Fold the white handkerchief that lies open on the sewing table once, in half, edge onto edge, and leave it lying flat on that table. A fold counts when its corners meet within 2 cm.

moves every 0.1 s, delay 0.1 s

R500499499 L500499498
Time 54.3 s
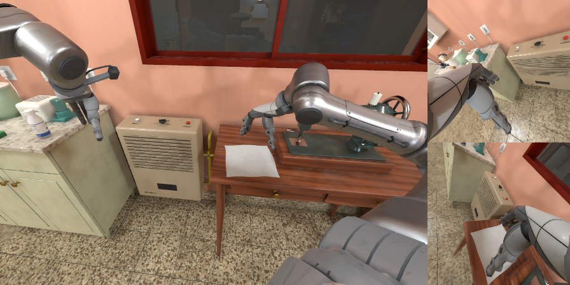C535 R538581373500600500439500579104t509490633i525612635m507613635r489613631e629559315 L416564364500600500562500421103t509510633i525388635m506387635r489387631e389513266

R500500500t501503501i500497501m500496500r500496500 L504501500t501496501i500504501m500504500r500504500
R500502503500501500500t501507501i500493501m500493500r500493500 L511504502500501500500t501493501i500507501m500507500r500507500
R501505508500502500500t502510500i500490500m500490500r500490500 L519509504501503499500t502490500i500510500m500510500r500510500
R501507511501503500500t502511500i500490499m500489500r500490500 L526512506501504499500t502490500i500510500m500511500r500511500
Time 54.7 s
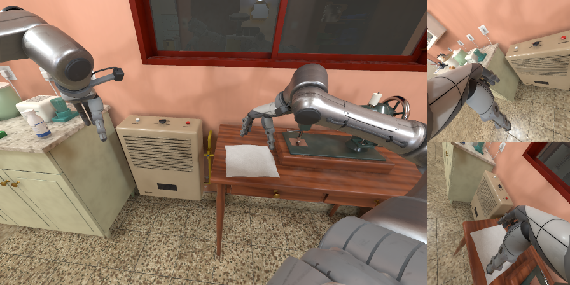C535 R538583375500600499440501580091t510497634i525604636m506606635r489606631e629559316 L420566365500600500560500420091t510503634i525396636m506394635r489394631e391514269

R502509514501505500500t502509499i500491499m500489500r500489500 L532516508501506498500t502490500i500510500m500511500r500511500
R502511517501506500500t501509500i500491500m500489500r500489500 L538519509501507498500t502491500i500510500m500511500r500511500
R502512519500507500500t502509500i500490500m500489500r500489500 L542521510502509498500t502490500i500510500m500511500r500510500
R502513519500508500500t502510500i500490500m500489500r500489500 L543521511502510497500t502490500i500510500m500511500r500511500
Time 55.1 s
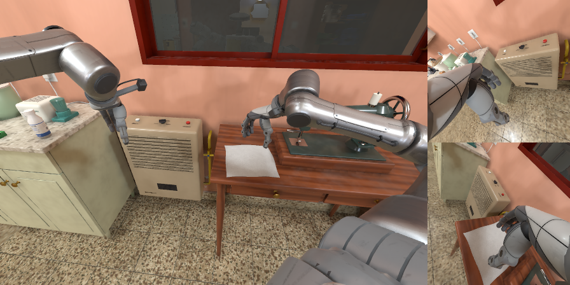C535 R539588383500600499447501585067t512509634i525592635m506592635r489592631e627557317 L436574369503600501552499414065t512490634i525409636m506409635r489408631e396519275

R502513519501509500500t502511500i500489500m500490500r500490500 L543522511502511496500t502490500i500510500m500510500r500510500
R502514519502510500500t501504500i500495500m500495500r500495500 L543523511502513496500t501497500i500504500m500505500r500505500
R502515519501511500500t500503500i500496500m500497500r500497500 L543524510502514496500t500497500i500504500m500503500r500503500
R501517518501512501500t500502500i500498500 L542525510503515496500t500502500m500501500
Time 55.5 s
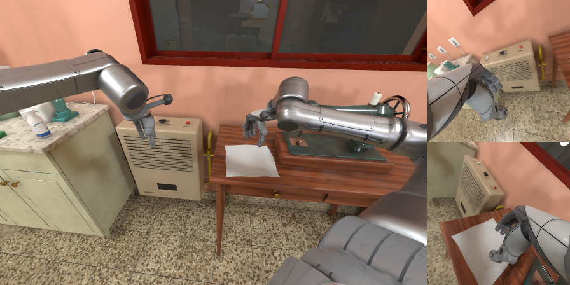C535 R540594392500600500459500591049t513517634i525583635m506583635r489583631e625553321 L454584375508600502535499406049t513483634i525417636m506417635r489417631e403526282

R501518518501513501500t500504500i500497500m500498500 L541527511503515495500t500493499i500506499m500503499
R501520518501514500500t501513498i500492499m500495499e491483512 L540528510503516495500t500499500i500501500m500501500r500501500
R501521517501514500500t500501500i501500500m500499500e488481514 L536529509503516495500t500497500i500501500m500501500
R501522514501513500500i500502500m500501500e487481514 L532530508503516495500i500498500m500499500
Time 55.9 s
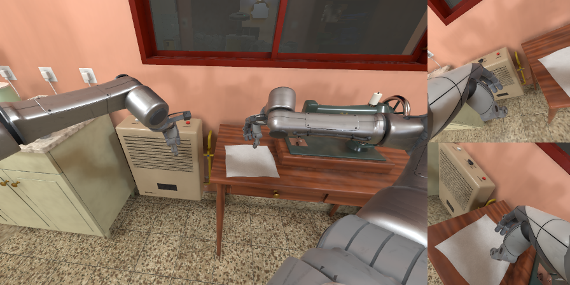C535 R540603400500600500478500597036t515526633i525577635m506579635r489582631e621547325 L471596379515599502513500401044t514480634i525420636m506419635r489418631e409538287

R502523511501512500500e488487513 L526529507503515495500
R502523508501510500500e490499512 L519528505503513496500
R501520504501508501500e494512509 L511524502502510497500
R500517501501506501500e496520507 L506519500502507497500
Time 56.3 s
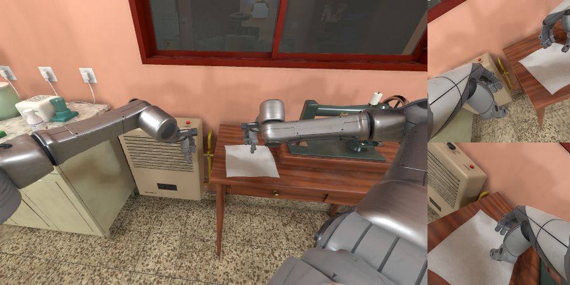C535 R541613404500600500493500600044t514521634i525581635m506581635r489582631e617545330 L481608382520598501494502400044t514479634i525419635m506419635r489418631e412551289

R500511499501503500500 L502511499
L500505499501501499500
R501500498 L500500498
hold
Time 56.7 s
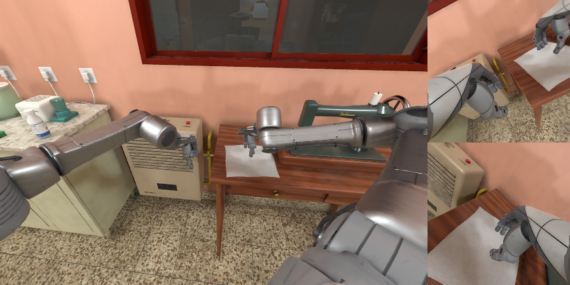C535 R541616404500600501495499600044t514521634i525581635m506581635r489582631e617549331 L481611382522598502491504401044t514479634i525419635m506419635r489418631e412554289

hold
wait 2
R501497498 L499498498
R501497497
hold
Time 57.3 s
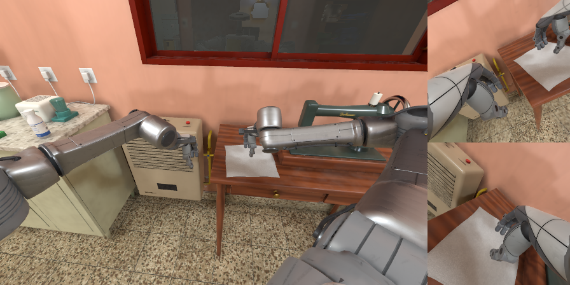C535 R541616404500600501495499600044t514521634i525581635m506581635r489582631e617548331 L481611382522598502491504401044t514479634i525419635m506419635r489418631e412554289

L500498498
R500498499
R500500499
R502506499
R503513499499500500500
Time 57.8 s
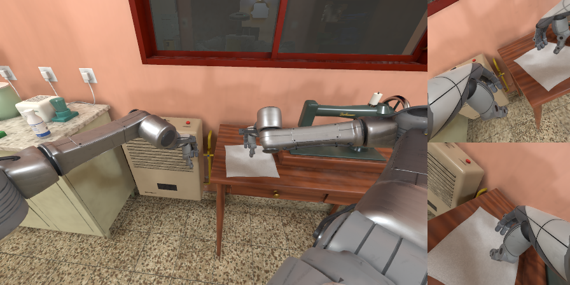C535 R541617404500600501495499600044t514521634i525581635m506581635r489582631e617550331 L481611382522598502491504401044t514479634i525419635m506419635r489418631e412554289

R503518499498501500500
R502519500
R501514499499500500500
R501506499 L500499498
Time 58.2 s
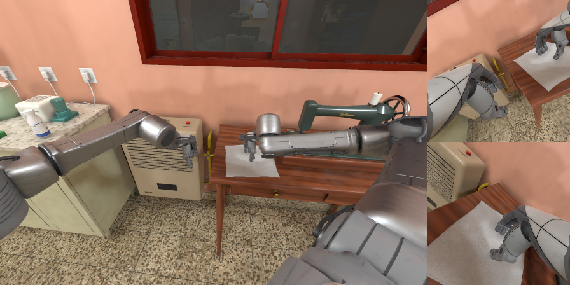C535 R542625404500600499496501600044t514521634i525581635m506581635r489582631e617556331 L481611382522598502491504401044t514479634i525419635m506419635r489418631e412554289

R501501498
R501501498
R500501499
R500501499
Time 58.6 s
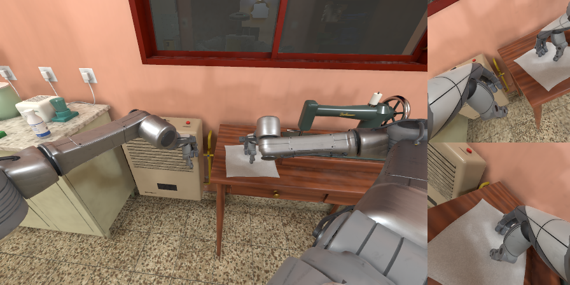C535 R542626404500600498496502600044t514521634i525581635m506581635r489582631e617557331 L481611382522598502491504401044t514479634i525419635m506419635r489418631e411554289

R500500499
R500501498
hold
hold
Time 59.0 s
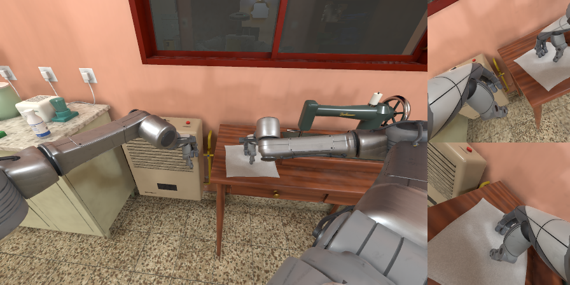C535 R542627404500600498496502600044t514521634i525581635m506581635r489582631e617558331 L481611382522598502491504401044t514479634i525419635m506419635r489418631e412554289

hold
R500499499
R500501499
R500503499
R500503498
R500503498
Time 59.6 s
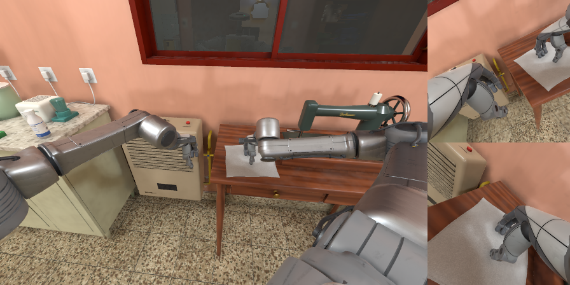C535 R542627404500600499496501600044t514521634i525581635m506581635r489582631e617559331 L481611382522598502491504401044t514479634i525419635m506419635r489418631e412554289

hold
hold
R500503497i501501501m500501501
R498503494
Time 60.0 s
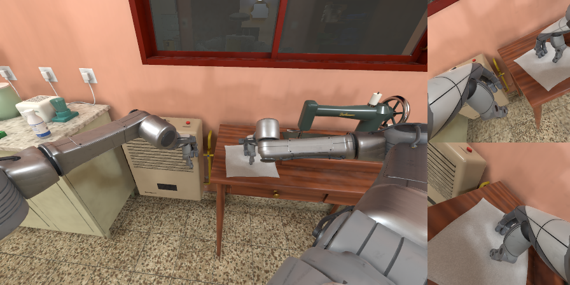C535 R542628405500600500496500600044t514520634i525581635m506581635r489582631e617559331 L481611382522598502491504401044t514479634i525419635m506419635r489418631e412554289

R494503491
R490503486
R487503482
R484503478
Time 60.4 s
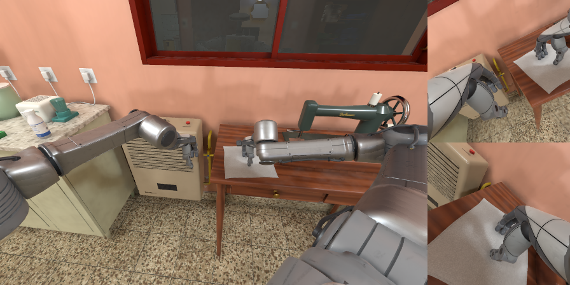C535 R538627400500600500496500600045t514520634i525582636m506582635r489582631e617561331 L481611382522598502491504401044t514479634i525419635m506419635r489418631e412554289

R482503476i500499500
R481503476m501500500
R481503476
R483503478i500498500
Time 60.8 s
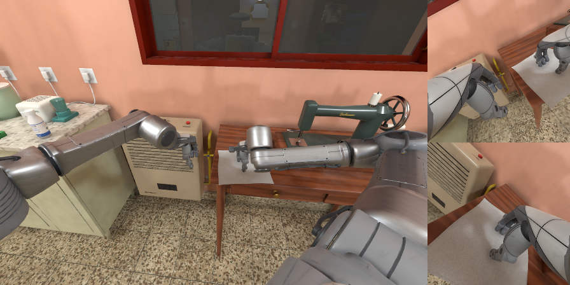C535 R530627391500600500496500600045t514520634i525582636m507582635r489582631e615567333 L481611382522598502491504401044t514479634i525419635m506419635r489418631e412554289

R486503480
R489503484
R493502489m500499501
R497496493 L501499499
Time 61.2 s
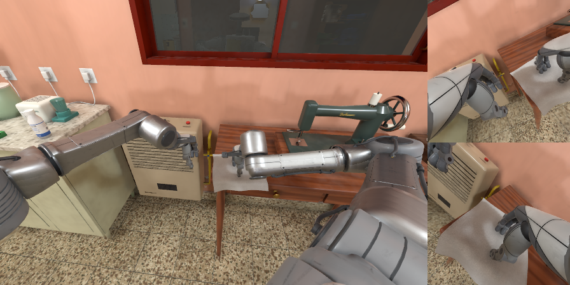C535 R526627385500600500496500600045t514520634i525582636m507582635r489582631e613571335 L481611382522598502491504401044t514479634i525419635m506419635r489418631e412554289

R501489496i501498500 L504500500
R508482499m499500500e508475497 L514503501
R516478499500500500500i500501499 L526505503
R525481499501500500500i499501500m500500499 L538508505
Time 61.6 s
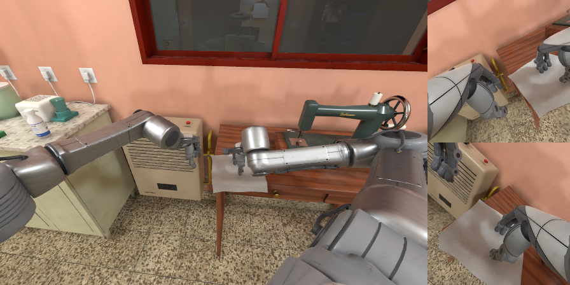C535 R529621385500600499496501600044t514520634i525580635m506581636r489582631e616561333 L487612383522598502491504401044t514479634i525419635m506419635r489418631e417555291

R530486499 L543510506500500501500e543499512
R533492500 L539509505e542495511
R533496500e521499472 L530506505e535495506
R529499499e520512474 L517503503e522500503
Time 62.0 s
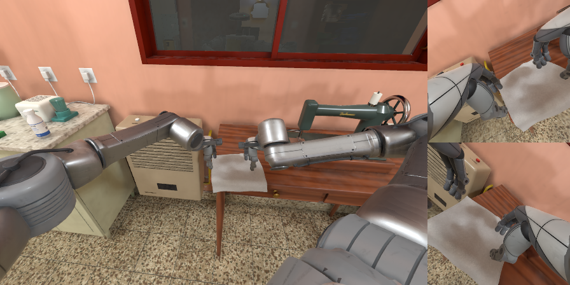C535 R542617385499600499495500600044t514520634i524581636m507581635r489582631e624551322 L502616386521598501490503400044t514479634i525419635m506419635r489418631e432553295

R522499499501500500500e514511481 L507500501e510500501
R511499499e507506491 L501500499e504501500
Re502502498
R500499499
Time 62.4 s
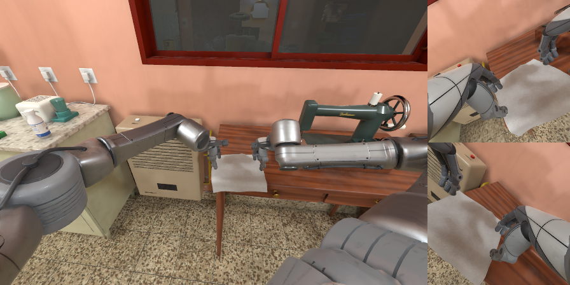C535 R548618385499600500495500600044t514520634i524581636m507581635r489582631e628555317 L504617386521598501491503401044t514479634i525419635m506419635r489418631e435553295

hold
hold
L500498498
R500502499 L501502497
R500507501500498500500 L502508496500498500500
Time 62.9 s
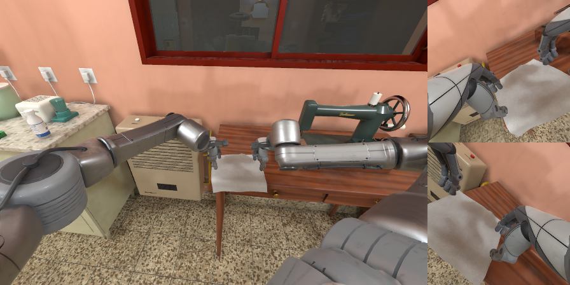C535 R548619385500600500495500600044t514520634i524581636m507581635r489582631e627555317 L504617386521598502491504400044t514479634i525419635m506419635r489418631e435553295

R500512501500497500500 L502514495500497500500
R501515501501496499500 L501514496500496500500
R500510500 L500510496500496500500
R500505500501498500500 L499507497
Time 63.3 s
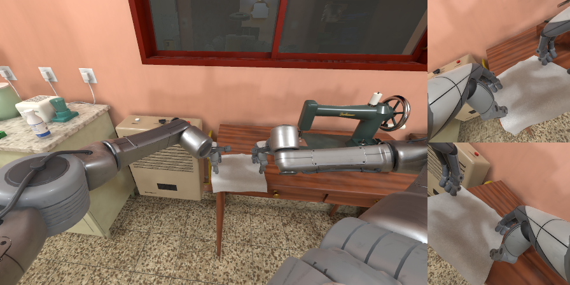C535 R548624386501600501491499600044t514520634i524581636m507581635r489582631e627557317 L505623385521598502496503400044t514479634i525419635m506419635r489418631e436554295

R500503499 L499505498
R500503499 L499504498
R500502499
hold
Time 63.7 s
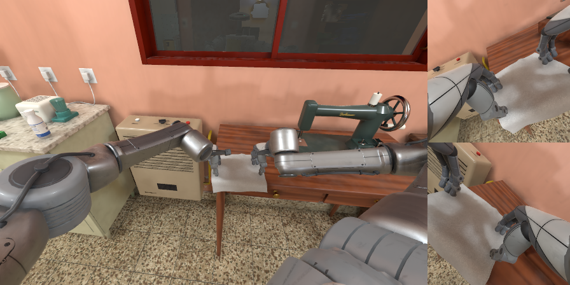C535 R548626386500600501490499599044t514520634i524581636m507581635r489582631e627558317 L505625385521598502496503400044t514479634i525419635m506419635r489418631e436555295

R500500498 L500500498
R500500498 L500501498
R500500499
hold
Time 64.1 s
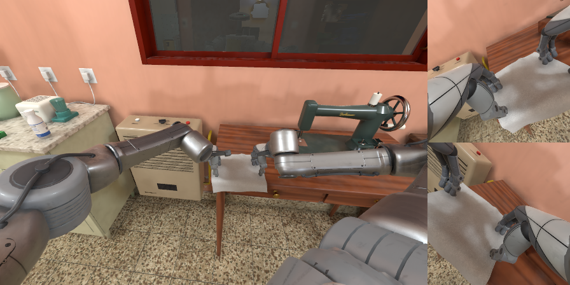C535 R548626386500600501490499599044t514520634i524581636m507581635r489582631e627558317 L505626385521598502496503400044t514479634i525419635m506419635r489418631e436556295

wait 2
L500499499
R500501499 L501500499
L501501498
R500501499
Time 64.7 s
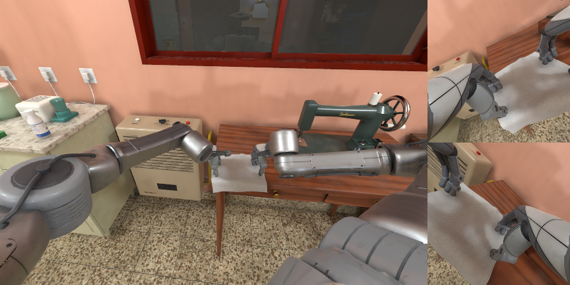C535 R548627386500600501490499599044t514520634i524581636m507581635r489582631e627558317 L505626385521598502496503400044t514479634i525419635m506419635r489418631e436556295

hold
R500499498
hold
hold
hold
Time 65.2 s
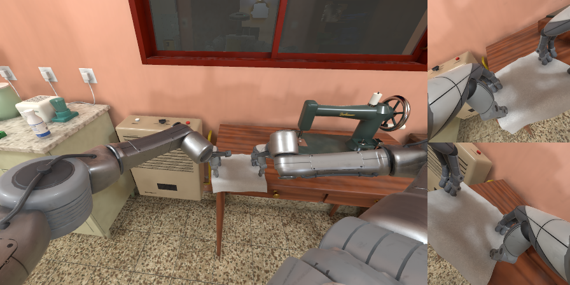C535 R548627386500600501490499599044t514520634i524581636m507581635r489582631e627559317 L505626385521598502496503400044t514479634i525419635m506419635r489418631e436556295

R500500499 L500500499
R500501499
R500502499 L500500498
R500503498 L500500498
hold
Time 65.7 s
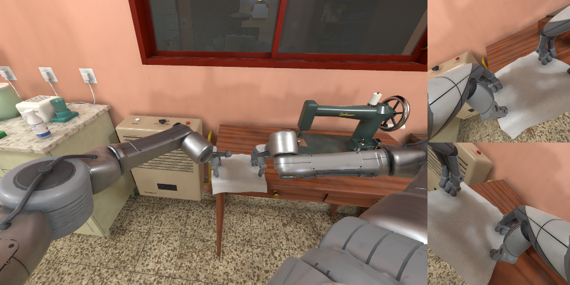C535 R548628387500600501490499599044t514520634i524581636m507581635r489582631e627559318 L505627385521598503496503400044t514479634i525419635m506419635r489418631e437557296

Rt500500501i501500500 L500500499
R500503499
Lt500501500
hold
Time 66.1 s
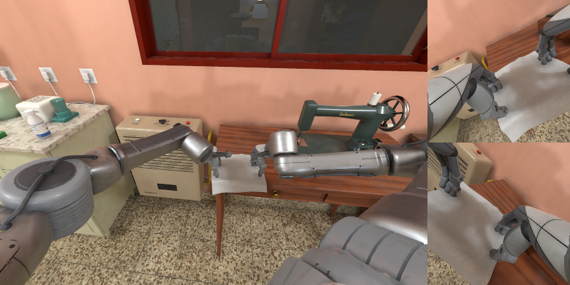C535 R548627387501600501489499599045t514520634i525581636m507581635r489582631e627559318 L505627385521598502496503400044t514479634i525419635m506419635r489418631e437557296

hold
hold
hold
Rt500501500i499501500
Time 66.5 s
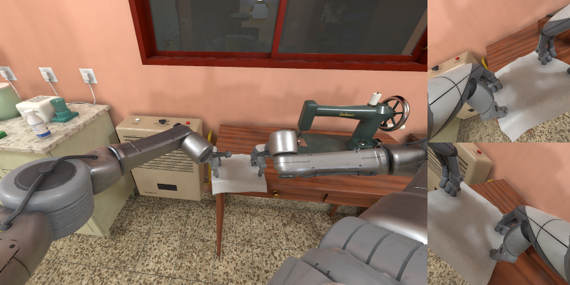C535 R548627387501600501489500599045t514520634i525581636m507581635r489582631e627558318 L505627385521598502496503400044t514480634i525419635m506419635r489418631e437557296

hold
L500500499
R500502498 L500501499
L500502499t500501501
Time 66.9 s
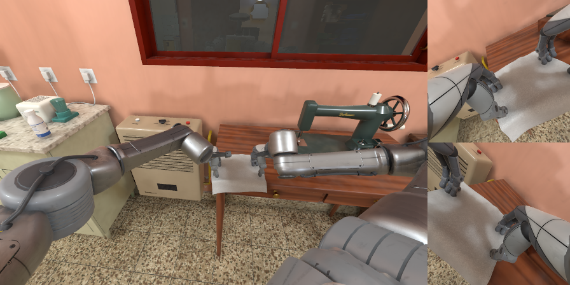C535 R548627387501600501489500599044t514521634i524581636m507581635r489582631e627558318 L505627385521598502496503400044t514480634i525419635m506419635r489418631e437557296

hold
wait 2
Ri501500500
Rt500501500i501499500r500499500 Lt500499500r500501500
R501503498t500502500i500499500r500496500 L500502498t500498500i500503500m500503501r500503500
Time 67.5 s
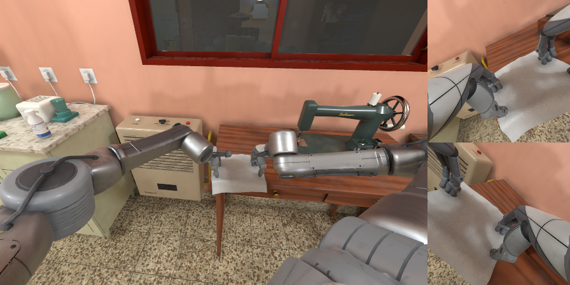C535 R548627387500600501489499599044t514521634i525581636m507581635r489582631e627559318 L505627385521598502496503400044t514479634i525419635m506419635r489418631e437557296

R501503497t501510498i499495499m500498499r500494500 L500502497t500495499i500502500m500501500r500505500
R501502496t501517497i499491498m500495499 L500502496t501488498i500506499m500502500r500505500
R500502496t502520496i499489498m499494499r500497500 L501502496t502481496i499509498m500504499r500504500
R500502496t501515496i500491498m499495499r500497500 L500502496501500500500t501481495i499510498m500505499
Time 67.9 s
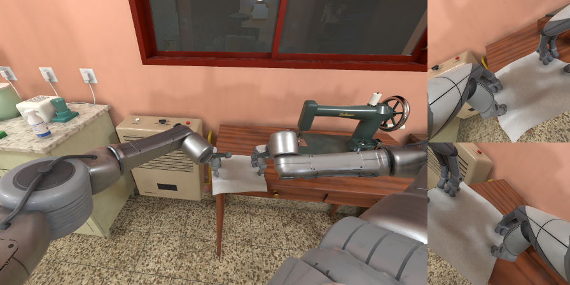C535 R548628386500600501490499599024t516535632i524573634m507577634r489576631e627559317 L505627384521598503496503400028t516468633i525426634m506421635r489424631e436556296

R501501495t500510498i500493499m500495500r500496500 L500501495501500500500t500487496i499508498m500506499r500503500
R501500495t499506499i500495500m500495500r500495500 L500501494t499493498i500506499m500505499r500504500
R501500496t499504499i500495499m500496500r500496500 L499501495501500500500t499497500m500505500r500505500
R501500496t499504499i500495499m500496500r500496500 L499501495t497515505i501493503m500497502r500501500
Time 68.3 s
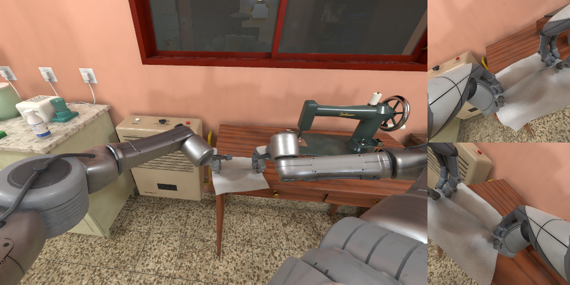C535 R548628384500600501490499599007t518545630i524566633m506570633r489571631e628560316 L505627383521598504496505400008t518455629i524434633m506427634r489427631e435555295

R501500495t499504499i500495499m500496500r500496500 L499501495501500499500t497513505i501495503m500499502r500502500
R500500495t499504499 L500501495t499507504i501499502m500503501r500504500
R500500496t499504499i499496500m500497500r500497500 L500501495501500500500i500504500
R501500496t499504499r500497500 L500502495t500498501i500506500m500505500r500504500
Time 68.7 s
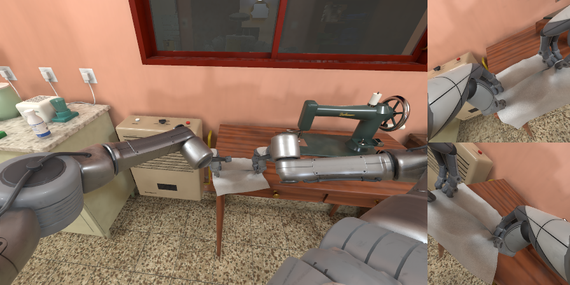C535 R548628383500600501490499599001t518547629i524563633m506566633r489567631e628560316 L505627382521597506496507400016t516463634i525431635m507429635r489431631e433554295

R501500496t499505499i499495499m500498500 L500502495501500500500i500505500m500505500r500504500
R501500496t499506499i500494499m500497500r500497500 L499502495t500498500i500505500m500505500r500504500
R501501496t499506498 L499502496i500504500r500504500
Rt499507498i499493498m500497499r500498500 Lm500504501r500504500
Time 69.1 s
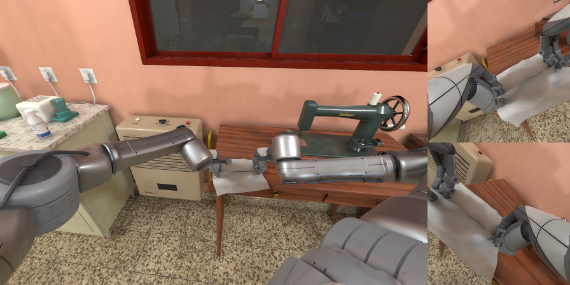C535 R548628382500600501490499599000t518547630i525563634m506565634r489563631e629561315 L505627381522597507496508400008t517459634i525437636m507434635r489436631e432553295

R500501498t500508497i499492498m500496499r500498500 L500502497t500501501m500504501
Rt500508497 Li500502499m499500500
Rt500508497r500498500 Lt500493498i499507498m499502499r500504500
Rt500509497i499492497m500496499 Lt501485494i498511496m500504498r500505500
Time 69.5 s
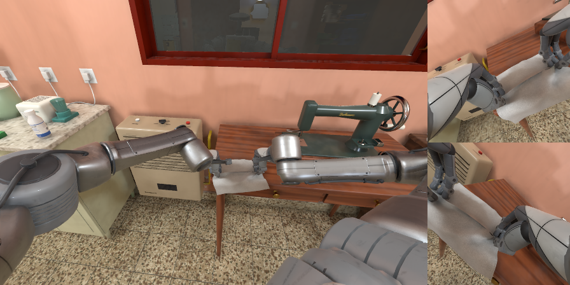C535 R548628382500600502490499599000t518547631i524563634m506564634r489561631e629561315 L505627380522597507496508400004t517458634i525440635m506436635r489439631e432553295

Rt500509497 Lt502482493i498511496m500505498
Rt500509497i499491497r500499500 Lt501486495
Rt500509496 Lt500489495
Rt500509496 Lt500489496
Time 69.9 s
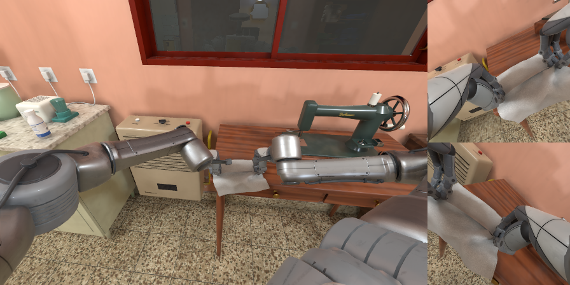C535 R548628382500600501490499599000t518547631i525563634m507563634r489560631e629561315 L505627380521597507496508400000t518452632i524442634m506440633r489442631e432553295

R500502498t500509496 Lt500489495i498509497m500501500
Rt500509496 Lt500489496
Rt500509496 Lt500489495i498510496m500502500r499502500
Rt500509496 Lt500489495r499503500
Rt500510496 Lt501488495i499511496
Rt500510497m500496499 Lt501488495r500502500
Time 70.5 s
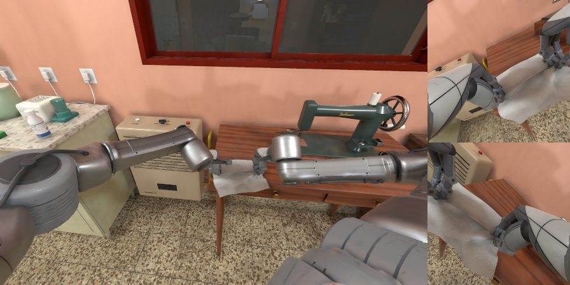C535 R548628382500600502490498599000t518547631i525563634m507563634r489560631e629561315 L505627380521598507496508400000t518451632i525442635m506442633r488443631e432552295

Rt500510497 Lt501488495
Rt500510496 Lt501488495m500501500r500502500
Rt500510496i498490497m500495498r500499500 Lt501488495
Rt500510496 Lt501488495
Rt500510496 Lt500490496i497509496r500501500
Rt500510496 L500502500t499498499i498504498m500498500r500498500
Rt500511496 L500502502t498507502i499498500m500496502r500495500
Rt500511496 L500502502498499499500t498513502i500492500m500492502r500493500
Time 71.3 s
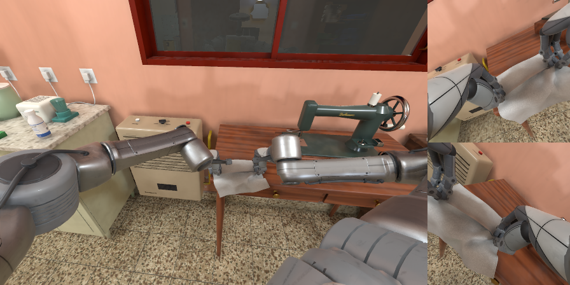C535 R548628382500600502490498599000t518547631i524563635m507563635r489559631e629561315 L505627381521598507496508400000t518452632i525442635m506441633r489444630e433553295

Rt500511496 L500501502t498509502i500495500m500495502
Rt500511496 L500501503499500500500t498509501i500493500m500491502r500489501
Rt500511495m499495498 L501501503499500500500i500498500m500493502r500491501
Rt500511495r500499500 L501501503498500500500t498510501i500495500m501489502r500489501
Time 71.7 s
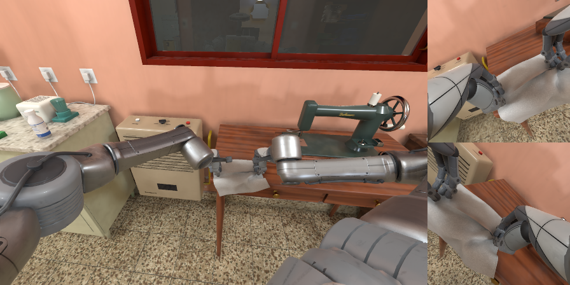C535 R548628382500600502490498599000t518547632i524563635m507563635r489559631e629561315 L506627382521598505496506400009t517461634i525435635m506437634r489435631e435554296

Rt500511495 L501501503i500498500m501493502r500494501
Rt500511496 L500502503t498511501i500495501m501489502r500492500
Rt500511496 L500502502499500499500i500497501r500496500
Rt500511496 L500502502t498512500i500495500m500488501r501493500
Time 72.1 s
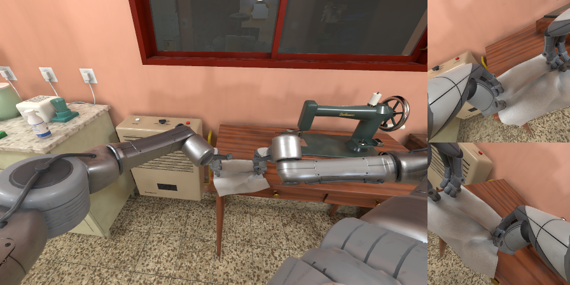C535 R548628382500600502490498599000t518547631i524563635m506562635r489558631e629561315 L506627384521598503496504400021t516468634i525431636m507430635r489425631e436556296

Rt500511495 L501502502t498509501i500498500m500492502r500501500
Rt500511495 L501502502t498512500i500495499m499490501r500498500
Rt500511495 L501502502499500500500i500497500
Rt500511496 L501502502t498512500i500494500m499488501r500496500
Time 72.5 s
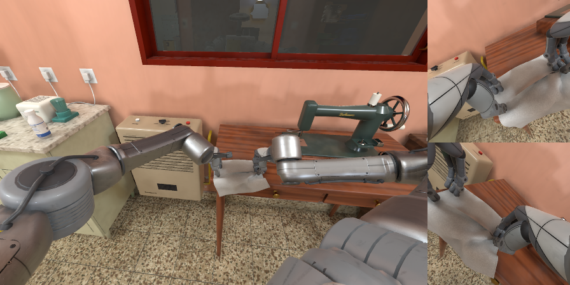C535 R548628382500600502490498599000t518547631i524563635m506562635r489558631e629561315 L506627385522598502496503400033t514475634i525426635m506424635r489423631e438557296

Rt500511496 L500502502t498513500i500494500m500487501r500494500
Rt500511496 L500502501501500500500m500488501r500494501
Rt500511496 Li500497500r500495500
Rt500511495 L500502498502500500500t499504500i500500501r500498500
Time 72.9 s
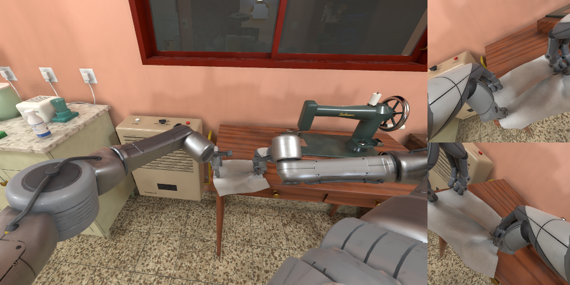C535 R548628382500600502490498599000t518547632i524563635m506562635r489558631e629561315 L506627386521598502496503400049t513483633i525420635m506414635r489418631e439558296

Rt500511495 Lt500492500i500504500m500502500r500504500
Rt500511495 Lt501484499i499509499m500507500r500506500
Rt500511496 Lt502478497i499511498m500510499
Rt500511496 Lt501483497r500503500
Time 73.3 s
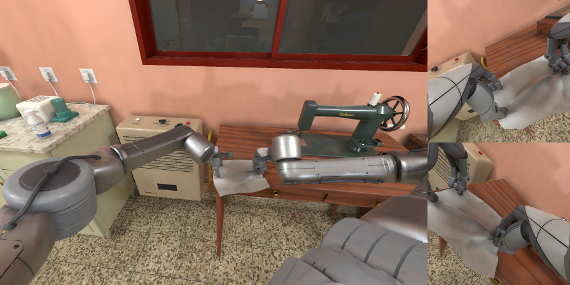C535 R548628382500600502490498599000t518547631i524563635m506562635r489558631e629561315 L507627386521598503496504400036t515474633i524426635m506416635r489421631e438557296

Rt500511496 L499501499t500493499m500506500r500505500
Rt500511496 Lt499502501r500506500
Rt500511495 Lt497516503i501489501m500499501r500496500
Rt500511495 Lt497517502i501488501m500496501
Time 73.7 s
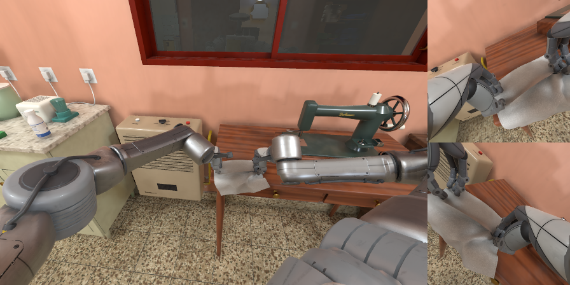C535 R548628382500600502490498599000t518547632i524563635m506562635r489558631e629561315 L507627386521598504496505400021t516464632i524431634m506423635r489426631e438557296

Rt500511495 Li501490501m501495501r500492500
Rt500511496 Lt498509501m501495501
Rt500511496 Lt498509501m501495501r500499500
Rt500511496 Lm500496501
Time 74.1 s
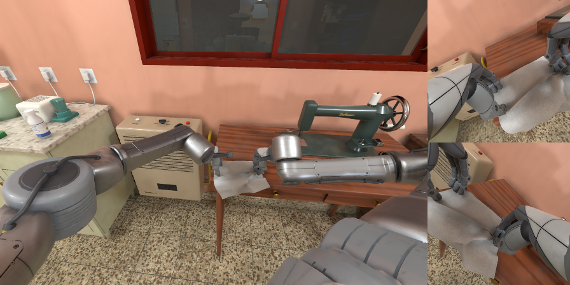C535 R548628382500600502490498599000t518547631i524563635m506562635r489558631e629561315 L507627386522598504496505400039t514475633i525419635m507420635r489418631e438557296

Rt500511496 Lt498509501
Rt500511496 Lt499508501
Rt500511495 Lt499508501
Rt500511495 Lt499508501
Rt500511495
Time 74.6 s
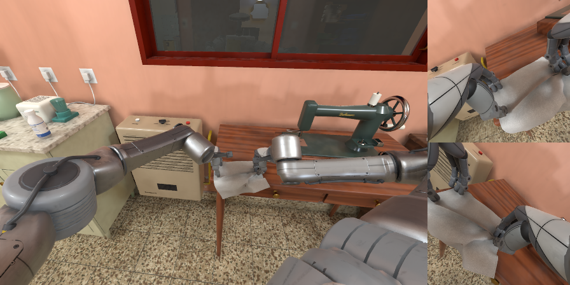C535 R548628382500600502490498599000t518547631i524563635m506562635r489558631e629561315 L507627386522598503496504400046t514480634i525419635m507417636r489418631e438557296

Rt500511496 L499502499501500500500m499500500
Rt500511496 L499502499504500500500m499501500
Rt500511496 L499501500507500500500m500502500
Rt500511496 L498501505509500500500
Rt500511495 L497501511510500500500
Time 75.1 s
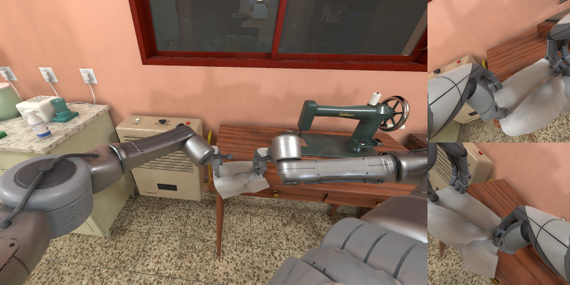C535 R548628382500600502490498599000t518547632i524563635m506562635r489558631e629561315 L506626387522597511496512401050t513485634i525419635m506418636r489418631e437555296

Rt500511495 L496501516510500500500t500500501
Rt500511495i499489496 L496502518509500500500t500497500
Rt500511496 L497503518509500500500t501495500e507513499
Rt500511496 L497503516510500500500t501494500e504517499
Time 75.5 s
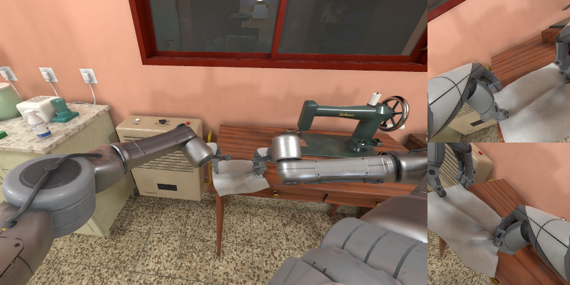C535 R548628382500600502490498599000t518547631i525563635m506562635r489558631e629561315 L505625394522595521496523403049t513485634i525419635m507419636r489418631e439557296

Rt500511496 L496503513509500500500t501495500e503514499
Rt500511496 L497501509508500500500t501497500e503509500
Rt500511496 L498497505t500499500
Rt500511495 L499493501500500500500
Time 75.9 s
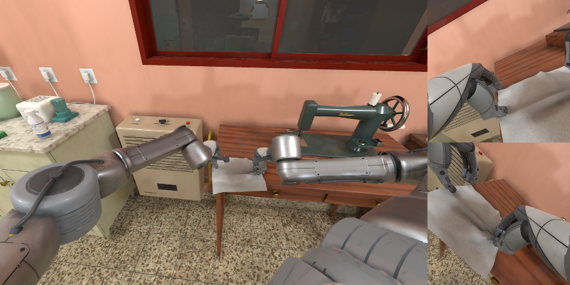C535 R548628382500600502490498599000t518547632i525563635m506562635r489558631e629561315 L505625398522593530496531405043t514479634i525419635m507419636r489418631e439560296

Rt500511495 L499490497495500500500
Rt500511496 L500489494492500500500
Rt500511496 L500490491490499501500t500501500
Rt500511496 L500491488488499501500
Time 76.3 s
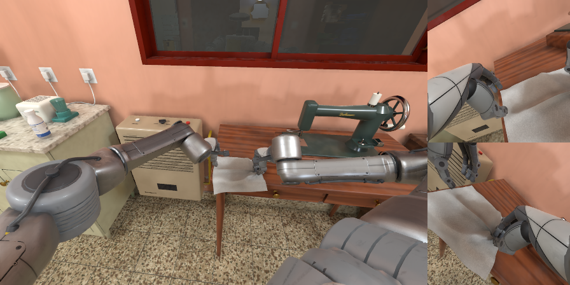C535 R548628382500600502490498599000t518547631i525562635m506562635r489558631e629561314 L504621396521596520496521402044t514479634i525419635m507419636r489418631e439558296

Rt500511496 L501494484488500500500
Rt500511496 L500497482490501500500
Rt500511496 L500499481493500500500
Rt500511496 L500500484496500500500
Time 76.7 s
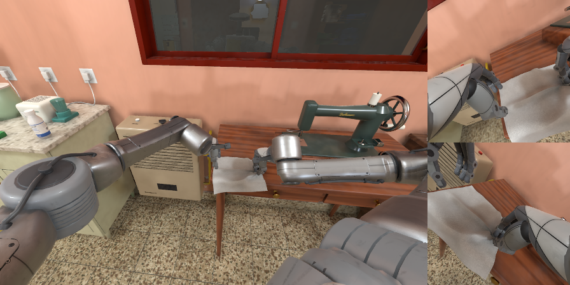C535 R548628382500600502490499599000t518547632i525563635m506562635r489558631e629561314 L505620389521598506497507400044t514480634i525419635m507419636r489418631e437556296

Rt500511496 L500500490
Rt500511495
Rt500511495
Rt500511495
Rt500511496 L500500498
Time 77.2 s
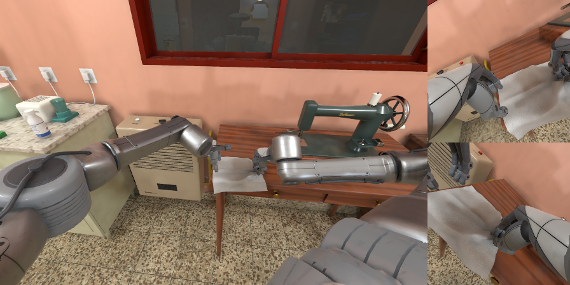C535 R548628382500600502490499599000t518547631i525562635m506562635r489558631e629561314 L505620387521598504496505400044t514480634i525419635m507419636r489418631e435555296

Rt500511496 L503504495
Rt500511496 L505508493501500500500
Rt500511496 L505512493502500500500
Rt500511496 L503513495
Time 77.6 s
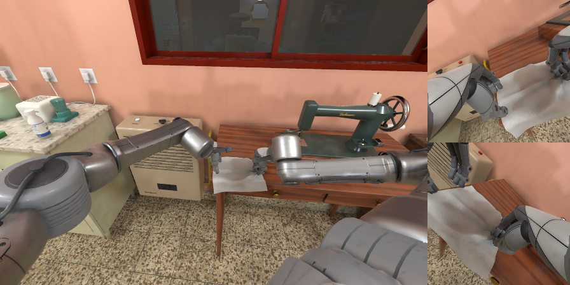C535 R548628382500600502490498599000t518547631i525562635m506562635r489558631e629561314 L506623385521598505496506400044t514480634i525419635m507419636r489418631e435556296

Rt500511496 L502511497
Rt500511496 L501508498
Rt500511496
R500502499t500511495
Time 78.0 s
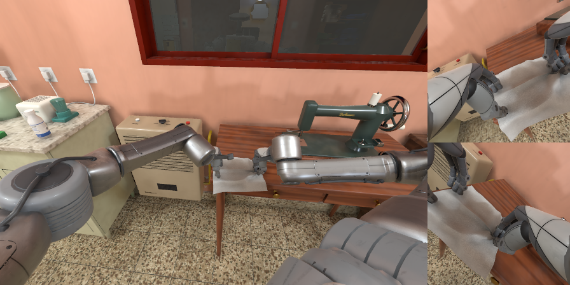C535 R548628382500600502490498599000t518547632i525563635m506562635r489558631e629561315 L507627385521598506496507400044t514479634i525419635m507419636r489418631e436558296

R498502502t500511495 L498502502
R497501504t500511495 L496502504
R495501506t500511496 L494502506
R495501506t500512496 L495502505
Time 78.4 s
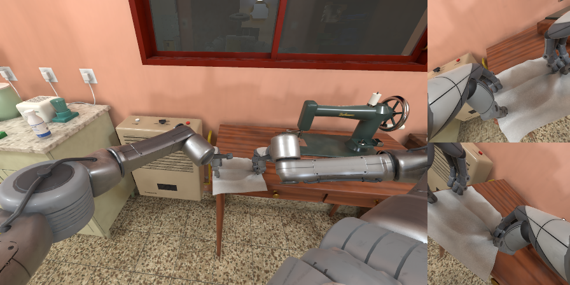C535 R547628383500600501490499599000t518546631i525562635m506562635r489558631e628560317 L506627386521598505496506400045t514480634i525419635m507419636r489418631e436559296

Rt500512496 L496503504500500500500
R499501501t500512496 L498503501498500500500e504511499
Rt501512495 L499503500t500499500
Rt501512495
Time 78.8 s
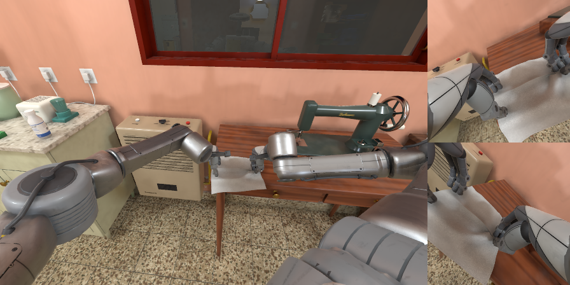C535 R546627384500600501490499599000t518547632i525562635m506562635r489558631e627560318 L505627387521598503497504400045t514480634i525419635m507419636r489418631e437561296

Rt501512495
Rt501512495
Rt501512495 Lm500500499
Rt501512495 Lt500499500
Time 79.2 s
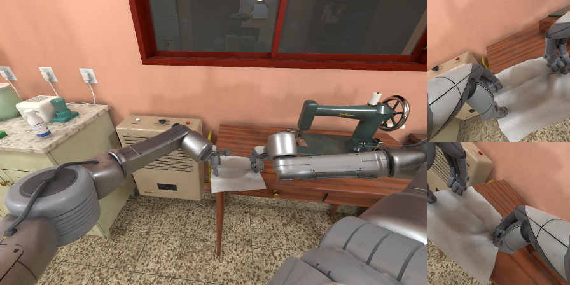C535 R546627384500600501490499599000t518547632i525562635m506562635r489558631e627560318 L505627387521598503497504400045t514480634i525419635m507419636r489418631e437561296

Rt501512495
Rt501512495
Rt501512495
Rt501512495 Lt500498500i500501500m500501500r500501500
Rt501512496 L499503498m500499500r500504500
Rt501512496 L499504497t500492499i500503500m500501500r500506500
Rt501512495 L499504496501500501500t500497500i500502500m500502500r500502500
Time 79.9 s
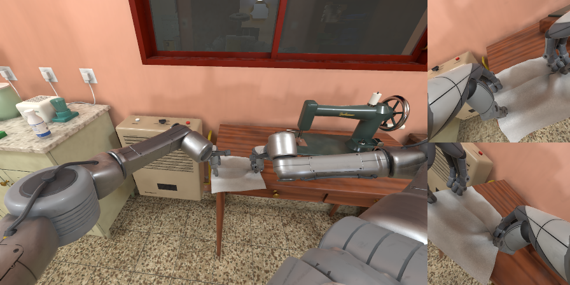C535 R546627384500600501490499599000t518547632i525562635m506562635r489558631e627560318 L505627387521598503497504400043t514479634i525420635m507419635r489420631e437561296

Rt501512495m500495498 L499504496501500503500t501496500i500504500m500504500r500503500
Rt501512495 L500503497501500503500i500504500m500504500r500503500
Rt501512495 L500503497501500503500t500498501m500504501r500505500
Rt501512495 L500503497501500503500t500498501i500504501m500504501r500504500
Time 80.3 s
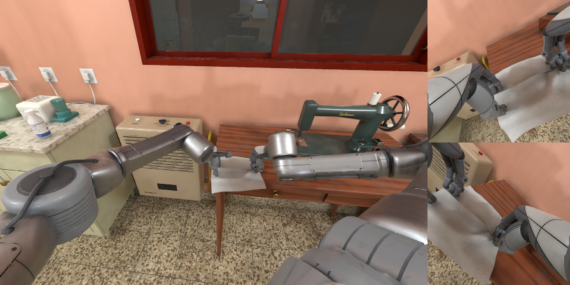C535 R546627385500600501490499599000t518547632i525562635m506562635r489558631e627560318 L505627386518598503497504400034t514475634i525425635m507423635r489425631e437559296

Rt501512495 L500503496501500503500t500498500i500504500m500504500
Rt501512495 Lt501497500m500504500
Rt501512496 Lt500494499i500504499m500503499r500504500
Rt501512496 Lt501487497i499507498m500504499r500504500
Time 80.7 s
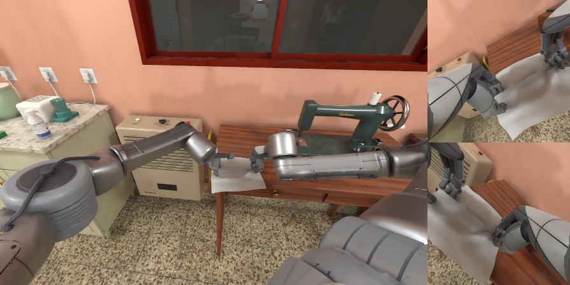C535 R546627385500600501490499599000t518547632i525562635m506562635r489558631e627560318 L505627385515599504497504400026t515471634i525429635m507427635r489428631e437558296

Rt501512495 Lt501481495i499510497m500505498r500504500
Rt501512495r500499500 Lt501485496m500505499r500503500
Rt501512495m500494498 Lt499494498i500504499r500503500
Rt501512495 Lt498502501i500499501m500501501r500503500
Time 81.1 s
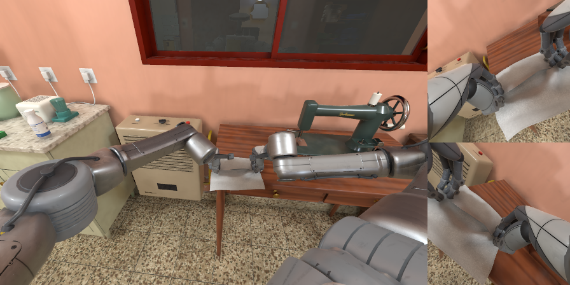C535 R546627384500600501490499599000t518547632i525562635m506562635r489557631e627560318 L505628385515599504497505400002t518454630i524439632m507433633r489433631e437558296

Rt501512495 Lt498506503i500498502r500503500
Rt501512495 Lt498507503i500497502
Rt501512495 Lt498506502r500502500
Rt501512495 Lr500502500
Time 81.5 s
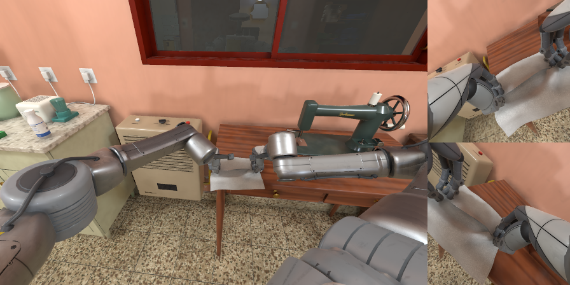C535 R546627384500600501490499599000t518547632i525562635m507562635r489557631e627560318 L505628385515599504496505400009t517460632i524436635m507434633r489437631e437558296

Rt501512495 Lt499504501m500500501
Rt501512495 Lt499505501i501499500
Rt501512495 L499502498t499499500i500502499m500501501
Rt501512495 L499502497501500500500t500492498i500506498m500503500
Rt501512495 L499502496t501486495i499509497m500504499
Rt501512495 L500502496t500488496r500501500
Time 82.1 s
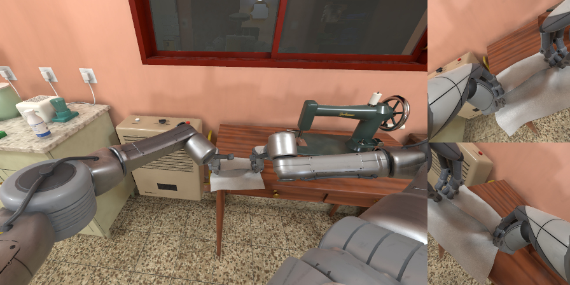C535 R546627384500600501490499599000t518547632i525562635m507562635r489557631e627560318 L504628385515599505497506400003t518457632i524439633m507435633r489438631e436557296

Rt501512495 Lt500492497m500503500
Rt501512495 L500501497t499495498
Rt501512495 Lt499494498i499504499m499503500r500501500
Rt501512495 Lt499494498i499505499m499503500r500502500
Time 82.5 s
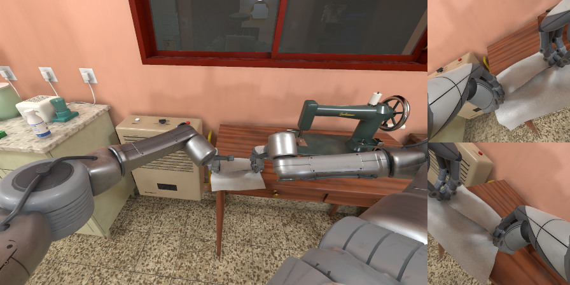C535 R546627384500600501490499599000t518547632i525562635m507562635r489557631e627560318 L504628384515599505497506400000t519452630i524441633m507437633r489439631e436557296

Rt501512495 Lt499494498m500503500
Rt501512495 Lt500493498i499506498m500503500
Rt501512495 Lt500493498m500503500r500501500
Rt501512495 Lt500492497i499506498m500503500r500501500
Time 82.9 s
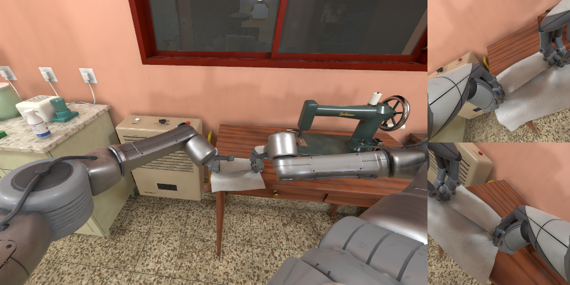C535 R546627384500600501490499599000t518547632i525562635m507562635r489557631e627560318 L504628384515599505497506400000t518452631i524441634m506439633r489441631e436557296

Rt501512495 Lt500492497i499507498m500504500r500502500
Rt501512495 Lt500492497
Rt501512495 Lt500492497
Rt501512495 Lt500491496i499508497r500501500
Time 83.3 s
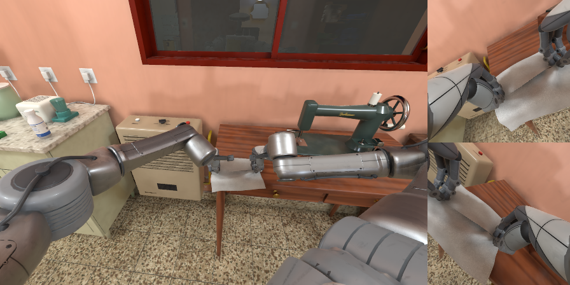C535 R546627384500600501490499599000t518547632i525562635m507562635r489557631e627560318 L504627384515599505497506400000t519451631i524441634m506441633r489442631e436557296

Rt501512495 Lt500491496m500503499
Rt501512495 Lt500491496
Rt501512495 Lt500491497
Rt501512495 Lt500491497
Rt501512495 L500501498t500491497
Rt501512495 L500498498t500491496i499509497r500501500
Rt501512495 L500494499t500491496m500503500
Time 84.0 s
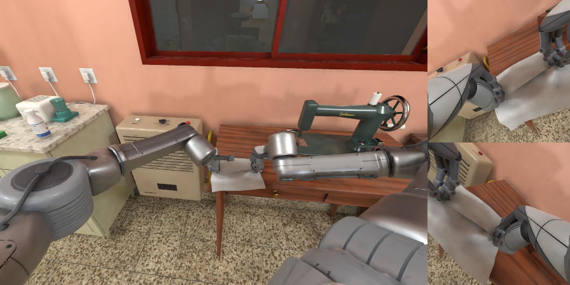C535 R546627384500600501490499599000t518546632i525562635m507562635r489557631e627560318 L504627384515599505497506400000t519451631i524441634m507441633r489443631e436557296

Rt501513495 L500490499t500491496
Rt501513495 L500487498t500491496r500501500
Rt501513495 L500487498t500490496i499510496m500502499
Rt501513495 L500487499t500490496
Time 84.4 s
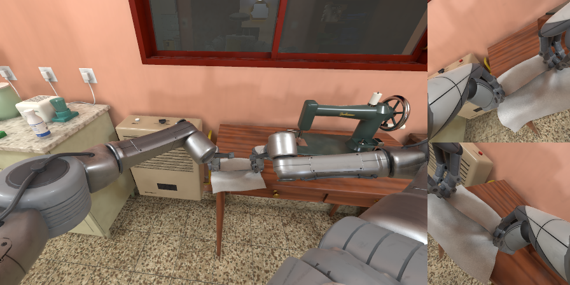C535 R546627384500600501490499599000t518546632i525562635m507562635r489557631e627560318 L505624383515599505496506400000t519451631i524441635m507443633r489444631e435554296

Rt501512495 L500489499t498509503i500499501m500497502
Rt501512495 L500493499t499505503i500502501m500501502
Rt501513495 L500497499t499503503i500504501m500502502
Rt501513495 Li500504500
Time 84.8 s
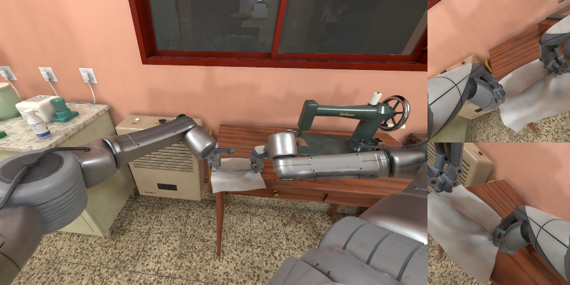C535 R546627384500600501490499599000t518546632i525562635m507562635r489557631e627560318 L504620384515599505497506400000t517456634i525442636m507443635r489445631e435552296

R500499499t501512495 Lt500496499i499504498m500502499
Rt501512495 Lt501490496i499506497m500503498
Rt501512495 Lt502484494i498509496m499505498
Rt501512495 Lt502480492i497512495m499506497
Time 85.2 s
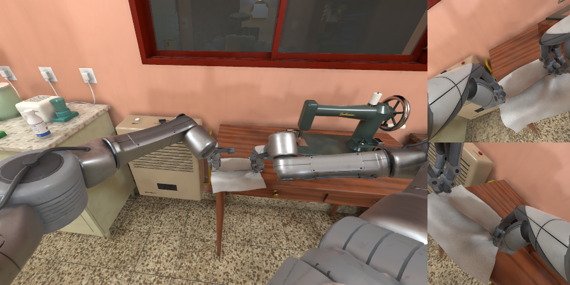C535 R546627384500600501490499599000t518546632i525562635m507561635r489557631e627560318 L504620384515599505496505400000t518454634i525444635m507445635r489445631e435552295

Rt501512495 Lt502481492
Rt501512495 Lt503487495i498510497m500503499
Rt501512495 L499499499t501493497i499507498m500501500
R498498499t501512495 L497499499t500500498i500500499m501495500r499494501
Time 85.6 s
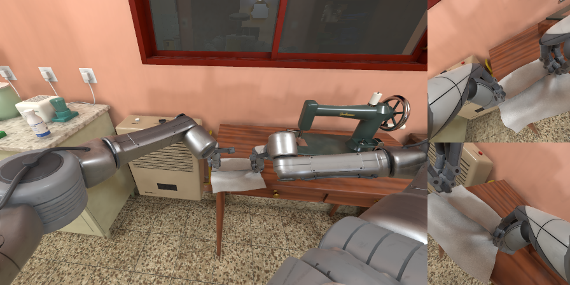C535 R546627384500600501490499599000t518546632i525562635m507561635r489557631e627560318 L504620384515599505496506400000t518453634i525444636m506447635r489445631e435552295

R496497500t501512495 L495499499500500499500t498514500i502487501m501487501r499487501
R493497500t501512495 L493498499500500498500t496522500i502480500m500483501r500483500
R492497501t501512495 L491498499500500497500t496521501i500480500m500482501r500489499
R491497500t501512495 L489498500500500497500i499489499r500490499
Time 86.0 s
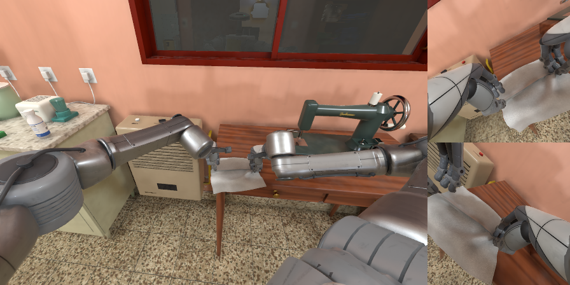C535 R544626385500600501490499599000t518547632i525562635m507561635r489557631e625559320 L502620384518598505497506400028t515472634i527426636m507430636r489429631e432553295

R491498500t501512495 L489498500500500497500r500494500
R491498500t501512495 L490498500499500497500t500501500m500498500
R491498501t501512495 L489498500499501497500i500501500e491503497
R491499500t501512495 L489498499500501497500t500499501i499501500e493500499
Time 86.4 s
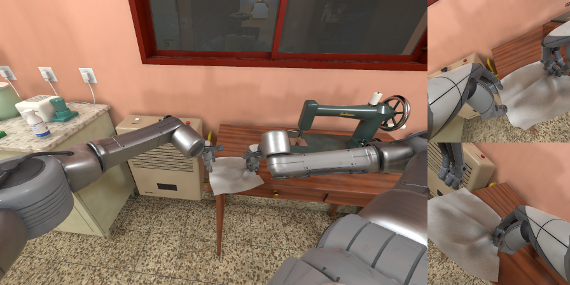C535 R540626385500600501490499599000t518547632i525562635m507561635r489557631e623559323 L498619384522597504496505400037t514476634i526422636m507424636r489423631e427554294

R491499500t501512495 L490498499500500497500e494500499
R493499500t501512495 L491498500500500497500t500499500
R495499500t501512495 L493499499
R497499499t501512495 L496498499500500499500
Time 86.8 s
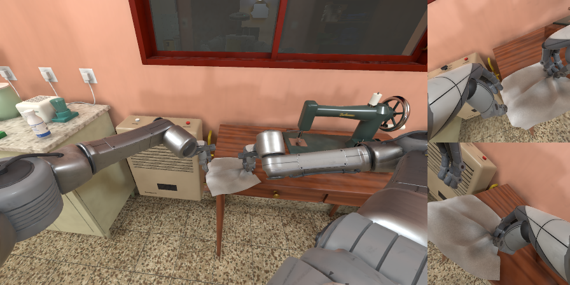C535 R537627386500600501490499599000t518547632i525562635m507561635r489557631e621561326 L494620385525597504496505400035t514475634i525423636m507424636r489423631e424555293

Rt501512495
Rt501512495 L500499498
Rt501512495
Rt501512495
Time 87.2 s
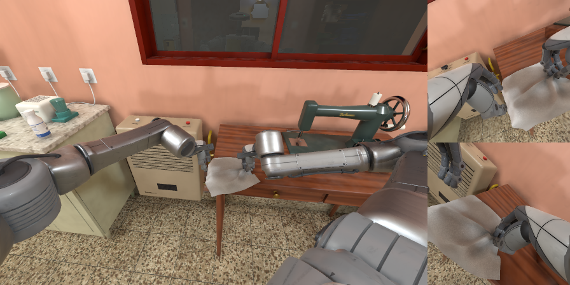C535 R537627386500600501490499599000t518547632i525562635m507561635r489557631e621562326 L494619385526597503496505400035t514475634i525423636m507424636r489423631e423555293

Rt501512495
Rt501512495
Rt501512495
Rt501512495
Rt501512495
Rt501512495 Le501509500
Rt501512495 Le500514499
Rt501512495 L501499499t500499500i500502500m500502500r500501500e502517499
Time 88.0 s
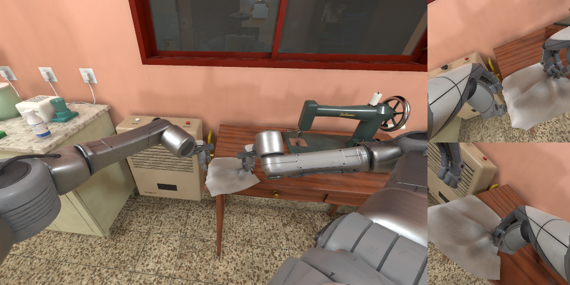C535 R537626386500600501490499599000t518547632i525562635m507561635r489557631e621561326 L494619385526597503496505400035t514475634i525423636m507424636r489423631e423556293

Rt501512495 L505499498501500500500t501496500i500505500m500505500r500505500e504512500
R500499499t501512495 L509502496503500500500i500505500m500505500e505511501
Rt501512495 L511503496506500501500t501496500i500504500r500504500
Rt501512495 L510503497507500502500t500499500
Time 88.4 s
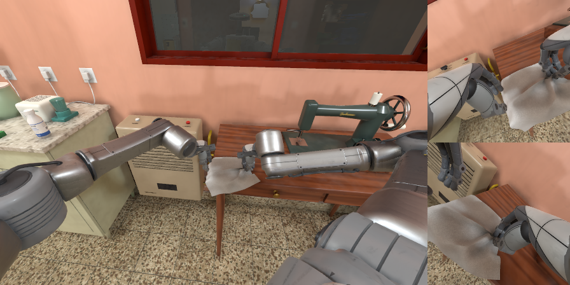C535 R537626386500600501490499599000t518547632i525562635m507561635r489557631e621561326 L496620384526596506496507400027t515472634i525428636m507428636r489428631e423560292

Rt501512495 L509503496509500502500t500493499i500505499m500503499
Rt501512495 L508504496510500501500t500499500i500501500m500501500
Rt501512495 L507505496509499501500t500497499i500502499m500501499
Rt501512495 L506505496508499502500t500502500i500498500m500499500
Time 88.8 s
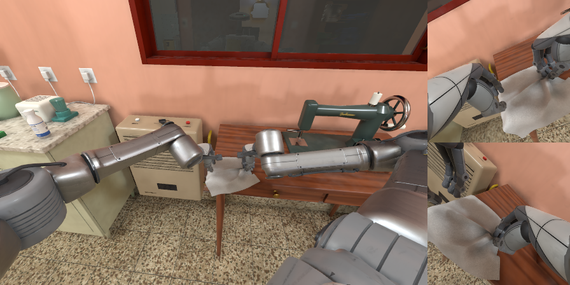C535 R537626386500600501490499599000t518547632i525562635m507561635r489557631e621561326 L500622384524595519496520402021t516468634i525431635m507430635r489429631e423560293

Rt501512495 L505506496507500502500
Rt501512495 L505507497506500501500t500502501
Rt501512495 L503507498
Rt501512495 L501506498
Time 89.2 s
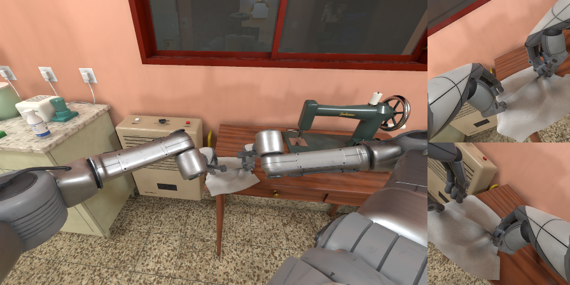C535 R537626386500600501490499599000t518547632i525562635m507561635r489557631e621561326 L502625384522594527496529404024t515470634i525430635m507430635r489429631e424562292

Rt501512495 L500503498
Rt501512495 L501501499
R503499499t501512495 L503501501
R506499499t501512495 L506501503
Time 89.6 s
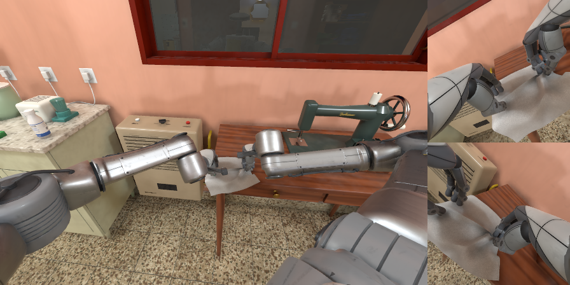C535 R537626386500600501490499599000t518547632i525562635m507561635r489557631e621561326 L503626384522594528496529404022t516468634i525430635m507430635r489429631e425562293

R510499499t501512495e505492494 L510501506
R513499500t501512495e506490493 L513501508
R515499500t501512495e507492491 L514500509t499503501
R514498500t501512495e507495491 L515500509t499504501
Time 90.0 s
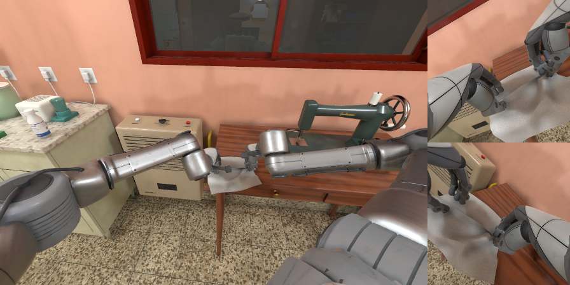C535 R541626386500600501490499599000t518547632i525562635m507561635r489557631e624557322 L507625387522594527496529404021t516467634i525430635m507430635r489429631e431562294

R512498500t501512495e506498491 L512501508
R509500499t501512495e504498494 L509500505
R505500499t501512495e502500497 L505496502500500500500
R502499499t501512495 L501491500498500500500t499503501
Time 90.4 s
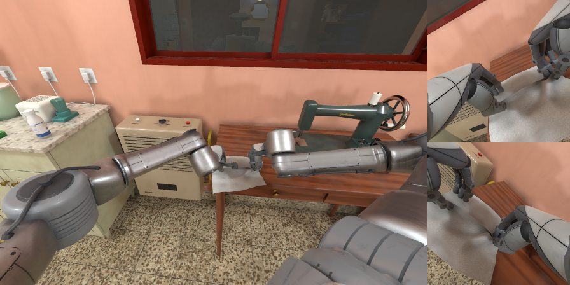C535 R546626386500600501490499599000t518547632i525562635m507561635r489557631e626557319 L511626390522594527496528404023t515469634i525430635m507430635r489429631e437563295

Rt501512495 L497487499494500500500
Rt501512495 L494485497491500500500t500499499
Rt501512495 L491487496489500500500t500498499e502493501
Rt501512495 L490490495488500500500e503495501
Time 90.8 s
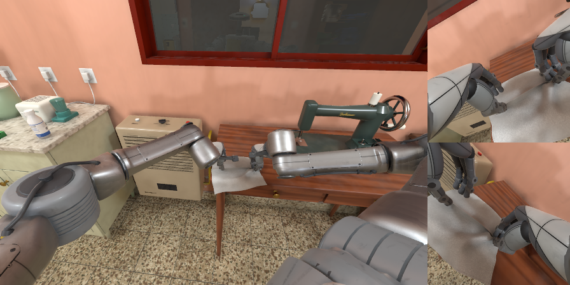C535 R546626386500600501490499599000t518547632i525562635m507561635r489557631e626557319 L510621389521596517496519402025t515471634i525430635m507430635r489429631e437559295

Rt501512495 L488494493490500500500t500499500e500493501
Rt501512495 L488497492494500500500e494491499
Rt501512495 L492498494497500500500e496496499
Rt501512495 L497498496e502500501
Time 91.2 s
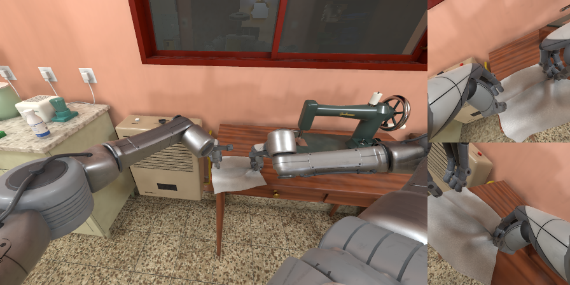C535 R546626386500600501490499599000t518547632i525562635m507561635r489557631e626557319 L505619387521598506496507400023t515469634i525430635m507430635r489429631e435555295

Rt501512495
Rt501512495
Rt501512495
Rt501512495
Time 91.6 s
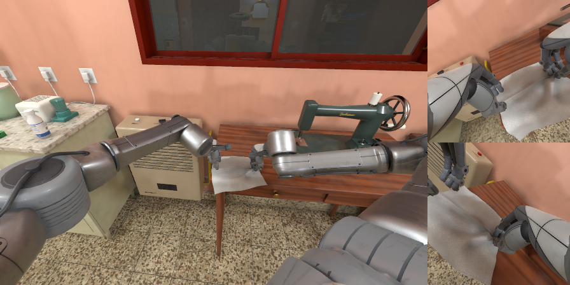C535 R546626386500600501490499599000t518547632i525562635m507561635r489557631e626557319 L505620386521598505496506400023t515469634i525430635m507430635r489429631e435555295

Rt501512495
R499498499t501512495
Rt501512495
Rt501512495
Rt501512495
Rt501512495
Rt501512495
Rt501512495 Le502510500
Rt501512495 Le501516499
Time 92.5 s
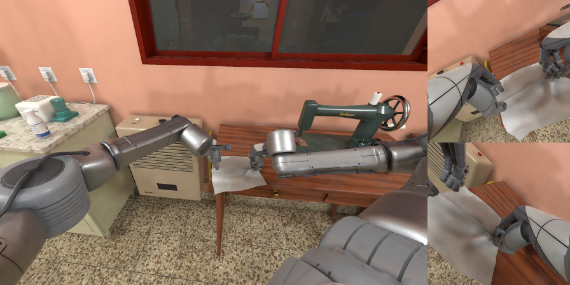C535 R546626386500600501490499599000t518547632i525562635m507561635r489557631e626557319 L505619386521598505496506400023t515469634i525430635m507430635r489429631e434556295

Rt501512495 L499501498500500501500t500501500i500499500m500499500
Rt501512495 L499503496500500502500
Rt501512495 L500506494500500504500
Rt501512495 L501508494500500506500
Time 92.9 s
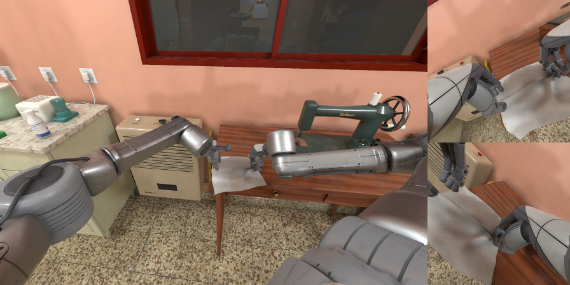C535 R546627386500600501490499599000t518546632i525562635m507561635r489557631e626557319 L505621386519598505496505400025t515470634i525429635m507429635r489429631e435559295

Rt501512495 L501510496500500506500
Rt501512495 L500511497500500504500
Rt501512495 L500511497
Rt501512495 L499508498e504511500
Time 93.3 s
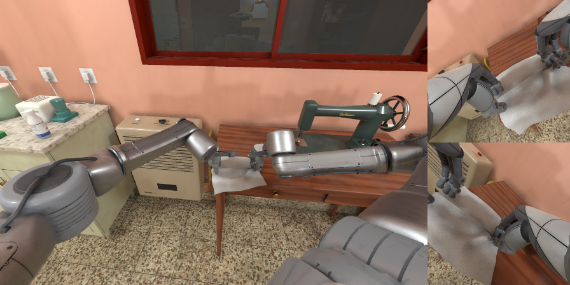C535 R546627386500600501490499599000t518547632i525562635m507561635r489557631e626557319 L504626384512599504496505400025t515470634i525429635m507429635r489429631e437560295

Rt501512495 L499505498
Rt501512495
Rt501512495 L500502499
Rt501512495
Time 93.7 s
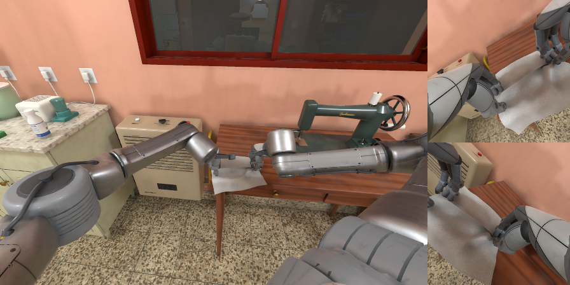C535 R546626386500600501490499599000t518547632i525562635m507561635r489557631e626557320 L505627385512599504496505400025t515470634i525429635m507429635r489429631e437561295

Rt501512495 L500502499500500500500
Rt501512495
Rt501512495
Rt501512495
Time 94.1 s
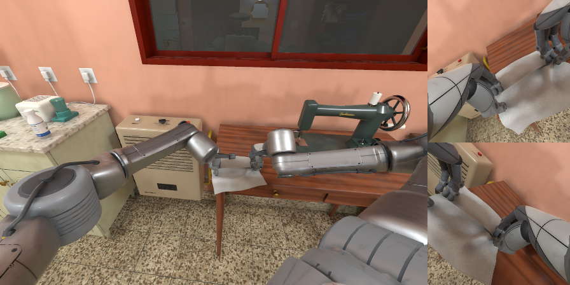C535 R546626386500600501490499599000t518547632i525562635m507561635r489557631e626557320 L505627385512599504496504400025t515470634i525429635m507429635r489429631e437561295

Rt501512495 L500502498t500498500i500502500m500502500r500502500
Rt501512495 L499503497t500495499m500501500r500504500
Rt501512495 L499503496500500501500t501487497i499506499m500503499r500504500e502497500
Rt501512495 L499503496t502481494i499509497m500505498r500504500
Rt501512495 L500502497t501484495i499509497
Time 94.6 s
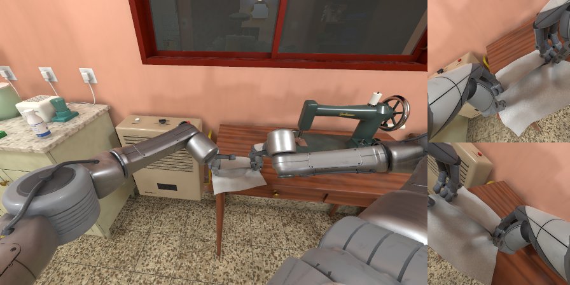C535 R546626386500600501490499599000t518547632i525562635m507561635r489557631e626557319 L504628384511599504496504400009t517459631i524435634m507432633r489433631e437560295

Rt501512495 L500501496500500501500t500491497m500504500r500502500
Rt501512495 L499500496t499497500
Rt501512495 L499500495499500501500t499497500i500502500m500502501r500502500
Rt501512495 Lt497513505i501494503m500497502r500503500
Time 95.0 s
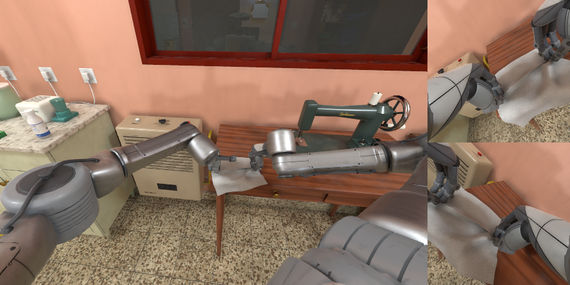C535 R546626386500600501490499599000t518547632i525562635m507561635r489557631e626557319 L504628383510599504496504400000t519451629i524439633m507436633r489435631e437559295

Rt501512495 L499500496t498510505i501497503m500500503r500504500
Rt501512495 L499501496t499506504i501499502r500504500
Rt501512495 Li500504501m500502502r500505500
Rt501512495 Lt500499501i500505500m500503501r500505500
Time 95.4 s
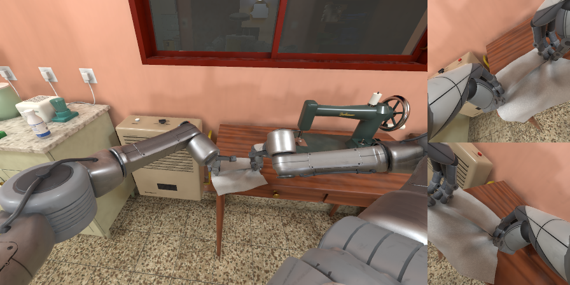C535 R546626386500600501490499599000t518547632i525562635m507561635r489557631e626557320 L504627382510599503496504400004t517457634i525436636m507438635r489440631e436559295

Rt501512495 Lt500498501i500506500m500504501r500505500
Rt501512495 Lt500498501i500507500m500504501r500505500
Rt501512495 L500503498t500497501i500506500m500504501r500505500
Rt501512495 L500503498t501495500i500507498m500502500
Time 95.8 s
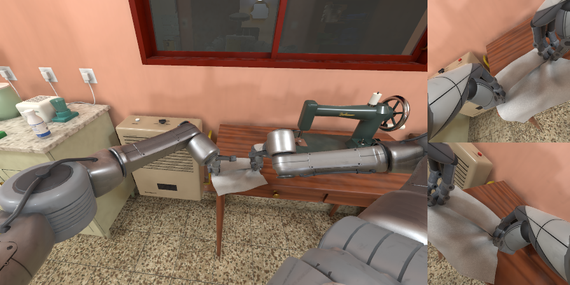C535 R546626386500600501490499599000t518547632i525562635m507561635r489557631e626557320 L504627382510599503496504400000t517455635i525443637m507442635r489446632e436559296

Rt501512495 Lt501495498
Rt501512495 Lt501487495i498509496m500504498
Rt501512495 Lt502480492i497513496m499506498
Rt501512495 Lt502478491i496514495m499506498
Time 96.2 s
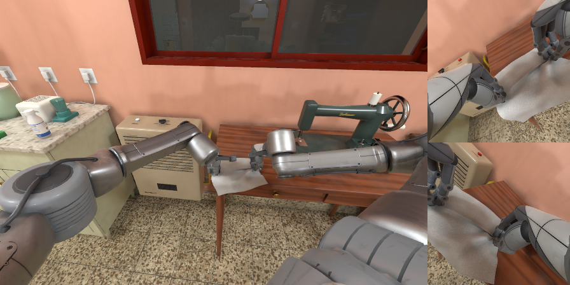C535 R546626386500600501490499599000t518547632i525562635m507561635r489557631e626557320 L504627382510599503496503400000t518453634i526445636m507445634r489448632e436559295

Rt501512495 Lt502479492
Rt501512495 Lt502481492
Rt501512495 Lt502481492
Rt501512495 Lt502481492
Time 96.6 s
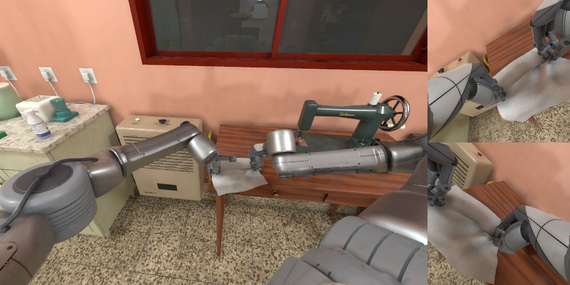C535 R546626386500600501490499599000t518547632i525562635m507561635r489557631e626557320 L504627382510599503496503400000t518451634i526444636m506447634r489448632e436559296

Rt501512495 Lt502481492
Rt501512495 Lt502481492
Rt501512495 Lt502481492
Rt501512495 Lt502481492e503508500
Rt501512495 Lt502481492e501514499
Rt501512495 Lt502481492e500517498
Rt501512495 L500502499501500500500t502481492
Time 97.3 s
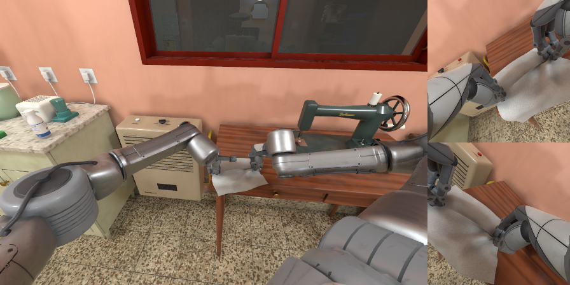C535 R546626386500600501490499599000t518547632i525562635m507561635r489557631e626557320 L504627382510599503496503400000t518451634i526444636m506447633r489448632e436562295

R500499499t501512495 L500502501502500500500t502481492
R501500499t501512495 L500502503503500499500t502481492
Rt501512495 L500502505504500499500t502481492
R502499499t501512495 L500502507505500498500t502481492
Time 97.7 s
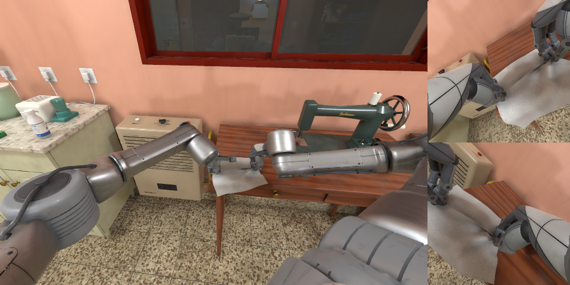C535 R546626386500600501490499599000t518547632i525562635m507561635r489557631e626557319 L504627384511599507495507400000t518451634i526444636m506448633r489448632e435563295

Rt501512495 L500502509506500498500t502481492
R501499498t501512495 L500502510507500498500t502481492
R501499499t501512495 L500502511507500498500t502481492
R501499499t501512495 L500502510506499498500t502481492
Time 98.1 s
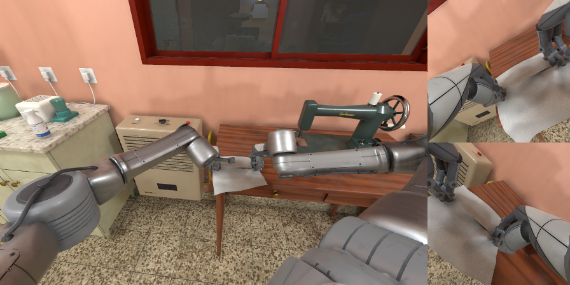C535 R546626386500600501490499599000t518547632i525562635m507561635r489557631e626557319 L505627389514598515496516401000t518451634i526444636m506448633r489448632e436564295

R501499499t501512495 L500502509t502481492
Rt501512495 L501502507t502481492
Rt501512495 L500502505t502481492
Rt501512495 L500498502500500500500t502481492
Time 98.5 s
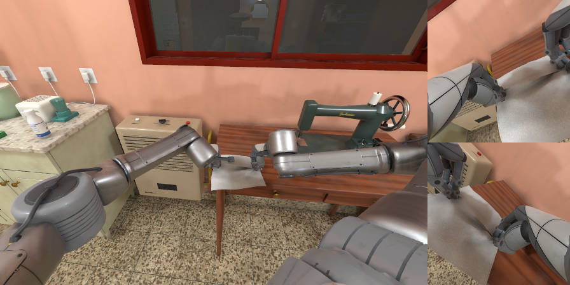C535 R547626386500600501490499599000t518547632i525562635m507561635r489557631e626557319 L505627392515597518497518402000t518451634i526444636m506448633r489448632e438565295

Rt501512495 L499493500499500499500t502482492
Rt501512495 L499490498497500498500t501488495i497509496m500498500r500497500
Rt501512495 L499487496495500498500t500495498i498506498m501498501e501491500
Rt501512495 L499488494493501498500t499506500i499498499m501494502r500493500e503490501
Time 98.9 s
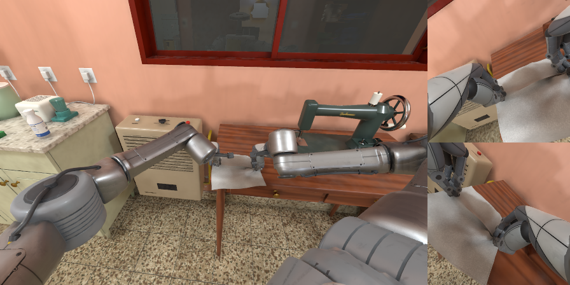C535 R547626386500600501490499599000t518547632i525562635m507561635r489557631e627557318 L505624391517598513497514401000t518451634i526443637m506447633r489446631e438563295

Rt501512495 L499490493493501497500t498510500i500492500m501491502r500491500e503493502
Rt501512495 L500492492494500497500t498513500i500492499m500489501r500491499e500495500
Rt501512495 L499494491496500498500t498513501i499489500m500488501r500490500e499495501
Rt501512495 L499496491497500499500t498512500i499490499m500488500r500489500e498496500
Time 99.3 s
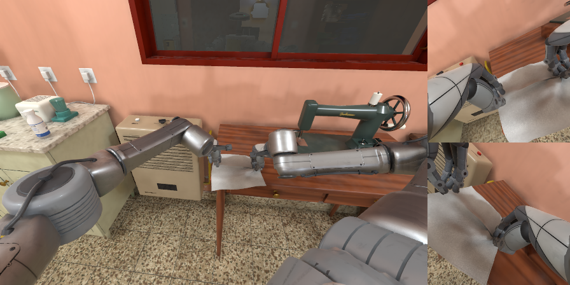C535 R547626386500600501490499599000t518546632i525562635m507561635r489557631e627557318 L505621388520598505497506400012t516464634i526435636m507435635r489436631e437559295

Rt501512495 L499497493t498511500i499489500m500488500r500488501e499496500
Rt501512495 Lt498511500i500489500m500489500r500488500e501499500
Rt501512495 Lt499509500i500491500m500491500r500490500
Rt501512495 L500499498
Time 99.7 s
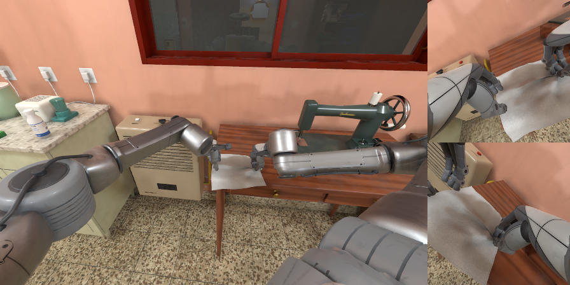C535 R547626386500600501490499599000t518546632i525562635m507561635r489557631e627557318 L505620387520598503497504400040t514477634i525421635m507421635r489421631e436557295

Rt501512495 Lm500498500
Rt501512495
Rt501512495
Rt501512495
Rt501512495 L501504499
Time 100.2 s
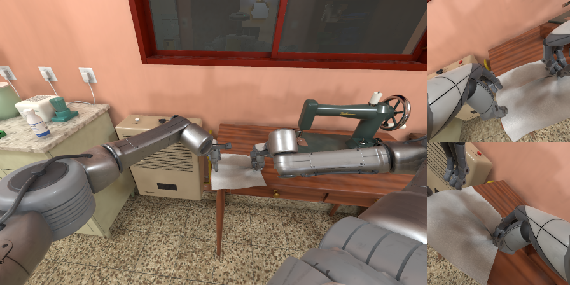C535 R547626386500600501490499599000t518546632i525562635m507561635r489557631e627557318 L505620387520598503497504400044t514479634i525419635m507419635r489418631e436557295

Rt501512495 L501509499e507503500
Rt501512495 L500512499501501499500
Rt501512495 L499511499
Rt501512495 L499510498
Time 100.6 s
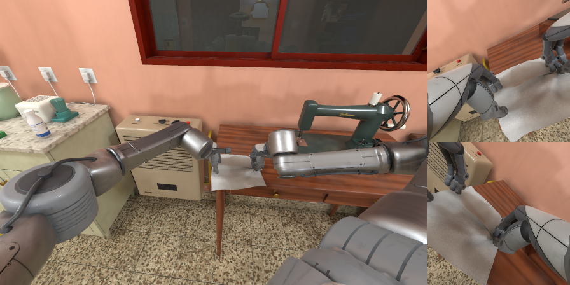C535 R547626386500600501490499599000t518546632i525562635m507561635r489557631e626557318 L505626387521598504496505400044t514479634i525419635m507419635r489418631e437560295

Rt501512495 L500506499
Rt501512495 L500503499
Rt501512495
Rt501512495
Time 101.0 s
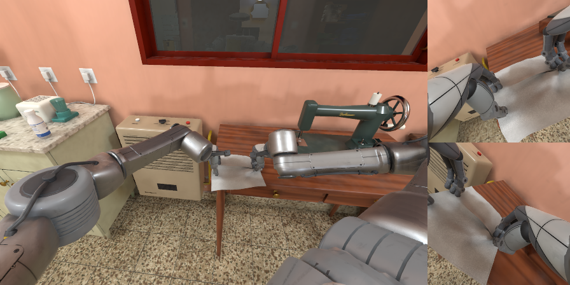C535 R547626386500600501490499599000t518547632i525562635m507561635r489557631e627557319 L505627388521598504496505400044t514480634i525419635m507419635r489418631e437561295

Rt501512495
Rt501512495
Rt501512495
Rt501512495
Rt501512495
Rt501512495
Rt501512495
Rt501512495 L500502498500500500500
Rt501512495
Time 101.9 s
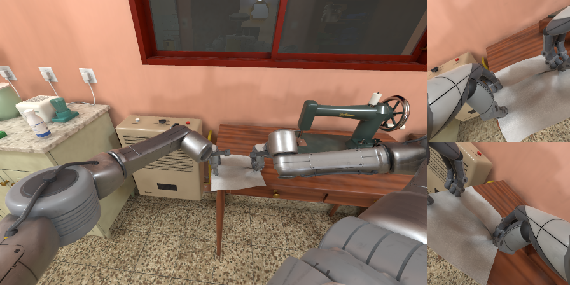C535 R547626386500600501490499599000t518546632i525562635m507561635r489557631e627557319 L505627387521598503496504400044t514479634i525419635m507419635r489418631e438561295

Rt501512495 L500502499500500500500
Rt501512495
Rt501512495
Rt501512495
Rt501512495 Lt500499500i500501500m500501500r500501500
Rt501512495 L500502498t500497500r500504500
Rt501512495 L500502498500500500500t501489499i500505500m500503500r500506500
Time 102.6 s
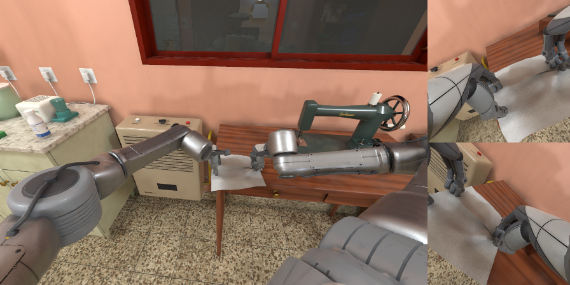C535 R547626386500600501490499599000t518547632i525562635m507561635r489557631e626557319 L505627388521598502496503400044t514479634i525419635m507419635r489418631e438561295

Rt501512495 L499502497t501482497i499509499m500504499
Rt501512495 L499502496501500501500t502480496i499511498m500506499r500503500
Rt501512495 Lt501487497i499508498m499507499r500504500
Rt501512495 L500501496t499497499i500503499m499505500r500505500
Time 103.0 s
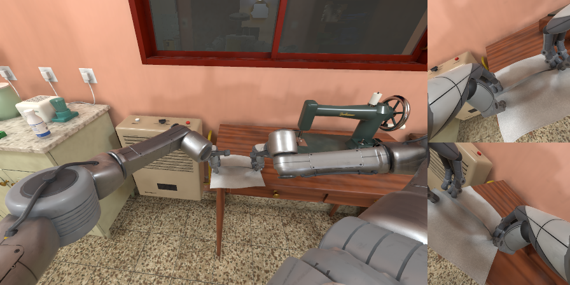C535 R547626386500600501490499599000t518547632i525562635m507561635r489557631e627557318 L505627387520598503496504400018t517461631i524430634m507424634r489424631e437561295

Rt501512495 L500501496500500501500t498504502i501500501m500503501r500505500
Rt501512495 Lt498506502i501498501r500504500
Rt501512495 Lt498506502
Rt501512495 Lt499504501r500503500
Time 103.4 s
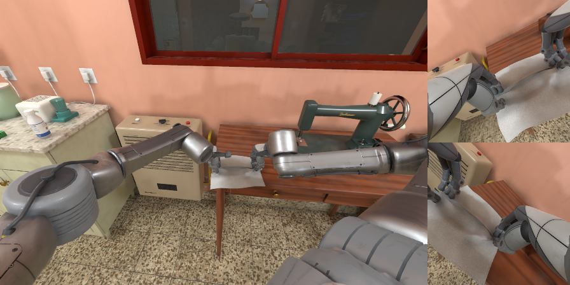C535 R547626386500600501490499599000t518547632i525562635m507561635r489557631e626557318 L505627386519598503496504400018t516463632i525430634m507427634r489430631e437560295

Rt501512495 Lt499504501i500499501
Rt501512495 Lt499503501r500501500
Rt501512495 L500501497501500500500t500497500i500503500m500502501
Rt501512495 L500502497503500501500t500490497i499507498m499504500
Rt501512495 L500503497503500502500t501485495i499510497m499506499r500501500
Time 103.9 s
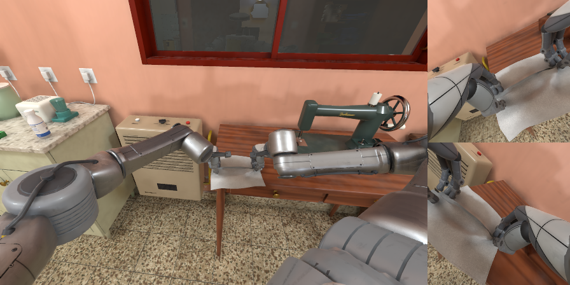C535 R547626386500600501490499599000t518546632i525562635m507561635r489557631e627557318 L505627386519598505496506400018t516464633i525431635m507428634r489432631e436559295

Rt501512495 L501502496501499503500t501487496i499508498r500502500
Rt501512495 L500501496501499503500t499493498m500504500
Rt501512495 L501501495501500502500t499496499i500504499r500502500
Rt501512495 L500501496501500502500t499495499m500503501r500502500
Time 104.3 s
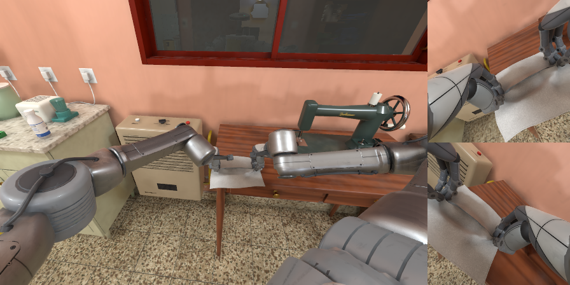C535 R547626386500600501490499599000t518546632i525562635m507561635r489557631e626557318 L505628386516598508496509400001t518453630i524437633m506433633r489434631e437557295

Rt501512495 L500500496500500503500t499495498i500505499m500503500r500502500
Rt501512495 L501500496t499494498m500503500r500502500
Rt501512495 L501501497500500502500t499495498i499505499m500503500r500502500
Rt501512495 L500501497t499495499m500503500r500502500
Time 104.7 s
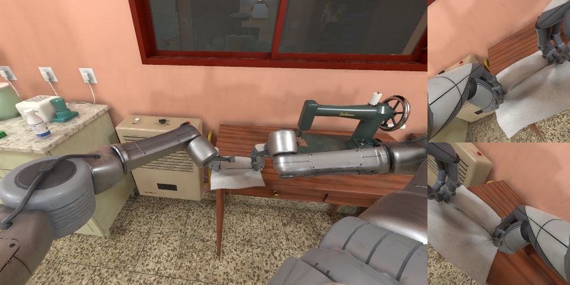C535 R547626386500600501490499599000t518546632i525562635m507561635r489557631e626557318 L505628385513599508496509401000t519451630i524439633m506436633r489437631e438556296

Rt501512495 Lt499494498i499505498m500504499r500502500
Rt501512495 Lt499494498i500506498r500502500
Rt501512495 L500501498t499494498m500504499r500502500
Rt501512495 Lt499494497
Rt501512495 Lt500493497i499506498m500504499
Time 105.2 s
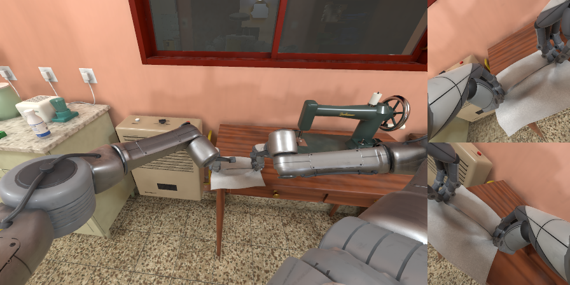C535 R547626386500600501490499599000t518546632i525562635m507561635r489557631e626557318 L505628385512599509496509401000t519451630i524440634m507437634r489440631e438556296

Rt501512495 Lt500493497m500504499r500501500
Rt501512495 Lt500493497
Rt500511496i499490497m500496498 Lt499494498
R500497499t500508497i499492497m500497498 L500499498t499497499i499504499
R500495499501500500500t500507498i499493498 L500496498501500500500t499498500i499503500m500502500
R500492499t500506498m500498499 L500492498502500500500t499499500
R500490499501500500500t500505498i499494498 L500488498503500500500t499500500r500501500
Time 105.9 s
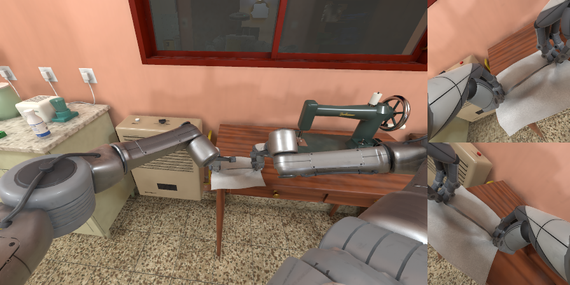C535 R547625386500600502490498599000t518546632i525562635m507561635r489557631e627557318 L505627385512599510496510401000t519451631i524441634m507439634r489441631e437554295

R500488499501500500500t500504499 L500486498503500500500t499500500m500501500
R500489499502500500500t500504499i499495498 L500487498502500500500t499499500i500502499r500501500
R500493499t500504499 L499491499t498509503i501498501m500498501
Rt500504499i499496499 L500496499501500500500t499505503i501501501m500501501r500504500
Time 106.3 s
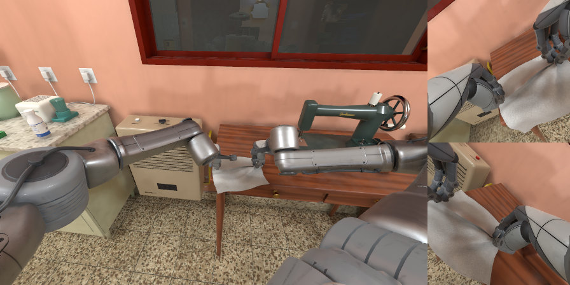C535 R547621386500600504490496599000t518545633i525561635m507561635r489557631e627556317 L505622385512598513496513401000t518453632i524440634m507440634r489442631e436551296

R500498499t500504499 Lt499502502i501502501m500503501r500505500
Rt500504499 Li500504500r500502500
Rt500504499r500499500 Lt501496500i500505500m500505500
Rt500504499 Li499502500m500501500
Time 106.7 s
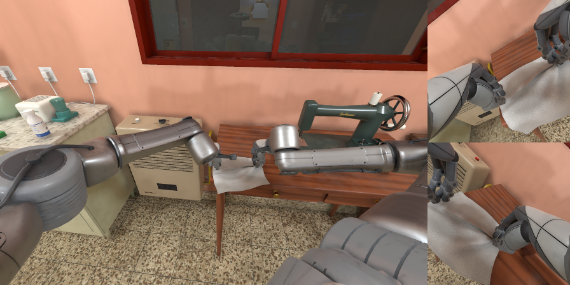C535 R547621386500600504490496599000t518545633i525560635m507561635r489557631e627556317 L505622385512598513496514401000t517456634i525442635m507442635r489445631e436551295

Rt500504499 Lt501493498i499504498m500501499
Lt501490497i499506498m500502499e501508500
Rt500504498i500496499 Lt500494499i500504499m500502500e498516499
R500499499t500505498m499497499 Lt500497499m500501500e498518499
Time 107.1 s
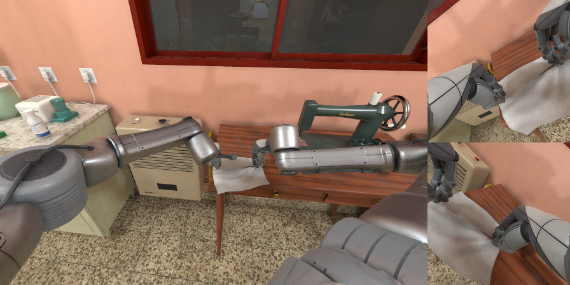C535 R547621386500600504490496599000t518545633i524560635m507561635r489556631e627556317 L505622385512598513496514401000t518453634i525443636m507444635r489445631e435554295

R500502499t500505498 L499503500501500500500t500497499m500501500
R500505498499500500500t500505499i499497499 L500507502502500499500t500497499
R500507498t500505499 L500509503502500498500t500495499
R500508498499500500500t500505499r500499500 L500510503
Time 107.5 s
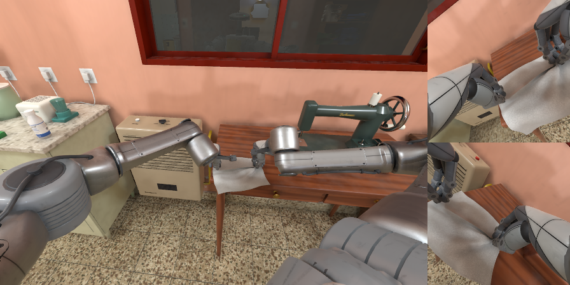C535 R547623386500600503490497599000t518545633i525558635m506560635r489556631e627557317 L505624386513598515496515401000t518455635i525444636m507444635r489445631e435558295

R500506499499500500500t500504498 L500508502502500499500t500496499
R500504499499500500500t500504498i500498499 L500505500t500497499i499503499
Rt500504498 L500503498t501491497i498506498m500503499r500504500
R500501498t500504499 Lt501491497i498507498
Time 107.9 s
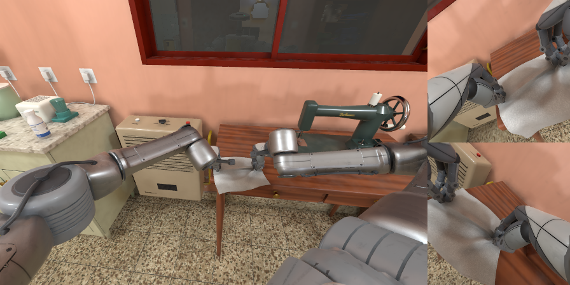C535 R547626386500600501490499599000t518547633i524557634m506560635r489555631e627558318 L505627387514598516496517402000t518454635i525444636m507444635r489445631e435560295

Rt500504499 L500501501501500499500t501491497
Rt500504499 L500501503502500499500t501491497
Rt500504499 L500501506503500498500t501491497
Rt500503499 L500501509504500498500t501491497
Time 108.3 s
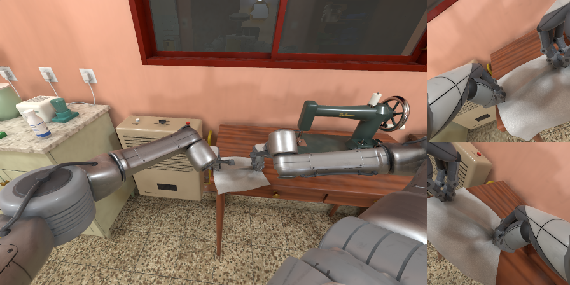C535 R547626386500600501490499599000t518547633i525557634m506560635r489555631e627558318 L505627388515597518496519402000t518453634i525444636m507446635r489448631e436561295

Rt500503499 L500501510505500498500t501491497
Rt500503499 L499501510504500498500t501491497
Rt500503499 L500500508503500499500t501491497
Rt500503499 L500500506t501491497
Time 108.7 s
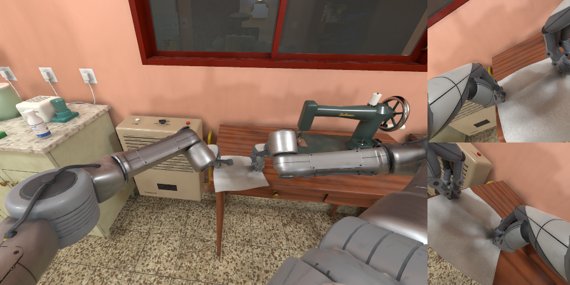C535 R547626386500600501490499599000t518547633i525557634m506560635r489555631e627558318 L505627393518596523497524403000t518453634i525444636m507446635r489448631e437563295

Rt500504499 L500496502500500500500t501491497
Rt500504499 L500491499498500499500t501492497
Rt500504499 L499488497496500499500t500497499i499502499m500497500r500495500
Rt500503499 L499487494493500499500t500498499i499503499m500499500r500497500
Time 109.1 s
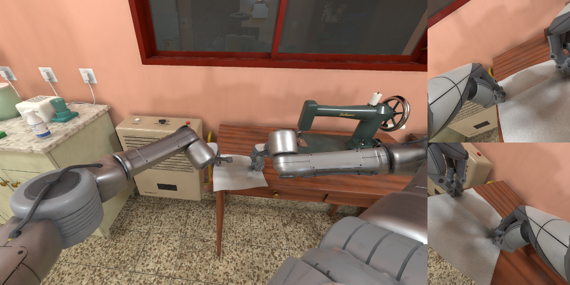C535 R547626386500600501490499599000t518547633i525557634m506560635r489555631e627558318 L505625394519596522497523403000t518453634i525444636m507446635r489448631e438562295

Rt500503498 L499489492491501499500t499504500i500497499m500495500r500493500
Rt500504498 L499491490491501499500t499508500i500494499m500493500r500491500e502495501
Rt500504499 L499493489492500499500t498511500i501491499m500490500r500491500e503492502
Rt500504499 L499494489493500499500t498512500i500488500m500489501r500490500e500492500
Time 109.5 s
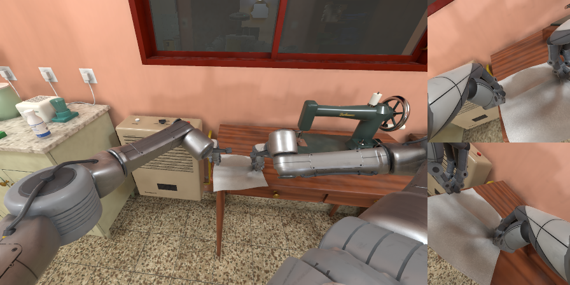C535 R547626386500600501490499599000t518547633i525557634m506560635r489555631e627558318 L505621391520598510496511401003t517459634i525440635m507439635r489439631e438558295

Rt500504499 L499496490495500499500t498512500i500488501m500489501r500489500e501495501
Rt500504499 L499498491497500500500t498511499i500489500m500489500r500489500e501496501
Rt500503499 Lt498511500i500489500m500489500r500488500e501499500
Rt500504499 Lt498511500i500489500m500489500r500488500
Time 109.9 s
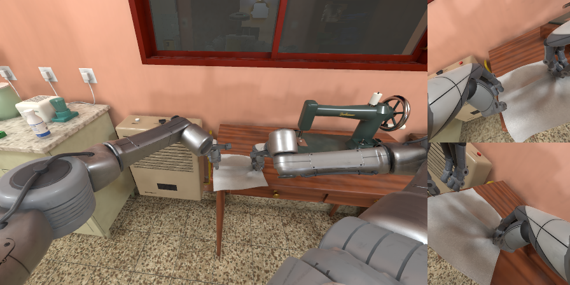C535 R547626386500600501490499599000t518547633i525557634m506560635r489555631e627558318 L505620387521598504497504400031t515473634i525426636m507425635r489426631e437555295

Rt500503498
Rt500503498
Rt500503498r500499500 Lt500501500
Rt500504499
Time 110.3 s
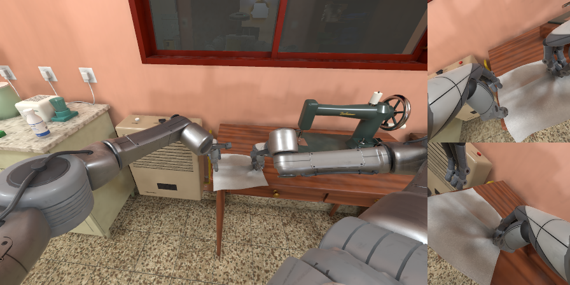C535 R547625386500600501490499599000t518547633i525557634m506560635r489555631e627557318 L505620387521598503496504400050t513482634i525416636m507416636r489416631e436555295

Rt500504499
Rt500504499 L501503497501500499500
Rt500504499 L503508496502501499500
Rt500504499 L505511496503501500500
Rt500504499 L506511496503500500500
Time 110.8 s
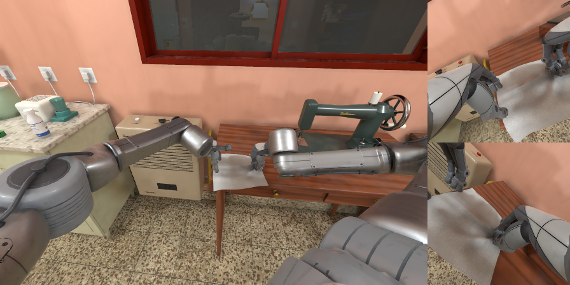C535 R547625386500600501490499599000t518547633i525557634m506560635r489554631e627557318 L506622387521598505496506400049t513482634i525416636m507416636r489416631e436557295

Rt500504499 L503509497
Rt500504499 L501506498
Rt500503499 L500503499
Rt500503498 L499503499
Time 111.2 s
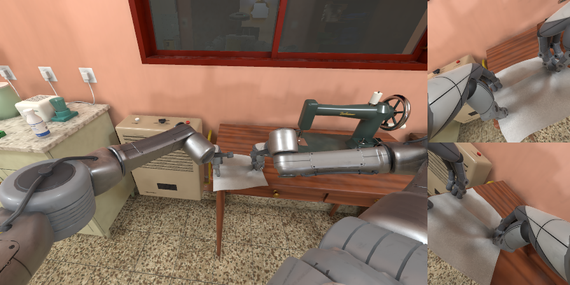C535 R547625386500600501490499599000t518547633i525557634m506560635r489554631e627557318 L507626386521597507496508400050t513482634i525416636m507416636r489416631e437558295

R499499500t500503498 L498503499
R497499500t500504498 L497503499
R496499500t500504499 L495503500500500500500
R495499500t500504499 L493503501499500500500
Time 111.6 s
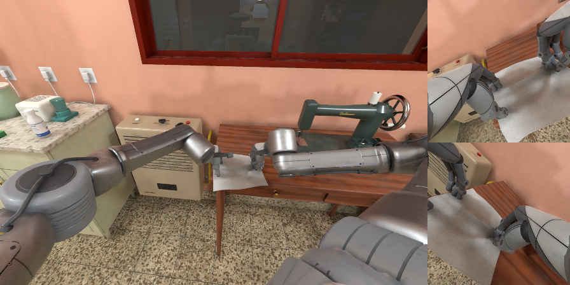C535 R546625387500600501490499599000t518547633i525558634m506560635r489554631e626557319 L506626386521597506496507400049t513481634i525416636m507416636r489416631e437558296

Rt500504499 L494503501499500500500t500501500
R498499499t500504499 L497503500498500500500
Rt500504499
Rt500504499 L499503499499500500500t500502500
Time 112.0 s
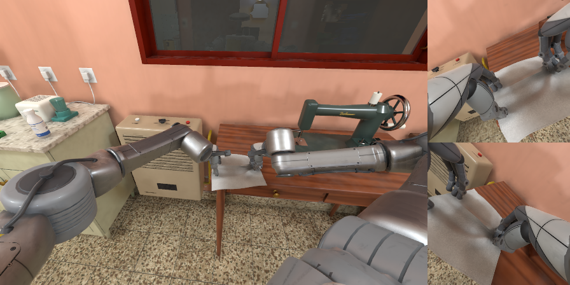C535 R545625387500600501490499599000t518547633i525558634m506560635r489554631e625557320 L505626387522598503496504400048t513481634i525416636m507416636r489416631e437559295

Rt500504499
Rt500504498
Rt500504498 Lm499500500
Rt500504498
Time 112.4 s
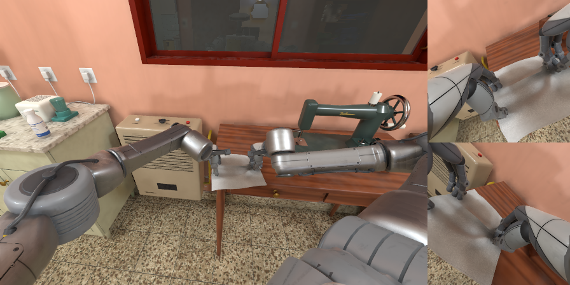C535 R545625387500600501490499599000t518547633i525558634m506560635r489554631e625557320 L505626387522598502496503400049t513481634i525416636m506416635r489416631e437560295

Rt500504499 Lt500503501
Rt500504499
Rt500504499
Rt500504499
Rt500504499 Lt500501500i500502499m500501500r500501500
Rt500504499 Lt500498500r500504500
Rt500504498 L499502498t501490499i499506499m500503500r500506500
Rt500504498 L498502497t501483497i499509499m500505499
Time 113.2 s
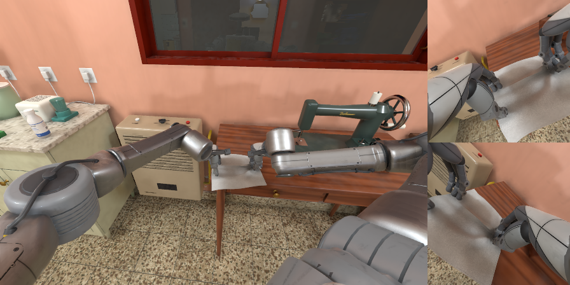C535 R545625387500600501490499599000t518547633i525558634m506560635r489554631e625557320 L505626387522598502496503400045t514479634i525419635m506417635r489419631e437560296

Rt500504498 L499502497501500501500t501480496i499510499m500506499r500503500
Rt500504499 L499502496t501486497i500508499m500507499r500504500
Rt500504499 L500502495500500501500t499497500i500504500m500505500r500505500
Rt500504499 L499502496501500501500t498503502i500501501m500504501r500506500
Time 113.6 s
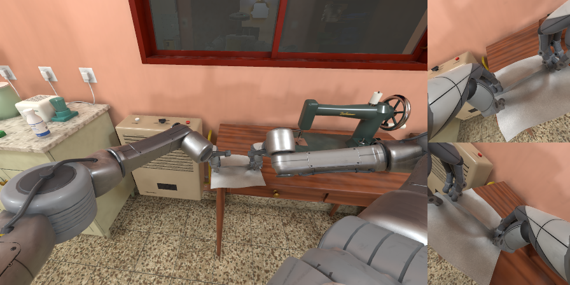C535 R545625387500600501490499599000t518547633i525558634m506560635r489554631e626557320 L505627386521598503496504400018t517461631i524430634m507423634r489425631e437559295

Rt500504499 L499502497501500501500t498506502i500499501r500505500
Rt500504499 L499502497501500501500t498505501r500504500
Rt500504499 L499503497501500501500t499504501m500502501r500503500
Rt500504498 Lt499505501
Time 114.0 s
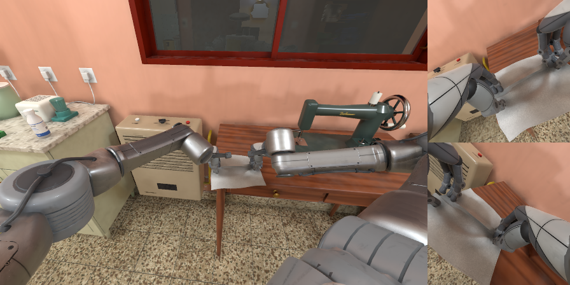C535 R545625387500600501490499599000t518547633i525558634m506560635r489554631e625557320 L505627386519598506496507400022t516465632i524429635m507424634r489430631e436558295

Rt500504498 Li501499500
Rt500503498m500497499
Rt500504499 Lt499505501
Rt500504499 L500499499500500500500
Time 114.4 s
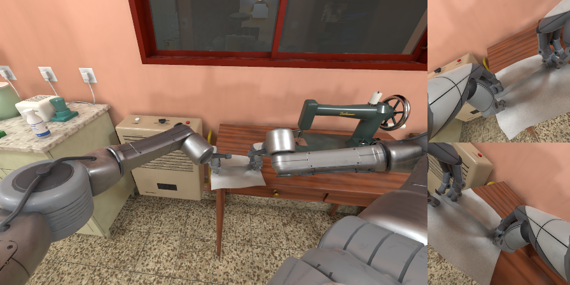C535 R545625387500600501490499599000t518547633i525558634m506559635r489554631e625557320 L505627386519598506496507400023t516466632i525428635m507425635r489431631e436558295

Rt500504499
Rt500504498 Lt499504501
Rt500504498
Rt500504498 L500499498
Rt500504499
Rt500504499
Rt500504499
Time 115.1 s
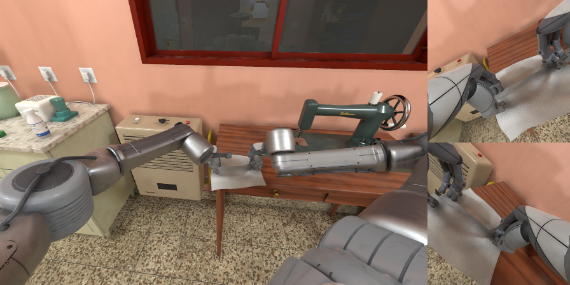C535 R545625386500600501490499599000t518546633i525558634m506559635r489554631e626557320 L505626386519598506496507400025t515469633i525428635m507426635r489431631e436557295

Rt500504499
Rt500504499 L500500498499500500500t499503501i500499501m500499500r500499500
Rt500504499 L499502498497500499500t499506501i500496501m500497500r500494500
Rt500504498 L499503498496500498500t499507501i500496500r500492500
Rt500504498 L499503499496500497500t498511501i500493500m500494501r500489500
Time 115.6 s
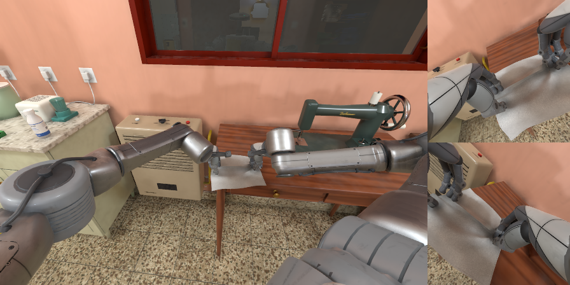C535 R545625387500600501490499599000t518547633i525558634m506559635r489554631e626557320 L505627386520598502496503400029t515470633i525425636m507424634r489426631e436559295

Rt500504498 L500502500t498513501i500492500m500491501r500490500
Rt500504499 L500502501498500498500t498513500m499490501
Rt500504499 L500502502t498511500m499489501
Rt500504499 Lm499490502
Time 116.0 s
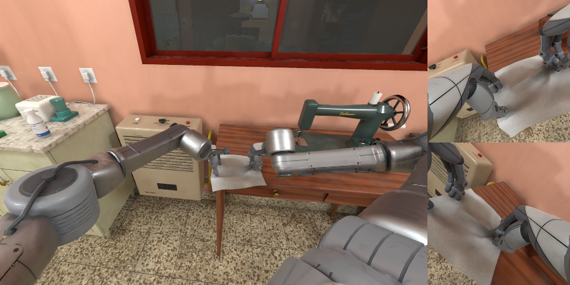C535 R545625387500600501490499599000t518546633i525558634m506559635r489554631e626557320 L505627387523597499496500400047t513482634i525417636m506420633r489417631e438561295

Rt500504499 L499502500t499506500i500499500m500489502r500499500
Rt500504499 Lt499506500m500489503r500498500
Rt500504498 L500500499t499505500i500499500m500488503
Rt500504498 L500495499501500500500t500503500m500489503
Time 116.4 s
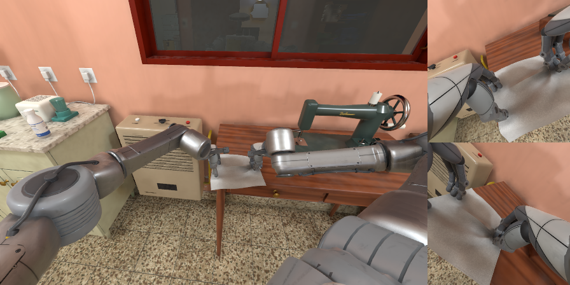C535 R545625387500600501490499599000t518547633i525558634m506559635r489554631e626557320 L505626387523597500496501400056t512488634i525416636m506415635r489415631e438561295

Rt500504498 L500492499t500502500i500495500m500487502r500496500
Rt500504499 L500489500501500500500t500502500i500492500m500489500r500493500
Rt500504499 L500488500i500492500m500498499r500493500
Rt500504499 L500491500501500500500m500504499
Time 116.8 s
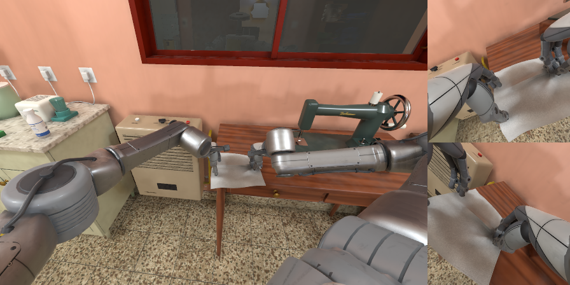C535 R545625386500600501490499599000t518547633i525557634m506559635r489554631e626557320 L505623387523597501496502400069t512490634i525409636m506401636r489409631e437558295

Rt500504499 L500494500e504495500
Rt500504499 L500496500501500500500e505493501
Rt500504499
Rt500504498 Lm500501500
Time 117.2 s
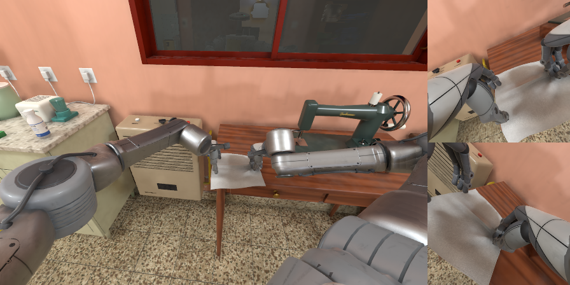C535 R545625386500600501490499599000t518547633i525557634m506560635r489554631e626557320 L505622388523597502496503400067t512491634i525407636m506407636r489407631e438556296

Rt500504498
Rt500504498
Rt500504499
Rt500504499
Rt500504499
Rt500504499 L500501498500500499500
Rt500504499 L500505499
Rt500504498 L500508499501500498500
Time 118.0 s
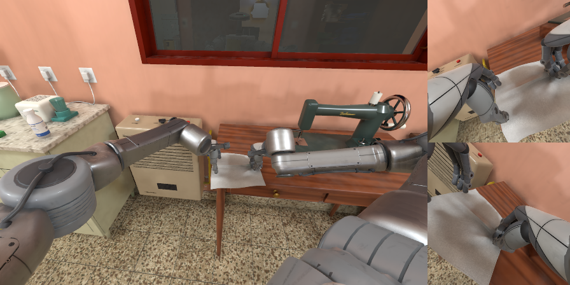C535 R545625386500600501490499599000t518547633i525557634m506560635r489554631e626557320 L505622388523597502496503400067t512491634i525407636m506407636r489407631e438557296

Rt500504498 L500509499
Rt500504498 L500508499
Rt500504499 L500506499500499499500
Rt500504499 L500503499
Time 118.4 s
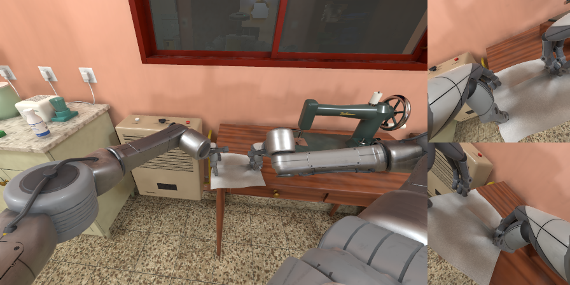C535 R545625386500600501490499599000t518547633i525557634m506559635r489554631e626557320 L505626388525597502496503400067t512491634i525407636m506407636r489407631e438559295

Rt500504499 L500502499500500500500
Rt500504499 L500502498
Rt500504499
Rt500504498
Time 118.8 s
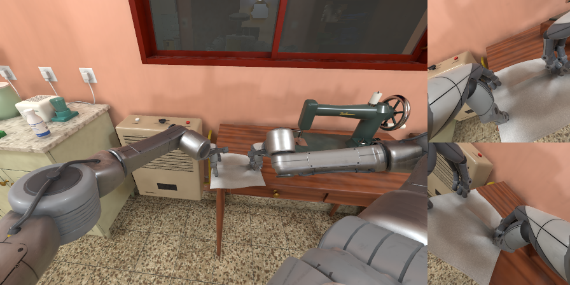C535 R545625387500600501490499599000t518547633i525557634m506560635r489554631e626557320 L505626389525597502497503400067t512491634i525407636m506407635r489407631e438560296

Rt500504498
Rt500504498
Rt500504499
Rt500504499
Rt500504499 Lt500498501r500502500
Rt500504499 L500502497t500492500i499504500m500502500r500505500
Rt500504499 L500502496500500501500t501484499i499508499m500504499
Rt500504498 L499502496t501478497i499511499m500506499
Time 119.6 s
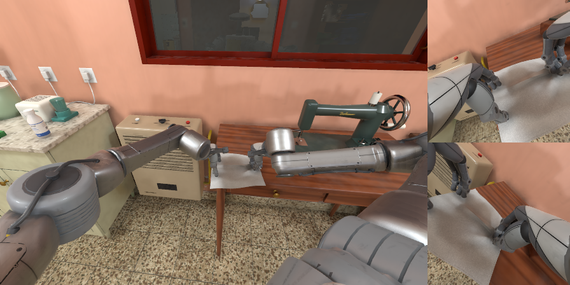C535 R545625387500600501490499599000t518547633i525557634m506560635r489554631e626557320 L505626388525597502497503400059t513486634i524411635m506408635r489411631e438559296

Rt500504498 L500502496501500501500t501480497i500511499m500508499r500504500
Rt500504498 L499502495t500491499m500508500r500507500
Rt500504499 L499501494501500501500t498514502i501496501m500503501r500501500
Rt500504499 L499501494501500501500t497519503i500490501m500499502r500496500
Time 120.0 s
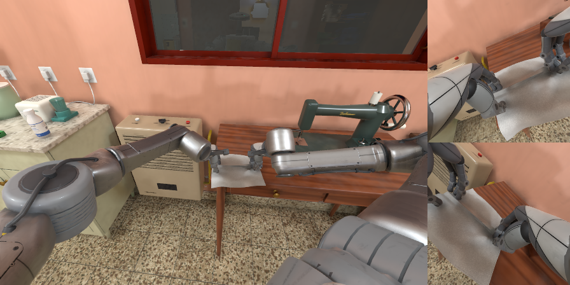C535 R545625387500600501490499599000t518546633i525558634m506559635r489554631e626557320 L505627387524597503497504400037t515471632i525420635m507414634r489416631e437558295

Rt500504499 L500502495t497517502i500491501m499497502
Rt500504499 Lt497515501i500496500m499497501
Rt500504498 Lt498515500m500499500
Rt500504498 L500499499t498515500
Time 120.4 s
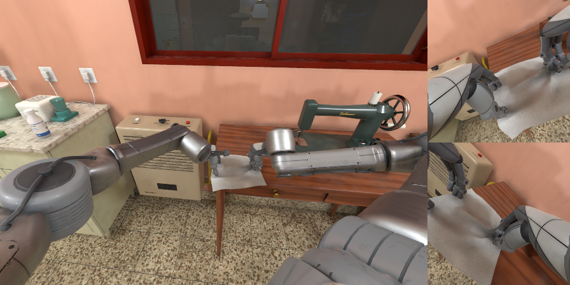C535 R545625387500600501490499599000t518547633i525558634m506559635r489554631e625557320 L505626387524597503497504400053t513481634i525411636m506412636r489411631e436557296

Rt500504498 Lt498514500
Rt500504499 Lt498510500
Rt500504499 Lt499505500
Rt500504499 Lt500502500
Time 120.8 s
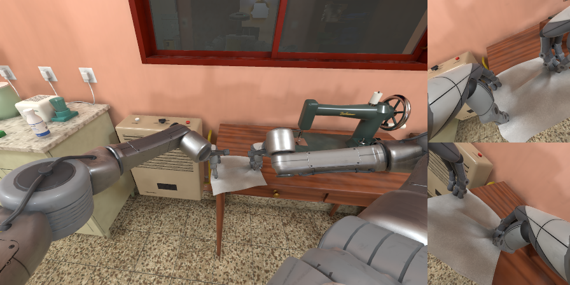C535 R545625386500600501490499599000t518546633i525557634m506559635r489554631e626557320 L505626387523597503497504400065t511493634i525411635m507412636r489411631e436557295

Rt500504499
Rt500504499 Lt500499500
Rt500504499 Lt500498500
Rt500504499 Lt501496500
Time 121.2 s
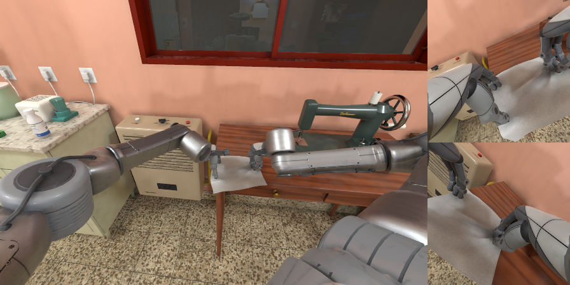C535 R545625386500600501490499599000t518547633i525557634m506560635r489554631e626557320 L505626387523597503497504400065t511493634i525411635m507412636r489411631e436557295

Rt500504498 Lt501495500
Rt500504498 Lt501495500
Rt500504498 Lt501495500
Rt500504499
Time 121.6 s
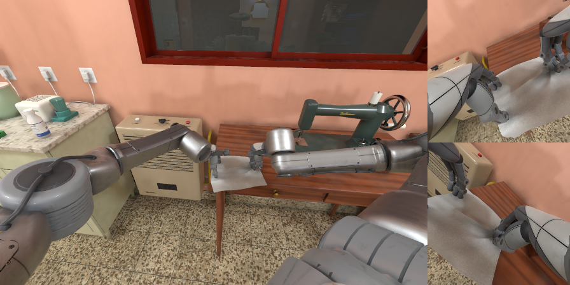C535 R545625387500600501490499599000t518547633i525557634m506559635r489554631e626557320 L505626387523597503497504400062t512490634i525411635m507411636r489411631e436557295

Rt500504499 Lt501495500
Rt500504499
Rt500504499
Rt500504499
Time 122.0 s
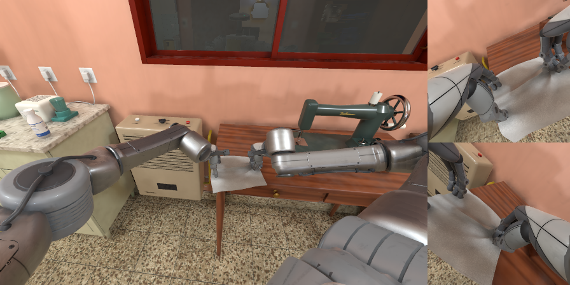C535 R545625387500600501490499599000t518547633i525557634m506560635r489554631e626557320 L505626387523597503497504400058t513486634i525411635m507411636r489411631e436557295

Rt500504498
Rt500504498
Rt500504498
Rt500504499
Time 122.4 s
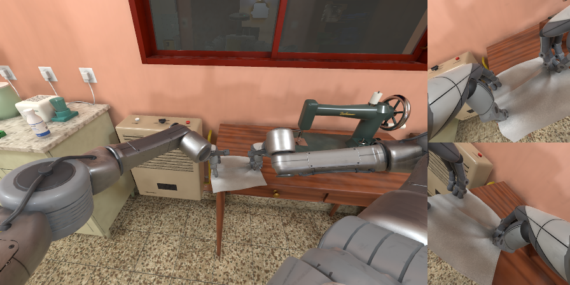C535 R545625387500600501490499599000t518546633i525558634m506559635r489554631e626557320 L505626387523597503497504400058t513486634i525411635m507411636r489411631e436557295

R500500499t500504499 L500499498504500500500
R500502499t500504499 L500499497507500500500t500500501
R500503499t500504498 L500499496508501500500
R500503499t500504499 L500500497508501499500
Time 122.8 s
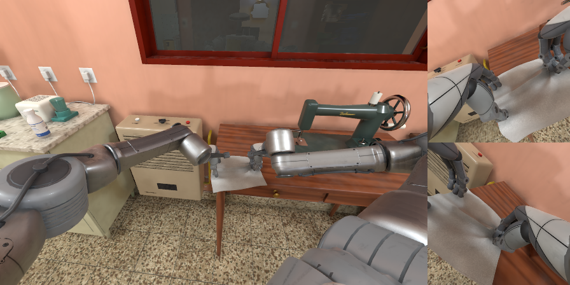C535 R545626387500600502490498599000t518547633i525557634m506560635r489554631e625558320 L505625386523597510496512401058t513485634i525411635m507411636r489411631e434554295

R501502500t500504499 L500502499t500501500
R501501503t500504499 L500503501502500500500
R501501506t500504498 L500503504
R500500508t500504498 L500503506
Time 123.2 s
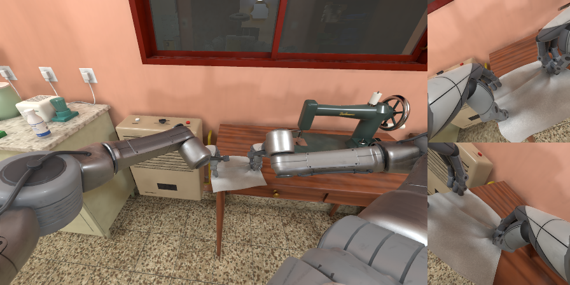C535 R545627388500600502490499599000t518547633i525557634m506560635r489554631e625558321 L505625387524596514496515401060t512487634i525411635m507411636r489411631e434554296

R500500510t500504498 L501503507
R500500511t500504499 L501503508t500499500
R500500510t500504499 L501503508
R501500509t500504499i499498500 L501503507
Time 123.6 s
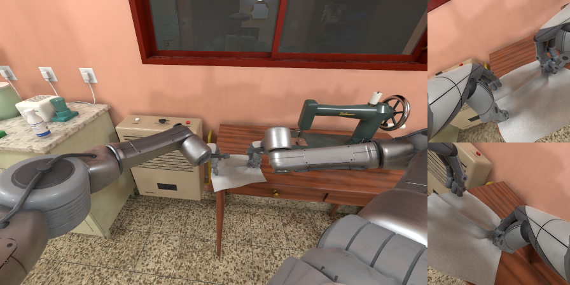C535 R545627393500600501490499599000t518546633i525558634m506559635r489554631e624557323 L505625391524596513496515401060t512488634i525411635m507411636r489411631e437556296

R501500507t500504499 L501503505t500498500e505513499
R500500504t500504499 L500502503e501513498
R500498501t499501500i500500499m501500500r500503500 L499500501503500500500t500497500
R500495500t499498500i500501500r500504500 L499497500i500501500m500502500r500501500
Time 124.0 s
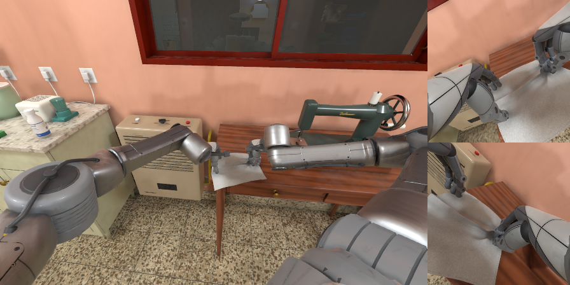C535 R545626395500600501490499599000t518546633i524558635m506559635r489555631e623557324 L506625392524596514496516401060t512488634i525411635m507411636r489411631e437559296

R500493499t499492501i501506501m500504501r500509500 L499494496504500500500m500501499r500503500
R500492498t499494501i501503501m500501500r500505500 L499492492506500500500t500493500i500505500m500503499r500507500
R500491498500500500500t499493500i500505500m500504500r500506500 L499492490506500500500t500499500i500501500m500501500r500501500
R500491498t499493500i500506500m500506500r500507500 L499494489505500499500t500493500i500504500m500503500r500503500
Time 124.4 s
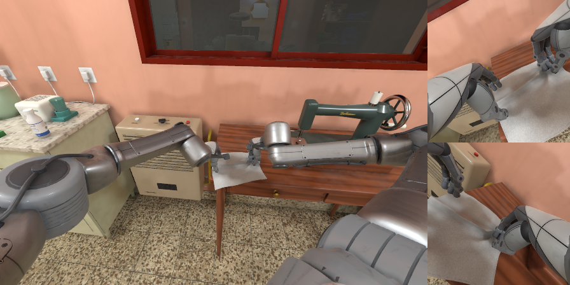C535 R545624395500600501490499599007t517539634i525562635m507562635r489562631e623555323 L505623390524595521496522403052t513482634i525415635m507414635r489416631e434554295

R500493499t498491500i500509500m500510500r500510500 L499498490503500499500t500502500i500499500m500500501r500497500
R500494499t498489500i500511500m500511500r500511500 L498499492503500500500e494502499
Rt498489500i500511500m500511500r500511500 Lm500499500e497504499
Rt498490500i500510500m500510500r500510500
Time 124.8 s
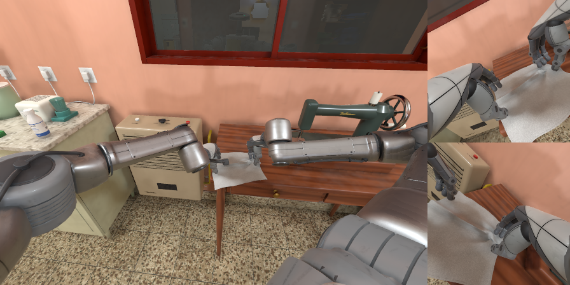C535 R545622395500600501490499599031t515527634i525574635m507575635r489575631e623554323 L505622388525594525496527404053t513484634i525414635m507414636r489413631e430554294

hold
hold
hold
L501501500496500500500t500501500i500499500m500499500r500499500
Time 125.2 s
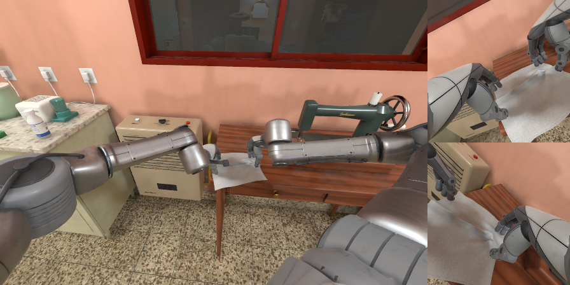C535 R545622395500600501490499599044t514521634i525581635m507581635r489582631e623554323 L505623388525594525496527404054t513484634i525414635m507414635r489413631e430554294

L502503501492500500500t500502500m500498500
L504504501490500500500i500499500r500499500
L503505501490500500500
L502505500492500500500
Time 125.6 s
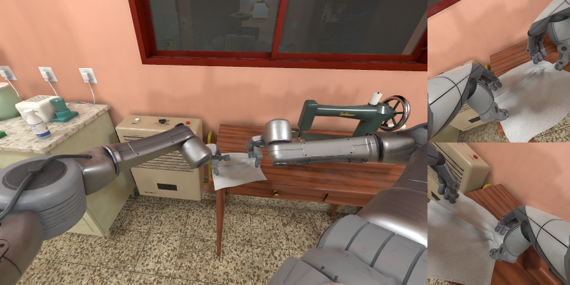C535 R545622395500600501490499599044t514521634i525581635m507581635r489582631e623554323 L506625388524596512496513401057t513486634i525413635m507412635r489412631e435557295

L501504500495500500500e510515500
L501503499e505514499
L499503499499500500500t500498500i500502500m500502500r500502500e505512500
L499503500t500497500m500501500r500505500e505508500
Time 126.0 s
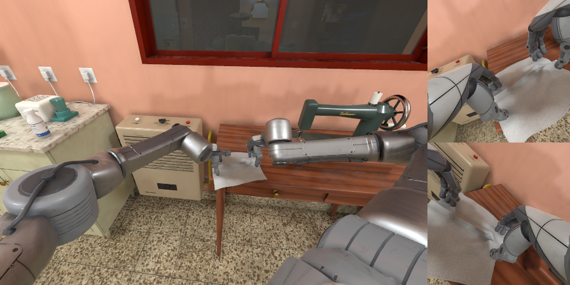C535 R545622395500600501490499599044t514521634i525581635m507581635r489582631e623554323 L506626389524597506496508400056t513485634i525413635m507412635r489412631e437561295

L499503501502500500500t501491499i500505499m500503499r500506500e503505500
L499503501t501497500i500502500m500503500r500502500e502505500
L499503502503499500500m500501500r500502500e503504500
L498503502503499500500t500493500i500504500m500503500r500504500e504504501
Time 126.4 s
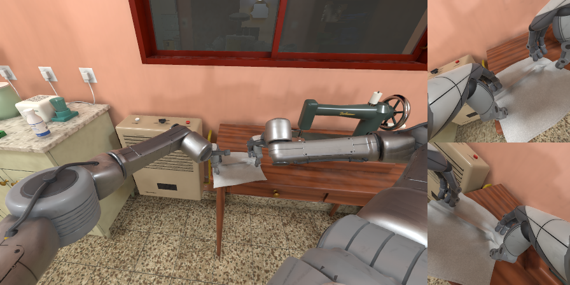C535 R545622395500600501490499599044t514521634i525581635m507581635r489582631e623554323 L506626390524597507496509400050t513483634i525416635m507416635r489417631e437561295

L498503502503500500500t500497500i500503500r500503500
L498503502504500500500t501496500i500505500m500505500r500504500
L499503502504500500500t500497500i500504500m500504500r500504500
L499504502504500501500i500505500m500504500r500504500
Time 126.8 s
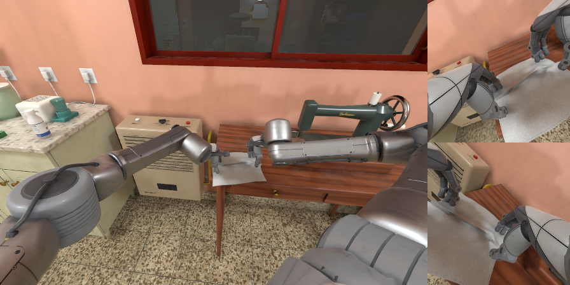C535 R545622395500600501490499599044t514521634i525581635m507581635r489582631e623554324 L506626391524596510496512401042t514479633i525422635m507420635r489422631e437562295

L499504502504500501500t501495501i500505500m500505500r500504500
L499504502504500501500t501493501i500504500r500504500
L498504502504500501500t500497501i500505500m500504500r500505500
L499504502504500502500t500497500i500505500m500504500r500504500
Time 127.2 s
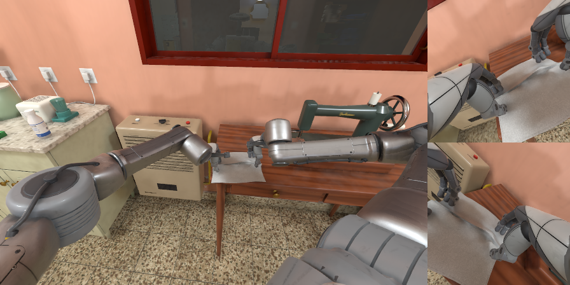C535 R545622395500600501490499599044t514521634i525581635m507581635r489582631e623554324 L505626392523596514496515401030t515472634i525427635m507425635r489428631e437561296

L499504502504499502500t500497500m500504500
L499504501m500504500
hold
Lt499502501m500499500r500501500
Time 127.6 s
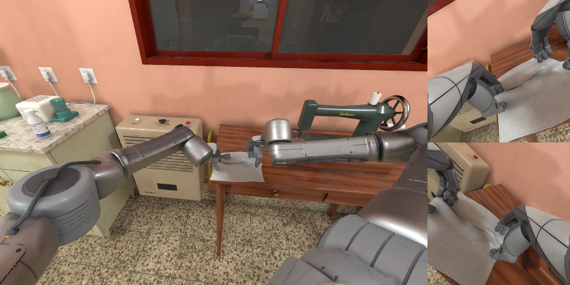C535 R545622395500600501490499599044t514521634i525581635m507581635r489582631e623554324 L505626393522596516496518402021t516468633i525431635m507430635r489430631e438560296

Lt500497499i500504499m500501499r500504500
Lt500502501i500499500m500501500r499500500
Lt499505501i500495500m500498500r500495500
L500501500500501497500t499508502
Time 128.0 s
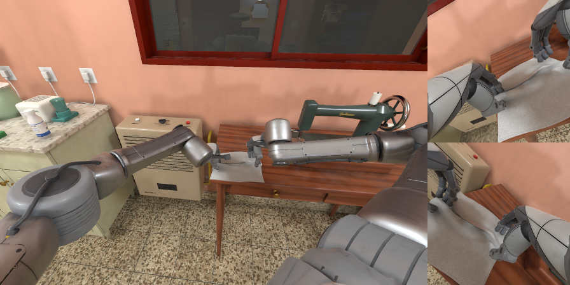C535 R545622395500600501490499599044t514521634i525581635m507581635r489582631e623554323 L505627393521596517496518402019t516466633i525430635m507430635r488430631e438560295

L499499501499501494500t498509502
L498499501497502491500t498509502
L498500501495502490500t499508501
L498501500493501491500t499507501e503515497
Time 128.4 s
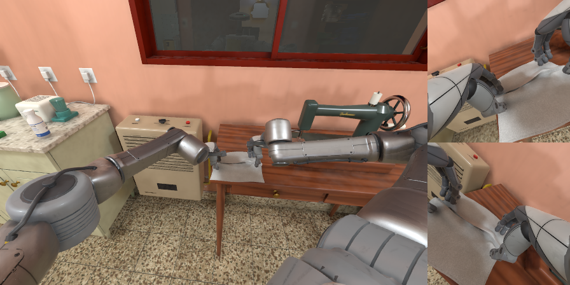C535 R545622395500600501490499599044t514521634i525581635m507581635r489582631e623554323 L505626393532594511496513401028t515472634i525427635m507427635r489426631e436566294

L499501499493500493500
L500502499495500497500e511504501
L500502499496500499500t500499500i500501500m500501500r500502500
L500502497499500502500t500497499i500499500m500499500r500504500
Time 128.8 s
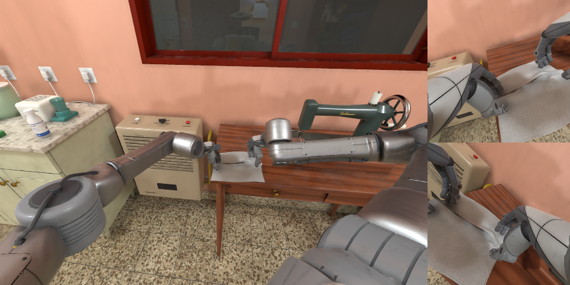C535 R545622395500600501490499599044t514521634i525581635m507581635r489582631e623554323 L505626394537593503496504400031t514475635i525427635m507427635r489427631e439567294

L500502495500500504500t501489498i500504500m500501500r500505500
L501502494501500505500t502482495i499508498m500504499
L502501494502499505500t502480494i499510497m500506498
L501501493502499506500t501486496i499508498r500503500
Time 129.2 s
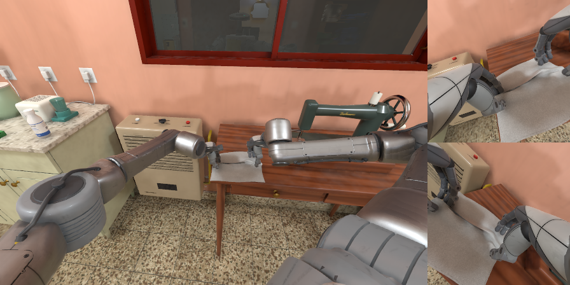C535 R545622395500600501490499599044t514521634i525581635m507581635r489582631e623554323 L505627393531595504496506400009t517458630i524435633m507431634r489430631e439564295

L501501493502500506500t499493498m500503499
Lt499496499m500502500r500504500
Lt499496499i500504499m500503500r500504500
Lt499495499r500504500
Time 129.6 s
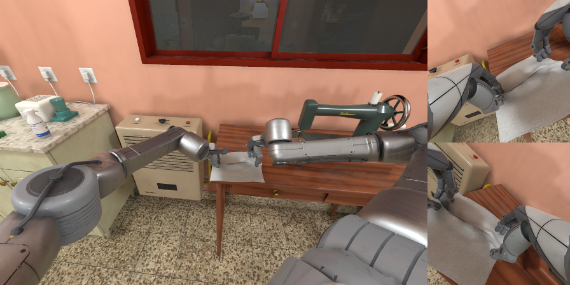C535 R545622395500600501490499599044t514521634i525581635m507581635r489582631e623554323 L505627391526596506496508400001t518453630i524437633m507434633r489433631e439561295

Lt499495499i500505499m500503500r500504500
Lt499494498i499506499m500503500r500504500
Lt499494498r500504500
R503501498500502500500 Lt500493498i499507498m500503500r500504500
R506505498500505500500 Lt500492497m499504499
R506509498500506500500 Lt500492497r500503500
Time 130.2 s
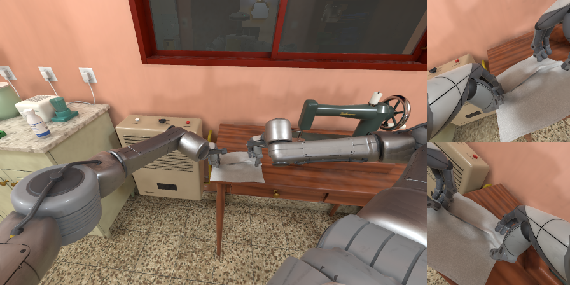C535 R546623395500600501492499600044t514521634i525581635m507581635r489582631e624555323 L505627392526596506496508400000t518453631i524437634m507436634r489436632e439560295

R505511499500506500500 Lt500494498m500503499r500503500
R503511499 Lt499495499i500506499m500502500
R501510499 Lt499496499i500505499
R501507498 Lt499497500r500503499
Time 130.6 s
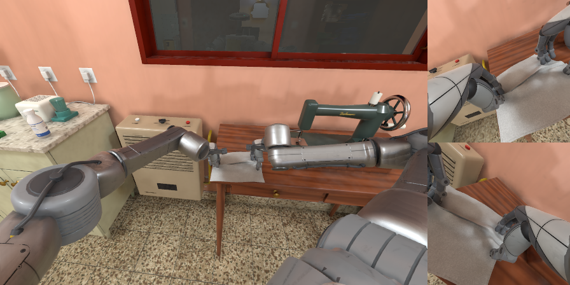C535 R547627395500600501498499600044t514520634i525581635m507581635r489582631e623558323 L505627392526596506496508400000t518454631i524438635m506437634r489438632e439561295

R501506498 Lt499499500i500503499r500503499
R501504499t500499500 Lt499501500i500502499m500501500
Lt499503501i500501500
Lt499503501
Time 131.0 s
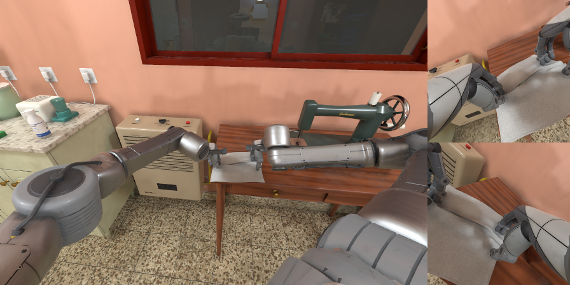C535 R548627395500600501498499600044t514521634i525581635m507581635r489582631e623558324 L505627392526596506496508400001t518455632i525439634m506438634r489442631e439561296

R501503498 Lt499503501i500499500m500500501
Rt500499501i500501501 Lt499503501i500499500
Rm500500501
hold
Ri500501500 Lm500499501
Rt500501500i500499500m500498500r500498500 Li500499501
R501504498t500504499i500496499r500495500 Lt500502501
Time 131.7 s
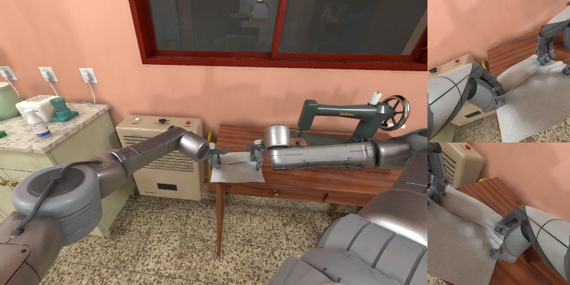C535 R548627395500600501498499600043t514521634i525581636m507581636r489581631e623558323 L505627392526596506496508400005t517459634i525438635m506438634r489442631e439561296

R501504496t501509498i500493498m500497499r500493500
R501504495t501516497i499490498m500496499 Lt500501500m500500501r500501500
R500503496t501519496i499490498m500495499 Li500501500
R500503496t501515497m500495499r500498500
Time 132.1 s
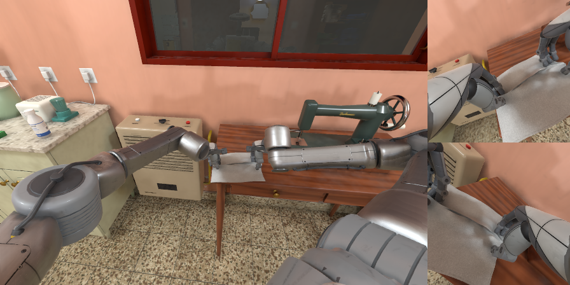C535 R548627394500600501498499600023t516535632i524570634m507576634r489575631e624559323 L505627392526596506496508400005t517460634i525437636m506438634r489442631e439561296

R500502495t500510498i500494499m500495500r500496500
R501501494t499506499i500495499m500495500r500495500
R501501495t499505499i500495499m500496500r500495500
R501501495t499504499i500496500m500496500r500496500
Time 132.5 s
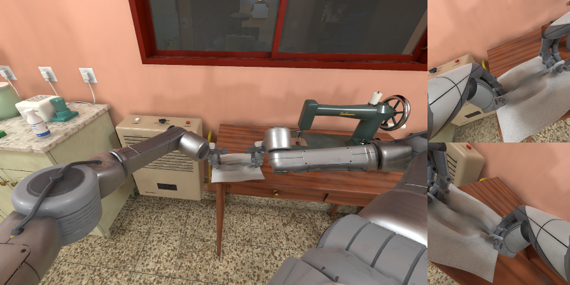C535 R548628392500600501498499600006t518545630i524564632m506570633r489570631e624559322 L505627392526596506496508400005t517460634i525438636m506439634r489443631e439561296

R500501495t499504499i500496500r500497500
R500501495t499504499m500497501r500497500
R501501495t499505499i499496499m500497500r500497500
R501501495t499506498i499495499m500497500r500497500
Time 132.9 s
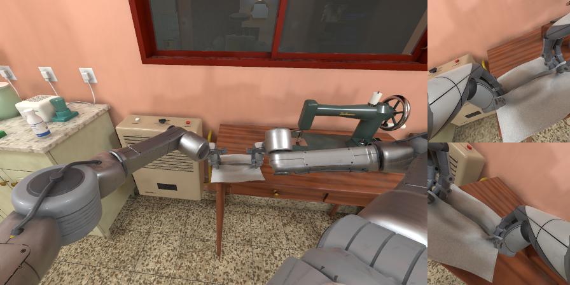C535 R548627391500600501498499600003t518546630i524563633m506567633r489566631e625559321 L505627392526596506496508400005t517460634i525438636m506439634r489443631e439561296

R500501495t499506498i499494499m500497500
R500501495t499506498m500497500r500498500
Rt499507498i500493498m500497500r500498500
R501502497t500508498m500497500r500498500
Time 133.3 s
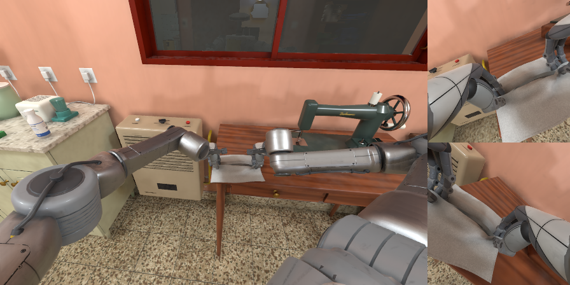C535 R548627390500600502498498600002t518545631i524562634m507565634r489563631e625559321 L505627392526596506496508400005t517460634i525438636m506438634r489443631e439561296

R501502497t500508497i499493498m500496499r500498500
Rt500509497i499492498
Rt500509497r500498500
Rt500510496m500497499
Rt500510496i499491497m500496499
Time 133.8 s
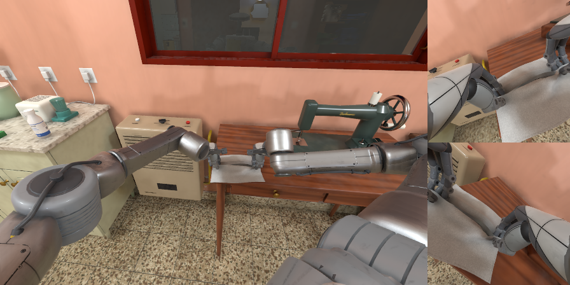C535 R548627390500600502498498600001t518545632i524561634m507563634r489560631e625559321 L505627392526596506496508400005t517460634i525438636m506438634r489443631e439561296

Rt500511496
Rt500511496r500499500
Rt500511496
Rt500511496
Rt500510496
R500500498t500507497i499493498m499497499 L500499498502499501500
R500498498t500505498i499494498 L500498497503499502500
R499498499t500504499i499495499m500498500 L498497498503500501500
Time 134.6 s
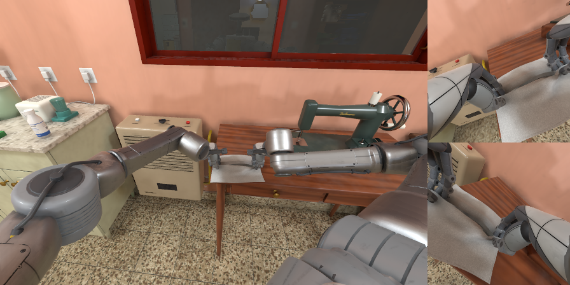C535 R548627390500600501498499600001t518545632i524561635m506563634r489559631e625559321 L505626391525596508496509401005t517460634i525438636m506438635r489443631e438559296

R496498500t500504499 L496497499
R492498501t500503499i500496499m500499500r500499500 L491498502
R490498503t500504499 L489499503t499503501i500498500m500498500r500493500
R488498504t500503500 L487499503501500500500
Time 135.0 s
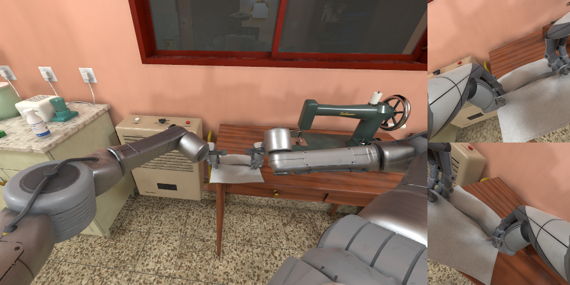C535 R545627390500600501498499600001t518544632i524560635m506562635r489559631e623559323 L502626392525596510496511401006t517460634i525438636m506438635r489443631e437559295

R492499502t500503500 L492499501
Rt500503499m500498500r500499500 Lt500501500
Rt500504499i499496499
Rt500504499
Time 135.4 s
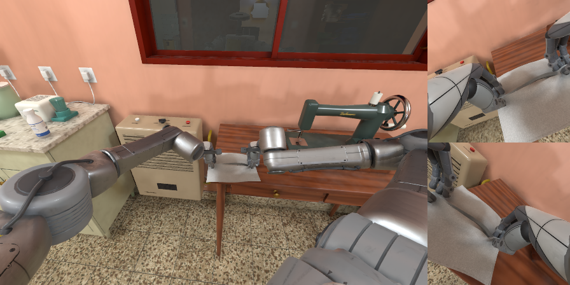C535 R543627391500600501498499600001t517544633i525560635m506562635r489558631e622560325 L500626393525596510496512401010t516463635i525436636m506436635r489436631e436559295

Rt500504499
Rt500504499i500496499m500498499r500499500
R500498499t500502499i500498499m500499499r500501500 L499494498501500499500t499503500i500497500m500496500r500496500
R500496499t499500500i500499500m500499500r500503500 L498487498503500499500t500501500i500499500m500499500r500499500
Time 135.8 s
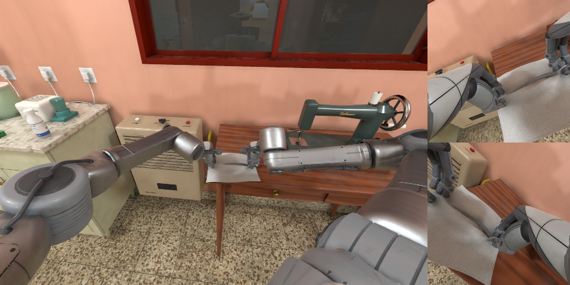C535 R543627391500600501498499600001t517543633i525560635m506562635r489557631e622560325 L500625393525596511496512401012t516464635i525435636m506435635r489435631e435559295

R500494499t499493501i500505500m500504500r500509500 L494483500506500497500t500503500i500497500m500497500r500497500
R500491498t499495501i500504500m500501500r500505500 L491484500509500496500t500500499i500500499m500501500r500500501
R498489500t499493501i500506500m500504500r500506500 L488485501512500494500t499503500i500497500m500497500r500496500
R496486502t500498500i500501500m500501500r500501500 L485485503514500493500t500501500i500499500m500499500r500499500
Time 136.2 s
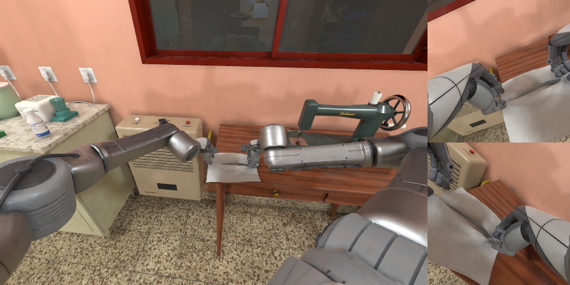C535 R542624391500600501498499600010t516538634i525564635m506564635r489564631e622558325 L497619395530592523497525403016t516466634i525433635m506434635r489432631e428554294

R491485507500501500500t499496500i500503500m500504500r500504500 L481487505513501493500t499504500i500496500m500496500r500497500
R485486513500502500500t500499500i500500501m500501500r500501500 L478490506512501494500t500501500i500499500m500499500r499500500
R479490519500502500500t499496500i500504500m500504500r500504500 L478493507509500496500t499503500i500496500m500496500r500497500
R474495523500502500500t500499500i500501500m500501500r500501500 L481495507505500497500t499506500i500494500m500494500r500494500
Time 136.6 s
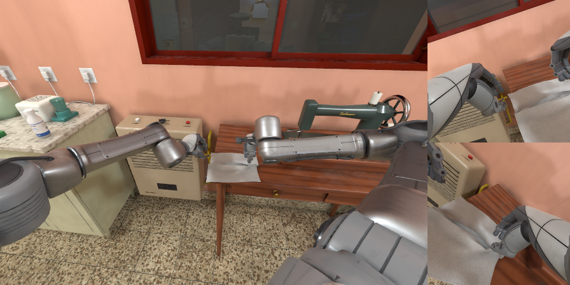C535 R537619397500600501500499600016t516534634i525567636m506567635r489567631e617558331 L488614399538584538499541409022t515468634i525430635m506430635r488430631e418556291

R473502523501502500500t500497500i500503500m500503500r500503500 L489496504t499509500i500491500m500491500r500491500
R475508521501502500500t500499500i500501500m500501500r500501500 Lr500493500
R481512515
R487515510501501501500
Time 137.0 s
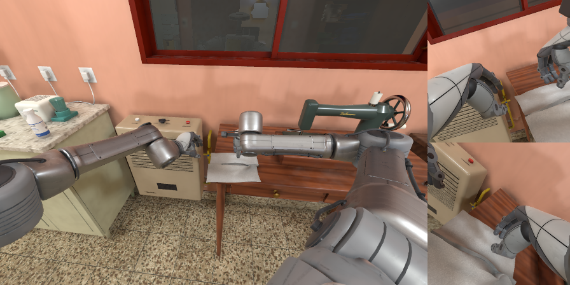C535 R527622406500600501503499600020t516532634i525569635m506569635r489569631e607571340 L486614400539583539500542409039t514477634i525422635m506422635r489421631e418555291

R493515505
R497511501
R499506499
L500499497
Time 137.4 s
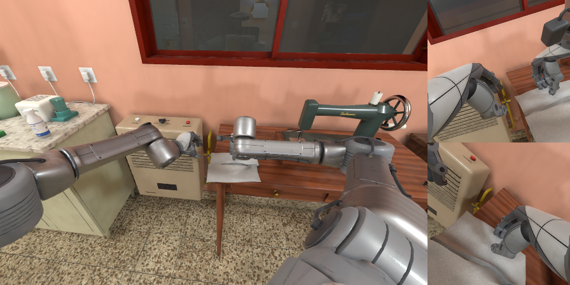C535 R525627408500600501504499600020t516532634i525569635m506569635r489569631e604576341 L486613400539583539500542409039t514477634i525421635m506421635r489421631e417555291

R501501501500500500500
R503501504500499500500
R505501508500498500500
R508501511500498500500t500501500
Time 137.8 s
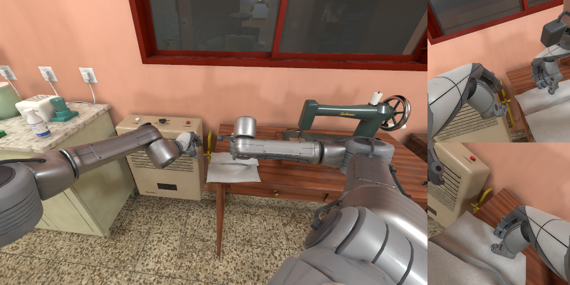C535 R526627410500600501502499600021t515532634i525568635m506569635r489569631e605576341 L486614401539583539500542409039t514477634i525421635m506421635r489421631e418555291

R509501514500497500500
R511501516500497500500
R511501516501497500500
R510501514501497500500
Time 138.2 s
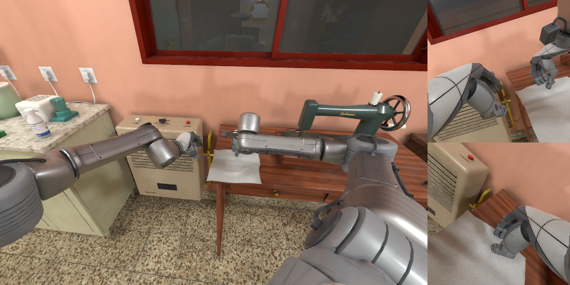C535 R529627417500600501498499600020t516532634i525568635m506569635r489569631e605574341 L486614401539583539500542409039t514477634i525421635m506421635r489421631e418555291

R508501511i501501501
R506501508500498500500
R504501505
Ri500503501r500501500
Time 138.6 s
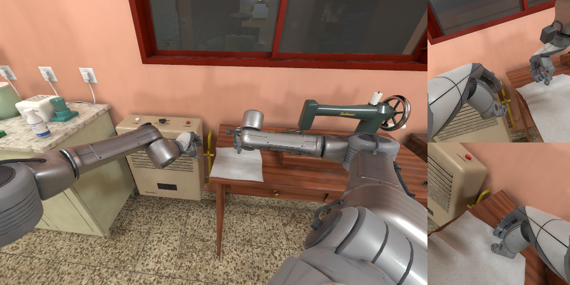C535 R532627421499600500495500600019t516533634i525567635m506569635r489569631e606573341 L486614401539583539500542409039t514477634i525421635m506421635r489421631e418555291

R501497499i500504501
R500491497t500500501e499495502
R498484494501502500500t500497500i500506500m500503500r500502500e500491502
R495478488501503500500t500499500i500500499m500500501r500499500
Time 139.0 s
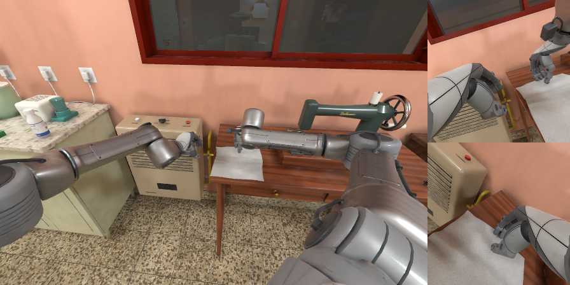C535 R532624420499600501496499600022t515532635i525571636m506570635r489571631e606570341 L486614400539583539499542409039t514477634i525421635m506421635r489421631e417555291

R490479478500503500500t499497499i500502499m500503500r500503500
R485484470500504499500t500499500i500499500m500501500r500501500
R484491468t499496500i500503500m500504500r500504500
R485497469499502500500t500499500i499500500m500501500r500501500
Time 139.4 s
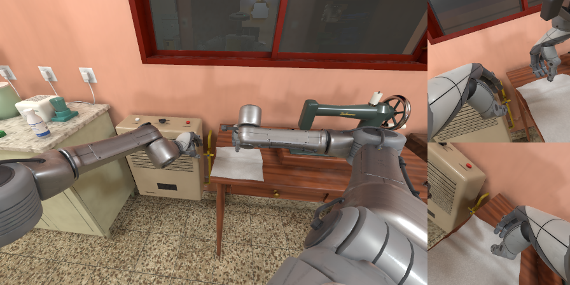C535 R526617410500600502501498600027t515529634i525572636m506572635r489573631e606569341 L486614400539583539500542409039t514477634i525421635m506421635r489421631e417555291

R488500474t499496500i500503500m500503500r500504500
R491501480
R495501488m500502500r500502500
Ri500501500m500501500
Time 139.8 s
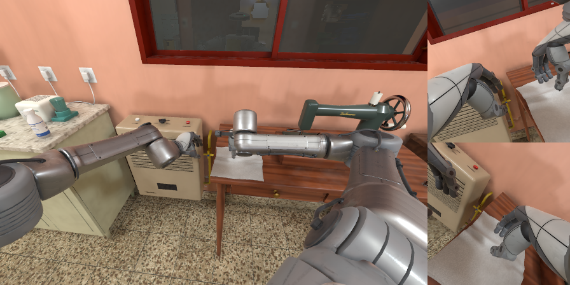C535 R522618401500600501502499600033t514526634i525575636m506575635r489576631e606571341 L486614400539583539500542409039t514477634i525421635m506421635r489421631e417555291

R499499498
hold
hold
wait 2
L501500496
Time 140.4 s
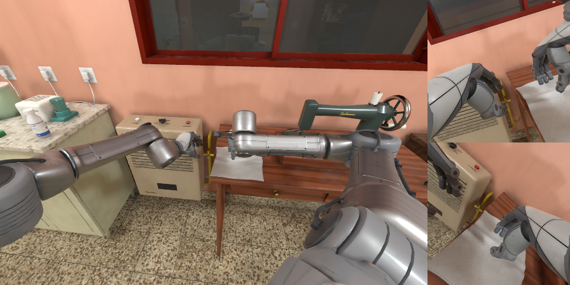C535 R522618401500600501502499600034t514526634i525576636m506576635r489576631e605571341 L486614400539583539500542409039t514477634i525421635m506421635r489421631e417555291

hold
hold
Rt500501500i500499500m500499500r500499500
R499502499500502500500t500503500i500498500r500498500
R497507498501503500500t500501500i500499500r500499500
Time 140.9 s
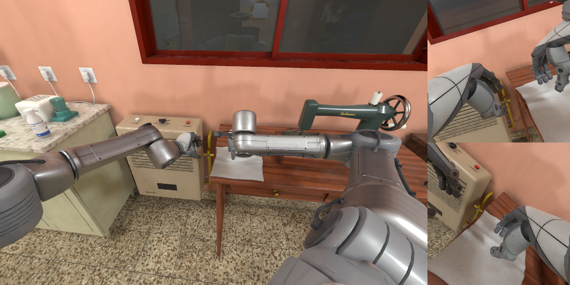C535 R522618401500600501502499600033t515526634i525575636m506575635r489576631e605571342 L486614400539583539500542409039t514477634i525421635m506421635r489421631e417556291

R496513498501504500500
R497516498501505499500t500499500m500499500
R498516498500504499500t500501500
R499516498500502500500t500501500r500499500
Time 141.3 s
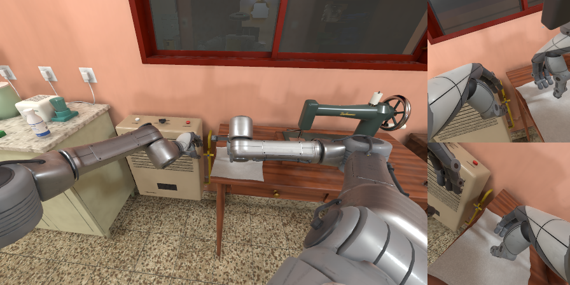C535 R521624401500600502508498600031t515527634i525574636m506574635r489575631e602578342 L486614400539583539500542409039t514477634i525421635m506421635r489421631e417556291

R500513498
R500510498
R500509499
R500506499i500499500
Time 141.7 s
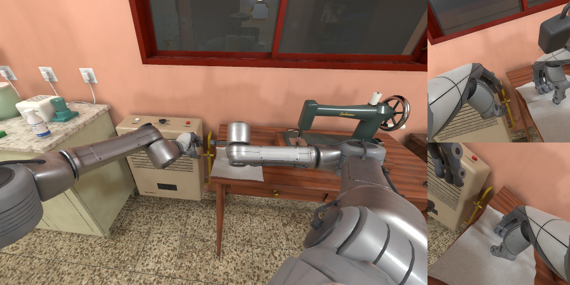C535 R521627402500600502509498600030t515528634i525575636m506574635r489574631e602580343 L486614400539583539500543410039t514477634i525421635m506421635r489421631e417556292

R500505499t500499501
R500504499
hold
R500504498t500499500
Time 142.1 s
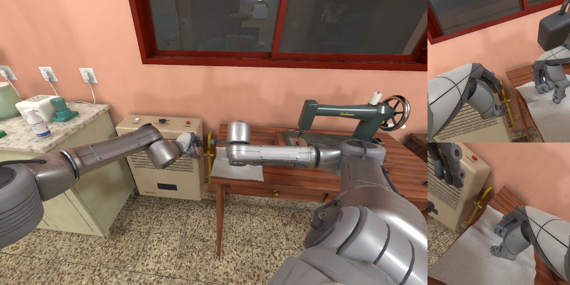C535 R521627401500600501509499600030t515528634i525574636m506574635r489574631e602579343 L486614400539583539500542409039t514477634i525421635m506421635r489421631e417556291

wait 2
R500504497i500499500r500499500
R499503496t501503500i500496500m500496500r500496500
R499503495t501503500i500495500m500495500
R499503495t500503501i500494500m500495500r500495500
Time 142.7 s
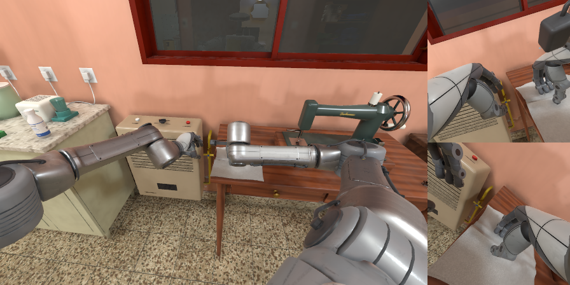C535 R520627401500600501509499600026t515529634i525572636m506572635r489572631e602579342 L486614400539583539500542409039t514477634i525421635m506421635r489421631e417556291

R500503495t500502501i500495500m500496500r500496500
R500504495t500502501i500495500m500496500r500495500
R500504495t500503500i500496500m500496500
R499504495t501503500i500495499m500495500r500496500
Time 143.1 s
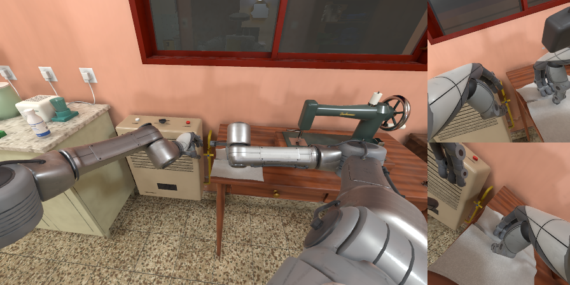C535 R520627400500600502509498600016t516535634i525567636m506566635r489566631e602579342 L486614400539583539500542409039t514477634i525421635m506421635r489421631e417556291

R499504495t500503500i500495499m500496500r500496500
R499504495t500503501i500494500m500495500r500495500
R500503496t500502501m500495500r500495500
Rt500502501i499495500m500495500r500495500
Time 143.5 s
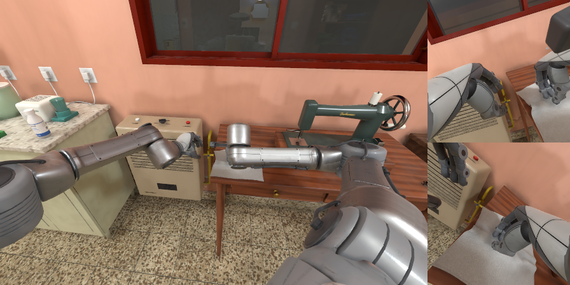C535 R520627398500600502509498600005t517540634i525561636m506561635r489561631e602580342 L486614400539583539500542409039t514477634i525421635m506421635r489421631e417556291

Rt501504500i499493499m500495500r500495500
Rt501505500i500493499m500495500r500495500
R500504498t501505500i500493499m500494500r500494500
Rt500503499i499497499m500498499
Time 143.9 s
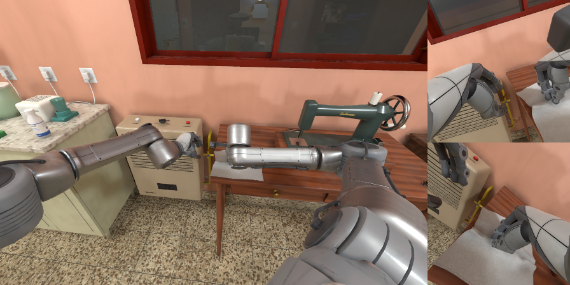C535 R520627398500600502509498600000t517541635i526556636m507557636r489555632e603579342 L486614400539583539500542409039t514477634i525421635m506421635r489421631e417556291

Rt501512497i498493498m500495498
Rt502520493i497489496m499493497
Rt503525491i497487495m499491496
Rt503524491
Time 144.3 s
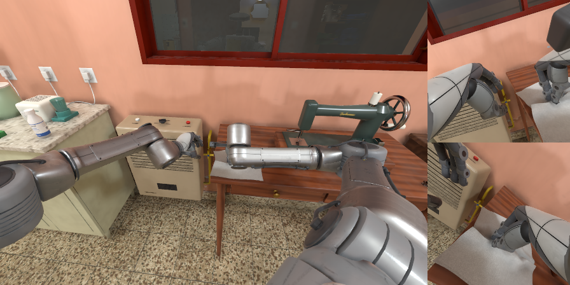C535 R520627398500600502509498600000t517543635i526555636m506555636r489551632e603580342 L486614400539583539500542409039t514477634i525421635m506421635r489421631e417556291

Rt502521491
Rt502520492
Rt502520492
Rt502520492
Rt502520492i496488495
Rt502520492m500494497
Rt502519492m500495497
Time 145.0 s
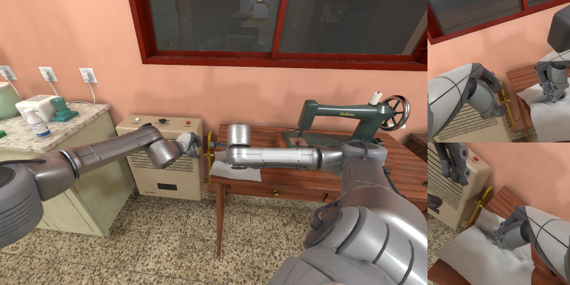C535 R520627398500600502509498600000t518547634i526554636m506552635r489551632e603580342 L486614400539583539500542409039t514477634i525421635m506421635r489421631e417556291

R500500499t501512495i497493497m500499499r499504500
R500497499t500506498i498497498m500500499r500503500
R500491500t499496500i499504500m500506501r500507500
R501484502500499500500t499497501i499501500m500504501r500503500
R503481509500497500500t499494501i500503500m500507501r500505500
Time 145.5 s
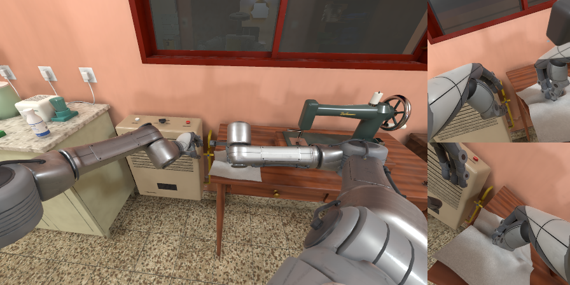C535 R520624398500600501509499600000t518545634i525558636m506556635r489557631e603578342 L486614400539583539499542409039t514477634i525421635m506421635r489421631e417556291

R506484517500495500500t500498500i500500499m500503500r500502500
R508494523500494500500t499496500i500504500m500505500r500505500
R509504525501493500500t500499500i500501500m500501500r500501500
R508512520501495500500t499496500i500504500m500503500r500503500
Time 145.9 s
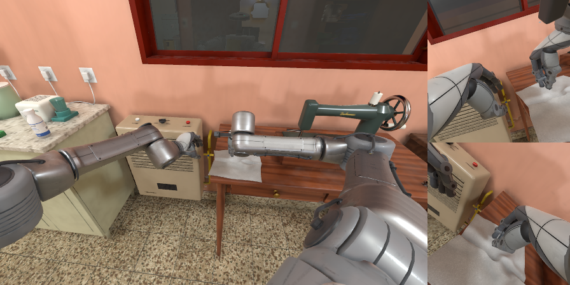C535 R524621407500600501500499600003t517541635i525560636m506560635r489561631e604573342 L486614400539583539500542409039t514477634i525421635m506421635r489421631e417556291

R505515512501497500500t500499500i500501500m500501500r500501500
R502514505t499496500i500505500m500504500r500504500
R501510501500499500500t499493500i500507500m500507500r500507500
R501505499t498490500i500510500m500510500r500510500
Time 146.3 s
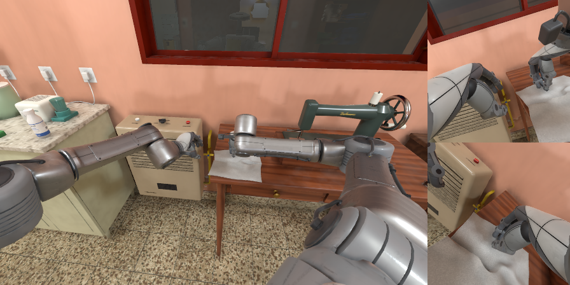C535 R525627411500600501497499600010t516538634i525564635m506564635r489565631e604576341 L486614400539583539500542409039t514477634i525421635m506421635r489421631e417556291

R501503499t498487500i500511500m500511500r500511500
R502502502501501500500t497482500i500515500m500511500r500511500
R503502505500502500500t497481500i500515500m500509500
R506502509500503500500t497482500i499512500m500507500
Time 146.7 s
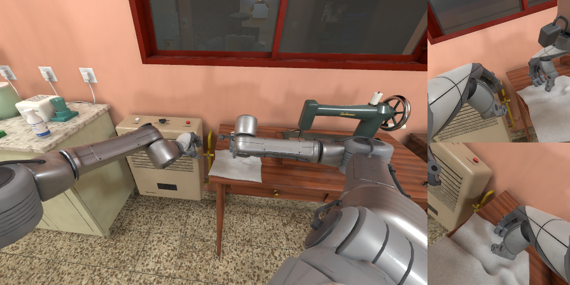C535 R526627413500600501498499600034t515527633i525578635m506577635r489578631e604576342 L486614400539583539500542409039t514477634i525421635m506421635r489421631e417556291

R508502512500504500500t498486500i499508500m500505501
R509502516500505500500
R509502517500505500500t500507500i500498500m500501500r500497500e494503504
R509501517501505500500t502519499i500491500m500498500e495500504
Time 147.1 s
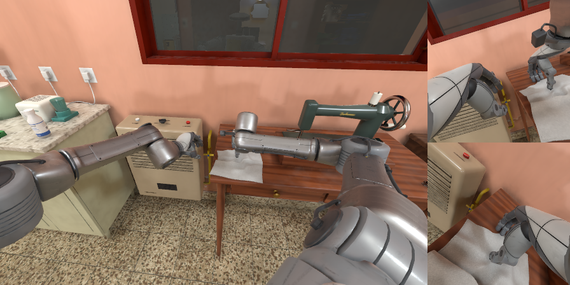C535 R529627420500600501505499600050t513515633i524585635m506578634r489579631e602577343 L486614400539583539500542409039t514477634i525421635m506421635r489421631e417556291

R509501515501505500500t503527497i500487499m500496500e494502504
R507502512501504500500t502522496
R505501508501503500500t500512498i500493499m500496500r500497500
R503500504t499502500i500498500m500498501r500495500
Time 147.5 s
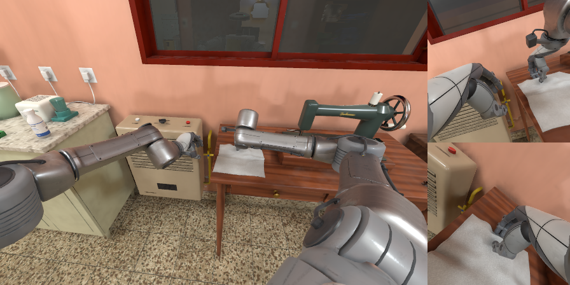C535 R532628425500600501510499599015t517541630i524571634m506572633r489576631e601577344 L486614400539583539500542409039t514477634i525421635m506421635r489421631e417556291

R502499500500501500500t498497502i500500501m500500501
R500495498500502500500t498492502i501504501m500504501r500501500
R500490497500504500500t498490502i501503501m500504501r500502500
R500486496500507500500t497486502i501506501m500507501r500507500
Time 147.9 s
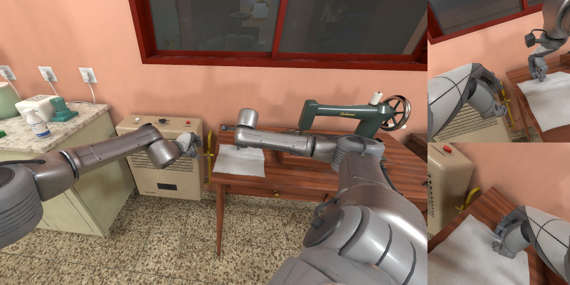C535 R532626425500600501513499599023t516534633i525573635m506574634r489574631e600576344 L486614400539583539500542409039t514477634i525421635m506421635r489421631e417556291

R500486494500511500500t499492502i500502501m500502501r500502500
R500488492500514500500t499492501i500504501m500504501r500504500
R500490490500516499500t500498500i500501500m500501500r500501500
R501492489500518499500t499495500i500504500m500504500r500504500
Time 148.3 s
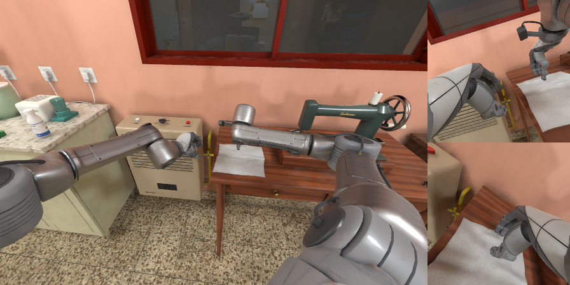C535 R533621422500600501532499595038t514524634i525578636m506578635r489578631e598577346 L486614400539583539500542409039t514477634i525421635m506421635r489421631e417556291

R501493487500518500500t500499500i500500499m500499500r500500499
R501495484500518500500t499497500i500503500m500503500r500503500
R501496482500518499500t500499500i500501500m500501500r500501500e490507505
R501498479500516499500t499496500i500505500m500505500r500505500e493500505
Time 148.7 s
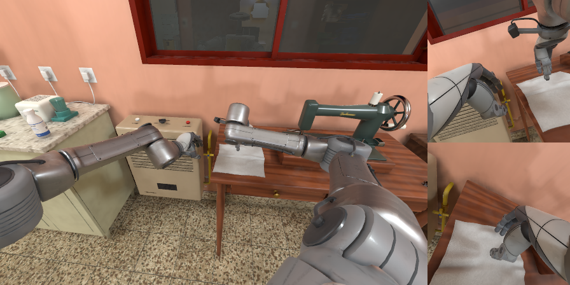C535 R533619417500600502556498583043t514521634i525580635m506580635r489581631e594580347 L486614400539583539500542409039t514477634i525421635m506421635r489421631e417556291

R501500478500513499500t500499500i500501500m500501500r500501500e499493503
R502501478499508500500t499496500i500504500m500504500r500504500e502488502
R502501481499505500500t499494500i500506500m500506500r500506500e504487501
R501501488t499491500i500509500m500509500r500509500e502491501
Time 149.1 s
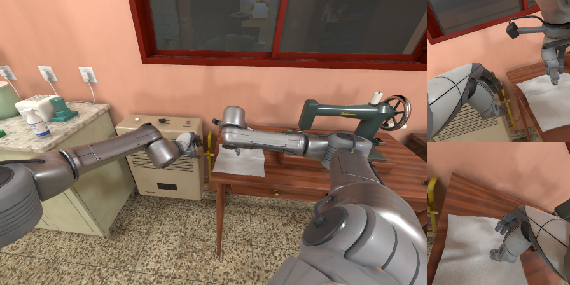C535 R534620408501600502567498574051t513517634i525585635m506585635r489585631e596575348 L486614400539583539500542409039t514477634i525421635m506421635r489421631e417556291

Rt498490500i500510500m500510500r500510500
Rt498489500i500511500m500511500r500511500
Rt498489500i500511500m500511500r500511500
Rt499491499i500509500m500509500r500509500
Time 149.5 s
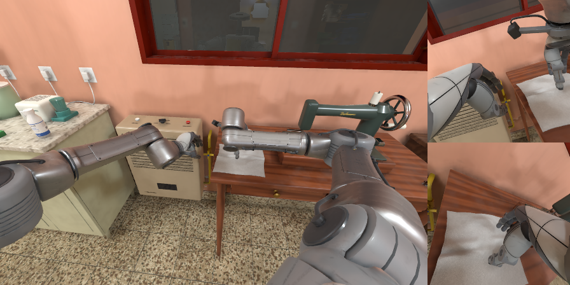C535 R534620407501600502567498574078t511504634i525598636m506598635r489599631e596574348 L486614400539583539500542409039t514477634i525421635m506421635r489421631e417556291

hold
R500499498t500500499i500499500m500500499r500499500
R498504497t500501500i500498500m500498500r500498500e498497502
R496510496e497495503
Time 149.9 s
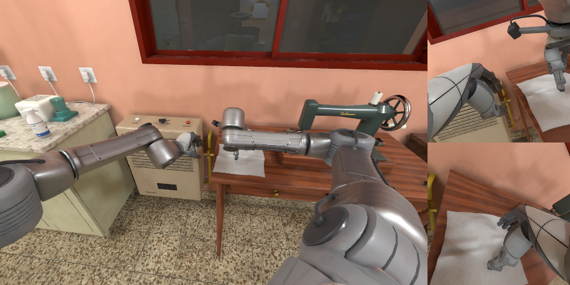C535 R533621407501600501567498574085t510500633i525601636m506602635r489602631e596574348 L486614400539583539500542409039t514477634i525421635m506421635r489421631e417556291

R495512496e495501503
R496512497e497505501
R498510497e497508500
R499507498e498506500
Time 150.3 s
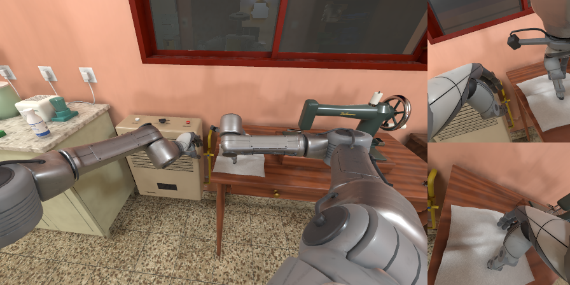C535 R532627406501600501567498574084t510501634i525601636m506601635r489602631e595574348 L486614400539583539500542409039t514477634i525421635m506421635r489421631e417556291

R500504498
hold
R501502499500497500500
R502502498500494500500
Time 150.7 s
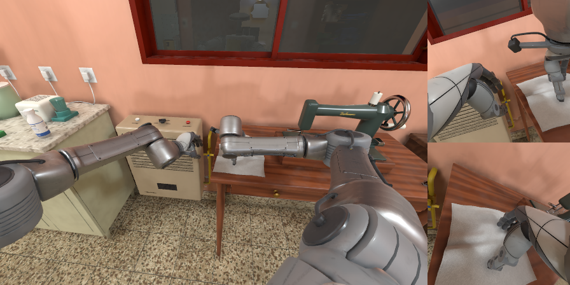C535 R532627406501600502566498575084t510500634i525601636m506601635r489602631e596574348 L486614400539583539500542409039t514477634i525421635m506421635r489421631e417556291

R503502498500490500500
R503502498500486500500t500501500
R503502498500484500500
R502502498500482500500e515493490
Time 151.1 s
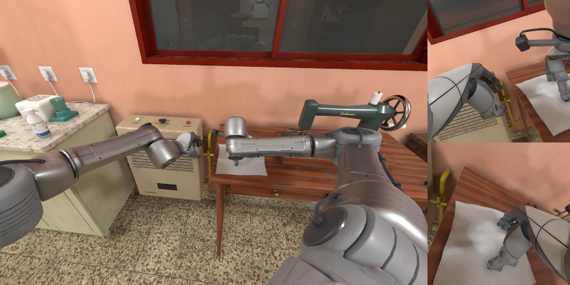C535 R533627406501600502552498586085t510500633i525601636m506600635r489602631e601570346 L486614400539583539500542409039t514477634i525421635m506421635r489421631e417556291

R502502498500481500500t500502501m501501501
R502502498500481500500m501502500
R502502499500481500500
R502502499500481500500
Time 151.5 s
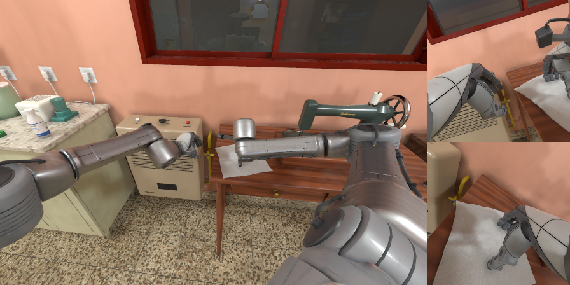C535 R534627406501600501527498596085t510500634i525601636m507602635r489602631e606565342 L486614400539583539500542409039t514477634i525421635m506421635r489421631e417556291

R502502498501481501500t500504500i500499500m500499500r500497500
R501502498501481501500t500509500i500496500m500497500r500494500
R501502498500481500500t500514501i499493501m500495500r500495500
R501502499501481500500t500513500i499493500m500495500r500496500
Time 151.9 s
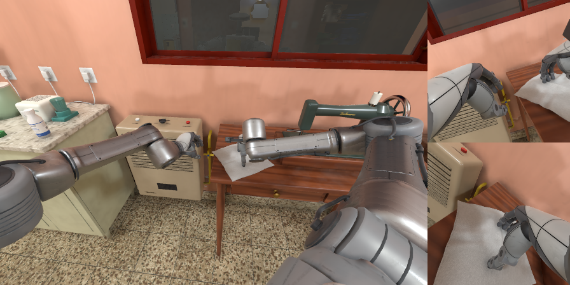C535 R534627406501600501500499600078t511504634i525597636m507599635r489597631e611557338 L486614400539583539499542409039t514477634i525421635m506421635r489421631e417556291

R500502499501481501500t500508500i500496500m500496500r500496500
R500502498501481501500t500504500m500497500r500496500
R499502497501481500500t500503500i500499500m500496500r500494500
R498502495501481500500t500501500
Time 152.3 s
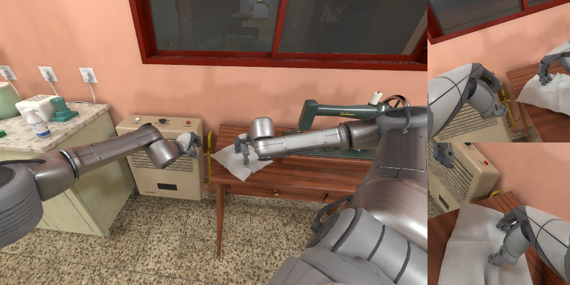C535 R533627406500600501473499596067t512510634i525593636m507595635r489592631e613550336 L486614400539583539500542409039t514477634i525421635m506421635r489421631e417556291

R497502493501481501500r500496500
R497502492501482501500i500498500m500498500r500497500
R495502490501482501500m500497500r500497500
R494502488500481501500t500498500
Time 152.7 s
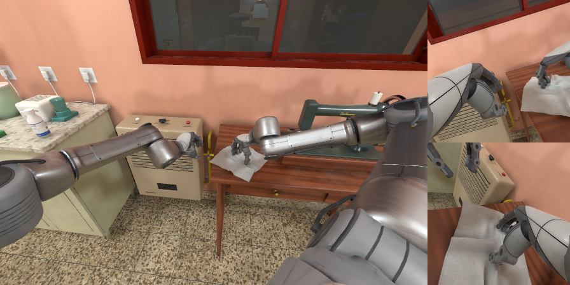C535 R531627403500600502449499586062t512513634i524591636m507592635r489587631e614544334 L486614400539583539499542409039t514477634i525421635m506421635r489421631e417556291

R494503487500481501500t500499500i500498500r500498500 L500499498
R494502488501482500500m500498500r500498500
R495502488500484500500
R496502488500486501500r500498500
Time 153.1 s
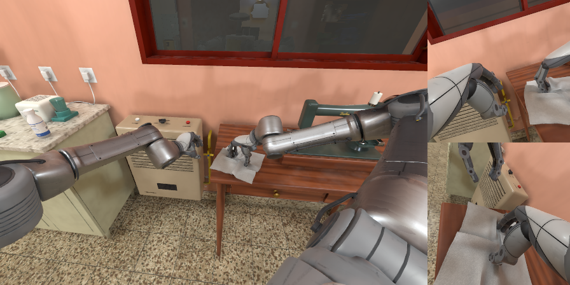C535 R529627398500600501429499570060t512513634i524590636m506589635r489585631e613540334 L486614400539583539500542409039t514477634i525421635m506421635r489421631e417556291

R497502489500489501500i501499500m500499500
R498503491500493501500
R498502493500496501500t499500500m500499500r500499500
R498503494i500499499
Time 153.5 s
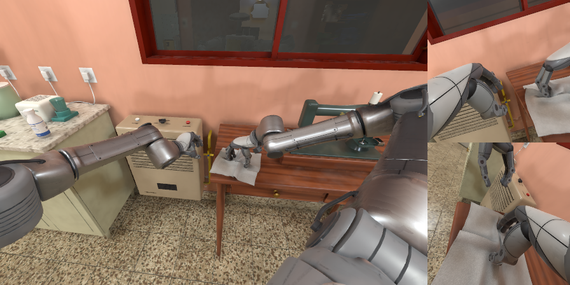C535 R528627396500600501421499561060t512513634i525589636m506588635r489583631e613538334 L486614400539583539500542409039t514477634i525421635m506421635r489421631e417556291

hold
Rt500501500i500499500m500499500
Rr500499500
hold
R500501498
R499495497500501501500r500501500 L499499498
R497487497500503500500t500502500i500498500m500499500 L496498497
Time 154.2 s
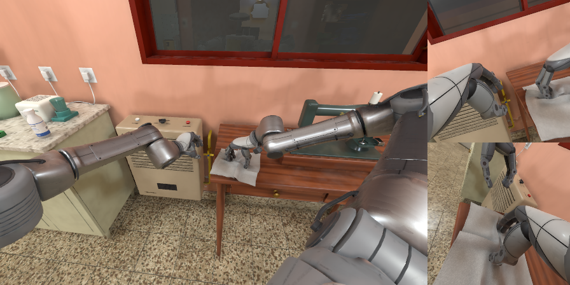C535 R527627395499600501421499561059t512513634i525588635m506587635r489582631e613537333 L486614400539583539500542409039t514477634i525421635m506421635r489421631e417556291

R493479497500509500500t501505500i500495500m500496500 L490497496
R489477496500514500500t500506500i500497500m500499500r500499500 L485496494
R486483495501518500500t500501500i500499500 L482496493
R484488495501519500500t500502500i500497500m500497500r500495500 L481497494
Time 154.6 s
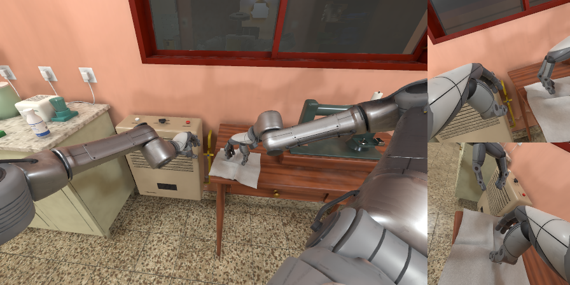C535 R524619394500600501431499572051t513518634i525584635m506585635r489583631e613536333 L481613399539583539500543409039t514477634i525421635m506421635r489421631e413554289

R484493495500519501500t501505500i500494500m500493500r500495500 L482497495
R485496495500519500500t501509500i500491500m500490500r500494500 L483497495
R485499495500519500500t502511500i500489500m500489500r500493500 L484497494
R484502495500519500500t502510500i500489500m500489500r500491500 L484497494
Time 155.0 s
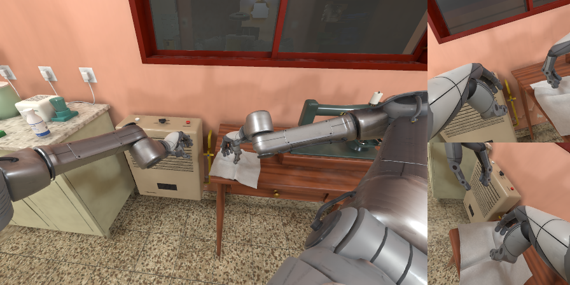C535 R518617392499600501454499589037t514524634i525577636m506577635r489576631e611549338 L473612398539583539500543409039t514477634i525421635m506421635r489421631e408551287

R484506495500519500500t501509500i500495500m500490500r500495500 L487497494
R485510495500518499500t501507500i500495499m500496500r500495500e478539518 L491498495
R487515495500517499500t500502500i500496500m500497500r500496500 L495499496
R488518496501515499500t500502500
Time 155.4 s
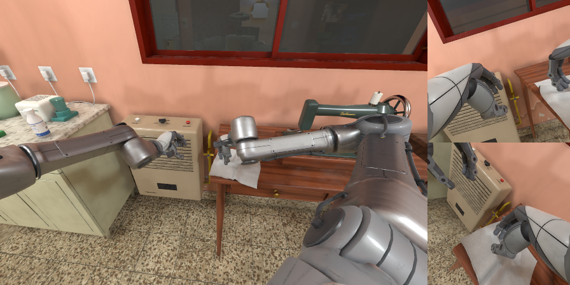C535 R511620391499600501480499598017t516534634i525568635m506567635r489569632e603565345 L468611397539583539500542409039t514477634i525421635m506421635r489421631e406548286

R492518497501511499500t500502500i500499500
R496516498500506499500t500499500
R499509498t500501500i500499500
Rt500507498i499495499m500498499r500496500
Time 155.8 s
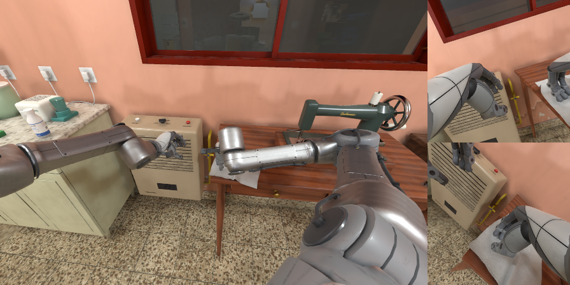C535 R509627391500600501494499600014t516535634i525566635m506565635r489566631e598573347 L468611397539583539500542409039t514477634i525421635m506421635r489421631e406548286

R499503496t501512497i499492498m500496499r500494500
R499503494t501511497i499492498
R498502490t500505498i500496499r500496500
R497501487t499499500i500500501
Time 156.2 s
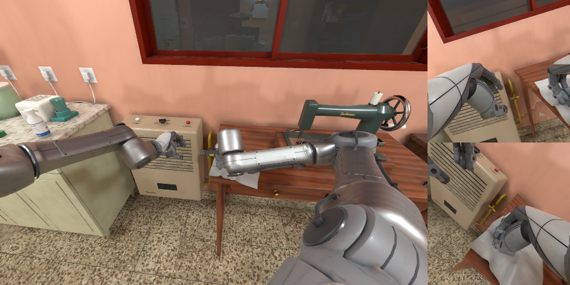C535 R508627389500600502494498600000t518545631i524558633m506562634r489560632e598574347 L468611397539583539500542409039t514477634i525421635m506421635r489421631e406548286

R496501484t499496502i500502501r500498500
R496502484t498495502m500501501
R496502484r500499500
R497502485t499497501i501501501m500500501r500499500
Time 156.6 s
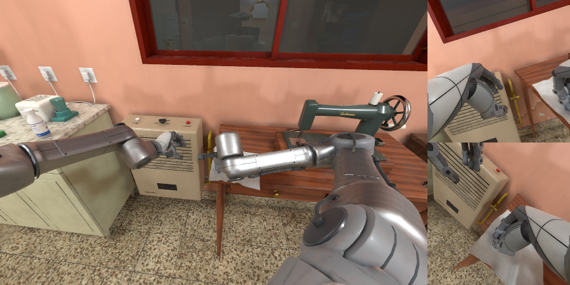C535 R507627384500600502494498600002t517542632i524559634m506562634r489558632e597576347 L468611397539583539499542409039t514477634i525421635m506421635r489421631e406548287

R497502488t499497501
R498502491t499497501
Rr500499500
hold
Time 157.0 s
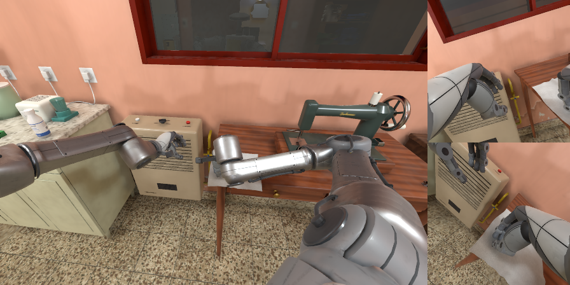C535 R506627380500600502494498600005t517540633i525560635m506562635r489557632e597577347 L468611397539583539500542409039t514477634i525421635m506421635r489421631e406548287

hold
R500503498
hold
hold
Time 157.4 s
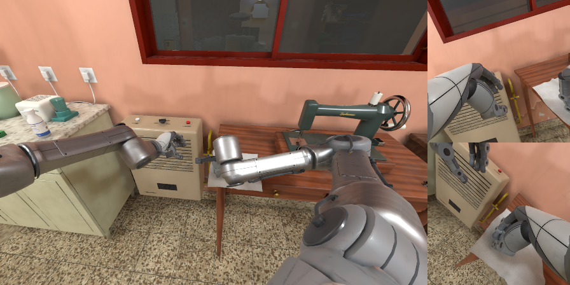C535 R506627380500600502494498600005t517540633i525560635m506562635r489557632e597577347 L468611397539583539500542409039t514477634i525421635m506421635r489421631e406548287

R500499498t499498501i500501500
R500495499499500500500t499497501i500502500m500501500r500503500
R499490502500502500500t499495500i500507500m500505500r500509500
R499486505500504500500t500499500i500504500m500502500r500508500
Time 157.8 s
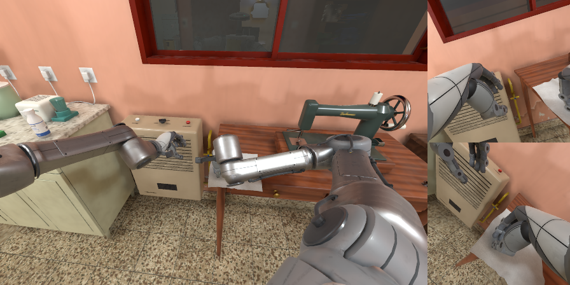C535 R506626380500600501494499600008t516538634i525561635m506562635r489558631e596576347 L468611397539583539500542409039t514477634i525421635m506421635r489421631e406548286

R498487509500507500500t499496500i500505500m500505500r500509500
R498491512500509500500t500498500m500502500r500504500
R498495515500509500500t499495500i500505500m500506500r500506500
R499499516500508500500t499493500i500507500m500507500r500507500
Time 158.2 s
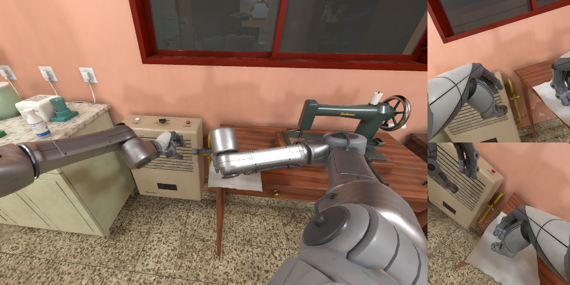C535 R505622385500600501505499600017t516534634i525567635m506567635r489568631e592577350 L468611397539583539500542409039t514477634i525421635m506421635r489421631e406548286

R500501515501506500500t498490500i500510500m500510500r500510500
R500503512501505499500t498489500i500511500m500511500r500511500
R500503509
R500502507m500504500
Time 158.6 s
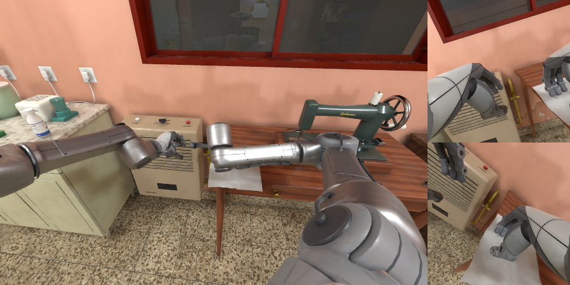C535 R505623391501600501514499599040t514523634i525579635m506579635r489580632e589579351 L468611397539583539500542409039t514477634i525421635m506421635r489421631e406548286

R500501503
hold
hold
hold
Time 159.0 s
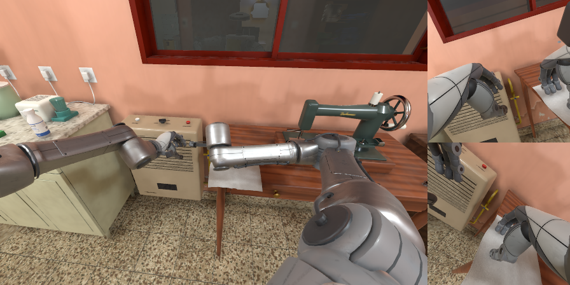C535 R505624393501600501514499599045t514520634i525581635m506581635r489582632e589579351 L468611397539583539500542409039t514477634i525421635m506421635r489421631e406548286

R500502499500501501500
R501506499
R501509500
R500509499
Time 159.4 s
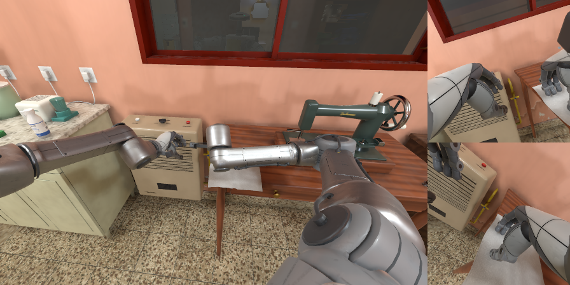C535 R505626393500600501515499599045t514520634i525581635m506581635r489582632e590580350 L468611397539583539500542409039t514477634i525421635m506421635r489421631e406548286

R499507499
R500506498
R500505499
R500503499
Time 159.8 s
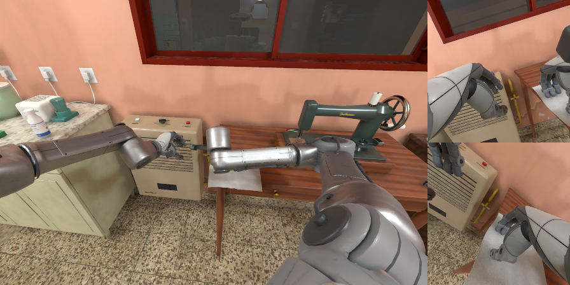C535 R505627394500600501515499599045t514521634i525581635m506582635r489582632e589581351 L468611398539583539500542409039t514477634i525421635m506421635r489421631e406548287

Ri500500501
Ri500500501
hold
hold
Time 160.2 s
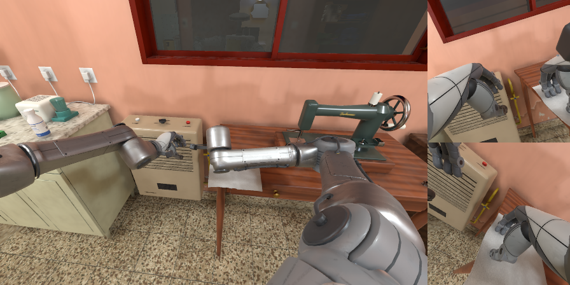C535 R505627394500600501515499599045t514520634i525581636m506581635r489582632e589581351 L468611397539583539500542409039t514477634i525421635m506421635r489421631e406548287

hold
R500503497i500499500r500497500
R500503496t500508499i500495499m500498500r500493500
R500503495t501515497i500490498m500496499
R500503495t501520496i499488498m500494499
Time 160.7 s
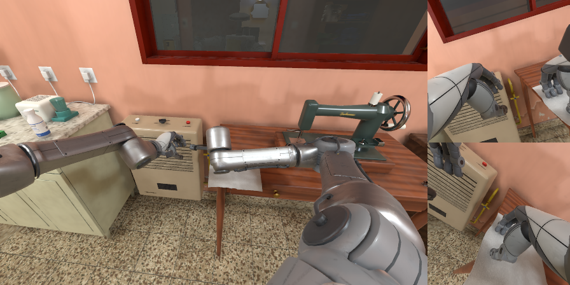C535 R505627393500600501515499599036t515526633i525576635m506580635r489576632e589581351 L468611397539583539500542409039t514477634i525421635m506421635r489421631e406548287

R500503496t501517496i499490498m500494499r500497500
R500502495t500511498i499492499m500494500r500496500
R500502495t499506499i500494499m500495500r500495500
R499501495t499504500i500495500m500496500r500496500
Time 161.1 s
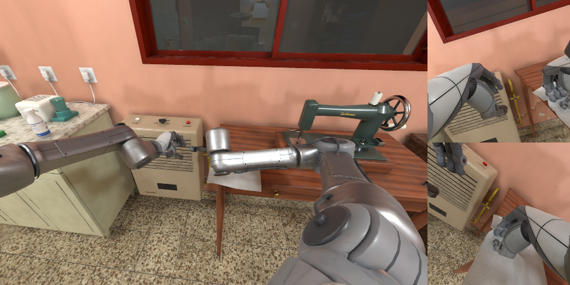C535 R505627391500600502515498599010t518543630i524566633m506572634r489572631e589582350 L468611397539583539499542409039t514477634i525421635m506421635r489421631e406548287

R499501495t499504499i500495499m500496500r500496500
R500501495t499505499i500496499m500496500r500496500
R500501495t499505499i500496499m500496500r500496500
R500501495t499504499i500496500m500497500r500497500
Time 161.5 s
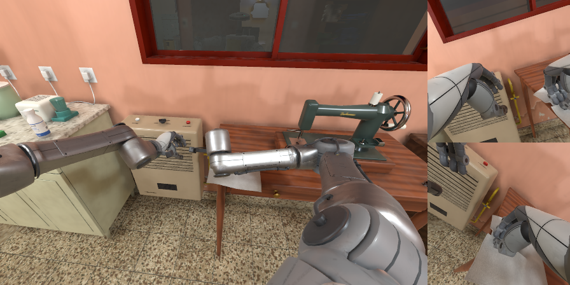C535 R505627390500600502515498599002t518546630i524562633m506567633r489567632e589582350 L468611397539583539499542409039t514477634i525421635m506421635r489421631e406548286

R500501495t499504499r500497500
R500501495t499505498i499495499m500497500r500497500
R499501495t499506498i499495499m500497500r500497500
Rt499506498i499494499m500497500
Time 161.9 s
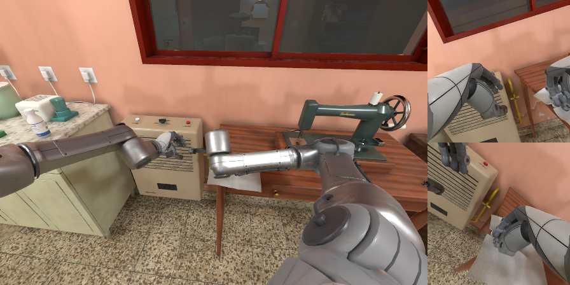C535 R504627389500600502515498599000t518547630i524561633m506564633r489563632e589582350 L468611397539583539500542409039t514477634i525421635m506421635r489421631e406548287

R500501497t499507498r500498500
R500502497t500507498i500493498m500498500r500498500
Rt500508498i499492498m500497500r500498500
Rt500508497r500498500
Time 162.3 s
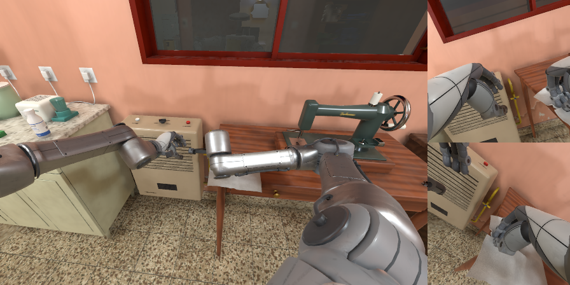C535 R504627388500600502515498599000t518547631i524561634m506562634r489560632e589583350 L468611397539583539500542409039t514477634i525421635m506421635r489421631e406548287

Rt500509497i499491497m500497499r500498500
Rt500510497m500496499r500498500
Rt500510497i499491497
Rt500510496i499491497r500498500
Rt500511496i498490497m500496499
Rt500511495
R500502498t500511496
R500499498t500506498i499494498m500498499r500502500
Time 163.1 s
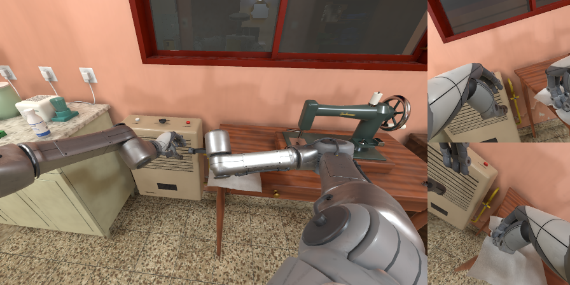C535 R504627388500600502515498599000t518547632i524560635m507561635r489557632e589582350 L468611397539583539500542409039t514477634i525421635m506421635r489421631e406548287

R500494498498499499500t499497501i500499499m500501500r500505500
R501488501t498489502i501505500m500505500r500509500
R501485505500499500500t498488503i501507501m500505501
R503487513500499500500t498491502i501506501
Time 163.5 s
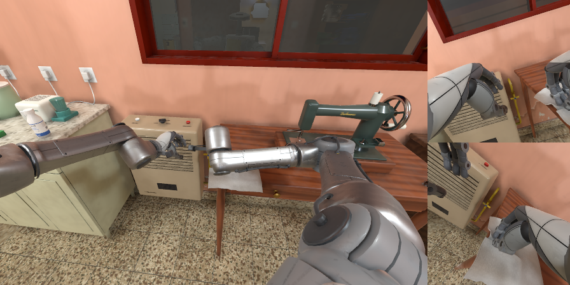C535 R505623389500600500514500599009t517539634i525564635m507565635r489565632e589580351 L468611397539583539499542409039t514477634i525421635m506421635r489421631e406548286

R505491520500499500500
R505501523500498500500
R505509521
R504513514501499500500
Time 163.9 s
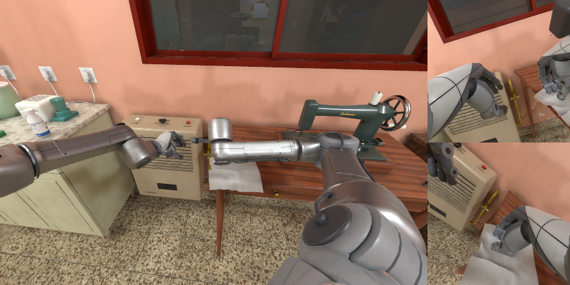C535 R507624398501600499511501599014t516535635i525566635m507566635r489566632e590578351 L468611397539583539500542409039t514477634i525421635m506421635r489421631e406548286

R502513507
R502509503
R502503503
R503503505500500500500t500501499
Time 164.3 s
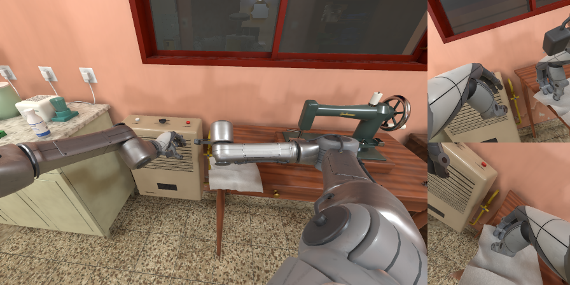C535 R507627402500600500511500599015t516534635i525566635m507566635r489566632e591579351 L468611397539583539500542409039t514477634i525421635m506421635r489421631e406548287

R504503508t500502499e500497501
R505503510
R506503511
R506502510
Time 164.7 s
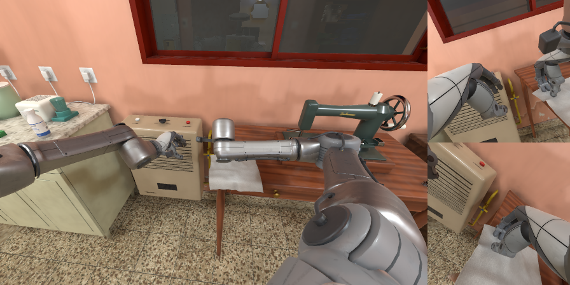C535 R509627406500600500511500599013t516535634i525565635m507565635r489566632e591577351 L468611397539583539499542409039t514477634i525421635m506421635r489421631e406548287

R506502509t500502500
R504503506
R503503504i500502501m499502500
hold
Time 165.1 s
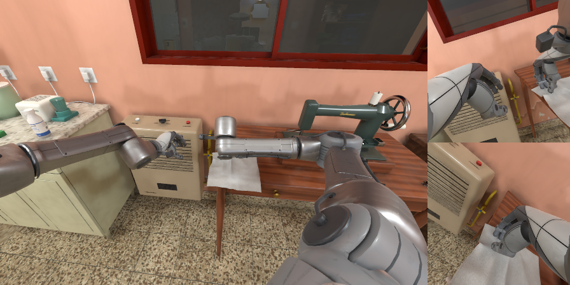C535 R511627409500600500511500599013t516536634i525565635m507565635r489566632e592577351 L468611397539583539500542409039t514477634i525421635m506421635r489421631e406548287

hold
Ri500503501
Rm501499500
hold
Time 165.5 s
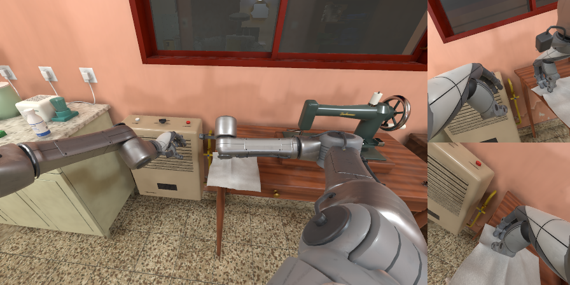C535 R511627409500600500511500599013t516536634i525565635m506566635r489566632e592577350 L468611397539583539500542409039t514477634i525421635m506421635r489421631e406548287

Rt500500501
Ri500503501
hold
Ri501503501
R500502499i501503500 Lr500499500
R501496498501500500500t500497499i501504500m500502500r500502500 L502501494501500500500
R502488497503500500500t500499499i500502500m500500501r500500499 L501502490503501500500t500501500i500499500m500499500
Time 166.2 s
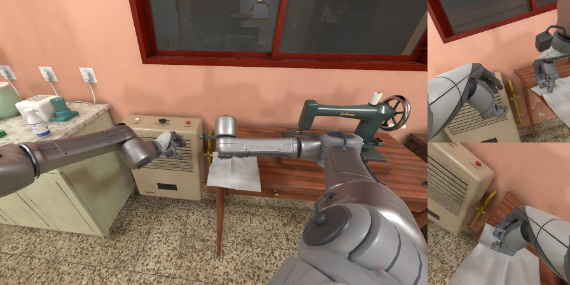C535 R511627409500600500511500599014t516536635i525567636m507566635r489566632e592576350 L468611397539583539499543409039t514477634i525421635m506421635r489421631e405550286

R505477494507500499500t499496499i500502499m500503500r500503500 L501503484505501499500
R508471490512500498500t500498500i500499500m500501500r500501500 L501503478507502498500t500501500m500499500r500499500
R512472486515500498500t499495500i500503500m500505500r500505500 L502505475509502498500t500501500
R516476483517500498500t500498500i500501500m500502500r500502500 L503506475511502498500t500501500i500499500m500499500r500499500
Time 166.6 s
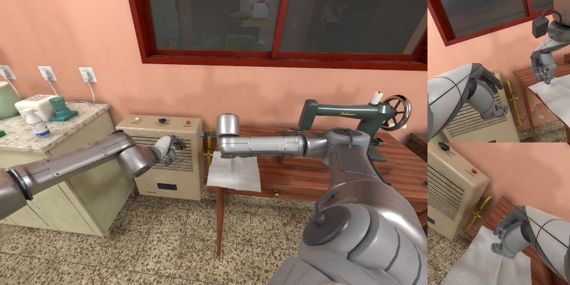C535 R514618407502599513511487599020t516533634i525569636m507568635r489569631e597572348 L469613391541580544498549413041t514478634i525420635m506420635r489420631e395568278

R518483481518500498500t499496500i500504500m500505500r500505500 L504508476511503498500
R518487479519500498500t500499500i500501500m500501500r500501500e517494488 L505508476511503498500t500501500i500499500m500499500r500499500e495555473
R517491477518500498500t499496500i500504500m500504500r500504500e514497489 L505509477510503498500e500556472
R516493476518500497500t500499500i500501500m500501500r500501500e512502489 L505509478510503498500t500501500i500499500m500499500r500499500e504552473
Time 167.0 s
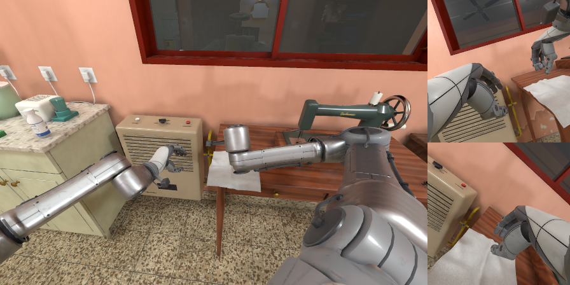C535 R521610400504592538510461592026t515529634i525572636m507572635r489573631e605568342 L470616382545571555496562422043t514479634i525419635m506419635r489419631e391592266

R516496475518501497500t499496500i500504500m500504500r500504500e510508490 L506509479511503498500e507545474
R516498474519501498500t500499500i500501500m500501500r500501500e508512490 L506509480511503498500t500501500m500499500r500499500e509541475
R515501473519500498500t499496500i500504500m500504500r500504500 L507509481511503498500
R514503473518500498500t500499500i500501500m500501500r500501500 L508510482511503498500t500501500i500499500
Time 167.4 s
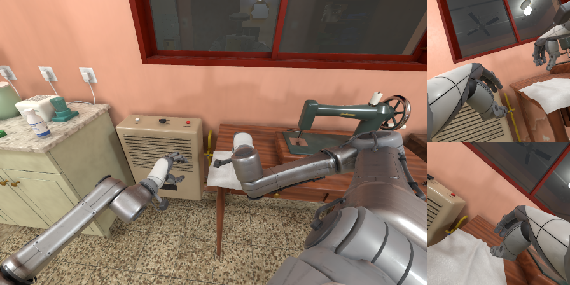C535 R528608391507578562509438578033t515526634i525575636m507575635r489576631e610572338 L472619374548561563495573432045t514480634i525419635m506418635r489418631e394609255

R513504473518501498500t499496500i500504500m500504500r500504500 L508509483511503497500t500501500
R513505473518501498500t500499500i500501500m500501500r500501500e505533483 L508510484511503497500t500501500m500499500r500499500
R512507472518500498500t499496500i500504500m500504500r500504500e505538477 L508510485511503498500
R511509472519500498500t500499500i500501500m500501500r500501500e506537476 L509510486511503498500t500501500i500499500e508513491
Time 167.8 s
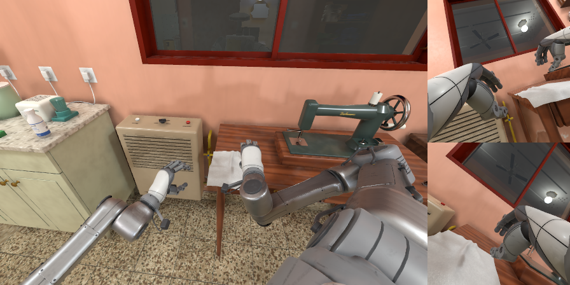C535 R533609381509560580507420559039t514524634i525578636m507578635r489579631e612584331 L475622368553549569495583445046t513480634i525418635m506418635r489417631e398620248

R511510472519501497500t499496500i500504500m500504500r500504500e505535475 L509509487511503498500e506508496
R510511473519501497500t500499500i499500500m500501500r500501500e504533474 L508509489511503498500t500501500m500499500r500499500e506505498
R509513472519501498500t499496500i500503500m500504500r500504500e504532472 L509509490512503498500t500501500e509505501
R508515472519500498500t500499500i500501500m499500500r500501500e503531471 L510510491512503498500t500501500i500499500e510504504
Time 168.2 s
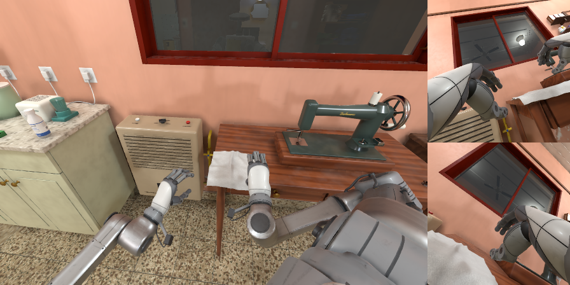C535 R537612370511535593504406535044t514521634i525581636m507581635r489582631e614598320 L479626363557536574495591460048t513481634i525417635m506417635r488416631e401623246

R507518473518500498500t499496500i500504500m500504500r500504500e502531468 L511510492513504498500t500501500r500499500e511503508
R507520474518500498500t499496500i500504500m500503500r500503500e501532464 L512509494513504497500t500501500i500499500m500499500e514500512
R506524475518500498500e498532461 L513509496514504497500t500502500i500499500r500499500e518498518
R505528477516500498500e495531461 L514510499515504498500t500501500e523497522
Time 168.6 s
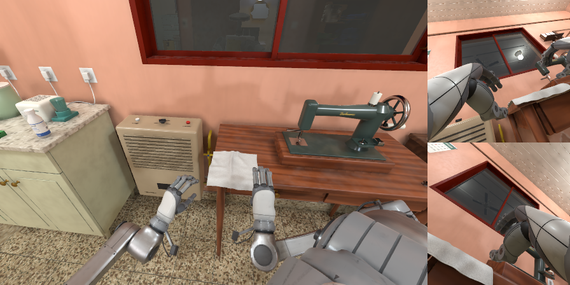C535 R540618359512509599501400509053t513516634i525585636m507585636r489586631e615610305 L484630360561519576497597478050t513482634i525416635m506416635r488415631e406624250

R503530483510500499500e494528465 L514508501515504498500t500502500i500498500m500499500r500498500e526495525
R502528490e494522470 L513506502514504498500t500501500i500499500r500499500e528493526
R501523497e494517475 L510504503510503498500t500501500i500499500m500499500r500499500e524493523
R501518501e495513479 L508502502507502499500m500499500e519494517
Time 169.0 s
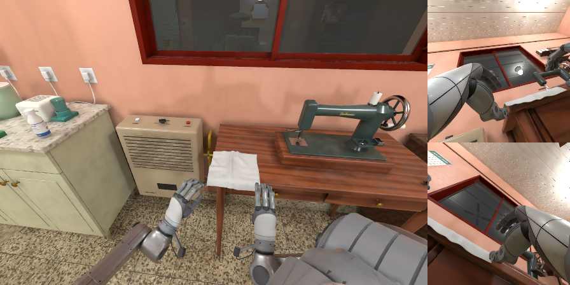C535 R542630354512497599500400497054t513515634i525586636m507586636r489586631e612620292 L490633361566501575500600499053t513484634i525415635m507415635r488414631e417622260

R500510501e497508488 L504500501e511496510
L501499500501500500500
hold
hold
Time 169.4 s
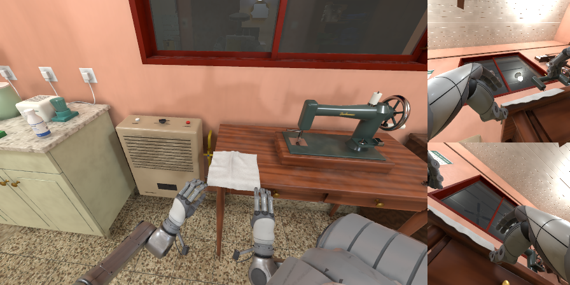C535 R542634354512497599500400497054t513515634i525586636m507586636r489586631e611622289 L491633362567497574500600503053t513484634i525414635m507414635r488414631e420621262

hold
hold
L499499500
L499499501
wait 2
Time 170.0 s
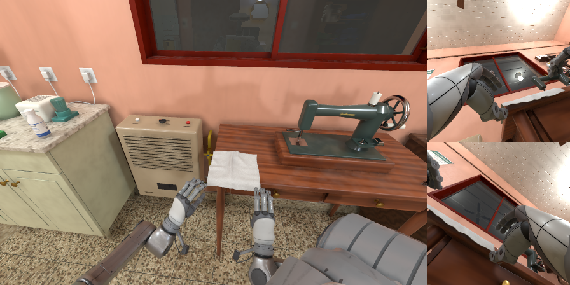C535 R542634354512498599500400498054t513515634i525586636m507586636r489586631e611622289 L491633362567497574500600503053t513484634i525414635m507414635r488414631e420620262

hold
R500499503t500502500r500498500e499501498 L504498502t500499500m500501500r500502500
R501498509t500506500i500497500m500498500r500495500e499502497 L508498505t500494500i500503500m500502500r500505500
R502498515t500502500i500498500r500499500e499503495 L511497510t500498500i500501500r500501500e515490516
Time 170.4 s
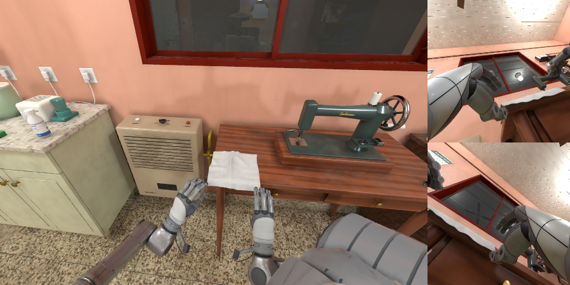C535 R542634356512498599500400498052t513517634i525586636m507586636r489584631e611623289 L493633363567497574501600503051t513483634i525415635m507415635r488416631e422620264

R502498517t501504500i500495500m500495500r500497500e498504495 L512497513t501496500i500504500m500504500r500503500e518487520
R502498516t500501500i500499500m500499500r500497500e498502499 L512497513t501496500i500505500m500505500r500504500e521488517
R502498513t500506499i500497499m500499499r500495500 L510498510m500505500r500505500
R501498508t500501500i500498500m500498500r500499500 L507498506t501496500i500505500m500505500r500505500
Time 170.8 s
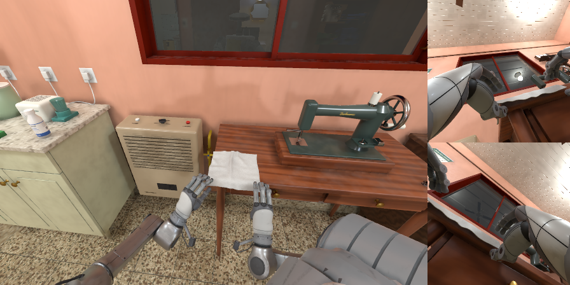C535 R543634363512497599500400497045t514521634i525582635m507583635r489580631e610623288 L497632369567497574501600503041t514478634i525420635m506420635r488420631e430615270

R501498504t500503500i500495500m500495500r500497500 L504498504t501496500i500505500m500505500r500505500
R501496501t500503500r500495500 L501497501t501496500i500505500m500505500r500505500
R500494499i500495500m500495500 L499496500t501496500i500505500m500505500r500505500
R500494497t501504500i500495500m500495500r500495500 L499496499t501496500i500505500m500504500r500504500
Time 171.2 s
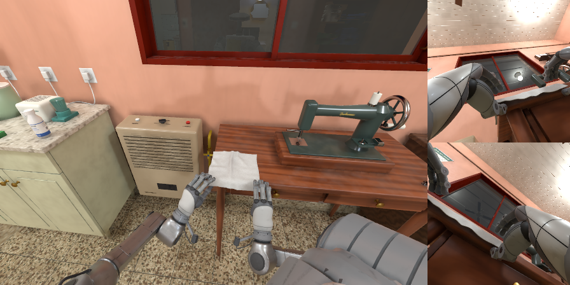C535 R543632365512498599500400498036t514525634i525577635m507577635r489576631e611623289 L498631370567497574500600503030t515473634i525426635m506426635r489426631e431615271

R500494497i500495500m500495500r500495500 L499496499t501496500i500505500m500505500r500504500
R500494497t500503500i500495500m500495500r500495500 L500496499t500499500i500501500m500501500r500504500
R500495498t501505500i500495500m500495500r500495500 L500495499t500495499i500501500m500501500r500504500
R500495498t501504500i500495500m500495500r500496500 L500495499t501490498i499503499m500501499
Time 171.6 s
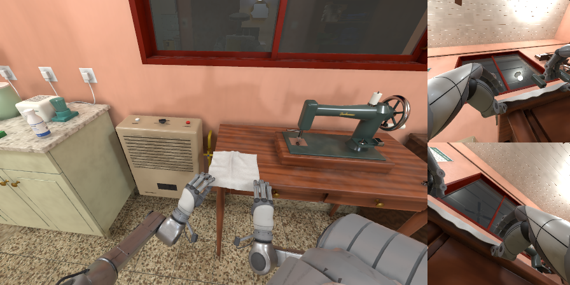C535 R543631364512498599500400498026t515528634i525571635m507571635r489570631e612622288 L498630370567498574500600503028t514474635i525430635m506429636r489432631e430614271

R501496498t501505500i500495500m500495500r500495500 L499496499t501488498i499504499m500503499r500503500
R501497497i500495500m500495500r500495500 L499495499t502485497i499505499m500503499r500503500
Rt501503500i500495500m500495500r500495500 Lt501488498i500502500m500501500
Rt501504500i500495500m500495500r500494500 L499496499t502484497i500503500m500502500r500502500
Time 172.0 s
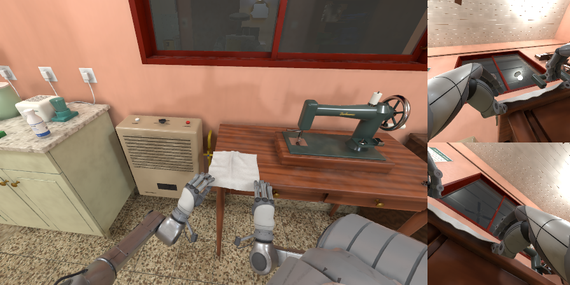C535 R543630363512498599500400498015t516533634i525564636m507564635r489564632e612621288 L498630370567498574500600503025t514475635i524435634m506432634r489435631e429614271

R500499499i500494500m500495500r500494500 L499497500t502483496i500502499
Rt501504500i500494500m500495500r500494500 Lt502483496
Rt501504501i500494500m500495500r500494500 Lt502484496
Ri500494500m500495500r500494500 Lt502484496
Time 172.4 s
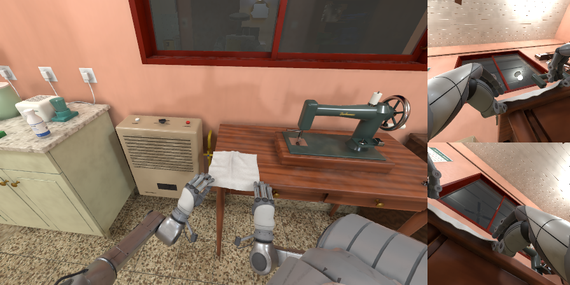C535 R543630363512498599500400498004t516538634i525557636m507558636r489556632e612621288 L498631370567498574500600502022t515474635i524437633m506434635r489436631e429614271

Rt501505500i500494499m500494500r500495500 Lt502484496
Rt501506500i500495499m500494500 Lt502484496
Rt501507500 Lt502484496
Rt501508499 Lt502484496
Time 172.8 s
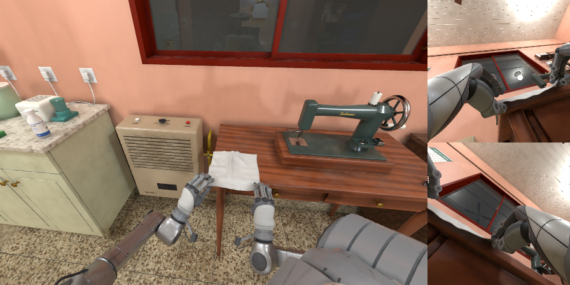C535 R543630363512498599500400498000t517540636i526554636m507553637r489551632e612621288 L498631370567498574500600502022t515474635i524437633m506434635r489436631e429614271

Rt501507498i498496498m499497498 Lt502484496
Rt502512496i498493497m499495497 Lt502484496
Rt502516495i497491497m499494497 Lt502484496
Rt502516494 Lt502484496
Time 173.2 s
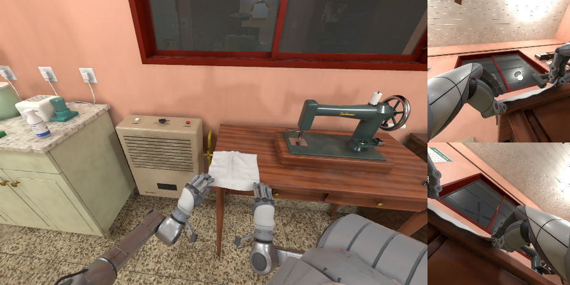C535 R543630363512498599500400498000t517542635i526554636m506553636r489551632e612621288 L498631370567498574500600502022t515474635i524437633m506434635r489436631e429614271

Rt502516495i497491497 Lt502484496
Rt502516494 Lt502484496
Rt502516495 Lt502484496
Rt502516495 Lt502484496
Rt502516495i497492497 Lt502484496
Rt502516495 Lt502484496
Rt502516495 Lt502484496
Rt502516495 Lt502484496
Rt502516495 Lt502484497
Rt502516495 Lt502484497
Rt502516495 Lt502483496i500501500m500501499r500501500
Rt502516495 Lt502483496
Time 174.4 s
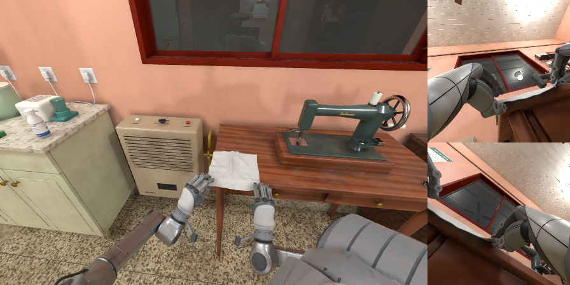C535 R543630363512498599500400498000t517541635i525553635m506552636r489551632e612621288 L498631370567498574500600502021t515473635i524438633m506435634r489437631e429614271

Rt502516494 Lt502483496m500501500
Rt502516494 Lt502483496
Rt502516495 Lt502483496
Rt502516495 Lt502483496
Rt502516495 Lt502483496
Rt502516495 Lt502483496
Rt502516495 Lt502483496
Rt502516495 Lt502483496
Rt502516495 Lt502483496
Rt502516495 Lt502483496
Rt502516495 Lt502483496
Rt502516495 Lt502483496
Rt502516494 Lt502483496
Rt502516494 Lt502483496
Rt502516495 Lt502483496
Rt502516495 Lt502483496
Rt502516495 Lt502483496
Rt502516495 Lt502483496
Rt502516495 Lt502483496
Rt502516495 Lt502483496
Rt502516495 Lt502483496
Rt502516495 Lt502483496
Rt502516495 Lt502483496
Rt502516495 Lt502483496
Rt502516494 Lt502483496
Rt502516494 Lt502483496
Rt502516495 Lt502483496
Rt502516495 Lt502483496
Rt502516495 Lt502483496
Rt502516495 Lt502483496
Rt502516495 Lt502483496
Rt502516495 Lt502483496
Rt502516495 Lt502483496
Rt502516495 Lt502483496
Rt502516495 Lt502483496
Rt502516495 Lt502483496
Rt502516494 Lt502483496
Rt502516494 Lt502483496
Rt502516495 Lt502483496
Rt502516495 Lt502483496
Rt502516495 Lt502483496
Rt502516495 Lt502483496
Rt502516495 Lt502483496
Rt502516495 Lt502483496
Rt502516495 Lt502483496
Rt502516495 Lt502483496
Rt502516495 Lt502483496
Rt502516495 Lt502483496
Rt502516494 Lt502483496
Rt502516494 Lt502483496
Rt502516495 Lt502483496
Rt502516495 Lt502483496
Rt502516495 Lt502483496
Rt502516495 Lt502483496
Rt502516495 Lt502483496
Rt502516495 Lt502483496
Rt502516495 Lt502483496
Rt502516495 Lt502483496
Rt502516495 Lt502483496
Rt502516495 Lt502483496
Rt502516494 Lt502483496
Rt502516494 Lt502483496
Rt502516495 Lt502483496
Rt502516495 Lt502483496
Rt502516495 Lt502483496
Rt502516495 Lt502483496
Rt502516495 L500497497t502484497
Rt502516495 L500500495t501489498i501497501m500498500r500497500
Rt502516495 L500501494t501493499i501495502m500497501r500495500
Rt502516495 L500498495t501494499i501495502r500495500
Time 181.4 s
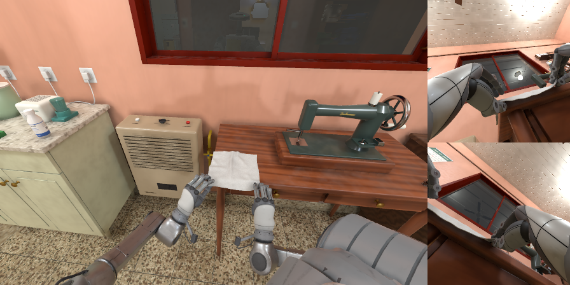C535 R543630363512498599500400498000t517541636i525553635m506552636r489551632e612621288 L498631369567497574501600503014t516465634i525435634m506433635r489435631e429615271

Rt502516495 L499497498t500499501i500500501m500501501r500499500
Rt502516495 L500496499t500497500i500501500m500501500r500505500
Rt502516494 L500497500t500500501r500501500
R500499499t502516494 L499497500t500498500i500504500m500504500r500503500
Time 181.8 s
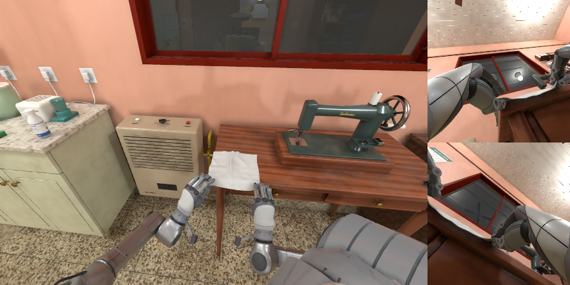C535 R544630363512498599500400498000t517542636i525553635m506552636r489551632e612621288 L498630369567497574500600503013t516464634i525434635m506434635r489436631e429615271

Rt502516495 L499497500t501496500i500504500m500505500r500505500
Rt502516495 L499497500t501494500i500505500m500505500r500505500
Rt502516495 L500498500t501495500i500505500m500505500r500505500
Rt502516495 Lt501496500i500505500m500505500r500505500
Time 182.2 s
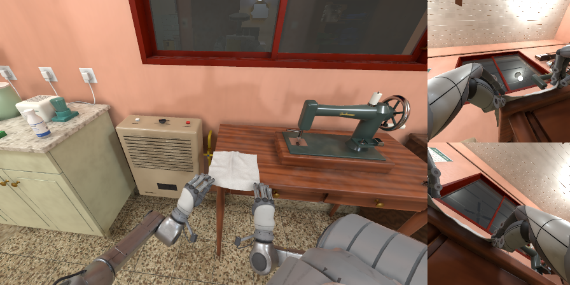C535 R544630363512498599500400498000t517541635i525553635m506552636r489551632e612622288 L498630370567497574500600503003t517459635i525440636m506439635r489440631e429614271

Rt502516495 Lt501495500i500505500m500505500r500505500
Rt502516495 Li500506500m500505500r500505500
Rt502516495 Lt501495500i500506499m500505500r500505500
Rt502516495 Lt501493499m500506499
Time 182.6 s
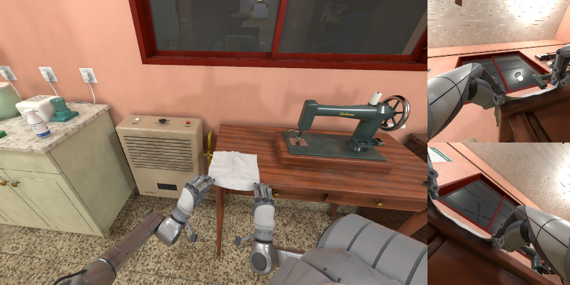C535 R544630363512498599500400498000t517541636i525553635m506552636r489551632e612622288 L498630370567497574500600503000t517458636i526444636m507444636r489446632e429614271

Rt502516495 Lt501492497i499505498m500503498
Rt502516495 Lt502486495i498507497m500505497
Rt502516494 Lt502483495i497509497m499506497
Rt502516494 Lt502484495
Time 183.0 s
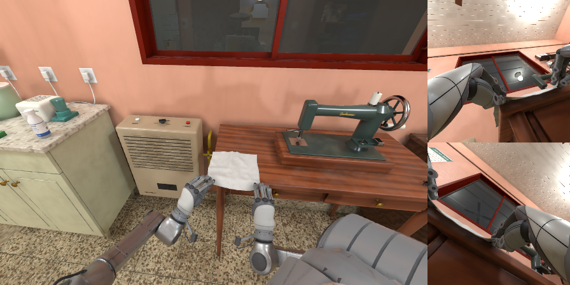C535 R544630363512498599500400498000t517542636i525553635m506552636r489551632e612622288 L498630370567497574500600503000t517456635i526445636m507444636r489448631e429614271

Rt502516495 Lt502484495
Rt502516495 Lt502485495
Rt502516495 Lt502485495
Rt502516495 Lt502485495
Rt502516495 Lt502485495
Rt502516495 Lt502485495
Rt502516495 Lt502485495
Rt502516495 Lt502485495
Rt502516495 Lt502485495
Rt502516494 Lt502485495
Rt502516494 Lt502485495
R500498496t502516495 L500498496t502485495
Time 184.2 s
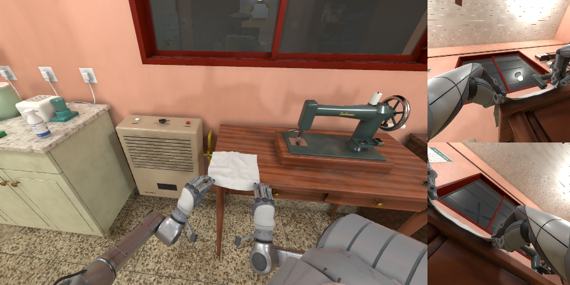C535 R544630363512498599500400498000t517541635i525553635m506552636r489551632e612622288 L498630370567497574500600503000t517456635i525445636m506445636r489448631e429614271

R501496492t502516495 L501497492t502485495
R502494488t502516495 L501495487t502485495
R502492486t502516495 L502492485t502485495
R504489486t502516495 L504488486t502485495
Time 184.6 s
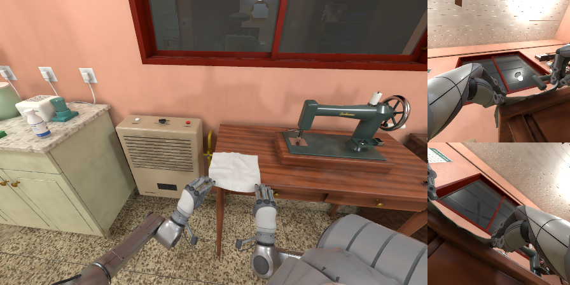C535 R544628359512498599500400498000t517541635i525553635m506552636r489551632e614620286 L498628366567498575500600503000t517456635i525445636m506445636r489449631e423616268

R506484488t502516495 L506484488t502485495
R506481491500500500500t502516495 L505481491500500500500t502485495
R505479495499500500500t502516495 L505478494499500500500t502485495
R504478501497500500500t502516495 L503478501497500500500t502485495
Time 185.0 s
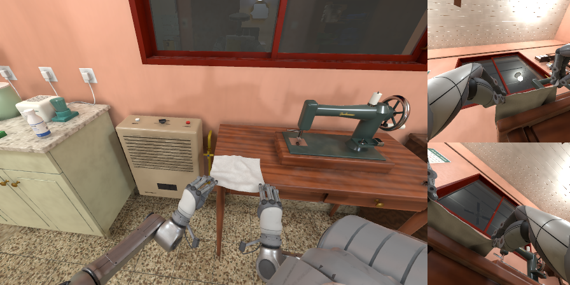C535 R546621356512499599500400499000t517542636i525553635m506552636r489551632e618616284 L501621363566499575500600502000t517456635i525445636m506445636r489449631e418617265

R502479507496500500500t502516495 L502479506496500500500t502485495
R501482512496500500500t502516494 L501482511495500500500t502485495
R501485515495500501500t502516494 L502484515495500501500t502485495
R502488516494500501500t502516495 L502487517494499501500t502485495
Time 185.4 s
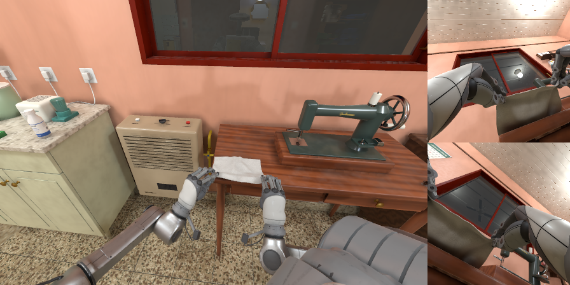C535 R547614361512506599501400506000t517541635i525553635m506552636r489551632e621611287 L502614367566504575499600495000t517456635i525445636m506445636r489449631e415613268

R502489516493500501500t502516495 L502490516493498501500t502485495
R502492514494500501500t502516495 L502493513493498501500t502485495
R501494511495500501500t502516495e502493509 L501494511495498501500t502485495
R500496506497500500500t502516495 L500496506497499500500t502485495
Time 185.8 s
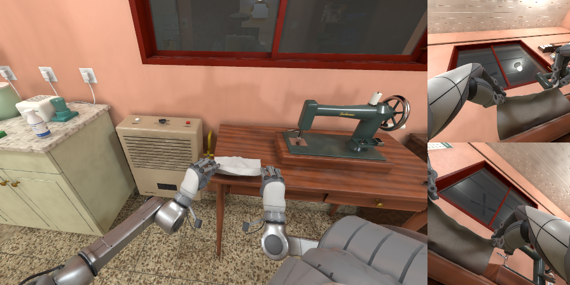C535 R548611368512516598502401515000t517542635i525553635m506552636r489551632e623608290 L503611374565512575498599486000t517456635i525445636m506445636r489449631e416610270

Rt502516495 Lt502485495
Rt502516495 Lt502485495
Rt502516495 Lt502485495
Rt502516495 Lt502485495
Rt502516495 Lt502485495
R501499499t502516495 Lt502485495
Rt502516495 Lt502485495
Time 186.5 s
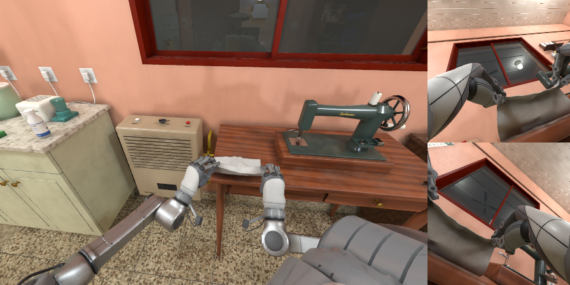C535 R548611368512517598502401517000t517542636i525553636m506552636r489551632e623607291 L502611374565513575498599484000t517456635i525445636m506445636r489449631e416610270

Rt502516495 Lt502485495
R500500499t502516495 Lt502485495
Rt502516495 Lt502485495
R500499499t502516495 Lt502485495
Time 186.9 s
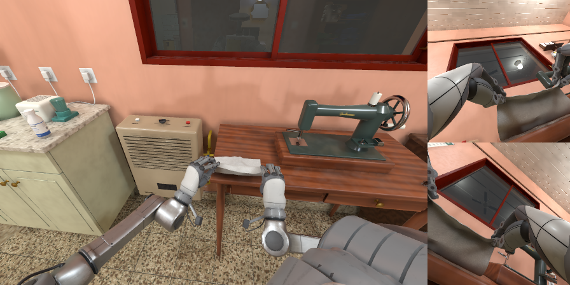C535 R548611368512517598502401516000t517542636i526554636m506553636r489551632e623607291 L502611374565513575498599484000t517456635i525445636m506445636r489449631e416610270

Rt502515494 Lt502485495
R500498501499500500500t502515494 L500498501499500501500t502485495
R500497505497500500500t502515495 L501497505497499501500t502485495
R501497510494500501500t502516495 L501496510495498501500t502485495
R501497514492500501500t502516495 L502497514492498501500t502485495
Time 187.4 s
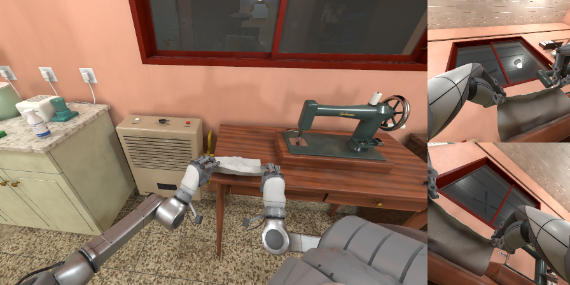C535 R549611370512520597502402520000t517541635i525553635m506552636r489551632e623606292 L503611376564516575498598481000t517456635i525445636m506445636r489449631e417608271

R501497517490500501500t502516495 L502498517490498502500t502485495
R501499519489500501500t502516495 L502499518488498502500t502485495
R502500520487500502500t502516495 L501500519487497502500t502485495
R502501520486500502500t502516495 L501500520486497503500t502485495
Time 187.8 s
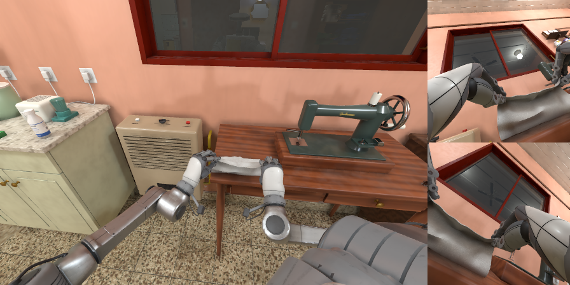C535 R549612378511535593504406534000t517542635i525553635m506552636r489551632e624603295 L504611384561529574496594466000t517456635i525445636m506445636r489449631e418604275

R501502519485500501500t502516495e501490514 L501502519486497503500t502485495
R501504518485500501500t502515495e501489515 L502504517485497503500t502485495
R501506518485500502500t502515495e500490514 L501507516484497503500t502485495
R501507517485500502500t502515495e499491512 L501508516485498503500t502485495
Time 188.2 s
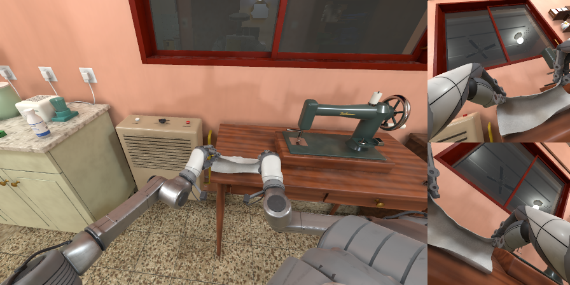C535 R550614386510554583506416554000t517542635i526554636m506553636r489551632e625599300 L504613392557547568494585447000t517456635i525445636m506445636r489449631e421600279

R500509515484500502500t502515495e499490513 L501509515485499503500t502485495
R500510514484500502500t502515495 L501509514485499504500t502485495
R501509512485500501500t502515495 L501509512485499503500t502485495
R501508510487500501500t502515495 L502509510486499503500t502485495
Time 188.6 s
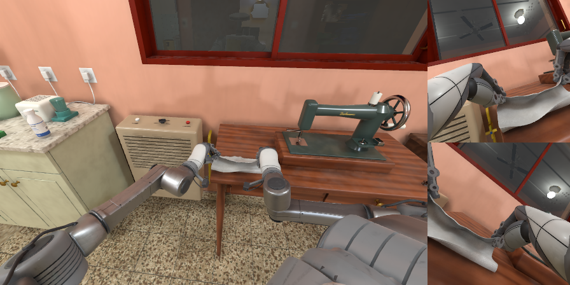C535 R550620393508572569509431571000t517542635i526554636m506553636r489551632e625595305 L505619398554563556491570430000t517456635i525445636m506445636r489449631e425588286

R501507507489500501500t502515495 L501508508488499502500t502485495
R501505505491500501500t502515495 L500506505491499502500t502485495
R500503503494500501500t502515495 L498502503494499502500t502485495
Rt502515495 Lt502485495
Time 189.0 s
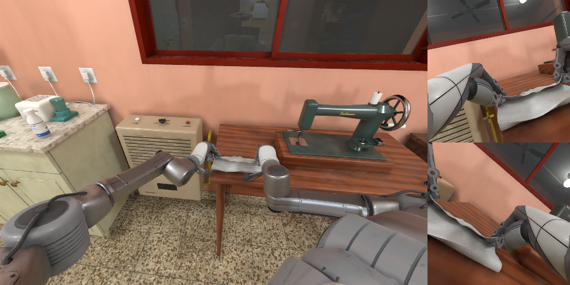C535 R551623396507582557509442581000t517542635i526554636m506553636r489551632e624592308 L505623402552572546490558419000t517455635i526445636m506445636r489449631e430573292

Rt502515495 Lt502485495
Rt502515495 Lt502485495
Rt502515495 Lt502485495
Rt502515495 Lt502485495
Rt502515495 Lt502485495
Rt502515495 L501499496t502485495
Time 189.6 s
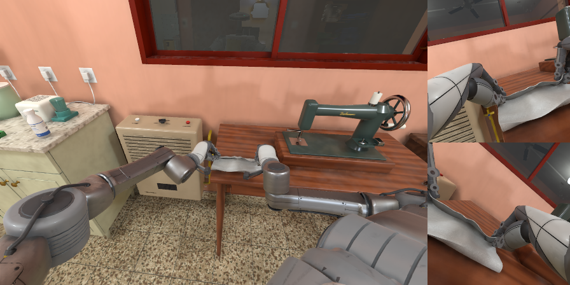C535 R550624396506582556510443582000t517542635i526554636m506553636r489551632e624592308 L505623402551573545490557419000t517455635i526445636m506445636r489449631e431572292

Rt502515495 Lt502485495
Rt502515495 Lt502485495
Rt502515495 Lt502485495
Rt502515495 Lt502485495
Rt502515495 Lt502485495
Rt502515495 Lt502485495
Rt502515495 Lt502485495
Rt502515495 Lt502485495
Rt502515495 Lt502485495
Rt502515495 Lt502485495
Rt502515495 Lt502485495
Rt502515495 Lt502485495
Rt502515495 Lt502485495
Rt502515495 Lt502485495
Rt502515495 Lt502485495
Rt502515495 Lt502485495
Rt502515495 Lt502485495
Rt502515495 Lt502485495
Rt502515495 Lt502485495
Rt502515495 Lt502485495
Rt502515495 Lt502485495
Rt502515495 Lt502485495
Rt502515495 Lt502485495
Rt502515495 Lt502485495
Rt502515495 Lt502485495
Rt502515495 Lt502485495
Rt502515495 Lt502485495
Rt502515495 Lt502485495
Rt502515495 Lt502485495
Rt502515495 Lt502485495
Rt502515495 Lt502485495
Rt502515495 Lt502485495
Rt502515495 Lt502485495
Rt502515495 Lt502485495
Rt502515495 Lt502485495
Rt502515495 Lt502485495
R500497501t501511496i498494498m500498498r500502500 L500496498t501489496i498506498m500502498r500498500
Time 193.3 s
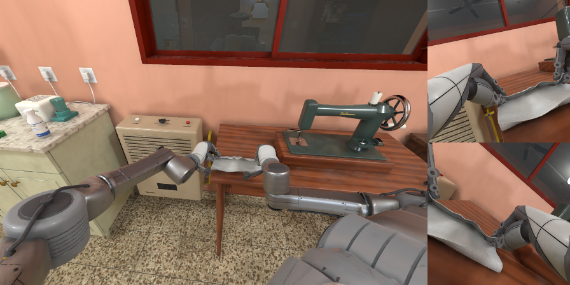C535 R551624396506582556510443582000t517542635i526554636m506553636r489551632e624592308 L505623402551573545490557419000t517455635i526445636m506445636r489449631e430573292

R500495503t501509497i499496498m500499498 L501494499t501493497i499504498
R500494504t500502499i500505501m500504499r500506500 L501494500t500500499i500497500m501498499r500494500
R501495503t501504499i499501499m500502499r500503500 L501495499t500498499i500500499m501500499r500497500
R501496502t500501499i499505499m500505499r500505500 L500496499t500500499i500493501m501497500r500495500
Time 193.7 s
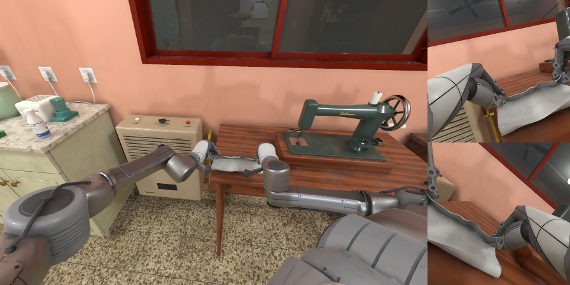C535 R551622398506582556510443582000t517541635i525555636m506556635r489556632e624591309 L505622403551573545490557419000t517458635i525446636m507444635r489444631e431570293

R500496501t501504499i500505500m500501500r500501500 L499496499t501497499i500496499m500499500r500499500
R500496501t500500499i500510499m500504500r500504500e499496504 L500495499t500500499i500491498m500496500r500496500
R500496501t500500499i500506498m500501500r500502500 L500496499t500499499i500493498m499500500r500499500
R500497501t499495500i500503499m500504500r500505500 L500497499t500503499i500490499m500497500r500497500
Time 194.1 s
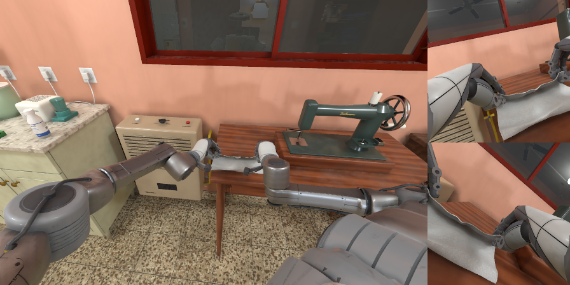C535 R551621399506582556510443582002t517543634i525564635m506559635r489559632e624590310 L505621403551573545490557419001t517457634i525438634m507441635r489441631e432568293

R500497501t499492500i500503500m500507500r500507500 L500497498t499506500i500495501m500494500r500494500
Rt498490500i500506501m500510500r500510500 Lt498509500i500496501m500491500r500491500
Rt498489500i500508501m500511500r500510500 Lt498511500i500495501m500489500r500489500
Rt498489500i500510500m500511500r500511500 Lt498511500i500493500m500489500r500489500
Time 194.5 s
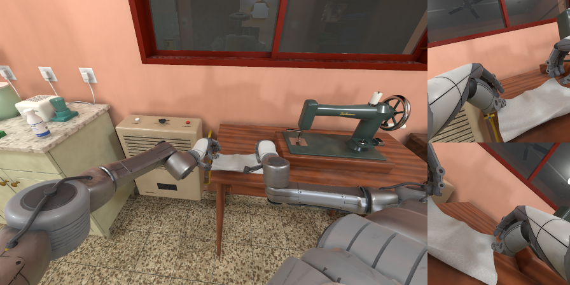C535 R551621399506582556510443582020t516533634i525569635m506569635r489569632e624589310 L505620403551573545490557419017t516466634i525431635m506433635r489432631e432568293

Ri500507500 Lt498510500i500492500m500491500r500491500
Lt499506500
hold
Rt500503500r500498500 Lt500497500i500501500m500501500r500501500
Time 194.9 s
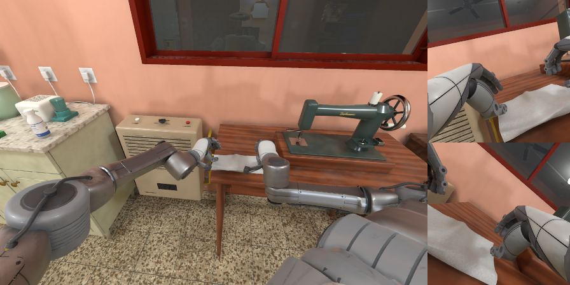C535 R551621399506582556510443582035t514525634i525576635m506576635r489577632e624589310 L505620403551573545490557419035t514475634i525424635m507424635r488423631e432568293

R500498499497500500500t501506500i500496500m500496500r500495500 L501498497t501495500i500505500m500505500r500505500
R499496499493500500500t501507500i500493500m500492500r500494500 L501497497
R498496500489500501500t501504500i500490500m500490500r500494500 L503497495t501496500i500505500m500505500r500505500
R498496500486501502500t500503500i500496500m500496500r500494500 L504497494i500505500m500505500r500505500
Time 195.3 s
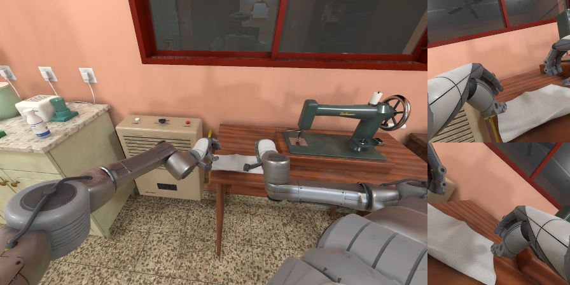C535 R551621399506587548510451587021t515532634i525570635m506569635r489571632e624586312 L506620403551573545490557419025t515470634i525429635m506429635r489428631e432569293

R497497500485501502500t500503500i500496500m500497500 L505498493t500497500i500505500m500505500r500505500
R496498500484500501500e498478516 L506499493t500497500i500505500m500505500r500505500
R496500499484500501500m500499500e497478516 L507500492i500505500m500505500r500505500
R496500499484500502500t500499500 L507501492t500497500i500505500m500505500r500505500
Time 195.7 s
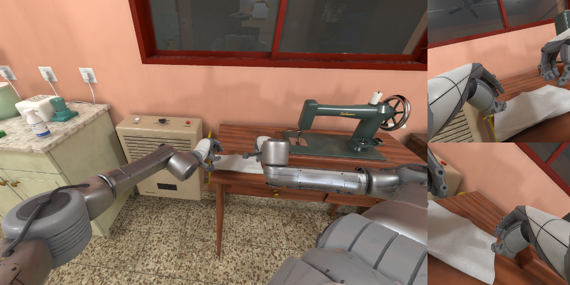C535 R549621399504596527512473595016t516534634i525566635m506566635r489567632e623578319 L508620401551573545490557418015t516467634i525435635m506435635r489434631e430575291

R496503499484500502500t500501500 L507503491t500497500i500505500m500505500r500505500
R496504499485500502500t500505499i500497500m500499500 L507504492t501496500i500505500m500505500r500505500
R496507499488500501500t500500501i500500501m501500500 L506507493t501496500i500505500m500505500r500505500
R496508499492500501500t500500501i500501500 L505508493i500506500m500505500r500505500
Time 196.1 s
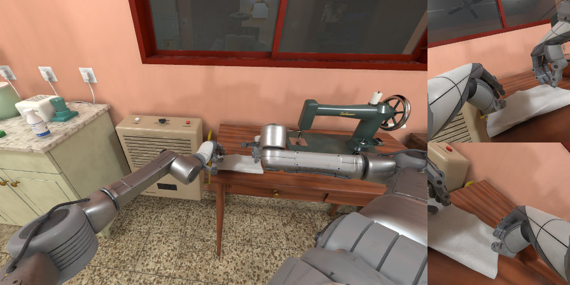C535 R547624398501600506512494599012t516537634i525564636m506566635r489566632e621573324 L511622399551573545490557419005t516463634i525441636m506441635r489441632e431583289

R498508499t500499500m500499500 L504508494t501496501m500504500r500504500
R499506498499500500500m500499500 L502506496e504497502
R500503497 L501503496t501496500e502494502
R500501496 L500500496t501495500
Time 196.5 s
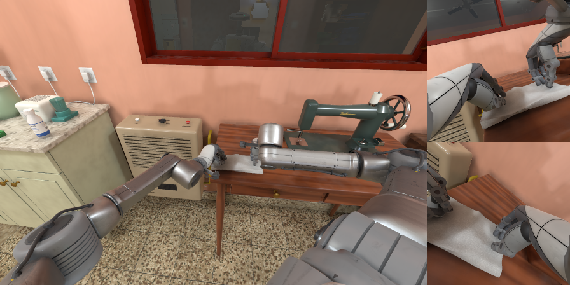C535 R547627398501600502512498599013t516536634i525566635m507566635r489566632e620574324 L512625398551573545490557419000t517459635i525445636m506445635r489445632e431585289

R499501494 L500499494t501495498i499503499m500501499
R499500492t500498501i500499500 L499499493t501491497i499505498m500502499
R499500491m499500500 L500499493t501491497m500503499
R500500491 L500499493t500496499i499502499m500501500e497501499
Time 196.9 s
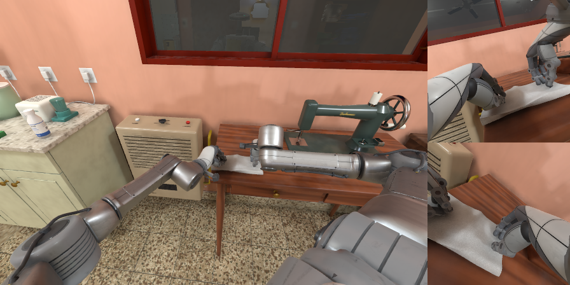C535 R546627395501600503512497599013t516536634i525566635m507566635r489566632e621574324 L511626397551573545490557419000t518456634i525446635m507446635r489445631e430588287

R500501492 L501499494t500497499i499502499e497498500
R500501494 L500498495t500494498i499506498m500503499r500504500e498498501
R500501496t499497501 Lt501489496i498509497m500504498e500498501
Rm500501501 Lt501489496
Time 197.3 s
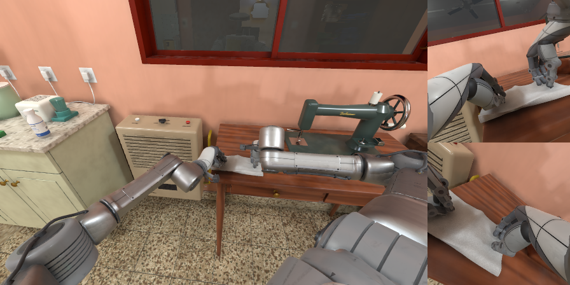C535 R546626394500600503512497599012t516537634i525565635m506566635r489566632e621574323 L511625395551573545490557419000t518456634i525446635m507447635r489448632e428588287

Lt501489496
R500501498t499496501m501500501 Lt501490496m499503499
Lt501490496
R500501498 Lt501490496
Rm500501500 Lt501490497
Rt499496500 L499499499t501489497
Lt501489497
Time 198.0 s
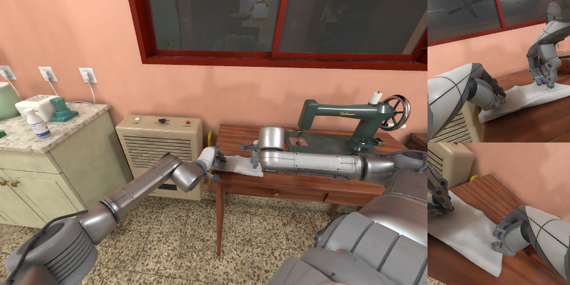C535 R546626393501600502512498599013t516536634i525565635m507566636r489566632e621574323 L511625396551573545490557419000t518456634i525446635m506448635r489448632e428588287

Lt501489496
Rm500501500 Lt501489496
Lt501489496
Ri500501500 Lt501489496
Lt501489496
Lt501489496
Lt501489496
Rt500501500i500499500r500498500 Lt501489496
Rt500506498i500497499m500498499r500494500 Lt501489496
Rt501509497i499495498m500497499 Lt501489496
Rt500508498i499496499 Lt501489496
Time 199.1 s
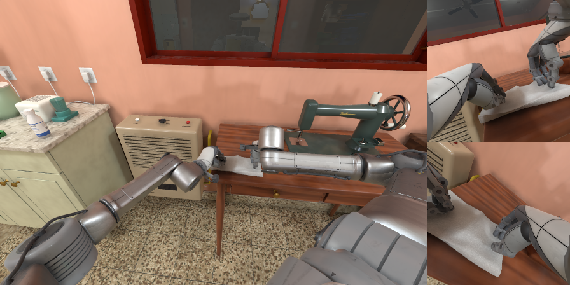C535 R546627393500600502512498599010t517538633i525564635m507565635r489563632e621574323 L511625396551573545490557419000t518455634i525446636m506448635r489449632e428588287

Rt500505499 Lt501489496
Rt499503500i500498500 Lt501489496
Rt499501500i500499500r500499500 Lt501489496
Rt499499500 Lt501489496
Rt499498501i500500501m500500501r500499500 Lt501489496
Rt499497501i500501500r500499500 Lt501489496
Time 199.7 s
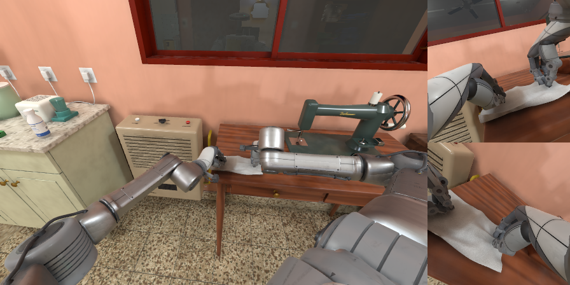C535 R546627393500600502512497599003t517543632i524561635m507563634r489560632e621574323 L511625396551573545490557419000t518455634i525446636m506448635r489449632e428588287

Rt499497501 Lt501489496
Rr500499500 Lt501489496
Ri501501501r500499500 Lt501489496
Rt499498501 Lt501489496
Lt501489496
Lt501489496
Rr500499500 Lt501489496
Lt501489496
Lt501489496
Lt501489496
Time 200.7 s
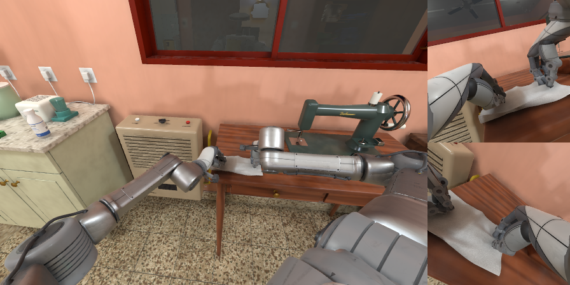C535 R546627393500600502512497599006t517540634i525562635m507563635r489558632e621574323 L511625396551573545490557419000t518455634i525446636m506448635r489449632e428588287

Lt501489496
Lt501489496
Lt501489496
Lt501489496
Lt501489496
Lt501489496
Lt501489496
Lt501489496
Lt501489496
Lt501489496
Lt501489496
Lt501489496
Lt501489496
Lt501489496
Lt501489496
Lt501489496
Lt501489496
Lt501489496
Lt501489496
Lt501489496
Lt501489496
Lt501489496
Lt501489496
Lt501489496
Lt501489496
Lt501489496
Lt501489496
Lt501489496
Lt501489496
Lt501489496
Lt501489496
Lt501489496
Lt501489496
Lt501489496
Lt501489496
Lt501489496
Lt501489496
Lt501489496
Lt501489496
Lt501489496
Lt501489496
Lt501489496
Lt501489496
Lt501489496
Lt501489496
Lt501489496
Lt501489496
Lt501489496
Lt501489496
Lt501489496
Lt501489496
Lt501489496
Lt501489496
Lt501489496
Lt501489496
Lt501489496
Lt501489496
Lt501489496
Lt501489496
Lt501489496
Lt501489496
Lt501489496
R501495499501499500500t499497500i500501500r500502500 Lt501489496
R501489499502497500500t499496500i500503500m500502500r500506500 Lt501489496
R503482499504493500500t499496500i500504500m500503500r500508500 Lt501489496
R506480499507490501500r500507500e513489484 Lt501489496
R509481499509487502500 Lt501489496
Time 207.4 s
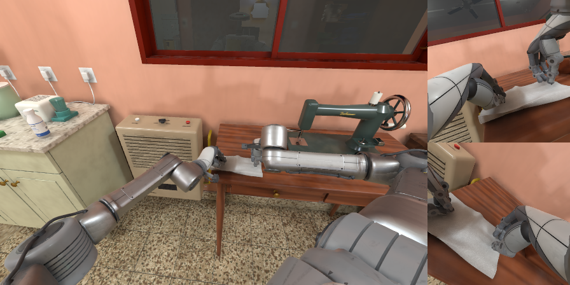C535 R547622393500600507505493600013t516536634i525565635m507565635r489564632e625571319 L511625396551573545490557419000t518455634i525446636m506448635r489449631e428588287

R511483499510485502500 Lt501489496
R514486500510485501500 Lt501489496
R517488501510485501500 Lt501489496
R521489503509486501500 Lt501489496
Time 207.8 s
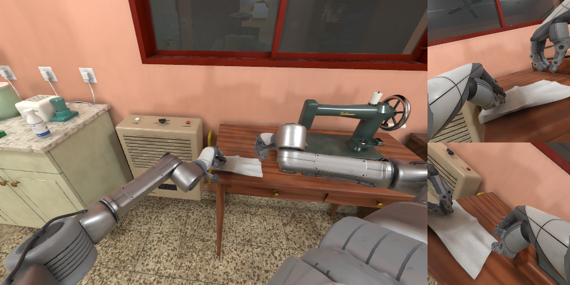C535 R552615394495598520485480597014t516535634i525566635m507566635r489567632e632572306 L511625396551573545490557419000t518455634i525446636m506448635r489449632e428588287

R523490503508489501500 Lt501489496
R521492503506493501500 Lt501489496
R517495502 Lt501489496
R510497501501499500500 Lt501489496
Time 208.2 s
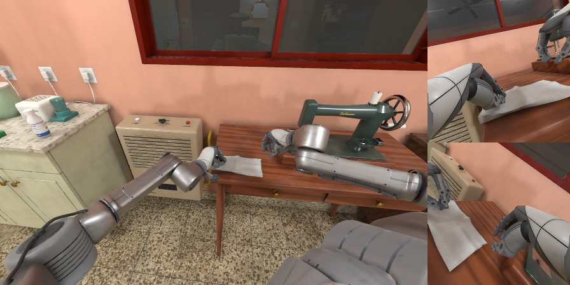C535 R560612396491596528471471591014t516535634i525566635m507566635r489567632e636572296 L511625396551573545490557419000t518455634i525446636m506448635r489449632e428588287

Lt501489496
Lt501489496
Lt501489496
Lt501489496
Lt501489496
Lt501489496
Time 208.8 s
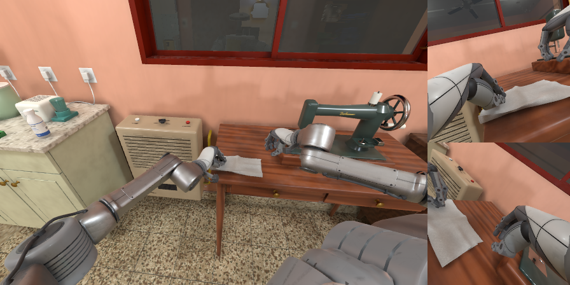C535 R562612397491596528471470591014t516535634i525566635m507566635r489567632e636572295 L511625396551573545490557419000t518455634i525446636m506448635r489449632e428588287

R499498499 Lt501489496
Lt501489496
Lt501489496
Lt501489496
Lt501489496
Lt501489496
Lt501489496
Lt501489496
Lt501489496
Lt501489496
Lt501489496
Lt501489496
Lt501489496
Lt501489496
Lt501489496
Lt501489496
Lt501489496
Lt501489496
Lt501489496
Lt501489496
Lt501489496
Lt501489496
Lt501489496
Lt501489496
Lt501489496
Lt501489496
Lt501489496
Lt501489496
Lt501489496
Lt501489496
Lt501489496
Lt501489496
Lt501489496
Lt501489496
Lt501489496
Lt501489496
Lt501489496
Lt501489496
Lt501489496
Lt501489496
Lt501489496
Lt501489496
Lt501489496
Lt501489496
Lt501489496
Lt501489496
Lt501489496
Lt501489496
Lt501489496
Lt501489496
Lt501489496
Lt501489496
Lt501489496
Lt501489496
Lt501489496
Lt501489496
Lt501489496
Lt501489496
Lt501489496
Lt501489496
Lt501489496
Lt501489496
Lt501489496
Lt501489496
Lt501489496
Lt501489496
Lt501489496
Lt501489496
Lt501489496
Lt501489496
Lt501489496
Lt501489496
Lt501489496
Lt501489496
Lt501489496
Lt501489496
Lt501489496
Lt501489496
Lt501489496
Lt501489496
Lt501489496
Lt501489496
Lt501489496
Lt501489496
Lt501489496
Lt501489496
Lt501489496
Lt501489496
Lt501489496
Lt501489496
Lt501489496
Lt501489496
Lt501489496
R499499498t499497500i500503500m500503500r500503500 L500498498t501490496
R496500498t499493500i500506500m500507500r500506500 L500493498t500496498i500502499m500497500r500495500
R493502498500501500500t498491500i500509500m500510500r500509500 L498488499501500499500t499506500i501489502m500490501r500488500
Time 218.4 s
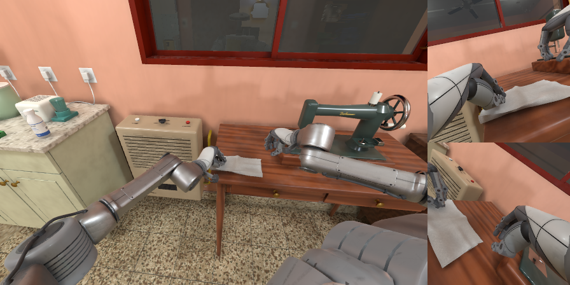C535 R562612397491596528471470591017t516534634i525568635m507568635r489568632e636572295 L511625396551573545490557419000t518455634i525446636m506448635r489449632e428588287

R490504498498502500500t498489500i500511500m500511500r500511500e496500511 L493483499t498511500i501487500m500486500r500485500
R488505498496504500500t498489500i500511500m500511500r500511500e495498515 L487481500502501499500t498511501i501486501m500487501r500488500
R487505499495507499500t498491500i500509500m500509500r500509500e492498521 L479481501503502498500i499493499m500492500r500493500
R486506499493510499500e491495525 L472484502504502497500
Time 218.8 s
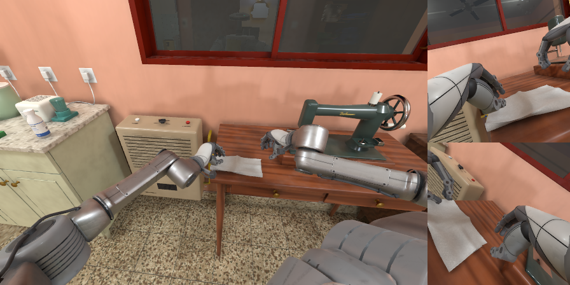C535 R557614396492597525475474593044t514521634i525581635m507581635r489581632e633573301 L507619396552572546490559420016t516466634i526432636m506433635r489433631e422582287

R487506499492511499500 L468488503504503496500i499500499
R489506499492511499500 L466492503504503496500
R491505499491511499500 L465495503504503497500
R492505499491511499500 L466499502504503497500
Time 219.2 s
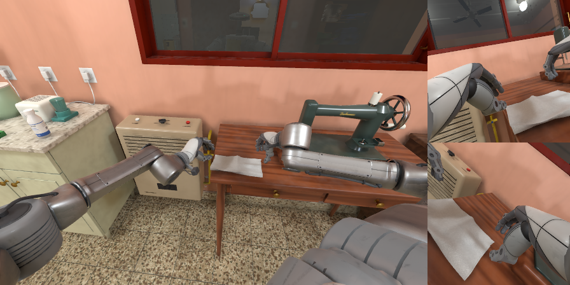C535 R553618396496599515490485598051t513517634i525584635m507585635r489585632e629569312 L494614399558566549491564424019t516467635i525432635m506431635r489431631e415571288

R493506499491511499500 L467503503504502497500
R495507500492511498500 L469507503504502497500
R496506500493509499500 L474510503504502497500
R497506499495507499500 L480512501503502498500
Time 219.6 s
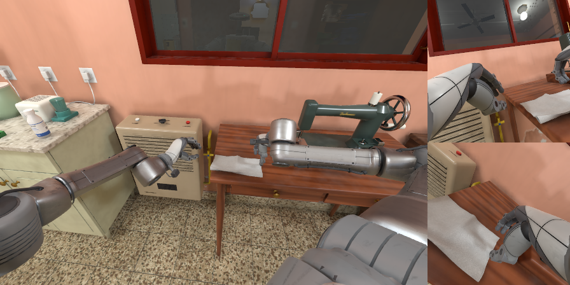C535 R550621396499600502506498600051t513517634i525584635m507585635r489585632e624565321 L480616401562560550491569428019t516467635i525432635m506431635r489431631e413570287

R498505499497504499500e493498510 L488513500
R499504499498502500500e496498506 L493510499
L498505498500500499500
L500501498
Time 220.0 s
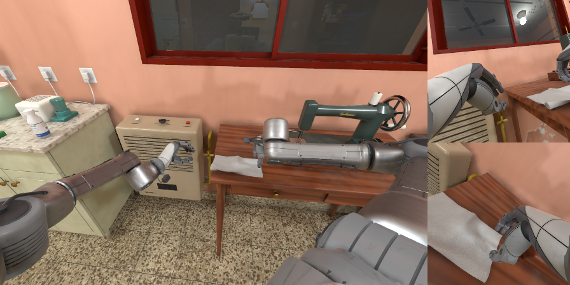C535 R550624396500600498512502599051t513517634i525584635m507585635r489585632e623565323 L476621401564558550491571430019t516467635i525432635m506431635r489431631e415573287

hold
hold
R501503499
R500507499501500500500
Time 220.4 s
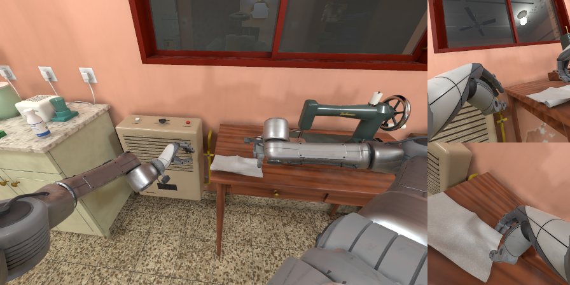C535 R550624396500600498512502599051t513517634i525584635m507585635r489585632e623565323 L476621401564558550492571430019t516467635i525432635m506431635r489431631e415573287

R500508499
R500506499
R500504499
R500502498
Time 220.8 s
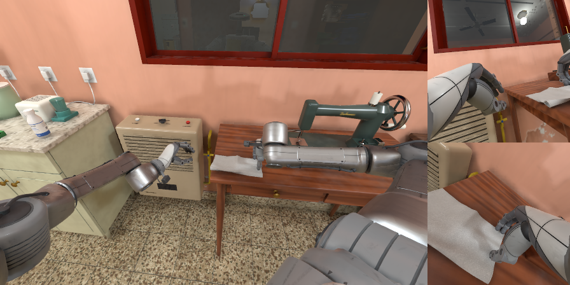C535 R550627396500600499512501599051t513517634i525584635m507585635r489585632e623567323 L476621401564558550492571430019t516467635i525432635m506431635r489431631e415573288

hold
Rt500502500i500499500m500499500r500498500
R500502498t500504500m500500501r500496500
R500502496t501510499i500495500m500498500r500495500
Rt501517497i499492499m500496499
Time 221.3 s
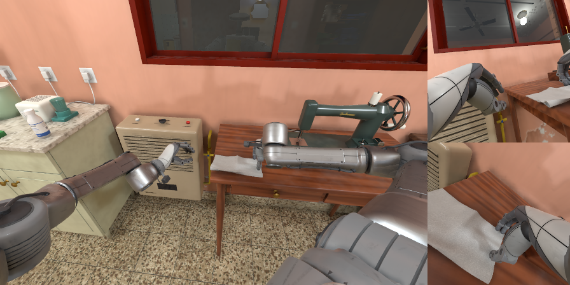C535 R549627396500600499512501599050t513518634i525584635m507585635r489582632e623567323 L476621401564558550492571430019t516467635i525432635m506431635r489431631e415573288

R500502496t501520496i499489499m500494499
R500502495t501516497i499490499m500494500r500497500
R500501495t500511498i500492499m500495500r500496500
R501501495t499507499i500493499m500495500r500495500
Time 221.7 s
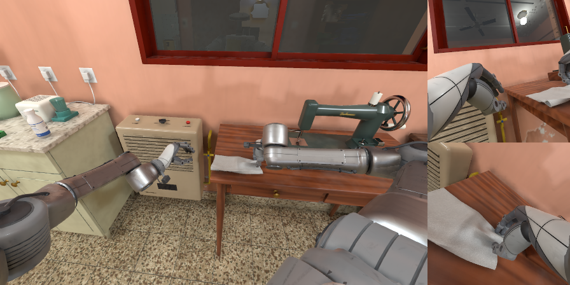C535 R549627395500600499512501599020t517539631i524573634m507578634r489578632e623568323 L476622401564558550492571430019t516467635i525432635m506431635r489431631e415573288

R500501496t499503500m500496500r500495500
Rt498498501i500499500r500495500
Rt498495502i500500501m500499501r500495500
Rt498494502i500501501
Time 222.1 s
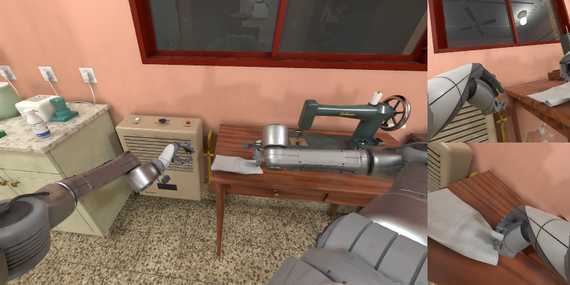C535 R549627394500600499512501599014t517541631i524569634m507573634r489572632e623568322 L476621401564558550492571430019t516467635i525432635m506431635r489431631e415573288

Rt498494502i500502501
R501501497r500498500
Rt499496502i501502501
Rt499496501
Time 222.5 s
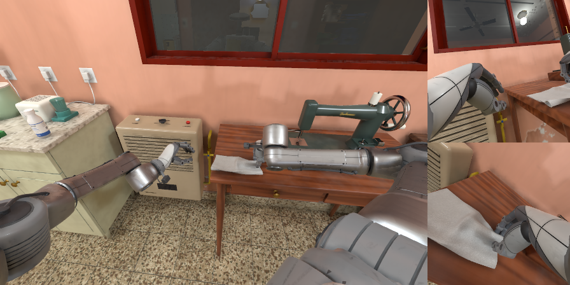C535 R549627394500600499512501599018t516537633i524570634m507573634r489569632e623568322 L476621401564558550492571430019t516467635i525432635m506431635r489431631e415573288

Rt499496501
Rm500499501r500499500 L500499499
hold
hold
R500501499498500500500t499496501r500501500
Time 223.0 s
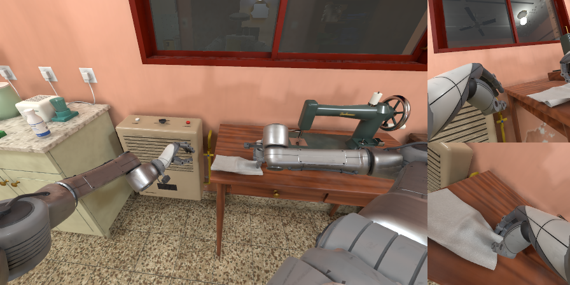C535 R549627394500600499512501599020t516535633i525570635m507572635r489567632e623568322 L476622401564558550492571430019t516467635i525432635m506431635r489431631e415573288

R500501499496500500500t499495501i500502500r500504500
R500501499494500500500t499494501r500506500
R501500500493500501500
R501500500492500501500i500503501m500501500
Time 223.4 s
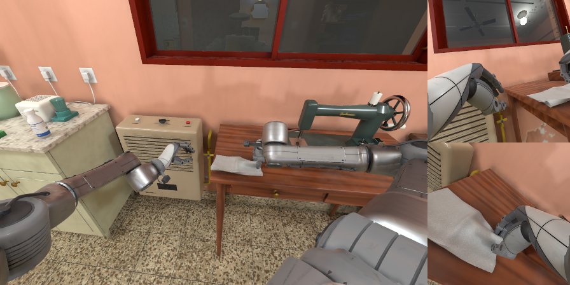C535 R549627394499600493512507599025t515530634i525571635m506572635r489572632e622565324 L476621401564558550492571430019t516467635i525432635m506431635r489431631e415573288

R501500500491500501500
R501500500491500501500m500502501
R501500500492501501500i501503501
R501500499494501500500i501504501
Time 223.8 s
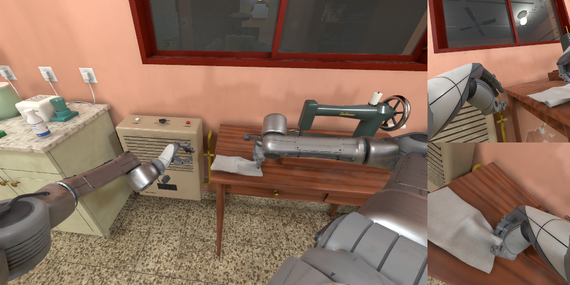C535 R549626395498598482511519598027t515529634i524571635m506572635r489573632e621563327 L476621401564558550492571430019t516467635i525432635m506431635r489431631e415573288

R500501498496500500500
R500501498
hold
Ri500504501
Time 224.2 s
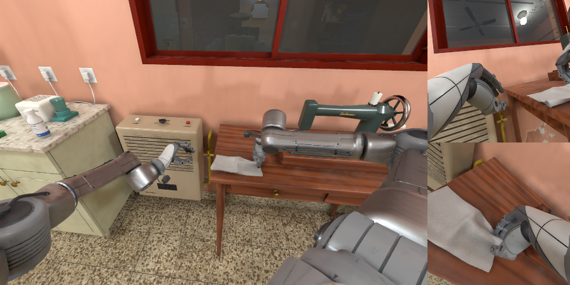C535 R549626395497597477512523597028t515529634i525572635m506573635r489573632e620562328 L476621401564558550492571430019t516467635i525432635m506431635r489431631e415573288

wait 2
R501500498i501505502
R501499498
R500498498
R500497499
R500495499i500504500m500499500
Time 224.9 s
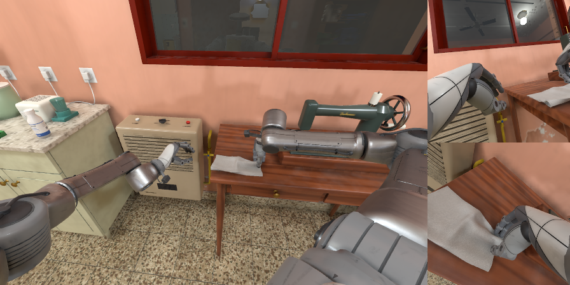C535 R549625394497597477512523597029t515529634i525574636m506573636r489573632e620561327 L476621401564558550492571430019t516467635i525432635m506431635r489431631e415573288

R500492499i500502500
R500489498i500498499
R500488498i500497499
R501488498503497500500i500497499
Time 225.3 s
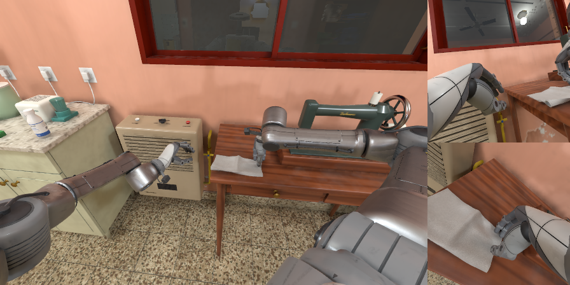C535 R549622394497597477512523597029t515528634i525575636m506573636r489573632e620559327 L476621401564558550492571430019t516467635i525432635m506431635r489431631e415573287

R503489498507494500500
R504491498510491501500
R505494497512489501500
R506495497513489501500
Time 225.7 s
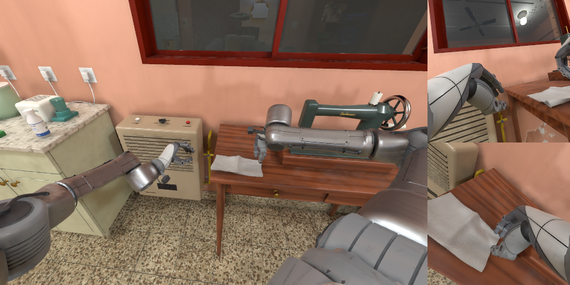C535 R551618395498599487502513599028t515528634i525573635m506573636r489573632e625561321 L476621401564558550492571430019t516467635i525432635m506431635r489431631e415573288

R508496498513489501500
R510498499512489501500
R511500499512490501500
R512500499509492500500
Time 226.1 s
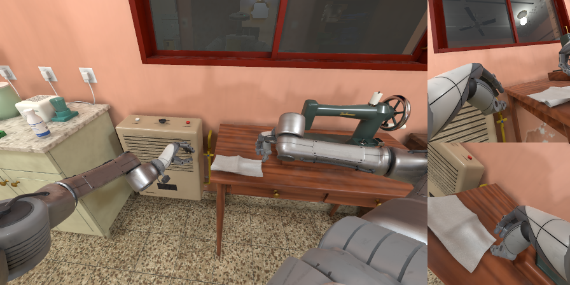C535 R554617395498600505486495599028t515528634i525573635m506572636r489573632e630570310 L476621401564558550492571430019t516467635i525432635m506431635r489431631e415573288

R512501500506495500500
R508500500
hold
hold
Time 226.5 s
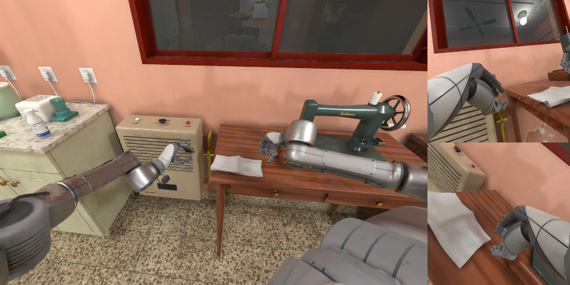C535 R558618396497599512480487597028t515528634i525573635m506572636r489573632e632572305 L476621401564558550492571430019t516467635i525432635m506431635r489431631e415573288

R500499499
Re500496502
hold
R498499499500501500500m500501500
R493499502500503500500
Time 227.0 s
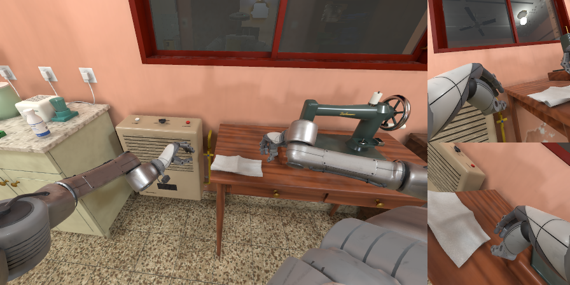C535 R558618396497599512480487597028t515528634i525573635m506572636r489573632e632571306 L476621401564558550492571430019t516467635i525432635m506431635r489431631e415573288

R490499504501507500500
R489501504501513500500
R489504503501517500500
R490506503501518500500
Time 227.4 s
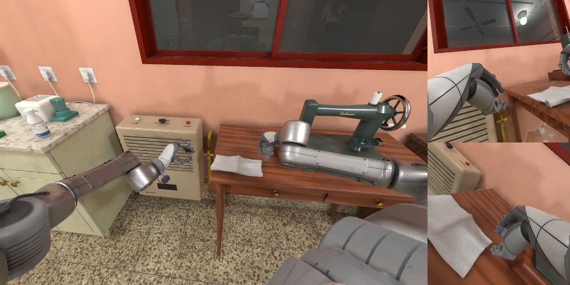C535 R554619398499599513494487599029t515528634i525573635m506573636r489573632e628574313 L476621401564558550492571430019t516467635i525432635m506431635r489431631e415573288

R492508503501515499500
R493512502501509499500
R495513500
R498510499500501500500
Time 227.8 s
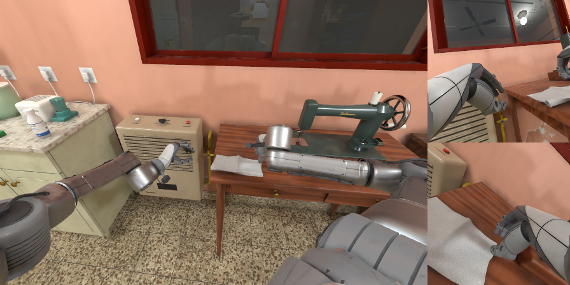C535 R551623399502599515512485598029t515528634i525573635m506573636r489573632e623579319 L476621401564558550492571430019t516467635i525432635m506431635r489431631e415573287

R500506499e499502501
hold
hold
hold
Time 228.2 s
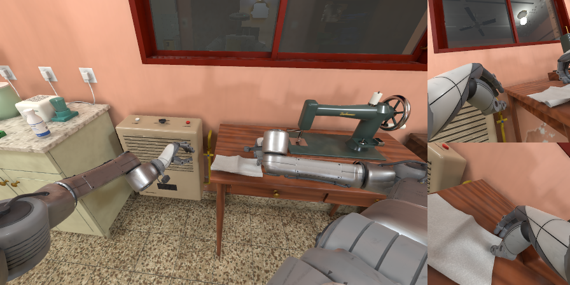C535 R551626400502599514512485598028t515529634i525573635m506573636r489573632e623579319 L476621401564558550492571430019t516467635i525432635m506431635r489431631e415573288

R500500499t500499500
R500500499498500501500
R500500501494500501500
R500500502489500501500
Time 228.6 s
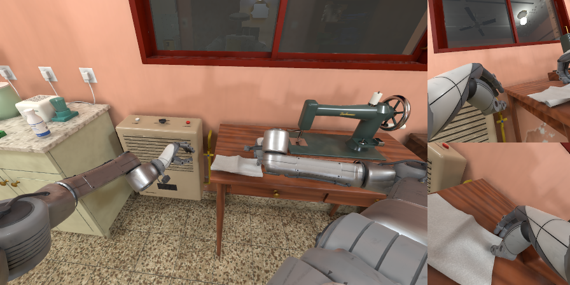C535 R551626400501599510512490599028t515529634i525573635m506573636r489573632e622578320 L476621401564558550492571430019t516467635i525432635m506431635r489431631e415573288

R500501502486500501500
R501501502487500502500
R501499501490500502500
R500499500493500501500t500499500
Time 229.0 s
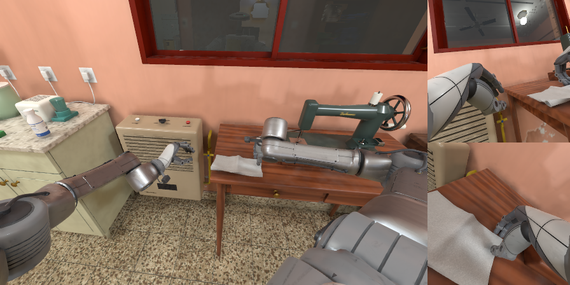C535 R551627400499600492512508599029t515528634i525573635m506573636r489573632e621574324 L476621401564558550492571430019t516467635i525432635m506431635r489431631e415573288

R500500499496500500500
R500500498i499500500
R500500496
R500500495t500501500
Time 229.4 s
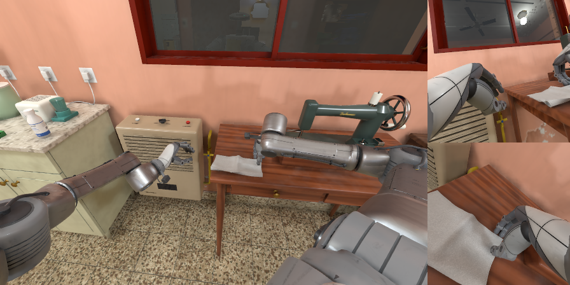C535 R551626400499599489512512599030t515527634i525574635m506573636r489573632e620573325 L476621401564558550492571430019t516467635i525432635m506431635r489431631e415573288

R500500494m500500499
R500500494
R500500495
R500500496
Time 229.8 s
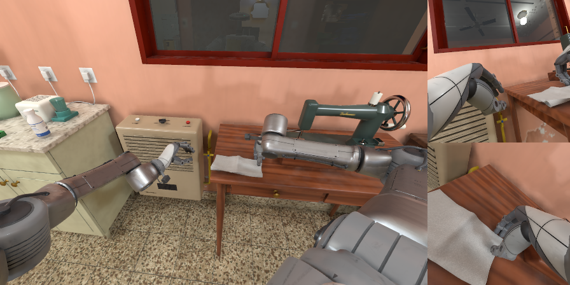C535 R551626398499599489512511599029t515528634i524574635m506573635r489573632e621573325 L476621401564558550492571430019t516467635i525432635m506431635r489431631e415573288

R500500496i501499500
Rm500500501
hold
Ri500499500
hold
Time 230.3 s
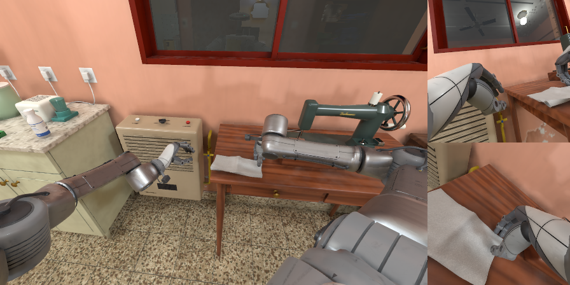C535 R551626398499599489512512599029t515528634i525573635m506573636r489573632e621573324 L476621401564558550492571430019t516467635i525432635m506431635r489431631e415573288

hold
R500500497
R499500496
R499500495501499500500
R500501495
R500500495501500500500
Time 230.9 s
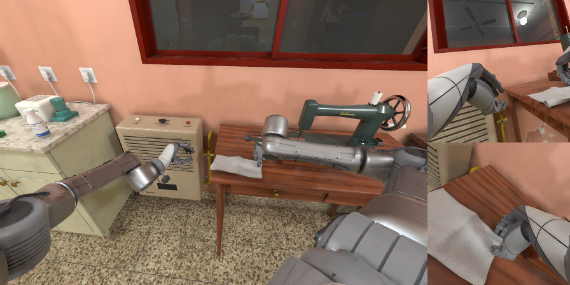C535 R551626397499599490512511599028t515528634i525573635m506573636r489573632e621573323 L476621401564558550492571430019t516467635i525432635m506431635r489431631e415573288

R500500495
R499500496
R499500496m500500499
hold
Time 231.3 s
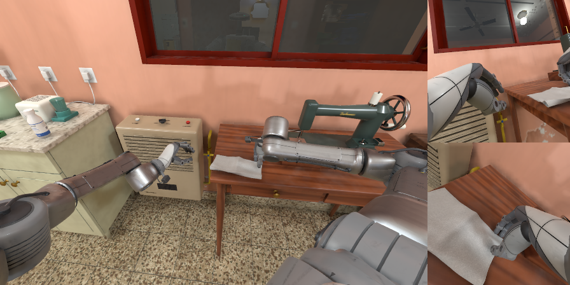C535 R550626396499599490512510599028t515528634i525573635m506573635r489573632e622573323 L476621401564558550492571430019t516467635i525432635m506431635r489431631e415573288

R500500498
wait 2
R500501497504500499500i499500501m500500501
R500501496508500499500
R500500496510500499500
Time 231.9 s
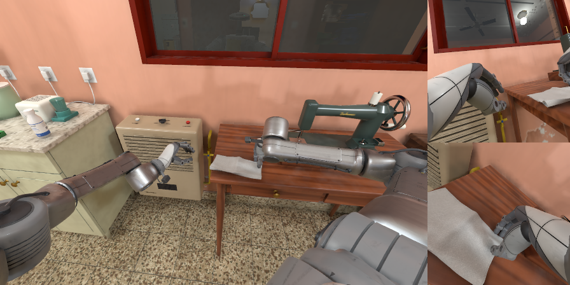C535 R550627395499600494512506599028t515528634i525572636m506574635r489573632e622575321 L476621401564558550492571430019t516467635i525432635m506431635r489431631e415573288

R500499496512500498500
R499497496513500498500i500500499
R499497496512500499500i501500499e503509492
R500495497509500499500t500499500
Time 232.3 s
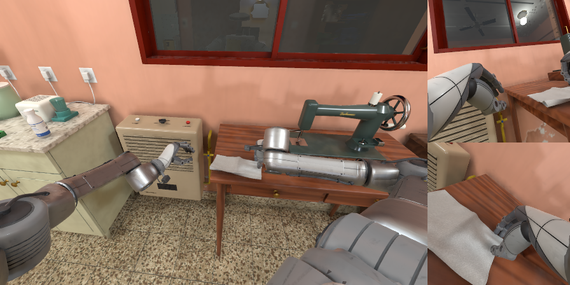C535 R550626395501599510512490599028t515529634i524572636m506573636r489573632e624579318 L476621401564558550492571430019t516467635i525432635m506431635r489431631e415573288

R500491497507499500500
R500484498507493501500
R501479498507488502500
R503481497507486503500
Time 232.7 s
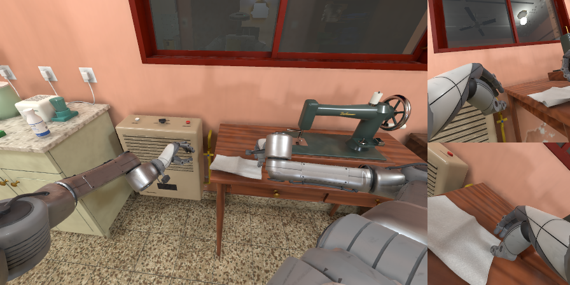C535 R550621395500598520506480598029t515528634i525573635m506573636r489573632e627577313 L476621401564558550492571430019t516467635i525432635m506431635r489431631e415573287

R504486497507486503500
R505490498507486503500
R505491498507487503500e510500477
R505491498506487503500e510498478
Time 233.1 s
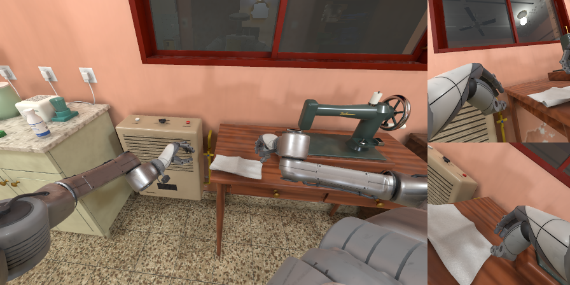C535 R552616395491595529487470595029t515528634i525573635m506573636r489573632e632577302 L476621401564558550492571430019t516467635i525432635m506431635r489431631e415573288

R505491498506487503500e509498479
R506492498506487503500
R506493498507487503500
R505494499507487503500
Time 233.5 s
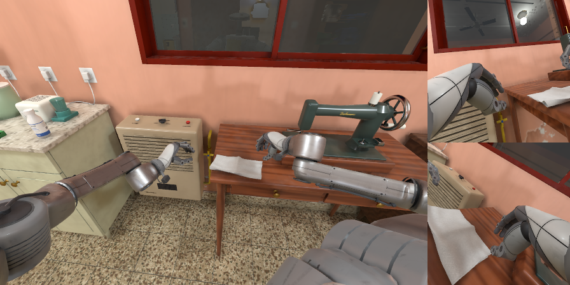C535 R553613395481592534470462587029t515528634i525573635m506573636r489573632e636576294 L476621401564558550492571430019t516467635i525432635m506431635r489431631e415573288

R505495499506487503500
R505496498506487503500
R506497498506488503500
R506497498506487503500
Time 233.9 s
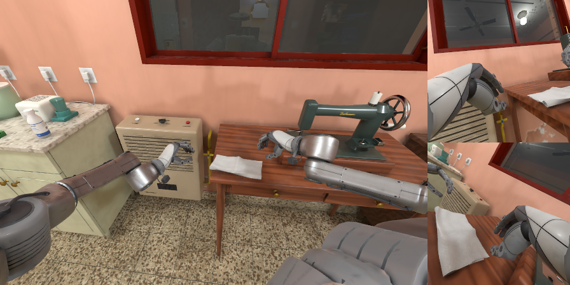C535 R555611394471588538456453576029t515528634i525573635m506573636r489573632e638572289 L476621401564558550492571430019t516467635i525432635m506431635r489431631e415573288

R505498499506487503500
R505499499506487503500
R505499499506487503500
R506500499506487503500
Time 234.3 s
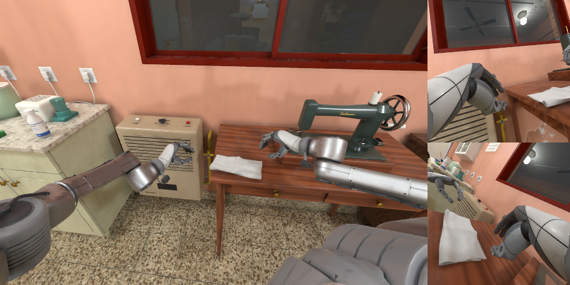C535 R557610394460583539445444562029t515528634i525573635m506573636r489573632e639565289 L476621401564558550492571430019t516467635i525432635m506431635r489431631e415573288

R505500499505488503500
R503500499503492502500
hold
hold
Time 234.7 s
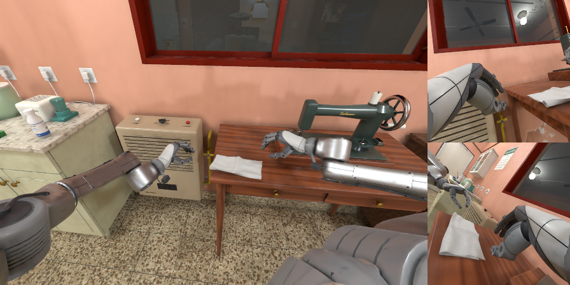C535 R558611395452579538439439550029t515528634i525573635m506573636r489573632e639561291 L476621401564558550492571430019t516467635i525432635m506431635r489431631e415573288

hold
R500496498 L500496498
R500490498e499494501 L500490498e502493500
R500482499e499485502 L500482498e503485501
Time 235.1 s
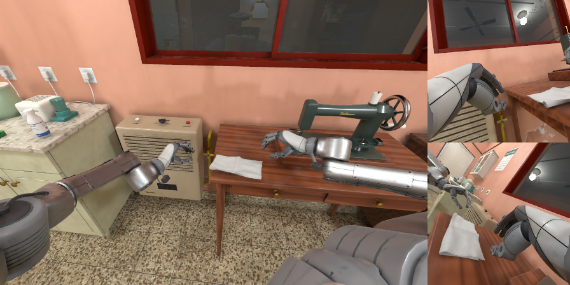C535 R558610394452579538439439550029t515528634i525573635m506573636r489573632e639561291 L476621401564558550492571430019t516467635i525432635m506431635r489431631e414573287

R500475499e499478502 L500476498e503478501
R500472498e500475502 L500472498e501475501
R499473498e500476502 L500473498e501476501
R499477499e499479502 L499477498e503479501
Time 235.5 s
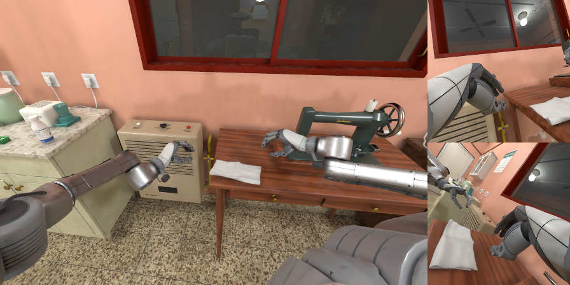C535 R558608394452579538439439550029t515528634i525573635m506573636r489573632e639560291 L476619401564558550492571430019t516467635i525432635m506431635r489431631e414572287

R500479499e499480503 L499479499e504480501
R500480499e499481502 L500480499e505480502
R500485498e499485502 L500485498e506484501
Re499492502 L500492498e506491500
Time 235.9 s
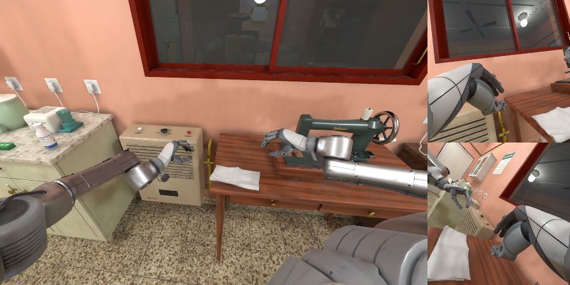C535 R558609394452579538439439550029t515528634i525573635m506573636r489573632e639561291 L475620401564558550492571430019t516467635i525432635m506431635r489431631e414572287

hold
hold
hold
hold
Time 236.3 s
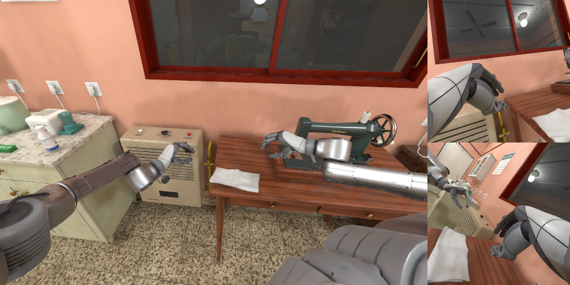C535 R558611394452579538439439550029t515528634i525573635m506573636r489573632e639562291 L475622401564558550492570430019t516467635i525432635m506431635r489431631e415573287

R497503495499504499500
R494509491496509498500
R492513488494513498500t500501500
R490515486494515497500
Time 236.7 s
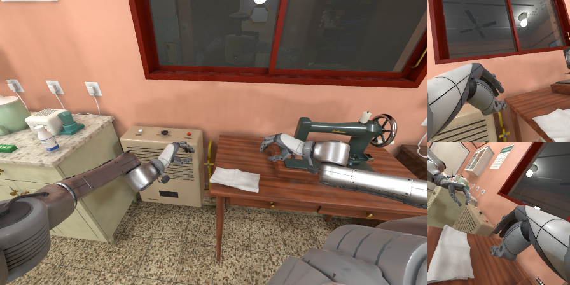C535 R556615392458582538444443560029t515528634i525573635m506573636r489573632e639569287 L476621401564558550492571430019t516467635i525432635m506431635r489431631e415573287

R489516485493516497500
R489516485493517497500m500499500
R489516486493517497500
R490516486492517497500
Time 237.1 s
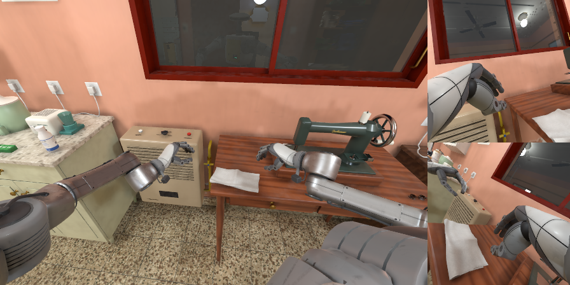C535 R552622386471588538459452578028t515529634i525573635m506573636r489573632e635589280 L476621401564558550492571430019t516467635i525432635m506431635r489431631e415573288

R490516487492516497500
R491515488492516497500
R491514489492517496500i500499500
R492514489492517496500
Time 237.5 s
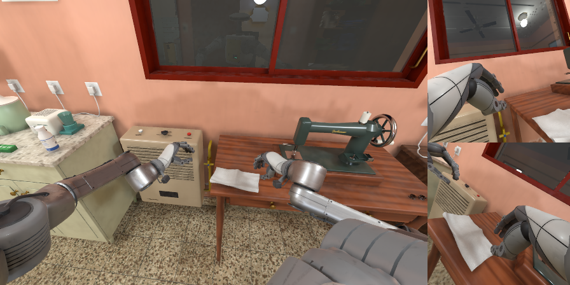C535 R549630381483593533478464591028t515529634i525573635m506572636r489573632e627603282 L476621401564558550492571430019t516467635i525432635m506431635r489431631e415573288

R492514491492517497500
R493514492492517497500t500501500r500499500
R494514493492517496500
R495514494492516496500
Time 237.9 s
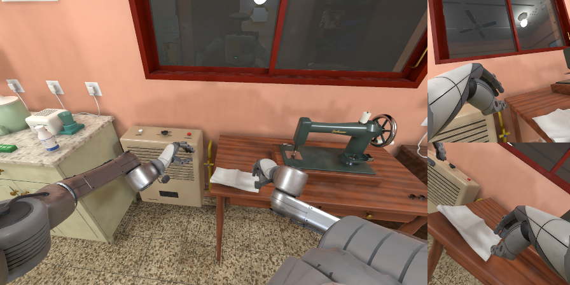C535 R547636378494597525501475597027t515529634i525572635m506572636r489573632e618614288 L476621401564558550492571430019t516467635i525432635m506431635r489431631e415573288

R496512496492516497500
R497511497493515497500
R498510498495511497500e483510517
R498508498496506498500
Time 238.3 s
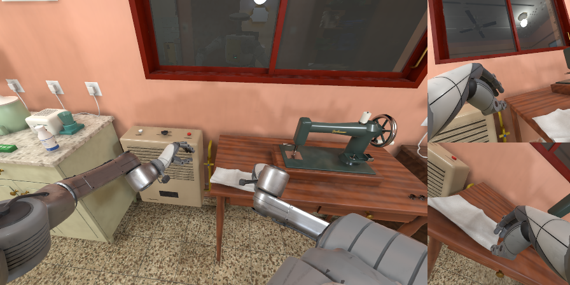C535 R546642376502599517520483597026t515529634i525572635m506572636r489572632e610621295 L476621401564558550492571430019t516467635i525432635m506431635r489431631e415573287

R500504498498503499500
hold
R500499499
hold
hold
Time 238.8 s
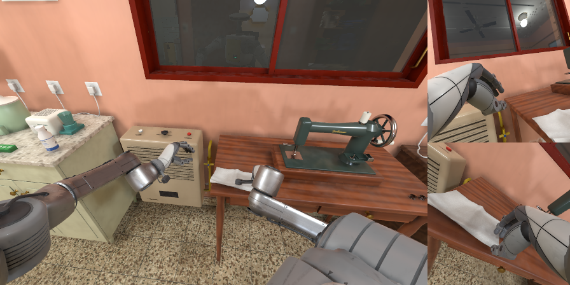C535 R545643376503599515523485596026t515529634i525572635m506572636r489572632e609622296 L476621401564558550492571430019t516467635i525432635m506431635r489431631e415573287

hold
R500499499
R501499499
hold
R500499499
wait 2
R500503499
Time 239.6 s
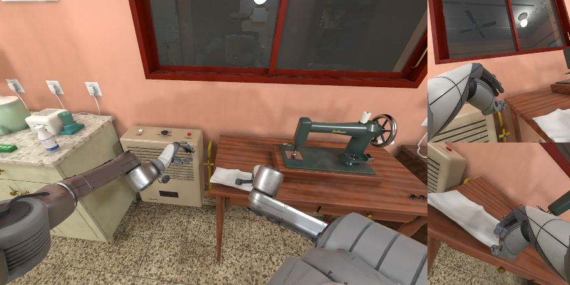C535 R546643376503599515522485596026t515529634i525572635m506572636r489572632e609622296 L476621401564558550492571430019t516467635i525432635m506431635r489431631e415573288

R500506499
R500507499499500500500
R500505499
R500503499
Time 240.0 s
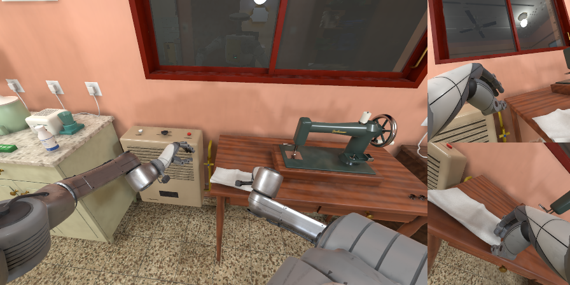C535 R546646376503599514522486596026t515529634i525572635m506572636r489572632e608623295 L476621401564558550492571430019t516467635i525432635m506431635r489431631e415573288

R500501499
R500501499
hold
hold
R500501500498500500500
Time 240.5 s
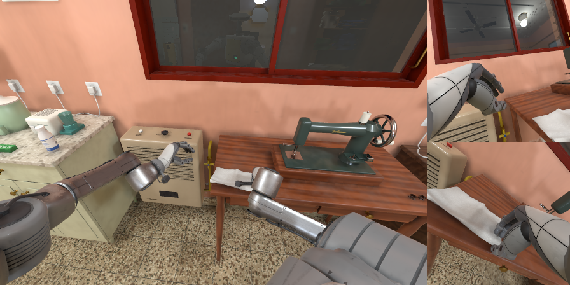C535 R546646377503599514522486596026t515530634i525572635m506572636r489572632e608623295 L476621402564558550492571430019t516467635i525432635m506431635r489431631e415573288

R500500500496500501500i500499500m500498500r500498500
R500500499t500501500m500499500
R500499497500500500500t500506499i499497499m500498499r500495500
R499499496502500499500t501510498i499495499m500497499r500495500
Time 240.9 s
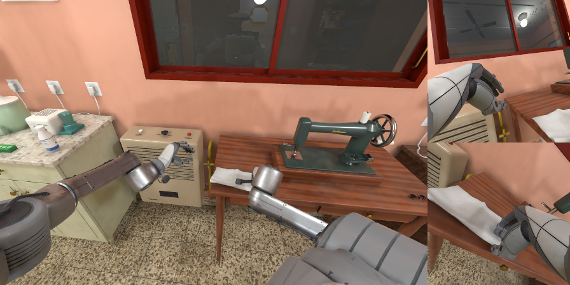C535 R546646376502599510522490597024t515530634i525571635m506571636r489571632e608622296 L476621401564558550492571430019t516467635i525432635m506431635r489431631e415573288

Rt500506498i500497499m500498499
R499499497502500500500t500506498i500496499m500498499r500498500
R500499496502500500500t499494502i501502501m500500501r500499500
R500499496503500499500t499497502i500499501m500497501
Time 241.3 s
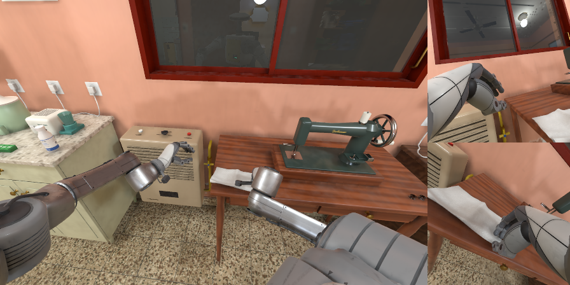C535 R545646375503599512522487597012t517539632i525566634m506568634r489566632e608623295 L476621401564558550492571430019t516467635i525432635m506431635r489431631e415573287

R499499496504500499500r500498500
R499499496506500499500t500502501i500496500m500495500
R499499496508500498500t500502501i500496500m500495500r500497500
R499499495509500498500t500503500i500496500
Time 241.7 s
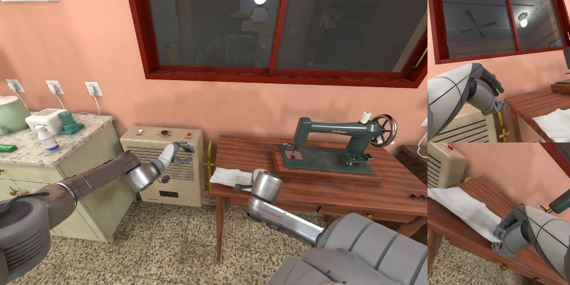C535 R545646375505598519522480595012t516536634i525565635m506565635r489564632e609624292 L476621401564558550492571430019t516467635i525432635m506431635r489431631e415573288

R499500495510500498500i500499500m500499500r500496500e502502489
R499501495512500497500t501506498i500497499m500498499r500495500e502502488
R499500495512500497500t501510497i499496498m500497498
R499500496508500499500t501510497i499495498
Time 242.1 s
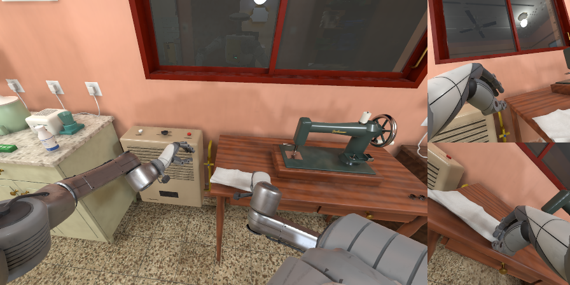C535 R545646374509594534521465591004t517541633i525561635m506561635r489559632e609625286 L476621401564558550492571430019t516467635i525432635m506431635r489431631e415573288

Rt500506498
R500499499501500500500t499503499i500498500m500499500
R500499499t499494503i501502502m500500502r500496500
Rt499496503i501500502m500498502r500494500
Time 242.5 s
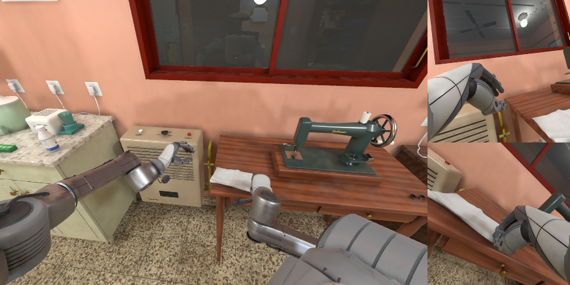C535 R545646373509592539521460589000t518547632i524559634m506559634r489558632e609625285 L476621401564558550492571430019t516467635i525432635m506431635r489431631e415573288

Rt499498502i500498501m500497501r500494500
Rt500503501i500495500m500495500
Rt501504501i500494500m500495500
Rt501504500i500494500m500495500
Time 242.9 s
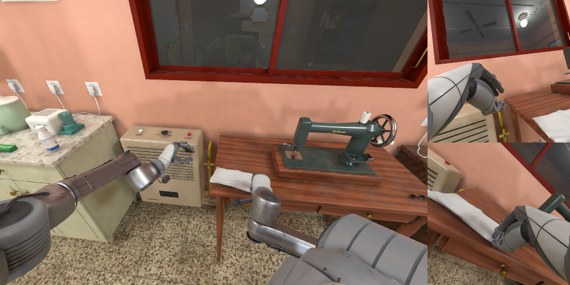C535 R545646373509592539521460589000t518545635i525557636m506556636r489551632e609625285 L476621401564558550492571430019t516467635i525432635m506431635r489431631e415573288

Rt501504499m500499499
Rt501508497i499495498m500497498
Rt501512496i498493498m500496498
Rt502514495i498492497m500495498
R500499499t501514495
Rt501513495
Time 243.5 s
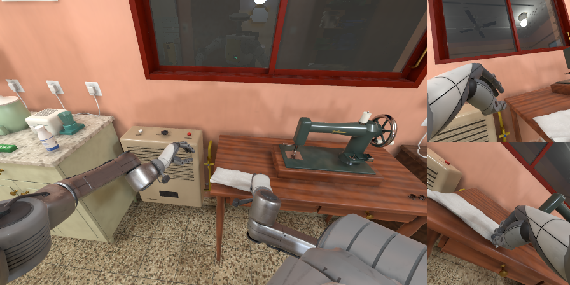C535 R545646373509592539521460589000t518548634i526556636m507552635r489551632e609625285 L476621401564558550492571430019t516467635i525432635m506431635r489431631e415573288

Rt501513496
R500497499t501512496
R500494499499500500500t501512496
R500491501498501501500t501511496i497492497m499498499r500501500
R501489502495502501500t500504497i498497498m500502499r500504500
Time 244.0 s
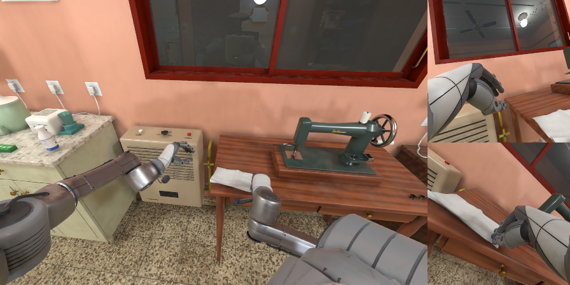C535 R545645373509592538521461590000t518548635i526556636m507552635r489551632e609625286 L476621401564558550492571430019t516467635i525432635m506431635r489431631e415573288

R502489504493502502500t500500499i499498499m500503500
R503489506490503502500t499494500i500503499m500507500r500508500
R504489508489503503500t499496500i499500499m500504501r500504500
R504490510488503503500t499494501i500504500m500506501r500506500
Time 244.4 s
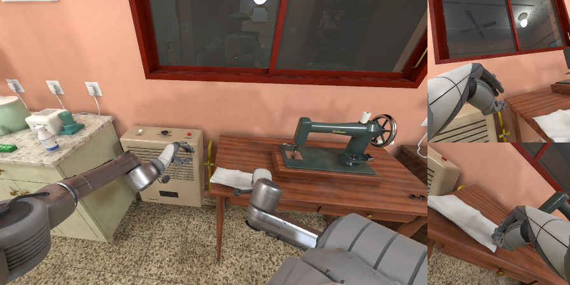C535 R546641376507596526525473593000t518545634i525558635m506557635r489557632e607625293 L476621401564558550492571430019t516467635i525432635m506431635r489431631e415573288

R505492511489503502500t500497500i500502500m500502500r500502500
R505494511491503502500t499495500i500505500m500505500r500505500e496495521
R505495511494502502500t500498500i500502500m500502500r500502500
R505496510497501501500t499495500i500505500m500505500r500505500
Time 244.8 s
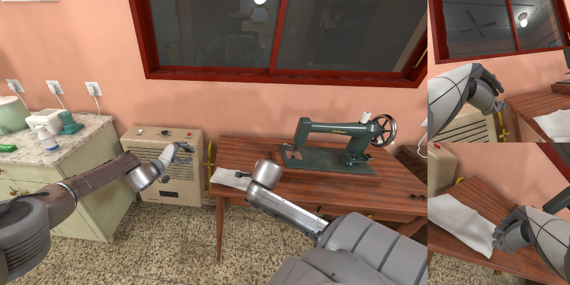C535 R548639380504599511530488595006t517539634i525561635m506562635r489562632e605623301 L476621401564558550492571430019t516467635i525432635m506431635r489431631e415573287

R504497508498501500500t499493500i500507500m500507500r500507500
R502497504t498490500i500510500m500510500r500510500
Rt498489500i500511500m500511500r500511500
Rt498490500i500510500m500510500r500510500
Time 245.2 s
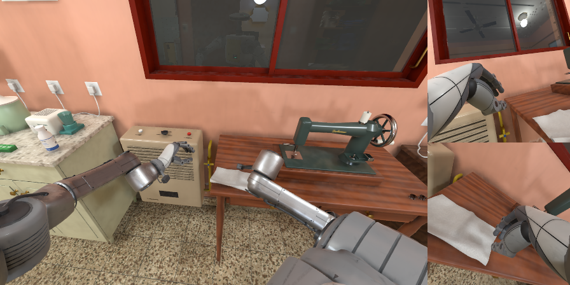C535 R549638383503600508531491595023t515531634i525570635m507570635r489571632e605622303 L476621401564558550492571430019t516467635i525432635m506431635r489431631e415573287

R500499498
hold
hold
hold
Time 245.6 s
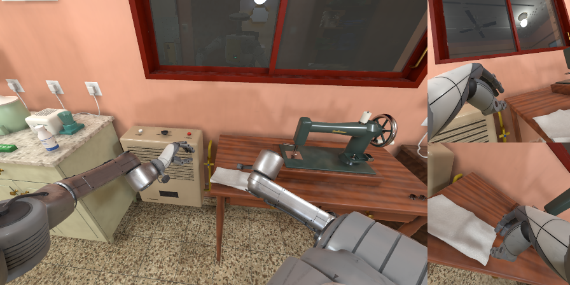C535 R549638383503600509531491595039t514523634i525578635m507579635r489579632e605622303 L476621401564558550492571430019t516467635i525432635m506431635r489431631e415573287

hold
Rt500499500i500503500
Rt498486501i500519499m500510500r500504500
Rt494465498i500539493m500530497r500514500
Rt493448486i500553481m500546488r500542491
Rt494454481i500544479m500548481r500551483
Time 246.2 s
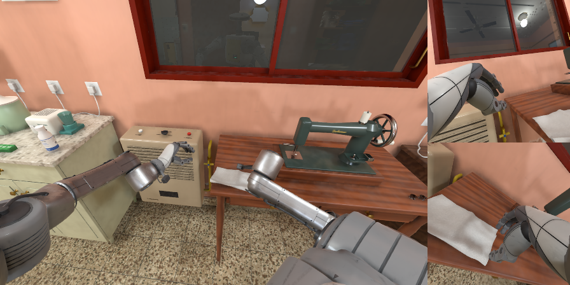C535 R549638383503600509531491595088t510499635i525607632m507599634r489589632e605622303 L476621401564558550492571430019t516467635i525432635m506431635r489431631e415573287

Rt497472483i500525484r500543480
Rt499488490i500510492m500515490
Rm500508494r500511492
Rm500505496r500505496
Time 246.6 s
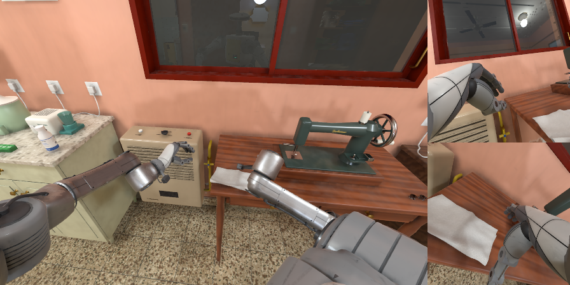C535 R549638383503600509531491595104t506461616i525642612m507638616r489639612e605622303 L476621401564558550492571430019t516467635i525432635m506431635r489431631e415573287

R499501499t500501500i500496503m500499501r500499501
R498505499t500502502i499498502m500498502
R498509500499500501500t500501500i500499501m500499501r500499501
R498511501498500501500t500502501i500497503m500498503r500497503
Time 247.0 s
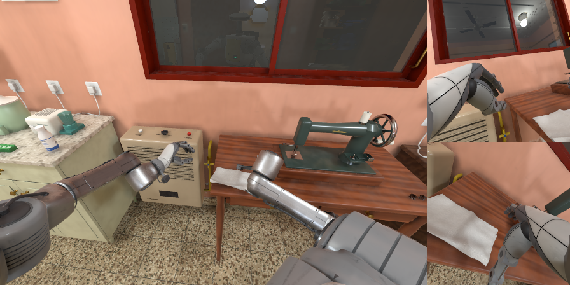C535 R549640383503600509531491595104t506462616i525640614m507640615r489640611e605623302 L476621401564558550492571430019t516467635i525432635m506431635r489431631e415573287

R498511501t501505503i500495505m500495505r500495505
R497510500499500500500t501506504i500495505
R498509500498500500500t500505506i500494506m500494505r500495504
R498507500t500505506i500494505m500495505r500495504
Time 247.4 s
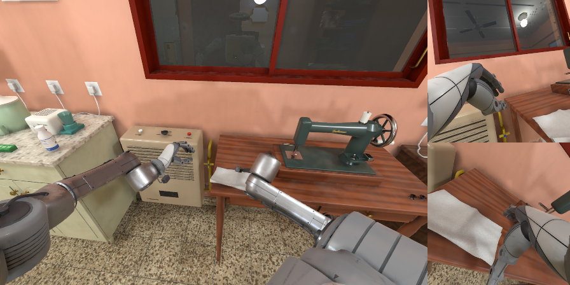C535 R548645384503600506531494595104t506467619i525636619m507635620r489635616e603624302 L476621401564558550492571430019t516467635i525432635m506431635r489431631e415573287

R499505500499500501500t500505505i500493505m500495504r500495504
R499502499t500505503i500495504m500495504r500496504
Rt499502501i500497501m500499500r500497503
Rt500497499i500499501m500499501r500499501
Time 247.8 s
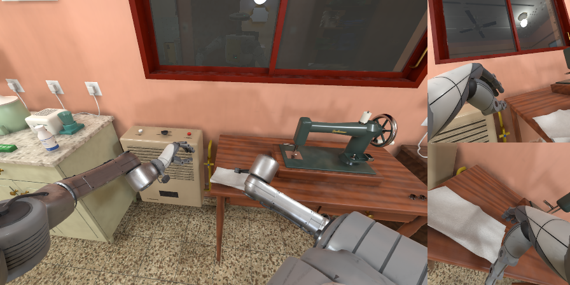C535 R547647384502600504531496595104t507473625i525628625m507629625r489630621e603625302 L476621401564558550492571430019t516467635i525432635m506431635r489431631e415573287

Rt500501500m500499500r500499500
Rt499500500i500499501
Rt500499499i500499500m500499501
Rt500501501m500501500
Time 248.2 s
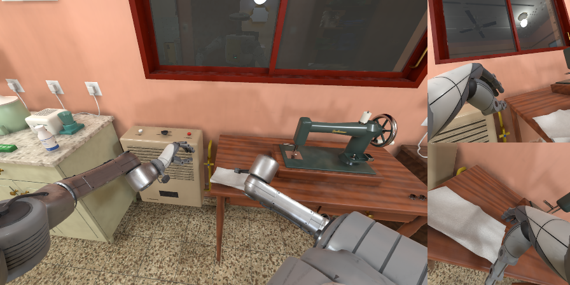C535 R547647384502600504531496595104t507473625i525627626m507628625r489628621e603625302 L476621401564558550492571430019t516467635i525432635m506431635r489431631e415573287

Rt499501500i500498501m500499500
Rt499505502i500496502m500498500
R500498500t499507503i500495502m500497501
Rt500500499i500503499m500501501
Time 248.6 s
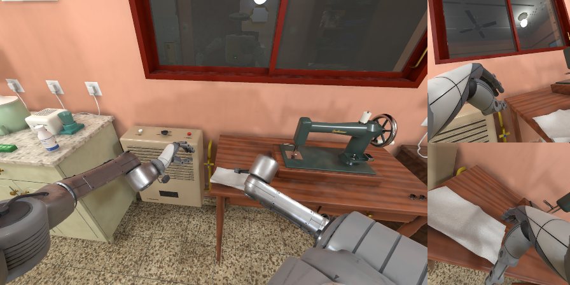C535 R548647384502600504531496595104t507475627i525624627m507627626r489628621e603625302 L476621401564558550492571430019t516467635i525432635m506431635r489431631e415573287

Rm500501500
Ri500504498
R500499498t500498499
R500502499499500500500
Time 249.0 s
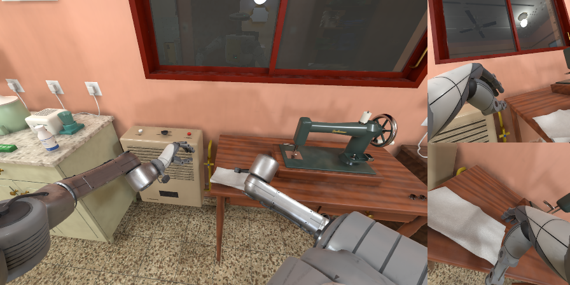C535 R548647384502600504531496595104t507477626i525627625m507627626r489628621e603625302 L476621401564558550492571430019t516467635i525432635m506431635r489431631e415573287

R500505499498500501500
R499506499498500501500
R500505499
R500503499
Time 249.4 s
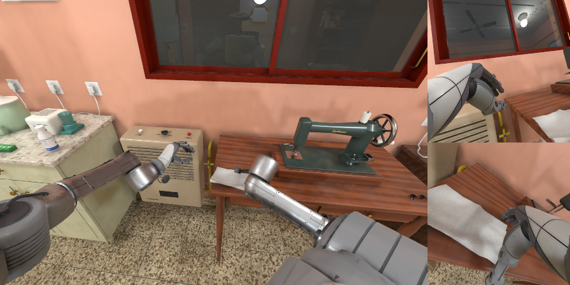C535 R547649384501600502531498595104t507476626i525627625m507627626r489628621e602625302 L476621401564558550492571430019t516467635i525432635m506431635r489431631e415573287

R500502498t500502500m500499501r500500501
R499500497t500501501i500501500m500501500r500498502
R499499497t500505502i500498501m500498501r500495504
R500498497500500500500t500509503i500495502m500496501
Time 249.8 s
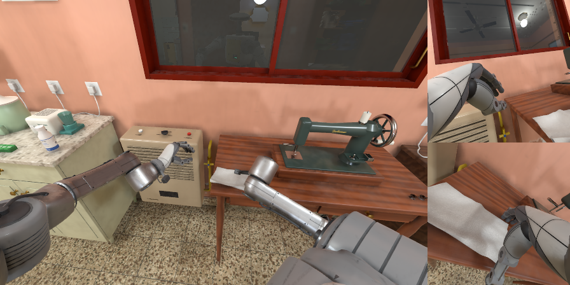C535 R547650384501600502531498595104t507477627i525628625m507629626r489627623e602626301 L476621401564558550492571430019t516467635i525432635m506431635r489431631e415573288

R500497496t500508502i500496501r500496503
R499497496501500500500t499507502i500497501m500497501
R499497496t499506502i500497502m500497502r500497501
R499497496t499505502m500497502r500498501
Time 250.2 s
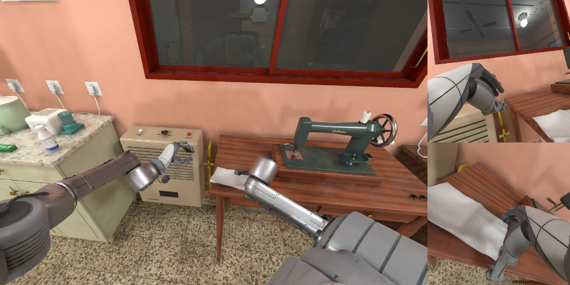C535 R547649383501600503531497595104t508486630i525623627m507625627r489622626e602626300 L476621401564558550492571430019t516467635i525432635m506431635r489431631e415573287

R499497496501500499500t499504501i500497502e502497501
Rt499504500i500497501m500498501r500498501
R500499499500500500500t499503500i500497501m500498501r500498501
Rt499501500i500499501
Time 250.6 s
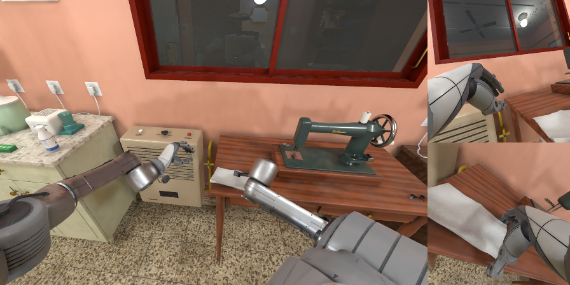C535 R547649382502600504531496595104t509490631i525619629m507621629r489620627e603625300 L476622401564558550492571430019t516467635i525432635m506431635r489431631e415573288

Rt499498499i500502500m500500501
Rt499499499i500501500r499499501
Rt499500500i500500501m500500501
Rt499501501i500499501
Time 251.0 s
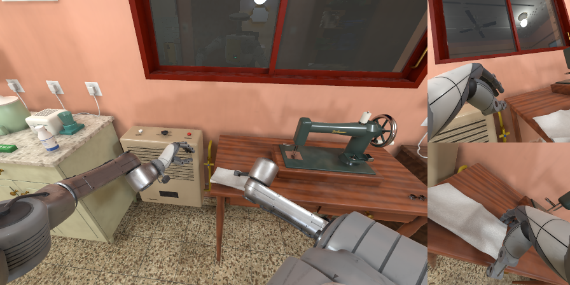C535 R547649382501600503531496595104t509489630i525620630m507621630r488618629e603625300 L476622401564558550492571430019t516467635i525432635m506431635r489431631e415573287

Rt499503501i500498501m500498500
Rt499496499i500501500m500498501r500501500
R500499498t499495499i500502500m500501500r501500500
R500499497t499499500i500501500m500501500r500498501
R500500496t500507502i500497501m500499500
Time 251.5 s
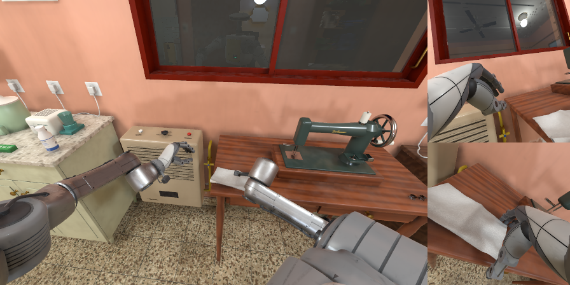C535 R547649382501600503531496595104t508486630i525621630m507621630r489618629e603625300 L476622401564558550492571430019t516467635i525432635m506431635r489431631e415573287

R500499495t500509502i500495501m500497501r500498501
R500499495t499508502i500495501
R500499496t499505501i500497501
R500500496t499503501
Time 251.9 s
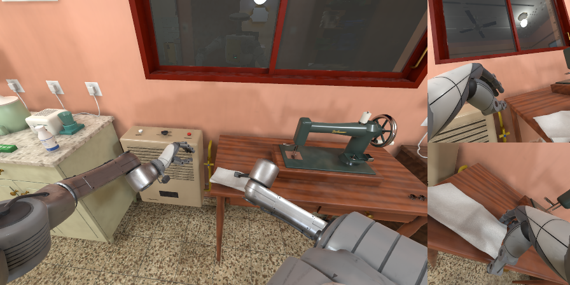C535 R547649380502600504531496595104t510495633i525616631m507619631r489616630e603625299 L476621401564558550492571430019t516467635i525432635m506431635r489431631e415573288

Rt498502501
R500500497t498501500i500499501m500498501r500499500
Rt498488497i500502501m500499502r500503498
Ri500502500
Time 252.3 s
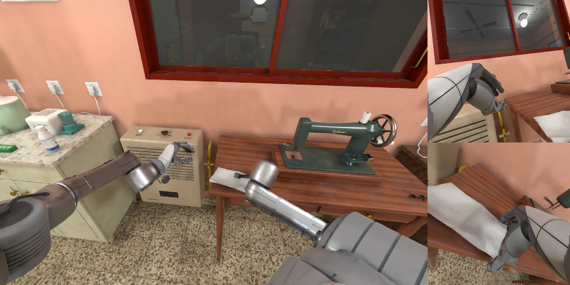C535 R547649380502600504531496595104t509494633i525617632m507619631r489616630e604626299 L476622401564558550492571430019t516467635i525432635m506431635r489431631e415573288

Ri500502500
Rm499498501
R500500500i500499500
Ri500499500m499497501
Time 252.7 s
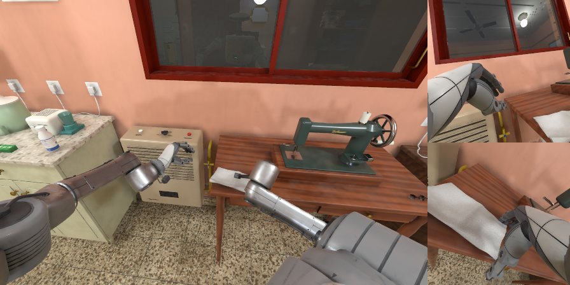C535 R547649380502600504531495595104t508484630i525618632m507619632r489619628e604626299 L476622401564558550492571430019t516467635i525432635m506431635r489431631e415573288

R501499501
R501499501
R501499502
R500498502
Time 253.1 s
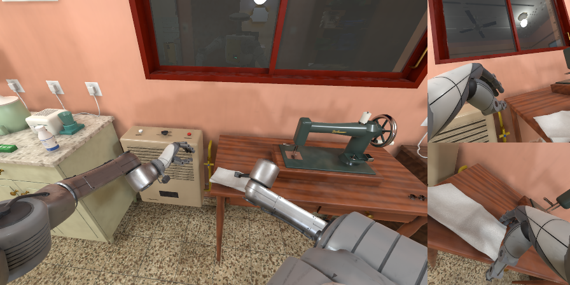C535 R547649381502600504531496595104t508484630i525618632m506617633r489619628e603625299 L476622401564558550492571430019t516467635i525432635m506431635r489431631e415573288

R500497502
R500495503m500501500
R500493503
R500491502m501501499
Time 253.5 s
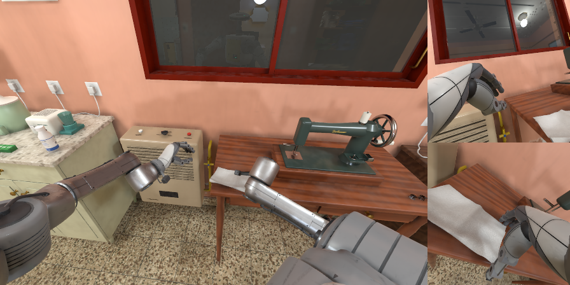C535 R547647382501600503531496595104t508484630i525618632m506617633r489619628e603625301 L476622401564558550492571430019t516467635i525432635m506431635r489431631e415573287

R500489502
R501489503
R500493501m500501500
R500497499
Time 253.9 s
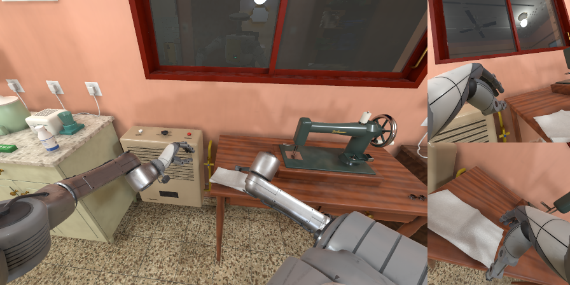C535 R548644383501600503531496595104t508484630i525618632m507618632r489619628e603624303 L476622401564558550492571430019t516467635i525432635m506431635r489431631e415573287

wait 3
Rt500501500i500499500
Rt500502501i500498502m500498501r500499501
Rt501505502i500493503m500496502r500497502
Rt501506503i500495503m500495503r500495503
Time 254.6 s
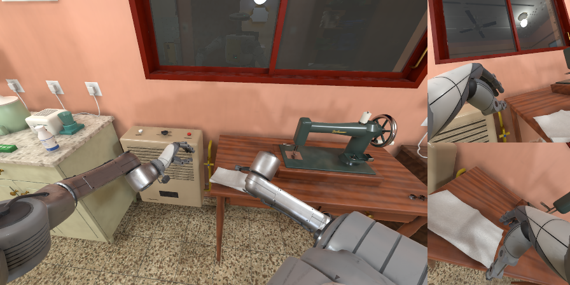C535 R548644383501600503531496595104t508486631i525616633m507617633r489618629e603624303 L476622401564558550492571430019t516467635i525432635m506431635r489431631e415573287

Rt501506502m500496502r500495502
Rt500503501
Rt500499500
Rt500498500
Rt500503501i500497501m500498500r500497500
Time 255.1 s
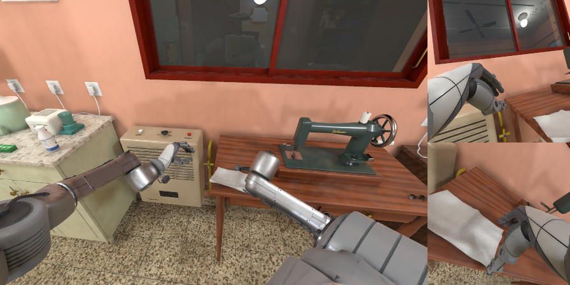C535 R548644383501600503531496595104t509490633i525612635m507613635r489613631e603624303 L476622401564558550492571430019t516467635i525432635m506431635r489431631e415573287

R500497499i500496501m500495500r500495500
R500496499500501500500t500506501i500496501m500499500r500494500
R501495500499502500500t500499500i500499500m500499500r500498501
R502496500498502500500t500501499i500498499m500497500r500496501
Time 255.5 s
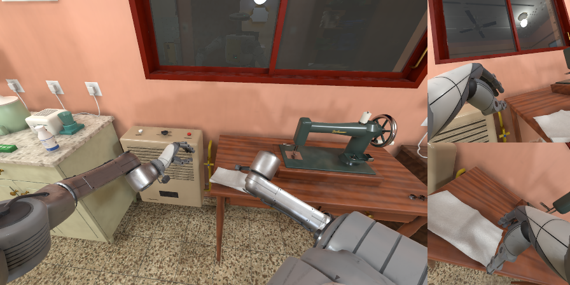C535 R548643383501600503532497595098t509495634i525608636m507610635r489608631e602624304 L476622401564558550492571430019t516467635i525432635m506431635r489431631e415573287

R503496499497503500500t501504500i500494500m500493500r500494500
R503496499497504501500t501509500i500491500m500490500
R503496499496505501500t502510500i500490500m500489500r500494500
R504497499496505500500t502510500i500496500m500495500r500494500
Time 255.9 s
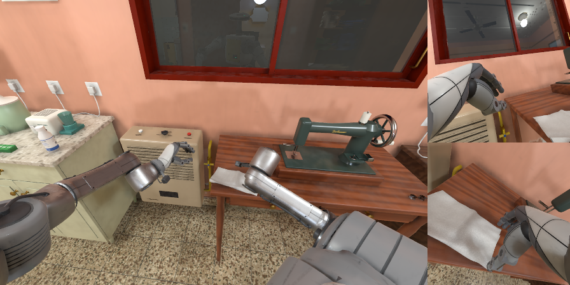C535 R549642383500600499537501593084t510500634i525600636m507602635r489602631e601624306 L476622401564558550492571430019t516467635i525432635m506431635r489431631e415573287

R504497500496505500500t502509500i500496500m500495500r500492500
R504497500496505500500t501504500i500495500m500494500
R505498499495505500500t501504500i500491500m500491500r500495500
R505499499495505500500t501504500i500490500m500489500r500494500
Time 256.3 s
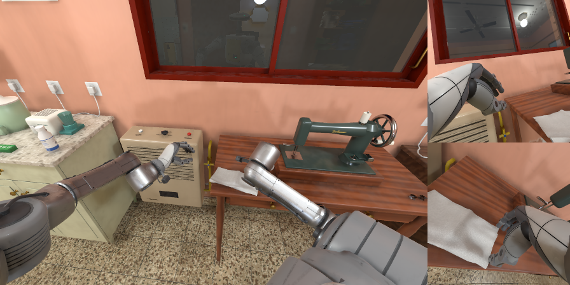C535 R551641383500600492543507590067t512510634i524593636m507593635r489594631e599625308 L476622401564558550492571430019t516467635i525432635m506431635r489431631e415573287

R504499500496505501500t501507500i500489500m500489500r500492500
R504500500496506500500t502509500i500496500m500495500r500490500
R504501499496505500500t502510500i500496500m500495500r500489500
R503501499497504500500t502510500i500494500m500495500r500495500e498498506
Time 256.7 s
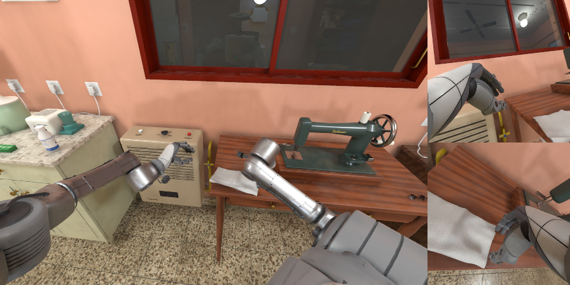C535 R553642383498599486551513585049t513518634i524583636m507583635r489584631e596625310 L476622401564558550492571430019t516467635i525432635m506431635r489431631e415573287

R503501500497504500500t500503500r500495500e502495506
R503501499498503500500t500502500i500494500m500495500r500496500e504493506
R502501499499502500500i500498500m500499500e506493505
R501502499499501500500t500506499i500496499m500499499e506493504
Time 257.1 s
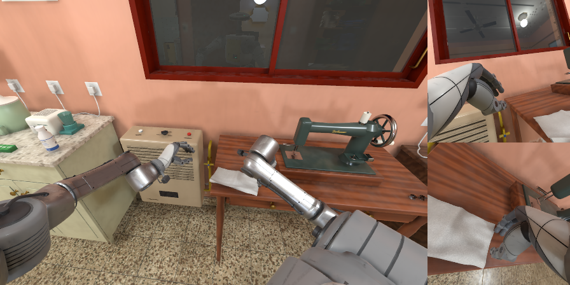C535 R554643383497598482555517582036t514524634i524576636m506576635r489577631e598623312 L476621401564558550492571430019t516467635i525432635m506431635r489431631e415573287

Rt500501500i500499500m500499500e503495503
Rt500501500i500498500m500499500
Rt500504499i500497499m500498500
Rt500499500i500501500m500501500
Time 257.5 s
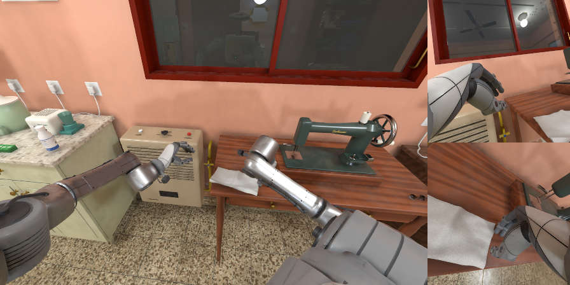C535 R554643383497598481555517582029t515528633i524572635m506575635r489576631e599621312 L476621401564558550492571430019t516467635i525432635m506431635r489431631e415573287

Rt500499500m500500501
hold
Rt500499501m500499500
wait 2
R500501498500496497500e508491504
R501503497500492494500e517481506
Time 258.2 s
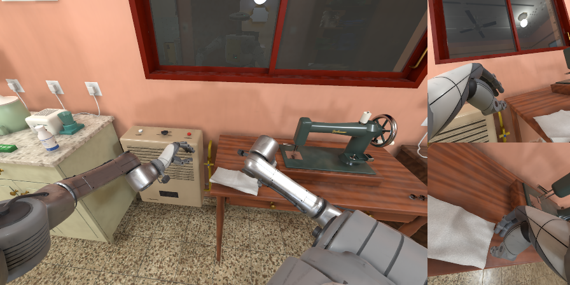C535 R554644383499598481554517583033t514526634i524575635m506575635r489576631e601620313 L476621401564558550492571430019t516467635i525432635m506431635r489431631e415573287

R502504497500492495500
R502504498500494498500
R500503499
R500501499
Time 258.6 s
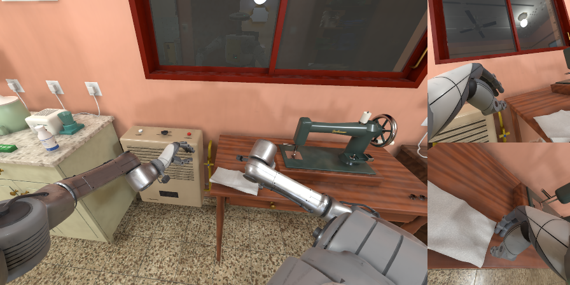C535 R555646383505598481547514587033t514526634i524575635m506575635r489576631e605616313 L476621401564558550492571430019t516467635i525432635m506431635r489431631e415573287

hold
R500500499i501500500
hold
Ri501501500
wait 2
R500501499
hold
R501500501i500502501
R502500503
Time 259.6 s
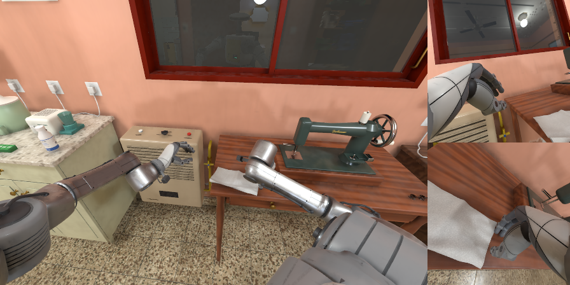C535 R555646383505598482547514587032t514526634i525574635m506575635r489576631e605616313 L476621401564558550492571430019t516467635i525432635m506431635r489431631e415573288

R503500505500501501500i500503501
R504500506i500505501e501496504
R505500507500502500500
R505500507i501506501
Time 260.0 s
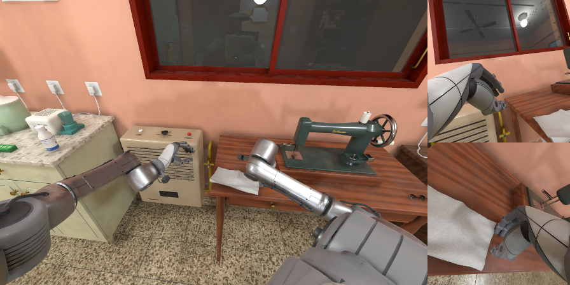C535 R556646386504598481548514587032t514526634i524573635m506575635r489576631e605615314 L476621401564558550492571430019t516467635i525432635m506431635r489431631e415573288

R503500508500502500500
R503501508i501506501
R503501508500501500500i501506501
R503501508500502500500
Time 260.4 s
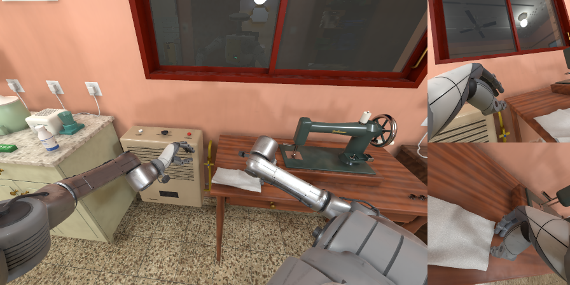C535 R558646390504598481550514586032t514526634i525573635m506575635r489576631e605614316 L476621401564558550492571430019t516467635i525432635m506431635r489431631e415573288

R503501509i501507502
R502501508
R502501507500501500500
R501501506i501508501
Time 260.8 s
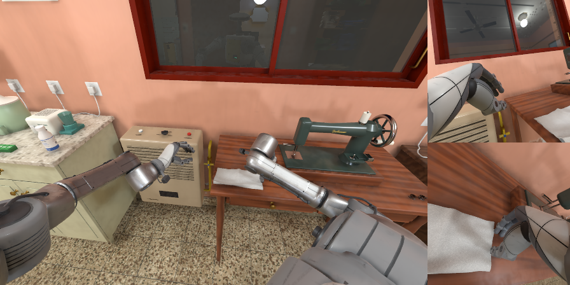C535 R559646393503598482551514585032t514526634i525573636m506575635r489576631e603614318 L476621401564558550492571430019t516467635i525432635m506431635r489431631e415573288

R501501505500501500500
R501502503
R501502502499501500500
Ri500508501
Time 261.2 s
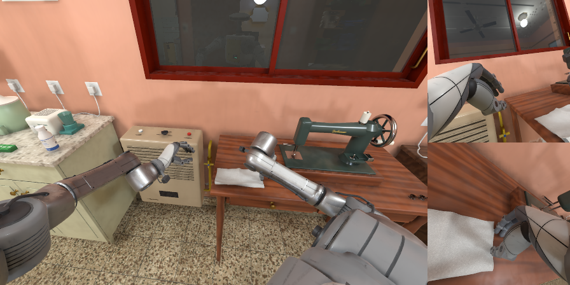C535 R559646396503598482552514584032t514526634i525574635m506575635r489576631e603614319 L476621401564558550492571430019t516467635i525432635m506431635r489431631e415573288

R500501500
hold
Ri501508501
R500501499500500499500
R500502498502500498500
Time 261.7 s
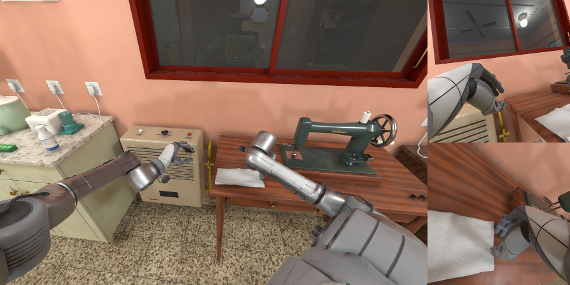C535 R559646396503598481553515584033t514526634i524575635m506575635r489576631e602613319 L476621401564558550492571430019t516467635i525432635m506431635r489431631e415573288

R499503497505500497500
R499503497506500497500
R499503498505500497500i501507502
R500503498503500498500i501506502
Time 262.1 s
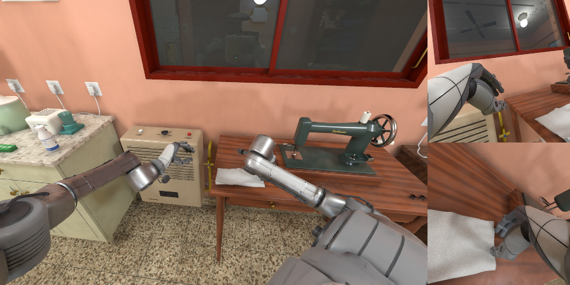C535 R559646396507599488553506585034t514526634i525577635m506575635r489575631e603614318 L476621401564558550492571430019t516467635i525432635m506431635r489431631e415573288

R500503498501500498500i501505501
R500503498500500499500
R501503499i501504501
hold
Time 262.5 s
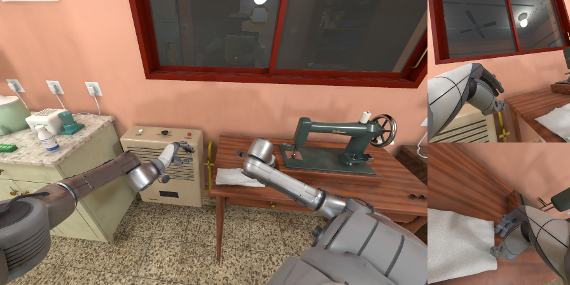C535 R559646396509599491553502585034t514526634i525577636m506575635r489575631e603614317 L476621402564558550492571430019t516467635i525432635m506431635r489431631e415573288

Ri501503501
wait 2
R500504498501500499500i500503500
R499504497504500497500m500501500r500501500
R499504497503499497500t500499500i500505500m500502500
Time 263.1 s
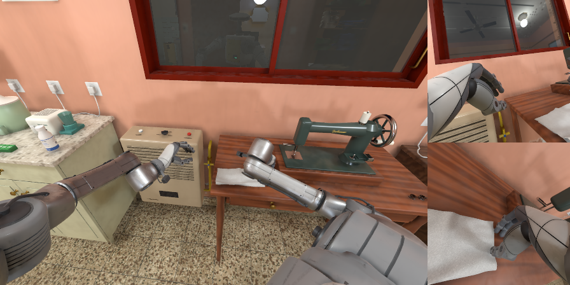C535 R559646396510599494553500585033t514526634i525576636m506575635r489576631e604615317 L476621401564558550492571430019t516467635i525432635m506431635r489431631e415573288

R500503497501498499500i500504500m500501500
R500503497500497500500t499497500i500501500m500502500r500502500
Ri500498500
R501503496500498500500t499493500i500499500m500503500r500503500
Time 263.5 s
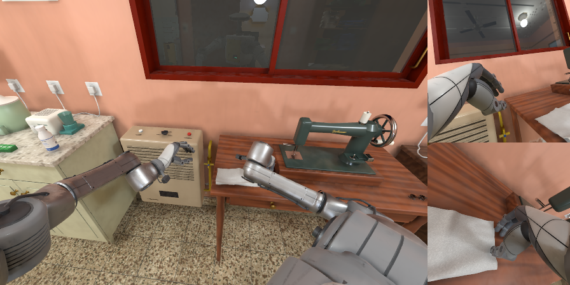C535 R559647395512599496550498586036t515527634i525580636m506577635r489577631e605614316 L476621401564558550492571430019t516467635i525432635m506431635r489431631e415573288

R500503496500497500500t499492500
R500503496t499492500i499499499
Rt499493500
Rt499495501
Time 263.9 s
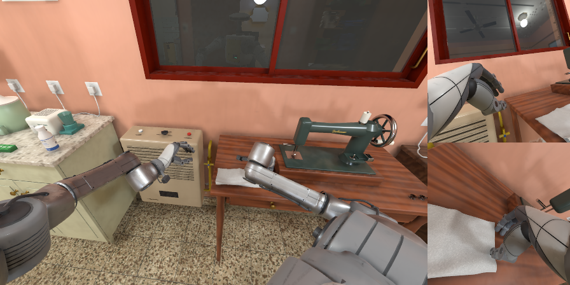C535 R559647395512599496548498588041t514522633i525580635m507579635r489580631e605614315 L476621401564558550492571430019t516467635i525432635m506431635r489431631e415573288

Ri500499500
R500502498t500500501m500499500r500498500
Rt500505500i500497500m500498500r500495500
Rt500508499i500495499m500496499r500495500
R500502499499500500500t500506499i500496499r500496500
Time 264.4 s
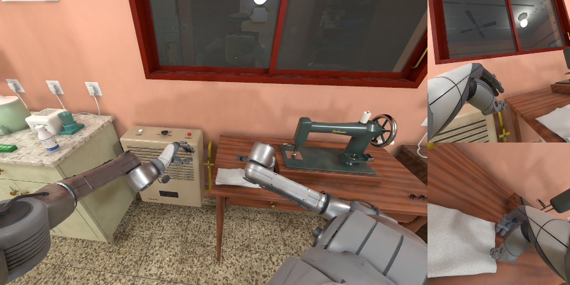C535 R559647395512599496548498588038t514523634i524578635m506578635r489576631e605614315 L476621401564558550492571430019t516467635i525432635m506431635r489431631e415573288

R501502500497500501500t500505500i500498500m500498500r500497500
R501502500498499501500t500501500i500501500m500501500r499500500
R500502498t499498501i500503501m500502501r500504500
R500502496500498500500t499492500i501509501m500507500r500510500
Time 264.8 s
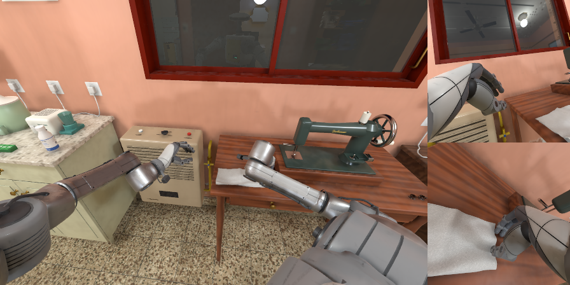C535 R559647395511599493547501588032t515527633i524574634m506576635r489574631e605614315 L476621401564558550492571430019t516467635i525432635m506431635r489431631e415573288

R500502496500498500500t499495500i501504501m500502500r500504500
R500502496500498500500t499492500i501508501m500504500r500505500e503497499
R500502497500498500500t499491500i500511501m500504500r500505500
Rt498491500i500512501r500505500
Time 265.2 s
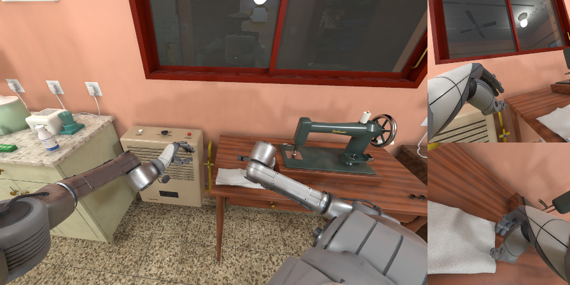C535 R559647394511599494545500590042t514521633i525578635m507581635r489581631e607613315 L476621401564558550492571430019t516467635i525432635m506431635r489431631e415573288

R500502498t499493501i501512501
Ri501511501
hold
Rt500501500
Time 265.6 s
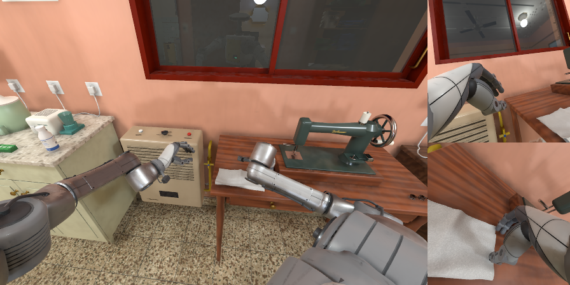C535 R559647394511599495544500590056t512513634i525586635m507584635r489585631e607613315 L476621402564558550492571430019t516467635i525432635m506431635r489431631e415573288

Rt500504499i500501500r500498500
R500502499t501509499i500496500m500498500r500494500
R500499500t501513499i500493500m500497500
R500495500499499500500t501511499i500492500m500496500
R499491502500497501500t500509499i500492499m500496500r500496500
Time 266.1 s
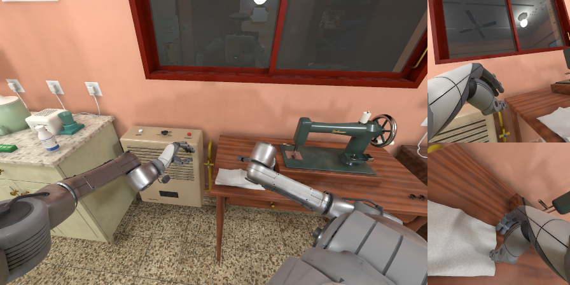C535 R559647394511599494544501590043t514523633i525582635m507582635r489580631e607612315 L476621401564558550492571430019t516467635i525432635m506431635r489431631e415573287

R498489504500495502500t500507499i500493499m500495499r500495500
R498490506500493503500t500506499i500494499m500495499r500495500
R497492508500492504500t499495502i500502501m500500501r500499500
R497494510501492505500t499496502i500501501m500498501
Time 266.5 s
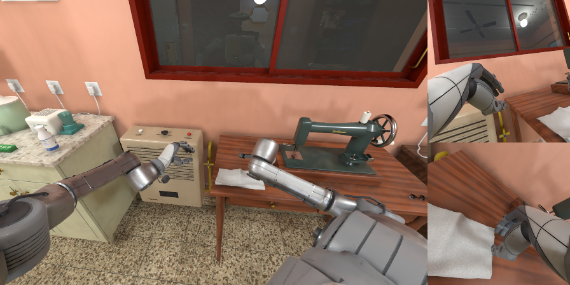C535 R558643396508600495536502593027t516531632i525573634m507576634r489575631e609610315 L476621401564558550492571430019t516467635i525432635m506431635r489431631e415573287

R497496510501491505500t499498501m500501501r500498500
R498498509501492504500t500501500i500499500m500499500r500499500
R498499508501493504500t501504500i500497500m500497500r500496500
R498499506501494503500t501505500i500495500m500495500r500495500
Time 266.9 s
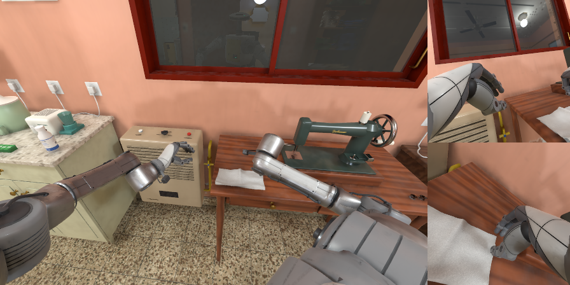C535 R556642401502600496525504597032t515528634i525575635m507577635r489574631e610608315 L476621401564558550492571430019t516467635i525432635m506431635r489431631e415573287

R498500504501495502500m500495500r500495500
Rt501503500i500495500m500495500
R499500500501499501500i500499500m500499500
Rt500506498i500496499m500498499
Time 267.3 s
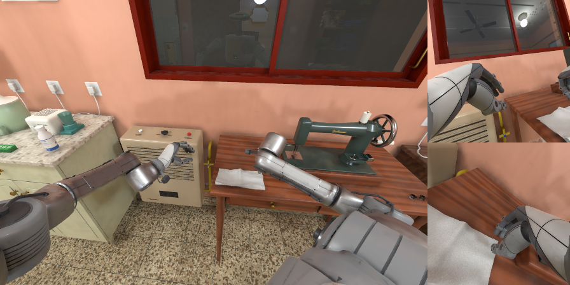C535 R556643403500600496519503598021t516532634i525569635m506570635r489569631e611608314 L476621401564558550492571430019t516467635i525432635m506431635r489431631e415573287

R500500499t500499500i500499500m500499500
R500499499500500500500t500503500i500498500m500498500
Rt500505499i500497499m500498500
Rt500499500i501500500m500499500
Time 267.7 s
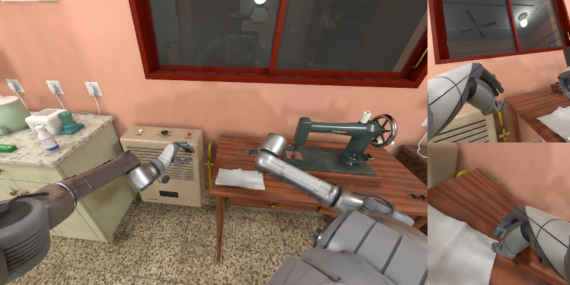C535 R555643403500600497518503598017t516535634i525567635m506569635r489569631e611608314 L476621401564558550492571430019t516467635i525432635m506431635r489431631e415573287

Ri500501500
R500499499t499494501i500504501m500502500r500502500
R501501500500499500500
R503504503499498500500
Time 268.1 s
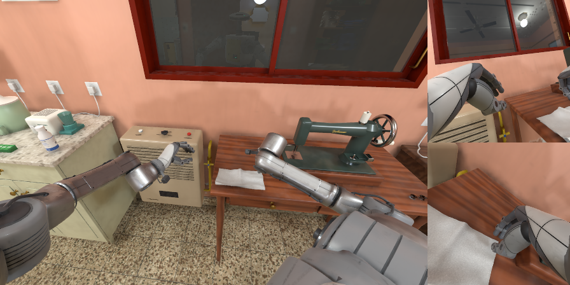C535 R556643403500600497518503598020t516533634i525568635m506569635r489570631e611608314 L476621401564558550492571430019t516467635i525432635m506431635r489431631e415573287

R503505504499498500500t500499500i500501500
R503505504499498500500t500499500
hold
hold
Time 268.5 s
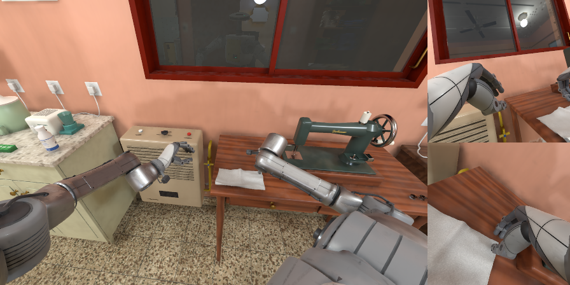C535 R557646405500600495515505599022t515532634i525570635m506570635r489571631e611608315 L476621401564558550492571430019t516467635i525432635m506431635r489431631e415573287

hold
R500500498501500500500t500501500i500499500r500499500
R500501498t500505499i500497499m500499500r500497500
R500502498501500500500t500501500i500499500r500499500
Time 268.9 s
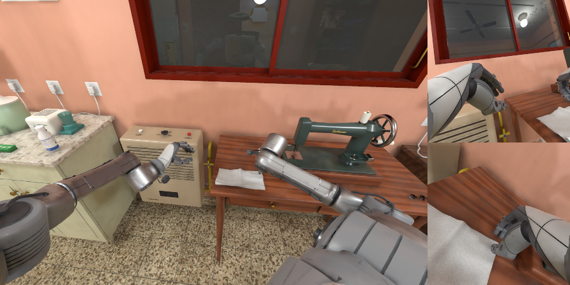C535 R557646405500600496515504599022t515532634i525569635m506570635r489570631e611608314 L476621401564558550492571430019t516467635i525432635m506431635r489431631e415573287

R500501497t500503500i500496500m500496500r500496500
R500500497501500500500t500501500i500500501m500499500
R500499497t500506499i500497499m500499500r500495500
Rt500500501i500499500m500498500r500499500
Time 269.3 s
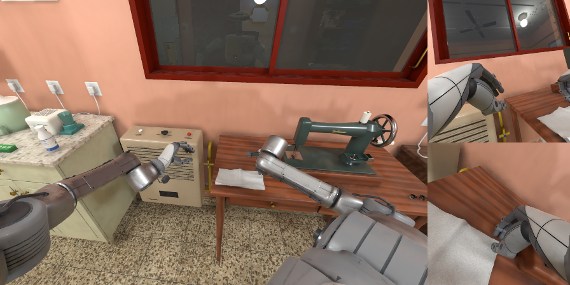C535 R557647404500600497515503599016t516535634i525567636m506567635r489566631e611609313 L476621401564558550492571430019t516467635i525432635m506431635r489431631e415573287

Rt500499500i500498500m500499500r500498500
Rt500503499i500497499m500498499r500497500
Rt500499500i500501500m500501500r500501500
Rt500504500i500499500m500499500r500498500
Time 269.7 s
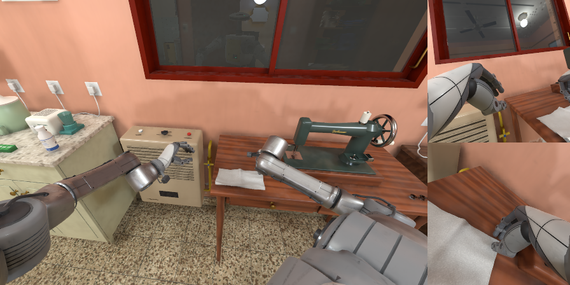C535 R557647404500600497515503599011t516537633i525564635m506566635r489563631e611609313 L476621401564558550492571430019t516467635i525432635m506431635r489431631e415573287

Rt500507499i499497500m500498500r500498500
Rt500498501i500500501m500500501r500501500
R500499498502500500500t499498500i500501500m500501500r500501500
R500498498504500500500t500501500i500499500m500499500r500498500
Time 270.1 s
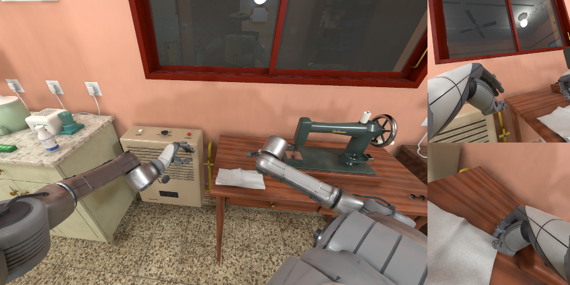C535 R557647404500600497515503599009t517539634i524563635m506565635r489563631e611609313 L476621401564558550492571430019t516467635i525432635m506431635r489431631e415573287

R500498497504500499500t501508498i500495498m500497499r500496500
R500499497504500499500t500507499i500496499
R500499497506500499500t500498501i500500501m500499500r500501500e502502494
R499498496508500499500t499496501i500502501m500501500r500501500
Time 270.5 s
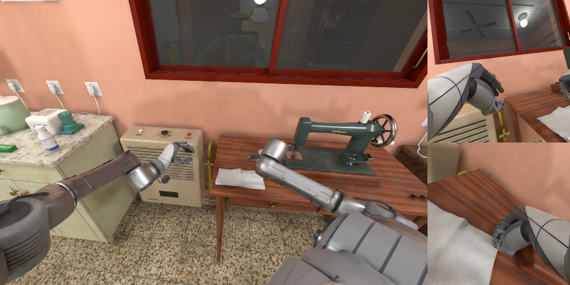C535 R557647404501600503515497599000t518545633i525560634m506563635r489560631e612610310 L476621401564558550492571430019t516467635i525432635m506431635r489431631e415573287

R500498496508500499500t500501500i500499500m500499500r500498500
R500499496507500499500t500498501i501500500m500498501r500501500
R500499498505500499500t500501500i500498500m500500501r500498500
Rt499497501i500501501m500499501r500503500
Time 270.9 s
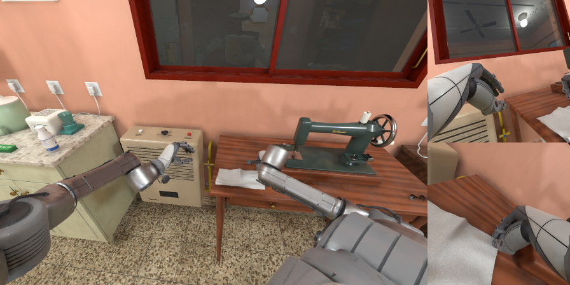C535 R557646403502599514515486598003t517542634i525561635m506562635r489560631e612612306 L476621401564558550492571430019t516467635i525432635m506431635r489431631e415573287

Rr500502500
Ri500501500m500499500
Rt500498500
Rt500497501
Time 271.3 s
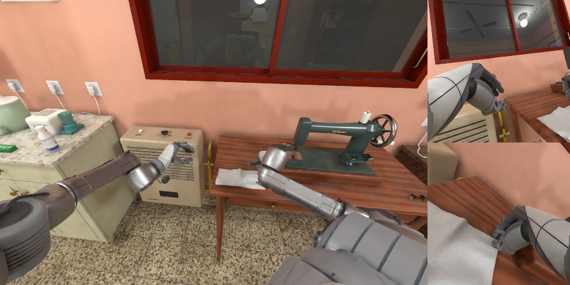C535 R557646403503599515515485598005t517540634i525561635m506562636r489562632e612613306 L476622401564558550492571430019t516467635i525432635m506431635r489431631e415573287

hold
R499495500497500501500
R499492501494500501500t499496500i500502500m500502499r500501500
R499492501491500501500t499495500i500503500m500503500r500503500
R500495499490500501500t500500499i500501500m500501500r500501500
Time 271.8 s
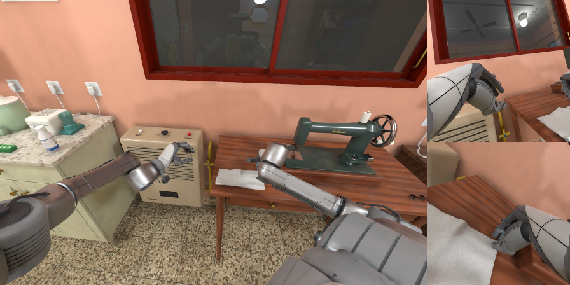C535 R556645404501600507515493599010t516537635i525563635m506563635r489563631e612610310 L476622401564558550492571430019t516467635i525432635m506431635r489431631e415573287

R500497498493500501500t500498500i500503500m500503500r500503500
R499498497496500501500t500499500i500502500m500502500
R499498496t499496500i500505500m500505500r500505500
R499498496499500500500t500499500i500501500m500501500r500501500
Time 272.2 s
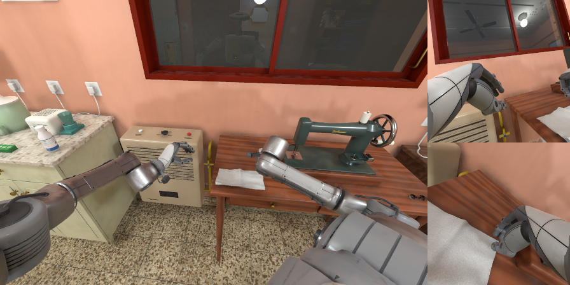C535 R556644403500600499515501599015t516535634i525566635m506566635r489567631e612608312 L476621401564558550492571430019t516467635i525432635m506431635r489431631e415573287

R500499496t499496500i500504500m500504500r500504500
R499499496t500499500i500501500m500501500r500501500
R499500496499500500500t499496500i500505500m500505500r500505500
R499500496t500499500i500501500m500501500r500501500
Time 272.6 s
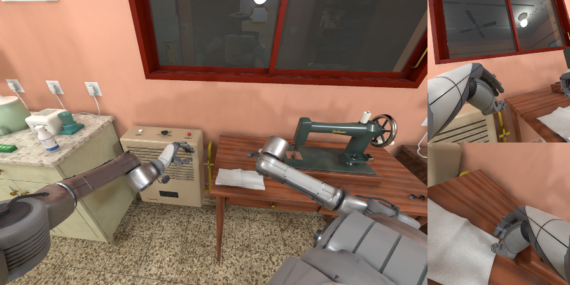C535 R556644401500600498515502599021t515532634i525569635m507569635r489570632e612608312 L476622401564558550492571430019t516467635i525432635m506431635r489431631e415573287

R500499496t499496500i500504500m500504500r500504500
R500499496t500499500i500501500m500501500r500501500
R499499496t499496500i500504500m500504500r500504500
R499500496t500499500i500501500m500501500r500501500
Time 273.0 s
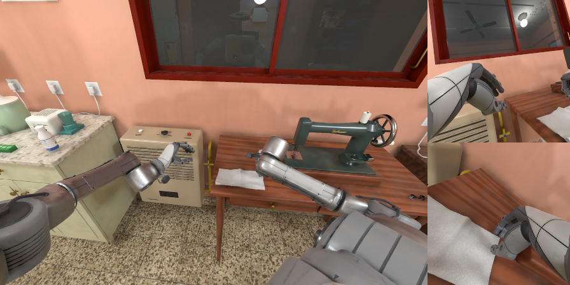C535 R556645400500600498515502599027t515529634i525572635m507573635r489573632e612608311 L476622401564558550492571430019t516467635i525432635m506431635r489431631e415573287

R499500496t499496500i500504500m500504500r500504500
R499500496t500499500i500501500m500501500r500501500
R499500495501500500500t499496500i500504500m500504500r500504500
R499501496t499493500i500506500m500506500r500506500
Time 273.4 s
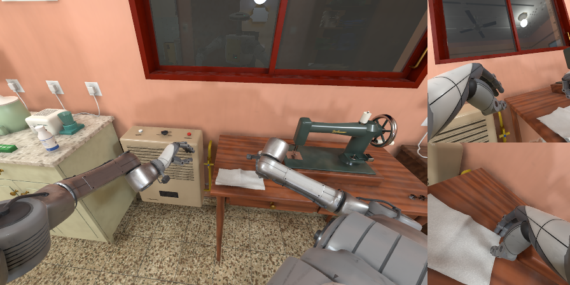C535 R555645399500600498515502599033t515526634i525576635m507576635r489576632e613609310 L476622401564558550492571430019t516467635i525432635m506431635r489431631e415573287

R499502497500500500500t498490500i500509500m500509500r500509500
R500502498499500500500t498489500i500511500m500510500r500510500
R500502499m500508500r500508500
R500501499
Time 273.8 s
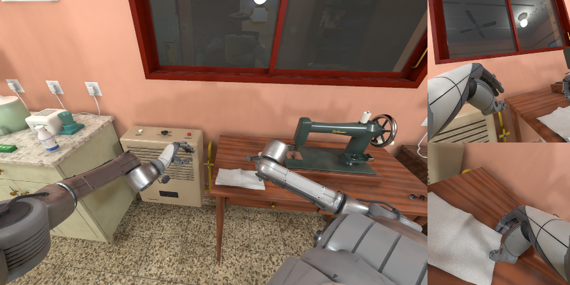C535 R555646399500600498515502599057t513514634i525587635m507587635r489588632e612610310 L476622401564558550492571430019t516467635i525432635m506431635r489431631e415573287

hold
hold
hold
R500499499502500500500
Rt500502500i500498500m500498500r500498500
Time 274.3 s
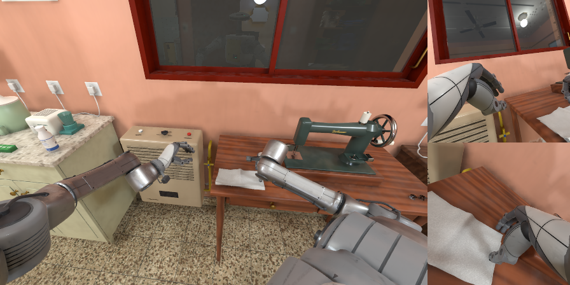C535 R555647399500600498515502599059t512513634i525589635m507589635r489590632e612610310 L476622401564558550492571430019t516467635i525432635m506431635r489431631e415573287

R500499497502500500500
R500499496t501504500
R500500496t500501500r500496500
R500500497t500504499i500497500m500498500r500494500
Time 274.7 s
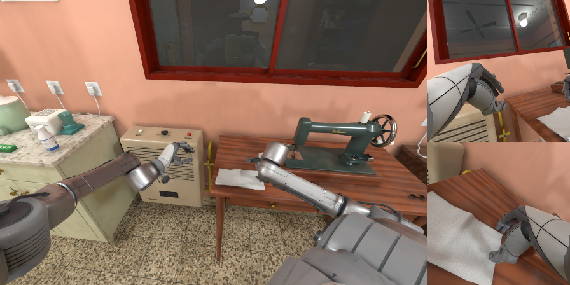C535 R555647398500600500515500599055t513516634i525587635m507587635r489587632e613610309 L476621401564558550492571430019t516467635i525432635m506431635r489431631e415573287

R500500497t500501500i500499500r500499500
R500499496t501504500i500496500m500495500r500498500
R500499496t501504500i500495500m500495500r500497500
R500499496t501504500m500495500r500495500
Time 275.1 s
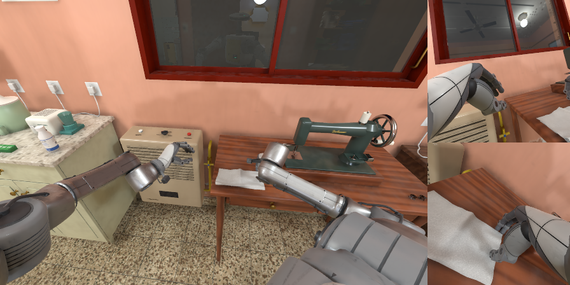C535 R555647397500600500515500599047t514520634i525583635m507583635r489583632e613610308 L476622401564558550492571430019t516467635i525432635m506431635r489431631e415573287

R500499496t501504500i500495500m500495500r500495500
Ri500498500m500499500r500495500
R500499498t500507499i500496499m500498499r500495500
Rt501512498i499494499m500497499r500496500
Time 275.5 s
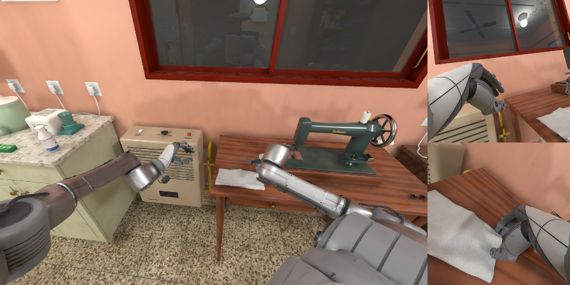C535 R555647396500600500515500599038t514524634i525578635m507579635r489576632e613611307 L476622401564558550492571430019t516467635i525432635m506431635r489431631e415573287

Rt501511498m500496499r500497500
Rt500507499i500496500m500496500r500497500
Rt499501500r500497500
Rt499498500r500497500
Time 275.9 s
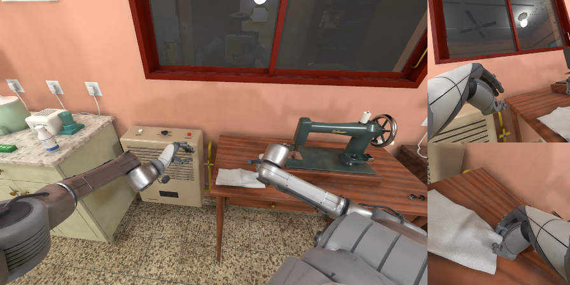C535 R555647396500600500515500599023t516534632i524572635m507574635r489572632e613611307 L476622401564558550492571430019t516467635i525432635m506431635r489431631e415573287

Rt499497501m500499500r500497500
Rt499497501i500501500
R499499498503500499500t499497501
R499498497506500499500r500499500
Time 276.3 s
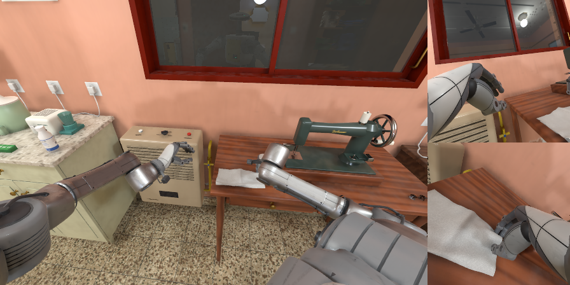C535 R555647396500600502515498599026t515531633i525573635m506574635r489570632e613611307 L476622401564558550492571430019t516467635i525432635m506431635r489431631e415573287

R500498496507500499500i500500501
R500498496507500499500
R500498498505500500500t499498500
Rr500499500
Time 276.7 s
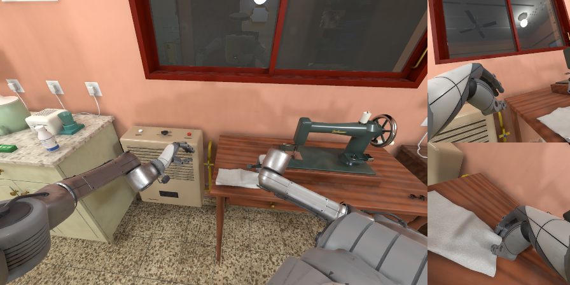C535 R555646396501599510515489598027t515530633i525573636m506573635r489569632e614613303 L476621401564558550492571430019t516467635i525432635m506431635r489431631e415573287

Rm500499501
hold
hold
R499498497505500499500
R499498495509500499500e501506489
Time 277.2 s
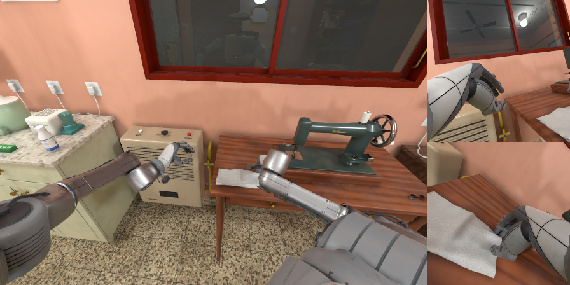C535 R555646396502599513515487598028t515529633i525573636m506573636r489568632e614614302 L476622401564558550492571430019t516467635i525432635m506431635r489431631e415573287

R499498494509500499500t500499501i500501500m500501500r500502500
R499499495506500499500r500504500
R500500496503500499500r500506500
R500500497502500500500
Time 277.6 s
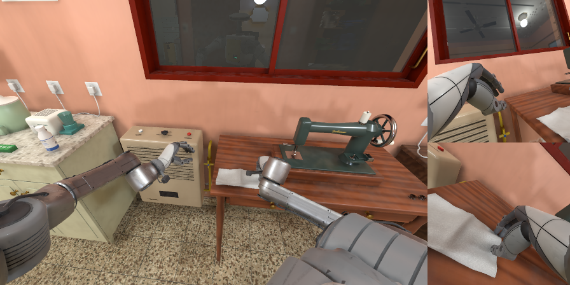C535 R555645394503597522515478596028t515530634i525574636m506574636r489572632e614615298 L476621401564558550492571430019t516467635i525432635m506431635r489431631e415573288

Rt499497501
R500500498
Rt499495501
hold
Rt499494500
Rt499493500
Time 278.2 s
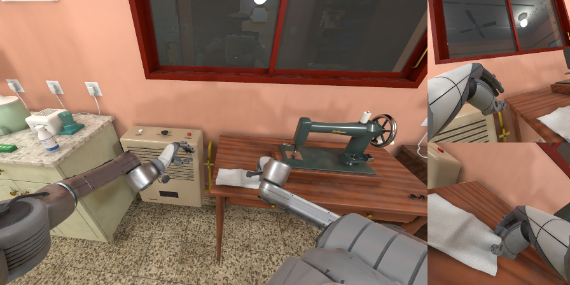C535 R555645394503597523515477596027t515530634i525574636m506574636r489574632e614616298 L476621401564558550492571430019t516467635i525432635m506431635r489431631e415573288

Rt500498501i500498500m500498500r500498500
R500500499498500499500t500502500r500495500
R500500498496500498500t500507499i500495499m500498499r500494500
R500500498496500498500t501511497i500493498m500496498r500495500
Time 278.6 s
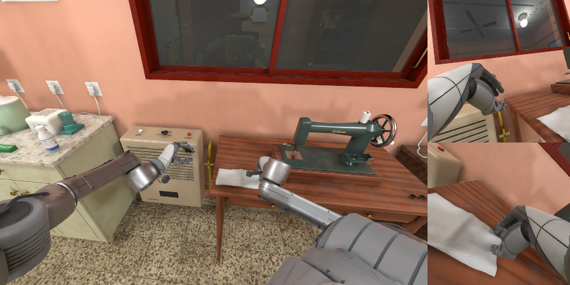C535 R555646394504598520515480597024t515532634i525571635m506572635r489570632e614615299 L476621401564558550492571430019t516467635i525432635m506431635r489431631e415573288

R500500497496500499500t501510498m500497499
R500499498496500501500t500506498r500498500
R500498500494500501500t499503499m500499500
R500499501491500501500t499502500i500498500m500498500r500498500
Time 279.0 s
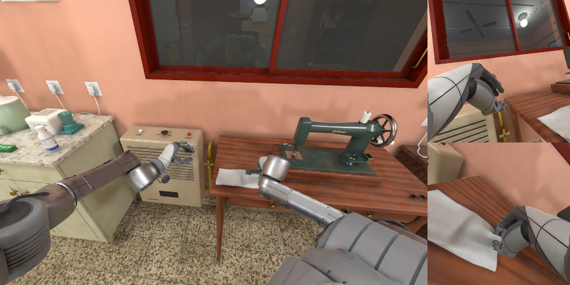C535 R555646393504599513515487598010t517541631i525566634m506569634r489567632e614613301 L476621401564558550492571430019t516467635i525432635m506431635r489431631e415573288

R500500502488500502500t499501500
R500500502487500502500t499502500
R500499502488500501500t499502500i500499500m500498500r500498500
R500499500493500501500t499501500m500499500
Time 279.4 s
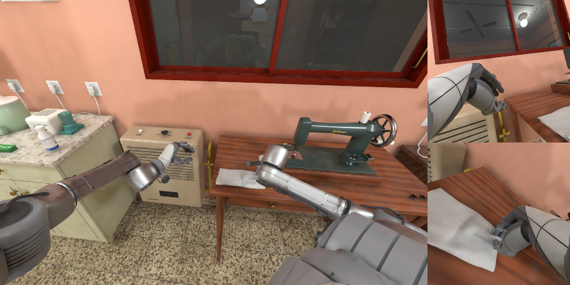C535 R555647394501600496515504599007t517542632i525564634m506567634r489565632e613610308 L476621401564558550492571430019t516467635i525432635m506431635r489431631e415573287

Rt499500500r500498500
Rt499497501i500501501
Rt499496502i500502501m500500501r500499500
Rt499496502
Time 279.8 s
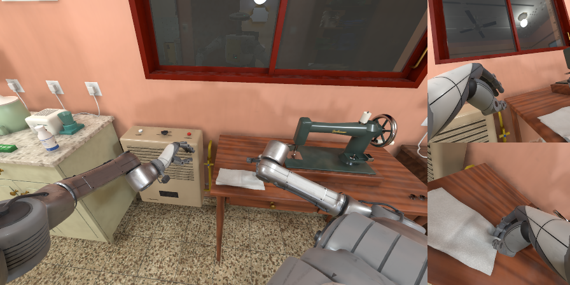C535 R555646394501600494515506599009t517540633i525564634m506566634r489563632e613610309 L476621401564558550492571430019t516467635i525432635m506431635r489431631e415573287

Rt499497501r500499500
Rr500498500
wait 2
R500501497503500499500
R500501495505500499500t500499500i500502501r500502500
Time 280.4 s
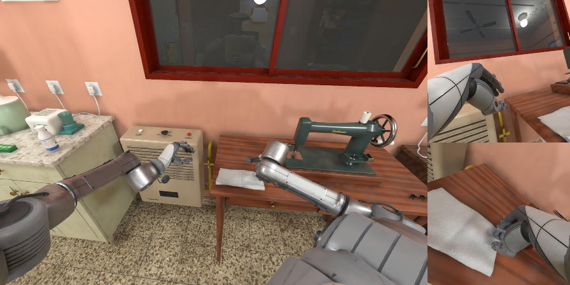C535 R555646394501600494515506599011t516537634i524564634m506566635r489561632e613610308 L476621401564558550492571430019t516467635i525432635m506431635r489431631e415573287

R500501494504500499500t499495501i500506501m500504501r500508500
R499501494502500500500t499496501i500504501m500503501
R499501494501500500500t499493500i500506500m500506500r500509500
R500501495t499496500i501503500m500502500r500503500
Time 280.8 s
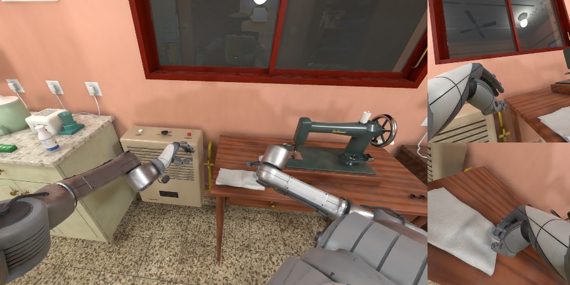C535 R555646392502600499515500599018t516534634i524568635m506569635r489568632e614611306 L476621401564558550492571430019t516467635i525432635m506431635r489431631e415573288

R500501495t499493500i501506500m500505500r500504500
R499501496m500503501r500502500
R499501496t498490500i500508500m500506500r500505500
R499501496t498487500i500511501m500509501r500507500
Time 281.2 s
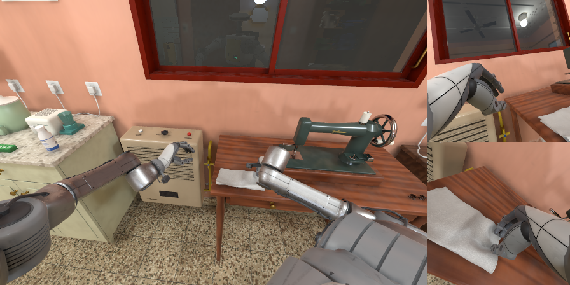C535 R555647391502600500515500599027t515529634i525572635m506573635r489573632e614611305 L476621401564558550492571430019t516467635i525432635m506431635r489431631e415573288

Rt498488500i500512501m500510500
Rt498490500i500510501m500508501
Ri500508501
Rt500505500i501500500m500500501r500498500
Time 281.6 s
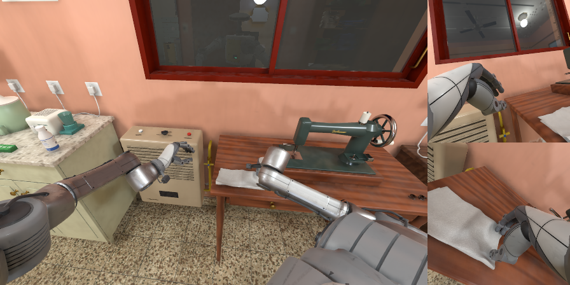C535 R555647390502600500515500599049t513517634i525581635m506582635r489579632e614611305 L476621402564558550492571430019t516467635i525432635m506431635r489431631e415573288

Rt501513499i500495499m500497500r500496500
R501501499500500500500t502517498i500492499m500496500
Rt501512498
Rt500507499i500495500m500497500r500499500
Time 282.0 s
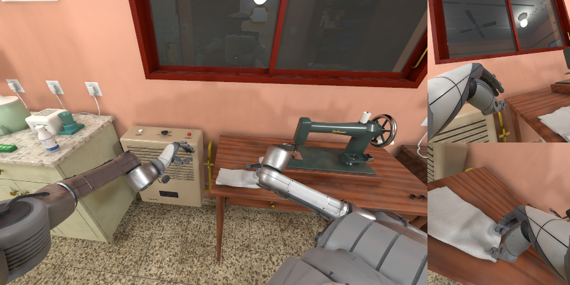C535 R555647390502600500515500599032t515529633i525576635m506579635r489576632e614611305 L476621401564558550492571430019t516467635i525432635m506431635r489431631e415573288

Rt499502500r500498500
Rt499499501i500499500m500498500r500497500
Rt499497501r500497500
Rt499497501
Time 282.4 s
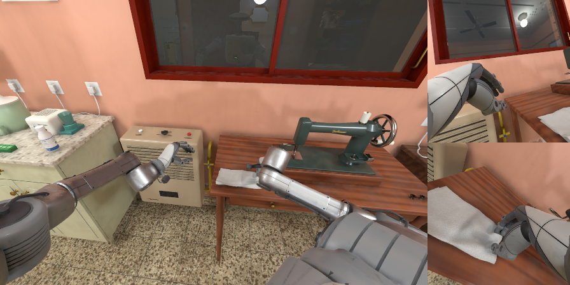C535 R555647390502600500515500599027t516532633i525574635m506577634r489573632e614611305 L476621401564558550492571430019t516467635i525432635m506431635r489431631e415573288

Rt499497501r500498500
Ri500501501m500499501
Rt499497501
R500500499498500501500r500501500
R500499501494500502500t499496500i500503500m500501500r500504500
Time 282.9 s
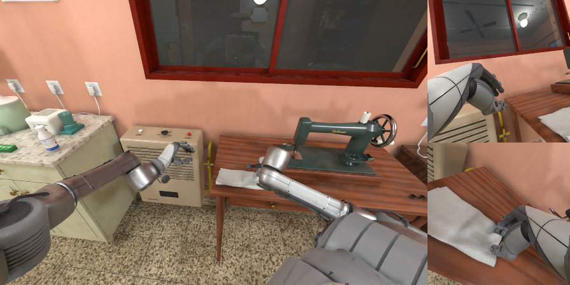C535 R555646390502600499515501599030t515529634i525574635m506576635r489571632e614611305 L476621401564558550492571430019t516467635i525432635m506431635r489431631e415573288

R500498503490500502500t499494500i500505500m500503500r500509500e498490517
R500498504486500502500t499493500i500506500m500504500r500509500
R501497505484500502500i500507501m500505501
R501496505484500502500i501507501m500505501
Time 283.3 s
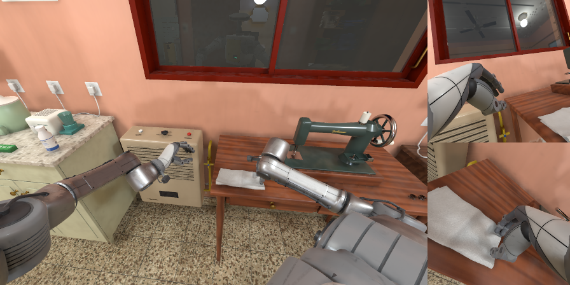C535 R555646392499598481515519597039t514522634i524576635m506578634r489580632e613607313 L476621401564558550492571430019t516467635i525432635m506431635r489431631e415573288

R501497504483500503500i501507501
R501497504483500503500i501507501m500504501
R501498504486500502500i501507500
R500499502i501507500m501503501
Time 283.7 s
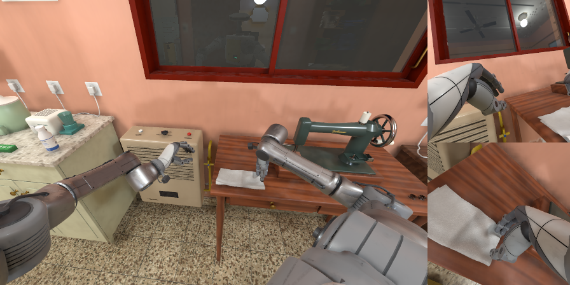C535 R555644393495591460513541590043t514521634i525578635m506581635r489581632e610603321 L476621401564558550492571430019t516467635i525432635m506431635r489431631e415573288

R500499500498500500500i501507501
Ri500507501
hold
Rm500502501
R500501499m500501501
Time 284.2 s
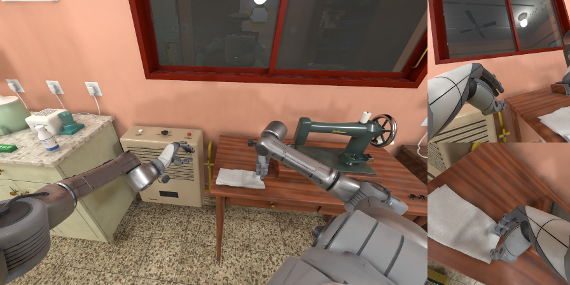C535 R555644393495591458513542590044t514521634i525581635m507581636r489581632e610602322 L476621401564558550492571430019t516467635i525432635m506431635r489431631e415573288

hold
Rm500501501
hold
R500501499497500500500t500502500i500500501m500499500r500499500
R500501502492500501500t500505499i500499500m500498499r500495500
R501501504489500502500t500501500i501500500r500499500
R501501504489500502500t500502500i500498500m500497500r500498500e492491516
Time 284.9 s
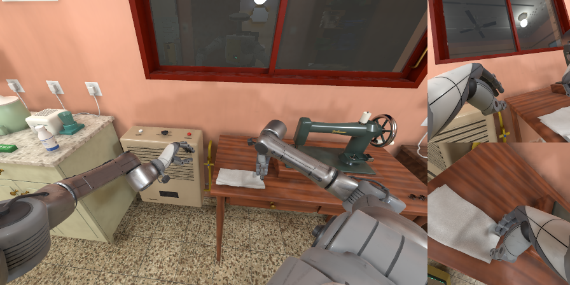C535 R555644394494588452513548587039t514523634i524578635m507579635r489578632e607601325 L476621401564558550492571430019t516467635i525432635m506431635r489431631e415573288

R501501503493500501500t500503500i500497500m500496500r500497500e495490513
R500501502i500497501m500496501
R500501501t501504500i500497500m500496500r500495500
R500501500t500503500m500497500
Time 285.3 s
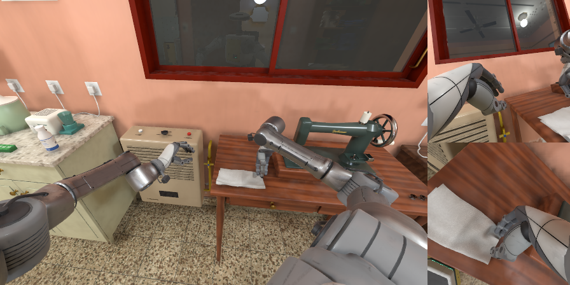C535 R555644395493583445512556582031t515526634i524573635m507574635r489575632e606598328 L476621401564558550492571430019t516467635i525432635m506431635r489431631e415573287

R500501501t500503500i500497500m500495500r500495500
R500501501t501503500
R500501501t501503500i501498501m500496500r500495500
R500501500t501503500i501498501m500497500
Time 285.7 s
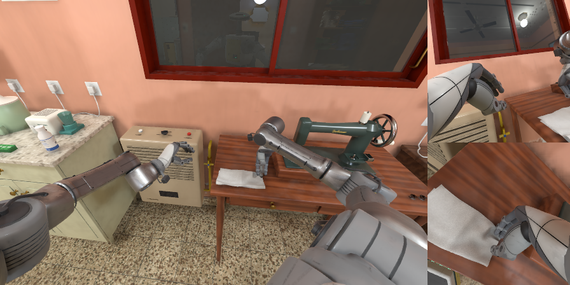C535 R556645396493583445512556582023t515529634i524568635m507569635r489570632e606599329 L476621401564558550492571430019t516467635i525432635m506431635r489431631e415573287

R500501500t501503500
Rt501503500
Ri499500500r500497500
Rt500499500i500502500r500500499
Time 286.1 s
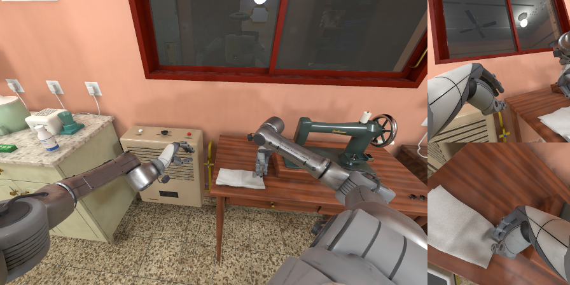C535 R556645397493583445512555582016t516533634i525564635m507566635r489567632e606599329 L476621401564558550492571430019t516467635i525432635m506431635r489431631e415573287

Rt500499500
Rt500504499i500499500m500499500r500498500
Rt501509498i500497499m500498499r500495500
Rt500501500i500501501m500499500r500499500
R500500500501500500500t499497501i500503501m500501501r500501500
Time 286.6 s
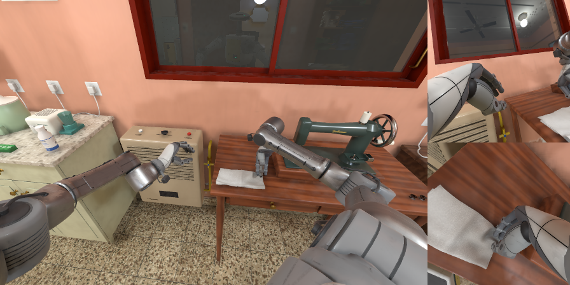C535 R556645396493583445512556582009t517538633i524562634m507565634r489563631e606599329 L476621401564558550492571430019t516467635i525432635m506431635r489431631e415573287

Rt499499500i500501500m500500501r500498500
R500499499502500499500t500499501i501502501r500501500
R500499498505500499500t500501500r500499500
R500499496510500498500t500505499i500499500m500499500r500497500
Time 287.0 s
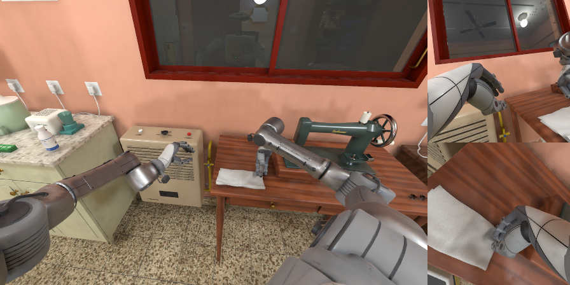C535 R556645397494585447513553584012t516535634i525563634m507564635r489564631e606599328 L476621401564558550492571430019t516467635i525432635m506431635r489431631e415573287

R500500494514500498500t500501500i500502501m500501500r500501500
R499500493516500498500i500503501
R499500493517500498500
R499500494517500498500i501504502
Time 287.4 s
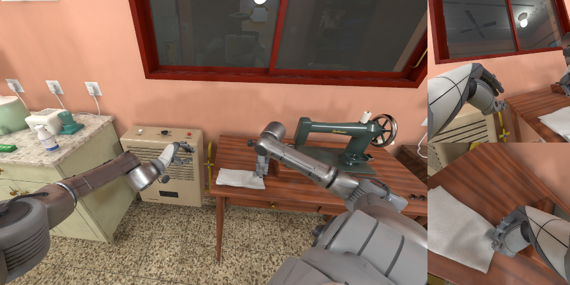C535 R556646396496594465514535593010t516537634i524563635m506564635r489564631e611602320 L476621401564558550492571430019t516467635i525432635m506431635r489431631e415573287

R499501494516500498500t500497501i501507502m500504501r500503500
R499501493515500498500i501507501
R499501492513500498500t500497500i501509501m500505501r500503500
R499502493509500499500t500497500i500510501m500505501r500503500
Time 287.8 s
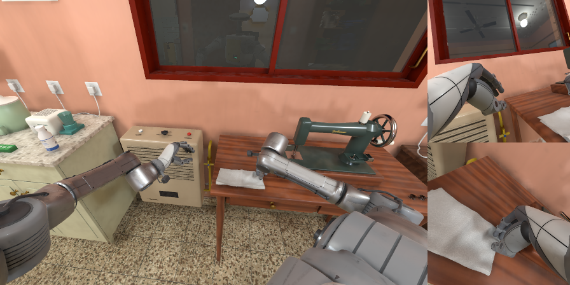C535 R555646395500599487514513598016t516534635i525566635m507567635r489567631e615605312 L476621401564558550492571430019t516467635i525432635m506431635r489431631e415573288

R499501494506500500500t500499500i500507501r500502500
R499501495503500500500t499496500i500509500m500506500r500504500
R500501496502501500500
Ri501506500m500504500
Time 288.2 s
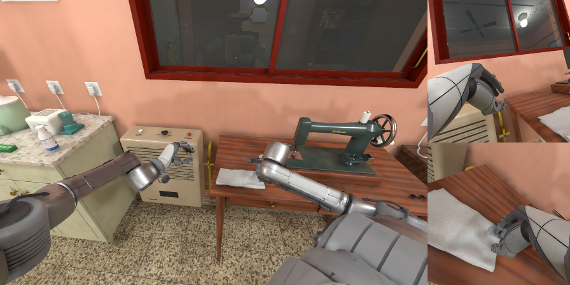C535 R555646393500600495515505599025t515531634i525573635m507573635r489571631e615607309 L476621401564558550492571430019t516467635i525432635m506431635r489431631e415573288

R500501498500500500500
R500501499
Rt500501500i500504500m500503501
Rt501506499i500499500m500499500r500498500
Rt501510498i500496500m500498500
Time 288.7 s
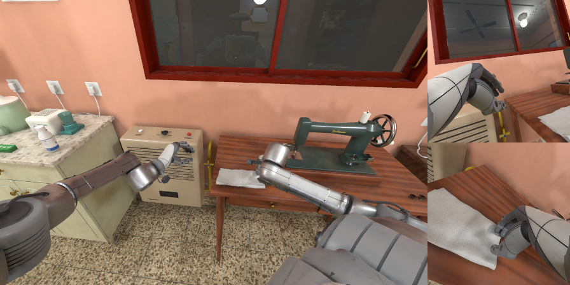C535 R555646393500600496515504599029t515530634i525576635m507574635r489572631e615607308 L476621401564558550492571430019t516467635i525432635m506431635r489431631e415573288

Rt501512497i500494499m500497499
R500500499499500498500t500508498m500498500r500499500
R499499500496500495500t499502499r500498500
R498498502493499492500t499497501i500500501
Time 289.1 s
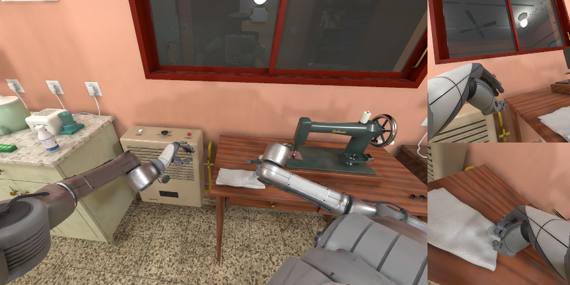C535 R555647393502600495515505599013t517542632i525570634m507571634r489570631e615606310 L476621401564558550492571430019t516467635i525432635m506431635r489431631e415573287

R497497503490499490500t499495502i500501501
R497497502489499489500t498489502i500502501m500501501r500504500
R496497502490498489500i500503502
R497497502492498491500i500504502
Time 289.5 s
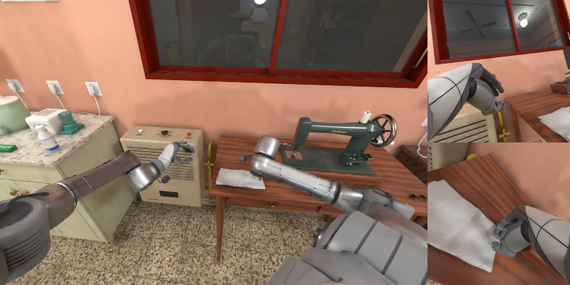C535 R555646394517597481515516598021t516534634i525570635m507572635r489571631e610602322 L476621401564558550492571430019t516467635i525432635m506431635r489431631e415573287

hold
R500499499
Ri501504500e500497502
Ri501504500
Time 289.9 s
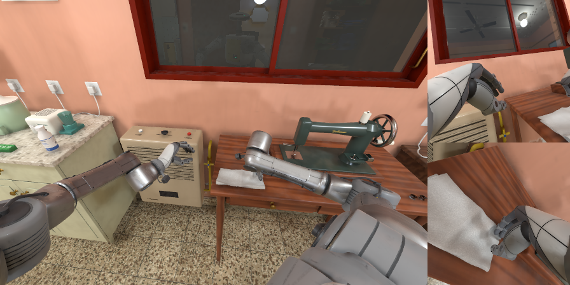C535 R554645394523595476515521597026t515530634i524571636m507572635r489573631e608600325 L476621401564558550492571430019t516467635i525432635m506431635r489431631e415573287

Ri501504500
R500499499
R500498499500500499500
R499498500499499496500 L500498498
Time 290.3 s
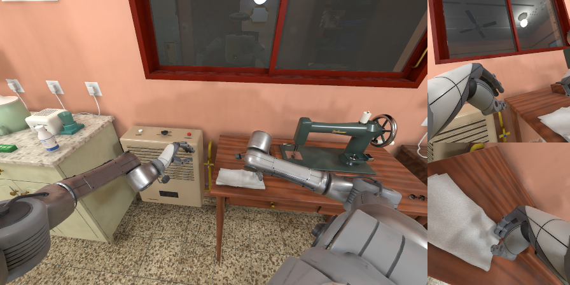C535 R554645394523594476515521597027t515529634i525573635m507572635r489573631e608600325 L476621401564558550492571430019t516467635i525432635m506431635r489431631e415573287

R497498501498499494500
R498498500499499495500
R499498499
hold
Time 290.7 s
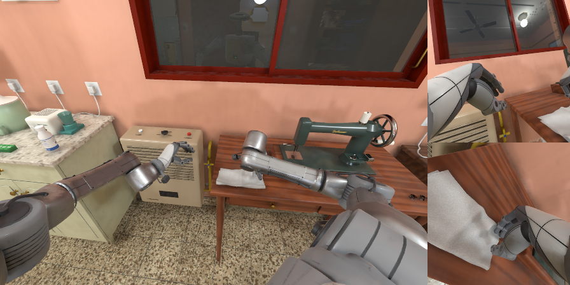C535 R554645394529592475515521597027t515529634i525574636m507572635r489573631e606599328 L476621401564558550492571430019t516467635i525432635m506431635r489431631e415573287

Ri500500501
Ri500498500
R500499499
R500499500499500500500t500501500i500496499m500498500r500499500
R501499502494500501500m500499500r500496500
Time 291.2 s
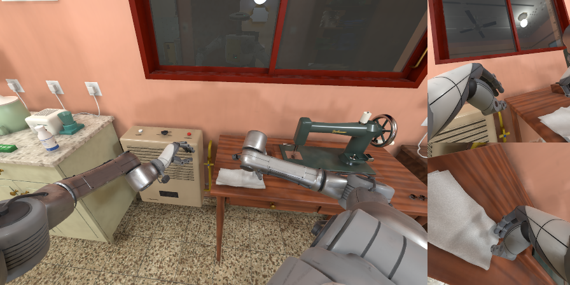C535 R554645394529592475515521597027t515529634i525573636m507572635r489573631e606599328 L476621401564558550492571430019t516467635i525432635m506431635r489431631e415573287

R501499505490500502500t500506499i499496499m500498499r500493500
R500499506490500502500t500502500i500498500m500497500r500498500
R500498504493500501500t500503500i500496500m500495500r500497500
R501498502t500502501r500498500
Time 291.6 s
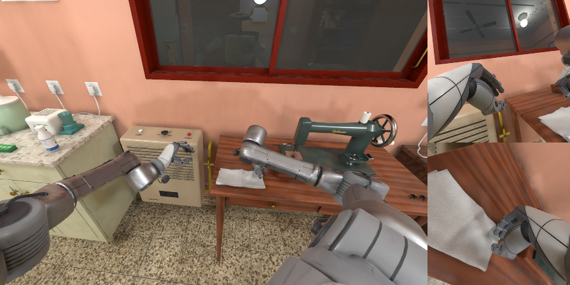C535 R554645396527589464514534593019t516533634i525568635m507569635r489568631e603598332 L476621401564558550492571430019t516467635i525432635m506431635r489431631e415573287

R501499501501500500500m500497500
Rt500501500m500499500r500497500
R499499498503500499500t500506498i499496499m500497499r500494500
R499499496509500498500t500501500i500501500m500499500r500499500
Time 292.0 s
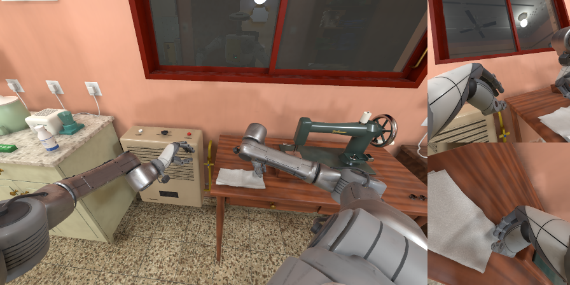C535 R554645397527589464514534593014t516535634i525565635m507565635r489565631e603598332 L476621401564558550492571430019t516467635i525432635m506431635r489431631e415573287

R499500494515500498500t500505499i500499500m500499500r500497500
R499500492518500498500t500507498i500498499m500499499r500499500
R499500492519500498500t501509497i499496499m500498499
R499501492517500497500t500504499i500498500m500499500r500501500
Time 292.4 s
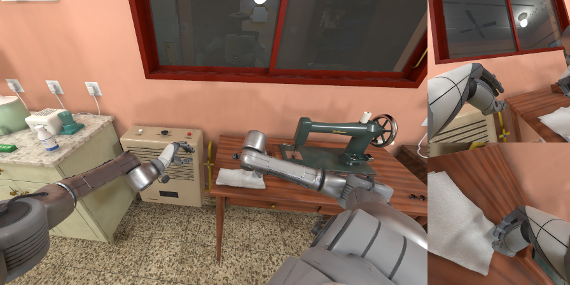C535 R554645396530594483515513598005t517542632i525563634m506564634r489561631e607600326 L476621401564558550492571430019t516467635i525432635m506431635r489431631e415573287

R499502492514500498500t499495502i500503501m500503501r500505500
R499501493509500499500t498487503i501508501m500507501r500509500
R499500494505500499500t498491502i500504501m500503501r500504500
R499500495t499492501i500505501m500504501r500505500
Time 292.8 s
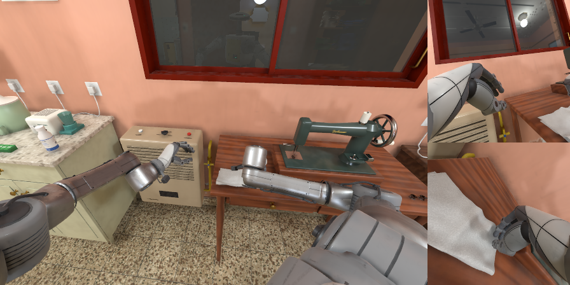C535 R554646394533595500515495599014t516536634i525567635m507567635r489568631e609603322 L476621401564558550492571430019t516467635i525432635m506431635r489431631e415573287

R500500496501500500500t500498500i500501500m500501500r500501500
R500499496t499495500i500504500m500504500r500504500
R500499496t500499500i500501500m500500499r500501500
R499499496t499496500i500503500m500503500r500503500
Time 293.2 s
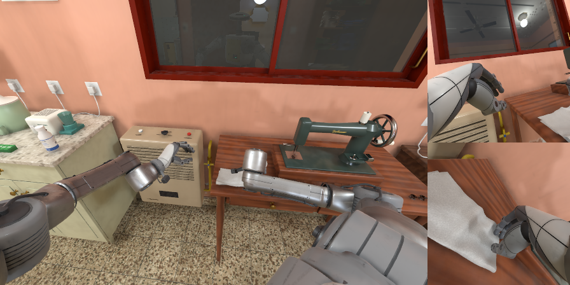C535 R554646393533594501515494599023t515531634i525570635m507570635r489571631e610603321 L476621401564558550492571430019t516467635i525432635m506431635r489431631e415573287

R499499496t499494500i500506500m500506500r500506500
Ri500507500m500507500r500506500
Ri500505500
Rt500498500
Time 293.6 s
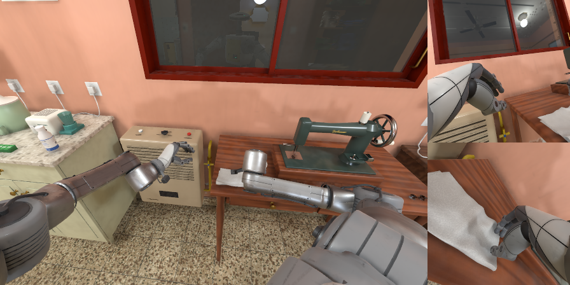C535 R553646392533594501515494599035t514525634i525577635m507576635r489577631e610603321 L476621401564558550492571430019t516467635i525432635m506431635r489431631e415573287

hold
hold
hold
R500499498503500500500
R500499497506500501500
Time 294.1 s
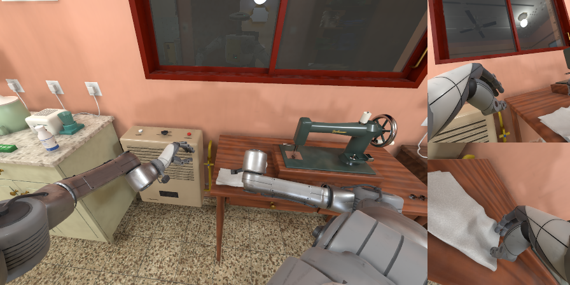C535 R553646392533594502515492599037t514524634i525578635m507577635r489577631e610603320 L476621401564558550492571430019t516467635i525432635m506431635r489431631e415573287

R501498495510500504500
R502497494513499506500e512501482
R502496494514498507500
R502496494514498508500
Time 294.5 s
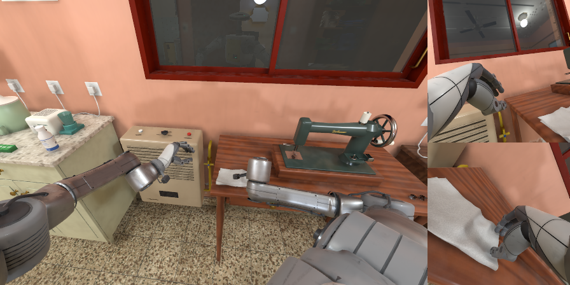C535 R554645391526595518515477596036t514525634i525578635m507577635r489577631e614604313 L476621401564558550492571430019t516467635i525432635m506431635r489431631e415573287

R502497494513497508500
R502497495511497507500
R501498496507498504500
R500499498503499502500
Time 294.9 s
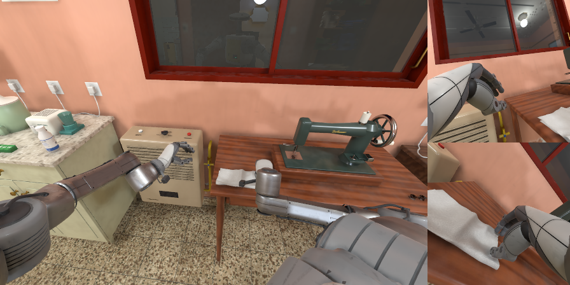C535 R554644390516593533514464592037t514525634i525578635m507577635r489577631e619605305 L476621401564558550492571430019t516467635i525432635m506431635r489431631e415573288

hold
hold
hold
R500495499
R500491500t500501500i500498500m500499500r500498500
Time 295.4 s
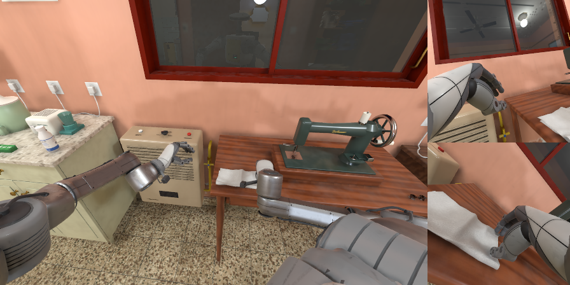C535 R554644390516593534514464592037t514524634i525578635m507577635r489577631e619605304 L476621401564558550492571430019t516467635i525432635m506431635r489431631e415573287

R502491505498500502500t500504500r500496500e502491507
R503494511495499504500t501508499i500496500m500498500r500495500
R505497516492499506500t500503500i500498500m500498500r500498500
R505498517490499506500t500501500m500499500r500498500
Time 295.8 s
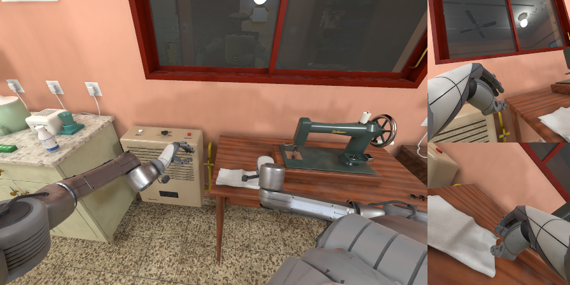C535 R555642394511596527515471595028t515530634i525574635m507575635r489573631e620601307 L476621401564558550492571430019t516467635i525432635m506431635r489431631e415573287

R505499517488499506500t500505499i500497499m500498500
R504500515487499505500t500501500i500497500m500498500
R503501513486500504500i500499500m500500501
R501501510487500502500t500503500i500498500m500499500
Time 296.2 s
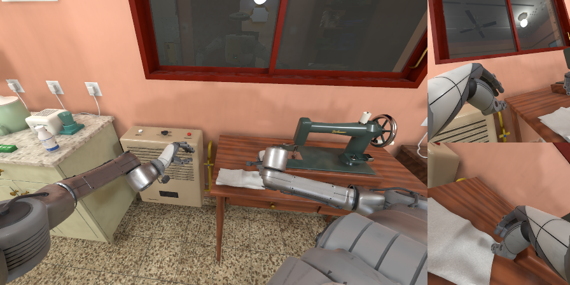C535 R556643401503600509515491598025t515531634i525572635m507574635r489572631e620595313 L476621401564558550492571430019t516467635i525432635m506431635r489431631e415573287

R501501505490500501500t500499500i500499500m500498500
R501499501493500501500t500502500i500498500
R500498499t500497500i500500501
Rm500499500
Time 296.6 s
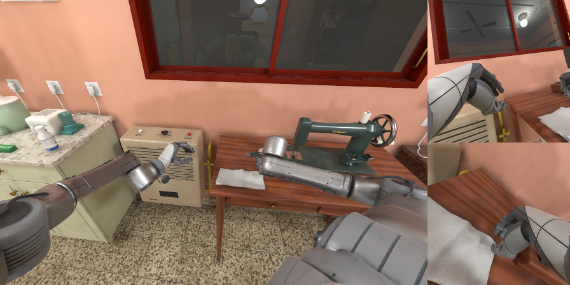C535 R557644402501600497515503599023t516532634i525570635m506572635r489572631e619592317 L476621401564558550492571430019t516467635i525432635m506431635r489431631e415573287

Ri500501500
hold
hold
R501502500
R501504501i500499500m500499500r500499500e498500503
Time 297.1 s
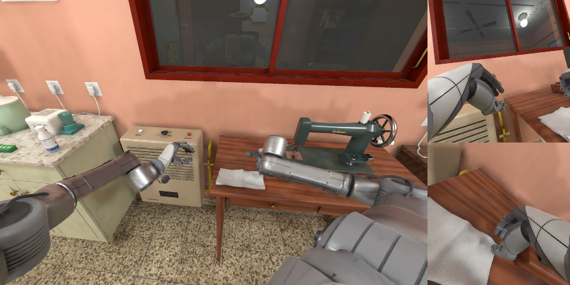C535 R557644402501600497515502599025t515530634i525571635m506571635r489572631e619592317 L476621401564558550492571430019t516467635i525432635m506431635r489431631e415573287

R500505501t500502500
R500503499t500506499i500496499m500498499r500497500
R500501497t500502500i500497500m500497500
R500499496t500503500i500496500m500496500r500496500
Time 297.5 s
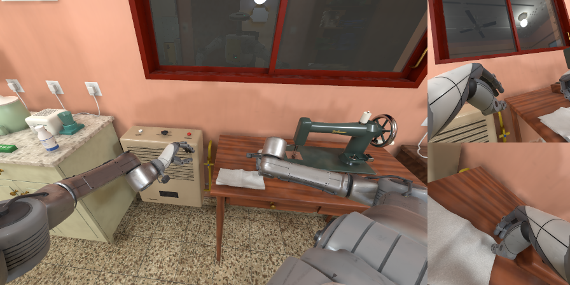C535 R557646402501600497515502599019t516534633i525568635m506569635r489569631e619592317 L476621401564558550492571430019t516467635i525432635m506431635r489431631e415573287

R500499496500500500500t500501501i500497501m500496501r500496500
R500499496499500500500t500502501i500496500m500496500r500496500
Rt500503501i500496500m500496500r500496500
R500498497499500500500t501504500i500496500m500496500r500496500
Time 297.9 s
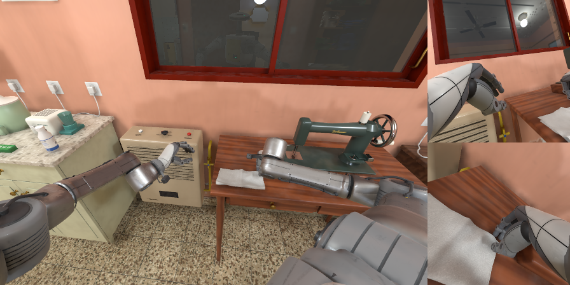C535 R557646401501600496515503599012t516535635i525564635m506564635r489564631e619592317 L476621401564558550492571430019t516467635i525432635m506431635r489431631e415573287

R500498496498500500500t501505500i500496500m500496500r500496500
R500499496497500500500t500505498i500497499m500499499r500494500
R500499497498500501500t501509497i499495498m500498499r500494500
R500499497498500501500t501511497i499494498m500497499r500495500
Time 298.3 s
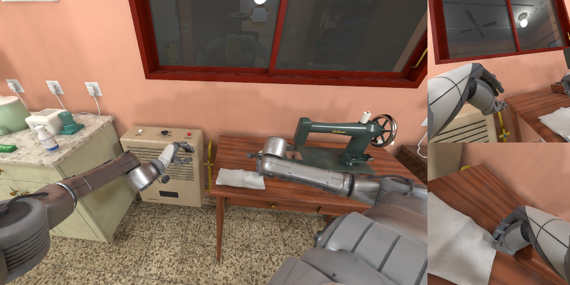C535 R557646400501600493515507599002t517542633i524559635m506561635r489558631e619591317 L476621401564558550492571430019t516467635i525432635m506431635r489431631e415573287

Rt500509497
Rt500507498
Rt500506498r500499500
Rt500506498i499495498
Rt500506498m500499499
Rt500506498
Rt500506498
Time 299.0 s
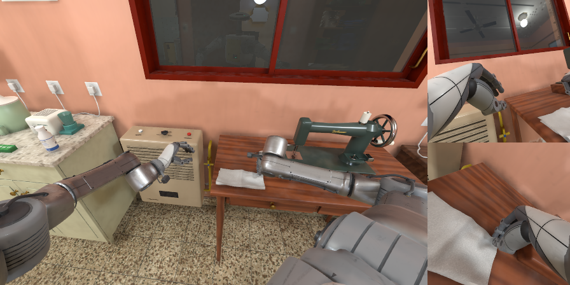C535 R557646400500600492515508599000t518545633i524559635m506558634r489555631e619591318 L476621401564558550492571430019t516467635i525432635m506431635r489431631e415573287

Rt500506498m500499500
R500498499t500506498
R500497499t500506498
R500495498t500506498
R500494497t500506498
R500493496t500506498
R499493496t500506498
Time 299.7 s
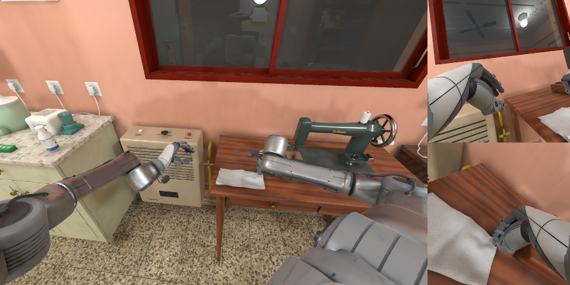C535 R557645399500600492515508599000t518545633i524559635m506558634r489555631e620590317 L476621401564558550492571430019t516467635i525432635m506431635r489431631e415573287

R499494495t500506498
R500495494t500506498
R500495493t500506498
R499496493t500506498
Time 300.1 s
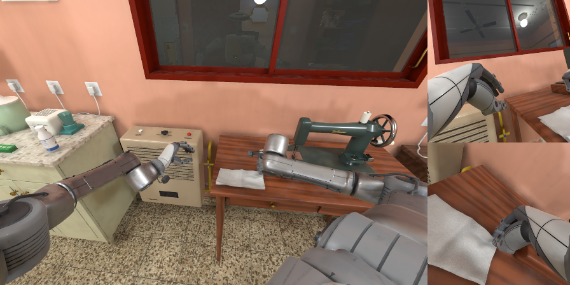C535 R557643398500600492515508599000t518546633i524559635m506558634r489555631e621589317 L476621401564558550492571430019t516467635i525432635m506431635r489431631e415573287

R499497494t500506498
Rt500506498
Rt500506498
Rt500506498
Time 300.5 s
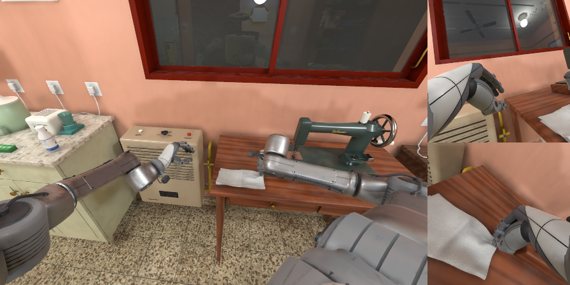C535 R556642396500600492515508599000t518546633i524559635m506558634r489555631e621589316 L476621401564558550492571430019t516467635i525432635m506431635r489431631e415573287

Rt500506498
Rt500506498
R500499496t500506498
R499499494t500506498
R499500494t500506498
R499502494t500506498
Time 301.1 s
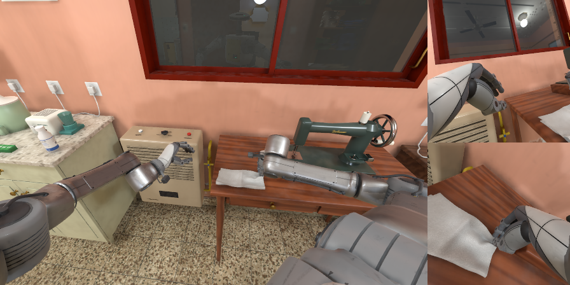C535 R556642395500600492515508599000t518546633i524559635m506558634r489555631e621589316 L476621401564558550492571430019t516467635i525432635m506431635r489431631e415573287

R500505495t500506498
R500506496t500506498
R500506498t500506498
R500505498t500506498
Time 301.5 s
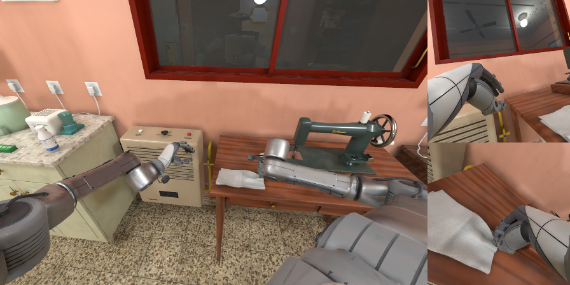C535 R556645394500600492515508599000t518546633i524559635m506558634r489555631e621591315 L476621401564558550492571430019t516467635i525432635m506431635r489431631e415573287

R500505499t500506498
R500504499t500506498
Rt500506498
Rt500506498
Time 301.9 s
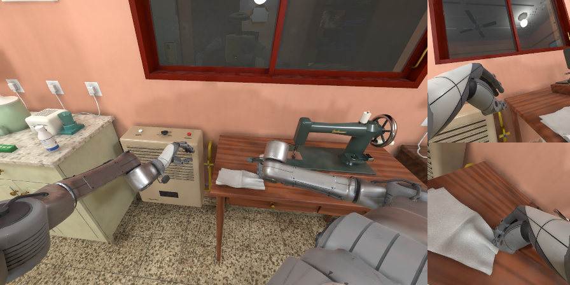C535 R556647394500600492515508599000t518546633i524559635m506558634r489555631e621592314 L476621401564558550492571430019t516467635i525432635m506431635r489431631e415573287

Rt500506498
Rt500506498
Rt500506498
Rt500506498
Rt500506498
R500497499t500506498
R500495500t500506498
R500495501t500506498
R500497503t500506498
R500500502t500506498
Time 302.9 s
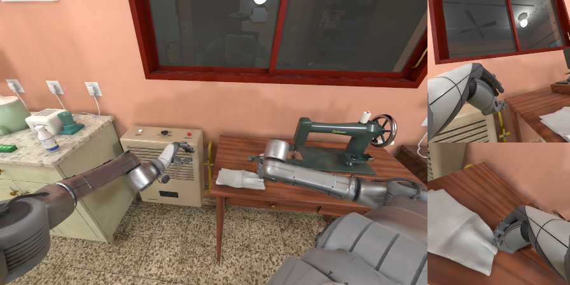C535 R556646394500600492515508599000t518546633i524559635m506558634r489555631e621591315 L476621401564558550492571430019t516467635i525432635m506431635r489431631e415573287

R500502500t500506498r500499500
R500502499t500506498
R500502499t500506498
Rt500506498
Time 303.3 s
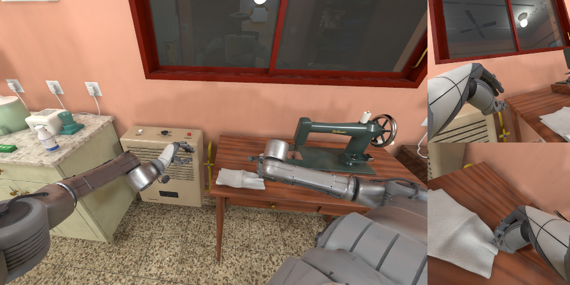C535 R556647395500600492515508599000t518546633i524559635m506558634r489554631e620592315 L476621401564558550492571430019t516467635i525432635m506431635r489431631e415573287

Rt500506498
Rt500506498
Rt500506498
Rt500506498
Rt500506498
Rt500506498
R500500500496500501500t500506498
R500500502491500501500t500506498
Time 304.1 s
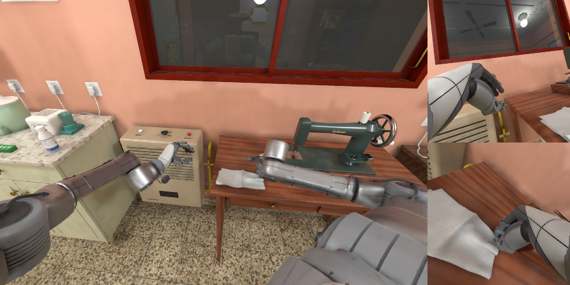C535 R556647395500600492515508599000t518546633i524559635m506558634r489554631e620592316 L476621401564558550492571430019t516467635i525432635m506431635r489431631e415573287

R500500503486500502500t500503499i500496499r500502500
R501500502483500502500t499497500i500501500m500502500r500506500
R501499502482500502500t499493501i500505501m500505501r500509500
R500499501482500503500t499494501i500504501m500504501r500507500
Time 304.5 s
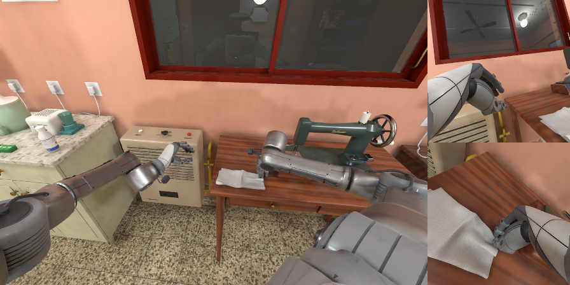C535 R556647396497596471515529595000t518544633i524558634m506559634r489557631e617587323 L476621401564558550492571430019t516467635i525432635m506431635r489431631e415573287

R500498501483500503500t499492501i501508501m500506501r500507500
R500498500485500502500t499496501m500504501r500503500
R500498499490500501500t499495500i501511501m500508501r500505500
R500498498495500500500t500499500m500506501r500501500
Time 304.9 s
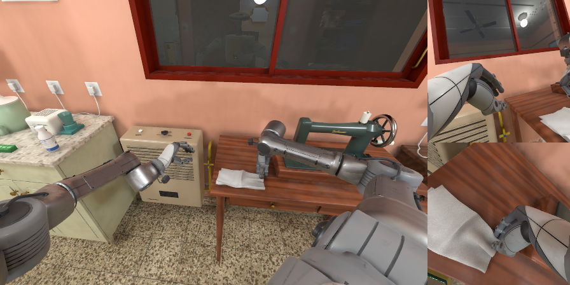C535 R556646396494586450513550585011t516536634i525563634m506563635r489565631e613585329 L476621401564558550492571430019t516467635i525432635m506431635r489431631e415573287

R500497497498500500500t499496500i500511502m500509501r500504500
R500498497t500498500r500502500
R500498497t499495500i500511501m500509501r500505500
R500499497t500498500i501509501m500506501r500502500
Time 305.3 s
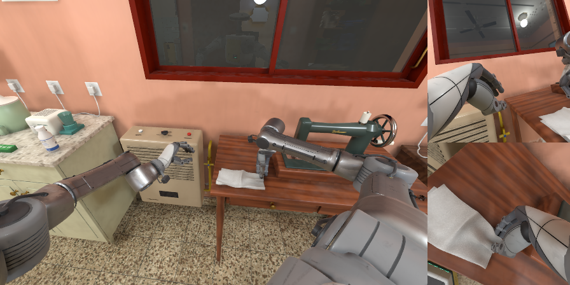C535 R556645395493585447513553584021t516533634i524569635m506570635r489569631e613585330 L476621401564558550492571430019t516467635i525432635m506431635r489431631e415573287

R500499496502500500500t499495500i501512501m500509501r500505500
R500499495504500499500t500497500i501510501m500507501r500503500
R500499494506500499500t499494500i501513501m500510501r500506500
R500500493508500499500t500498500i501510501m500506501r500502500e509497491
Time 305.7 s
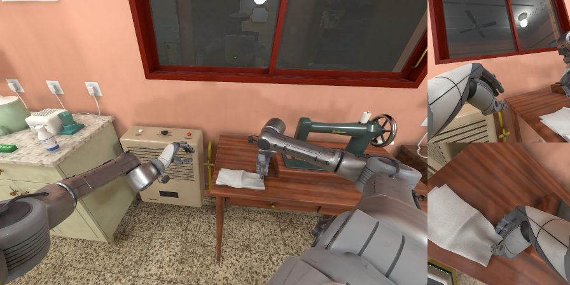C535 R556644394494587450513550586031t515528634i525575635m506576635r489574631e615584328 L476621401564558550492571430019t516467635i525432635m506431635r489431631e415573287

R500501492510500499500t499495500i501512500m501508500r500505500e510498489
R500502492511500498500t499495500i500513500m501508500r500505500e508504488
Ri500512500r500504500e504506492
hold
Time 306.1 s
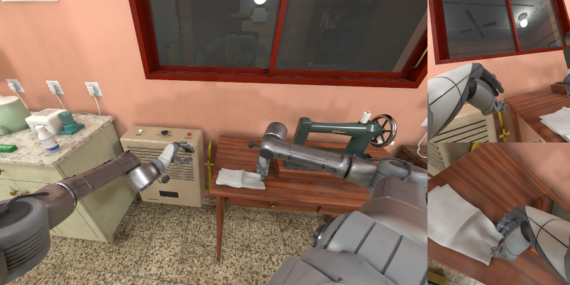C535 R556644392496593463514537592044t514523634i525582635m507584635r489580631e618584323 L476621401564558550492571430019t516467635i525432635m506431635r489431631e415573288

R500502499m500502501
R500502499500500500500i501506501m500500501
hold
Ri501505502m499499501
R500502498501501500500
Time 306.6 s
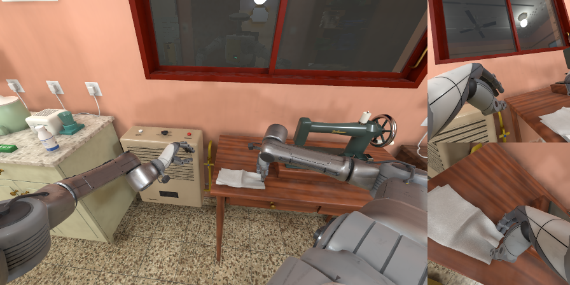C535 R556644392496593464514536592046t514521634i525583635m507584635r489580631e618584323 L476621401564558550492571430019t516467635i525432635m506431635r489431631e415573288

R500503496506501499500i501505501m499498500
R499504495511500498500i501505501
R499504494513500498500m500498500
R499504494513500498500t500498500i501507500m501500500r500502500
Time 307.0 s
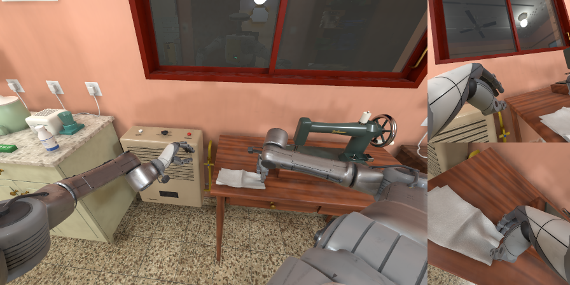C535 R556645392498597477515523596044t514521634i525582636m506582636r489581631e620586319 L476621401564558550492571430019t516467635i525432635m506431635r489431631e415573288

R499504494509500499500
R499503494506500500500
R499502495503500500500t500497500i500507500m500502500r500503500
R500501496t500498500r500502500
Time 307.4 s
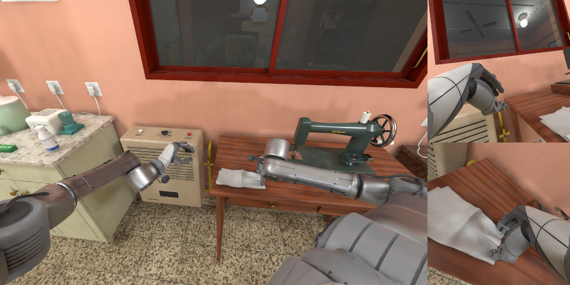C535 R555646390499599487515513598049t513519634i525585635m507582636r489583631e622589315 L476621401564558550492571430019t516467635i525432635m506431635r489431631e415573288

R500501496501500500500t499496500i500507500m500504500r500504500
R499501496t500498500i501505500m500502500r500502500
R499501496501500500500t499496500i501508500m500505500r500504500
R500501496t500499500i501505500m500503500r500502500
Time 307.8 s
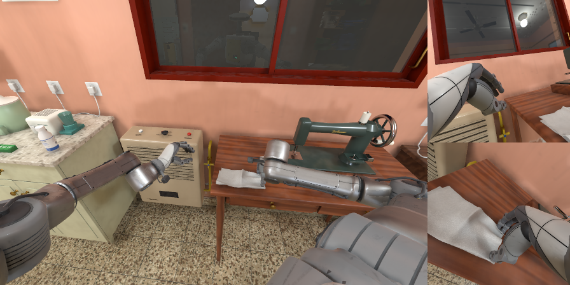C535 R555646389499599488515512598055t513516634i525589635m507586635r489586631e622589314 L476621401564558550492571430019t516467635i525432635m506431635r489431631e415573288

R500501495501500499500t499496500i500508500m499506500r500504500
Ri500506500m499505500
R500501497m499505500
Ri500503500
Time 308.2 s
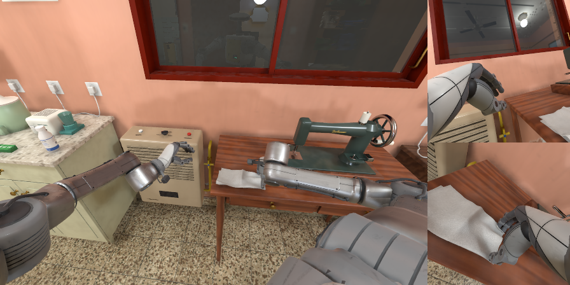C535 R555646388500599490515510598064t512512634i525594635m506591635r489590631e623590314 L476621401564558550492571430019t516467635i525432635m506431635r489431631e415573288

Ri500502501m500502500
Ri500501501m500501500
Rt500504500i500499500m501500500r500498500
R500501499t500508500i500495500m500497500r500497500
R500501498500500500500t500510499i500494500
R500502497502500500500t500504499i500496500m500498500r501500500
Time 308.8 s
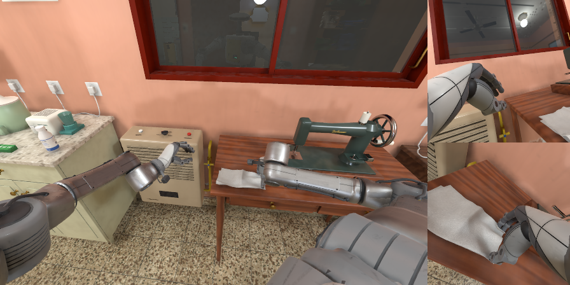C535 R555646388500599490515510598059t513517634i525592636m506591635r489588631e623590313 L476621401564558550492571430019t516467635i525432635m506431635r489431631e415573288

R500502495504500500500t499496500i500498500r500502500
R499502494505500499500t498488500i500503500m500503500r500506500
R499502494505500499500m500504500
R499502495505500499500t499493500i500503500m500504500r500504500
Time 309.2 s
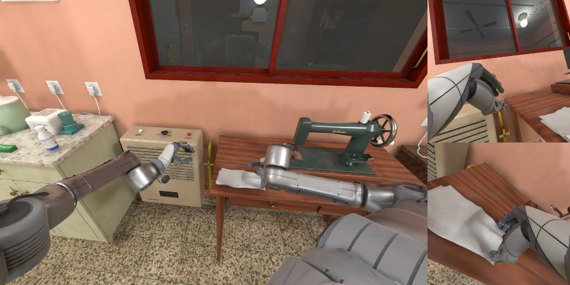C535 R555647387501600496516504599063t512513634i525592636m506592635r489592631e623592311 L476621401564558550492571430019t516467635i525432635m506431635r489431631e415573288

R499502496505499500500
R500502497504500500500
R500502498503500500500
hold
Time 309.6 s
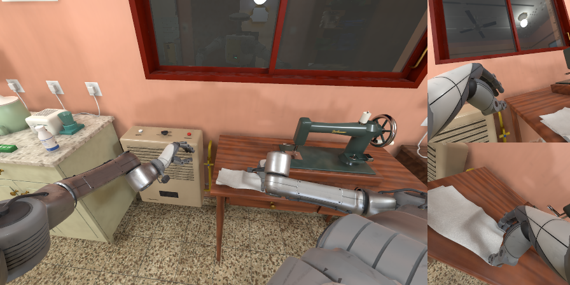C535 R555647387502600502515498599069t512509634i525594636m506595635r489594631e623594309 L476621401564558550492571430019t516467635i525432635m506431635r489431631e415573288

Ri500499500m500499500
R500502498502500500500
Rt500498500
hold
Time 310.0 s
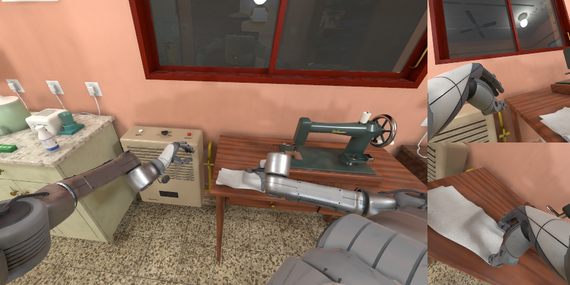C535 R555647387502600502515497599068t512509634i525593636m506594635r489594631e623594308 L476621401564558550492571430019t516467635i525432635m506431635r489431631e415573288

hold
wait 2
R500500499505500499500t499496500i500502500m500501500r500502500
R500498498508500499500t499495500
R499496496512500499500e501509489
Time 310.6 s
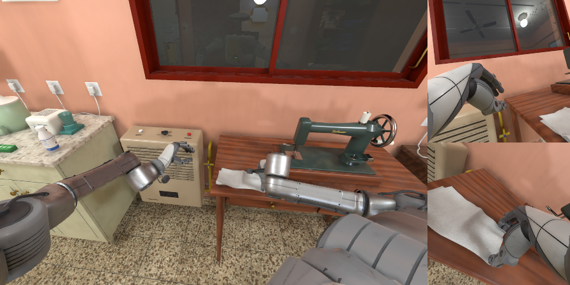C535 R555646387503600507515493599071t512507634i525595636m506594635r489595631e623595307 L476621401564558550492571430019t516467635i525432635m506431635r489431631e415573288

R499496494514500498500t500498501i500499500m500499500r500499500
R499496493515500498500t500501501i500500499
R499496492515500498500t500506500i500498500r500495500
R499498492512500499500t500511499i500496500m500498500r500495500
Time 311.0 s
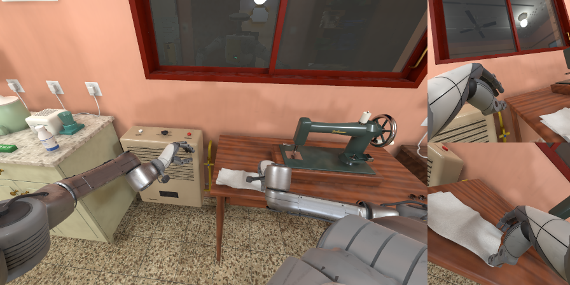C535 R555644386506597525515474595069t512509634i525594635m506594635r489594631e624600301 L476621401564558550492571430019t516467635i525432635m506431635r489431631e415573288

R499500494509499499500t500508500
R499500495506499499500t500499500i500499500r500499500
R500499495504500500500t500498500i500497500m500496500r500497500
R500500495503500500500t500499500i500495500m500495500r500497500
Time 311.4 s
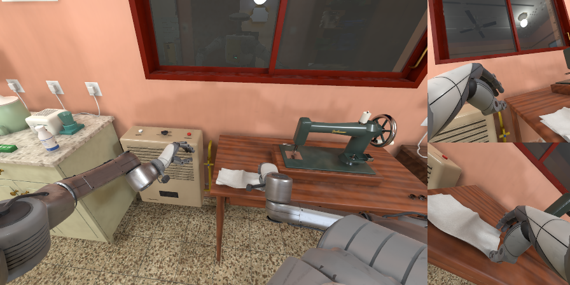C535 R555644384507594533514466593058t513517634i525591635m506591635r489590631e624603297 L476621401564558550492571430019t516467635i525432635m506431635r489431631e415573288

R500500495t500501500m500495500r500495500
R500500495502500500500i500495500m500495500r500496500
R500500496t500501500i500498500m500499500r500495500
R500500496t500505500i500496500m500498500r500496500
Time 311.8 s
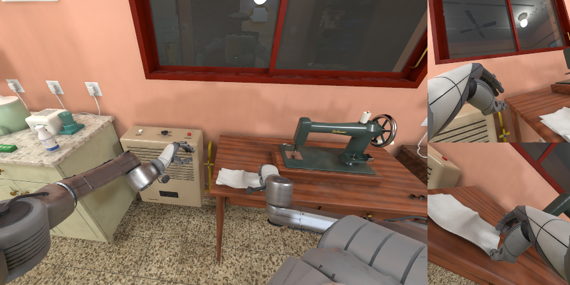C535 R555644383507593535514464592048t514521634i525585635m506585635r489584631e624603296 L476621401564558550492571430019t516467635i525432635m506431635r489431631e415573288

R499500496t500499501i500498500m500498500
R499500495t500500501i500495500m500495500r500497500
R500500496t500500501i500495500m500495500r500496500
R500500496502500500500t500501500i500495500m500495500r500495500
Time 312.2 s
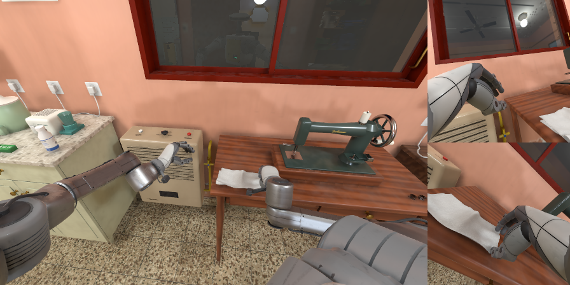C535 R555645382507593535514464592038t515526634i525580635m506581635r489580631e624604295 L476621401564558550492571430019t516467635i525432635m506431635r489431631e415573288

R500500495t500501500i500495500m500495500r500495500
R500501495t500501500i500495500m500495500r500496500
R500501496500500500500t500501501i500495500m500495500r500496500
R500500497499500500500t500500501i500496500m500495500r500496500
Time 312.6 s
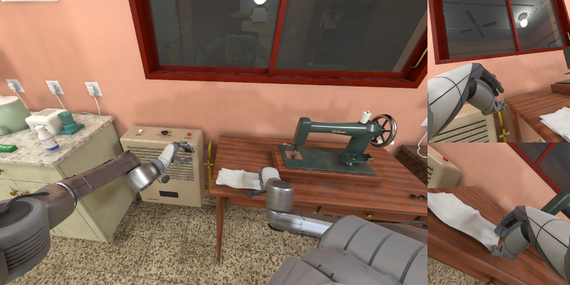C535 R555645380507593536514463592027t515531633i525574635m506575635r489574631e624605294 L476621401564558550492571430019t516467635i525432635m506431635r489431631e415573288

R500500497498500501500i500498500m500499500r500495500e501495504
R500501498495500501500t500503499i500496499m500498499r500494500
R500501498494500501500t500499501i500497500m500498500r500498500
R499500499496500501500t499498501i500499500m500499500r500498500
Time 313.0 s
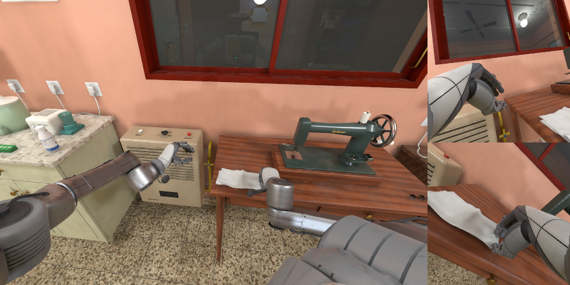C535 R555646380506595530515470594019t516535633i525569635m506572635r489568631e625602296 L476621401564558550492571430019t516467635i525432635m506431635r489431631e415573288

R499499499t499501500i500498500m500499500r500498500
Rt499497501i500500501m500498500r500501500
Rt499499500i500499500m501500500r500499500
Rt500504499i500497499m500498500r500498500
Rt499496501i500500499r500502500
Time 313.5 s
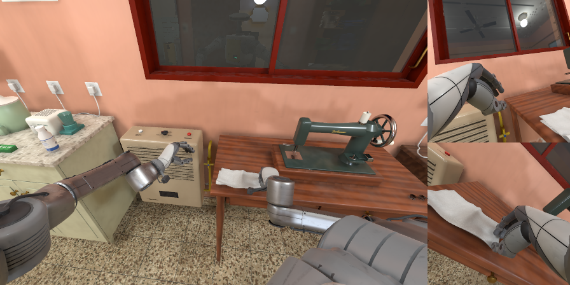C535 R555646380506596528515471595016t516536633i525568635m507571635r489567632e625602296 L476621401564558550492571430019t516467635i525432635m506431635r489431631e415573288

R500499499499500500500t499493501i500503500m500500501r500504500
R500499502494500501500t498491502
R500500504490499502500t498490502i500503501m500502500r500503500
R500501505490499501500t498489502i500503501m500503500r500503500
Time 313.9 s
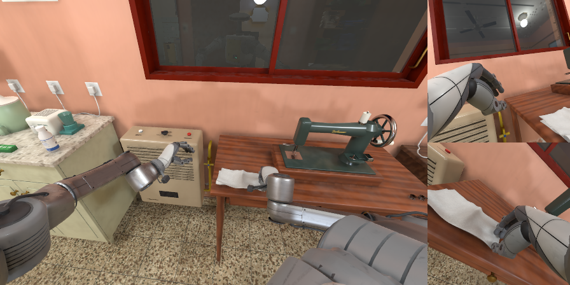C535 R555646381504598521515479597021t516533634i525571635m506571636r489571632e625599299 L476621401564558550492571430019t516467635i525432635m506431635r489431631e415573288

R500501504492500501500i500501500m500501499r500501500
R500501503494500501500t498487501i500504500m500504500r500504500
R501501502t498490501i500501500m500501500r500501500
R501501502498500500500t498488500i500504500m500504500r500504500
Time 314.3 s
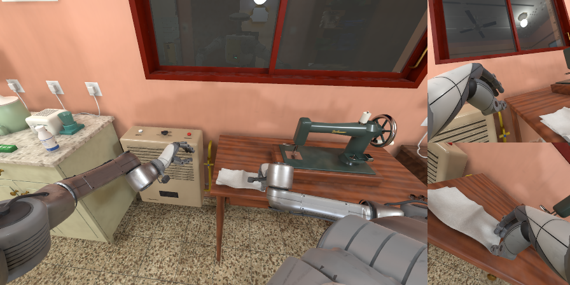C535 R555646382503599512515488598031t515527634i525574636m506574635r489575632e625596303 L476621401564558550492571430019t516467635i525432635m506431635r489431631e415573288

R500501502i500501500m500501500r500501500
R500501502t498489500i500504500m500504500r500504500
R500501502500500500500i500502500m500502500r500502500
R500501501t498490500i500505500m500505500r500505500
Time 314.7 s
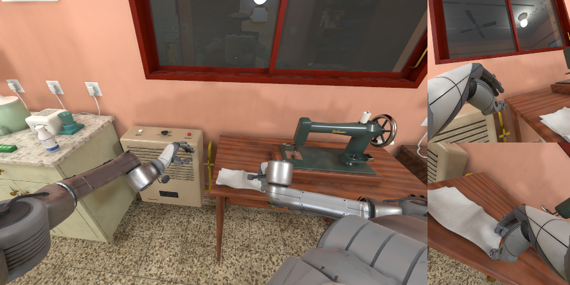C535 R555646383503599510515490598041t513519634i525577636m506577635r489578632e624596304 L476621401564558550492571430019t516467635i525432635m506431635r489431631e415573288

R501501501499501500500t499493500i500503500m500503500r500503500
R501501502t499491500i500505500m500505500r500505500
R500501502500500500500t499494500i500503500m500503500r500503500
R500501502t499493500i500505500m500505500r500505500
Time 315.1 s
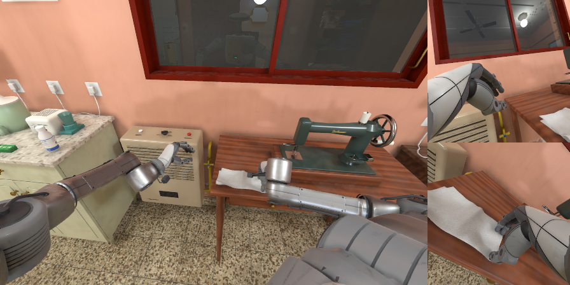C535 R555646385503600508515492598053t512513634i525582636m506582635r489583632e624596306 L476621401564558550492571430019t516467635i525432635m506431635r489431631e415573288

R500501501t499495500i500503500m500503500r500503500
R500501501500500500500t499493500i500505500m500505500r500506500
R500501502t499496500i500503500m500503500r500503500
R501501502t499493500i500506500m500505500r500505500
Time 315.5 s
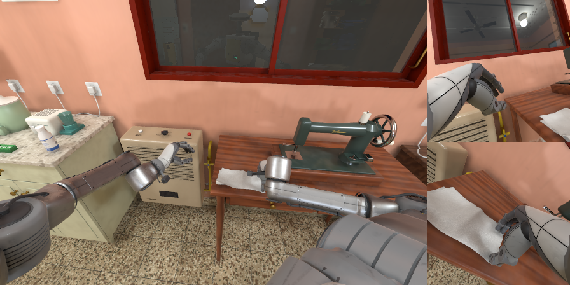C535 R555646386502600507515493599062t512509634i525587636m507587635r489588632e624595307 L476621401564558550492571430019t516467635i525432635m506431635r489431631e415573288

R501501502500500500500t499496500i500503500m500503500r500502500
R500501502t499494499i500505500m500506500r500505500
R500501502500500500500t499496499m500504500
R500501502499500500500t499494499i500506500m500506500r500506500
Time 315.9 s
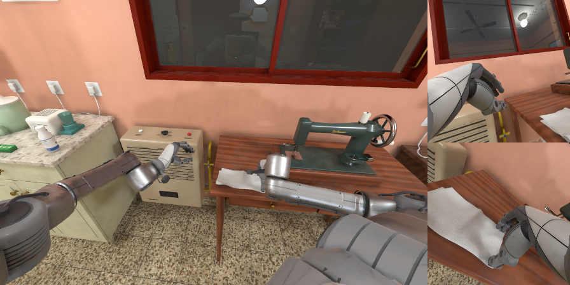C535 R555647387502600505515494599073t511504633i525592636m507593635r489593632e623595308 L476621401564558550492571430019t516467635i525432635m506431635r489431631e415573288

R500501501r500505500
R500501500500500500500m500503500
R500500500500500500500t500499501
Rt500500501
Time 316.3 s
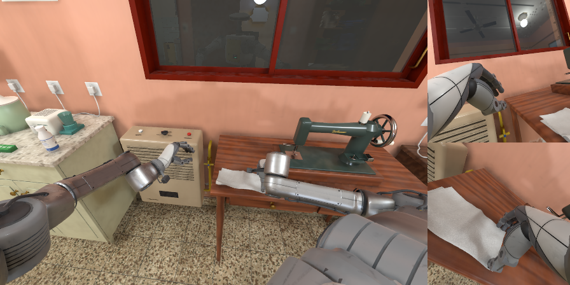C535 R555647388502600503515496599080t510500633i525596636m507597635r489598632e623594309 L476621401564558550492571430019t516467635i525432635m506431635r489431631e415573287

Rt500505501m500499500r500498500
Rt501510501i500497500m500497500r500494500
Rt501515501i500494500m500496500
Rt501514500
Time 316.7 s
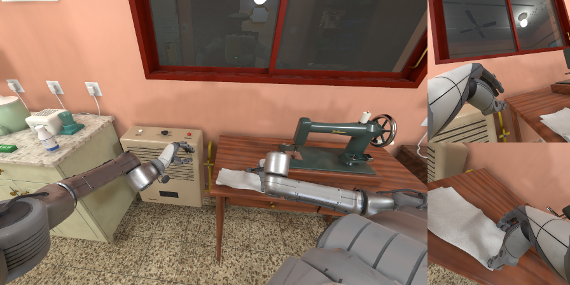C535 R555647388502600503515497599072t511506634i525594636m507594635r489593632e623594309 L476621401564558550492571430019t516467635i525432635m506431635r489431631e415573288

R501501499t500509500m500497500r500497500
Rt500505500i500498500m500497500r500495500
Rt500503500i500498500m500496500r500494500
Rt500502500
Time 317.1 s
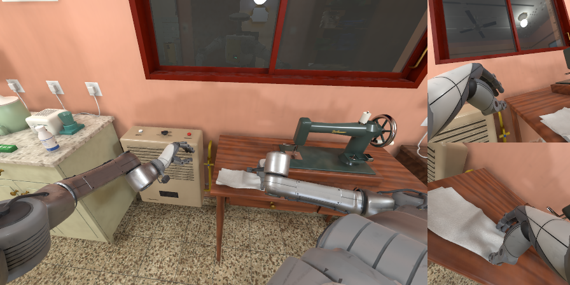C535 R555647388502600503515497599062t512512634i525590636m507590635r489588632e623594309 L476621401564558550492571430019t516467635i525432635m506431635r489431631e415573288

Rm500498500r500497500
Ri500499500m500498500r500497500
hold
R500501500t500499500i500502500m500501500r500502500e500499502
R500501502500500500500t500500499i500501500r500505500
R501501502t499496500i500505500m500506500r500510500
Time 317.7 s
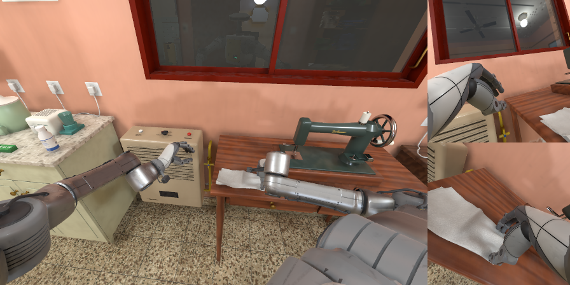C535 R555646388502600503515497599062t512511634i525590636m507589635r489585632e623593310 L476621401564558550492571430019t516467635i525432635m506431635r489431631e415573288

R501501502t500501500i500501500m500502500r500506500
R500500501t499497500i500505499m500506500r500506499
R500501501t499494500i500508499m500509500r500507500
Rt498489500i500512500m500513500r500510500
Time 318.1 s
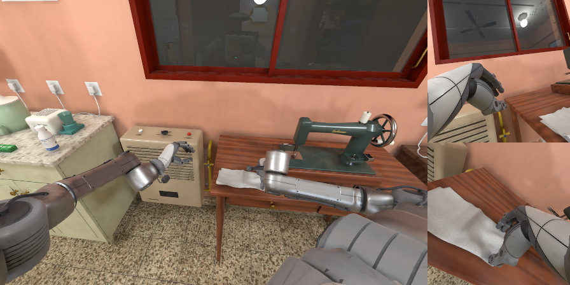C535 R555647389502600502515497599069t512508634i525593635m507594635r489594631e623593310 L476621401564558550492571430019t516467635i525432635m506431635r489431631e415573288

Rt498488499m500513499r500508500
Rt498489499i500504500m500510499
Rt499493499m500502500
Ri500499500m500496501r500501500
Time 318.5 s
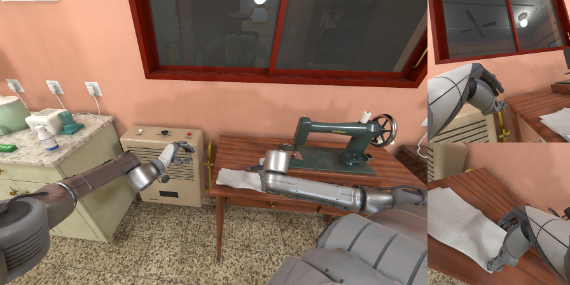C535 R555647389502600502515498599094t510496633i525604635m507608635r489603631e623593310 L476621401564558550492571430019t516467635i525432635m506431635r489431631e415573287

Rt500498500
Rt500499500
Rt500501500
R500499499t500502500 L499499498
R500496499t500503501 L495499497
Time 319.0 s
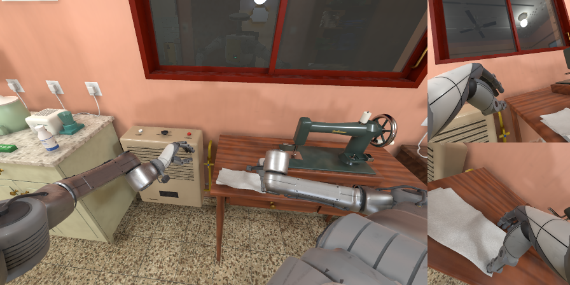C535 R555647389502600502515498599092t509495633i525603635m507604636r489604631e623593310 L476621401564558550492571430019t516467635i525432635m506431635r489431631e415573287

R500492499 L489498495
R498486499t500503501 L481497493
R496480501t500501500i500499500m500499500r500499500 L474497491
R490478503t501503500i500498500m500497500r500498500 L473497490
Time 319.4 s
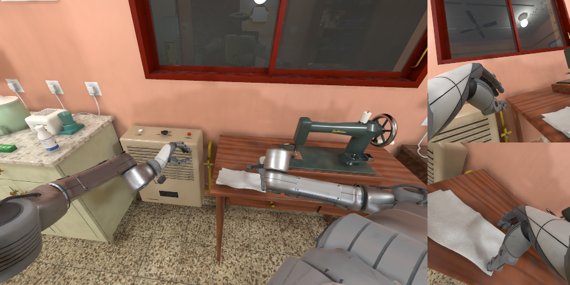C535 R554643390502600503515497599089t510498634i525603635m507604636r489604631e623591312 L470621400564558550492571430019t516467635i525432635m506431635r489431631e409572285

R484480504i500497500m500496500r500496500 L473497491
R475487505499501497500t501503500i500495500m500496500r500495500 L476497493
R467494506497501493500t501504500i500495500m500495500r500495500 L480498494
R463498507497501491500t501507500i500495500m500495500r500495500 L487499495
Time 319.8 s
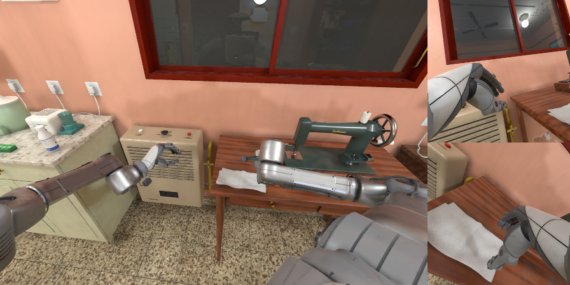C535 R546637392505600502516498599082t510501634i525598635m507599636r489599631e615592323 L459620397564558551492571430019t516467635i525432635m506431635r489431631e402570283

R462498506496501491500t501509500i500495500m500495500r500495500 L492499496
R462498505496501491500t502509500i500495500m500495500r500495500 L497498497
R462498505496501491500t501503500i500495500m500494500r500495500
R462499506497501491500t500503500i500495500m500495500r500495500
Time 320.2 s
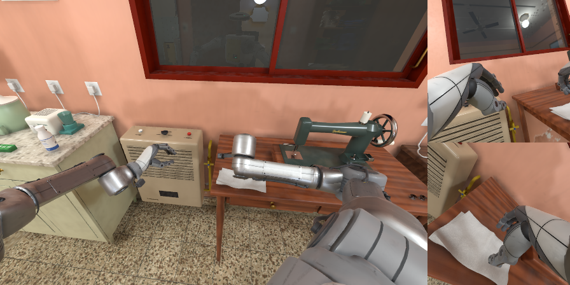C535 R531637395519598496517501598065t512511634i525592635m507593636r489593631e597597338 L456620396564558550492571430019t516467635i525432635m506431635r489431631e401570282

R462499506497500491500t501504500i500494500m500494500r500494500
R462499506496500491500t501508500i500495500m500495500r500495500
R463499505497501492500t501504500i500495500m500494500r500495500e451502522
R472505503498501495500t501504500i500495500m500494500r500495500e464501514
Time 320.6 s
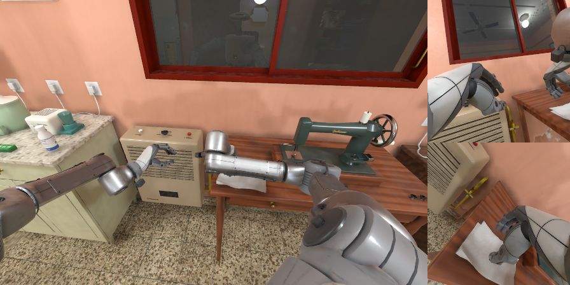C535 R516637398531594490519504598053t513516634i525585635m506586636r489586631e576600348 L456620396564558550492571430019t516467635i525432635m506431635r489431631e402569282

R483510501t501503500i500496500r500496500
R492509500t500501500i500499500m500499500
R498503499t500506499i500497499m500498499
Rt500502500i500499500m500500499
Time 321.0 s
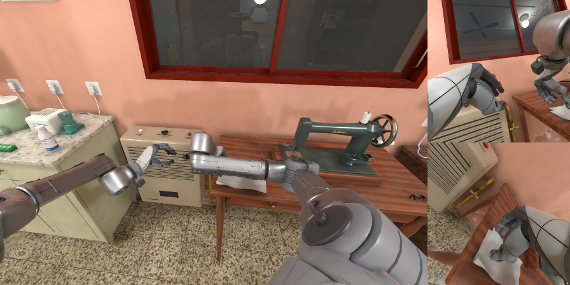C535 R509640399534593488520505598046t513519634i525581635m506581636r489582631e571602350 L457620396564558550492571430019t516467635i525432635m506431635r489431631e402570282

Rt500503500i500498500m500499500
Rt500498500i500501500m500501500
R500503498i500501500
R500508498m500501500
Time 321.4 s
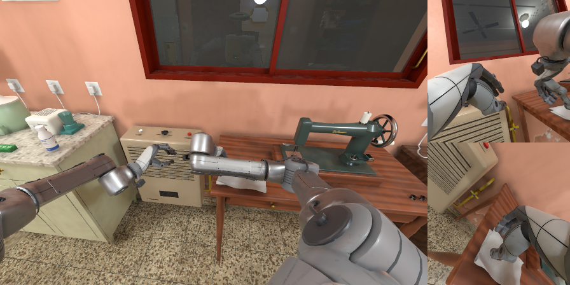C535 R510641398534593489520505598044t514521634i525580635m506581635r489582631e571602349 L457620396564558550492571430019t516467635i525432635m506431635r489431631e402570282

R500509498
R500508499
R501506499
R501504498
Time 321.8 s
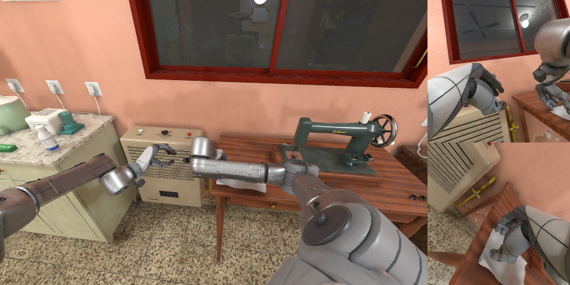C535 R510645398534593489520505598045t514520634i525581635m506581635r489582631e571604348 L457620396564558550492571430019t516467635i525432635m506431635r489431631e402570282

R501502498
hold
hold
R500499499
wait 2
R500499499498500500500
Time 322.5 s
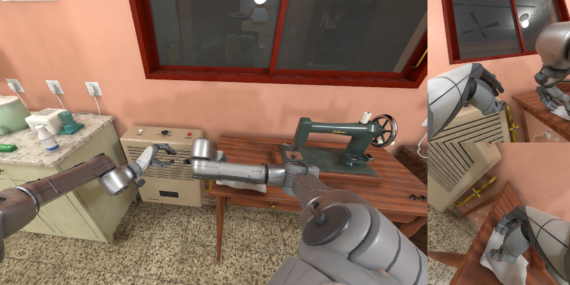C535 R510646398534593489520505598045t514520634i525581635m506581635r489582631e571604348 L457620396564558550492571430019t516467635i525432635m506431635r489431631e402570282

R500499500496500500500t500498500i500502500m500502500r500502500
R500499499
R500499497500500500500i500503500m500502500r500502500
R500500496t500497500i500505500m500503500r500503500
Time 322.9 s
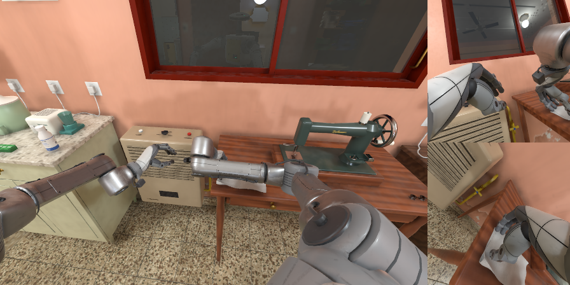C535 R510646398534593485520508598047t513519634i525582635m507583635r489583631e571604348 L457620396564558550492571430019t516467635i525432635m506431635r489431631e402570282

R499500496501500500500t500499500m500502500r500502500
R499500496501500500500t499496500i501507500m500504500r500504500
R500499496t500498500i501505501m500501500r500502500
R500499496501500500500t499495500i501508501m500504500r500504500
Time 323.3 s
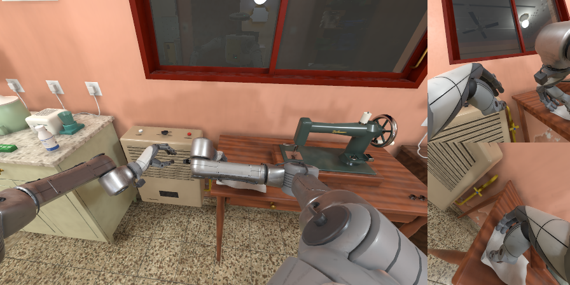C535 R510646397534593487520506598054t513516634i524586635m507586635r489587631e571604348 L457620396564558550492571430019t516467635i525432635m506431635r489431631e402570282

R500500496t500499500i501505500m500501500r500501500
Rt499496500i500508500m500504500r500504500
R500500497500500499500m500503500r500504500
Ri500507500m500503500
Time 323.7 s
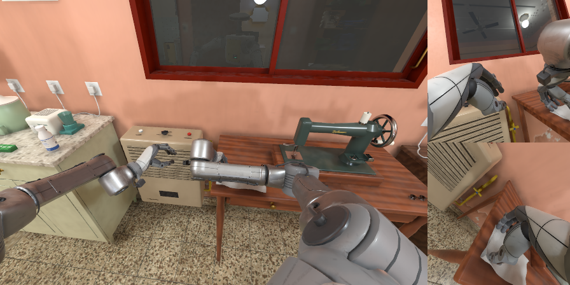C535 R509646396534593488520505598062t512512634i525592635m507589635r489590631e571605348 L457620396564558550492571430019t516467635i525432635m506431635r489431631e402570282

R500500498500500500500i501504500
Rt500499500
Ri501501500
Ri501500500
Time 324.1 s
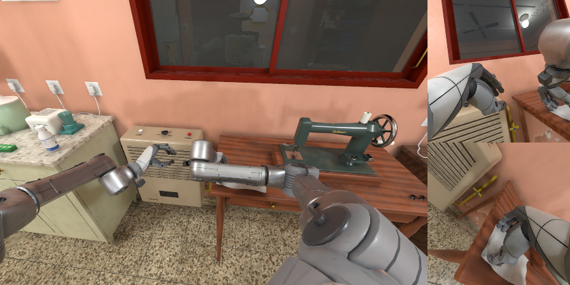C535 R510646396534593489520505598067t512510634i525595636m507591635r489592631e571605348 L457620396564558550492571430019t516467635i525432635m506431635r489431631e402570282

hold
Rt500498500i501501500m500502500r500502500
R499500498
R499500497500500500500t500498500m500502500
R499500496501500500500t500497500i501502499m500502500r500502500
R499500496i501501500m500502500
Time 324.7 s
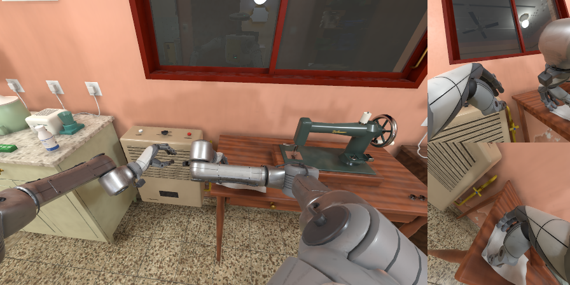C535 R509646395534593489520504598071t512508634i525597635m507594635r489594631e571605347 L457620396564558550492571430019t516467635i525432635m506431635r489431631e402570282

R499500496501499500500t499497500i501502500m500503500r500503500
R499500497501499499500
R499500497501500499500
Ri500499500
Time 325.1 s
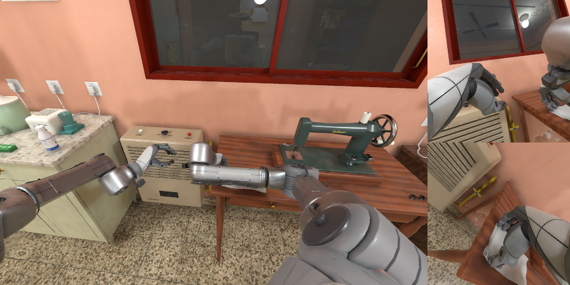C535 R509646395535593491519502598076t511506634i525599635m507596635r489597631e571606347 L457620396564558550492571430019t516467635i525432635m506431635r489431631e402570282

hold
hold
R500500498502500500500i500498500
R500500498503500500500i500497500
R500500498504500499500i500497501
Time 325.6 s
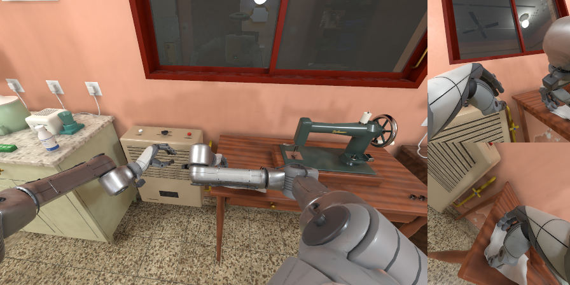C535 R509646394535593493520500598076t511505634i525598635m507596635r489597631e571606347 L457620396564558550492571430019t516467635i525432635m506431635r489431631e402570282

R500500498504500499500
R500500497504500499500i500500501
R500500497503500500500
R500500498502500500500i500501499
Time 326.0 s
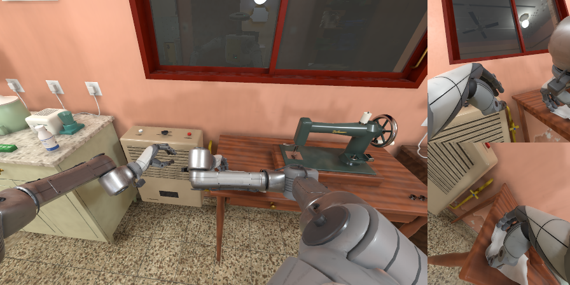C535 R509647394536593498520494598075t511505634i525597636m507596635r489597631e571607346 L457620396564558550492571430019t516467635i525432635m506431635r489431631e402570282

R500500498502500499500i500500499
hold
R500500499
L500499498
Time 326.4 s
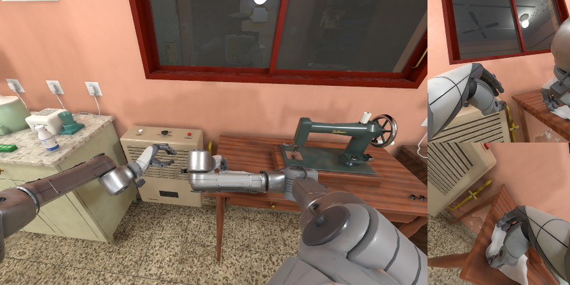C535 R509647394537593500520493598075t511505634i525597635m507596635r489597631e571607346 L457620396564558550492571430019t516467635i525432635m506431635r489431631e402570282

hold
hold
R500498499
R500495499
R499492499e499495504
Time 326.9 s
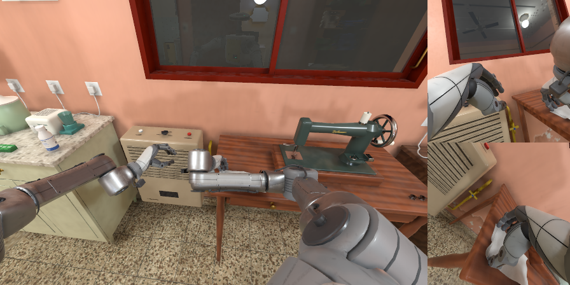C535 R509646394537593500520493598075t511505634i525597635m507596635r489597631e571607346 L457620396564558550492571430019t516467635i525432635m506431635r489431631e402570282

R498490499500500501500t500501500r500499500
R500487499501499503500
R503486500502499505500t500502500i500498500m500499500
R505488500502500507500t500501500r500499500
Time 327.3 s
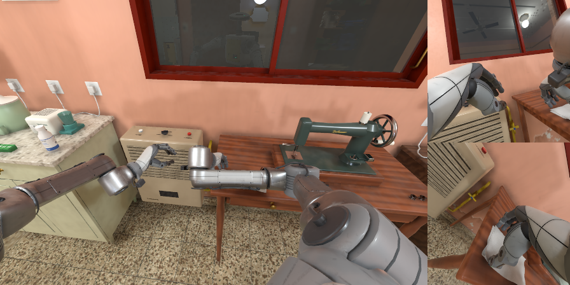C535 R509642394533594501519492598074t511506634i525596635m507596635r489597631e574604347 L457620396564558550492571430019t516467635i525432635m506431635r489431631e402570282

R505491500502500509500i500499500
hold
hold
hold
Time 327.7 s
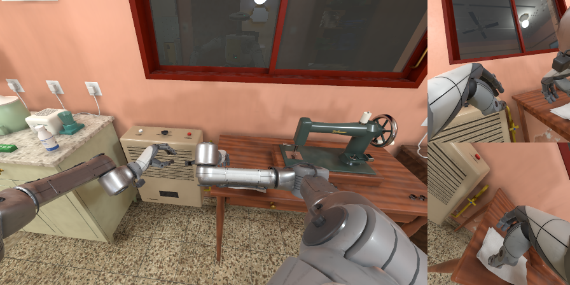C535 R510640395525597503519492598073t511506634i525595635m507596635r489596631e577604346 L456620396564558550492571430019t516467635i525432635m506431635r489431631e401570282

hold
hold
R498498500505500500500
R496498501509500500500
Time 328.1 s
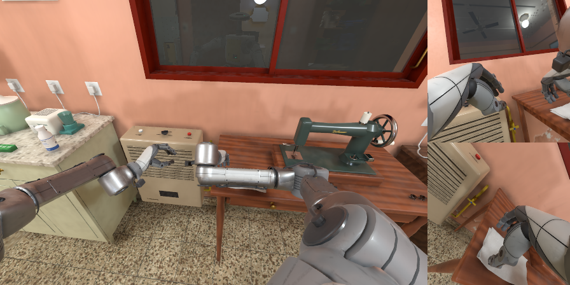C535 R510640395526597505520489597073t511506634i525595635m507596635r489596631e577604345 L457620396564558550492571430019t516467635i525432635m506431635r489431631e402570282

R495499501511499499500
R495500501511499499500
R496503499508500499500
R497506498
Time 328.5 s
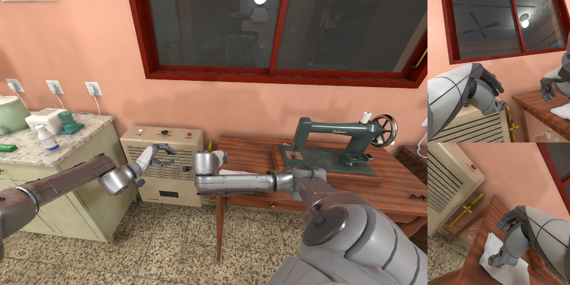C535 R508640396527594519519475595073t511506634i525595635m507596635r489596631e576606345 L457620396564558550492571430019t516467635i525432635m506431635r489431631e402570282

R499508497
R500508496
R500506496
R499504497
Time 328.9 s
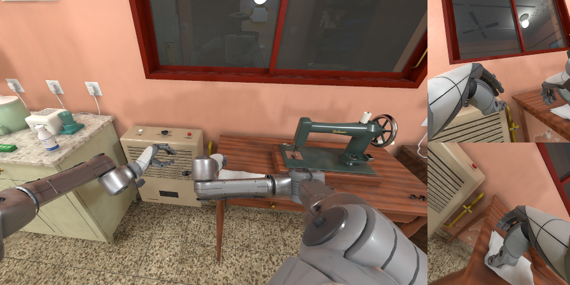C535 R507644395527594520519475595073t511506634i525595635m507596635r489596631e576608344 L457620396564558550492571430019t516467635i525432635m506431635r489431631e402570282

R499502498
R500499499
R500494499e499495504
R501488499
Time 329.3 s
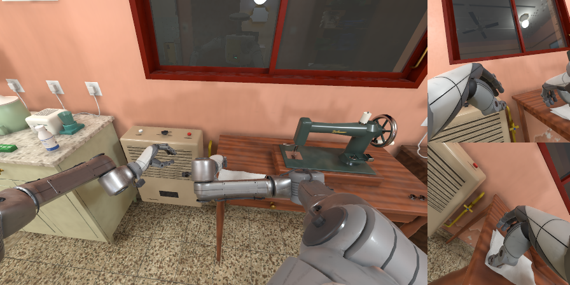C535 R507644395527594519519475595072t511507634i525595635m507596635r489596631e576607344 L457620396564558550492571430019t516467635i525432635m506431635r489431631e402570282

R508485498500499501500
R517488496500499502500
R524495495500498504500
R527502495500498504500
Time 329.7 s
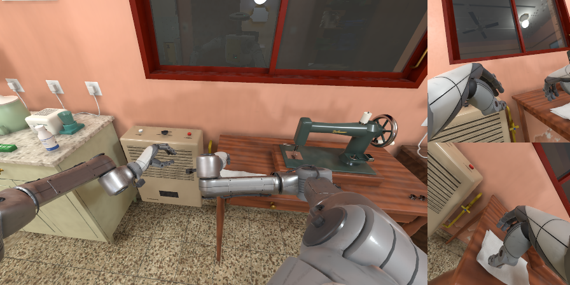C535 R513640394523595520518476595072t511507634i525595635m507596635r489596631e584604343 L457620396564558550492571430019t516467635i525432635m506431635r489431631e402570282

R520507495
R510509496
R502508497
R500507497
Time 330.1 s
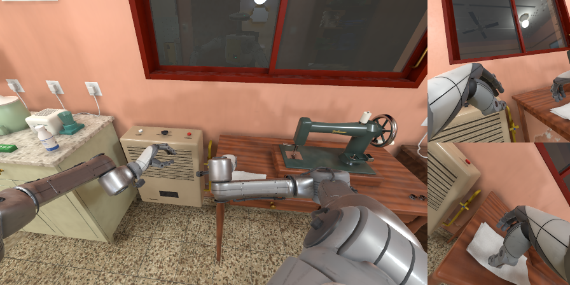C535 R518643393522596520517476596072t511507634i525595635m507596635r489596631e590603339 L456620396564558550492571430019t516467635i525432635m506431635r489431631e401570282

R500504498
hold
R500495499
R502489499e502493503
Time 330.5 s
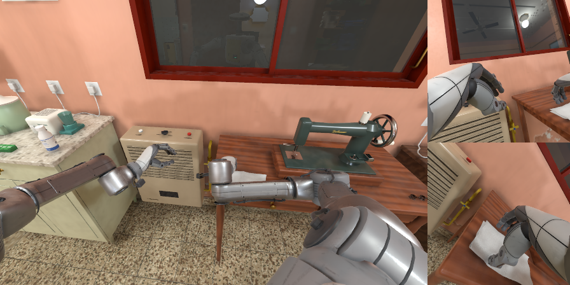C535 R518644393522596520517476596072t511507634i525595635m507596635r489596631e590604339 L457620396564558550492571430019t516467635i525432635m506431635r489431631e402570282

R510486497501499502500e513487500
R519488495501498504500
R529495494500498505500
R532500494500498505500
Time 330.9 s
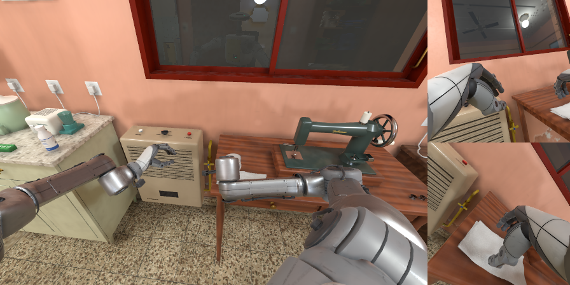C535 R526640392517596521516476596072t511507634i525595635m507596635r489596631e600597336 L457620396564558550492571430019t516467635i525432635m506431635r489431631e401569282

R523505495
R510508496
R502509497
R500507497
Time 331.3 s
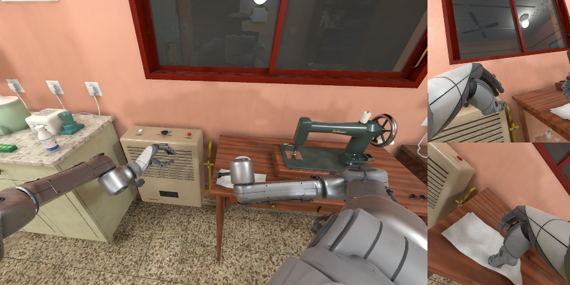C535 R532643390514597521516477596072t511507634i525595635m507596635r489596631e606595331 L456620396564558550492571430019t516467635i525432635m506431635r489431631e401570282

R500503498
hold
R500495499
R502490499500499500500
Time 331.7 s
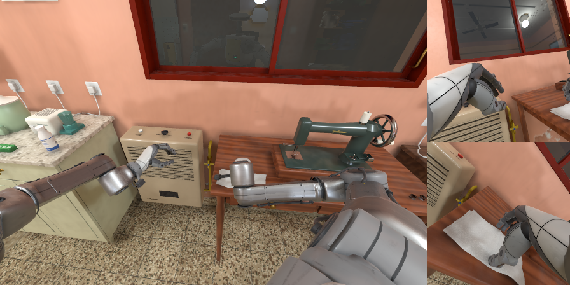C535 R532644390514597521516477596072t511507634i525595635m507596635r489596631e606595331 L456620396564558550492571430019t516467635i525432635m506431635r489431631e401570282

R510487498500499501500
R519488496500499502500e520477492
R528493495500499503500e527470486
R531500495500499504500e528470482
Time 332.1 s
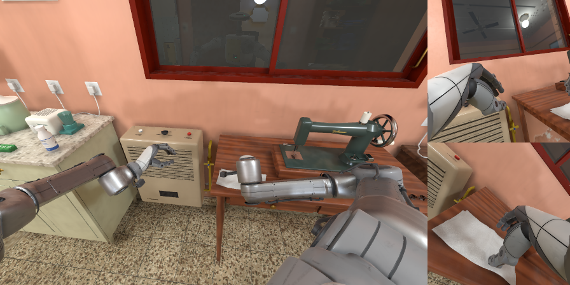C535 R539640389511597521515478596072t511507634i525595635m507596635r489596631e614586328 L456620396564558550492571430019t516467635i525432635m506431635r489431631e401570282

R522506495500499503500
R511508496
R503508497
R500507498
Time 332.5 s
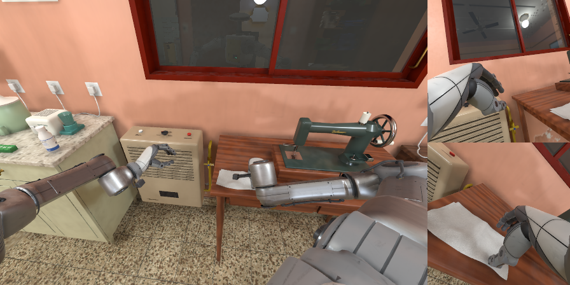C535 R545644388508597521515478596072t511507634i525595635m507596635r489596631e619582323 L456620396564558550492571430019t516467635i525432635m506431635r489431631e401570282

R500504498
R500500498 L500498498
R500495498
R500489499
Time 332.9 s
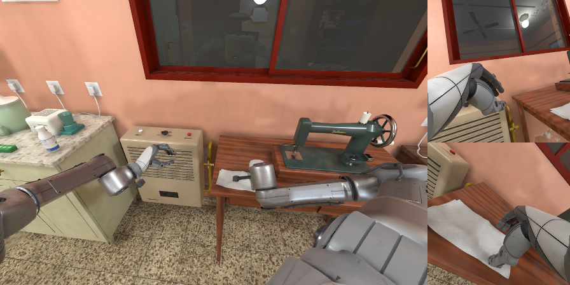C535 R545644388508597521515478596072t511507634i525595635m507596635r489596631e619583323 L456620396564558550492571430019t516467635i525432635m506431635r489431631e401570282

R501483499
R503480499
R504478498e504480503
R505479498e504478503
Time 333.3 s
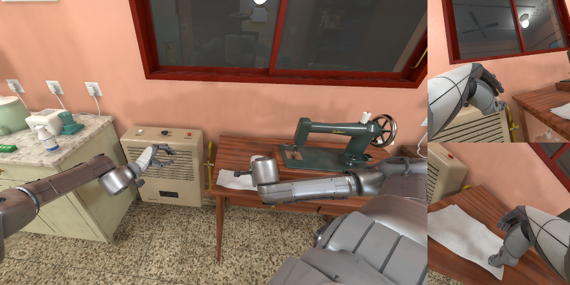C535 R546637388508597521515478596072t511507634i525595635m507596635r489596631e621576323 L456620396564558550492571430019t516467635i525432635m506431635r489431631e401570282

R503486498
hold
hold
R500498499
R501498499t500499500i500501500r500501500
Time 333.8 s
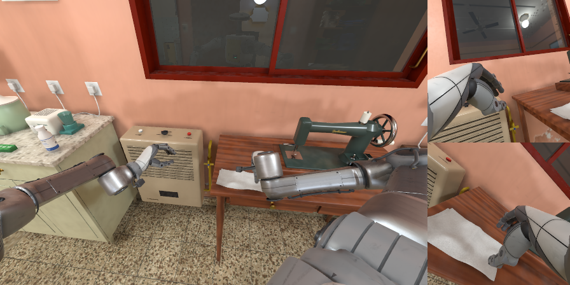C535 R547633388508597521515478596072t511507634i525595635m507596635r489596631e622572324 L456620396564558550492571430019t516467635i525432635m506431635r489431631e401569282

R504497498499497501500
R508496497498494503500i500501500m500501500
R512495495497492506500t500498500i500502500m500502500r500502500
R514494494495490507500t500499500i500501500r500501500
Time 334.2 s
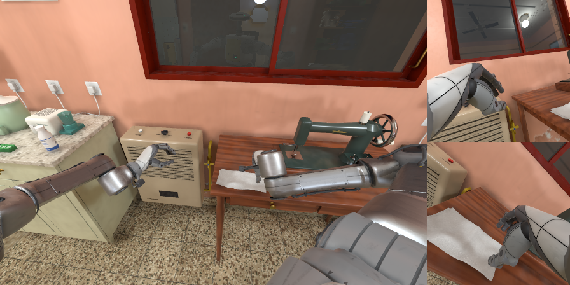C535 R549632387504598519510481598074t511506634i525596635m507596635r489597631e626563319 L456620396564558550492571430019t516467635i525432635m506431635r489431631e401569282

R515493493494488508500t499497500i500503500m500503500r500503500
R515493494494487508500t500499500i500501500m500501500r500501500e518479470
R517493494494487509500t499496500i500504500m500503500r500504500e516486469 Le503501501
R517492494494487509500t500498500i500501500m500501500r500501500e514492470 Le503501501
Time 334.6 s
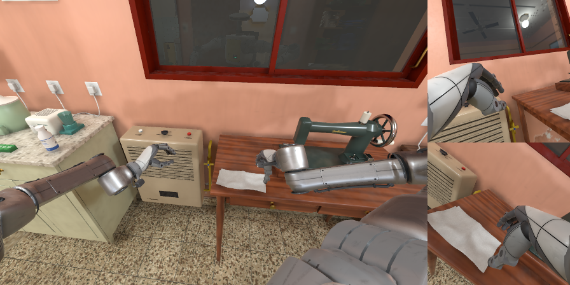C535 R554630385490599510494490599078t511504634i525598635m507599635r489599631e633553307 L456620396564558550492571430019t516467635i525432635m506431635r489431631e401570282

R517492494495487509500t499496500i500504500m500504500r500504500e512493473 Le503500501
R516492494495488508500t500499500i500501500m500502500r500501500e508488480
R516493495494488508500t499496500i500504500m500504500r500504500e504481488
R516493495494488508500t500499500i500501500m500502500r500501500e501483493
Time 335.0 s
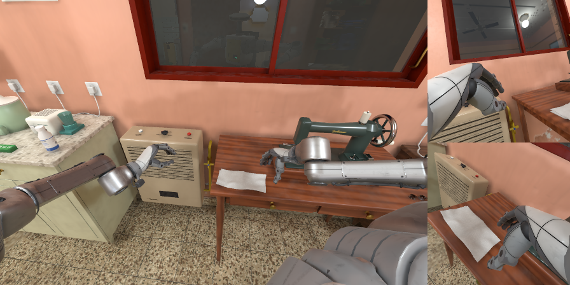C535 R561627382477597498476496597085t510500634i525602635m507602635r489602632e637548297 L456620396564558550492571430019t516467635i525432635m506431635r489431631e401570282

R514494496495490507500t499497500i500504500m500504500r500504500e501491495
R512495496496491506500i500502500m500502500r500502500e502499495
R508496496497493504500t500498500i500502500m500502500r500503500e501501498
R504496497498496502500t500499500e499498502
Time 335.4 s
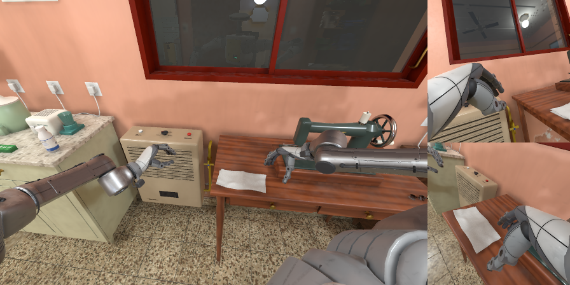C535 R566626381468594488462499593092t510497634i525605635m507605635r488606632e638547294 L456620396564558550492571430019t516467635i525432635m506431635r489431631e401570282

R501498497499498501500e498499504
R500499498
hold
hold
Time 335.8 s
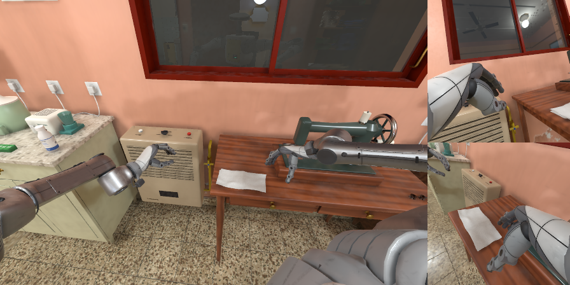C535 R567625380467593486460500591093t510496634i525606635m507606635r488607632e638546294 L456620396564558550492571430019t516467635i525432635m506431635r489431631e401569282

R498502499499503497500t500501500i500499500m500499500r500499500e498502506
R496505501498505495500t500504501i500497501r500496500
R493507502498508493500t500501500i500498500r500499500e498515509
R491509503498510491500t501503500i500496500m500496500r500497500e498526510
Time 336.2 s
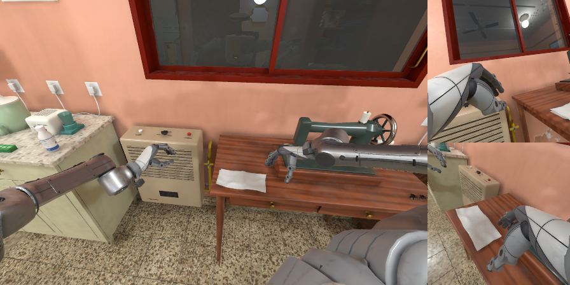C535 R566627381471594485464504593090t510498634i525604636m507605635r488605632e637549296 L456620396564558550492571430019t516467635i525432635m506431635r489431631e401570282

R489511503497512489500m500495500r500497500e495529515 Le503502502
R489512504497513489500t501503500i500496500m500495500r500496500e491526521
R489511504497513489500t501503500i500497500m500496500r500496500
R490511504497512489500t501503500i500496500m500496500r500496500
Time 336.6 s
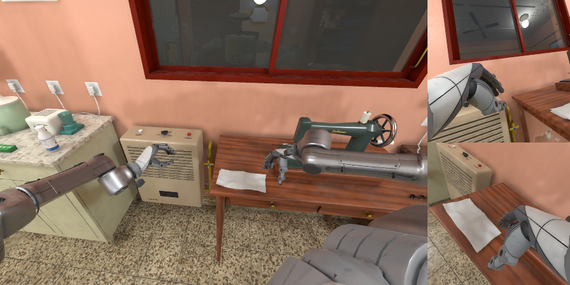C535 R562633383483597485483512598082t510501634i525600635m507600635r489601632e634559304 L456621396564558550492571430019t516467635i525432635m506431635r489431631e401570282

R491511503498511490500t501503500r500496500
R492509503498509492500t500501500i500499500m500499500
R496512502499505495500t500505500i500497500m500498500
R500515501500502498500t500501500i500499500m500499500
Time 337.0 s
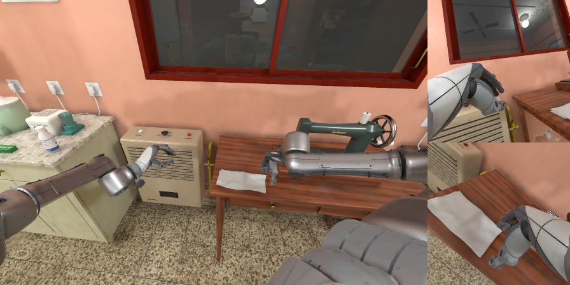C535 R559638385493598483500517598076t511504634i525597635m507597635r489597632e629559314 L456621396564558550492571430019t516467635i525432635m506431635r489431631e401570282

R502514500t500503500i500498500m500498500
R502510500t500499500i500501500m500501500
R501507500
R500505500m500501500e499503502
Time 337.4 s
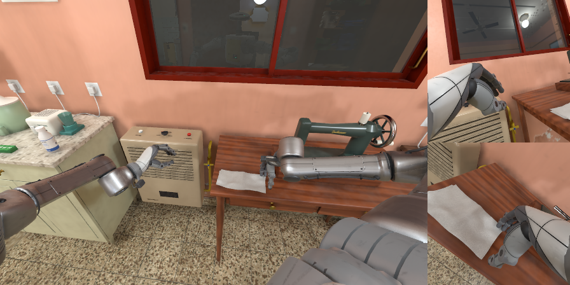C535 R559644385494598482501518598073t511506634i525595635m507596635r489597632e629562314 L456621396564558550492571430019t516467635i525432635m506431635r489431631e401570282

R500503499
R500501499
hold
hold
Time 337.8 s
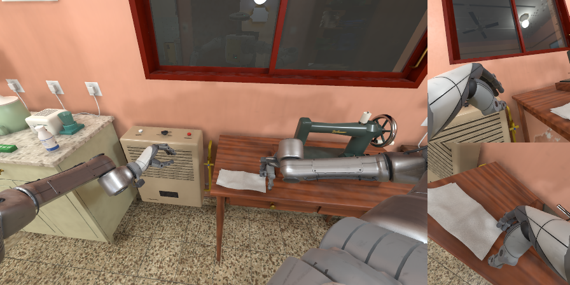C535 R560645386494598483500517599074t511506634i525596635m507596635r489597632e629562315 L456620396564558550492571430019t516467635i525432635m506431635r489431631e401570282

hold
hold
hold
hold
hold
Rm499500501
hold
hold
Rm500501500
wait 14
Ri499501500
Rm500502501
hold
hold
R501498498m500502500
R501495498i501500500
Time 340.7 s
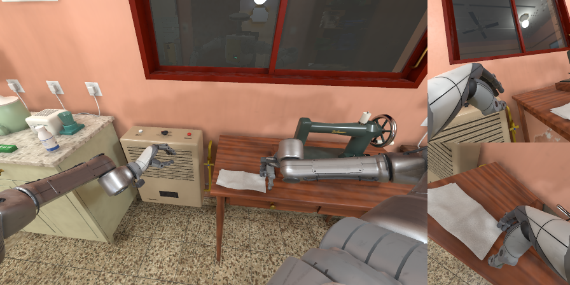C535 R560645386494598483500517599075t511506634i524597635m506597636r489597632e629562315 L456620396564558550492571430019t516467635i525432635m506431635r489431631e401570282

R500490499
R499486498t500498500i501502500m500501500r500502500
R499482497
R499480494500499501500t500497500i500502500m500501500r500503500
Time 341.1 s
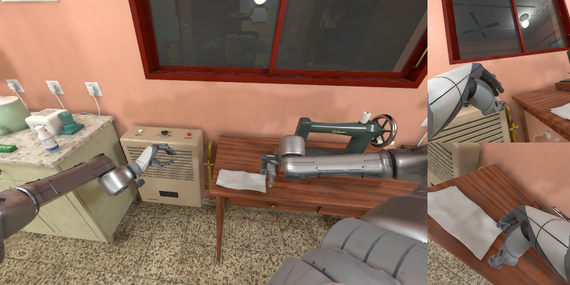C535 R559640385494598483500517599077t511504634i525598636m506598636r489598632e629558314 L456620396564558550492571430019t516467635i525432635m506431635r489431631e401570282

R502481493501495504500t500497500i500502500m500502500r500503500
R506484492503492507500i500502500
R509485492504490508500t499496500i500504500m500504500r500504500
R510486492504489509500t500498500i500503500m500503500r500502500
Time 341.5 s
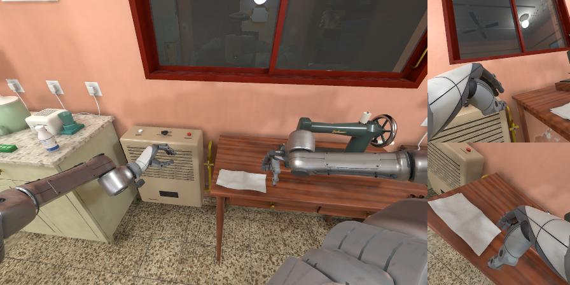C535 R561633383487598485489513599083t510501634i525601636m506601636r488602632e634558305 L456620396564558550492571430019t516467635i525432635m506431635r489431631e401570282

R509486493503489509500t499496500i500505500m500505500r500504500e511507473
R509486493503489509500i500503500m500503500e509510475
R509486493503490509500t499495500i500504500m500504500r500505500e507512477
R508487493503490509500t500497500r500503500e505516479
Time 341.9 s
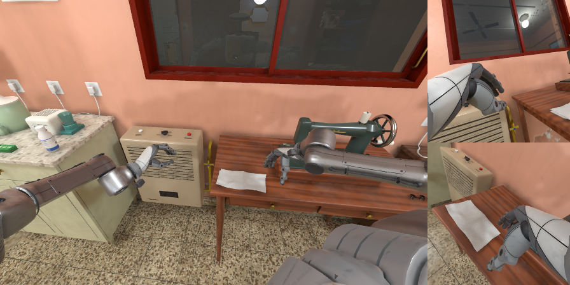C535 R565627380477596487472506596093t510496634i525606636m506605636r488606632e638562293 L456620396564558550492571430019t516467635i525432635m506431635r489431631e401570282

R506489494503492507500t500497500i500503500m500503500r500503500e503514484
R505492495502494505500e502507490
R503495497501497503500e501504495
hold
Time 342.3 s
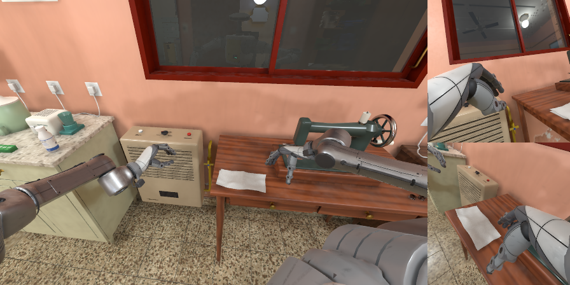C535 R566624379470595488463500593099t509493634i525609636m507608636r488609632e639566287 L456620396564558550492571430019t516467635i525432635m506431635r489431631e401570282

hold
hold
L495491492t500503500i500497500m500497500r500497500
L489484485t500501500i500499500m500499500r500499500
L484480481t499504500i500496500m500496500r500496500
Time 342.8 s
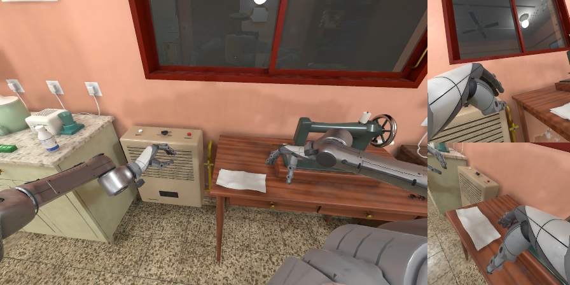C535 R566624379470595488463500593099t509493634i525609636m507608636r488609632e639566287 L455618394564558550492571430022t515468635i525430635m506430635r489430631e396568279

L486481482t500501500i500499500m500499500r500499500
L489483485t499504500i500496500m500496500r500496500
L492487488t499506499i500494500m500494500r500494500
L495492492t499509499i500491500m500491500r500490500
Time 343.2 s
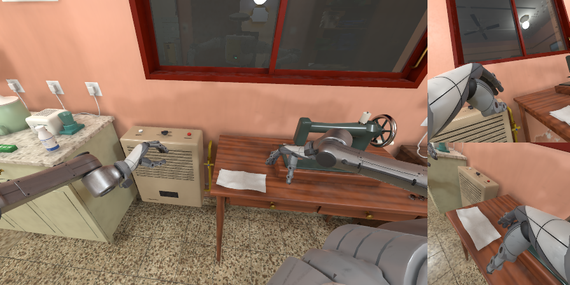C535 R567624379470595488463500593099t509494634i525609636m507608636r488609632e639566287 L450611388564558551492571430028t515471635i525427635m506427635r488427631e388563274

Lt498511500i500489500m500490500r500489500
Lt498511500i500489500m500489500r500489500
Lt498511500i500489500m500489500r500489500
Lt498511500i500489500m500489500r500489500
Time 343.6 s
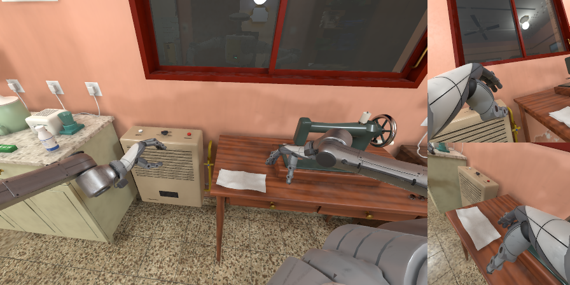C535 R566624379470595488463500593099t509494634i525609636m507608636r488609632e639566287 L449610387564558550492571430054t513484634i525414635m506414635r488413632e387562273

Lt498511500i500489500m500489500r500489500
Lt498511500i500489500m500489500r500489500
Lt499509500i500492500m500491500r500492500
Li500495500
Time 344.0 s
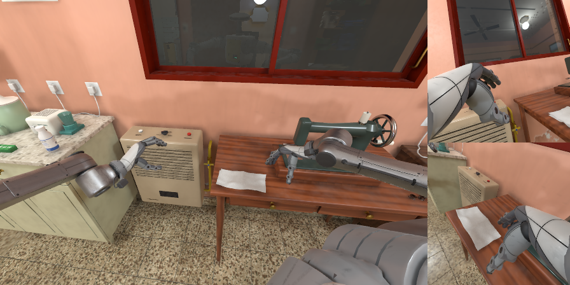C535 R566624379470595488463500593099t509494634i525609636m507608636r488609632e639566287 L449610387564558550492571430082t511498634i525399636m506400635r488399632e387562274

Lm500498500
hold
hold
hold
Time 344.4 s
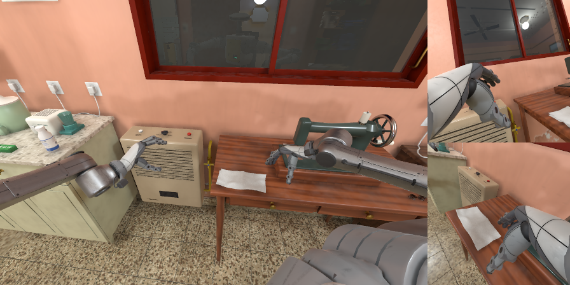C535 R566624379470595488463500593099t509494634i525609636m507608636r488609632e639566287 L449610387564558550492571430089t510502634i525396636m506396635r488396632e387562273

hold
hold
hold
hold
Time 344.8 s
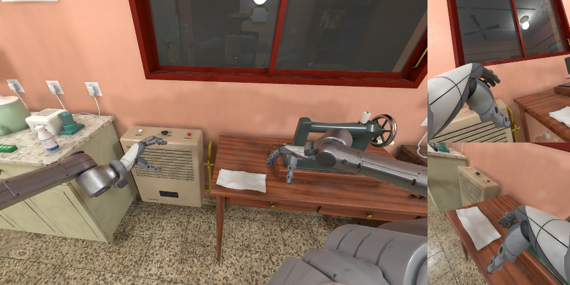C535 R566624379470595488463500593099t509494634i525609636m507608636r488609632e639566287 L449610387564558550492571430089t510502634i525396636m506396635r488396632e387562273

done
